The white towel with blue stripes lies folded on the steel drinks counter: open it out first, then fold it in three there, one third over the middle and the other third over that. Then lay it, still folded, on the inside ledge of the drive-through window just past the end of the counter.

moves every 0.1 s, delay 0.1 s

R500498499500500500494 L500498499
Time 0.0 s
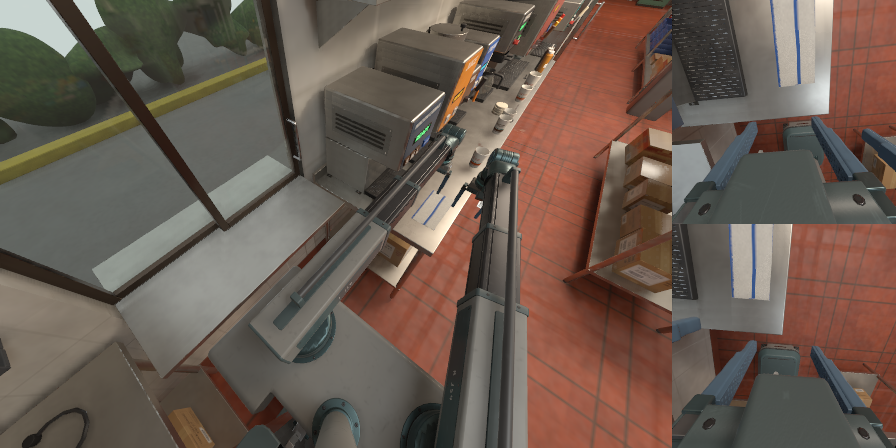C556 R627680387500600500578500437080e614617364 L596680419499600500578501437080e581617399

R504498498500495500500 L506498502
R510498495500488500488 L515498506
R516498494500484500500 L522498510
R517498494500482500494 L524498511
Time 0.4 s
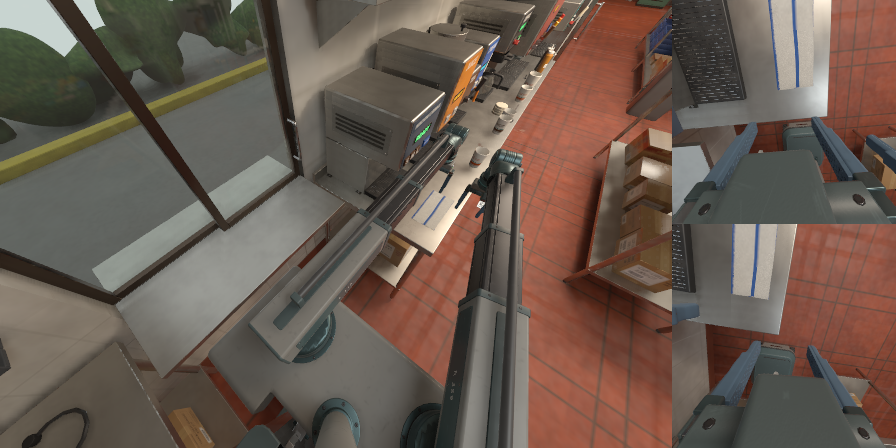C556 R630680385500600500586500448068e618617363 L601680422499600500578501437080e586617402

R516498494500482500500 L524498511
R516498494500483500500 L523498510
R516498494500483500494 L522498510
R516498494500482500500 L523498511
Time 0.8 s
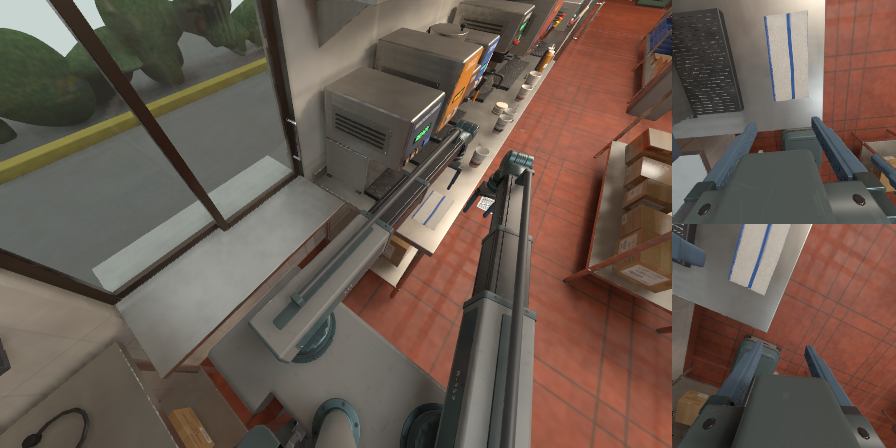C556 R638680383500600500597500475056e624617362 L612680427499600500578501437080e595617407

R516498493501482500494 L523498511
R517498494501482500500 L523498511
R516498494500482499494 L524498511500501500500
R516498494500482499500 L524498511
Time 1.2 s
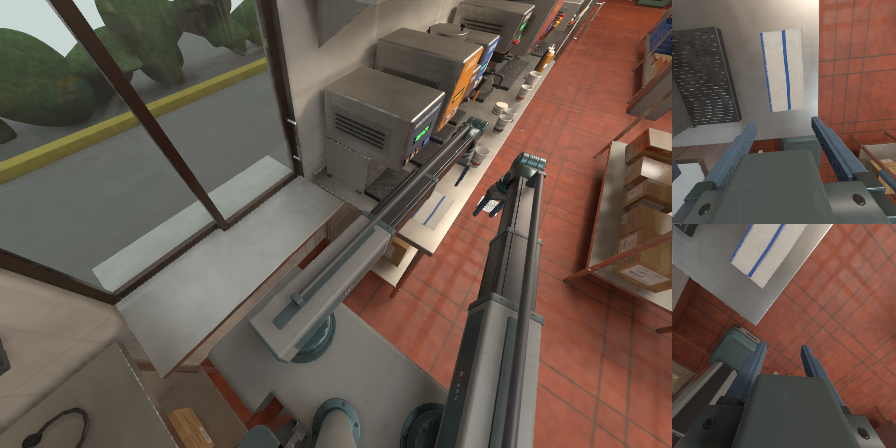C556 R644680381500600500600500498044e630617360 L621680432499600500577501437080e605617412

R513498495500486500500 L518498508
R507498497500493500500 L508497503
L501497500
hold
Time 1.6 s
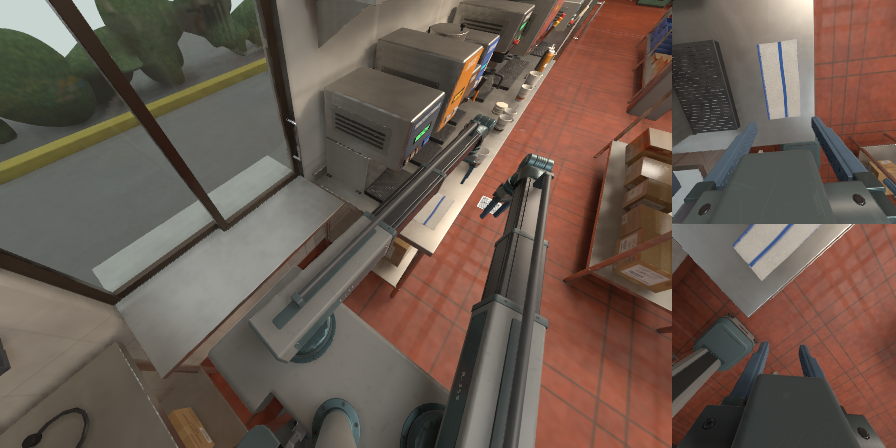C556 R648680380500600500599500511044e633617359 L626680434499600500577501436080e610617415

hold
R499498499
hold
L499497498
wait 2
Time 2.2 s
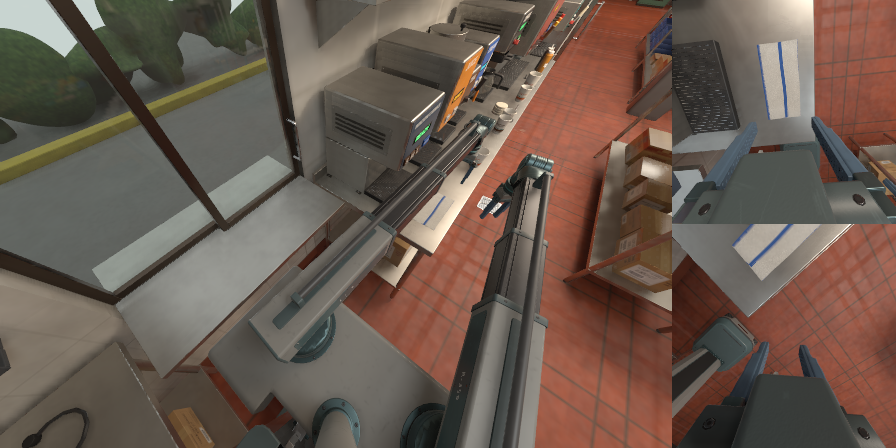C556 R648680380501600500599499511044e633617359 L626680434499600500577501436080e609617415

hold
L499498499
R499501499e501503501 L499501499e500503501
R499506499e501508501 L499505499e500508501
R500511499e501513501 L499511499e500513501
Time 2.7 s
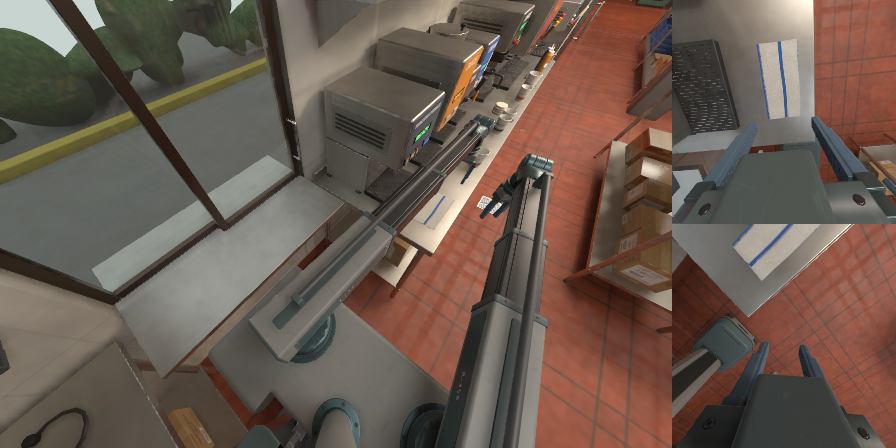C556 R648680380501600500599499511044e633617359 L626680434499600500577501436080e609617415

R500516499e502518501 L499515500e500518501
R500520499e501521501 L499520500e500521501
R499524499e501523501 L500524499e500523500
R499528499e501523501 L500528499e501523500
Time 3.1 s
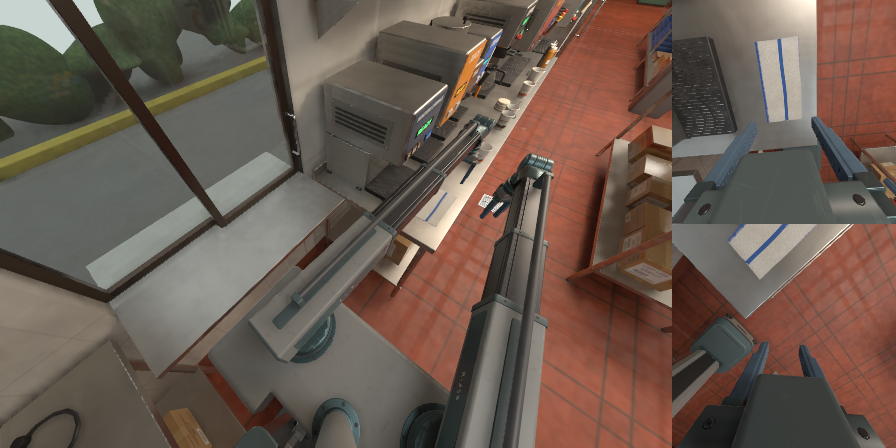C556 R648680380501600500599499511044e633616359 L625680434499600500577501436080e609616415

R499528499e501523501 L500528499e500523500
R499527499e501523502 L499527499e500523500
R499528500e501523502 L499528499e500523500
R499528500e501523502 L499527499e500523500
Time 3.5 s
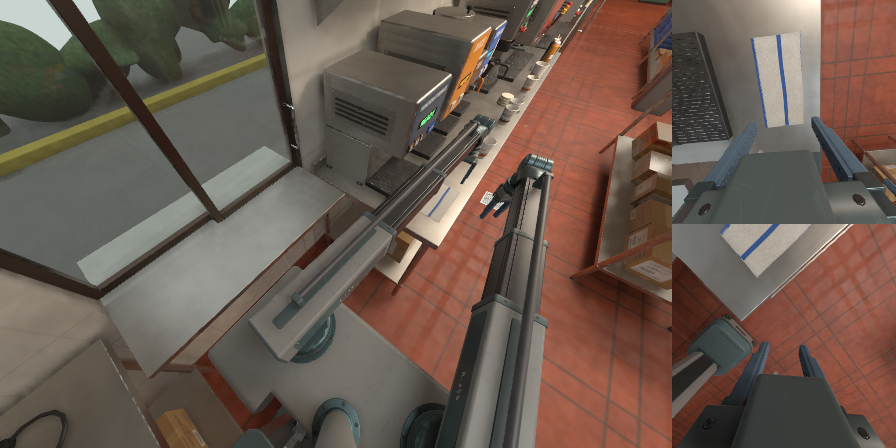C556 R648680380501600500599499511044e633616359 L626680434499600500577501436080e609616415

R500527499e501523501 L499527499e500523500
R500527499e501523501 L499527499e500523500
R500527499e501523501 L500527499e500523501
R499527499e501523501 L500526499e501523501
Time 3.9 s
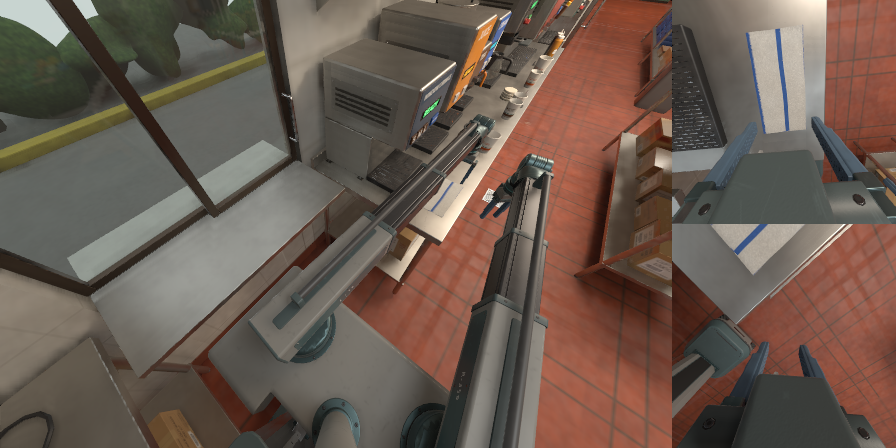C556 R648680380501600500599499511044e633615359 L626680434499600500577501436080e609615415

R499528499e501523501 L500528499e500523500
R499527499e501523501 L499527499e500523500
R499527499e501523501 L499527499e500523501
R499527499e501523501 L499527499e500523501
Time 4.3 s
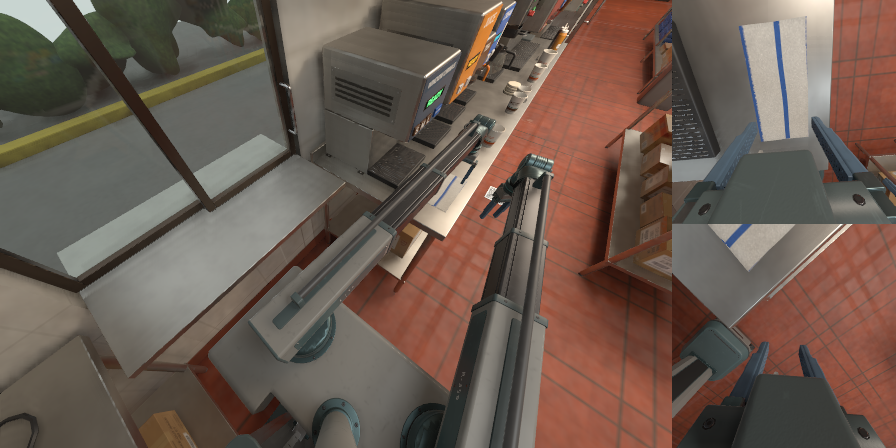C556 R648680380501600500599499511044e633617359 L626680434499600500577501436080e609617415

R500527499e501523501 L499527500e500523501
R500528500e501523502 L500528500e500523501
R500528500e501523501 L500527499e500523501
R499527499e501523501 L500527499e500523500
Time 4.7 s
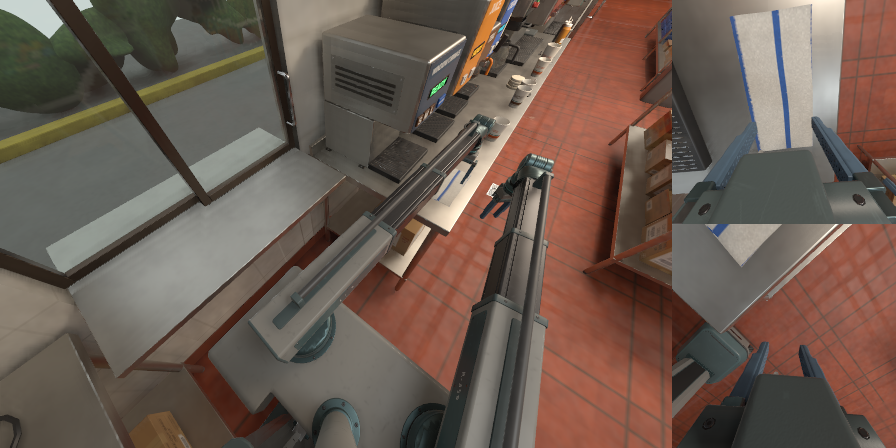C556 R648680380501600500599499511044e633615359 L626680434499600500577501436080e609615415

R499526499e501523501 L499526499e500523500
R499523499e501523501 L499523499e500523500
R500519499e501521501 L499519499e500521500
R500512499e501514501 L500512499e500514501
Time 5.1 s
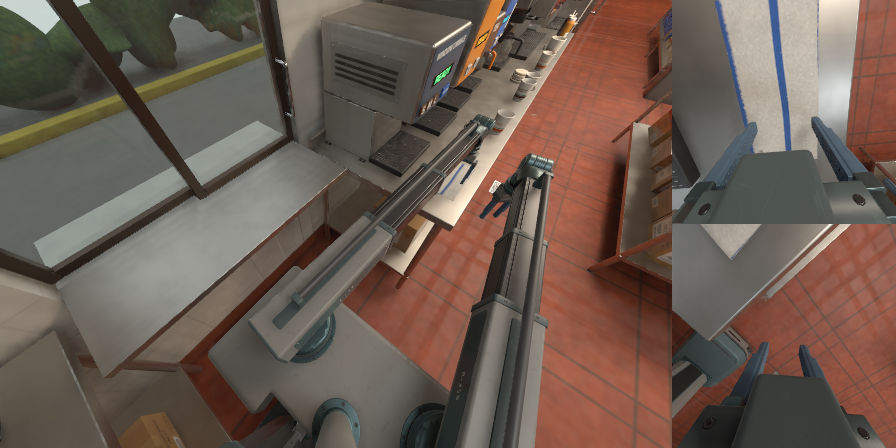C556 R648680380501600500599499511044e633616359 L625680434499600500577501436080e609616415

R500504499e501506501 Le500506501
Re501501501
L499497500
hold
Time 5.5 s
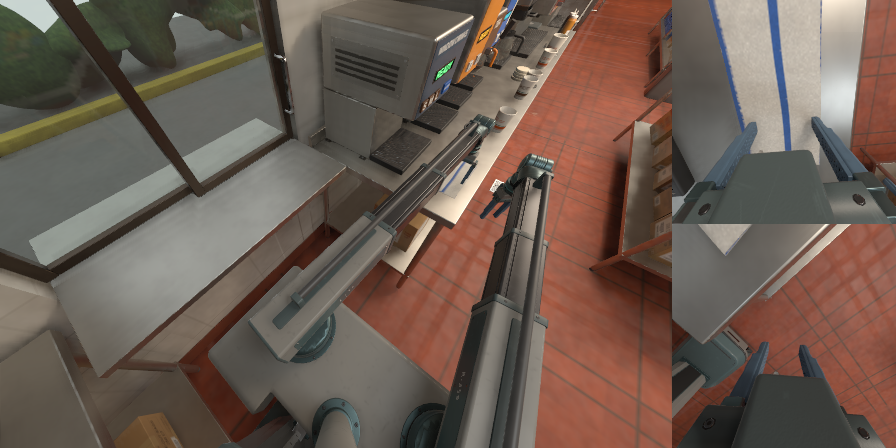C556 R648680380501600500599499511044e633617359 L626680434499600500577501436080e610617415

R499498500
hold
R499500499 L500499499
R500504499e501506501 L500504499e500506500
R500507499e501509501 L500507499e500509500
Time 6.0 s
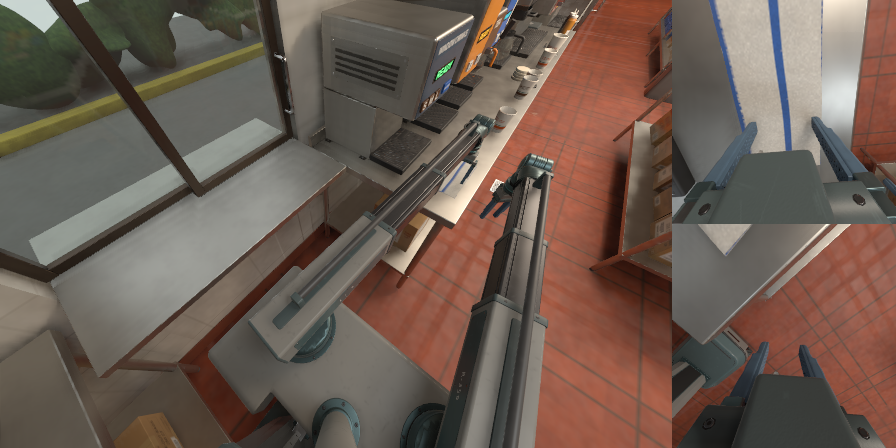C556 R648680380501600500599499511044e633617359 L626680434499600500577501436080e610617415

R499506500e501508501 L499505499e500508500
R499501499
hold
hold
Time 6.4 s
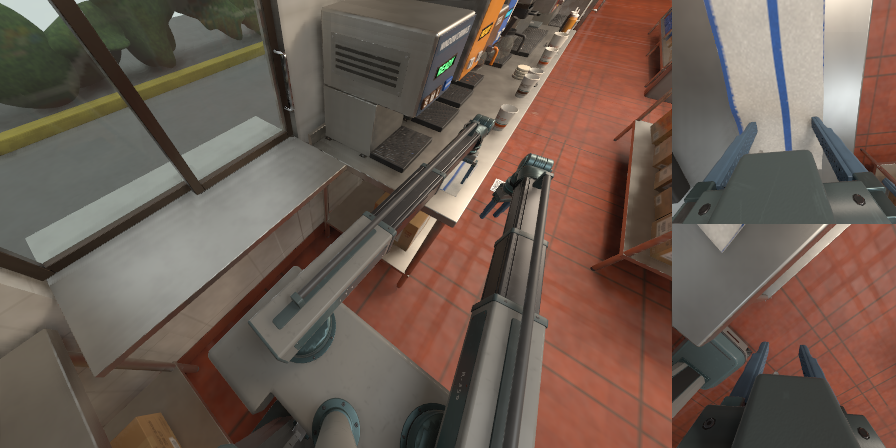C556 R648679380501600500599499511044e634617359 L626679434499600500577500436080e610617416

hold
R501499502500496500500 L497499497500493500500
R502499503500493500500 L495499494500485500500
R503499504500491500500 L494499492500482501500
R503499503500491500500 L493499491500481501500
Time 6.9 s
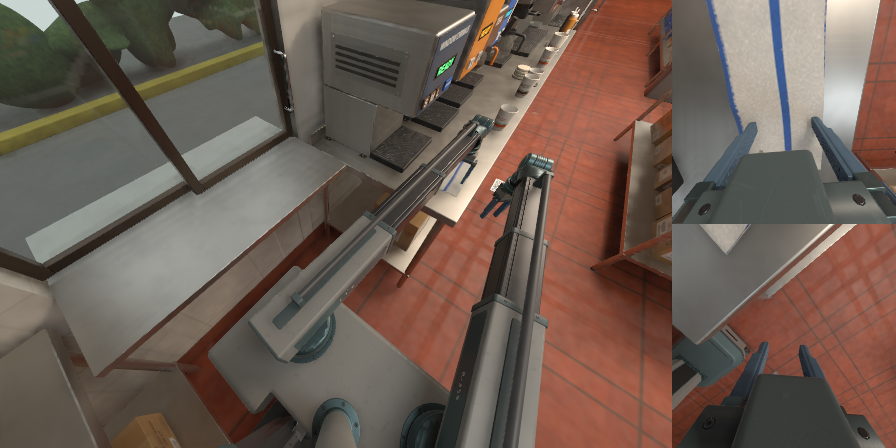C556 R649679381501600500599499517044e634617361 L625679433500600500585500447080e608617414

R503499503500491500500 L493499492500481500500
R502499503500491500500 L493499492500481500500
R502499504500491500500 L493499492500481501500
R502499504500491500500 L493499491500482501500
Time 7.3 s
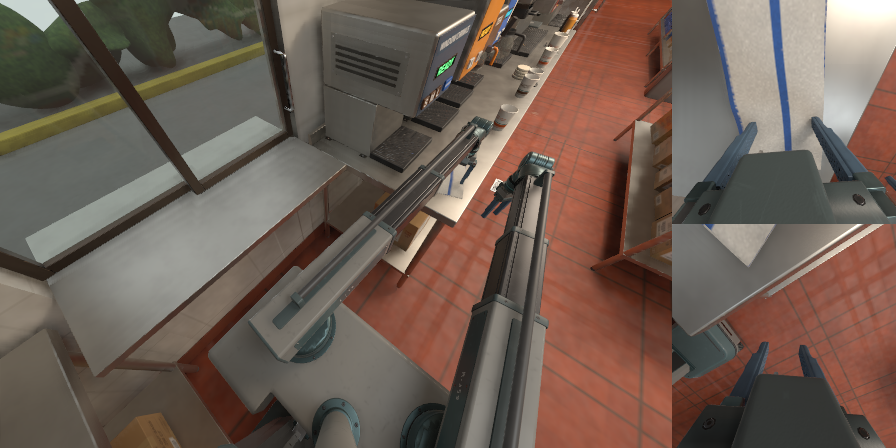C556 R650679383500600500595500531044e636617362 L622679430500600501597501474080e606617411

R503499503500491500500 L492499491500481500500
R503499503500491500500 L492499492499481501500
R502499503500491500500 L492499492499481501500
R502499504500491500500 L493499492500482500500
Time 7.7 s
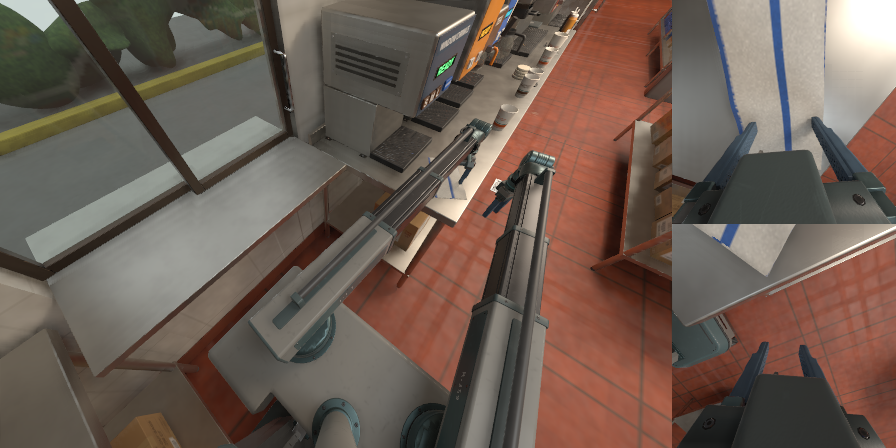C556 R651679384500600500591500542044e637617364 L620679427499600500600501497080e604617408

R502499504500491500500 L492499492500481501500
R503499503500491500500 L492499492499481501500
R503499503500491500500 L492499492499481500500
R503499503500491500500 L492499492500481500500
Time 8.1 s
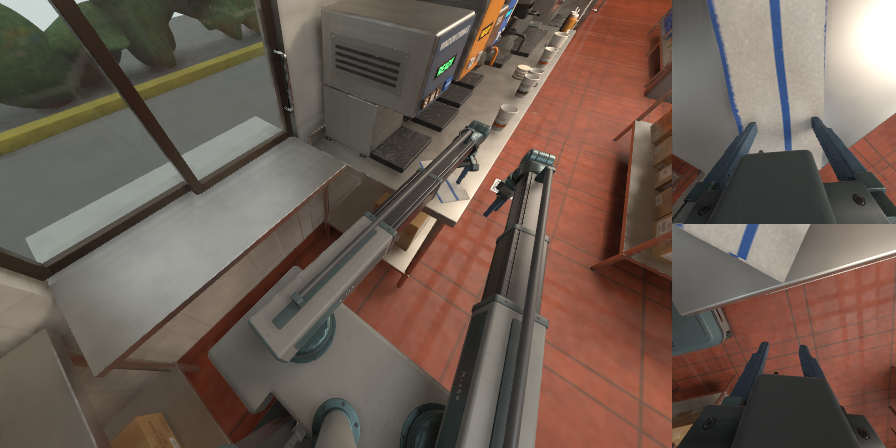C556 R652679386500600500584500554044e638617365 L618679424500600500597500523080e601617405

R502499504500491500500 L492499492500481501500
R502499503500491500500 L493499491500481501500
R502499503500491500500 L493499491499481500500
R503499503500491500500 L492499491499481500500
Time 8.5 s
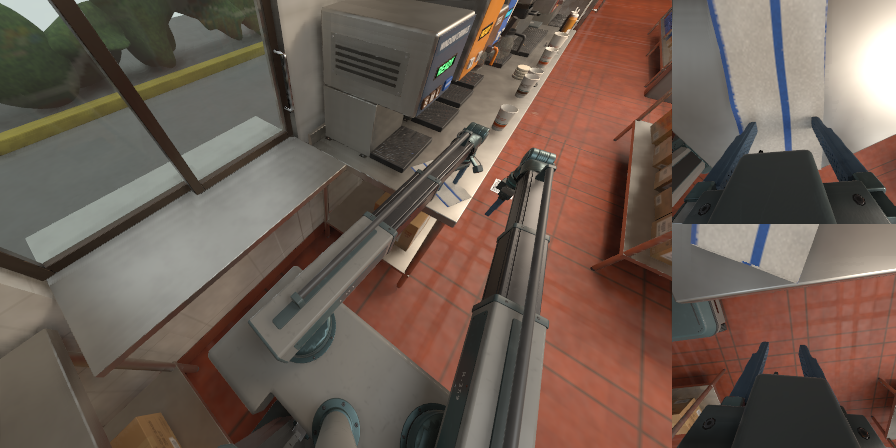C556 R653679387500600500577500564044e639617367 L616679421499600501588500547080e599617402

R503499504500491500500 L492499492499481500500
R502499503500491500500 L492499492500481501500
R502499503501491500500 L493499492500481501500
R502499503501492500500 L493499492499482500500
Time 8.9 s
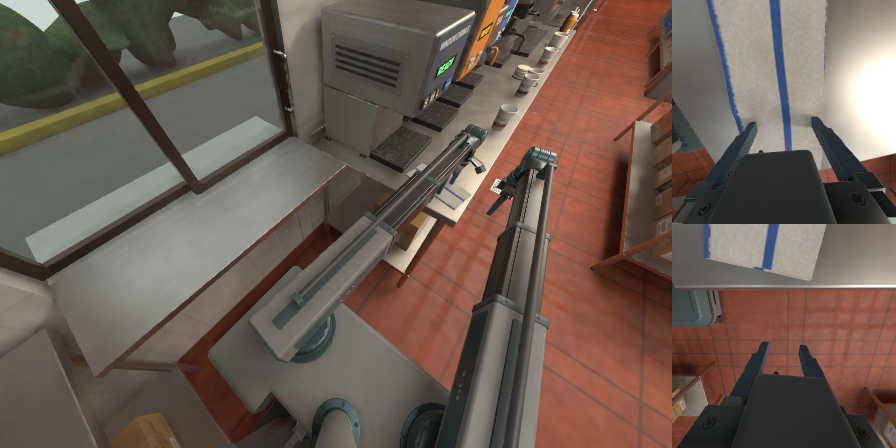C556 R655679389500600500567500574044e640617368 L613679418499600501573500569080e597617399

R502499502500495499500 L495499494499489500500
hold
hold
hold
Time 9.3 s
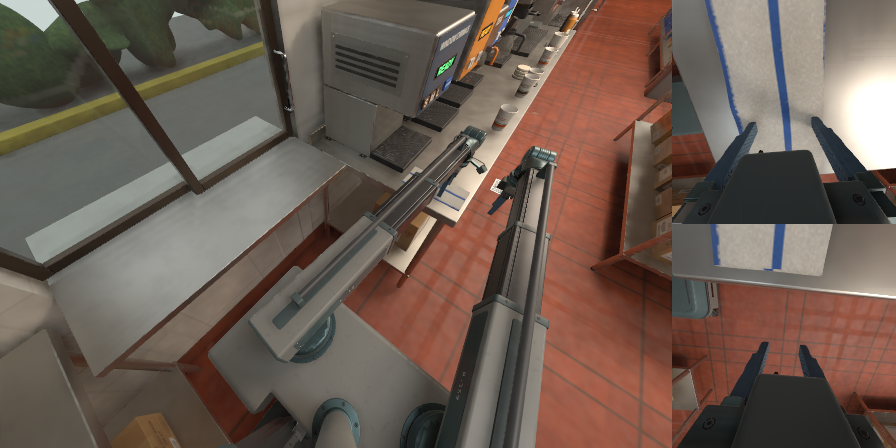C556 R655679389501600500563499578044e641617369 L612679417500600501564500577080e596617398

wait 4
R499497500 L498497498
R499494500e501495500 L498494498e500495500
R499490499e501492500 L498490499e500492500
R499491498e501493500 L499491499500499500500e501493501
L499494499
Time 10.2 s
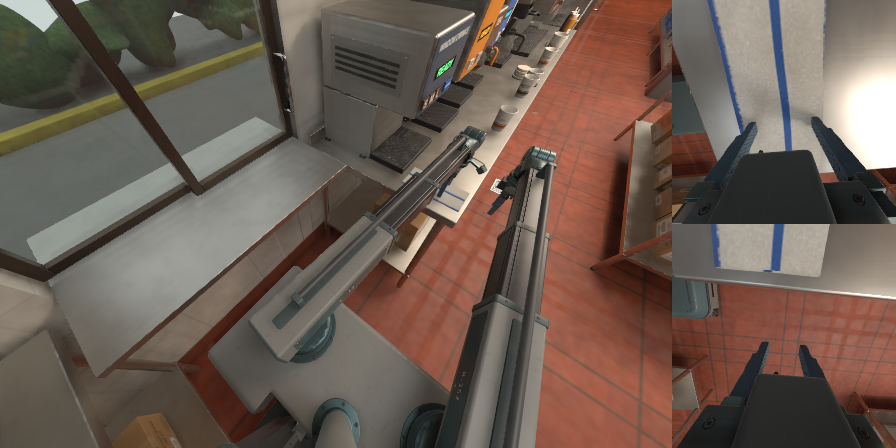C556 R655680389501600500563499578044e640617368 L611680416499600500563500578080e595617397

hold
hold
hold
R488497512 L491497514500500500491
R477497525 L483497529500500500482
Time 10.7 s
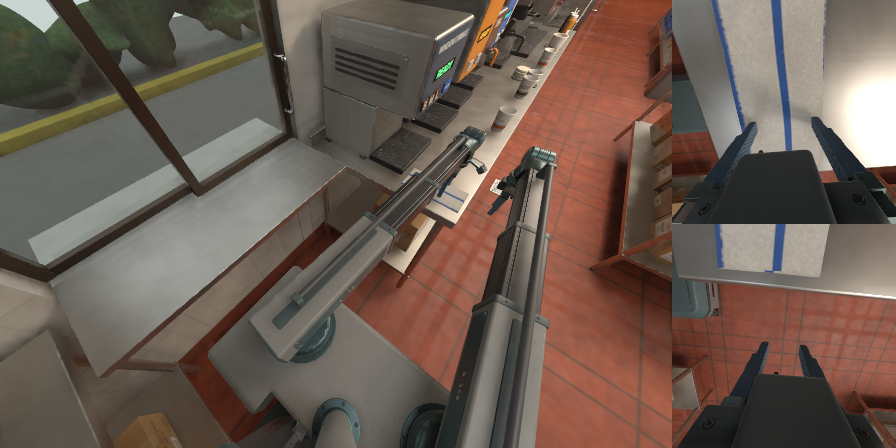C556 R655680389501600500563499578044e639616369 L611680416499600500563500578080e594616398

R471498533 L478498537
R472498531 L479498535500500500473
R472498531 L479498535
R472497531 L478497536501500500487
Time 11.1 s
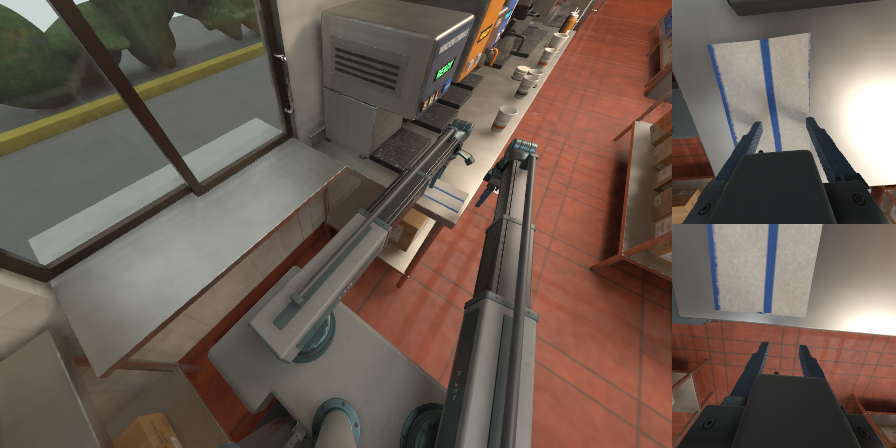C556 R643680402501600500563499578044e629616381 L603680431499600500563500578053e587616412

R472497531501500500500 L478497536
R473498529 L480497533
R484498517 L487498520
R494498506 L496498507
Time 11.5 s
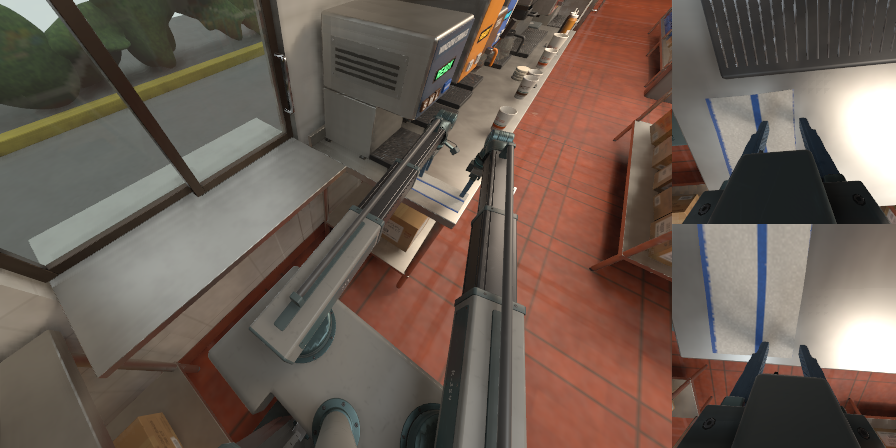C556 R632680415501600501563499578044e620617391 L594680445499600500563500578044e581617424

L500497499
hold
hold
hold
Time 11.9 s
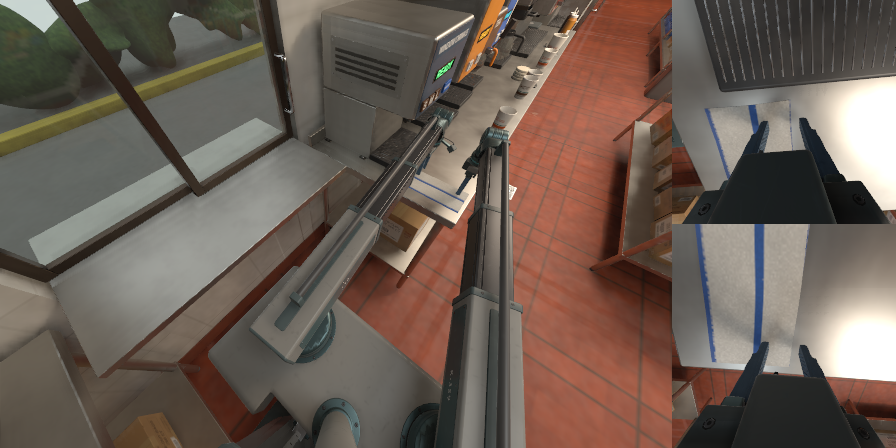C556 R632680415501600501563499578044e620617392 L594680446499600501563500578044e581617424

hold
R501498498 L500497499
hold
hold
hold
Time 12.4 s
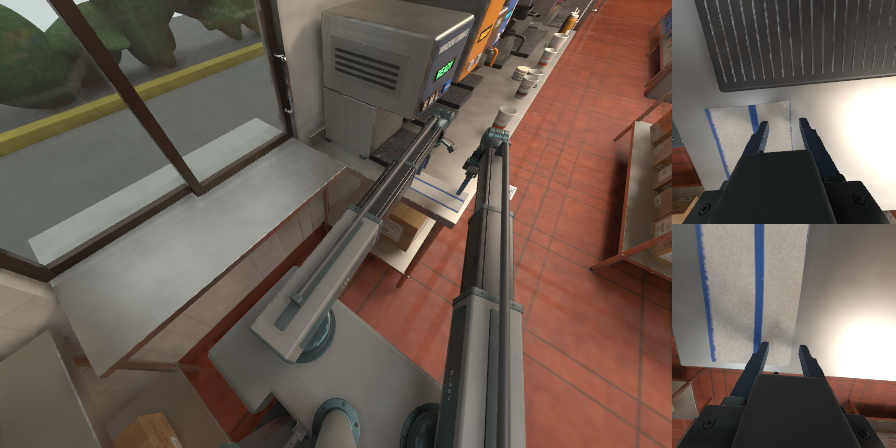C556 R632680415501600501563499578044e620617391 L594680446499600501563500578044e581617424

R500499499 L499499499
R500503499e501506501 L499503499e499506501
R500506499e501509501 L500506499e500509501
R500505499e500507501 L500505500e500507501
hold
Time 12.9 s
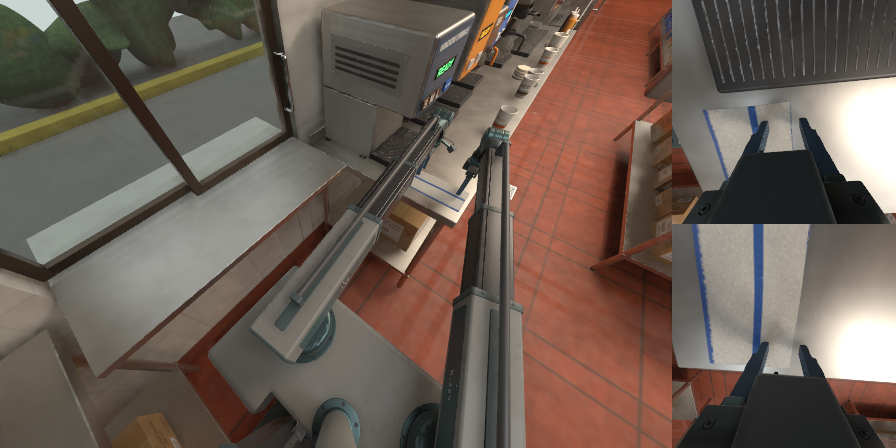C556 R632679415501600501563499578044e621617392 L594679446499600501563500578044e581617424

R500500500
hold
hold
hold
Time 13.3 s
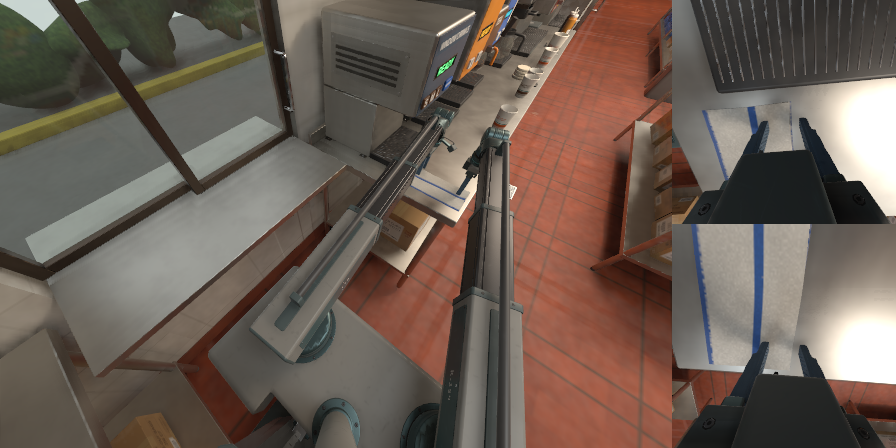C556 R632679415500600500563500578044e621617393 L594679446499600500563501578044e582617425

R500500500
R500501500 L500501500
hold
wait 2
R500501500501500499492 L500501500501500499492
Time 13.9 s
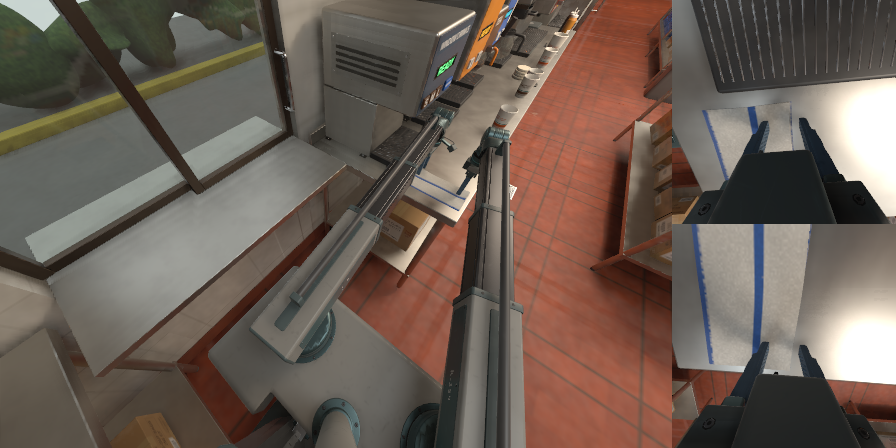C556 R633679416500600500563500578043e622617393 L594679447498600500563501578044e582617426

R500501499501500499483 L500501500501500499483
R499501499 L500501499
R499501499501500500474 L499501499501500498474
L500501500501500498500
R501501501501500499490 L501501502501500499490
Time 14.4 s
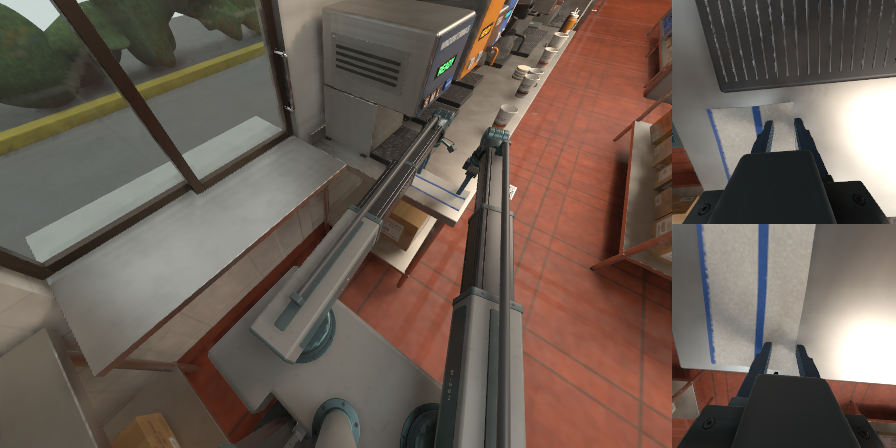C556 R632679415500600500563500578022e621617393 L594679446499600500563501578020e581617425

R500501500501500499490 L501501502501500499490
R500501499501500499490 L501501501501500499492
R500501499500500500490 L500501500501500499493
R500501499 L500501500500500499493
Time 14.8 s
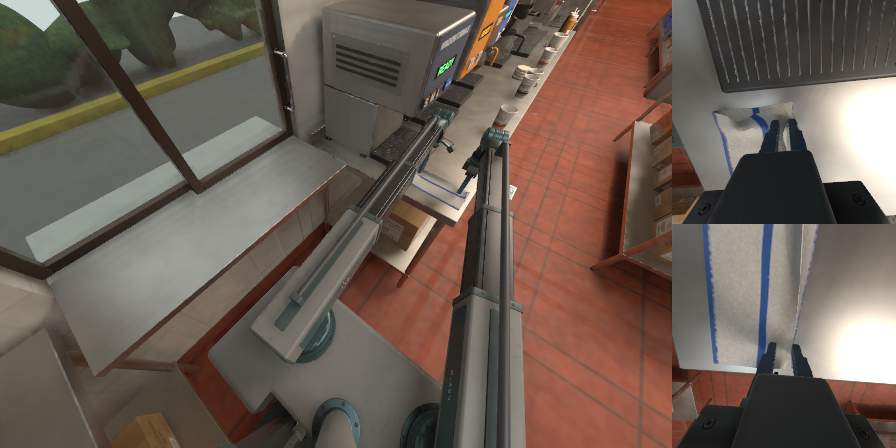C556 R632679415501600501563499578022e621617392 L593679446499600500563500578007e581617424

R499501499500500500491
R499501499500500499491 L501501501
R499501499500500499491 L500501501
R499501499 L500501500
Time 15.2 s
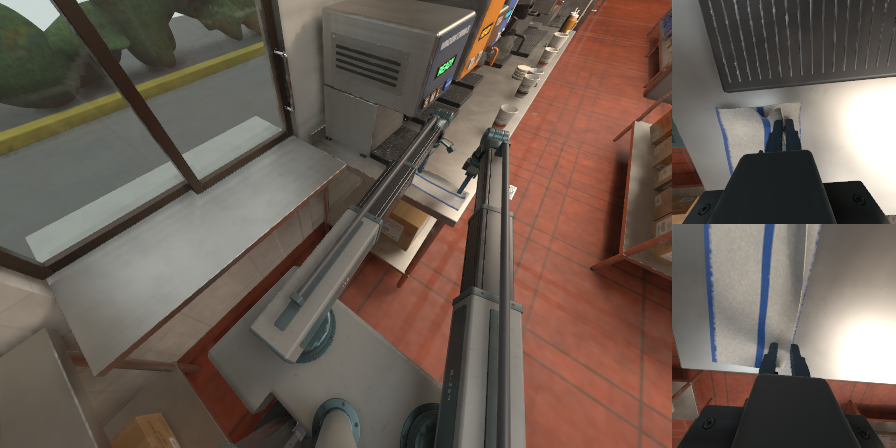C556 R632679415501600500563499578017e620617392 L593679445499600500563500578004e581617424

R499501499500500500492
R499501499500500500492
R499501499500500500492
hold
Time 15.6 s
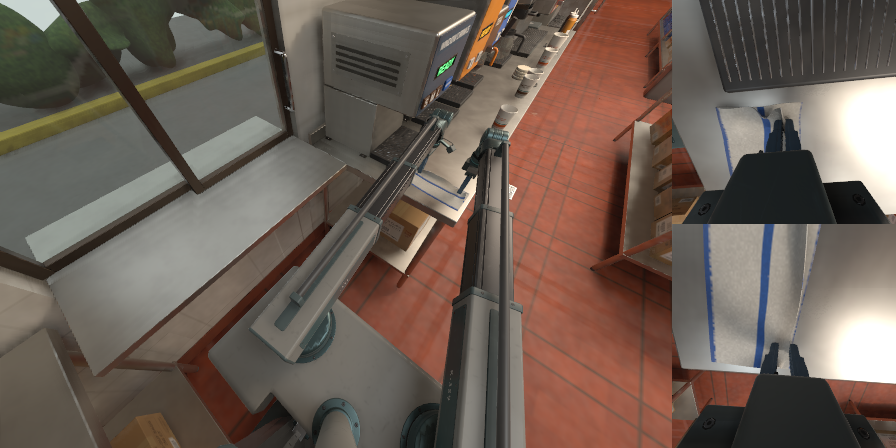C556 R632679414501600501563499578014e620617392 L593679445499600501563500578003e580617424

hold
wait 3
R500499500 L500499501
R500495500e499494498 L500495501e499494499
R499491499500500500494e499491498 L500491500e499491499
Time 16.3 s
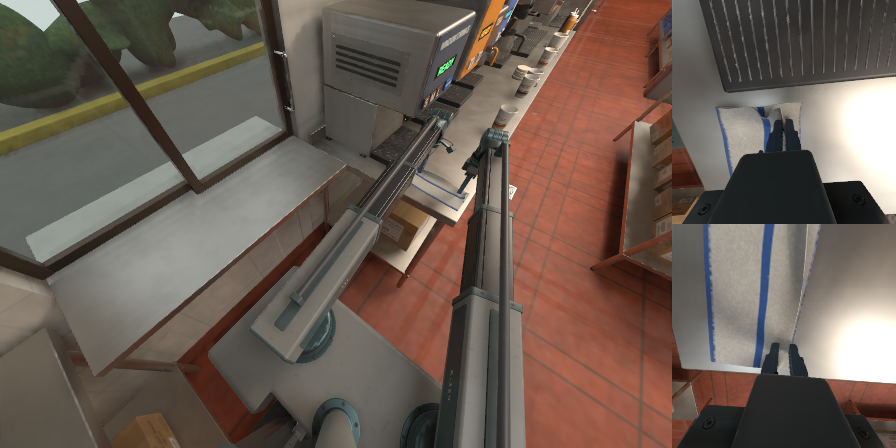C556 R632679414501600501563499578012e620616391 L593679445499600500563500578003e580616424

R499491498500500500495e499492498 L500491499501500500495e499492499
hold
hold
R499497499
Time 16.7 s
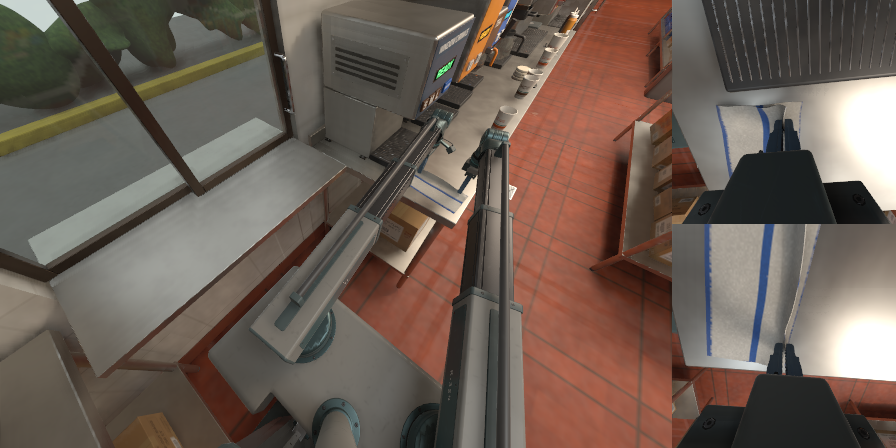C556 R631680413501600500563499578004e619616390 L592680444499600501563499578002e579616422

hold
L500497499
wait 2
R500497499500500500518 L500497499503500497500
R500497499500500500534 L499496499507500494500
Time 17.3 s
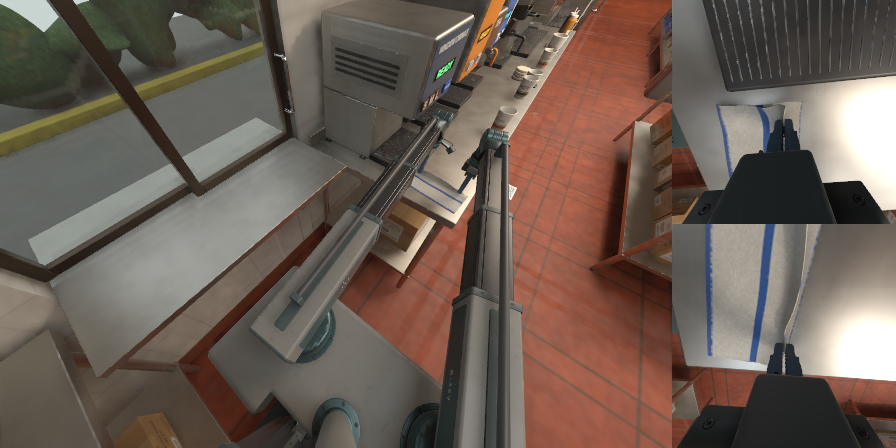C556 R631680413501600500563499578004e619617390 L593680444501600502563498578002e579617421

R500497498 L499495499509500492500
R499498497501500500540 L500495499509500492500
R498498495501500500528 L500493499509500492500
R497498494 L500492499510500492500
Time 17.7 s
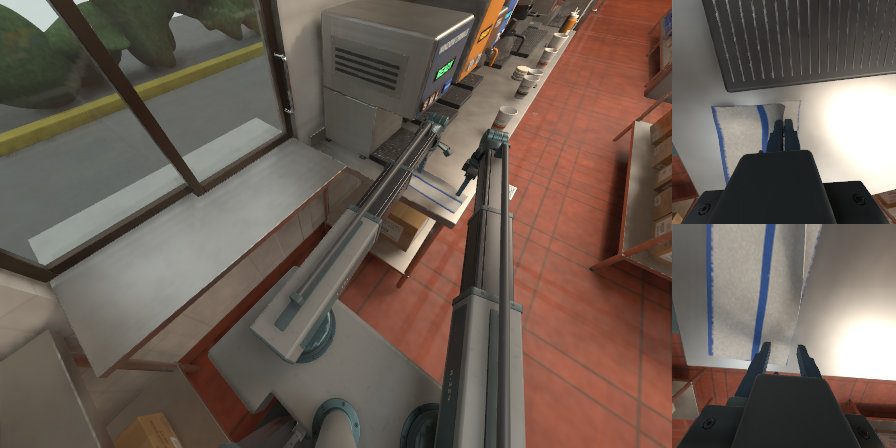C556 R630680412501600501563499578051e619617389 L592679444511598515562481576002e572617413

R497497494 L500490499510500492500
R498498495 L500490499509500493500
L500493500506500495500
hold
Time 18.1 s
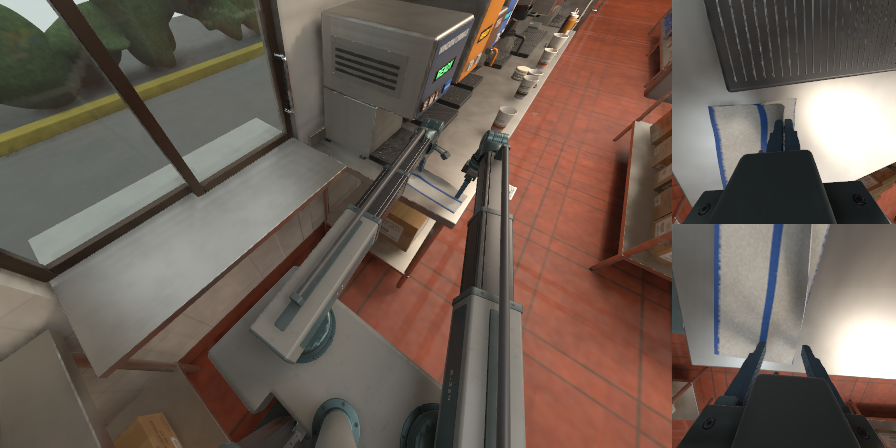C556 R630680411501600501563499578052e618617387 L593676444520594526560467573002e566617406

R500498499 L500497499
hold
hold
hold
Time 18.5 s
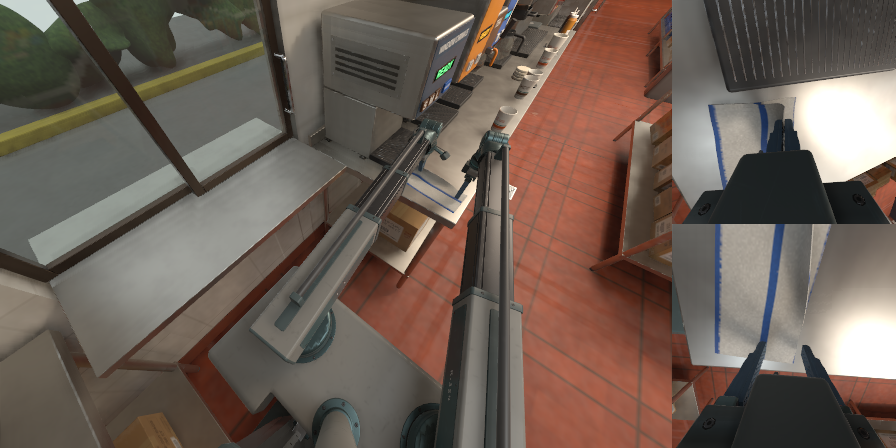C556 R630680411501600501563499578052e618617387 L593676444521594527559466573002e566617406

R499499499 L500499499
R499503499e500505502 L500503499e501505501
R500506499e500508502 L500506499e501508501
R500504499e501506502 L500504500e501506501
R500500499
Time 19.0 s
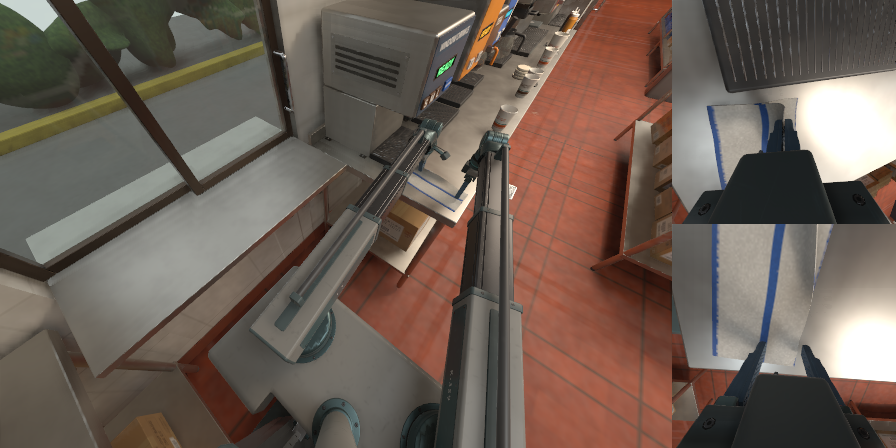C556 R630679411500600501563499578051e619616388 L593676445521594527559466573002e567616406

L500499500
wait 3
L500499499
R500500500 L500500499
hold
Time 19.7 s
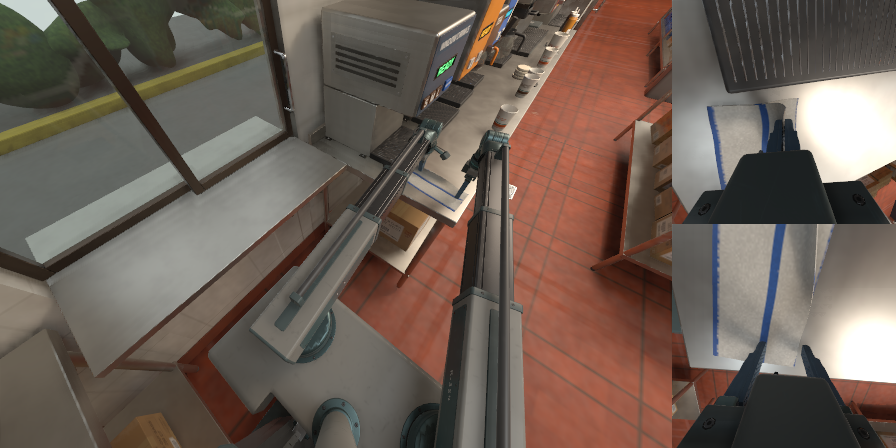C556 R630679411500600500563500578052e619617388 L593676445521594527559466573002e566617406

hold
hold
hold
R501500500502500499492
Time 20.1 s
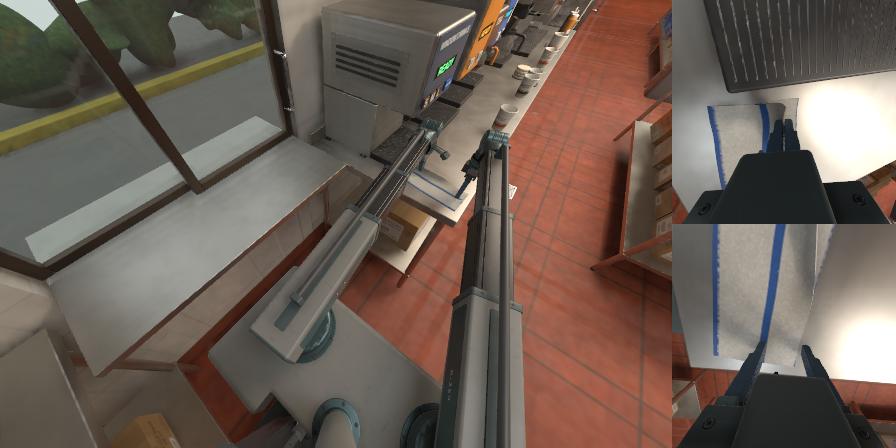C556 R630679411500600499563501578051e619617389 L593675445521594527559466573002e567617407

hold
hold
R500500500
R501500501502500498490
hold
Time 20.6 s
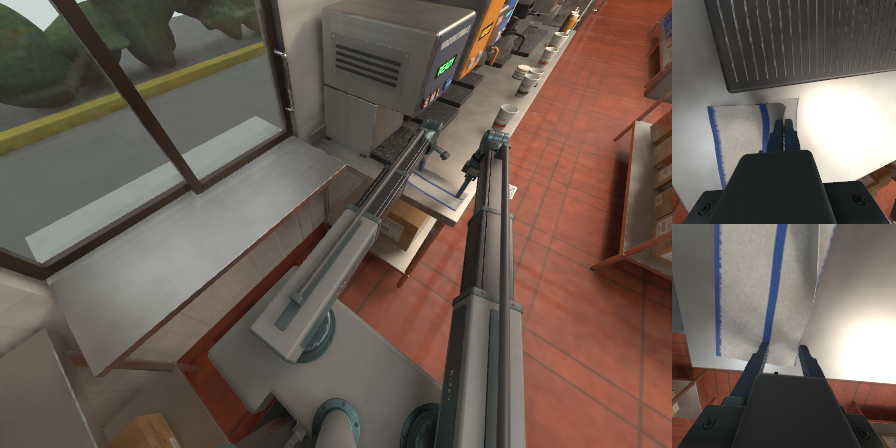C556 R630679411500600499563501578037e619617389 L593675445521594527559466573002e567617407

hold
hold
R502500501502500499490
hold
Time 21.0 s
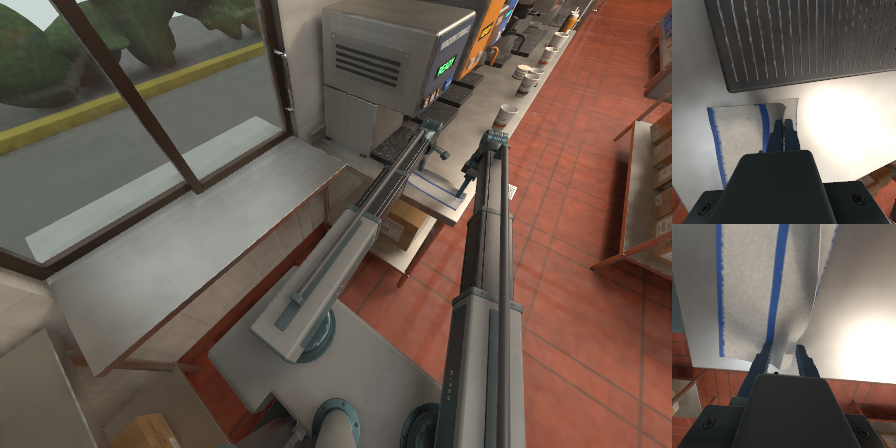C556 R630679411500600499563501578026e619617389 L593675445521594527559466573002e567617407

hold
hold
R502500501502500499490
R501500501502500499490
hold
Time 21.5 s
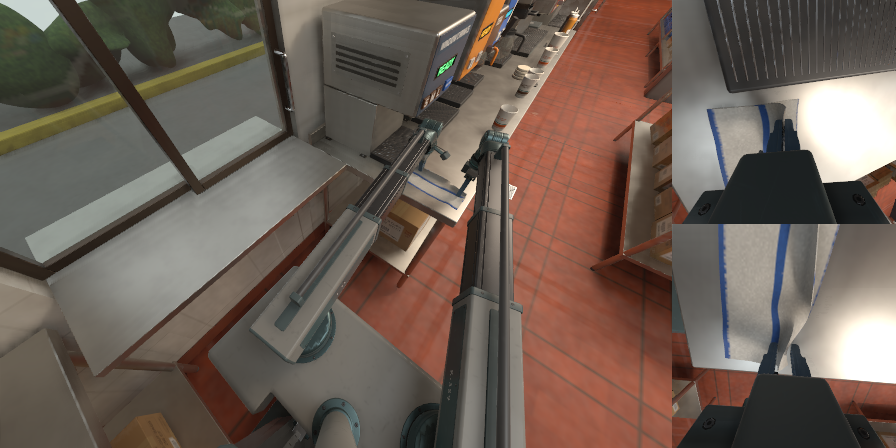C556 R629679410500600500563500578016e619617388 L593675445521594527559466573002e567617407

hold
R502500502501500499492
R501500501
R501500501502500499495
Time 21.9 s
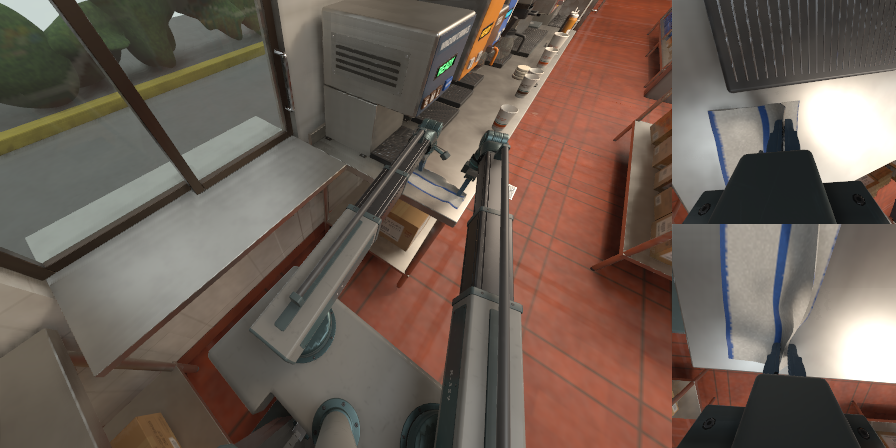C556 R629679410500600499563500578009e619617388 L593675445521594527559466573002e567617407

R501500501502500500495
R501500500501500500500
hold
R500500500
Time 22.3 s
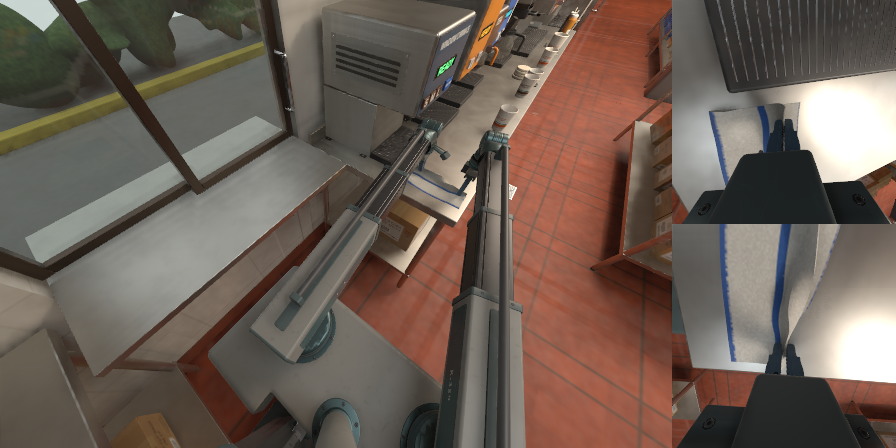C556 R629679410500600500563500578006e619617388 L593675445521594527559466573002e567617407

R500500499
hold
R500500499
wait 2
R500499499
R500496499e498496497 L500496501e500496500
R500492499e498492497 L500492501e500492500
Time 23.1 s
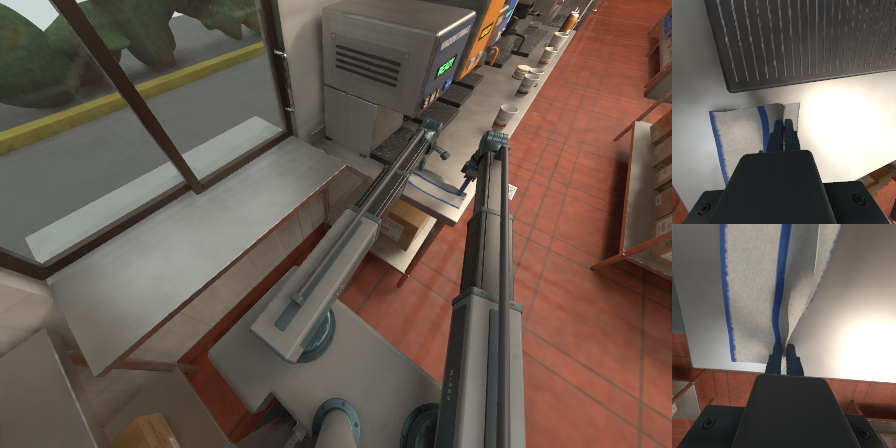C556 R629679410501600500563500578006e618616387 L593675445521594527559466573002e567616407

R499490499e499491498 L500490500e500491500
hold
hold
hold
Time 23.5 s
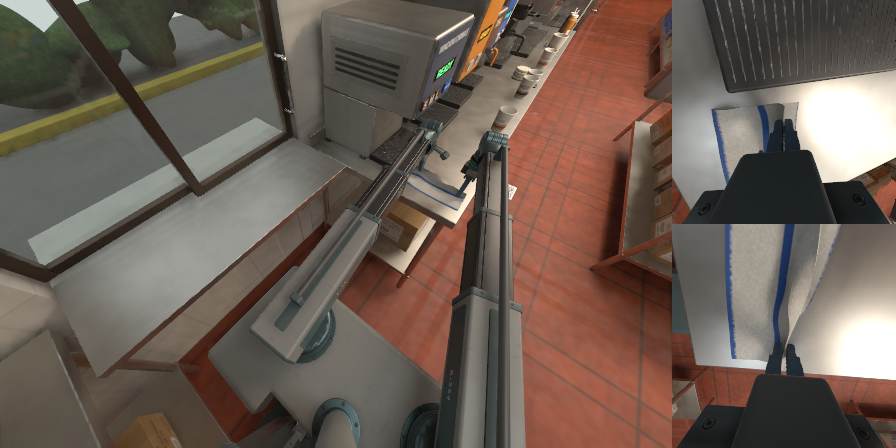C556 R629680410501600500563499578006e617617386 L592676444521594527559466573002e566617406

hold
R500497499500500500516 L500495498503500498500
R501497500501500499532 L499492498505500496500
R502497503 L498491497506500495500
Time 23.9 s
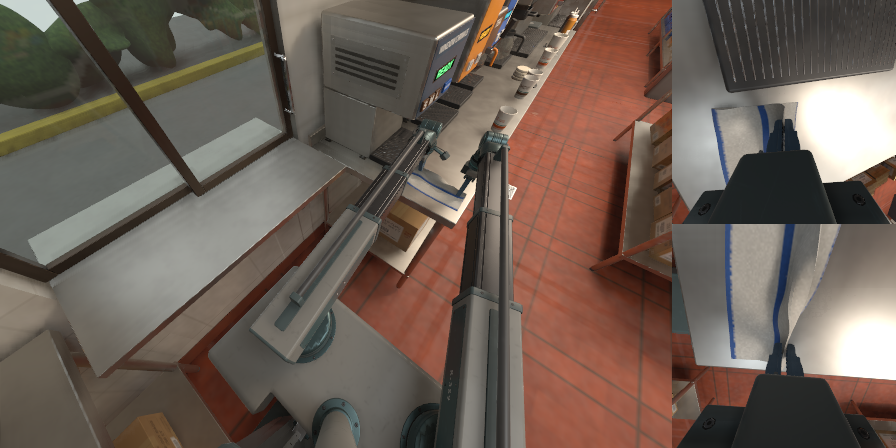C556 R629680410501600501563498578006e617617386 L592675444524592531558461571002e565617404

R502497505501500499540 L498490497506500495500
R503498508500500500540 L498489497507500495500
R503497509501500500540 L498489497507500494500
R503497509501500500540 L498489497506500494500
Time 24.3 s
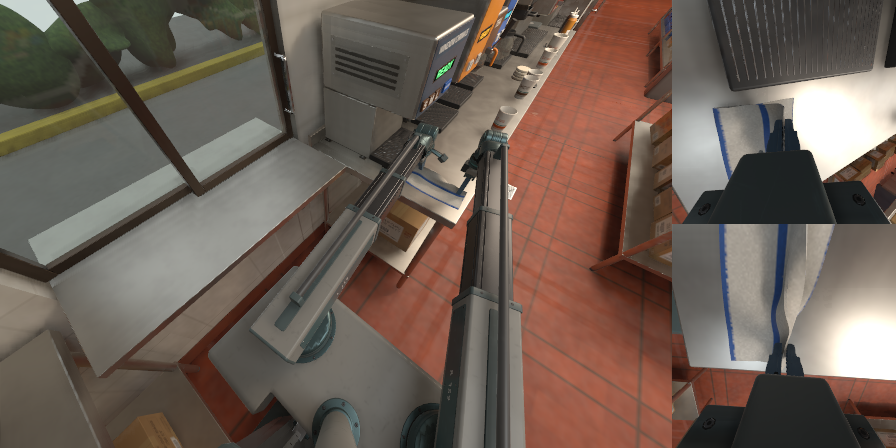C556 R630680413501600502563498578021e618617389 L592672443530588538556452568002e560617398

R503498508501500499527 L498489497506500495500
R502498505
hold
hold
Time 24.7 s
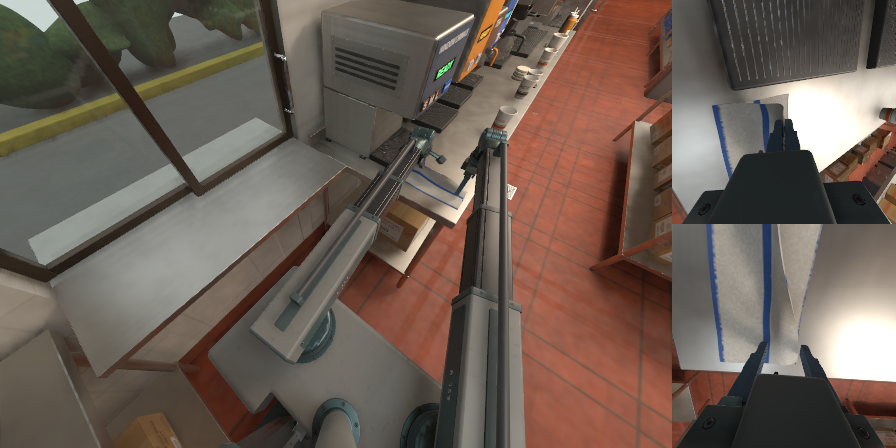C556 R631680415502600502563497578048e619617391 L591670443534584543553446565002e557617394

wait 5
L500497499
hold
hold
R500497502 L500495499501500499500
R500497504 L499493498503500498500
R499498505 L499493498503500497500
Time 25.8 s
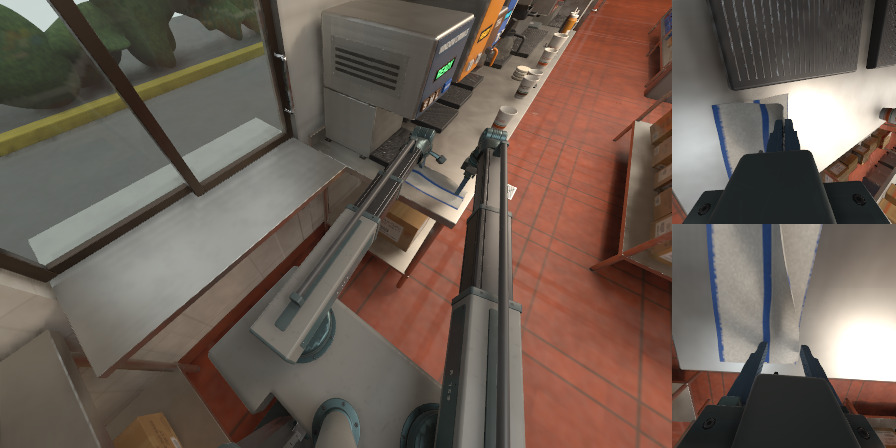C556 R631680416502600502563497578048e619616392 L591669443534583543553445565002e557616394

R499498505 L499494498503500497500
L499495499
hold
hold
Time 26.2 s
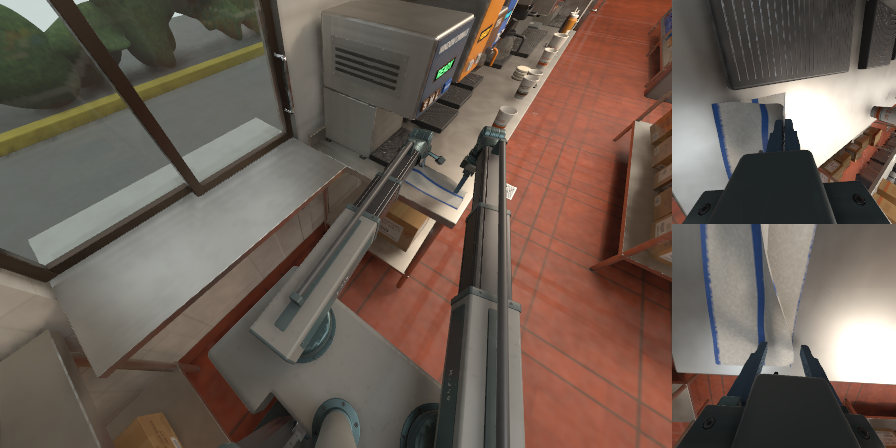C556 R631680418502600502563497578048e619617393 L591668442537581546551441563002e555617392

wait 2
R500499499 L500499499
R500503499e501505501 L500503499e502505500
R500506499e500508501 L500506499e501508500
L500504499
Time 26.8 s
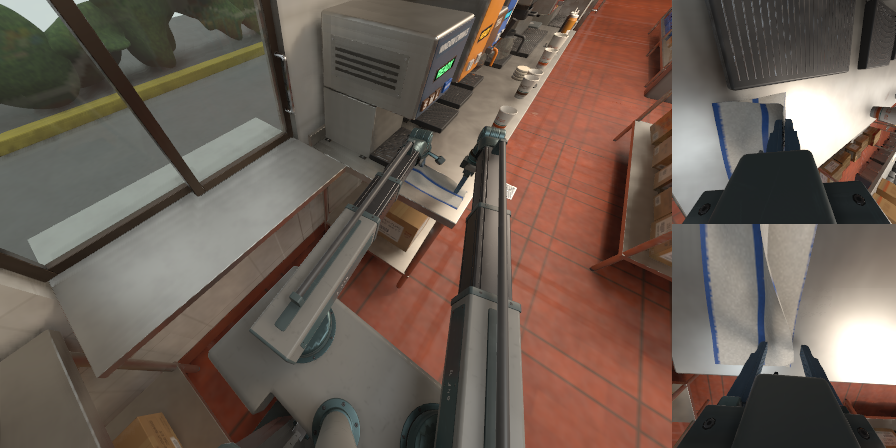C556 R631680418502600502563497578048e619617393 L591668442537581546551441563002e555617392

hold
hold
hold
hold
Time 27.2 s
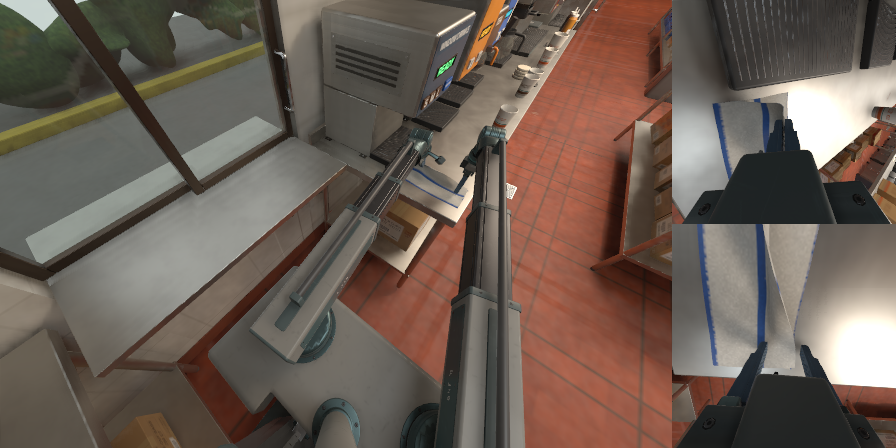C556 R631679418502600501563498578048e619617394 L591668443537581546551442563002e556617393

R500499500502500499492
R500499499502500498484
R499499499
R499499499502500499477
hold
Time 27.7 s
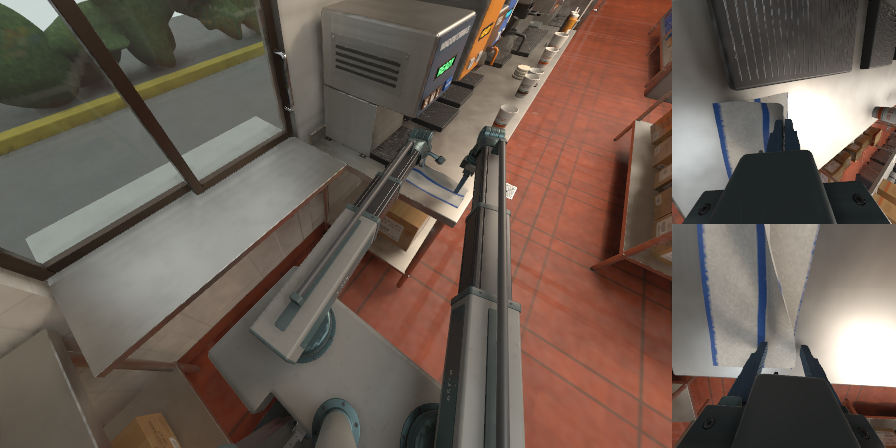C556 R631679418502600502563497578038e618617393 L591668443537581546551442563002e556617393

R500499499502500499490
R500499499501500499490
R500499499501500499490
R500499499501500499492
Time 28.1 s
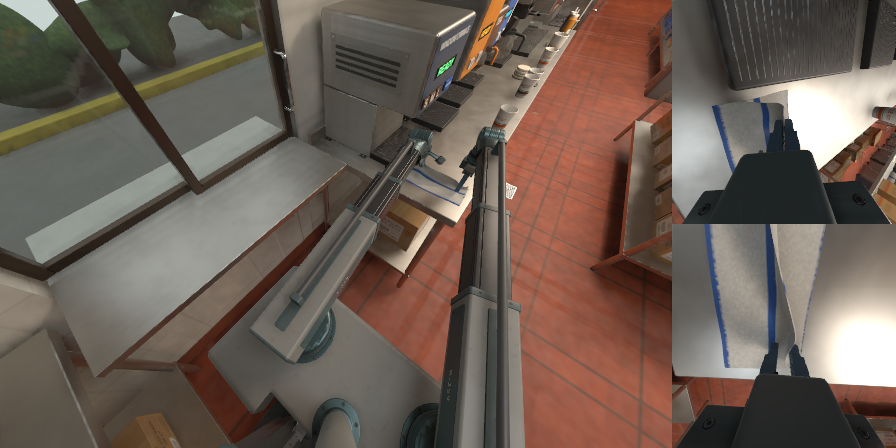C556 R630679417503600503563496578014e618617393 L591668443537581546551442563002e556617393

R500499499501500500493
R500499498501500500495
R500499498501500500495
R500499497500500499500
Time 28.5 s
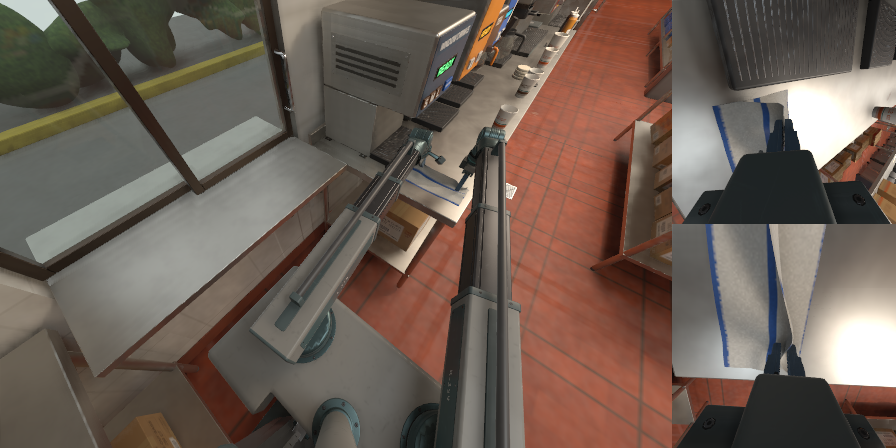C556 R630679417502600504563495578008e618617392 L591668443537581546551442563002e556617393

R500500497
hold
R499499497
hold
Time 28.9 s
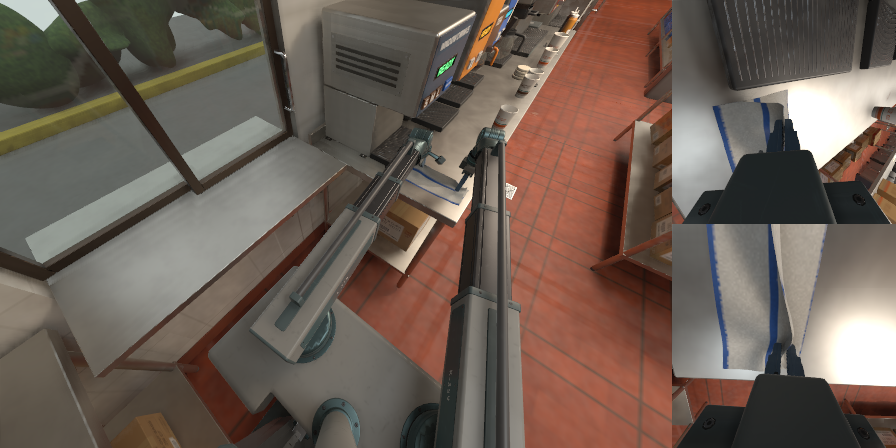C556 R630679417503600504563495578007e618617392 L591667443537581546551441563002e556617393

hold
hold
R500498498 L500498500
R500494498e500495500 L500494500e501495499
R500491498e500492500 L500491500e501492499
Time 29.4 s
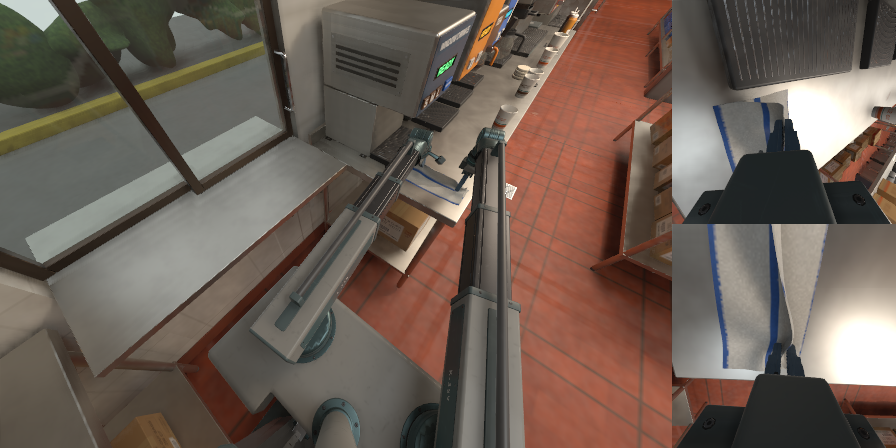C556 R630679417503600504563495578002e617617391 L591668443537581546551441563002e555617392

R500492498e500493500 L500491499e501493499
hold
hold
hold
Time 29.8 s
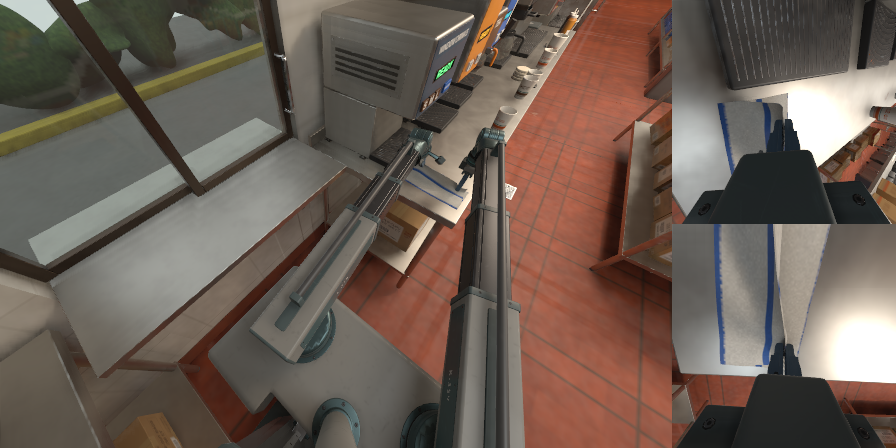C556 R630680416503600503563495578002e617617391 L591668442537581546551441563002e555617392

hold
R500496498506500495500
R500494498513500490500 L500498498
R500490497516500488500 L500497498
R501487498516500487500 L501497498
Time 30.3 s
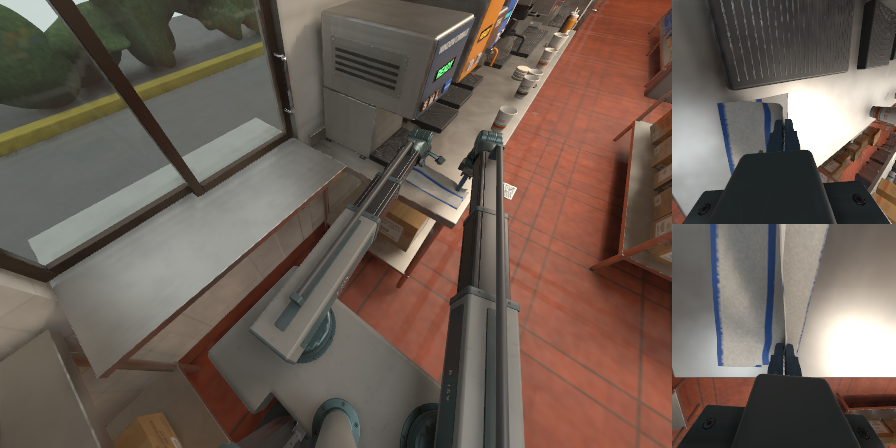C556 R630678416514597517561478576002e611617382 L591668442537581546551441563002e555617392

R501484498516500487500 L502498499
R501481497516500487500 L502498499
R501478497516500487500 L502497499
R502475497516500487500 L502495499502500499500
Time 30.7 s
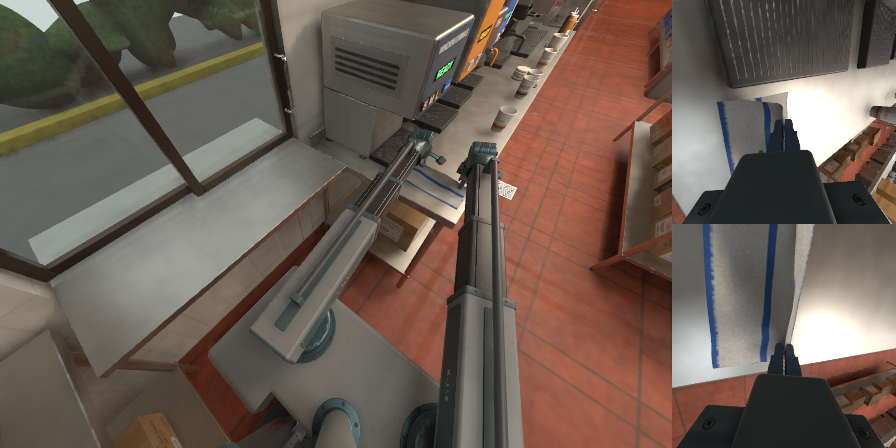C556 R630671415531587538555451568002e601617368 L592668442537581546551441563002e556617392

R502473496517499489500 L502487499507499496500
R502471496518498491500 L502478498512499492500
R502469497519498493500 L502471499515499490500
R501467499519498493500 L502467500516499490500
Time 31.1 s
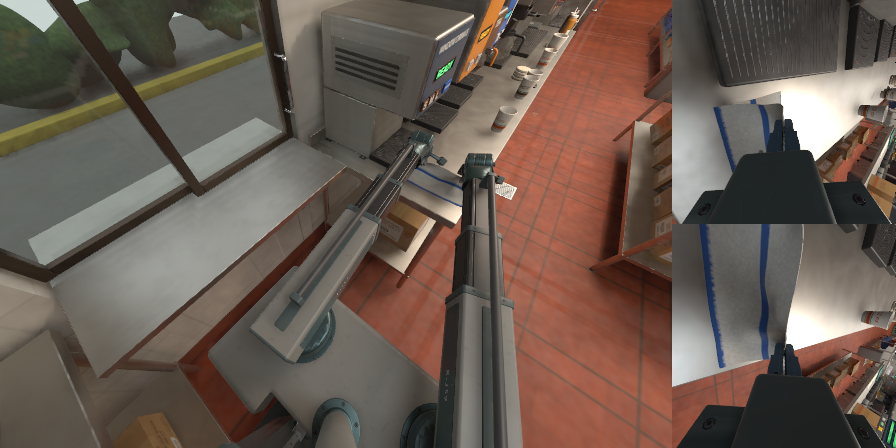C556 R631662415540572556546431555002e596617354 L593662442542572555546431556002e553617385

R501465500520498494500 L503465503517499490500
R502463502520497495500 L504463505517499490500
R507462508520496496500 L509461511517499490500
R512462515519496496500 L515461517517499490500
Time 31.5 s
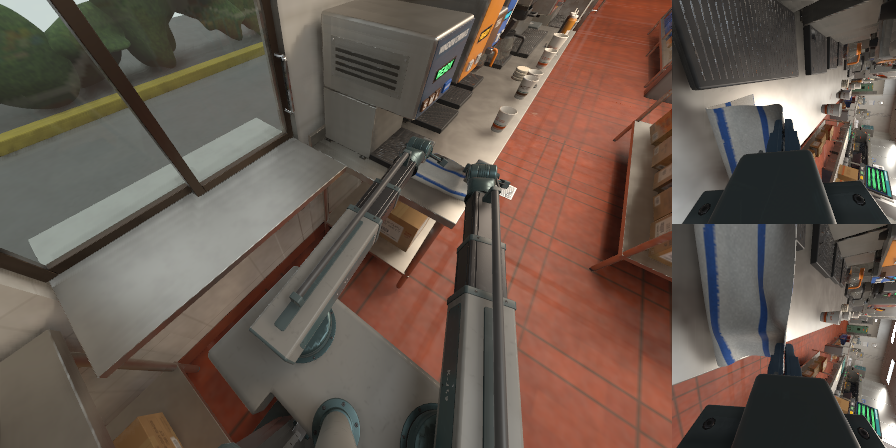C556 R632648415542550575539415535002e596617345 L595649444550551570535414538002e550617379

R519460523520496496500 L521460525517499490500
R524459529520497496500 L525459530517499490500
R528460533518498495500 L528460534515499490500
R530463535515500493500 L530463536514500490500
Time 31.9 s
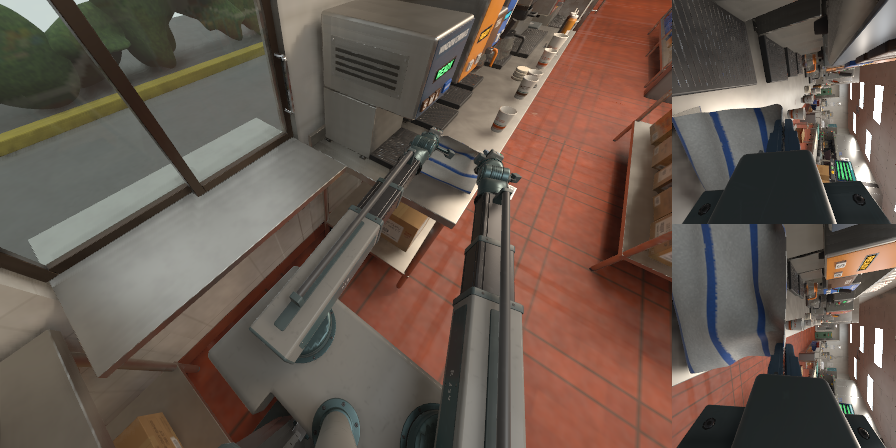C556 R640633426540526588533406513002e605617349 L604633455554526580522404517002e557617386

R532467538512501492500 L533467538512501491500
R530472538510501493500 L531472537510501493500
R519482524506501496500 L520483523506500496500
hold
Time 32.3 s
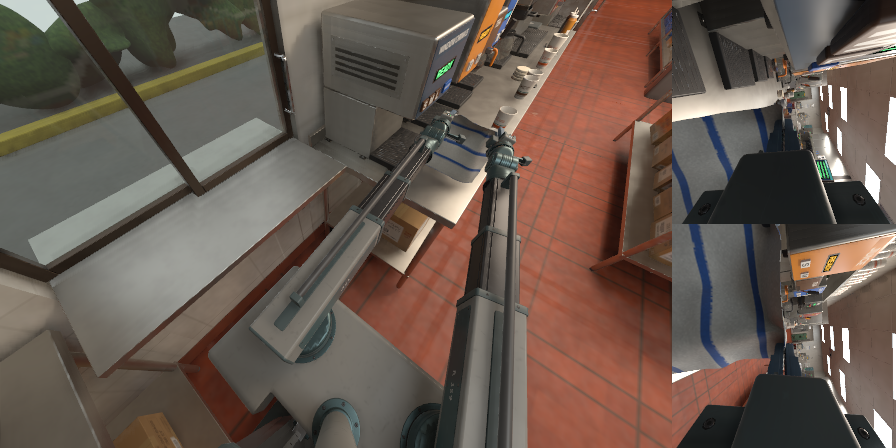C556 R653622442543507590523403497002e614616363 L617622472557508582511401501002e567616399

hold
R499496497
hold
L500498500
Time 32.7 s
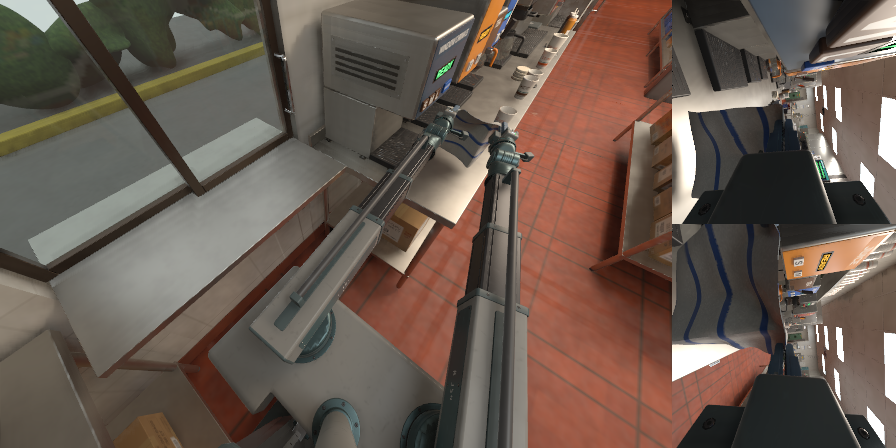C556 R653621442543506590523403496002e614617363 L617621471556507582511401501002e568617399

hold
hold
hold
hold
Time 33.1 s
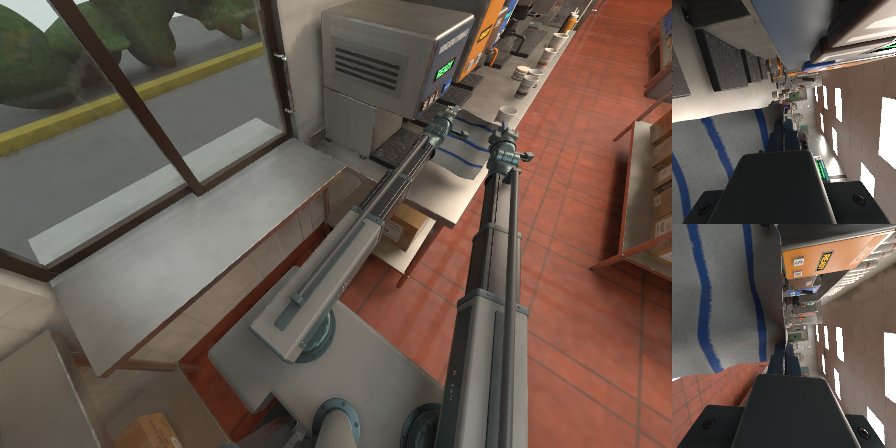C556 R653621442543506590523403496002e614617363 L617621472556507582511401501002e568617399

hold
R499498499
hold
hold
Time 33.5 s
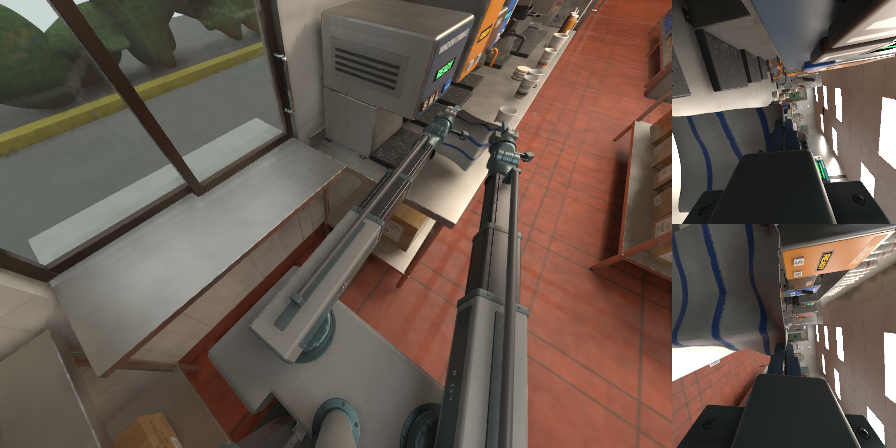C556 R653621442543507590523403496002e614617363 L617622472556507582511401501002e568617399

R499497499
hold
hold
hold
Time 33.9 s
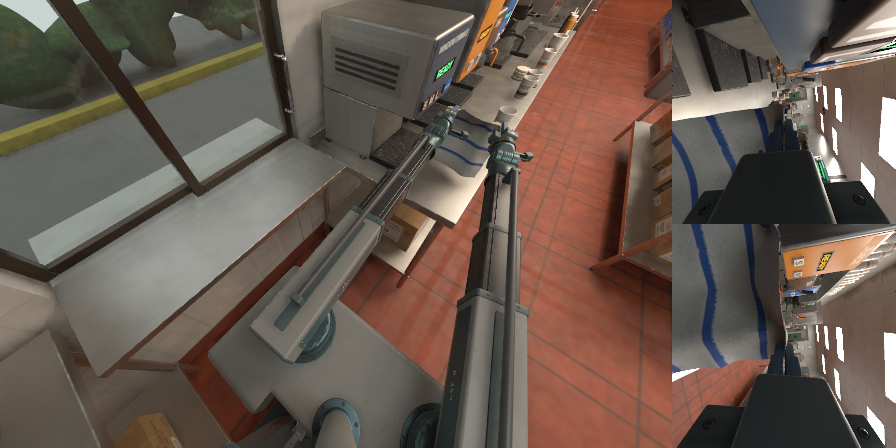C556 R653621442543506590523403496002e614617363 L617622472556507582511401501002e568617399

hold
hold
hold
hold
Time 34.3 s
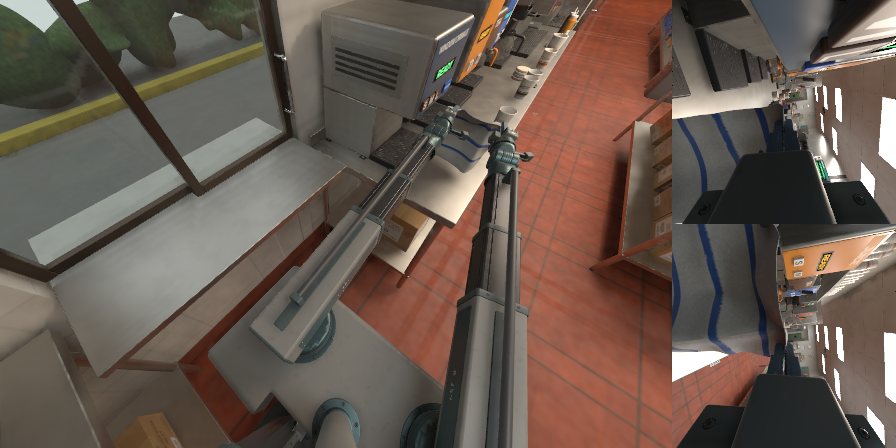C556 R653621442543506590523403496002e614617363 L617622472556507582511401501002e568617399

hold
hold
hold
hold
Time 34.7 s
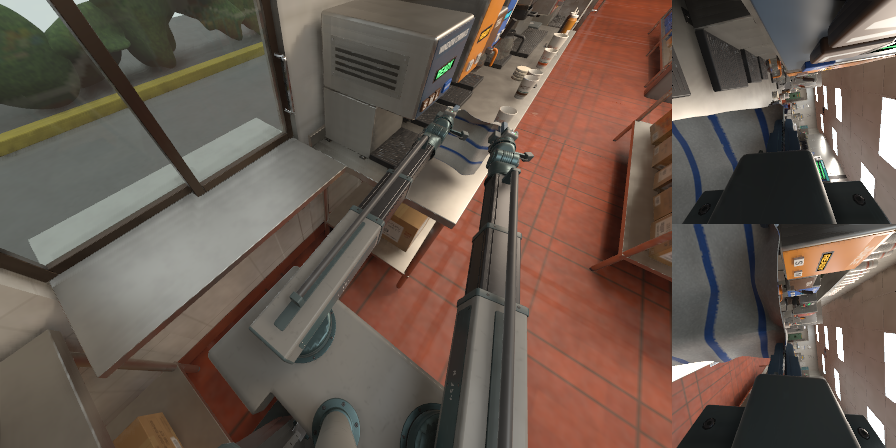C556 R653621442543506590523403496002e614617363 L617622472556507582511401501002e568617399

hold
hold
hold
hold
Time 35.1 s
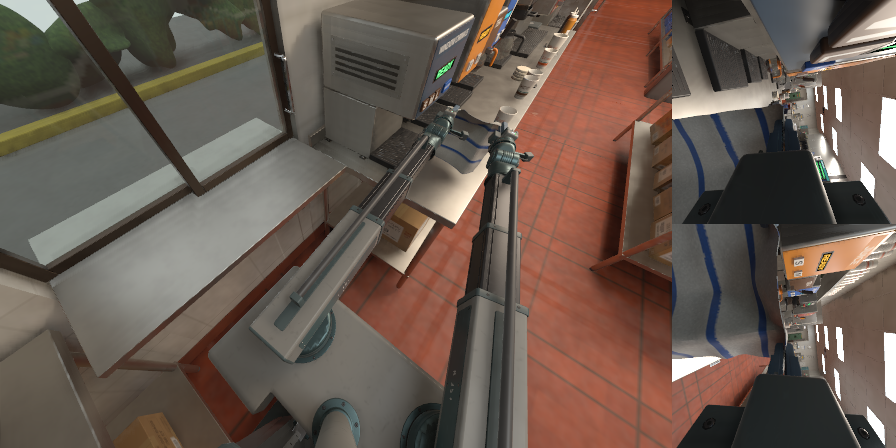C556 R653621442543506590523403496002e614617363 L617622472556507582511401501002e568617399

hold
hold
hold
hold
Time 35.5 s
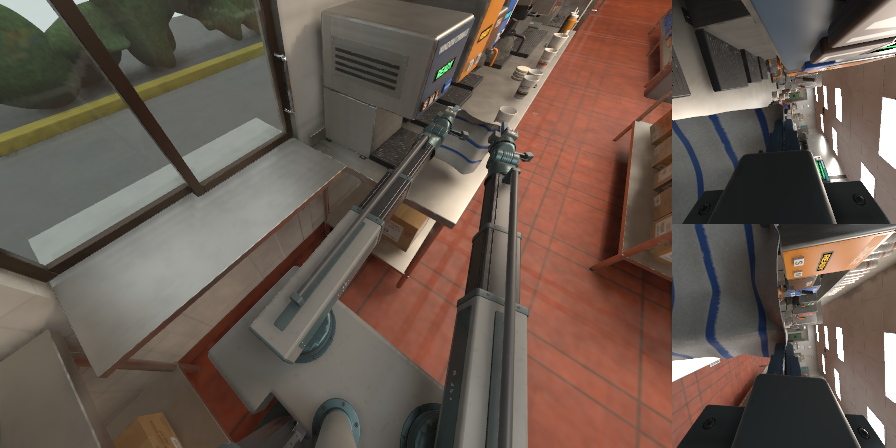C556 R653621442543506590523403496002e614617363 L617622472556507582511401501002e568617399

hold
hold
hold
hold
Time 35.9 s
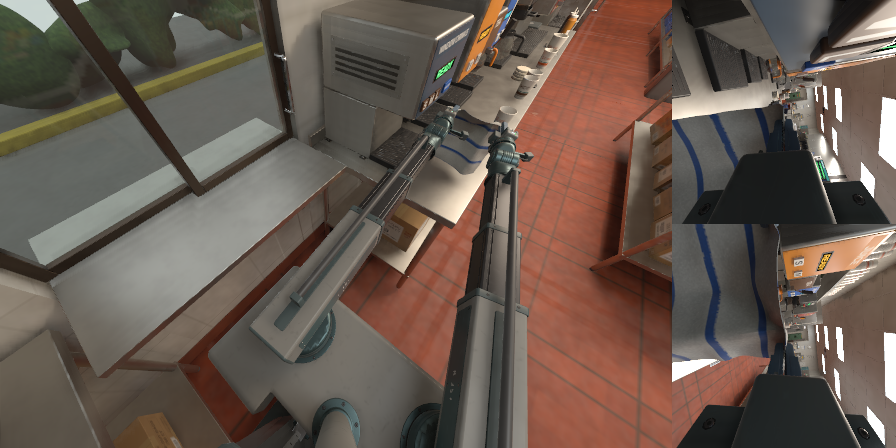C556 R653621442543506590523403496002e614617363 L617622472556507582511401501002e568617399

hold
hold
hold
hold
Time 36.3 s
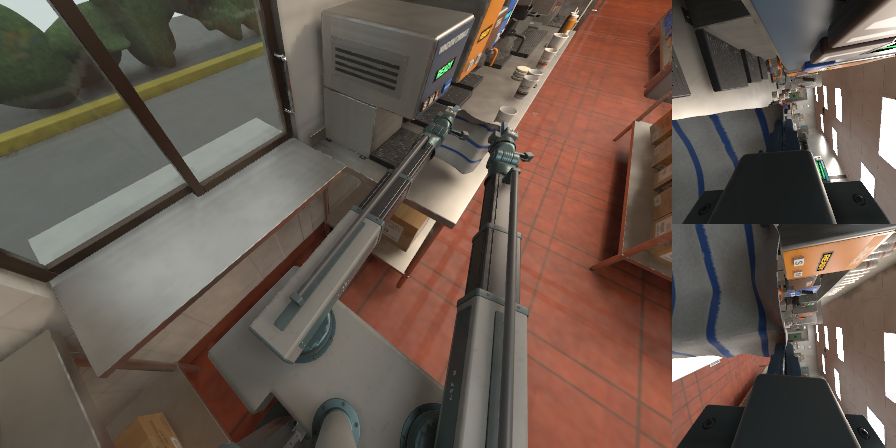C556 R653621442543506590523403496002e614617363 L617622472556507582511401501002e568617399

hold
hold
hold
hold
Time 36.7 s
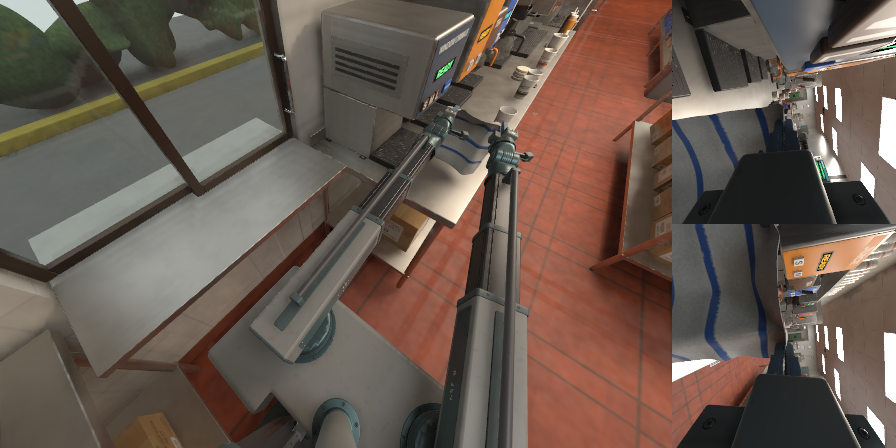C556 R653621442543506590523403496002e614617363 L617622472556507582511401501002e568617399

hold
hold
hold
hold
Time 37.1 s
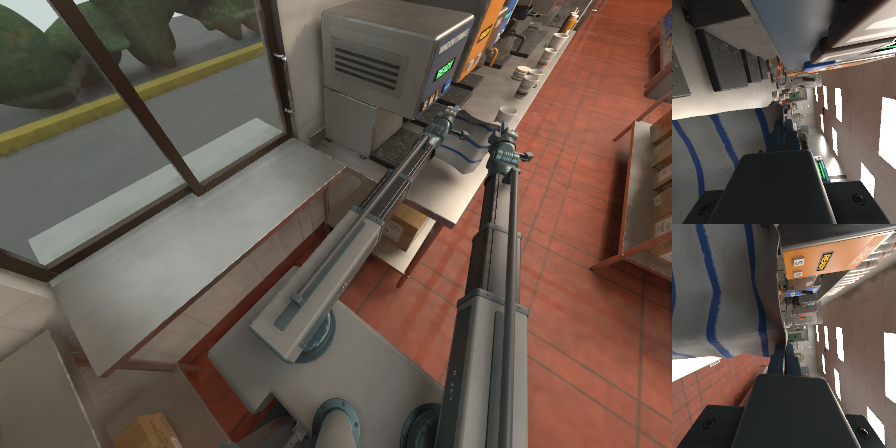C556 R653621442543506590523403496002e614617363 L617622472556507582511401501002e568617399

hold
hold
hold
hold
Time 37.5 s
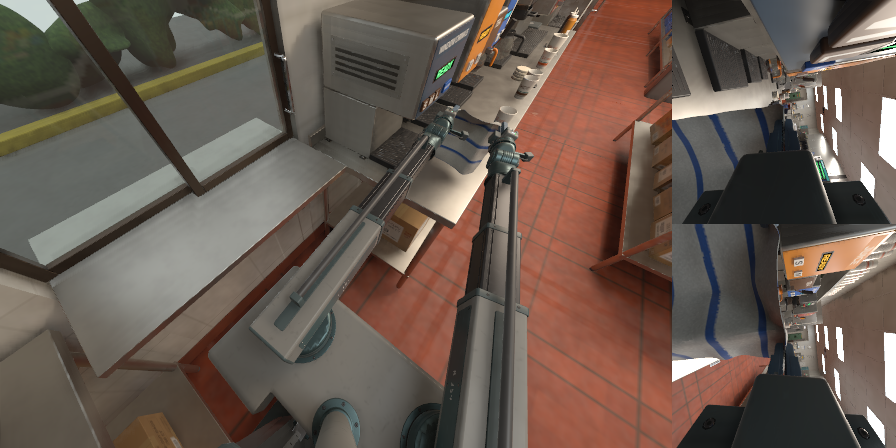C556 R653621442543506590523403496002e614617363 L617622472556507582511401501002e568617399

hold
hold
hold
hold
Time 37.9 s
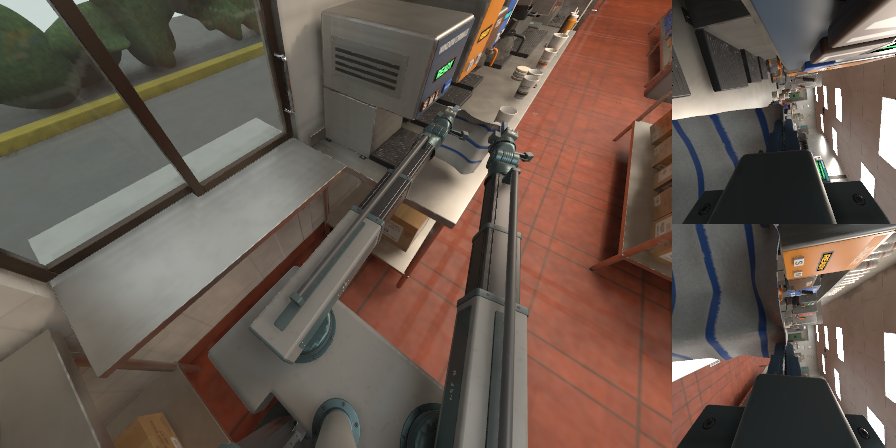C556 R653621442543506590523403496002e614617363 L617622472556507582511401501002e568617399

hold
hold
R489509485496500503500 L488509486496500503500
R478522471490499506500 L476522472491500507500
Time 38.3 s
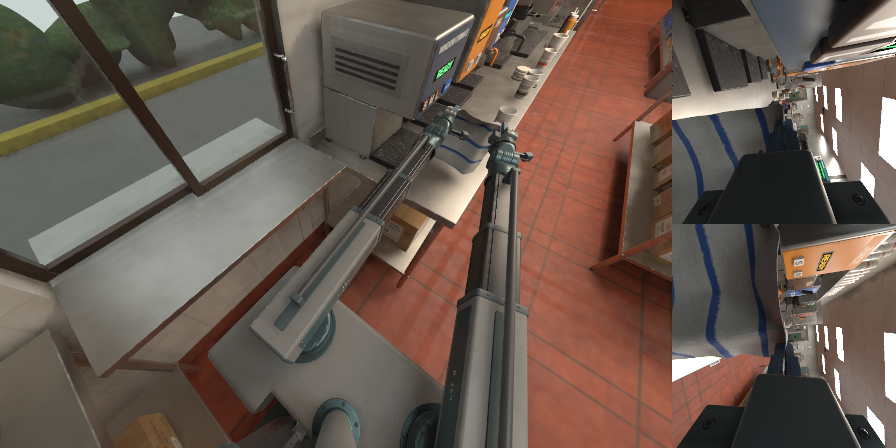C556 R652623440543509590525403498002e613616361 L616623470556510582513401503002e566616397

R473529463487499507500 L470529465488500509500
R474533466485500507500 L472533468486500510500
R476536469483502506500 L474536471485500510500
R478536471482503504500 L476536473484501510500
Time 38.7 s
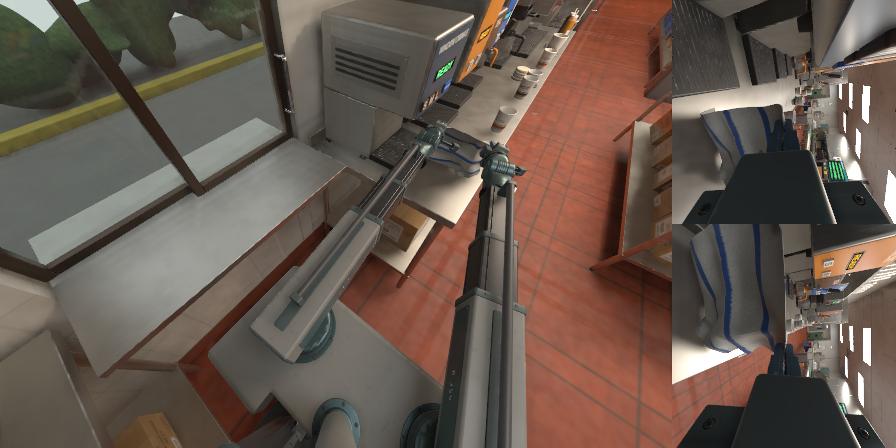C556 R641636426541531586533407518002e604617350 L604637457553532578525405521002e557617387

R479535472481504504500 L477536473484501509500
R479535473481504504500 L478535474483501510500
R480533474481503505500 L479533475484501510500
R481533474481503506500 L480532476484501510500
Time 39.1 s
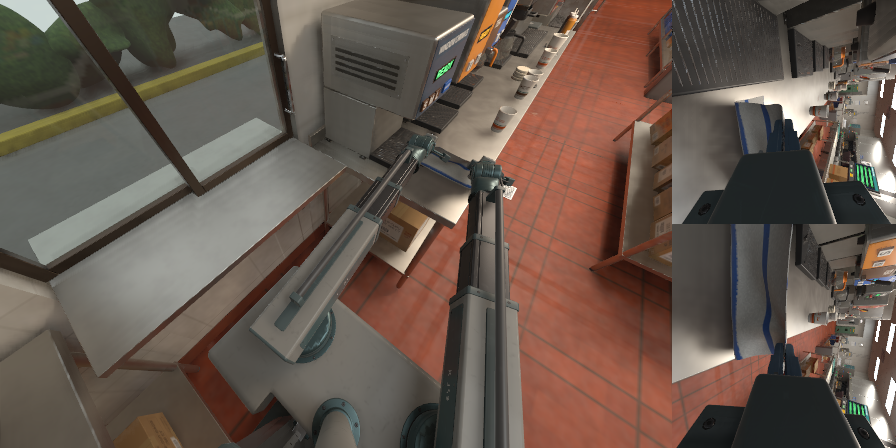C556 R633651415543555572540417539002e596617347 L595651446549555568537417541002e551617382

R481531477481502506500 L481531477484501510500
R482529479481502506500 L483529478484501510500
R484527480482502507500 L484527480484501510500
R485525480482502508500 L484525480484500511500
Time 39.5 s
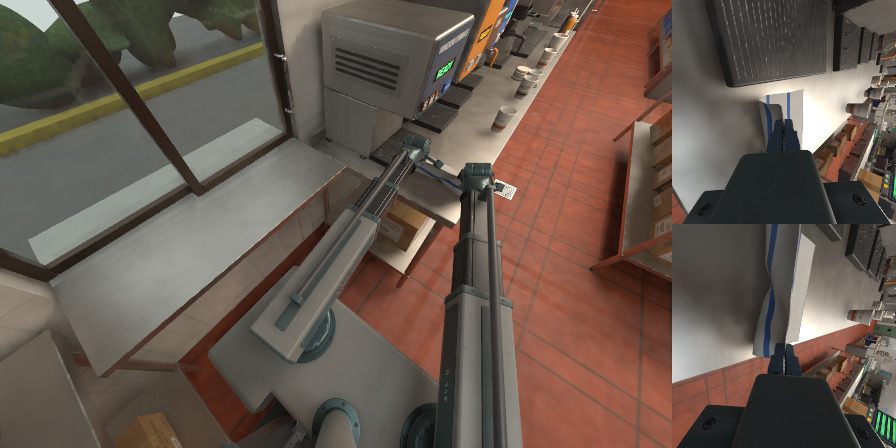C556 R626664407540575553548434557002e592617349 L588664437541575552548434558002e549617383

R484524480483501510500 L484524480484500512500
R484521480484500511500 L484522481485500512500
R485519480484500512500 L484519482485500513500
R486516481485500513500 L485516482485500513500
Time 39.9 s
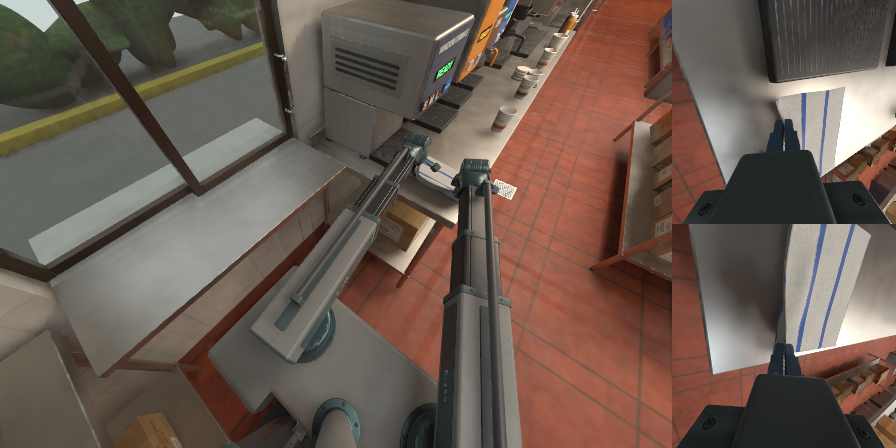C556 R619673399528590534556456570002e593617354 L581673430527590534557457570002e552617387

R487513483485500513500 L486513483484500513500
R489509485486500512500 L488509485486500511500
R493505491491500507500 L493504491491500507500
R497501496496500503500
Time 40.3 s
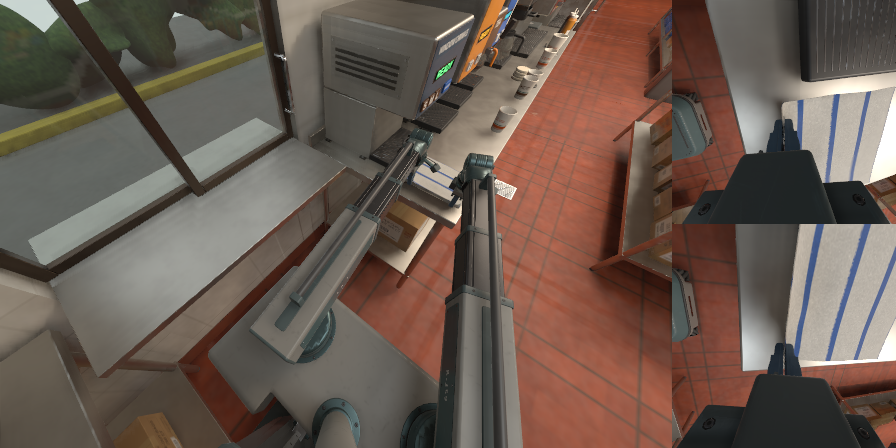C556 R615678393513598517561479576002e597617359 L577678424513598517561479576002e556617392

L499499499499500501500
R500498499 L500498499
L500498499
hold
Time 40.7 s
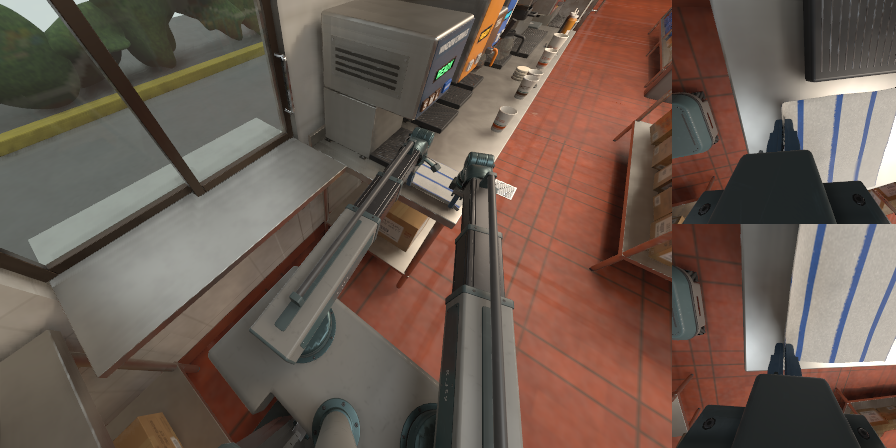C556 R615678393513598516562480576002e597617359 L577678424512598516562481576002e556617393

hold
hold
R501498499
hold
R500498499
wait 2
R498496496503500498516 L498496496503500498516
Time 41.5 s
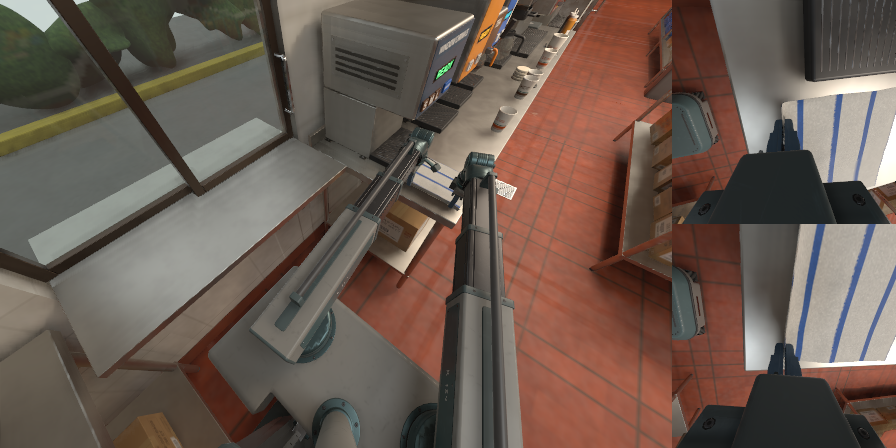C556 R615678393513598516562479576002e598617359 L577678424512598516562480576002e556617392

R495494493506500495532 L495494493506500496532
R492492489508500493500 L492492490508500494500
R490491488508500493540 L490490488508500493540
R487491484508500493540 L487490484508500492540
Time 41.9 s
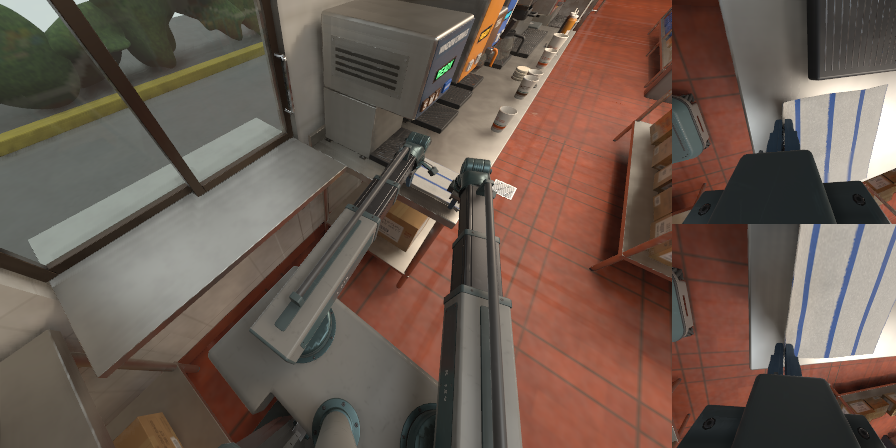C556 R612676389521595525559468574013e591616350 L574676421519595525560468574012e549616383

R486491482508500494531 L485490482508500493532
R490493487 L490493487
R496496495502500499500
L501499500
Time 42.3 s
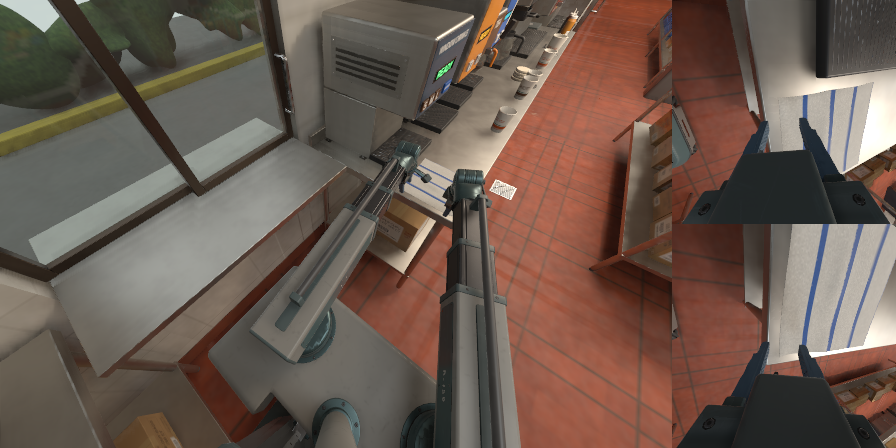C556 R609674385526591532557459571042e584617341 L570674416525592532558460571044e542617374

hold
hold
hold
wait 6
R504504505495500504503 L504504505495500504503
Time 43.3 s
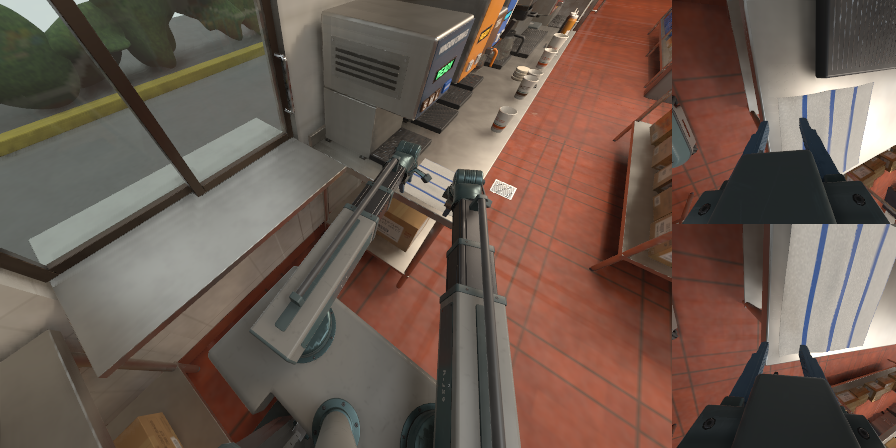C556 R609674385526591532557459571044e584617341 L570674416525592532558460571044e542617374

R508509510489500508500 L509509510490500508500
R509511511487500511500 L509511510487500511500
R504508505487500511500 L504509504487500511500
R501505500486500511503 L500505500487500511496
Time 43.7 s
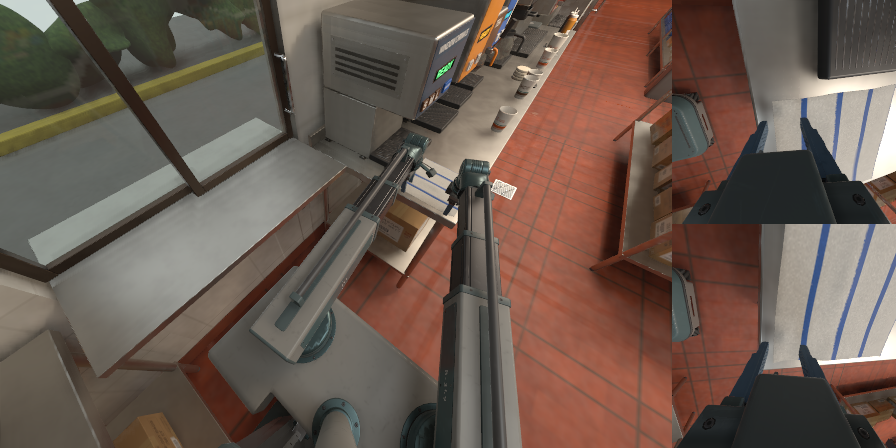C556 R611678388513598516562479576047e594617354 L573678419512598516562480576047e552617387

R500503499487500511496 L500503499487500511500
R500500500492500507500 L500500500491500507500
hold
R499498498499500500506
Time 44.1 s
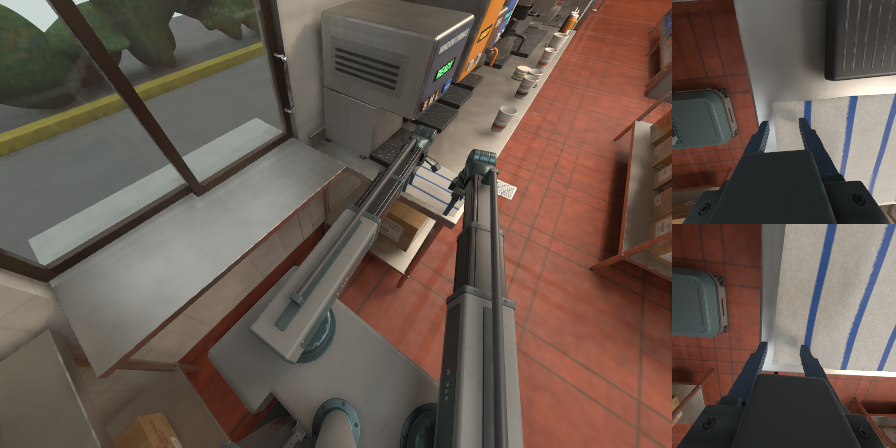C556 R611680389503600504563495578047e600616363 L573680419502600503563496578043e558616396

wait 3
L500498499
hold
hold
R500500499 L500500499
R500504499e500506500 L500504499e501506500
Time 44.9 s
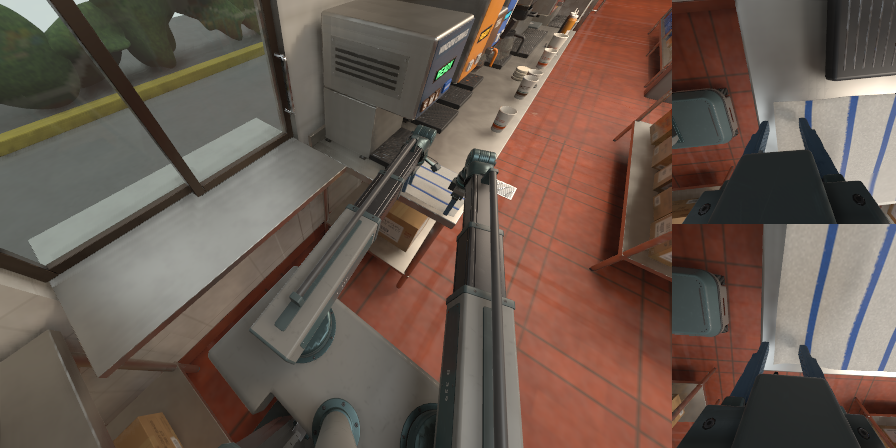C556 R611679388503600503563496578043e600617363 L573679419502600503563496578043e558617396

R500508499e500510500 L500508499e501510500
R500507499e500508500 L500507499e501508500
hold
R500500500
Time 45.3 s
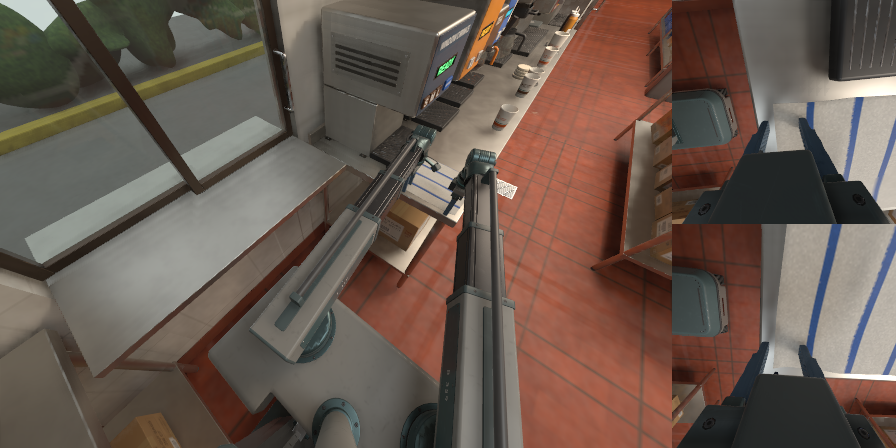C556 R612679389503600503563496578042e600617364 L573679420502600503563497578042e559617397

hold
hold
R500500500501500499492 L500500500501500499492
R501500501501500499483 L501500500501500499484
L501500501
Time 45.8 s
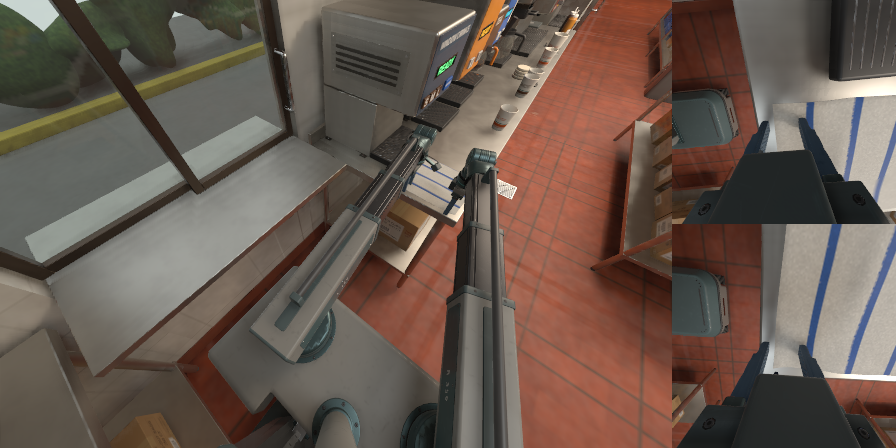C556 R612679389503600503563496578043e601617365 L573679420501600503563497578042e560617397

R501500502501500500474 L502500502501500499475
R502500502
R502500503501500499466 L502500502500500500490
L501500502500500500490
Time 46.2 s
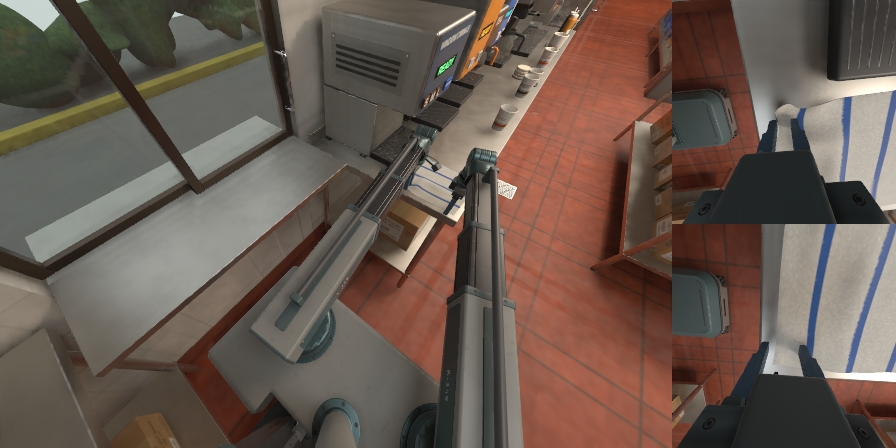C556 R612679389502600502563497578040e601617365 L574679421502600504563496578012e560617397

R503500504501500499460 L501500502500500500494
R502500502 L500500501499500500491
R502500502 L501500501
R502500502 L501500502
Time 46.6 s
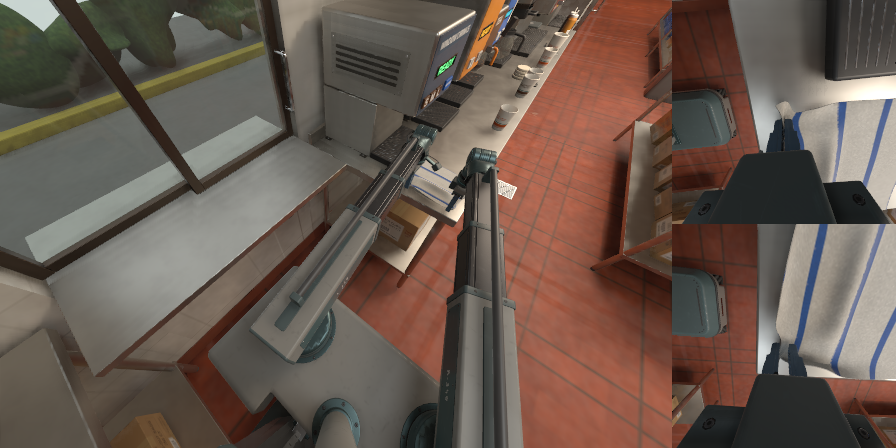C556 R613679391503600504563495578002e601617365 L574679421502600504563496578002e560617398

L501500503
R502500501 L501500503
R502500502 L501500503
hold
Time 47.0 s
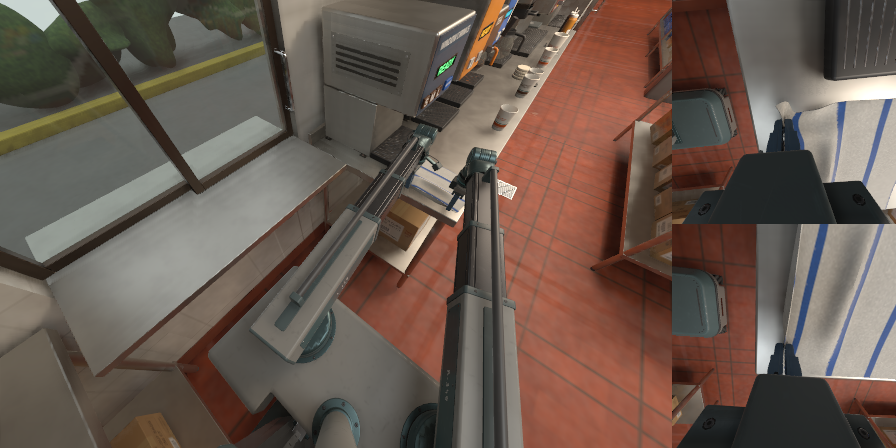C556 R613679391503600503563496578002e601617366 L575679421502600503563496578002e560617398

hold
R502500501
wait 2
R502495501e501495500 L500495502e501495500
R502488501e501488500 L500488502e501488500
R501482500e501482500 L500481501e501482500
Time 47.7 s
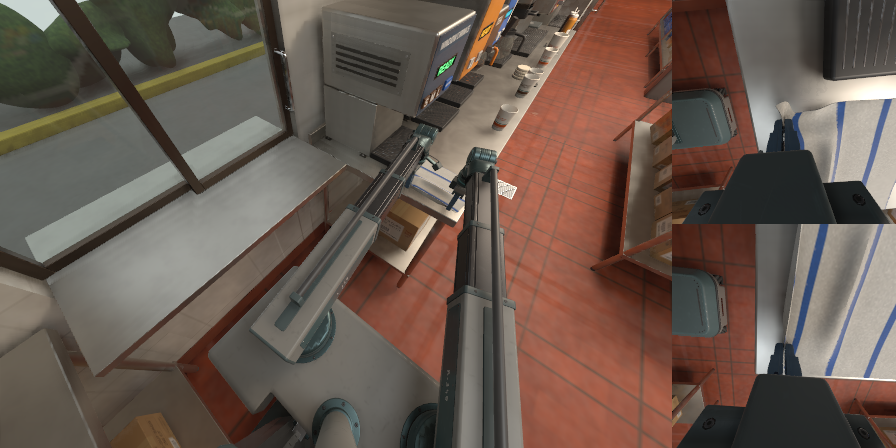C556 R613679391503600503563496578002e601616365 L575679421502600503563496578002e560616398

R500481498e500484500 L499481499e501484500
R500488498e500490500 L499488499e500490500
hold
hold
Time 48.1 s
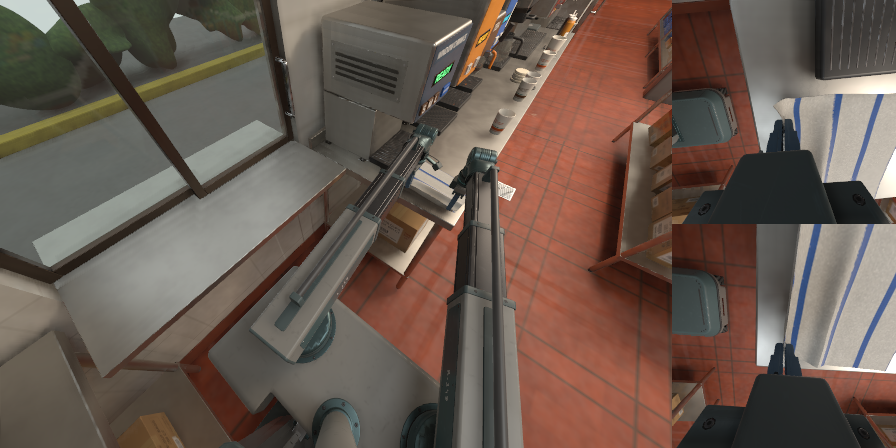C556 R613679391503600503563496578002e601617365 L575679421502600503563496578002e560617398

L499498499
hold
R499498498 L499498499500500501500
R493498491495500504500 L493498492496500504500
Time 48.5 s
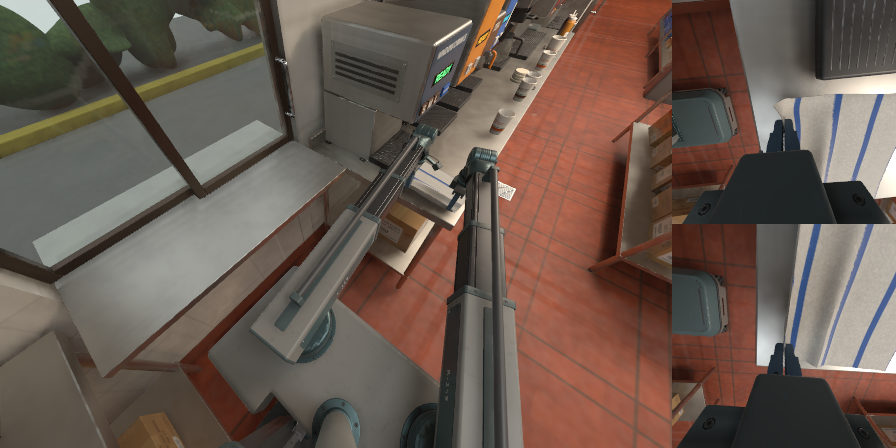C556 R613679391503600503563496578002e601616365 L575679421502600503563496578002e560616398

R486497482489500509500 L485497483490500509500
R482495477486500511500 L481495477486500512500
R480492475485500512500 L480492476485500513500
R480489475485500512500 L480489476485500513500
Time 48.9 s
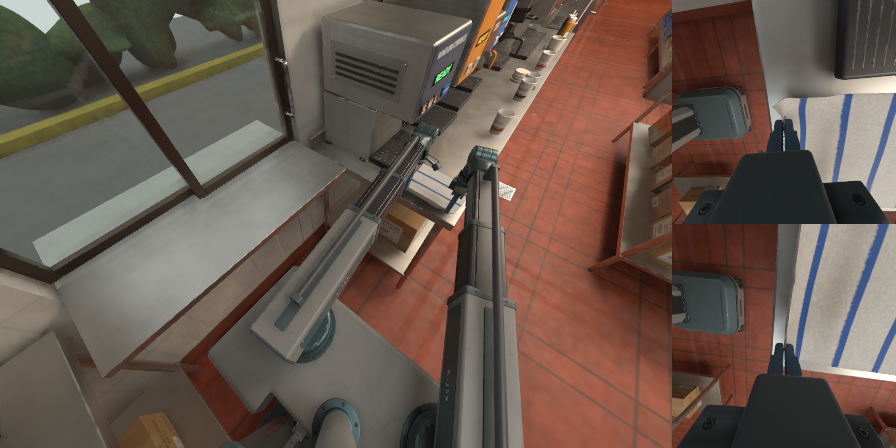C556 R607679384491599489562514577002e603616368 L569679414490599489562515577002e562616400

R481487476485500512500 L480487476485500512500
R487489483489500509500 L486489483489500509500
R494493492
L498497498
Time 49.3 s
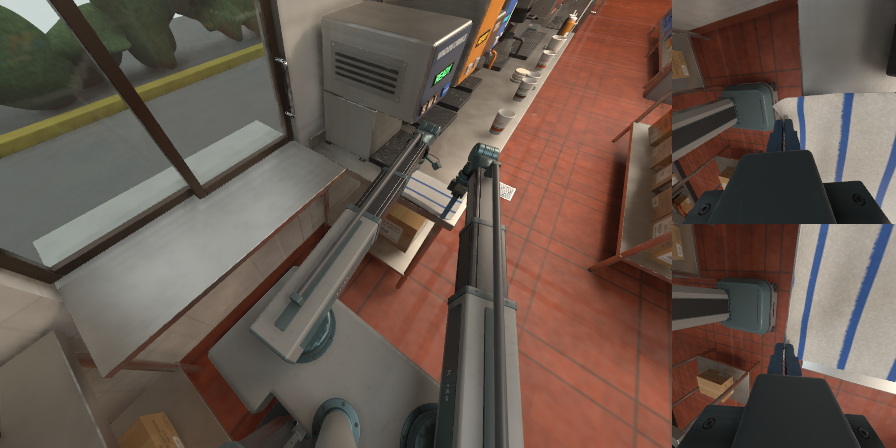C556 R601675376478593472559536572002e605617370 L563675407477593472558536573002e564617403

hold
R501498500 L500498500
R507498508 L507498508
R516498519 L516498519
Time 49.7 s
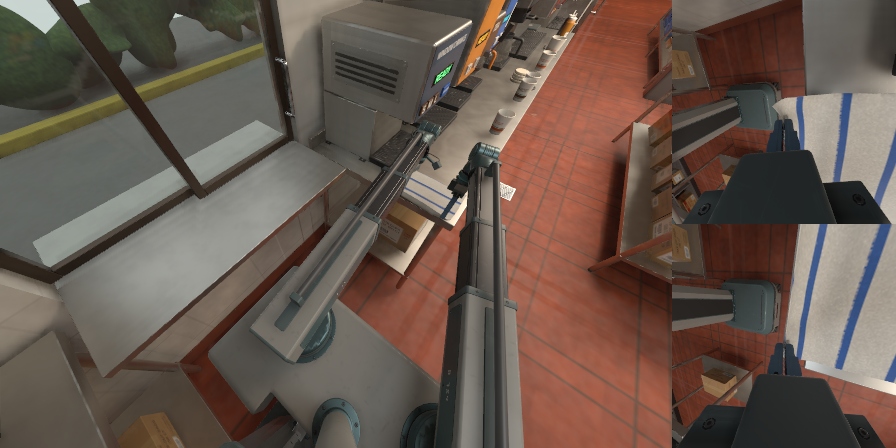C556 R602675377477593472559536572002e606617371 L564675408477593472558537573002e565617404

R523498527 L523498527
R524499528 L524499529
R524498527 L523498528
R522498526 L522498526
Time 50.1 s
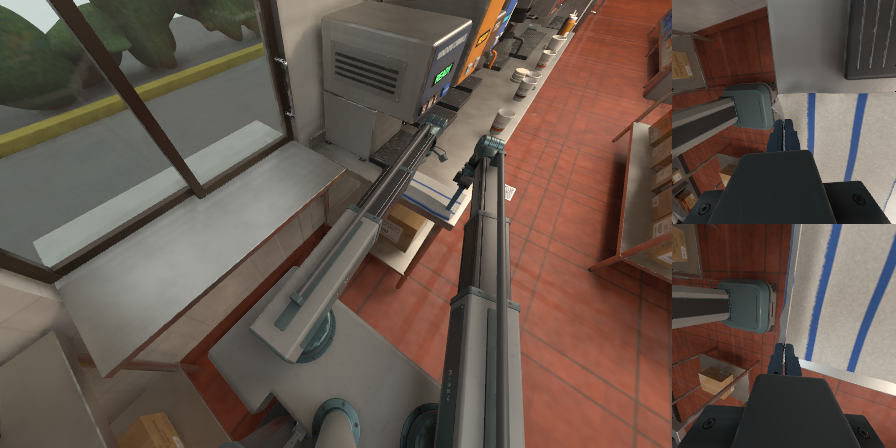C556 R611675389477593472559536572002e614616383 L573675419476593472558537573002e574616416

R516498518 L515498518
R506498507 L506498507
hold
hold
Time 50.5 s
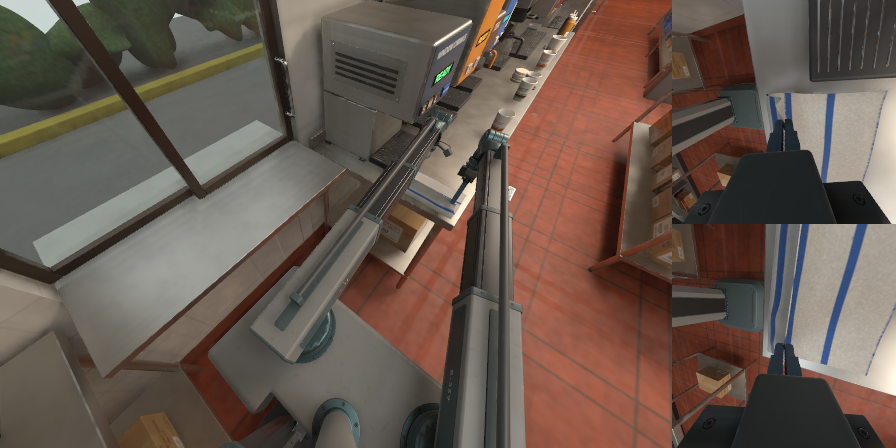C556 R615675394477593472559536572002e618617388 L577675424476593472558537573002e578617420

hold
hold
hold
L499498500
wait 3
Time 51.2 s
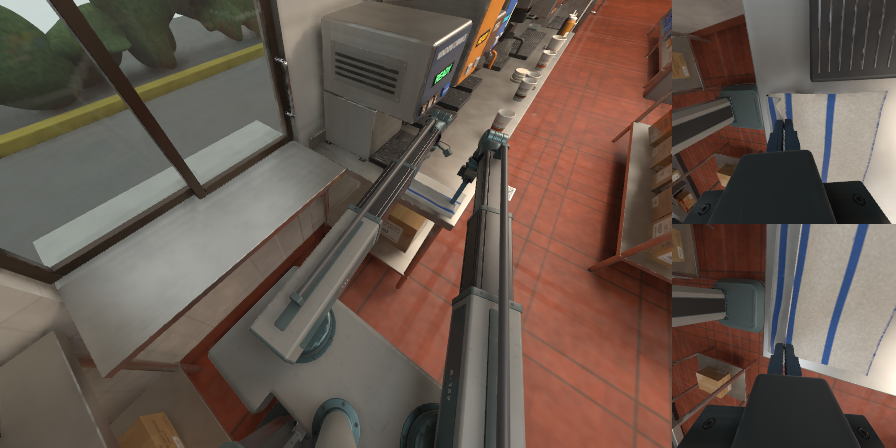C556 R615675394477593472559536572002e618617388 L577675425477593472558537573002e578617420

hold
R500499499 L500499499
R500504499e501507502 L500504499e501507502
R500508499e501511502 L500508499e501511502
R500507499e501509502 L499507499e501509501
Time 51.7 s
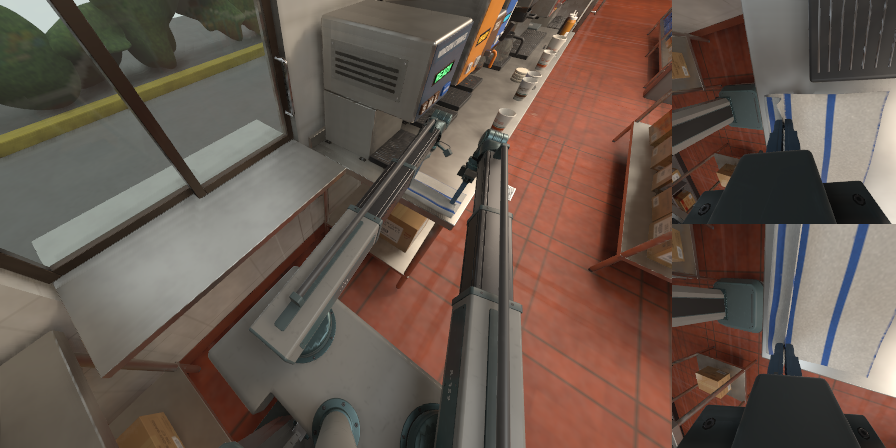C556 R615675394477593472559536572002e618617388 L577675425477593472558537573002e578617421

hold
hold
hold
hold
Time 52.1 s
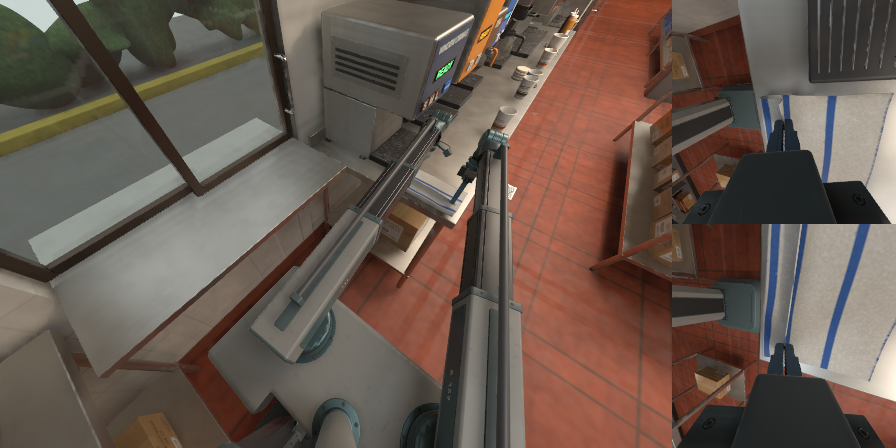C556 R615675394477593472559536572002e618617388 L577675424476593472558537573002e578617420

R503503502505500496500 L503503503505500496500
R506507506510500492514 L506507507510500491514
R506505506510500492510 L505505507510500492510
R505502505507500494524 L504501505507500495524
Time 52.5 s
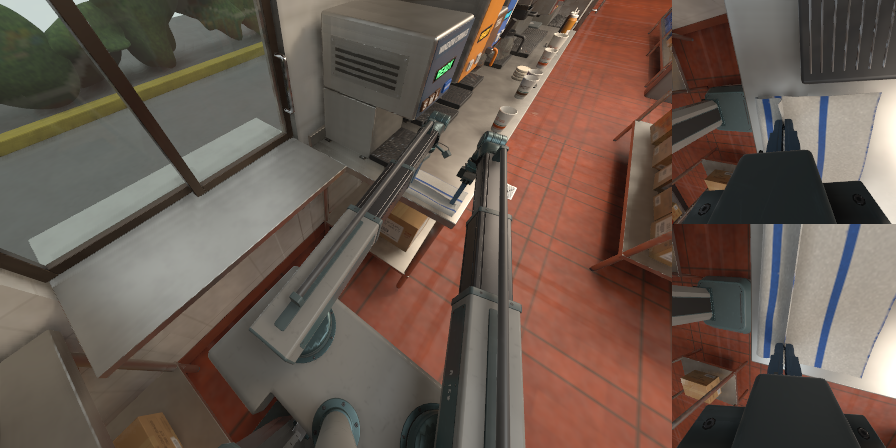C556 R617678396485597482561524575002e615617384 L578678427484597481561525576002e575617417

R505500505 L505500505504500497500
R505500505502500498536 L506500506503500498536
R507499508502500498500 L507499508502500498500
R509499511503500498540 L510499511502500498527
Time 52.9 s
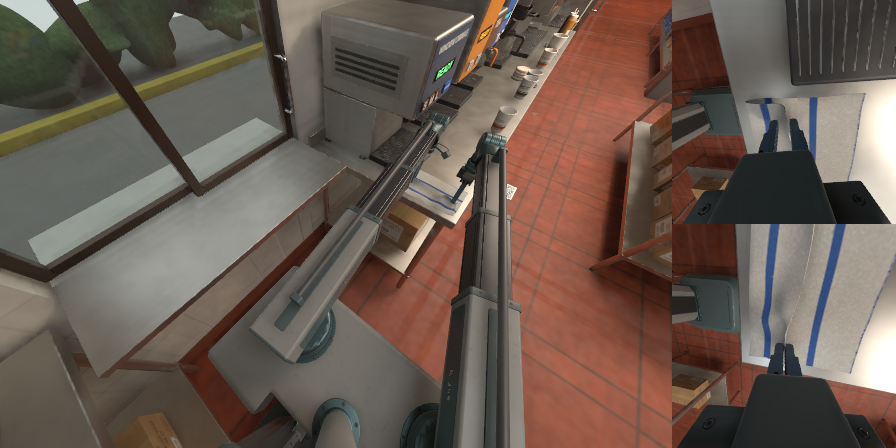C556 R619678399489598485562519576005e615617385 L581678430487598486561519577030e575617417

R512499514504500497500 L512499514504500497500
R514500517505500496500 L515500517505500496500
R517500520505500496500 L517500519505500496500
R518499522504500497500 L518499521504500497500
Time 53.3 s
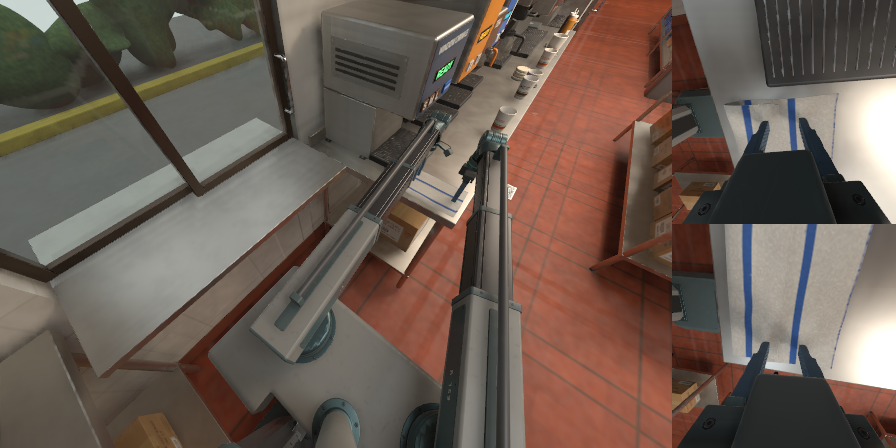C556 R625679406493599491563511577042e618617388 L587679437492599491562512577043e578617421

R516499519503500497500 L516499519504500497500
R513498516503500497500 L512498517503500497500
R511497513503500498500 L510497515503501498500
R511497512503500498500 L510497514503501498500
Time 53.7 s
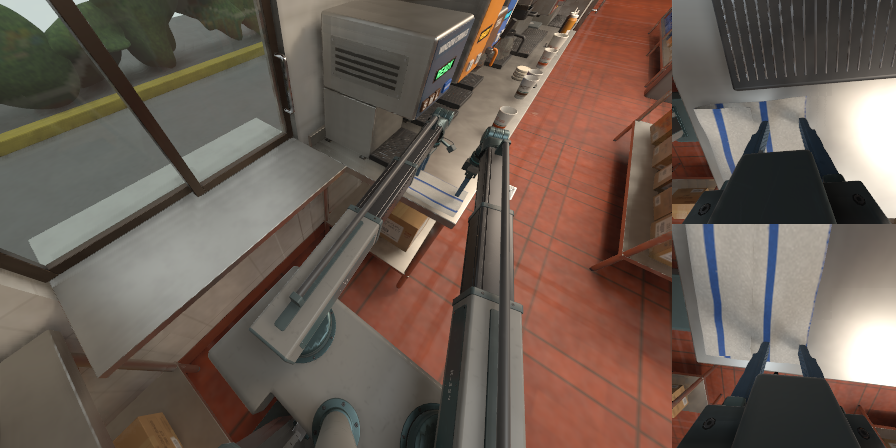C556 R631679414497600495563506578042e622617393 L592679445495600496563506578043e582617426

R507498507 L507498508
R502498502
hold
L499497499
hold
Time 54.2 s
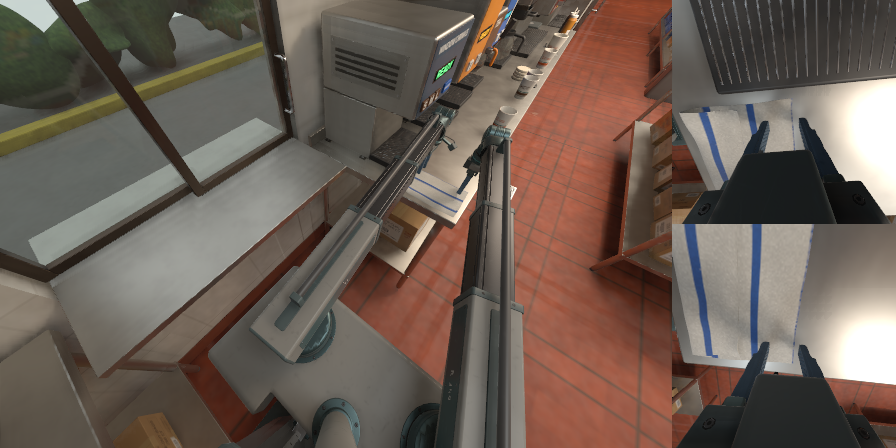C556 R633680416498600497563504578042e623616395 L594680447497600497563504577043e583616427

hold
R500499499 L500499499
R500503499e501506500 L500503499e500506501
R500507499e501509500 L500507499e500509501
R500506499e500508500 L500506499e500508501
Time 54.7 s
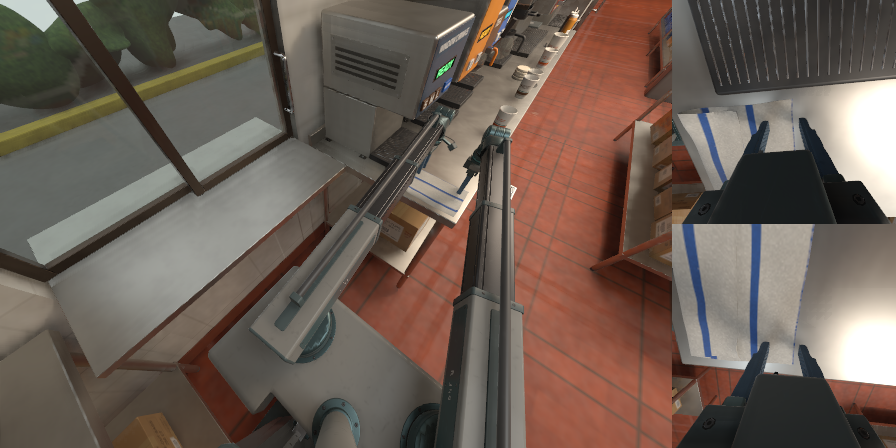C556 R633680416498600497563504578042e623617395 L594680447497600497563504577043e583617427

hold
hold
hold
R499499499499500501492 L499499498499500500491
R499499498499500501483 L499499498499500500483
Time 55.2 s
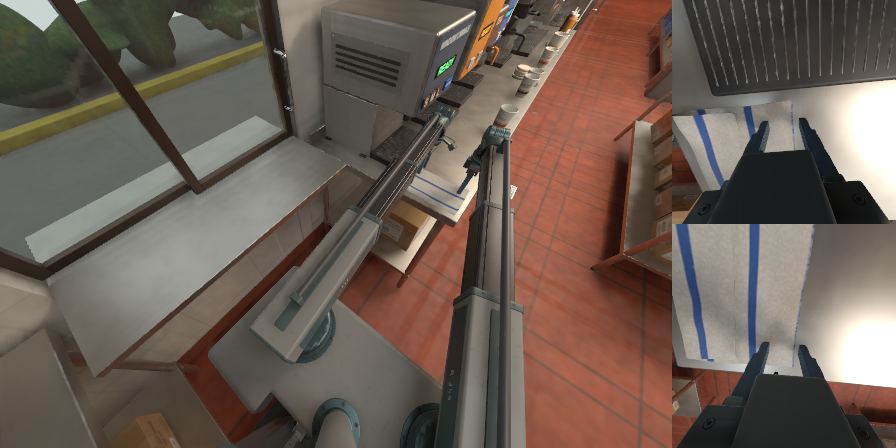C556 R633679416498600498563503578042e623617395 L594679448497600498563503577043e583617428

R498499497 L498499497
R498499497499500501475 L498499496499500501475
R497499497 L498499498
R499499498500500500491 L499499499500500500490
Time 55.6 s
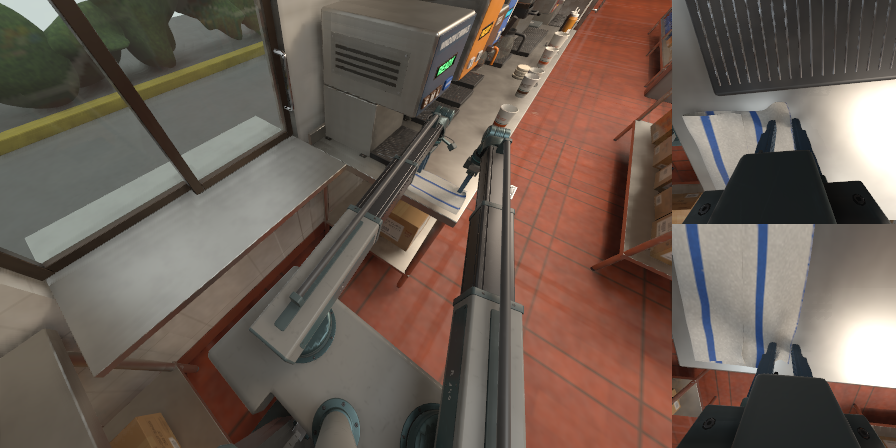C556 R632679416498600497563504578018e623617395 L594679447497600497563504577019e583617428

L498499498
R500500498500500500495 L498500499501499500495
R500500498500500500495
R500500498 L498500500500500500500
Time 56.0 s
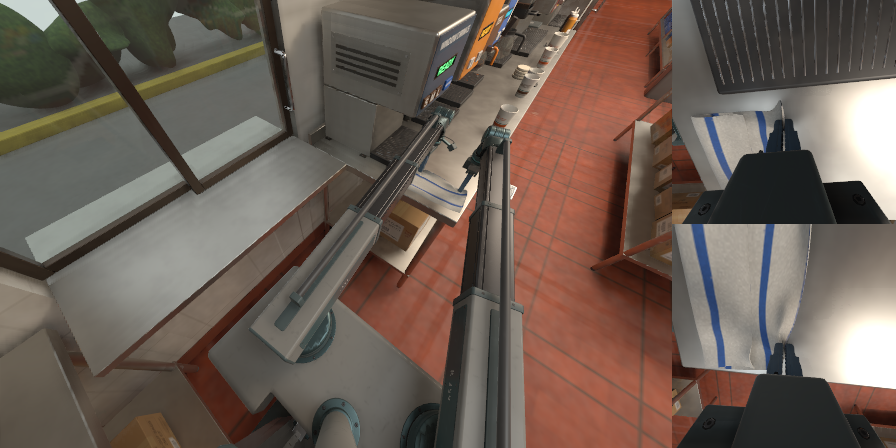C556 R632679415497600497563504578003e623617394 L594679446497600497563504578002e582617427

L498500499
R499500497
L498500499
R499500497 L497500499
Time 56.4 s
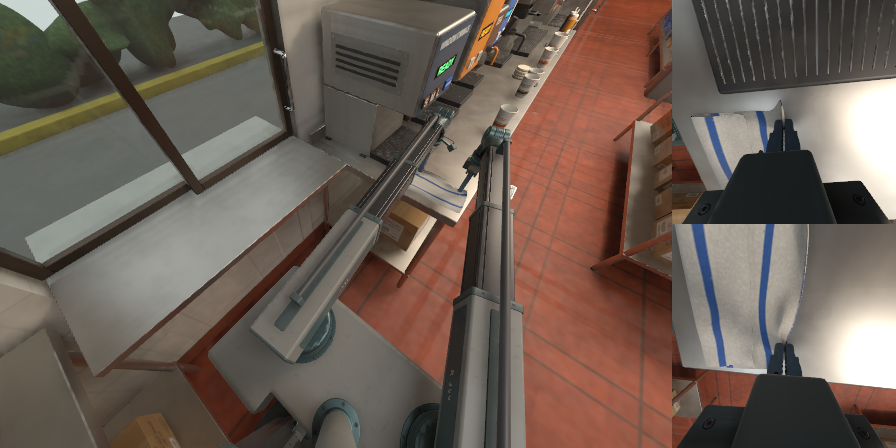C556 R631679415497600498563504578003e622617394 L593679446497600497563504577002e582617427

hold
hold
hold
R500498498 L499498500
R500494498e499494499 L499494500e499494500
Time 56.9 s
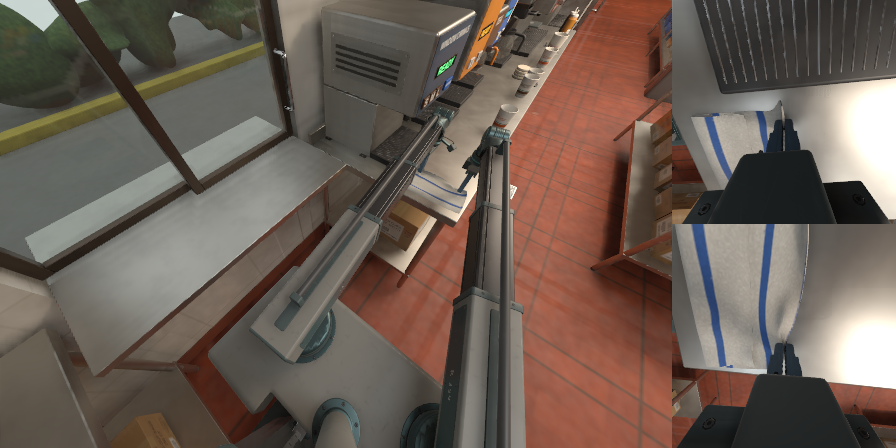C556 R631679415497600498563503578003e622616394 L593679446497600497563504577002e582616426

R500490498e499491499 L498490500e499491500
R500490497e499492500 L498490499e499492500
L498493499
hold
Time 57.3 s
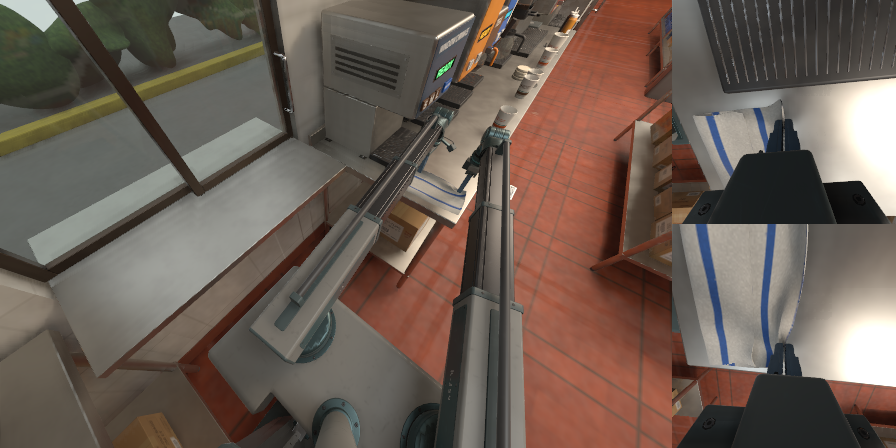C556 R631680414497600497563504578003e621617393 L593680445497600497563504577002e581617426

hold
hold
R499497498506500495500 L499497499506500495500
R498496496512500490500 L500496500512500490500
R496493494515500487500 L499493499515500488500
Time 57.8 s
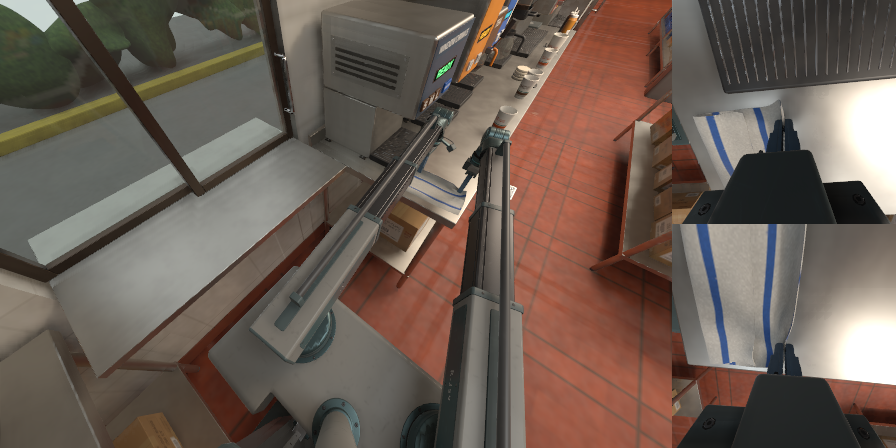C556 R631680414502600503563497578003e617616387 L592680445501600502563498577002e577616420

R496491495515500488500 L500490499515500488500
R497489496514500488500 L500489500515499488500
R497486496514500488500 L500486500515499488500
R497483496515500487500 L500483500515500488500
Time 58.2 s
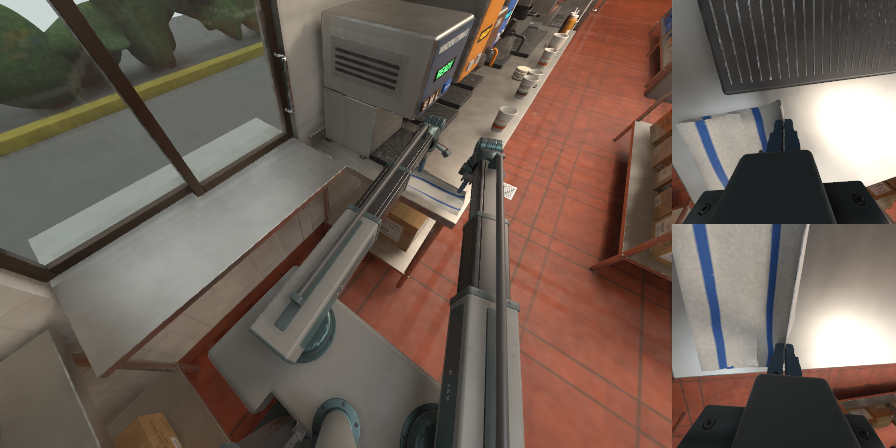C556 R629677412519596523560470574003e606616373 L593677445518596523560471574002e567616408

R497482496514500488500 L500482500515500489500
R498487497509500493500 L500487499510500493500
hold
hold
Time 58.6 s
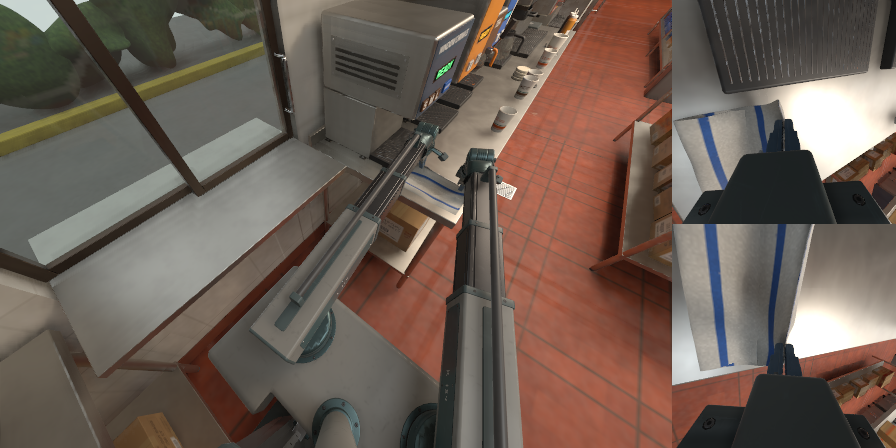C556 R628672411530588538555452568003e600616364 L593672446529588538556452568002e562616400

L500498500
hold
R498497496500500499500 L497497497501500499500
R495497492501500499500 L491494489502500498500
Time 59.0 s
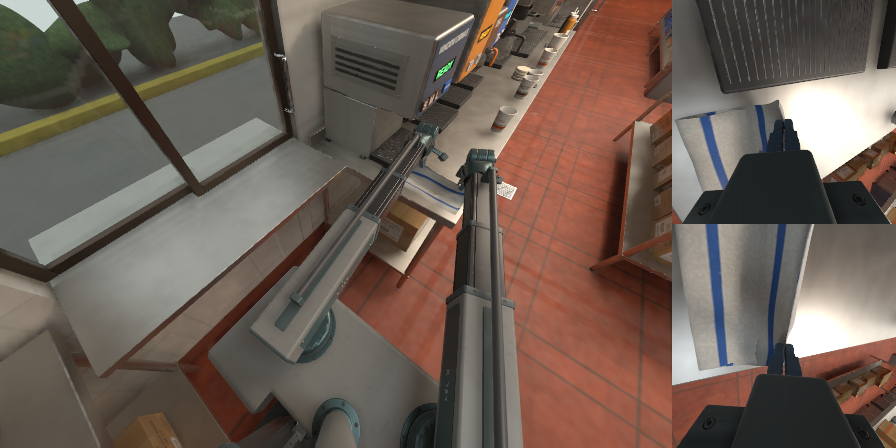C556 R629672411530588538555452568003e600617364 L593672446530588538556452568002e561617400

R491496487 L484492481504500497500
R489497484 L480494475
R488500483499500501500 L480499475500500500500
R488503484497500502500 L480503476497500503500
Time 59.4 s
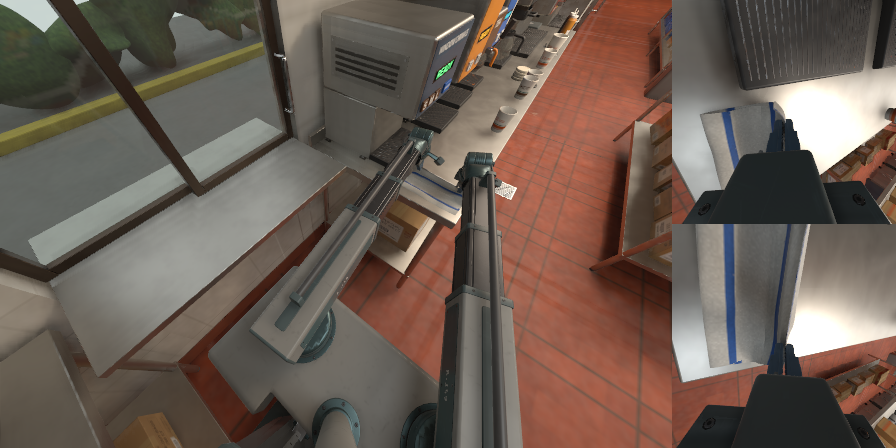C556 R624671406531587538555451568003e596617358 L586670437532586540554448566002e553617390

R489504486495500503500 L482505479496500504500
R493502491 L489502487497500503500
L496500495
R500499498500500501500 L499499499
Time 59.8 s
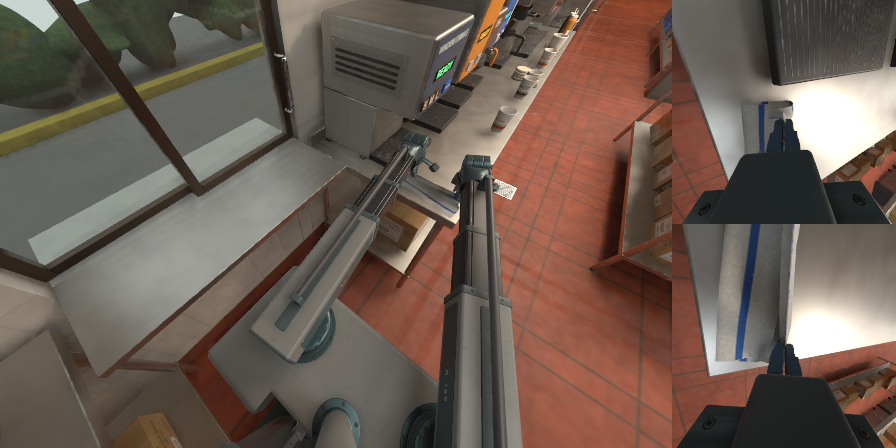C556 R621673402528590534556456570003e595617357 L581672431529588537556453568002e550617386

hold
hold
hold
R504501504498500501500 L506497507501499499500
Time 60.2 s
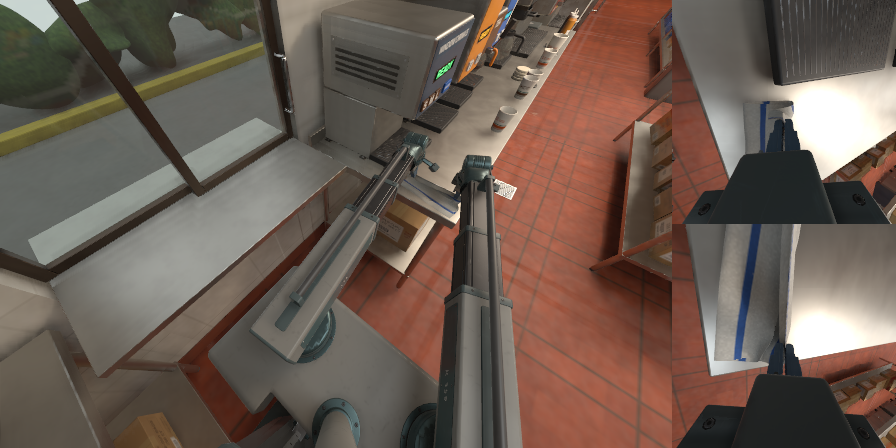C556 R621673402527590534557456570003e595617357 L581672431529588537556453568002e550617386

R507504510495500503500 L514496516
R510507513492500506500 L519497522501500499500
R511508513490500508500 L519498523
R510509510488500510500 L517499521500500501500
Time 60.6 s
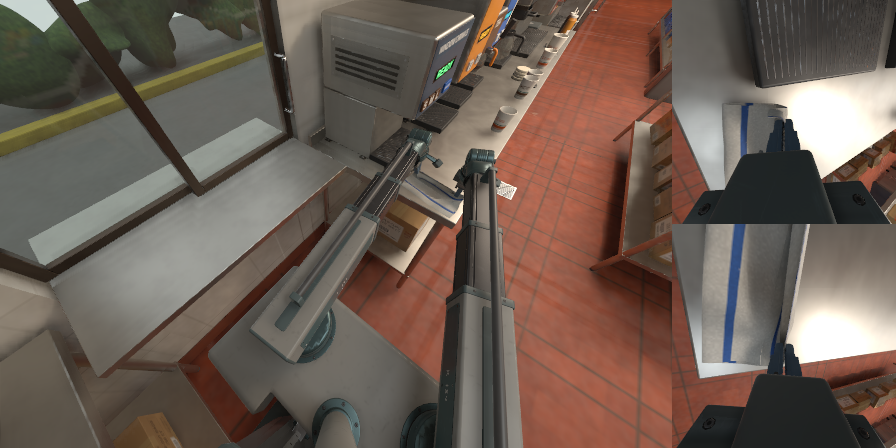C556 R625676407520595525559468574003e602617368 L588672439530588538555452568002e556617394

R508508508486500512500 L515500518499500501500
R505505505485500512500 L511500513499500501500
R504502503487500511509 L507499508498500501500
R503499502490500507500 L503500504498500502500
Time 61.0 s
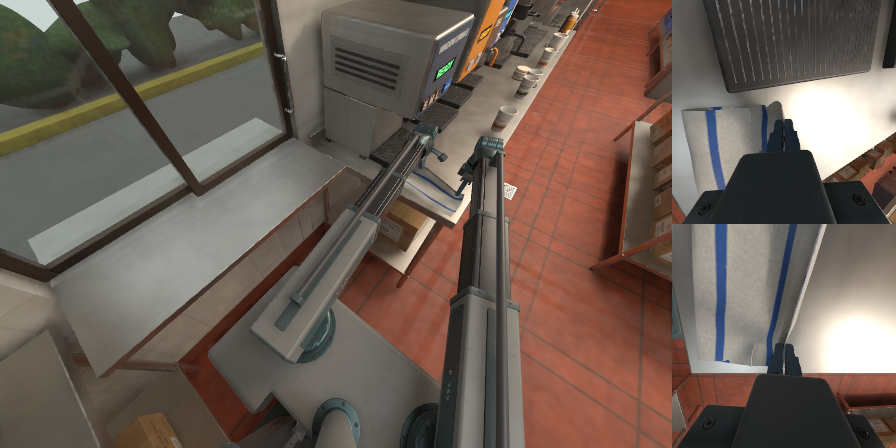C556 R628680410503600504563495578003e614617383 L593673445528589535556455569002e562617401

R504498502494500504523 L501500502
R504498503496500503500
R504497505498500502520
R505497507498500501500
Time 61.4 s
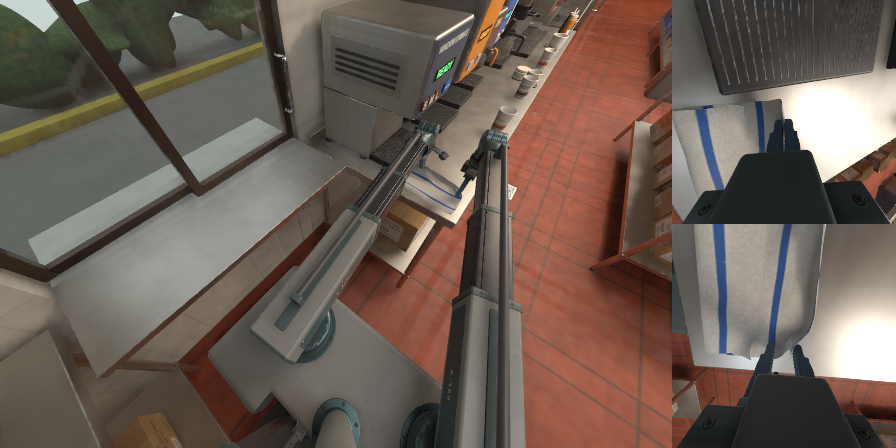C556 R630680412499600499563501578038e619617389 L593673446527590534557456570002e563617403

R506497508498500501505 L500498499500500500500
R508497508
R507498508500500501500
R504498504
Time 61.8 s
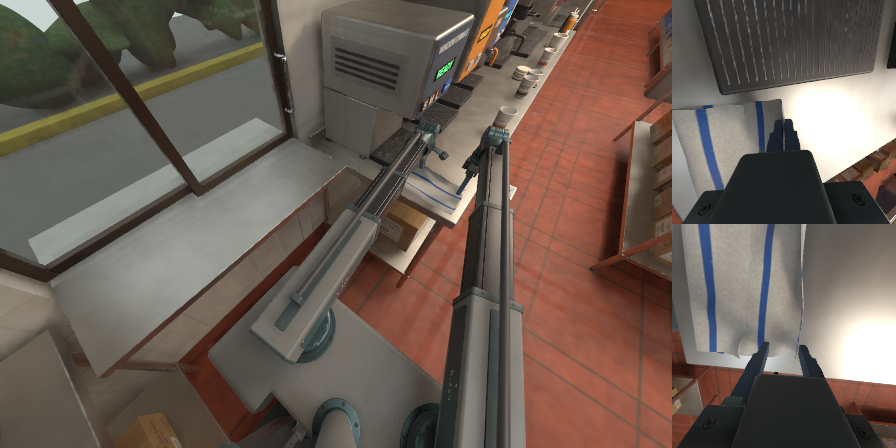C556 R632680415498600497563504578043e622617394 L593673446527590534557456570002e563617403

hold
R500498499
hold
R499498500500500499515
R491498502504500497500
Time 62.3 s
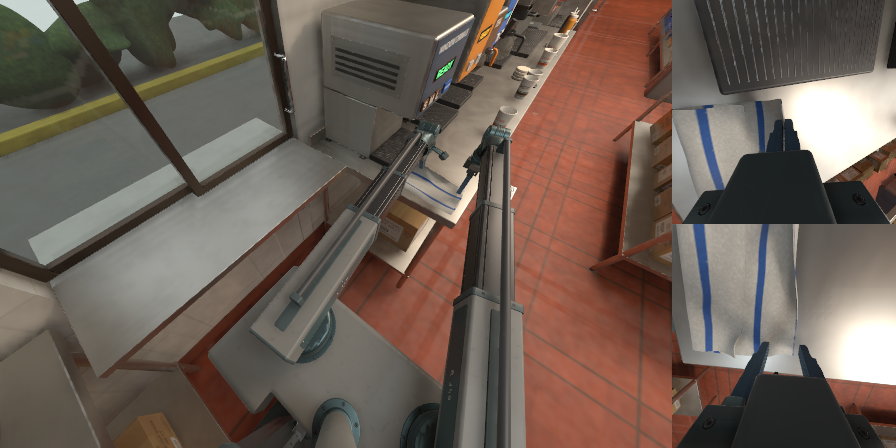C556 R633680416498600497563504578043e622617395 L593673446527590534557456570002e563617403

R481498503508500494531
R473496498510500492500
R472495492509500492524
R476495483507500494500
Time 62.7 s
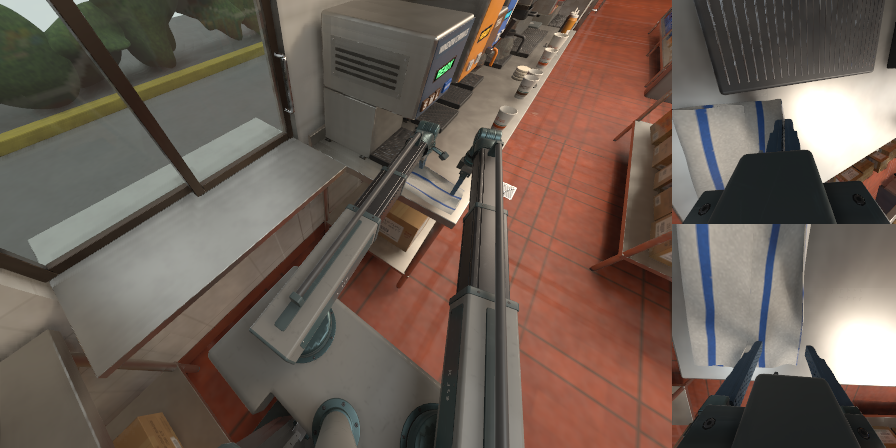C556 R625679416507599508562490577077e609616386 L593673446527590534557456570002e563616403

R481495477505500496500
R494496476
R505497479
R513498486
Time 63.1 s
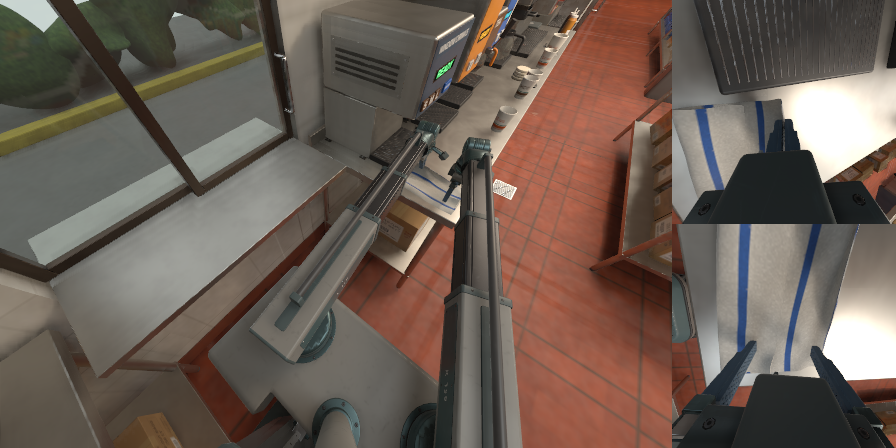C556 R620678407512598514562482577080e603617375 L593673446527590534557456570002e563617403

R515498492
R514498501
R512497508
R512497512
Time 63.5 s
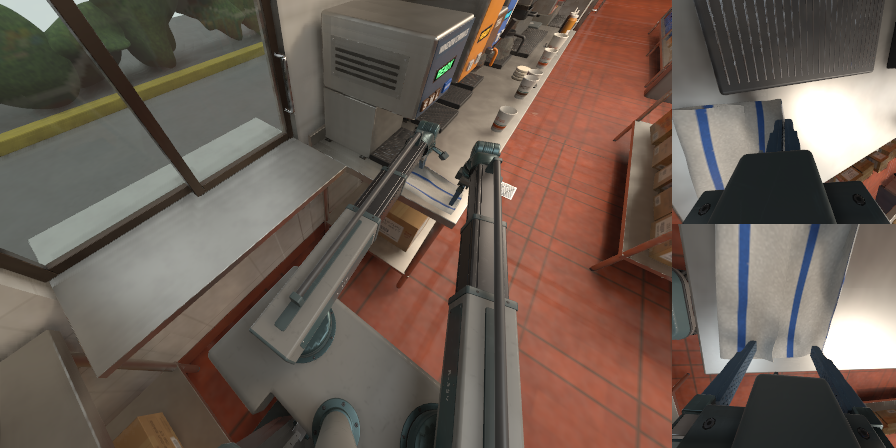C556 R625679406511598514562482577080e608617375 L593673446527590534557456570002e563617403

R511497512 L500497499
R510497513 L499494497503500498500
R509498513500500501480 L498490496506500495500
R505500515496500504500 L497487495508500494500
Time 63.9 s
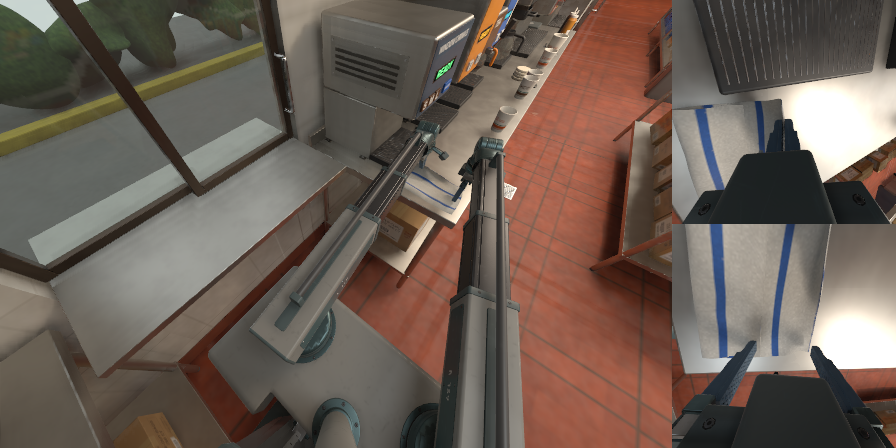C556 R630679413511599513562483577080e613617381 L593672445530588538556452568002e561617400

R501501517492500507463 L496487496508500494500
R496501517489500508500 L497488496507500494500
R494499513489500509500 L497488497506500494500
R494498507493500506500
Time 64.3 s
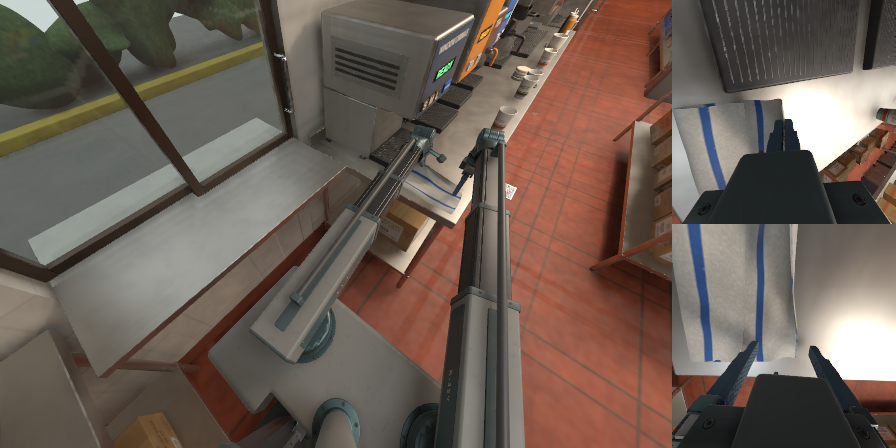C556 R629680419500600499563500578053e618616396 L592668444537581546551441563002e556616394

R498497501 L499495499502500499500
hold
hold
hold
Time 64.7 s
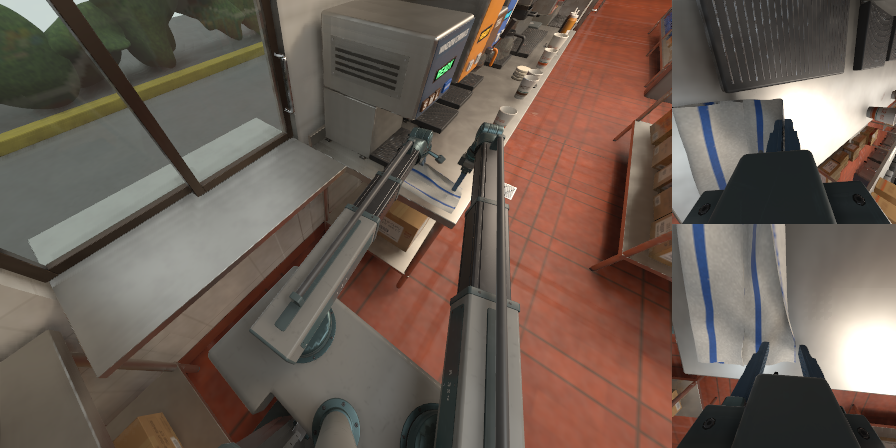C556 R629680420498600497563504578043e619616398 L592667444537580547551440562002e555616393

L500498499
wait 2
R498498501501500499504
R497498503502500498500
hold
R499498500
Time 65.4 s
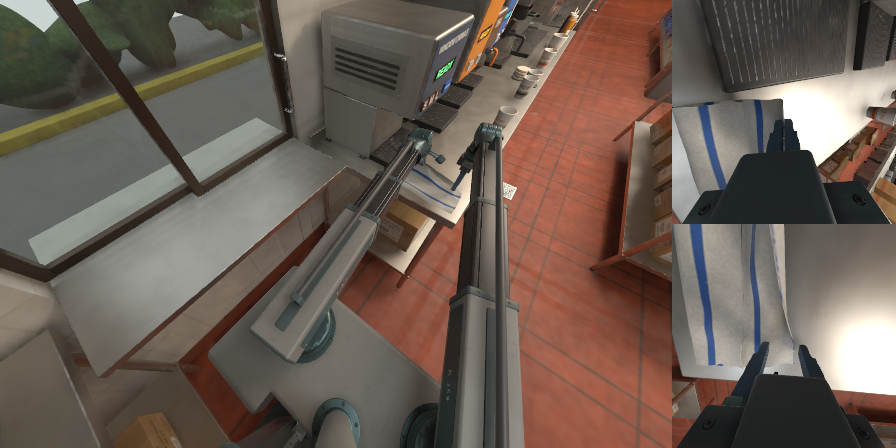C556 R628680421500600499563501578046e618616398 L592667444537580547551440562002e555616393

hold
hold
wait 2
R500500499 L500500499
R500504499e501506501 L500504499e501506500
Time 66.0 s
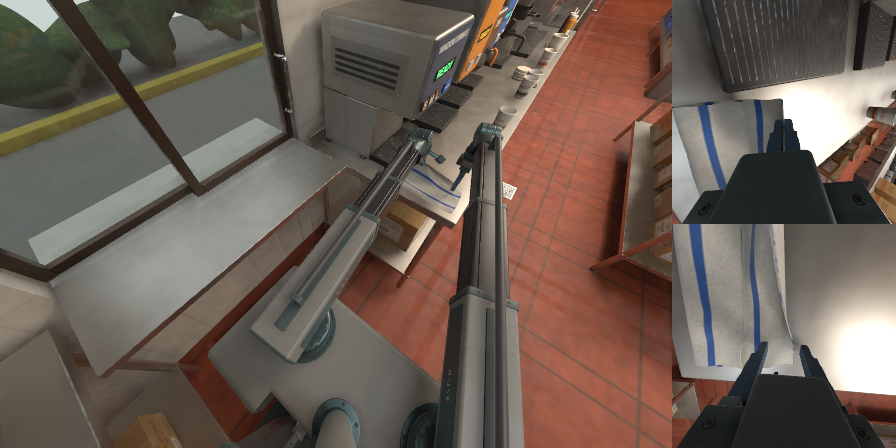C556 R628680421500600499563501578047e618617398 L592667444537580547551440562002e555617393

R500507499e501509501 L500507499e501509500
R500505499e501507501 L500505499e501507500
hold
R500499500 L500499500
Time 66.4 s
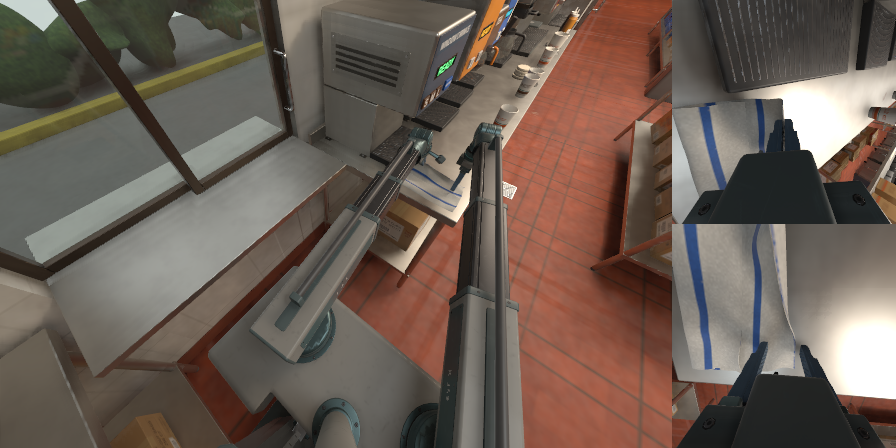C556 R628680421499600499563502578047e618617399 L592667444537580547551440562002e556617393

hold
hold
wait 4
R500499500 L500499499
hold
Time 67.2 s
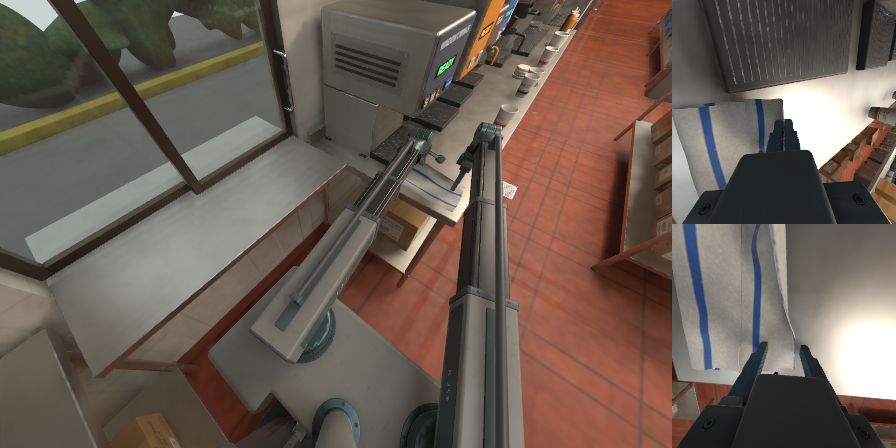C556 R628679421499600498563502578047e618616399 L592667444537580547551440562002e556616393

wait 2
R500499499501500500490
R499499498501500500481
hold
R498499497500500499472
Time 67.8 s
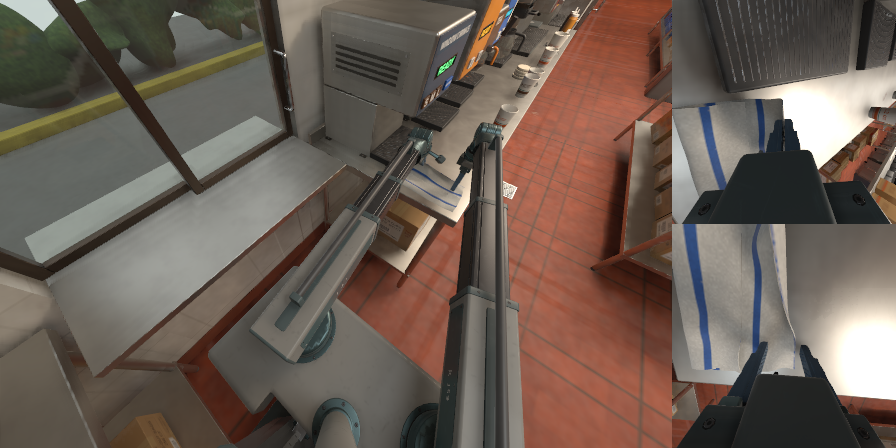C556 R628679421499600499563502578047e618617399 L592667444537580547551440562002e556617393

R498499497
R499499499501500500490
R500500499501500500490
R500500499501500500491
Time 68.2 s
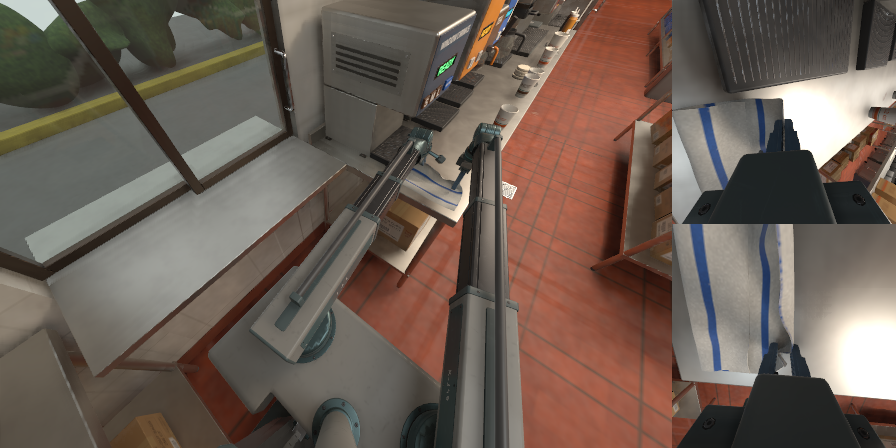C556 R627679420499600498563502578014e618617398 L592667444537580547551440562002e556617394

R500500498501500499493
R499500498501500499493
hold
R499500498500500500495
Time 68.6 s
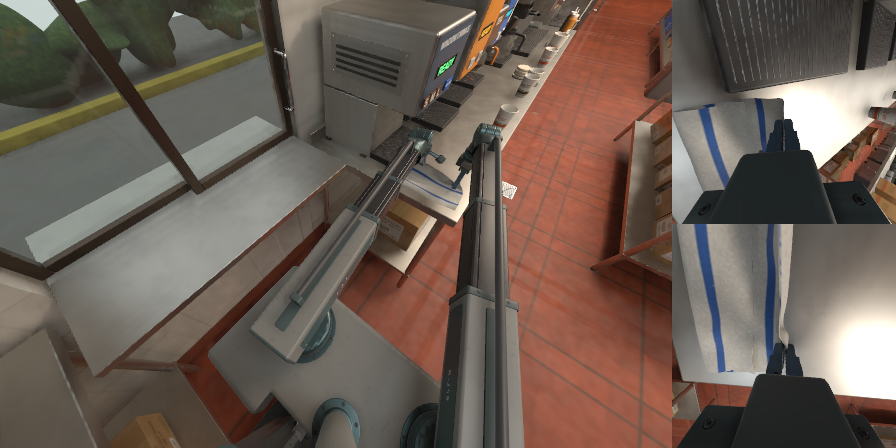C556 R627679420499600499563501578004e617617398 L592667444537580547551440562002e556617394

hold
hold
R499500498
hold
hold
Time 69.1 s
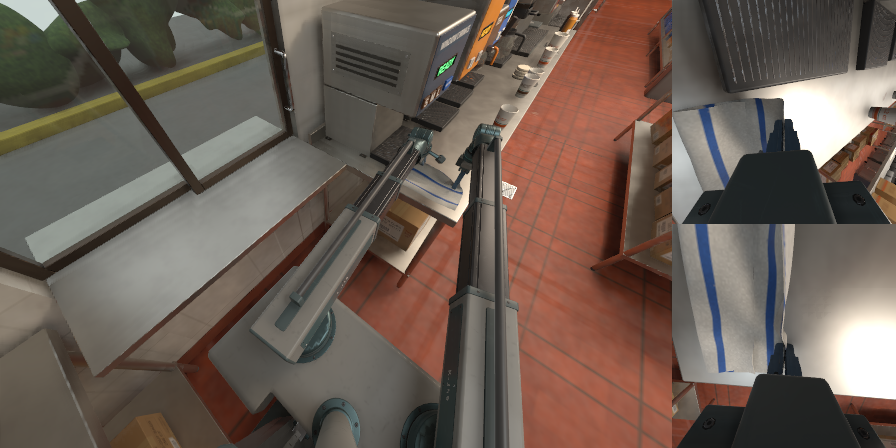C556 R627679420500600499563501578002e617617397 L592667444537580547551440562002e556617394

R499498498 L501498500
R499494498e499495499 L501494500e500495500
R499490499e499491499 L500490500e500491500
R499490498e500492499 L499490498e500492500
hold
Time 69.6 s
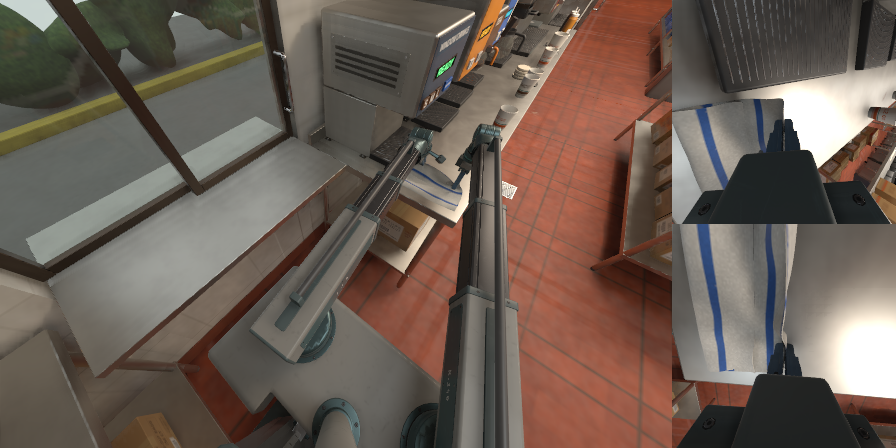C556 R626680419499600498563502578002e616616396 L592667444537580547551440562002e555616393

R500497499 L500497499
hold
hold
R500497499501500500515 L499498499
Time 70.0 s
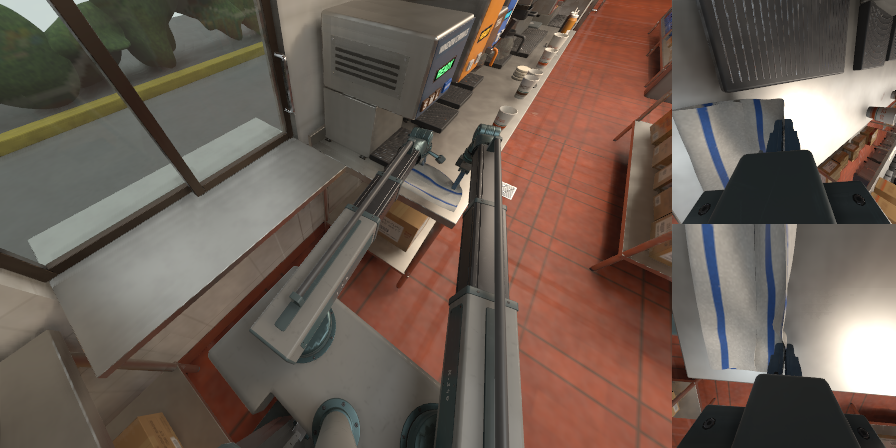C556 R626680419499600498563502578002e616616396 L592667444537580547551440562002e555616393

R500497499501500500507 L500502500497500502500
R500497498501500499510 L500507501494500504500
R499498498501500499500 L500509502492500505500
L500508501493500506500
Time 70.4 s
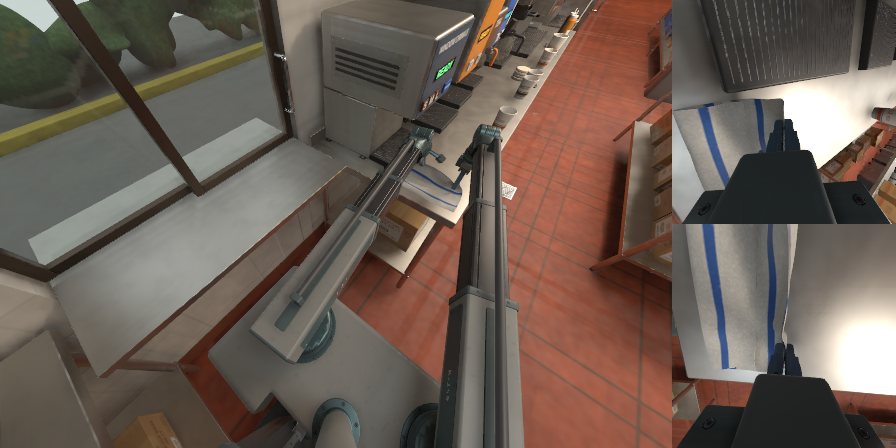C556 R626680419500600500563500578014e616616395 L592670445534585541553447566002e558616397

L500504500496500504500
hold
R500498499501500500497
hold
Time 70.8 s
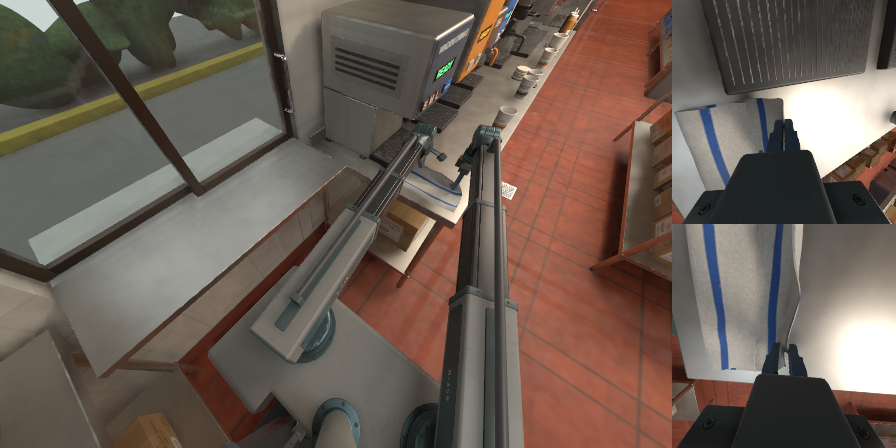C556 R626680419500600500563500578013e616617395 L592672445531587538555451568002e560617400

hold
hold
R499498499500500500503
hold
hold
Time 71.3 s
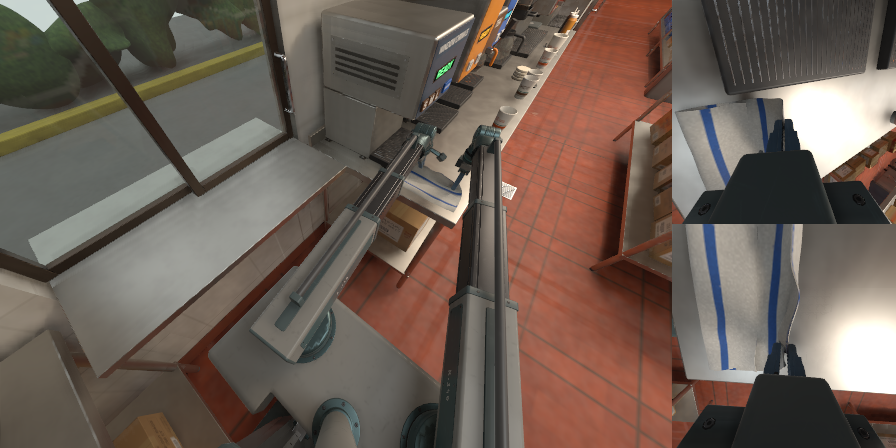C556 R626680419500600501563500578009e616617395 L592672445531587538555451568002e560617400

hold
hold
R500495499 L499495499
R500489499e500491501 L499489499e501491501
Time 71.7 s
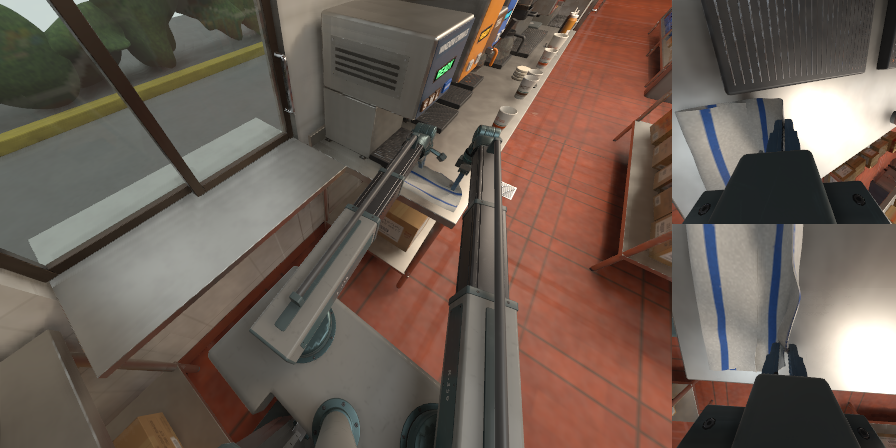C556 R626680419500600501563500578012e615617395 L592672445531587538555451568002e560617399

R500484499e500486501 L500484499e501486501
R500484499e500487501 L500485499e501487501
L500491499
hold
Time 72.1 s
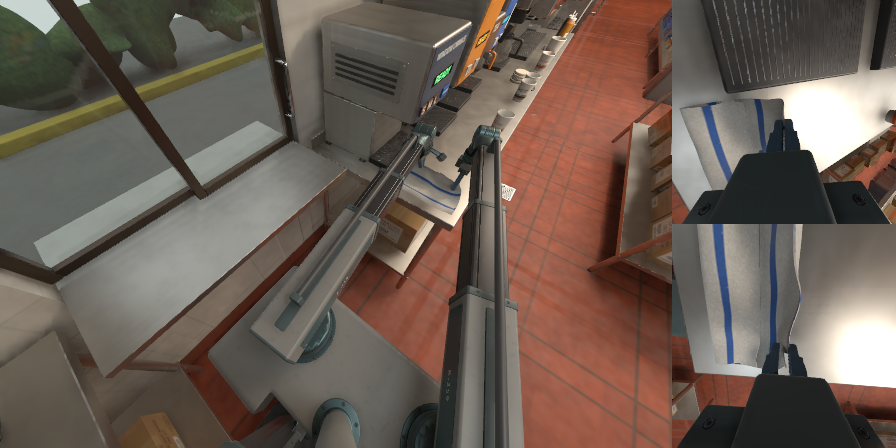C556 R626680419500600501563500578012e616617395 L592672445530587538555451568002e560617400

hold
hold
R500497498500500500511
R500497497
R499497496500500500521
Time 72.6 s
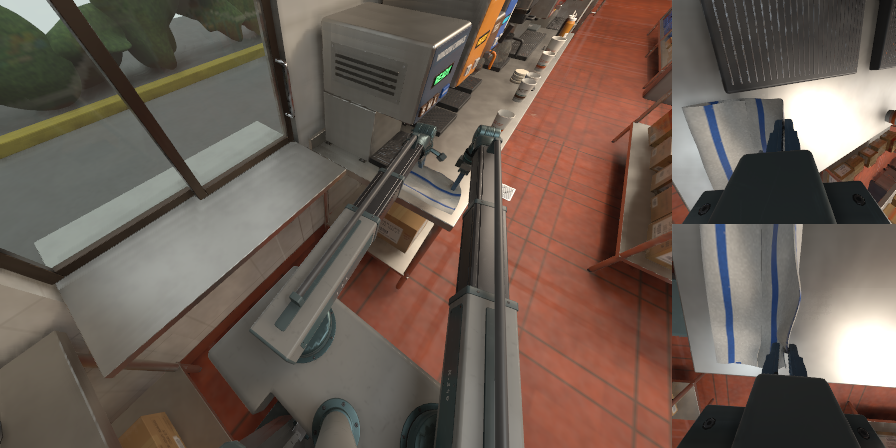C556 R626680418500600500563500578012e616616395 L592672445531587538555451568002e560616400

R499498495
R500498494
R502498495
R503498496
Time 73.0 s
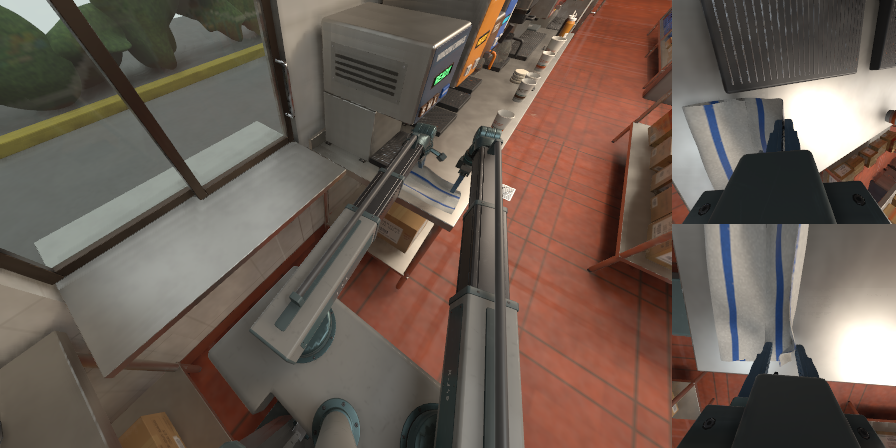C556 R626680416500600500563500578033e616617393 L592672445531587538555451568002e560617400

R502498497
hold
hold
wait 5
R500500499 L500500499
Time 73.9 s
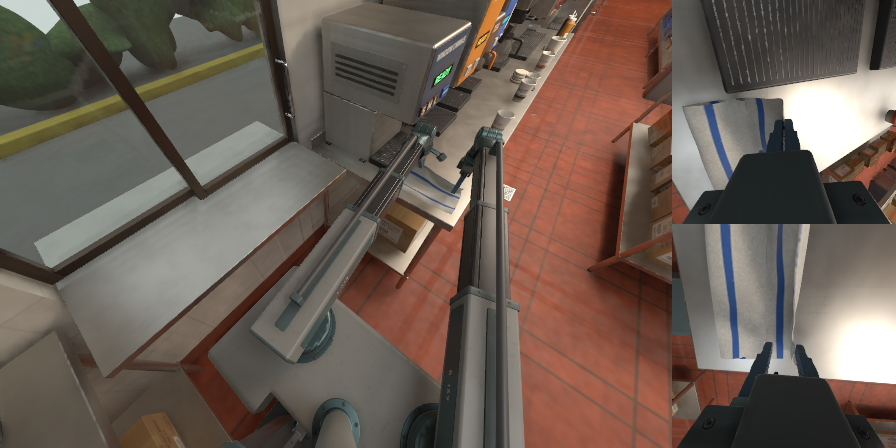C556 R627680416500600500563500578033e616617392 L592672445531587538555451568002e560617400

R500504499e500506501 L500504499e501506500
R500508499e500510501 L500508499e501510500
R500506499e500508501 L500506499e501508501
hold
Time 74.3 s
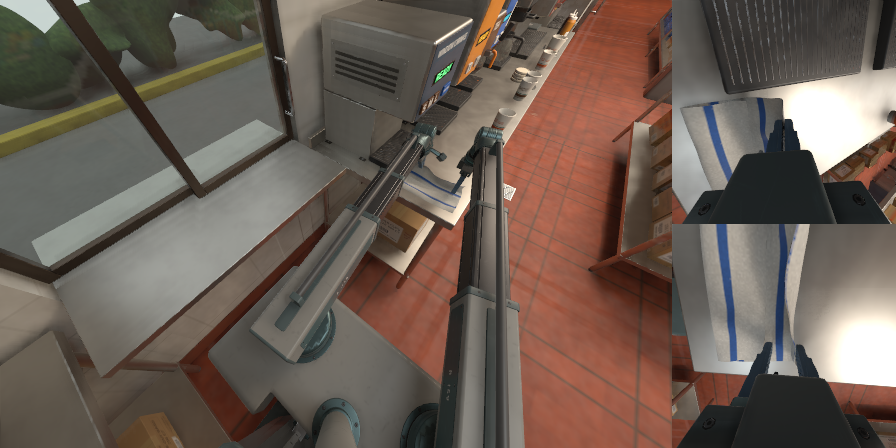C556 R627680416500600500563500578033e616616392 L592672445530587538555451568002e560616400

hold
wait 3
R501498500500500500491 L499497499
R502498502500500500482 L499496499501500499500
R503498503 L500495499502500498500
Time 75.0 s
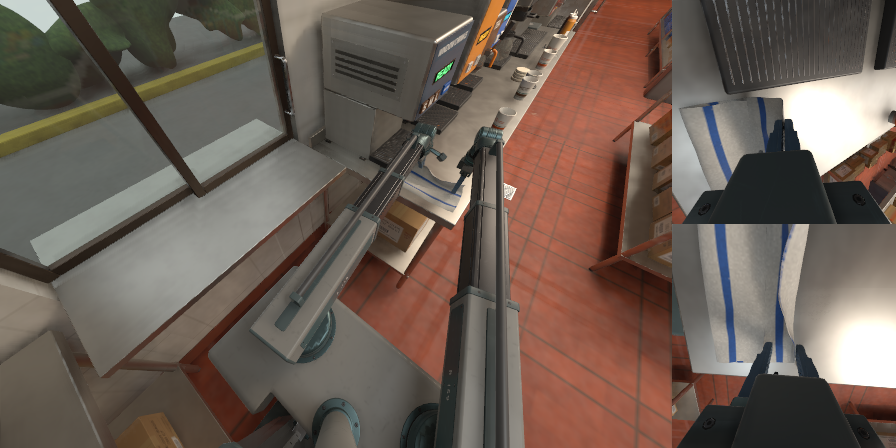C556 R627680417500600500563500578028e617617393 L592671445531587538555451567002e559617399

R503498503500500500481 L500495499502500498500
R503498503
R503498503500500500495
R502498502500500500493
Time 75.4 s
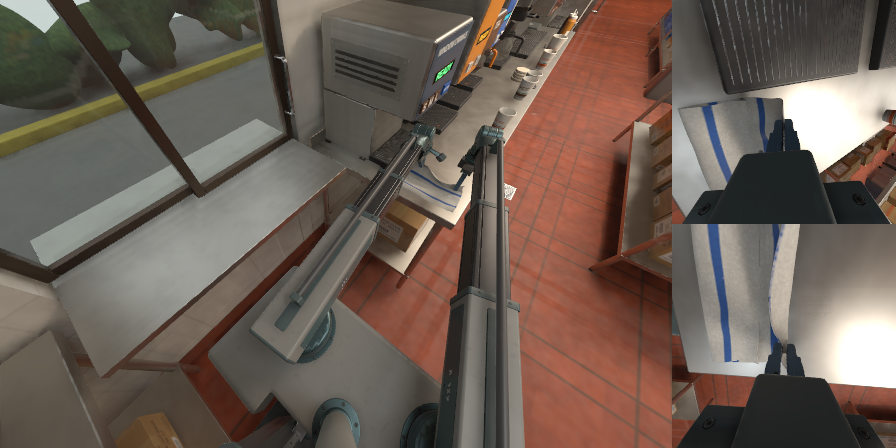C556 R628680418500600500563500578002e618617395 L592671445532586540554449567002e559617398

R502498502
hold
hold
hold
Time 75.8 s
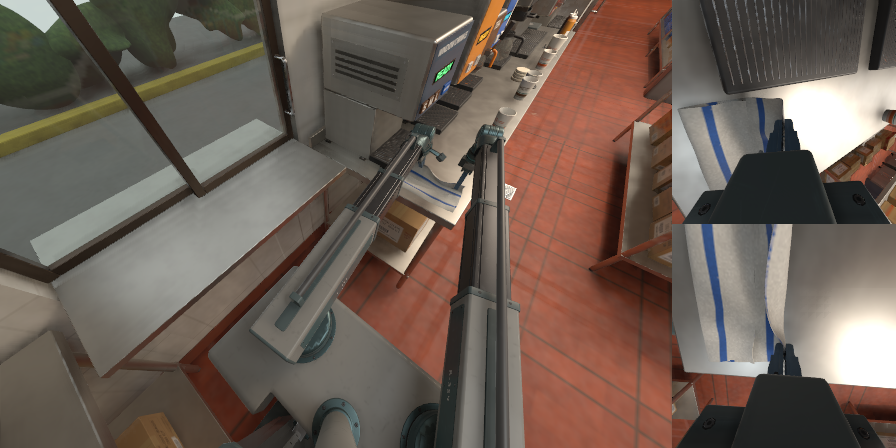C556 R629680419500600500563500578002e618617396 L592671445532586540554449567002e559617398

R501497498506500495500
R502496497512500490500 L500498500
R501493495514500488500
R501490495515500488500 L499498500500499501500
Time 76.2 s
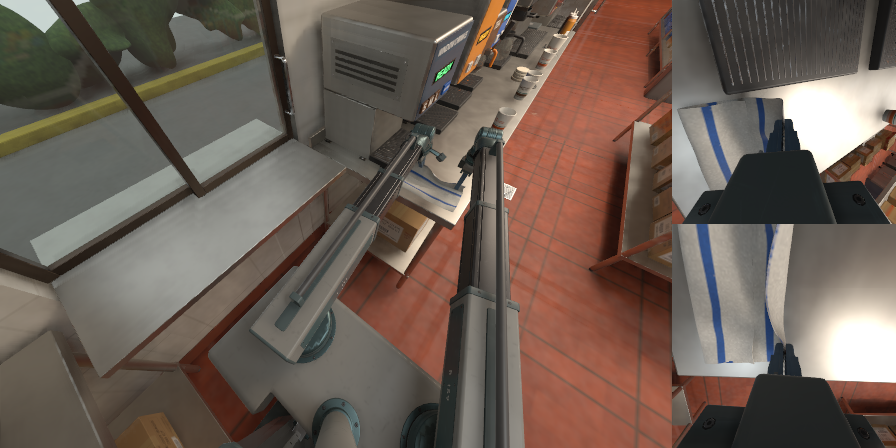C556 R630679418511599513562484577002e613617387 L592671445532586540554449567002e559617399

R501488494515500488500 L499499501
R501486493514500489500 L500499501
R500483493514500489500 L500499501499500500500
R498482491514500489500 L499498499
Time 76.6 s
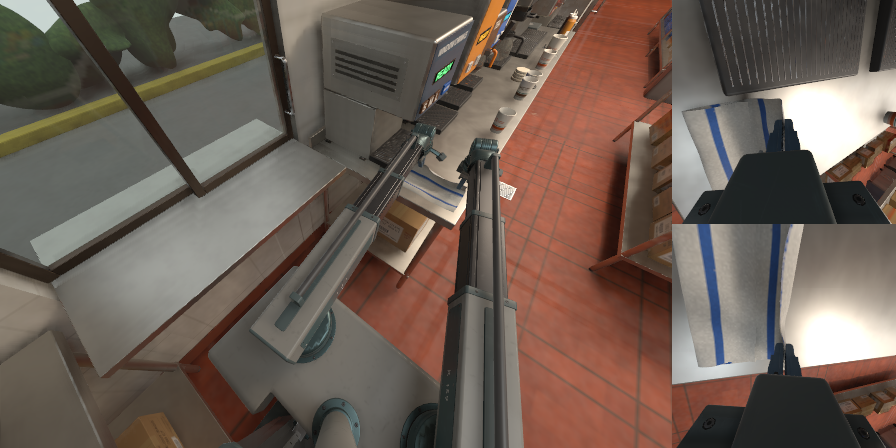C556 R630675416524592530558462572002e604617372 L592671446531586540554450567002e559617400

R492484486511500491500 L492495491502500499500
R487488481507500494500 L485493482504500497500
R484493478 L481494477
R484497479 L481497478500500500500
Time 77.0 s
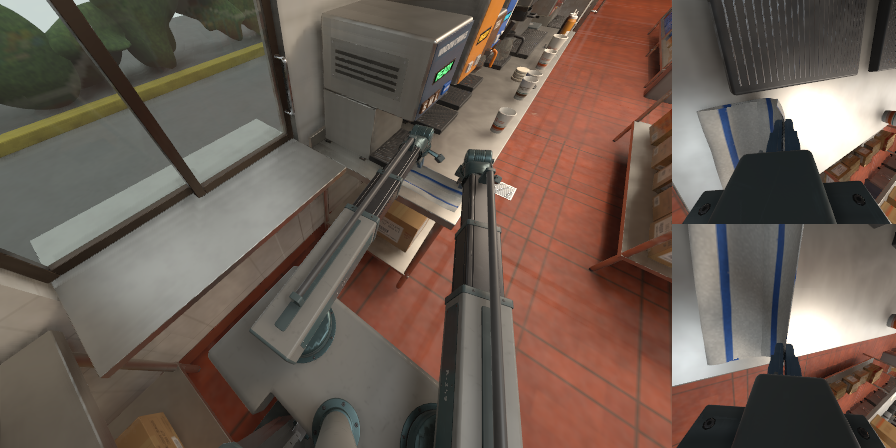C556 R626670410534584542553446566002e595617359 L588670441534585542553447566002e553617392

R490499486 L489499486
hold
L500498499
hold
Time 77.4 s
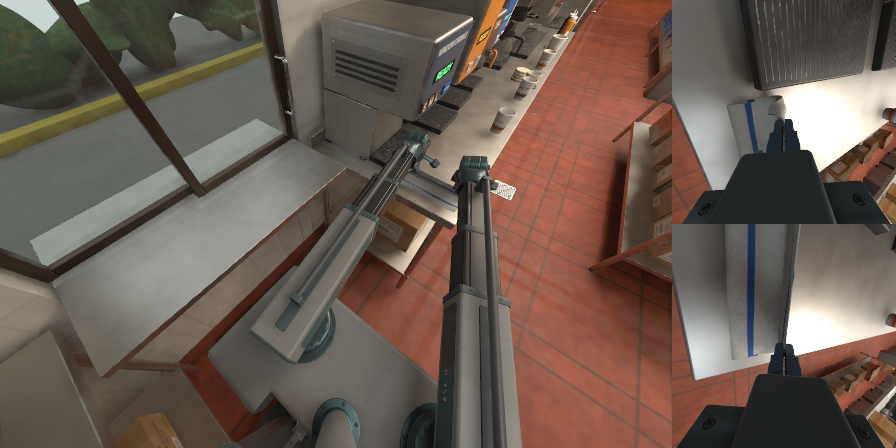C556 R623670406534584542553446566002e593616356 L584670437533585541553447566002e551616389

L499497499
R500499499500500500500 L499498499
R500501499 L499500499
R500503499 L499503499
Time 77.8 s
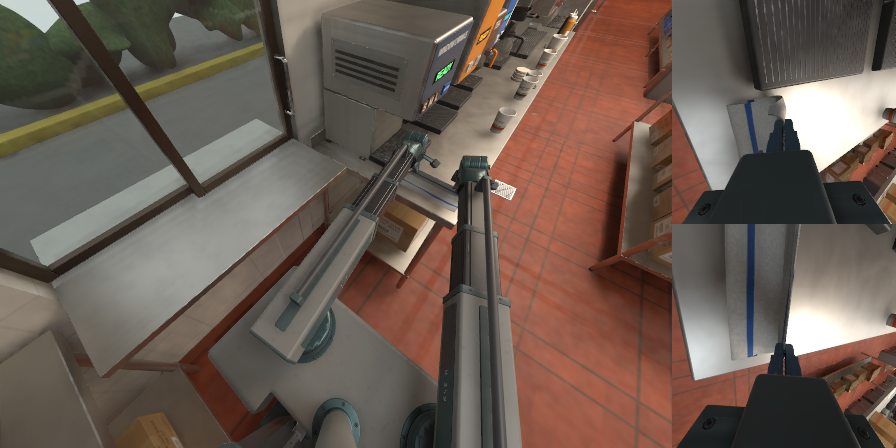C556 R623670406533585542553447566002e593617356 L584670437533585541553447566002e551617389

hold
hold
R500498498
hold
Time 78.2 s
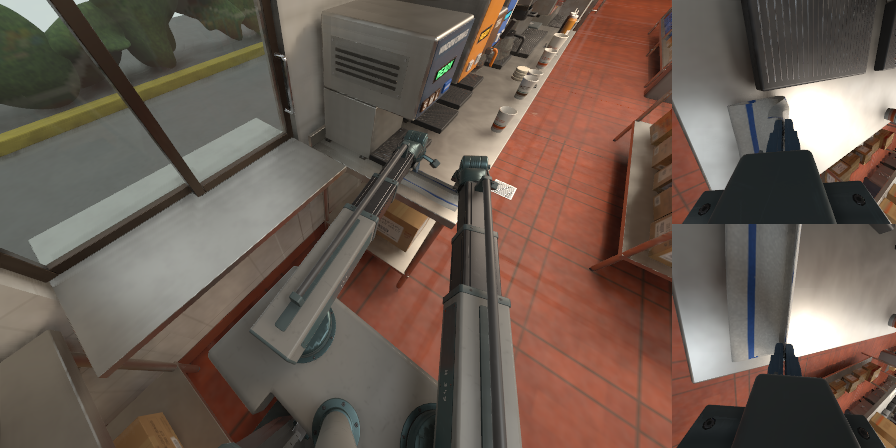C556 R623670406533585542553447566002e593617356 L584670437533585541553447566002e551617389

L500498500
R500499499
R497503495497500502500 L497502496498500502500
R493508491493500505500 L493507492494500506500
R492511489491500508500 L492511490491500508500
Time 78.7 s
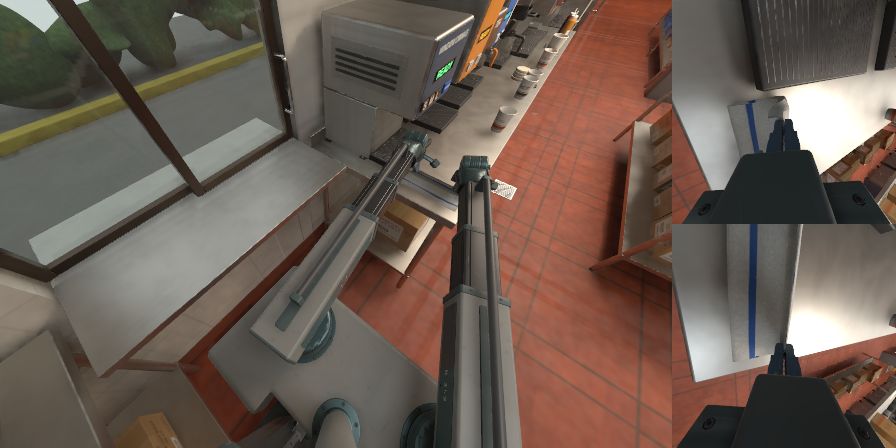C556 R622671405531587539554450568002e593617357 L584671436531587539554450567002e552617390

R493511490490500509500 L493512491489500509500
R494510491489500508500 L494510492490500509500
R495508493489500508514 L494508493490500508510
R495506494491500507510 L495506494492500507500
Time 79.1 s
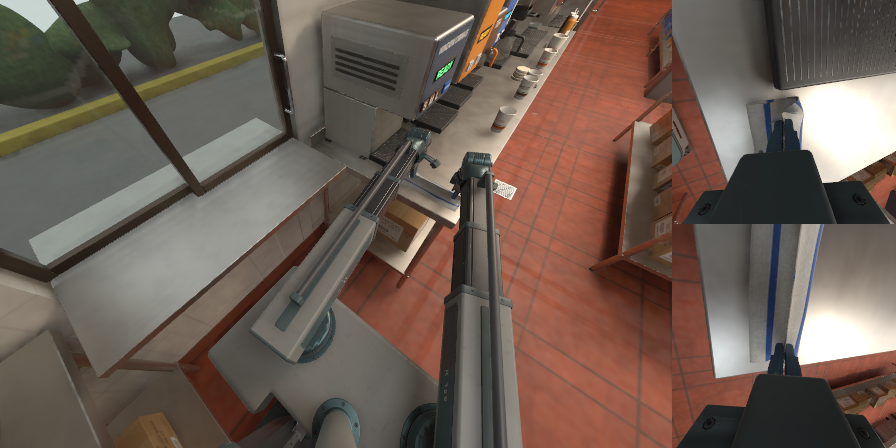C556 R619676402521594526559467574002e597617362 L581676432521594526559467573002e556617395

R496504494493500506524 L496504495493500506524
R496502494495500504500 L496502494495500505500
R496500494496500503536 L495501494496500504533
R494500492496500503500 L494500491496500503500
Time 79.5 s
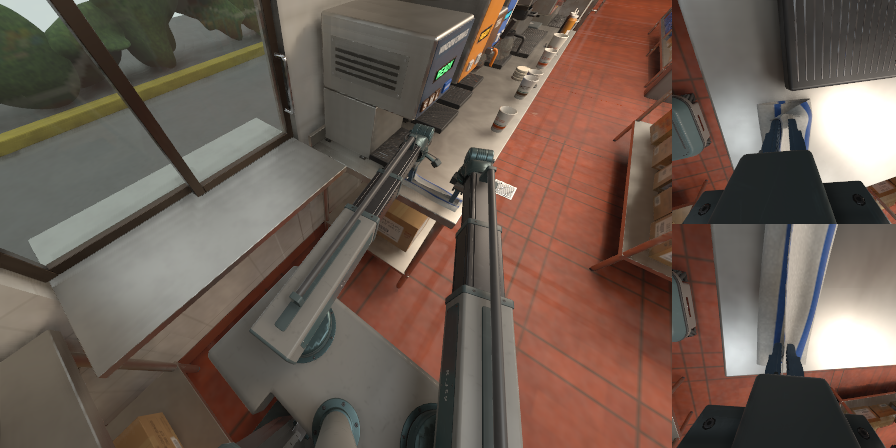C556 R617678399514598517561478576021e599617365 L579678430513598517561479576026e558617398

R492500489496500503515 L492500489496500503509
R490500487496500504500 L490500487496500504500
R488500486495500505500 L489500486495500504500
R488500485495500504500 L488500485495500504500
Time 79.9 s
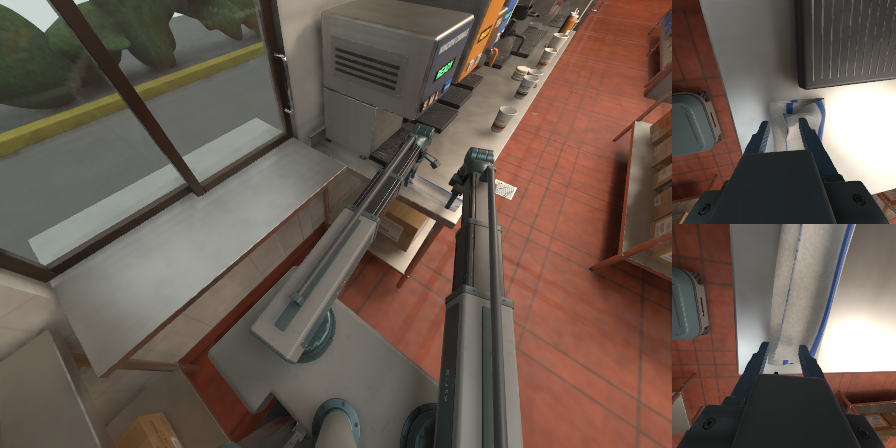C556 R613679394508599510562487577043e599617365 L575679426508599510562487577042e558617397

R487499484496500503500 L487499484496500503500
R490499488497500502500 L490498488497500502500
R496498494499500501504 L496498494499500501505
hold
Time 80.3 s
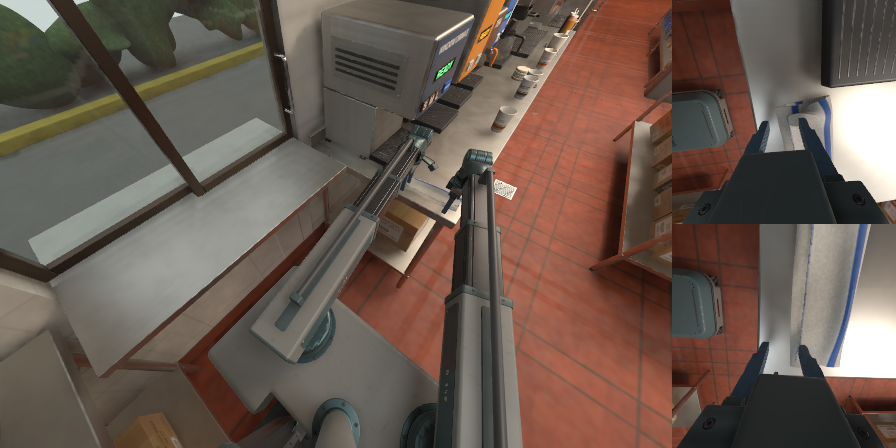C556 R610679390505600506563493578043e598617363 L571679421505600506562493578042e556617396

hold
hold
R500498499500500500497 L499498499500500500505
L499498499500500500505
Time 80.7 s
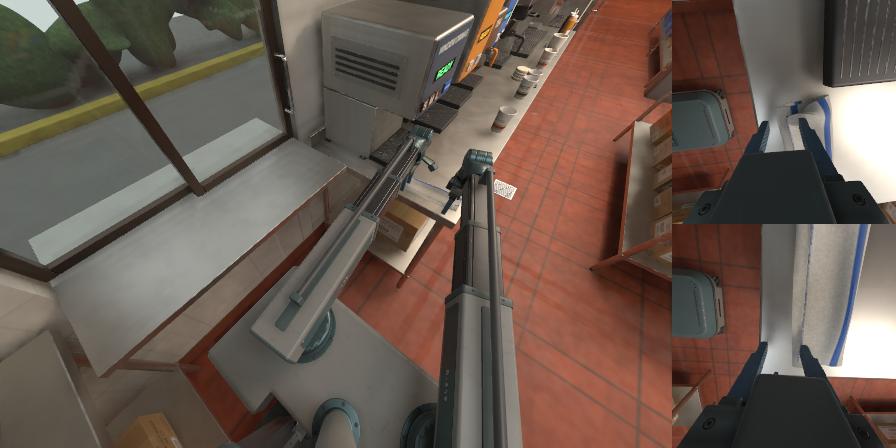C556 R610679390505600506563492578047e598617363 L572679421504600506563493578042e556617396

L500498499500500500505
L500498499
L500498499500500500497
hold
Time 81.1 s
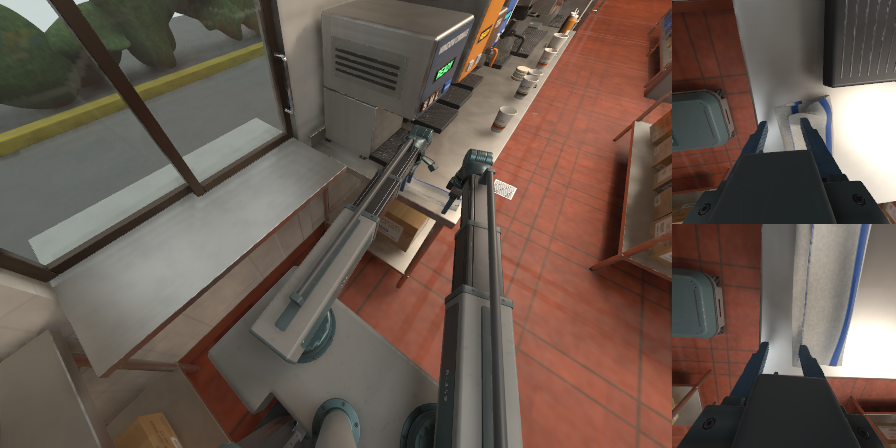C556 R610679390505600506563493578044e598617363 L572679421504600506563493578047e556617396

hold
L500498499500500500507
hold
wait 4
R499497499505505497500 L499497499504504497500
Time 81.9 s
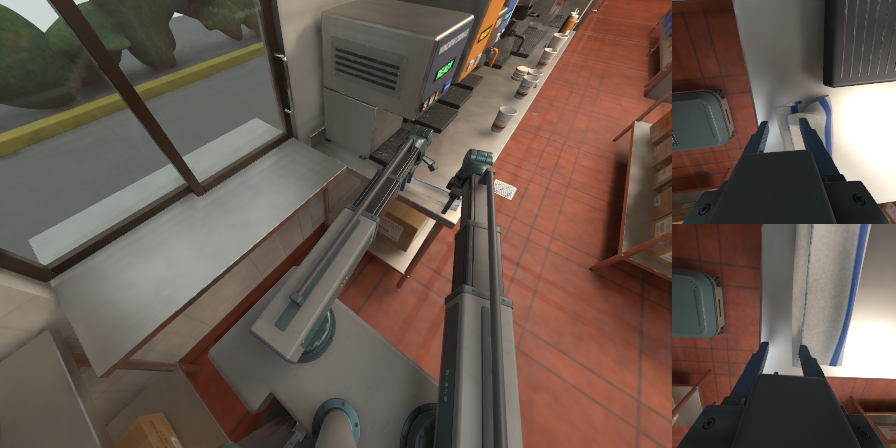C556 R610679390505600506563493578044e598617363 L572679421504600505563493578044e556617396

R499495499511510494500 L499495499509508494500
R499492498514512492500 L499493498512509492500
R500490499515513493500 L500491499512510492500
R500490500514514495500 L500491500512511493500
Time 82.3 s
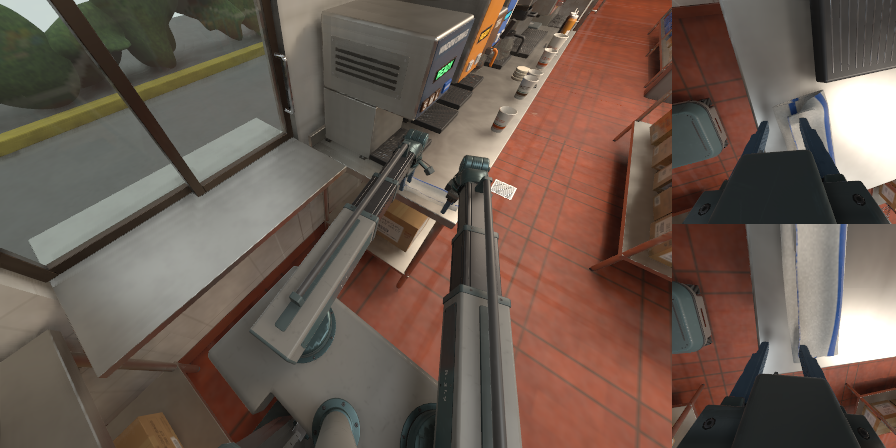C556 R610677390516596522572474564044e591617353 L572678421515597518570476567044e549617388

R500490500513515497500 L500490499511512494500
R501493500510516501500 L500491499510514497500
R502496500507517504500 L500494499508515500500
R504498501505518506500 L500496501506516502500
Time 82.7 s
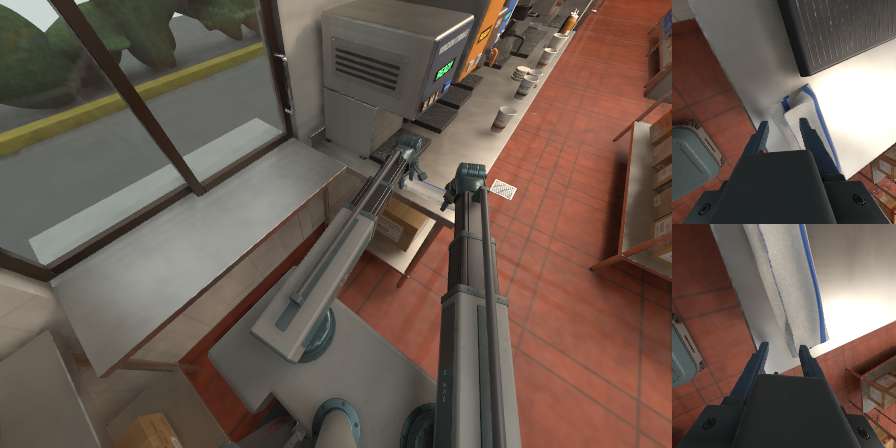C556 R610675391522593531586467538044e588617347 L572675421525593528582465545044e544617382

R505498502505518507500 L500498502504517503500
R506499503505518508500 L500498503504518504500
R508499504505518508500 L501498503504518504500
R509499505504518508500 L501498504504518504500
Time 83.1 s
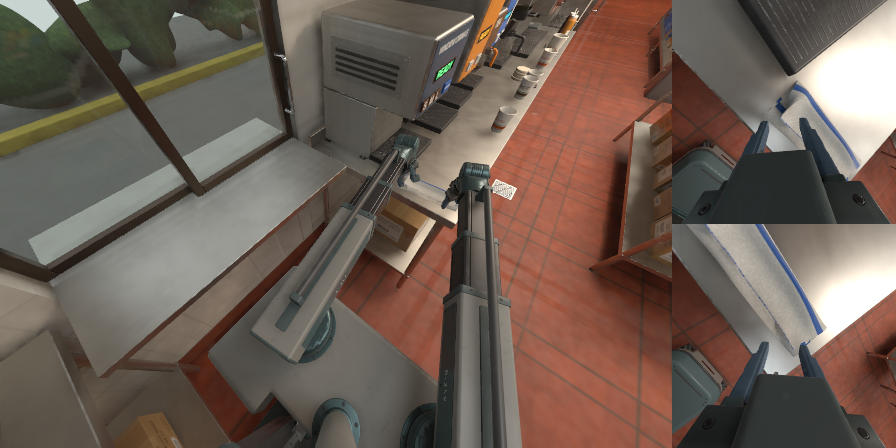C556 R613675392520593532596474515044e591617348 L572675422526593526591467524044e543617384

R510499506504518507504 L501499505504518505500
R510499506504518507500 L501499505505519505500
R510499506504517508500 L502499505505519505504
R510499505503517508500 L502499506504519504500
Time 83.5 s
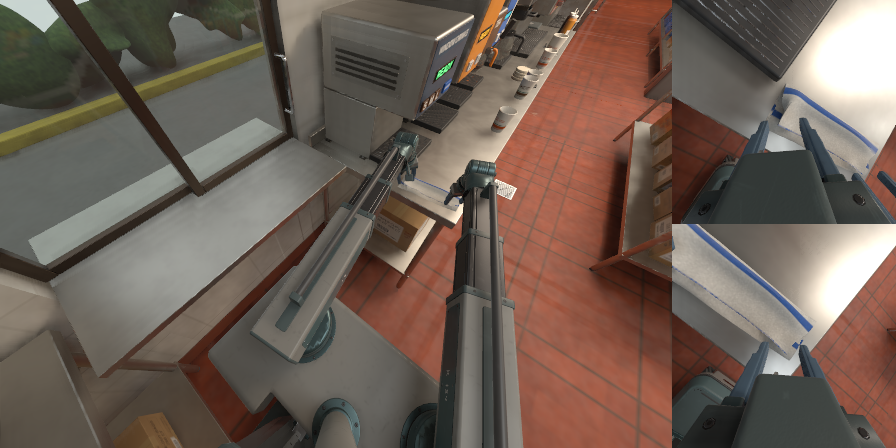C556 R617675395518593532598485489048e596617351 L572675425527593525596473497044e544617387

R511499506503517507500 L502499506504519504500
R510499506502517507500 L501499506504519505500
R509500505502516508500 L501499506503519505504
R507502503499514509500 L501500505502518505497
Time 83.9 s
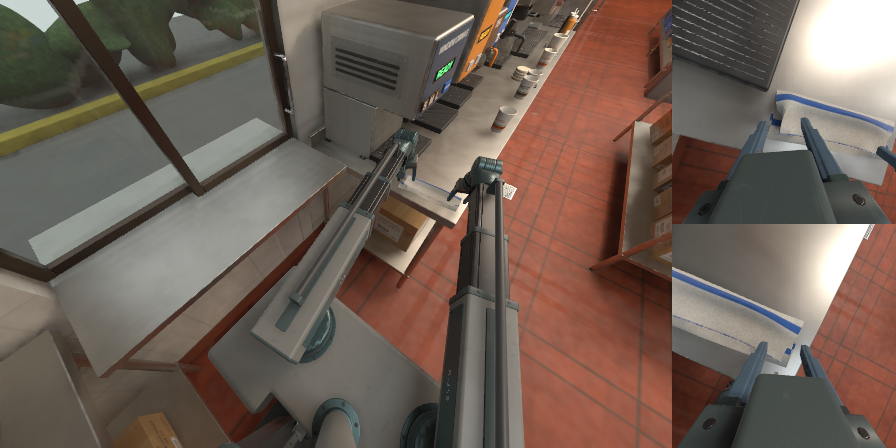C556 R621676398515594531594497465048e602617355 L573676428527594522593480469048e545617392

R505504502495512510503 L500501504501517505500
R503506502491510512500 L500503502498513506500
R502506501488507513500 L500504502494510508500
R502504501486505513500 L501505501492508509500
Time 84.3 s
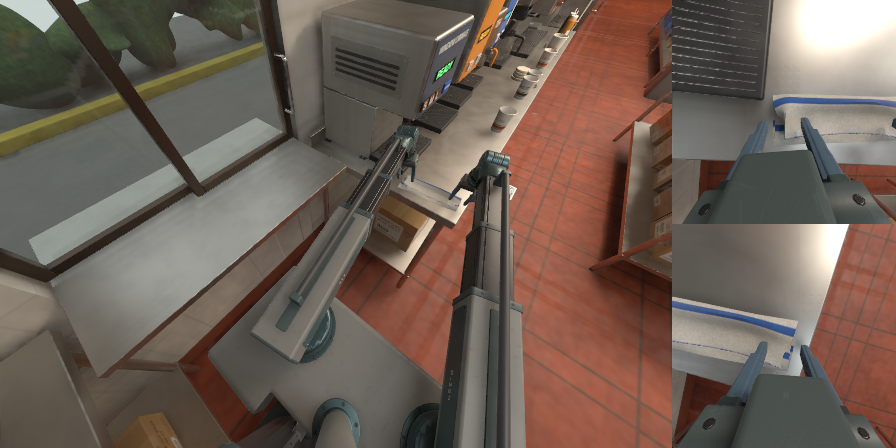C556 R623678399503598518587506451050e610617364 L573677429522597513586487451045e548617398

R502501500486504512496 L500504500491507508500
R501499499491503508500 L500501499494505505500
hold
R499497498500500500505
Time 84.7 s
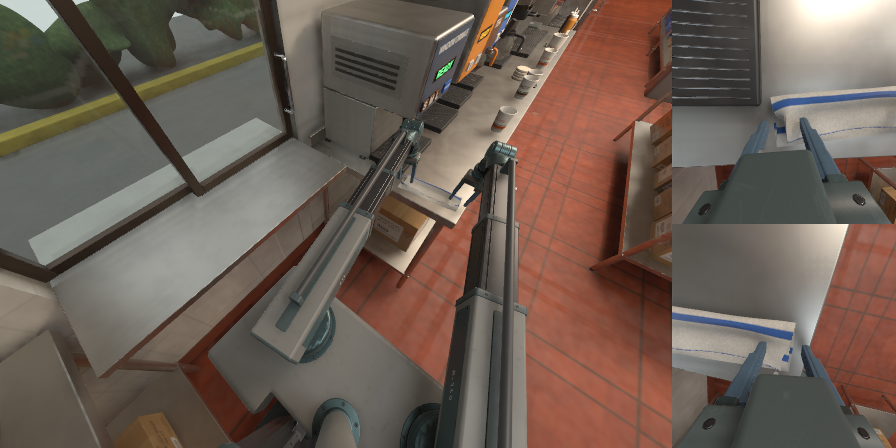C556 R624679399492600505584510446046e617616372 L573679430515599504584489446045e552616405

hold
hold
hold
R499498500501500500500 L499498500499500501500
R499498500502500499500 L498499501498500502500
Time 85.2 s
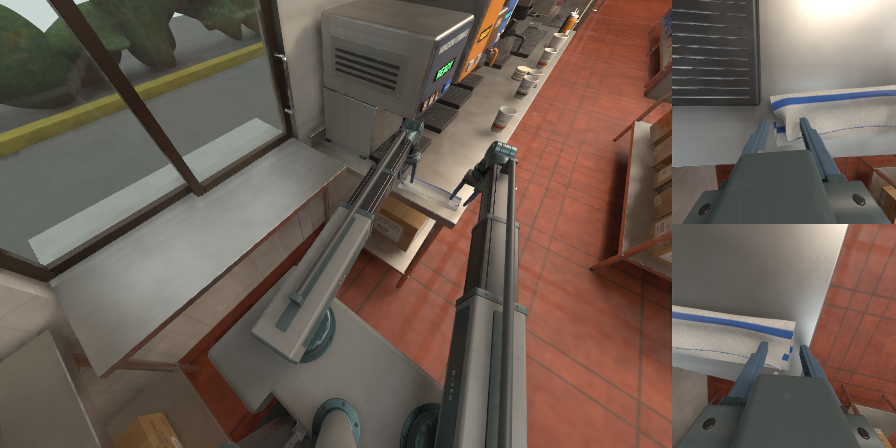C556 R624679399492600506584510447046e617617372 L573679430515599503584489446045e552617405

R499498499502500499500 L498499501499500502500
hold
hold
hold
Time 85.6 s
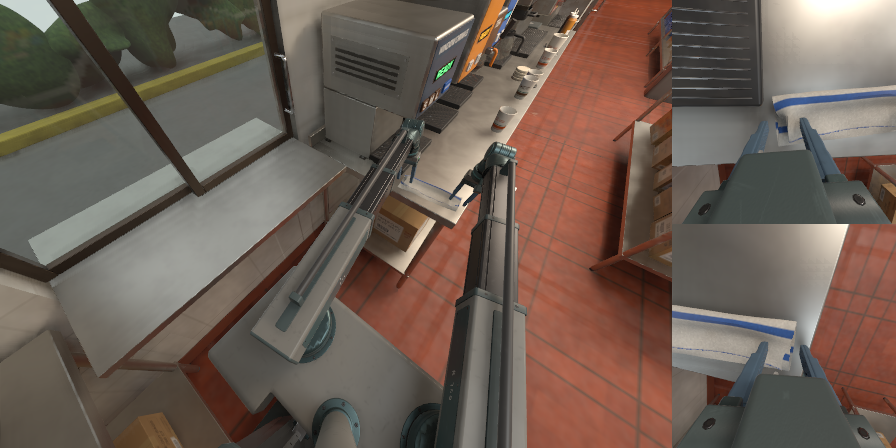C556 R623679399493599508584510447046e616616371 L573679430513599502584490446045e553616406

hold
R500501499e501503500 L500501499e501503501
R500505499e501508500 L500505499e501508501
R500507499e501509500 L500507499e501509501
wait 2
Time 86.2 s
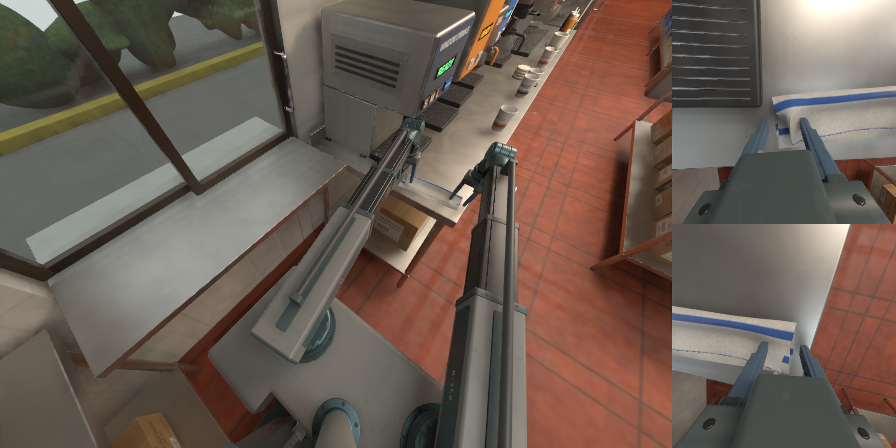C556 R624679399494599508584510447045e616617372 L573679430513599502584490446045e553617406

hold
hold
hold
R499500499 L500500499
hold
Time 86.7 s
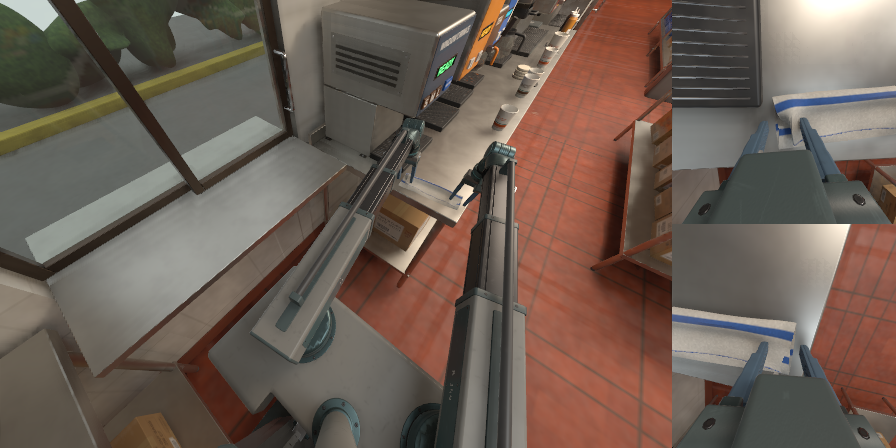C556 R624679399494600507584509447046e616617372 L573679430513599502584490446045e553617407

hold
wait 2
R500500499 L500500499
L500501499
R500501500
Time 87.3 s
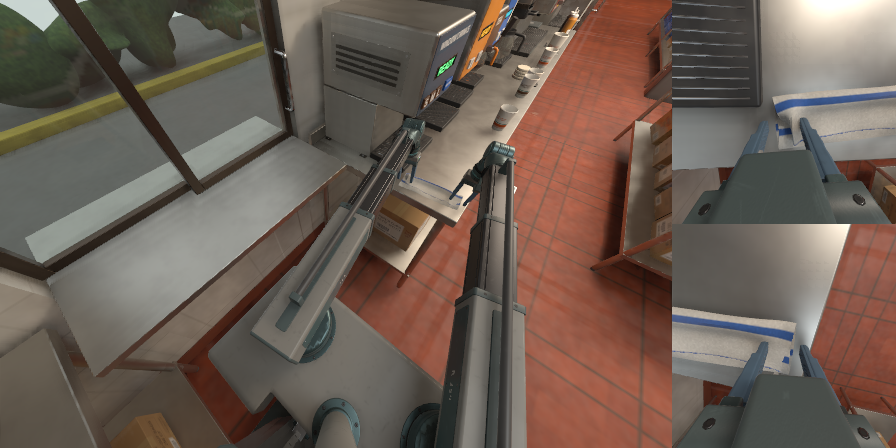C556 R624679400495600507584508447045e616617373 L573679431513599503584491446045e554617407

hold
hold
R499500500504500502493 L501501499498500500493
R499500500506500501485 L501501499498499500486
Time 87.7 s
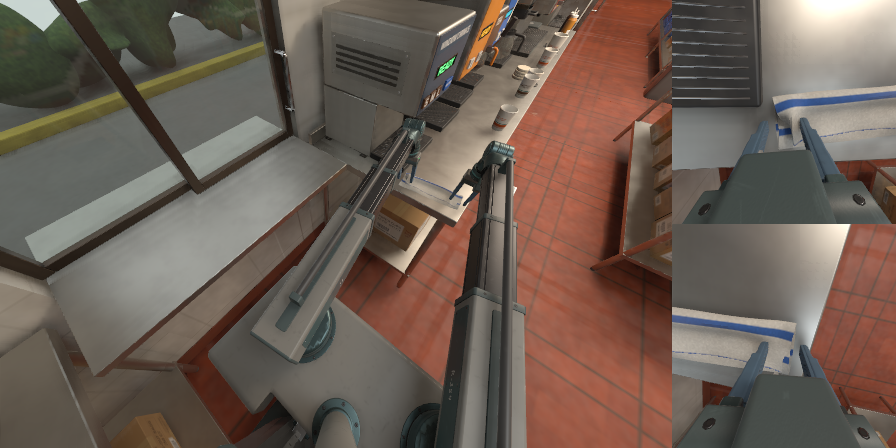C556 R624679400496600506584507447045e616617373 L573678431513599503584491446045e554617407

R498500501506500500500 L502501498
R498500501504501501477 L502501498499500499478
R496500502 L503501497
R493500504502500502487 L506500496498500497478
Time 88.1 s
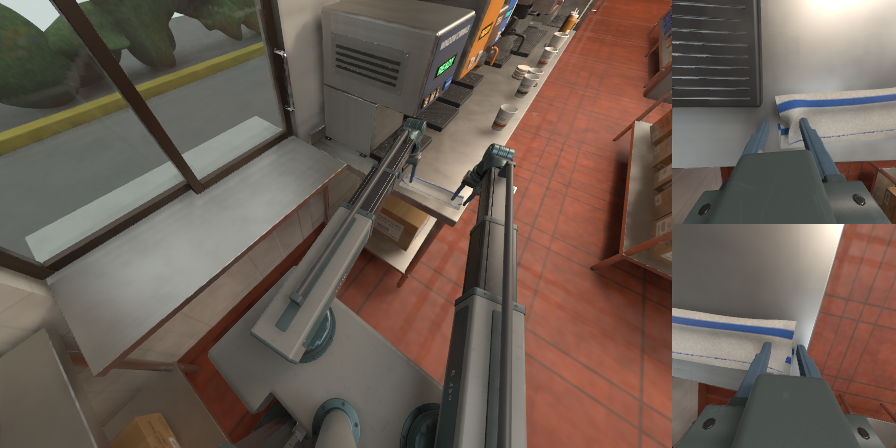C556 R624678400498599512584508447026e614617370 L573678431511599504584493446030e555617407

R496500503 L502500499
R498500502501500501490 L501500500499500500491
R498500502
R500501502500500500492 L502501500500500501492
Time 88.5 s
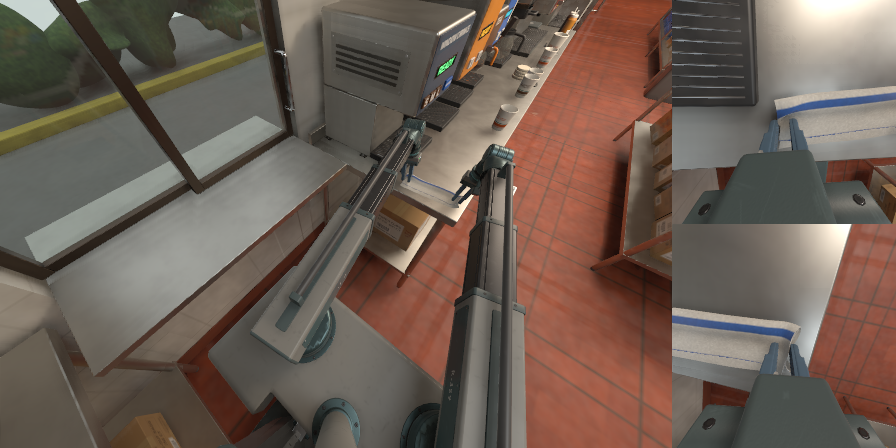C556 R623678400496599514584510447015e614617370 L574678430513599502584489446015e554617407

R499501502500500500492 L502501500501500500492
R500501502500500500493 L502501500501500500494
R499501502500500500493 L502501500500500501493
R499501503499500499493 L503501501500500501494
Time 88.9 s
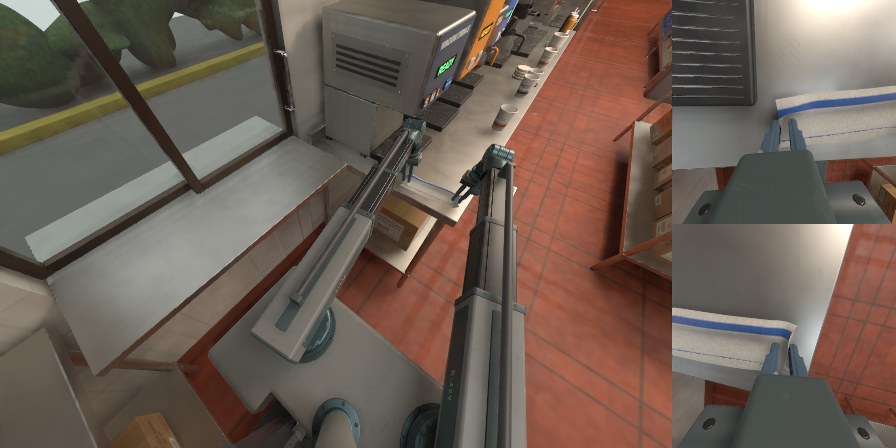C556 R622678401496599514584511447013e614617370 L575678430514599502584489446013e555617407

L503501500
R498501503 L503501500
hold
hold
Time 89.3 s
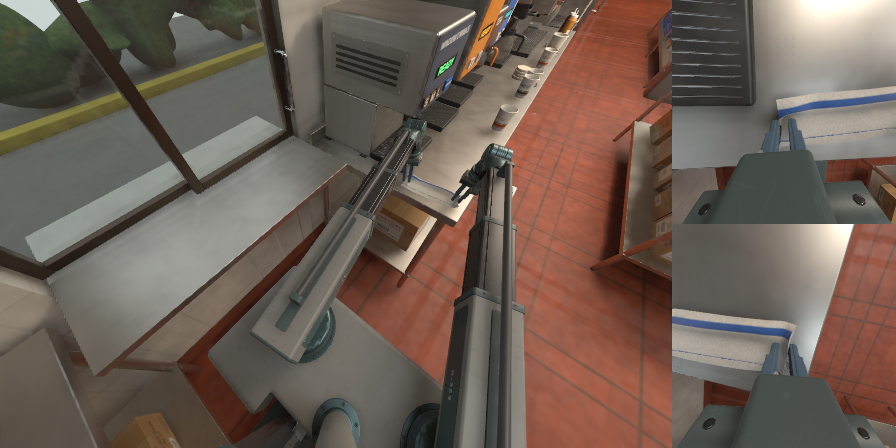C556 R622678401497599513584510447013e613617371 L575678430514599502584489447012e555617407

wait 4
L503500501504500498500
L503498501508500495500
L502496500510499493500
L502495500509499493495
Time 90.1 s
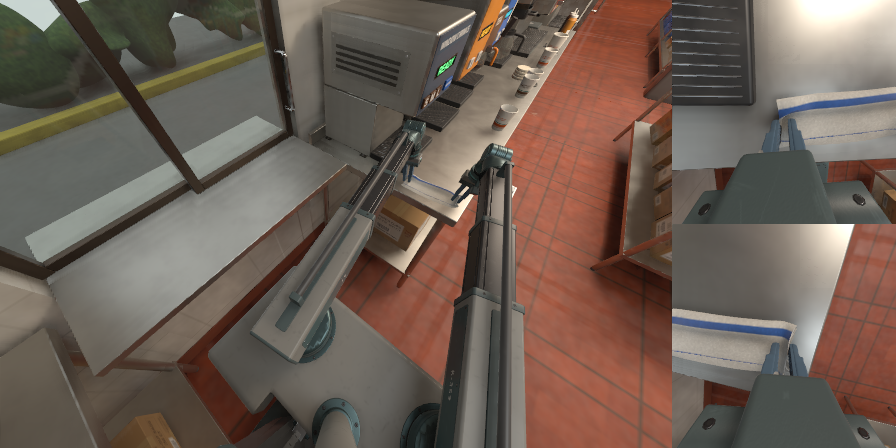C556 R622678401496599513584510447013e614617370 L575678430518598509583489446009e552617401

L501497501506500495500
hold
hold
L501501501
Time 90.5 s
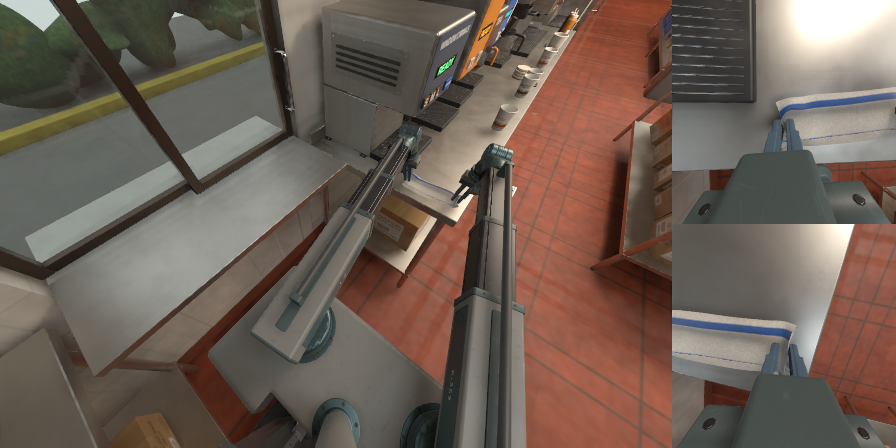C556 R622678401496599513584510447013e613617370 L575676429524596516583488445006e549617398

L501501501500500500490
hold
hold
L500501502500500500514
L500501502500500501525
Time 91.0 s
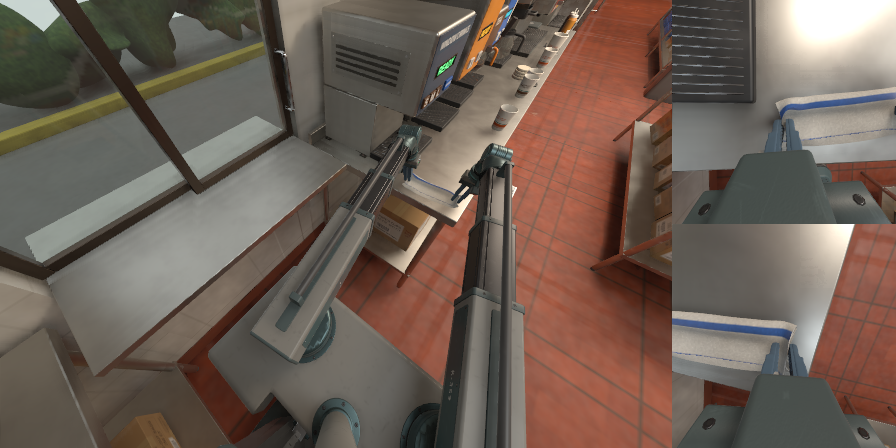C556 R622678401496599513584510447013e613617370 L575676429524596515583488445005e549617398

L501501501
L503501500501500501536
L504501499
L504501499501500501500
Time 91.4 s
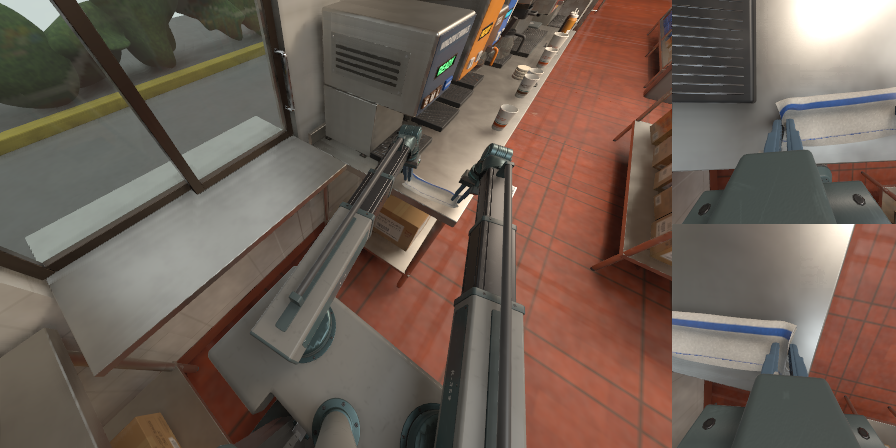C556 R622678401496599513584510447013e613617370 L576676429523596516583489445027e550617397

hold
hold
L501501501
hold
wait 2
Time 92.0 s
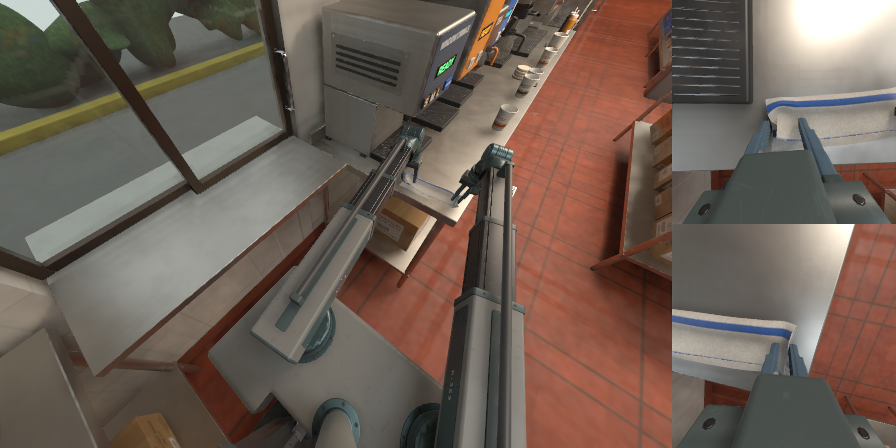C556 R622678401496599513584510447013e613617370 L577676429523596517583490445041e551617397

L499502502498500502500
L497504503496500503500
L498505503494500505500
L499505501492500506500
L501505501492500506500
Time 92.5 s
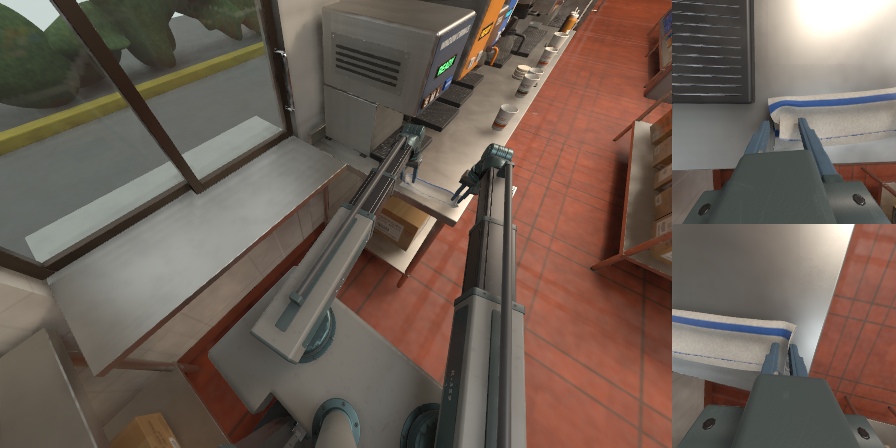C556 R622678401496599513584510447013e614617370 L576678429517598510584491446041e554617402

L500503501494501505500
L500502501497501503500
hold
hold
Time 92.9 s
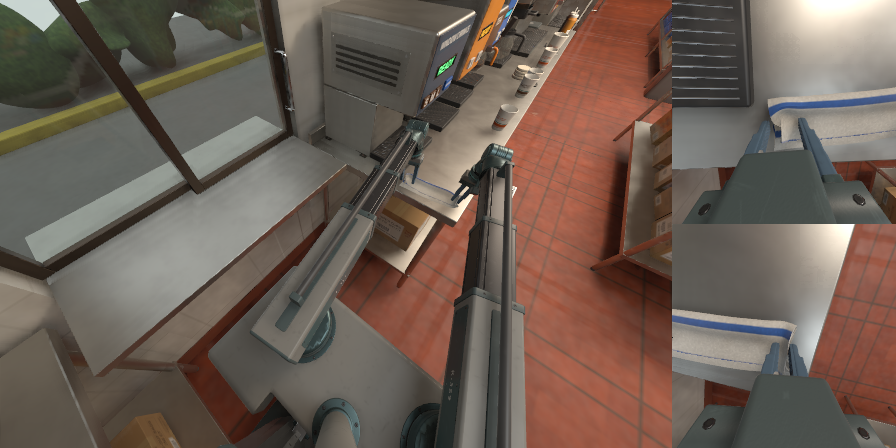C556 R622678401496599513584510447013e613617370 L576678429512599504584492446041e556617406

R499500502504500497500
R499499502506500495500
R499498502507500494500
R499498502506500495500
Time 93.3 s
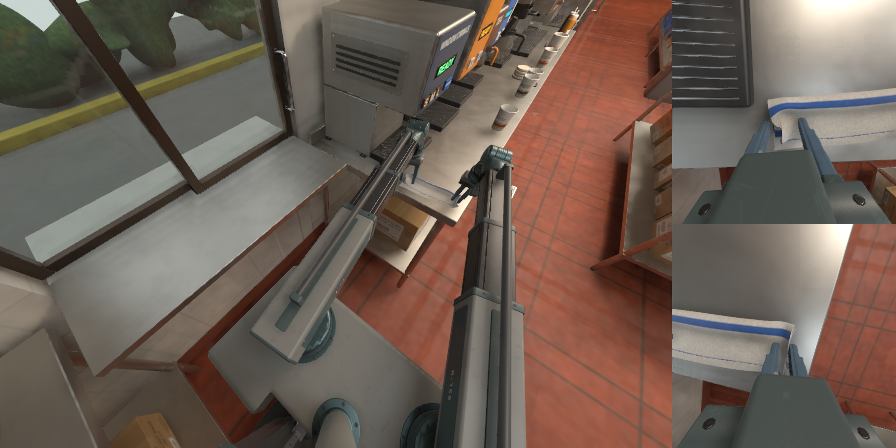C556 R622678401501598520585509448012e610617366 L576679429511599504584493446041e557617405

R500499502504501497500
hold
hold
hold
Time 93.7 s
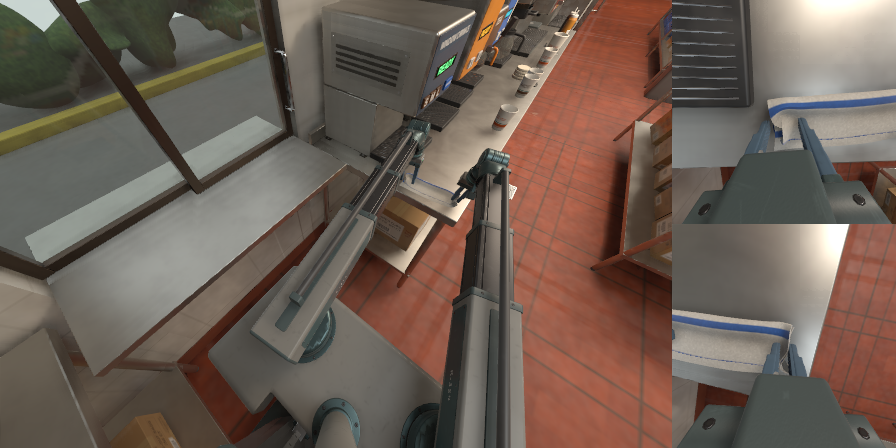C556 R621677401504597523584509447011e608617364 L575679429510599504584494446041e557617405

hold
R500499501
L500499501
hold
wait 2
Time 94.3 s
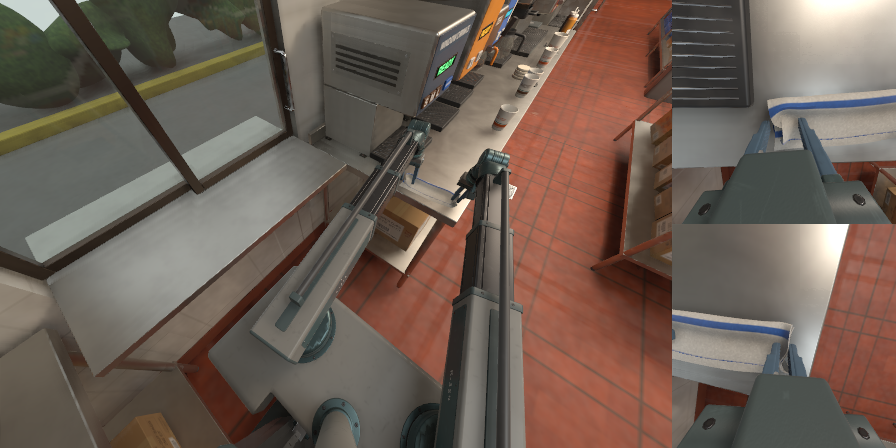C556 R621677400504597523584509447011e608617364 L575679429510599504584493446041e557617405

L501499500499499499494
L502499499499499499488
L503499499
L505499497499500498485
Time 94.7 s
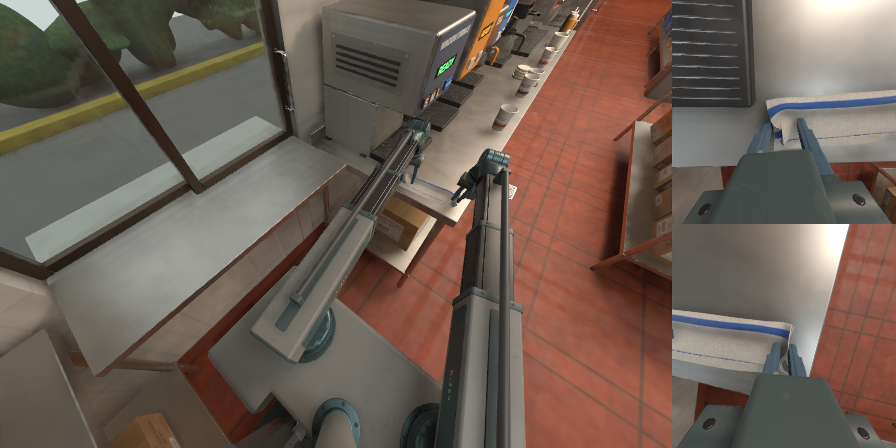C556 R621677400504597523584509447009e609617363 L576679429510599503584493447025e557617405

L506499496500500498500
R502499500 L504499497501500498490
R501499500500500499495 L505499497
L504499498501500498490
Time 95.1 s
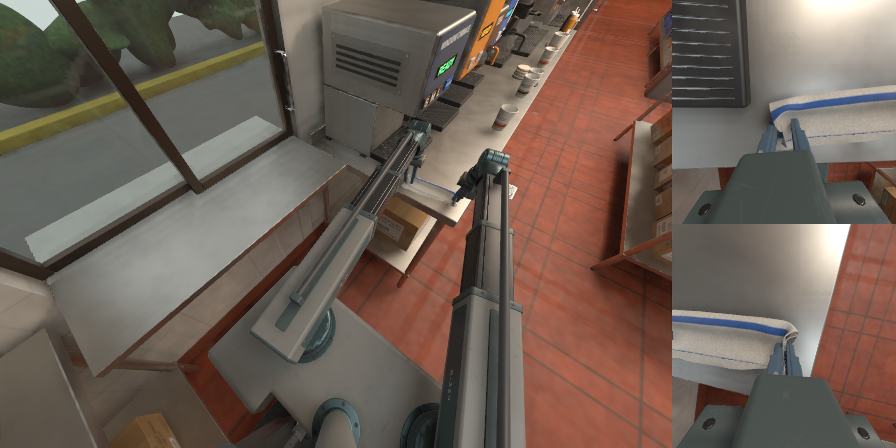C556 R621677401504597523584509447004e608617363 L577679428512599504584492446019e557617404

L504498498502500498500
L502499498502500499494
R500499499 L502499498502500499495
R501499499 L502499498502500499500
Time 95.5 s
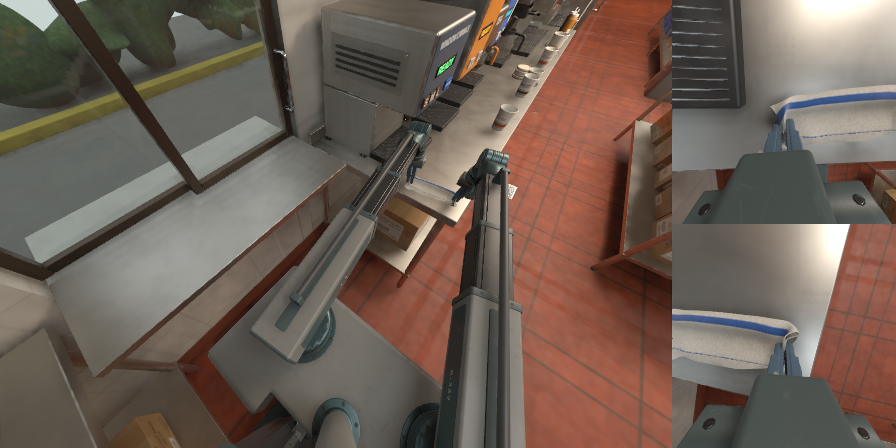C556 R621677401505597523585509447003e608617363 L578679427514599505584491446006e557617402

L502498498
L502498498501500499500
L502498499501500499490
hold
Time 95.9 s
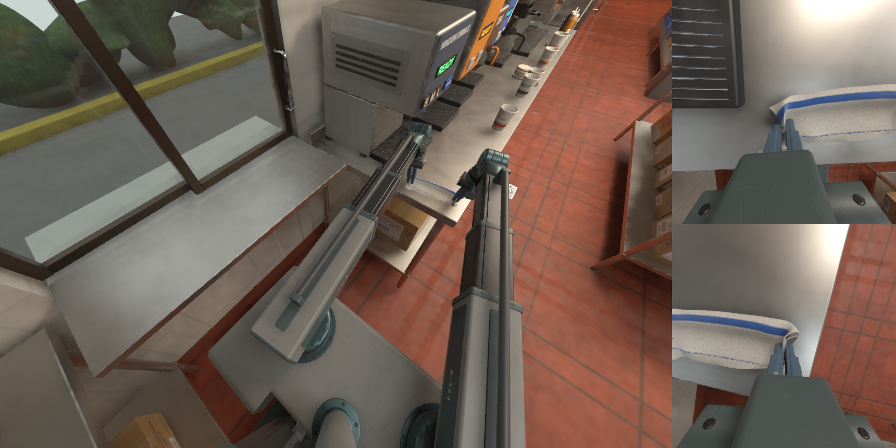C556 R622678400505597523585509447003e608617363 L578678427515599507584491446006e557617401

L501499499
hold
hold
hold
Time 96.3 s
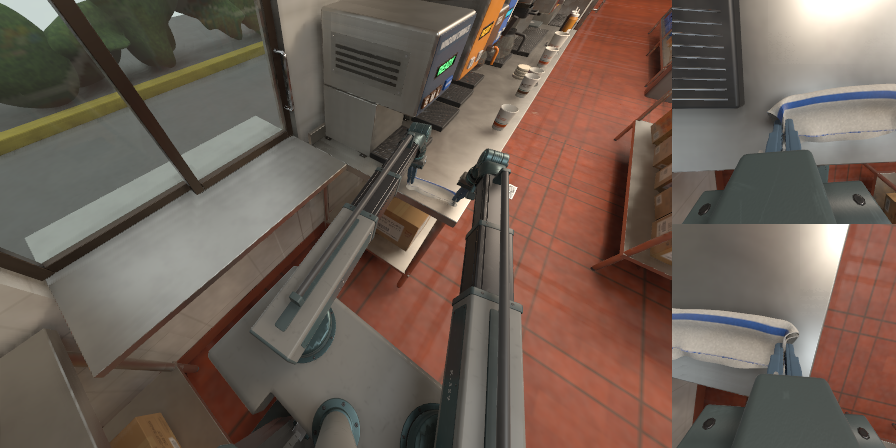C556 R622678400505597523585509447003e608617363 L578679427515599507584491446003e557617401

hold
R499497500 L501496499
R499490500e501492501 L501490499e501492499
R500483499e501485500 L501483499e501485499
R500480498e501482500 L500480498e501482499
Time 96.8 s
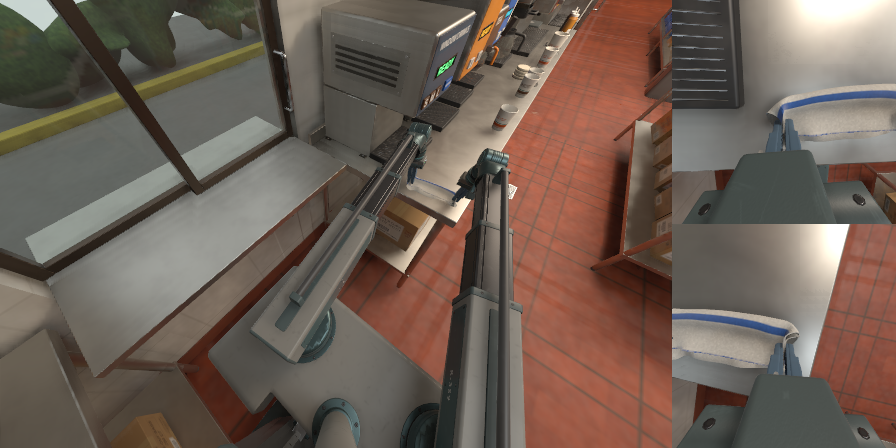C556 R621678400505597523585509447003e608616363 L578679427515599507584491446003e557616400

R500484499e501486500 L499484498e500486500
hold
hold
R499499499
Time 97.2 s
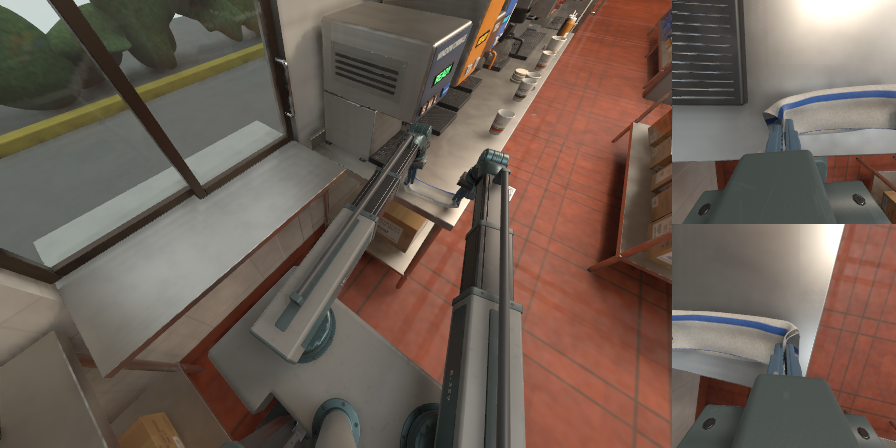C556 R621678400505597523585508447003e608617363 L578679426515599507584491446003e556617400

hold
hold
hold
R500497499 L500497499
R500491499e502493500 L500491499e501493501
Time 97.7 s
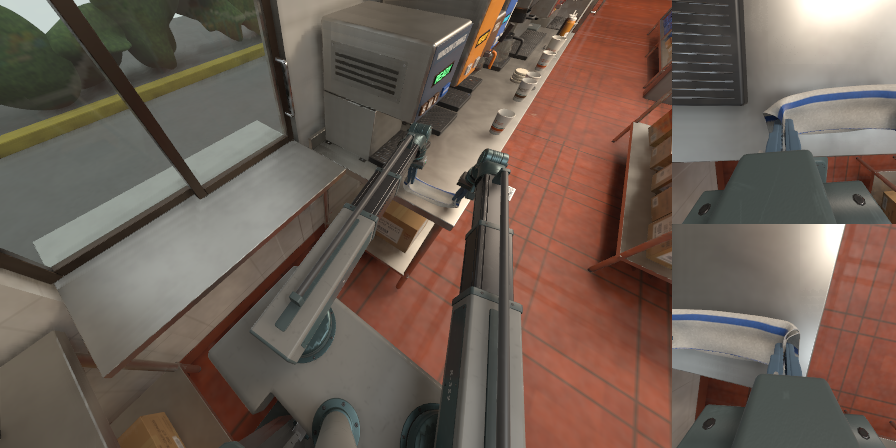C556 R621678400505597523585508447003e607616363 L578679426515599507584491446003e556616400

R500483499e502485500 L500483499e501485501
R500475499e501479499 L500475499e500479500
R500470499e501477498 L500470499e499477500
R500468499e500477497 L500468499e498477500
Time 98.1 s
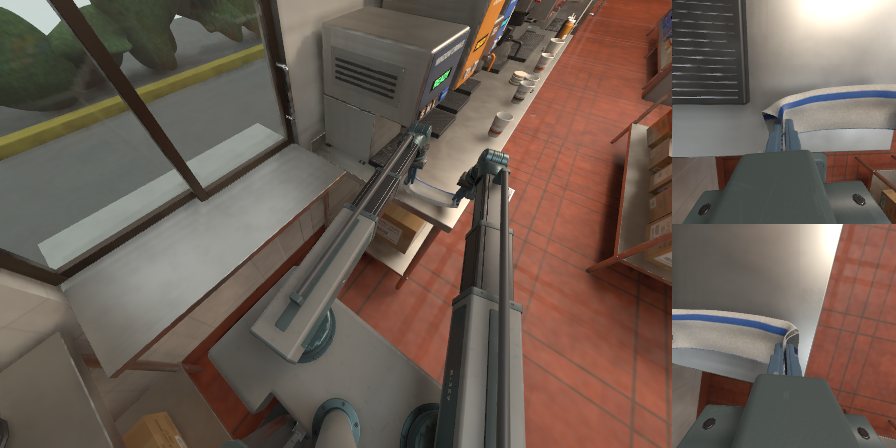C556 R621678400505597523585509447003e608615363 L579679426515599507584491446003e556615400

R499469499e500477498 L499469499e499477500
R499470499e501477500 L499470499e500477501
R500472499e501477502 L500472499e502477501
R500478499e502480503 L500478499e503480502
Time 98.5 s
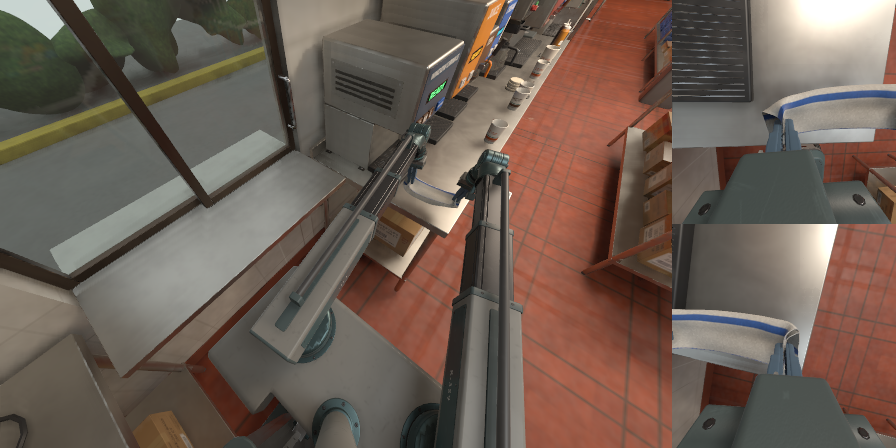C556 R621678400505597524585509447003e607617362 L578679426516598507584491446003e556617400

hold
hold
hold
hold
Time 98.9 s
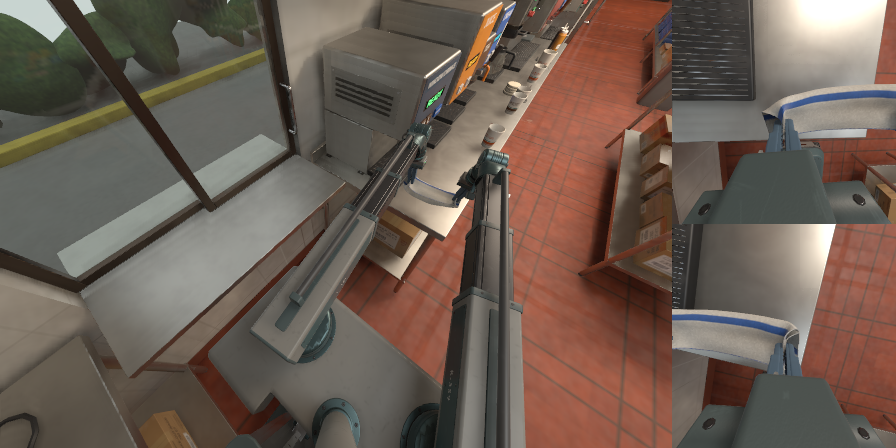C556 R621678400505597523585509447003e608617363 L579679426515599507584491446003e556617400

hold
R492498501499498500500 L491498500500498501500
R484499504498497500500 L482498501499497501500
R476499508497496500500 L472498501498496502500
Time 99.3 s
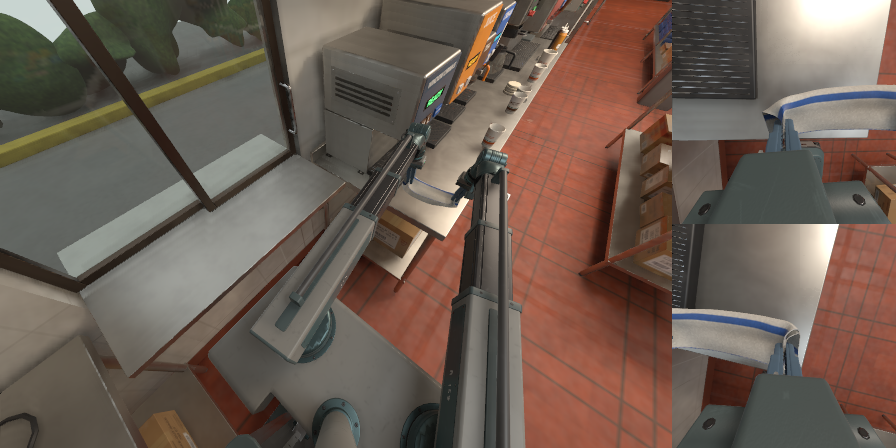C556 R618678401504598522586508449003e605617364 L575679427514599507585491448003e554617400

R470499510496495500500 L465499502498494502500
R465500511495493499500 L459499501498493503500
R461500512495492499500 L454499501498492503500
R459500512495491500500 L454499500498492503500
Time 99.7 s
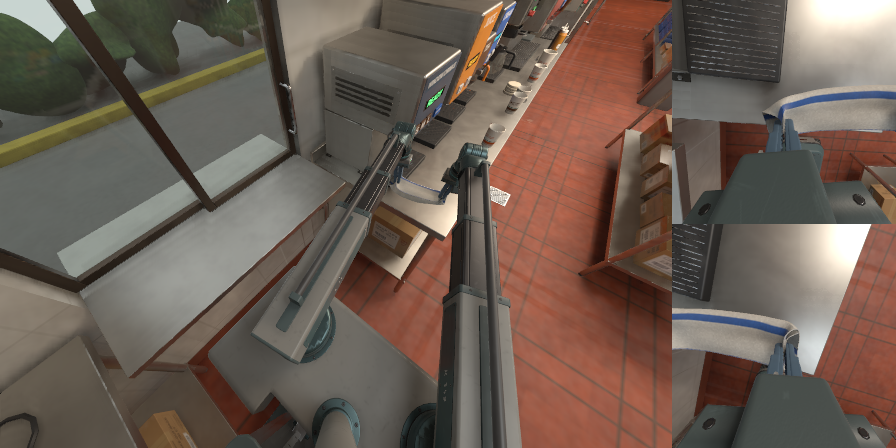C556 R604679406503599516590504457003e594616372 L559679427510599505590493456003e542616401

R459500512495491500500 L454499500498492504500
R459499512495491500500 L454499498498491504500
R460499511495491501500 L454499497498491503500
R459499510495491501500 L454498496498491503500
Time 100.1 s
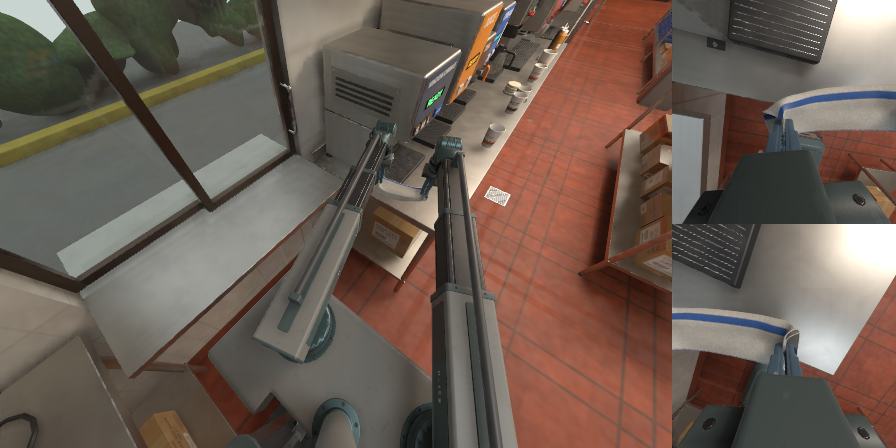C556 R587679411502600508595501468003e580617381 L540679427506600503595496468003e528617401

R458499510495491501500 L453498496498490504500
R458498510495490500500 L454498495498490504500
R457498510495490501500 L454498494499490504500
R457498510497490501500 L454498494499490502500
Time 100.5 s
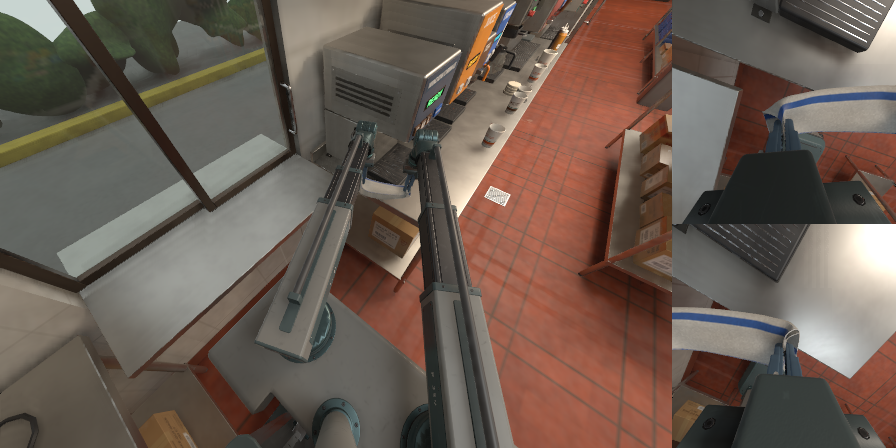C556 R567680417500600500599500483003e566617390 L518680425500600500599500484003e514617400

R458498510499490501500 L455498493500490501500
R457498509500490500500 L455498492500490501500
R457498509500490500500 L456498492500490501500
R456498509501489500500 L455498491500489500500
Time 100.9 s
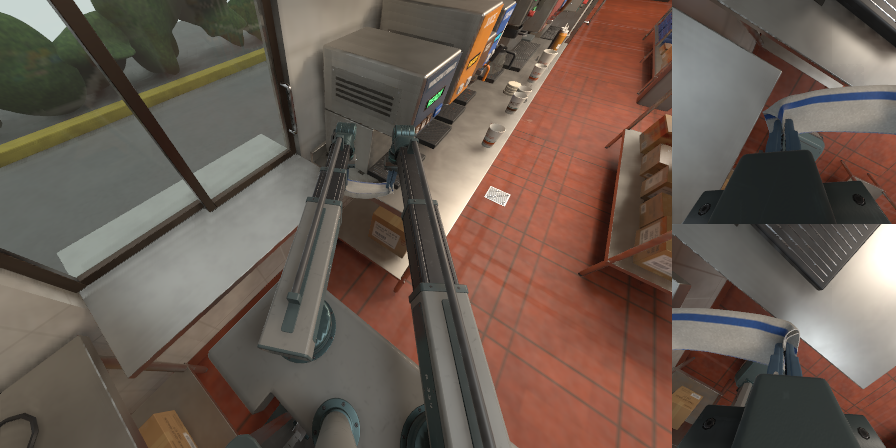C556 R552679421500600500600500496003e550616395 L502679422500600500600500496003e499616397

R456498509501489500500 L455498490500489500500
R456498507500489500500 L457498488500489501500
R456498506500489500500 L458498487500489501500
R455498504500488501500 L457498485501488500500
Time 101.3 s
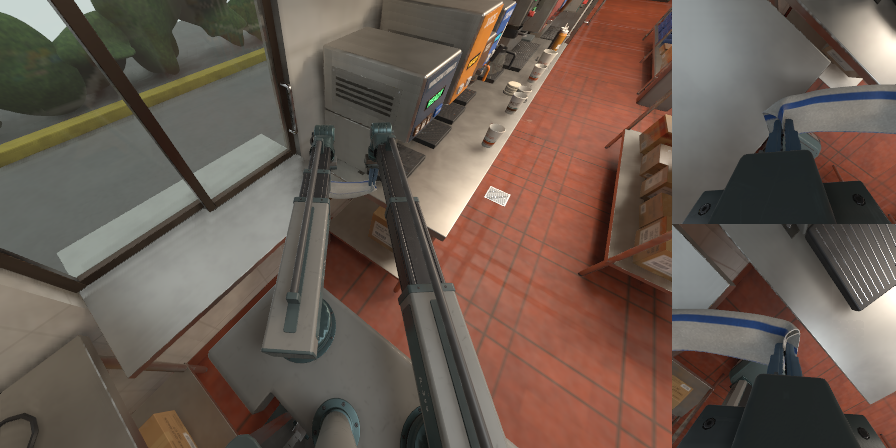C556 R533680424501600500599499512003e534616399 L484680418500600500599500512003e484616392

R455498502500488501500 L457498484501488500500
R455498500500489500500 L459498482500489501500
R455498498501489500500 L460498480500489501500
R455498496501489500500 L461498478500489500500
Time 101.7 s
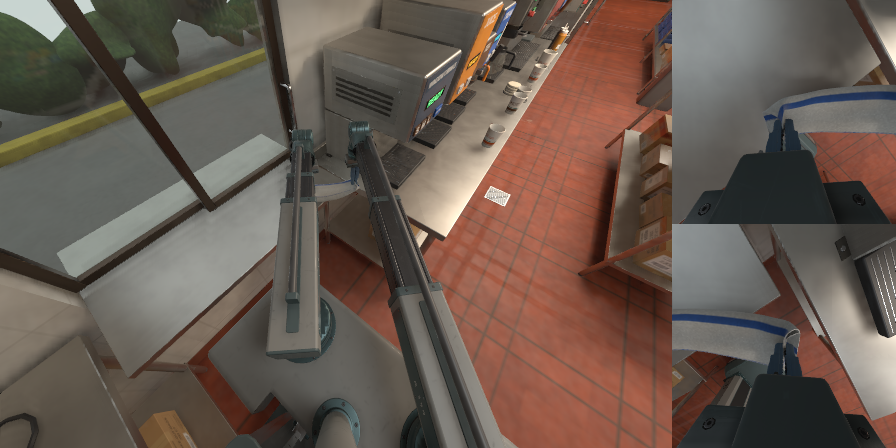C556 R514680425500600500596500528003e517616399 L466680411500600500596500528003e470616385

R455498494500489500500 L461498477500489500500
R455498493500489500500 L461498476500489500500
R456498491500489501500 L462498474500489501500
R456498489500489501500 L464498473500489501500
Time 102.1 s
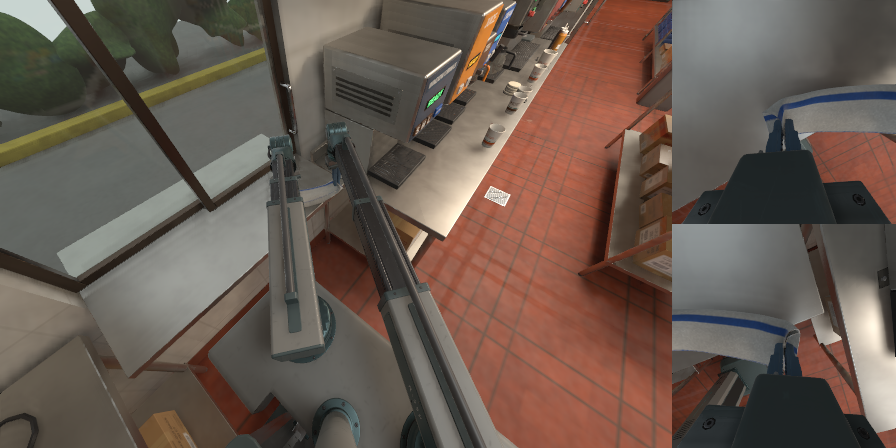C556 R496680423500600500590500543003e501616397 L450680401500600501590500543003e457616376

R456498488500489500500 L465498471500489501500
R456498488500488500500 L466498470500488500500
R457498487500487500500 L468498468500487500500
R457498486500486500500 L471498467499486500500
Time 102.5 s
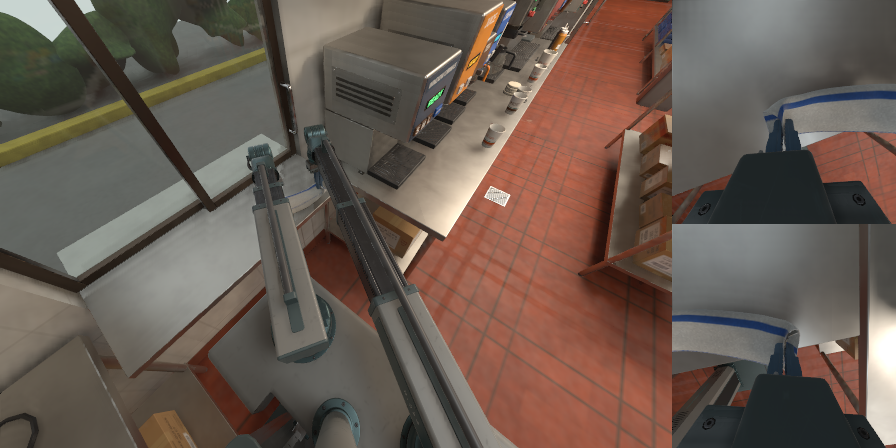C556 R477680418500600500582500558003e485616393 L436680389500600501582499558003e446616365

R458498485500486500500 L473498466499485501500
R461498485500486501500 L476498467500486501500
R466498486500487501500 L480498470500487500500
R472498488500489500500 L485498476500489500500
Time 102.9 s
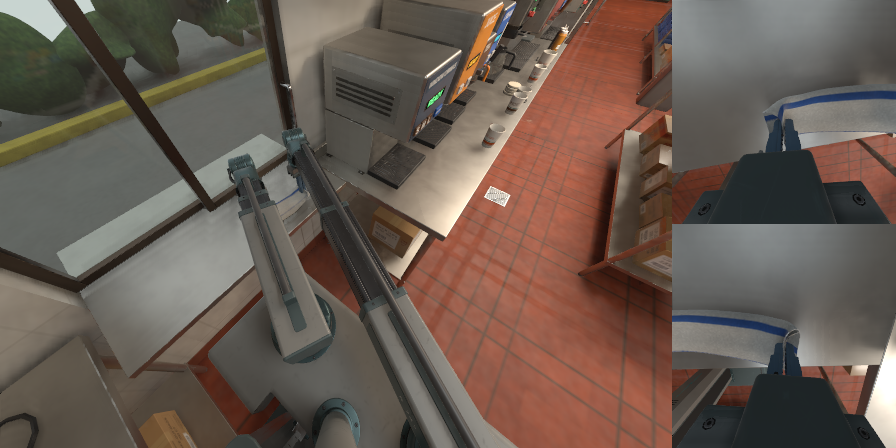C556 R461679412500600500569500573003e471616389 L426679376500600500568500573003e439616353

R479498491500492500500 L490498482500492501500
R489498495500495500500 L495498489500496501500
hold
hold
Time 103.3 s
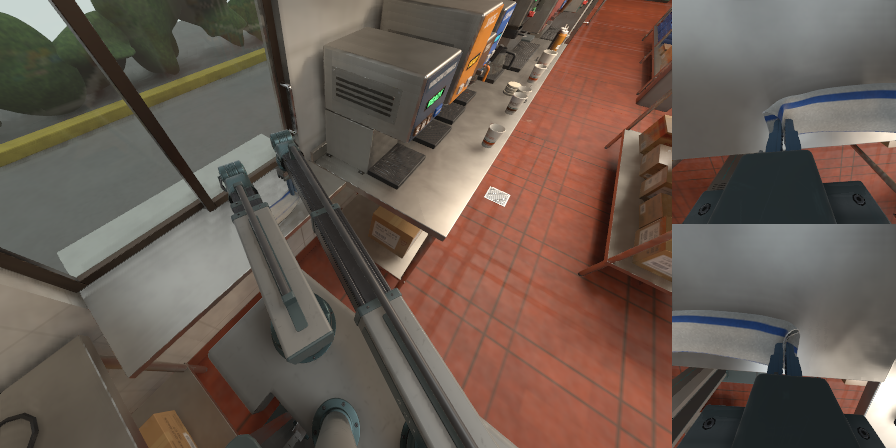C556 R455679410500600500563500578003e465616387 L424679371499600500563500578003e437616349

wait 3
R502498499
L501498499
hold
hold
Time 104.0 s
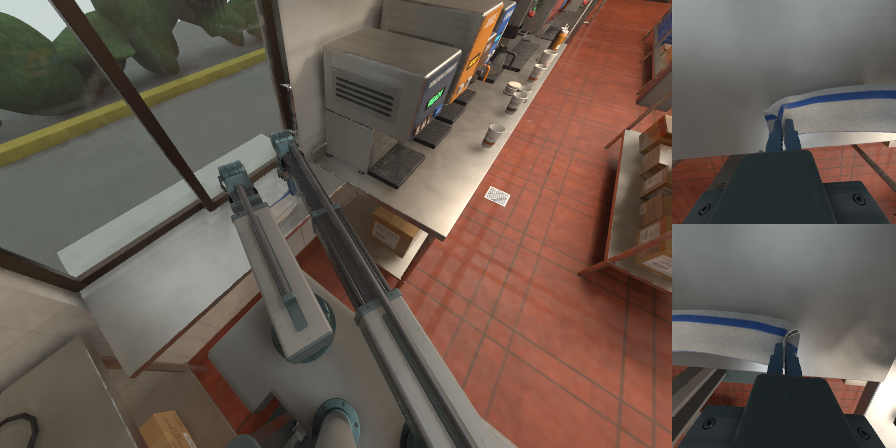C556 R455679410500600500563500578003e466616387 L424679371499600500563500578003e437616349

hold
R500501499 L500501499
R500507499e499509500 L500507499e498509501
R500516499e499517500 L501516499e498517501
R501522499e500522500 L501522499e499522501
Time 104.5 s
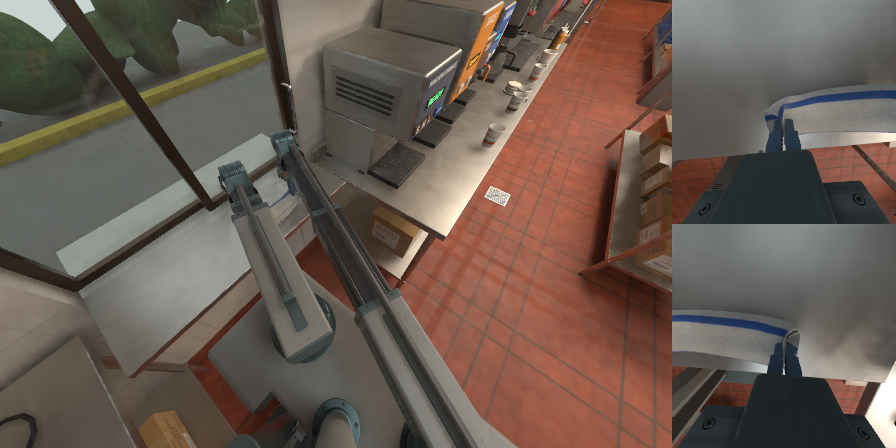C556 R455679410500600500563500578003e466618387 L424679371499600500563500578003e437618349

R501523499e500524500 L501523499e499524501
R501519499e500521500 L500519499e498521501
R500511499e499514500 L500512499e498514501
hold
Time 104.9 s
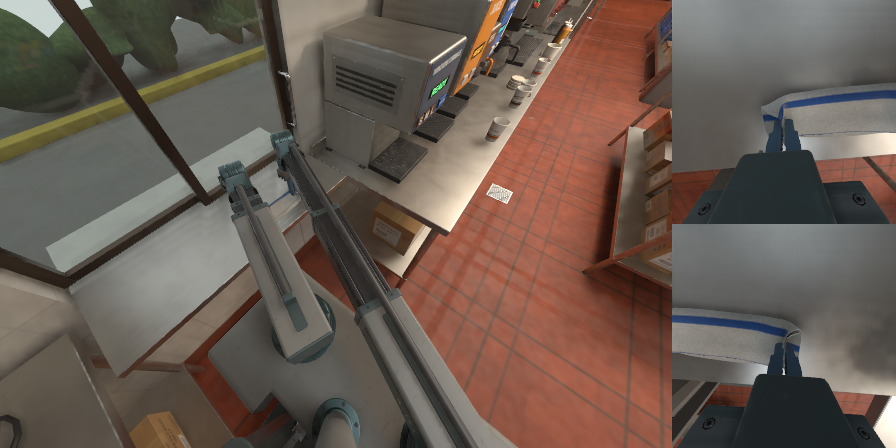C556 R455680410500600500563500578003e466616387 L424679371499600500563500578003e437616349

R500498499 L501498499
hold
hold
hold
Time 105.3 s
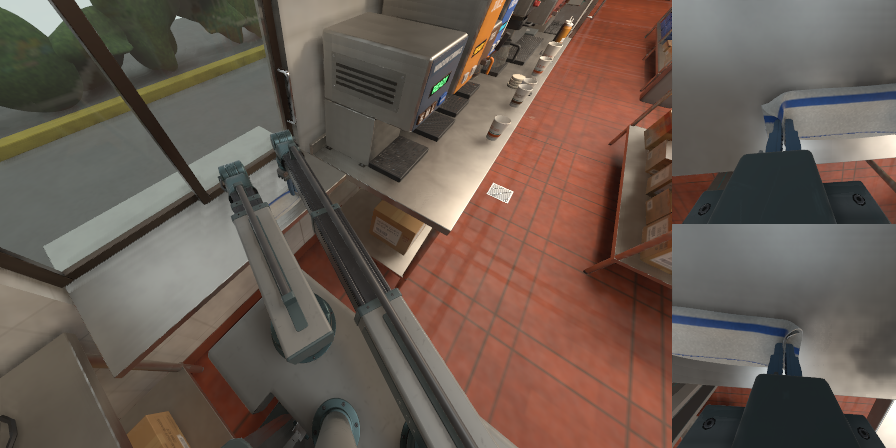C556 R455679410500600500563500578003e466616387 L424679371499600500563500578003e437617349

R502498500500500500514 L499498498500500499515
R503498502501500500517 L498498496500500500517
R504498503502500499500 L497498495499499501500
R505498504502500498528 L496498494498499502531
R505498505503500498500 L495498493497500503500
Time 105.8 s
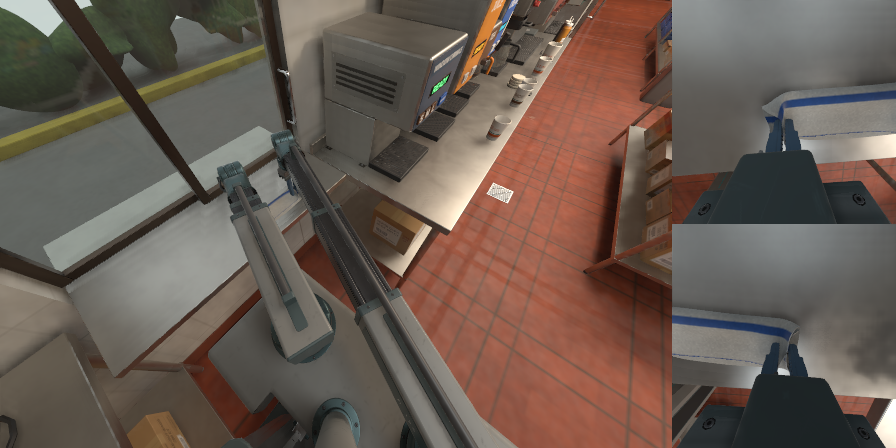C556 R456679411501600502563498578026e466616387 L423679370499600499563501578014e437616348

R506498507504500497515 L494498492496500503527
R508497508504500497500 L494498490496500503500
R508497509504500497510 L492497489496500503511
R510497510503500497500 L491497488497500503500
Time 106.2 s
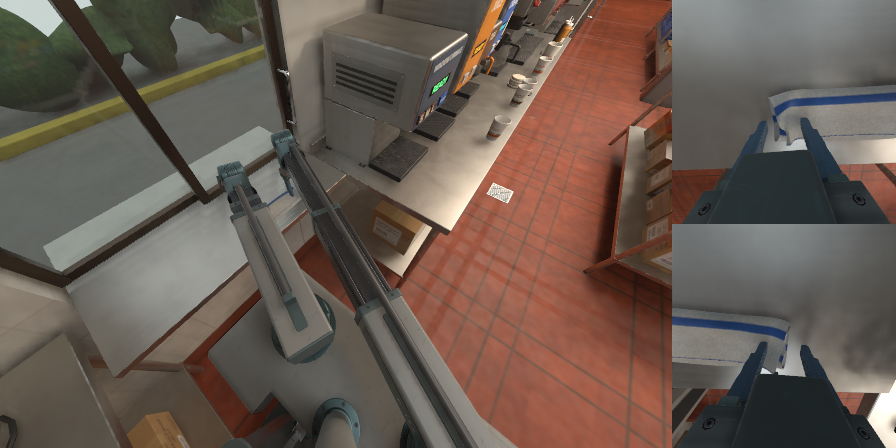C556 R459679415505600506563492578055e466616387 L420679366495600494563508578055e437616348

R511497511503500497500 L490497487497500503500
R512497513 L490498485
R512498514 L489498484
R512498514 L488498485
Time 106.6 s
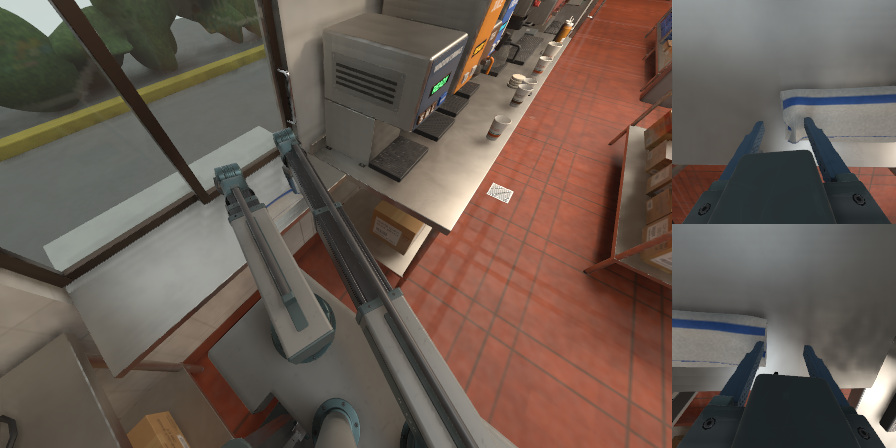C556 R463679420508599510562487577058e469616391 L416679361492599491562512577058e434616345

R512498513500500500505 L489498486500500500504
R508498508 L493498490
hold
hold
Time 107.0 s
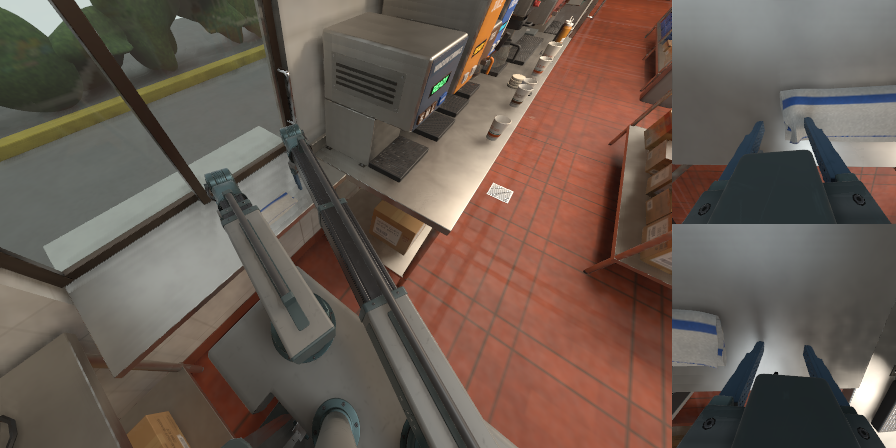C556 R467679424508599509562488577058e471616395 L412679356493599491562512577058e432616342

hold
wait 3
L500498499500500500503
R500498499500500500503 L500498499500500500503
L500498499500500500503
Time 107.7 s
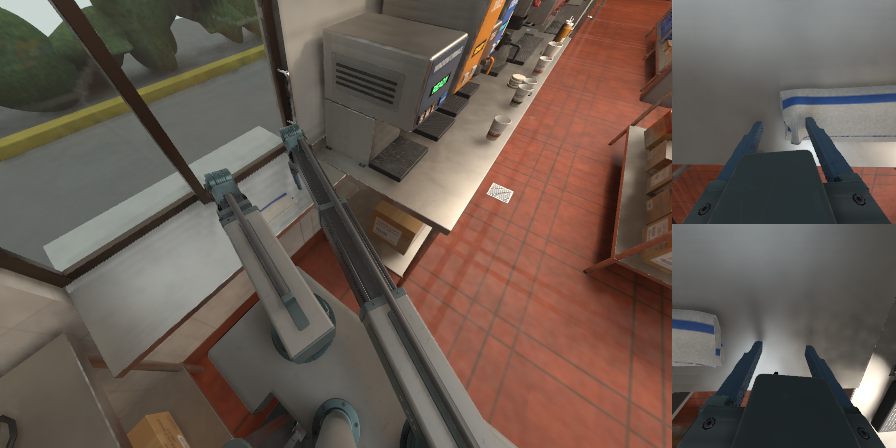C556 R467679424508599510562487577063e471616395 L412679356493599490562512577062e432616342

L501498499500500500495
hold
R501498499501500500503
R501498499501500500494 L500498499501500500504
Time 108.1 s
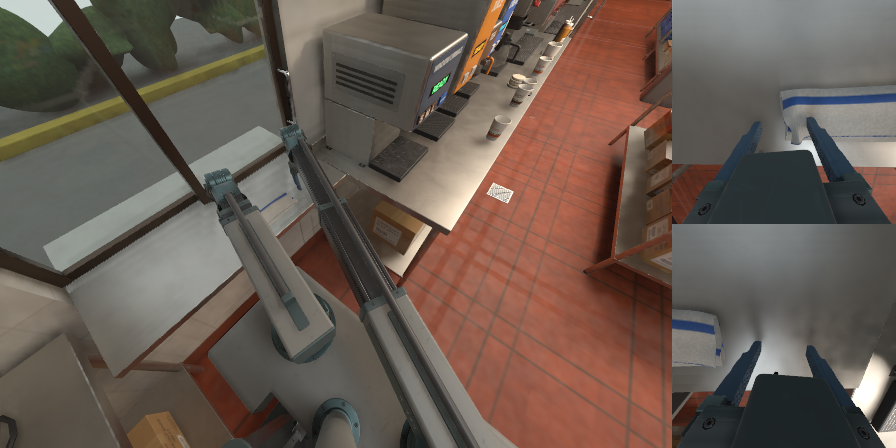C556 R467679424508599509562487577066e471616394 L412679356493599490562512577065e432616342

hold
hold
hold
hold
L501499499504500494500
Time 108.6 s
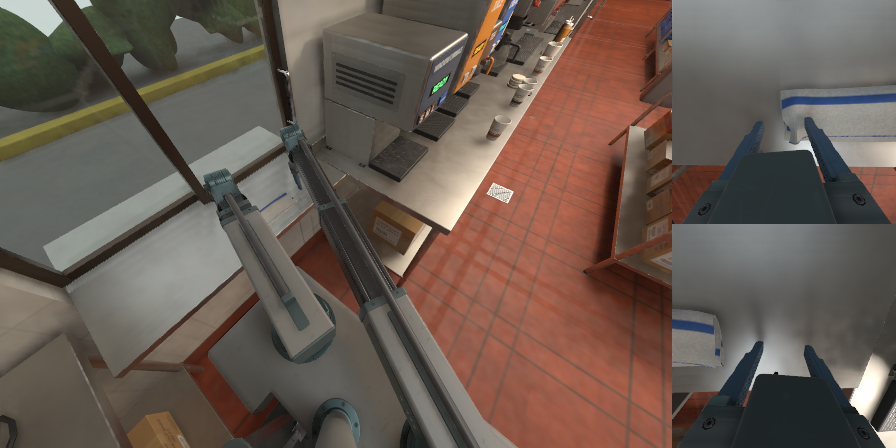C556 R467679424508599510562487577060e471616394 L412679356493599491562511577059e432616341

L502499499509500488500
R500498499 L503497498512500484500
L504494498513500484500
L504491497512499484500
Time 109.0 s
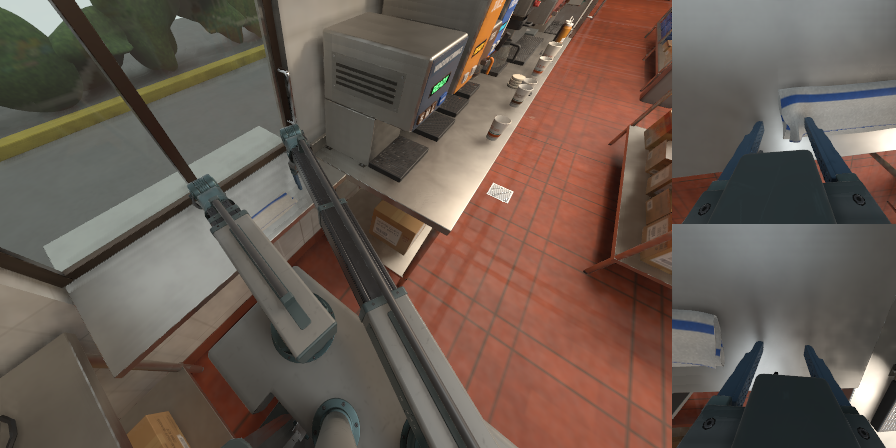C556 R467679424508599510562487577060e471616394 L413679356512599506562487577059e423616334

L504489496511499485500
L502489493510500489500
L501491491508500493500
L501494493504500496500
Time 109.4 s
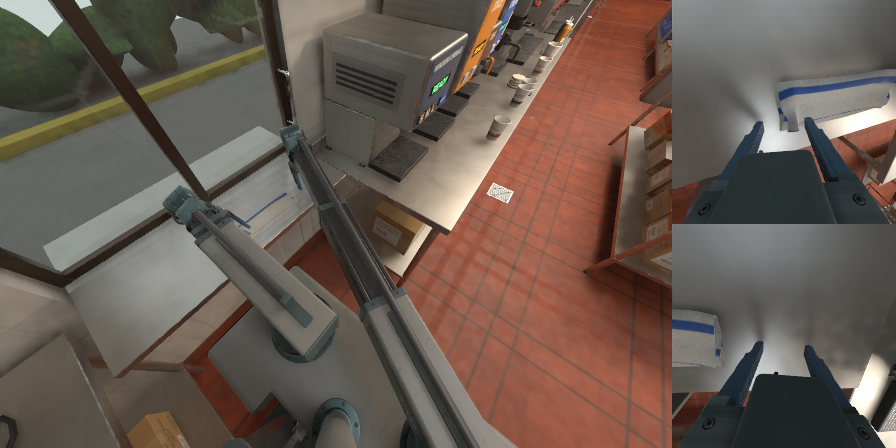C556 R467679424508599510562487577060e471616394 L414675353529593521557465574059e416616325

hold
hold
hold
L499500494499500502500
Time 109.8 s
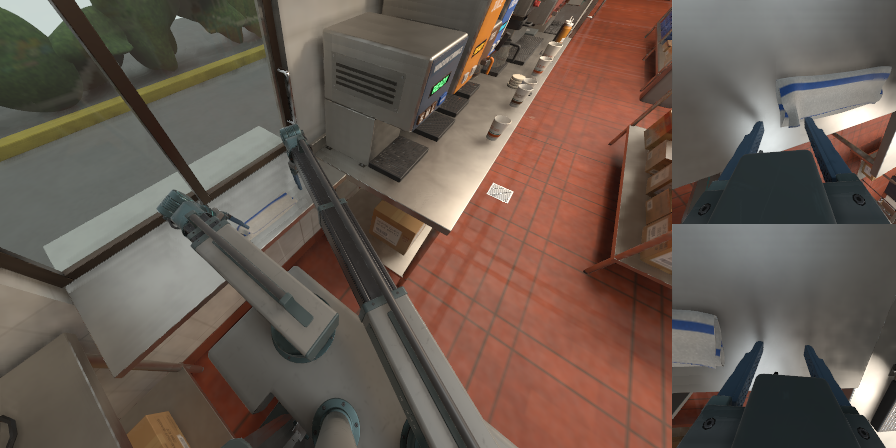C556 R467679424508599510562487577060e471616394 L414675353530593521557465574059e416616325

L498502489497500504500
L499503490495500506500
L500504495494500507500
L500504498493500508500
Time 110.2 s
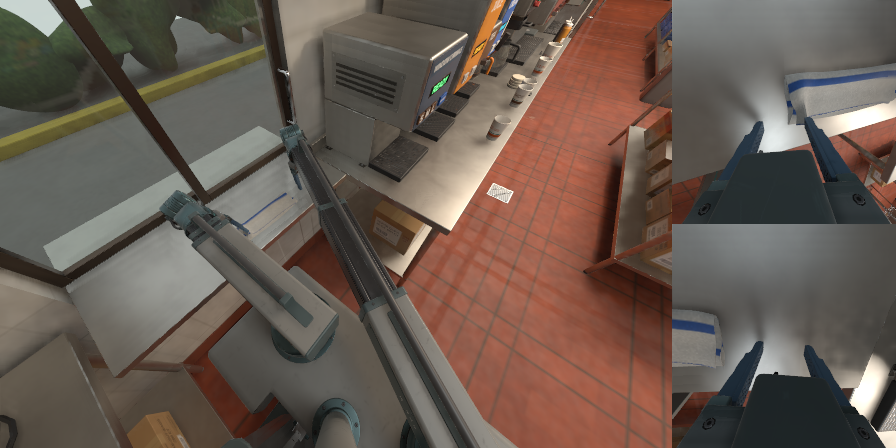C556 R467679424508599510562487577060e471616394 L414677350522597514560475576059e419616325

L500504498492500508500
L500502499493500507500
L500501499495500506500
hold
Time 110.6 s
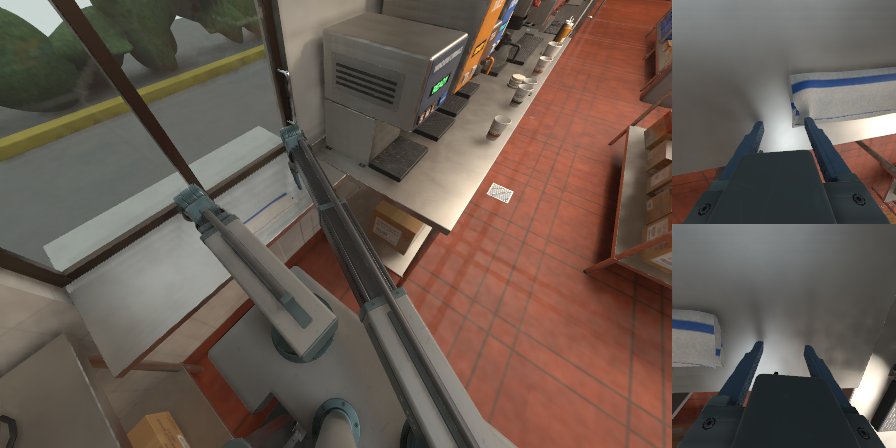C556 R467679424508599510562487577060e471616394 L413679350513599506562487578059e423616329

hold
hold
L500499498497501503500
L499500497493501506500
L499500496492500508500
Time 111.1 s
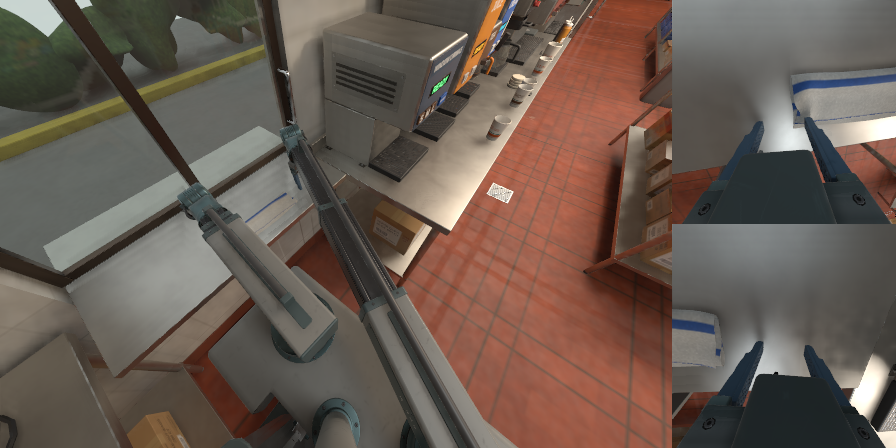C556 R467679424508599510562487577060e471616394 L413679349508600500563494578059e426616331

L498499496492500509500
L498498496492500508500
L499497497493500506500
L499497498495500504500
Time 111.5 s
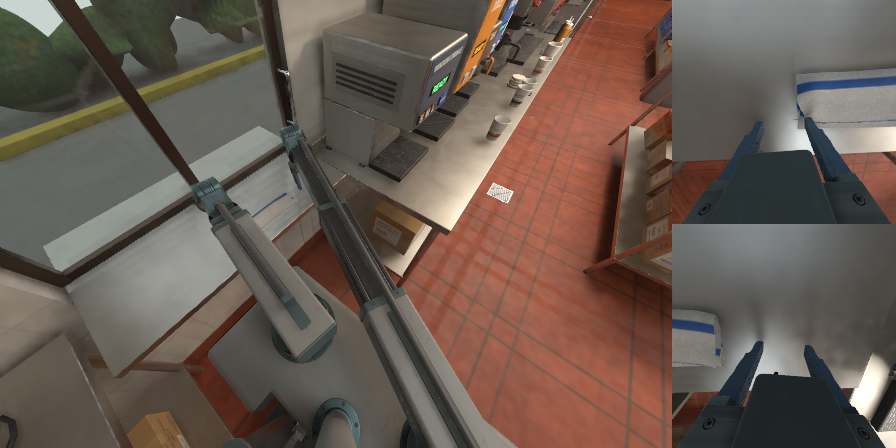C556 R467679424508599510562487577060e471616394 L412679348498600490562509578059e430616336

hold
hold
hold
R500496499 L501496499
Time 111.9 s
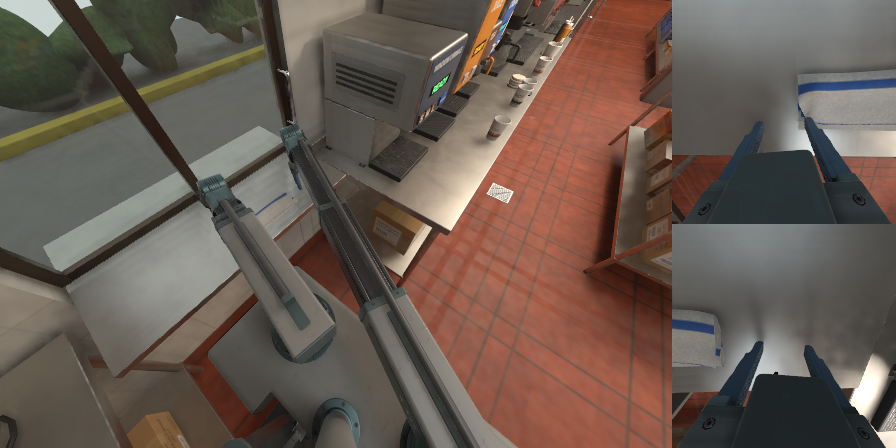C556 R467679424508599510562487577060e471616394 L412679348496599487562513577059e431616337

R500490499e500491502 L501490499e500491500
R501481499e500484501 L501481499e500484500
R501473499e500478501 L501473499e499478501
R501469499e499476500 L500469499e499476502
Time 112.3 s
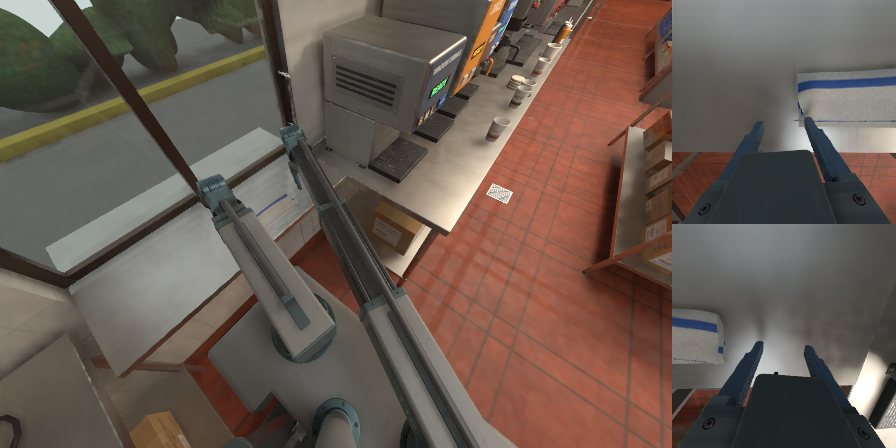C556 R467679424508599510562487577060e471615394 L412679348496599487562512577059e431615336

R500468499e498477500 L500468499e499477502
R500470499e499477501 L500470499e499477501
R500474499499500501500e500477502 L501474499e499477499
R501483499e501484503 L501483499e499484498
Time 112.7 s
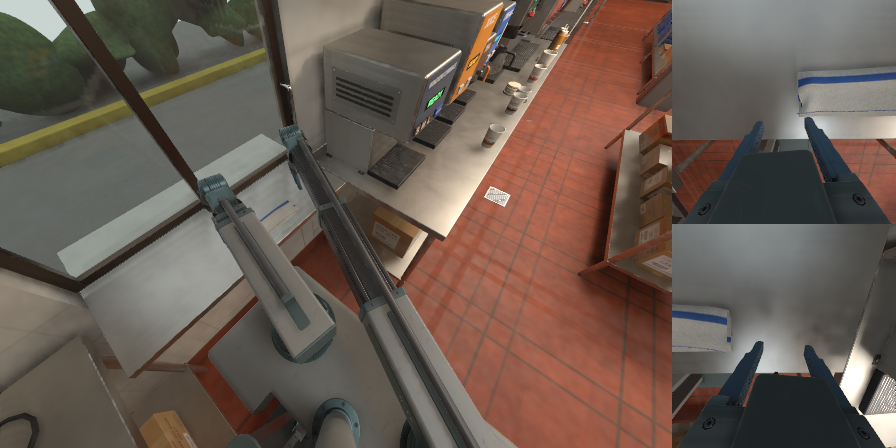C556 R467679424509599511562486577060e471615394 L412679348496599487562513577059e431615337

hold
hold
hold
R500498499
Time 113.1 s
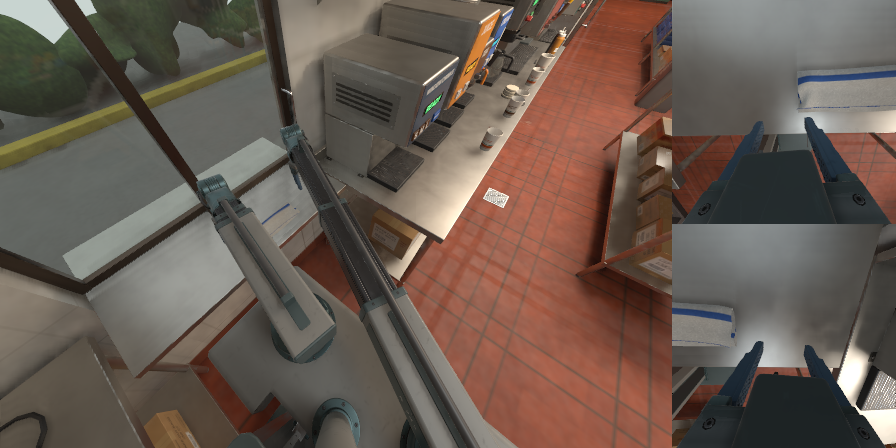C556 R467679424508599510562487577060e471617394 L412679348496599487562512577059e431617336

R501498499500500500507 L500498499501500500507
R510498493499500501500 L492498493502500500500
R524499484497500503514 L480499484504500499514
R534499477496500504500 L472499478506500498500
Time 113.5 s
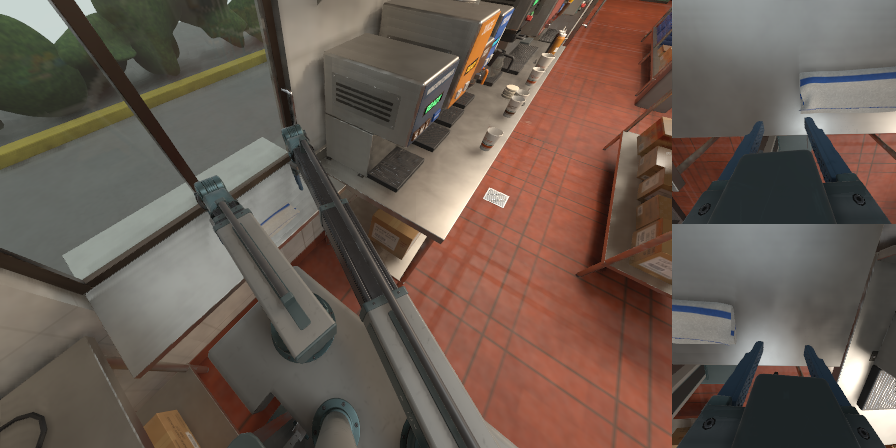C556 R471679422506599508562490577060e476616393 L408679345497599490562510578072e428616333

R536499475496500504520 L470499477506500498508
R534498476496500503500 L470498478506500499500
R534498478496500503500 L470498478506500499500
R524498484497500502500 L479498484
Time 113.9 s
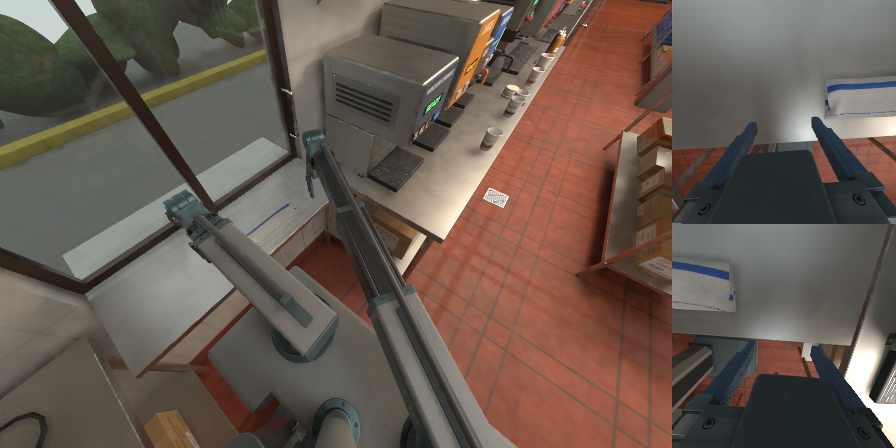C556 R486679412501600502563498578080e492616387 L396679336500600499563501578080e416616322

R511499492498500501500 L491499492
hold
R501499500
L501498500
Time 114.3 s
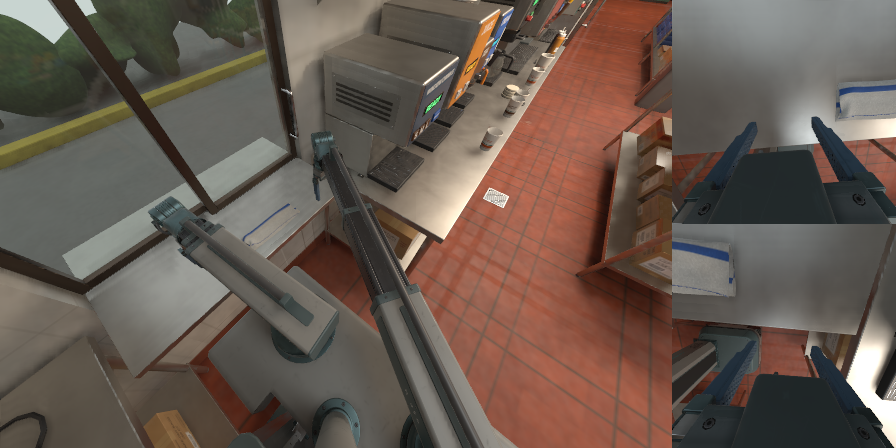C556 R488679410500600500563500578080e495617386 L393679334500600500563500578080e414617320

hold
hold
hold
hold
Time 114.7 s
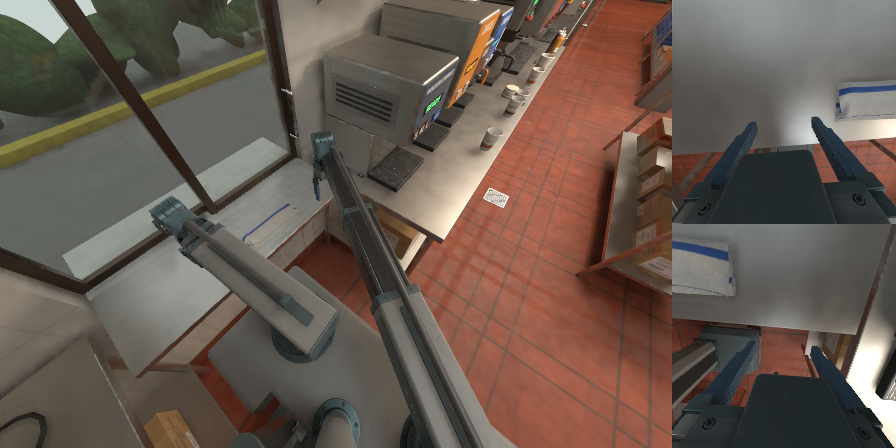C556 R488679410500600500563500578080e495616386 L393679334500600500563500578080e414616320

hold
hold
hold
hold
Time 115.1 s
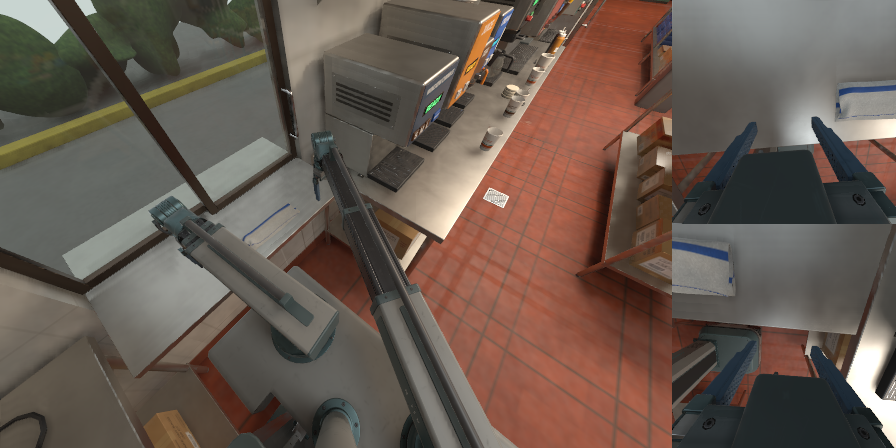C556 R488679410500600500563500578080e495616386 L393679334500600500563500578080e414616320

done
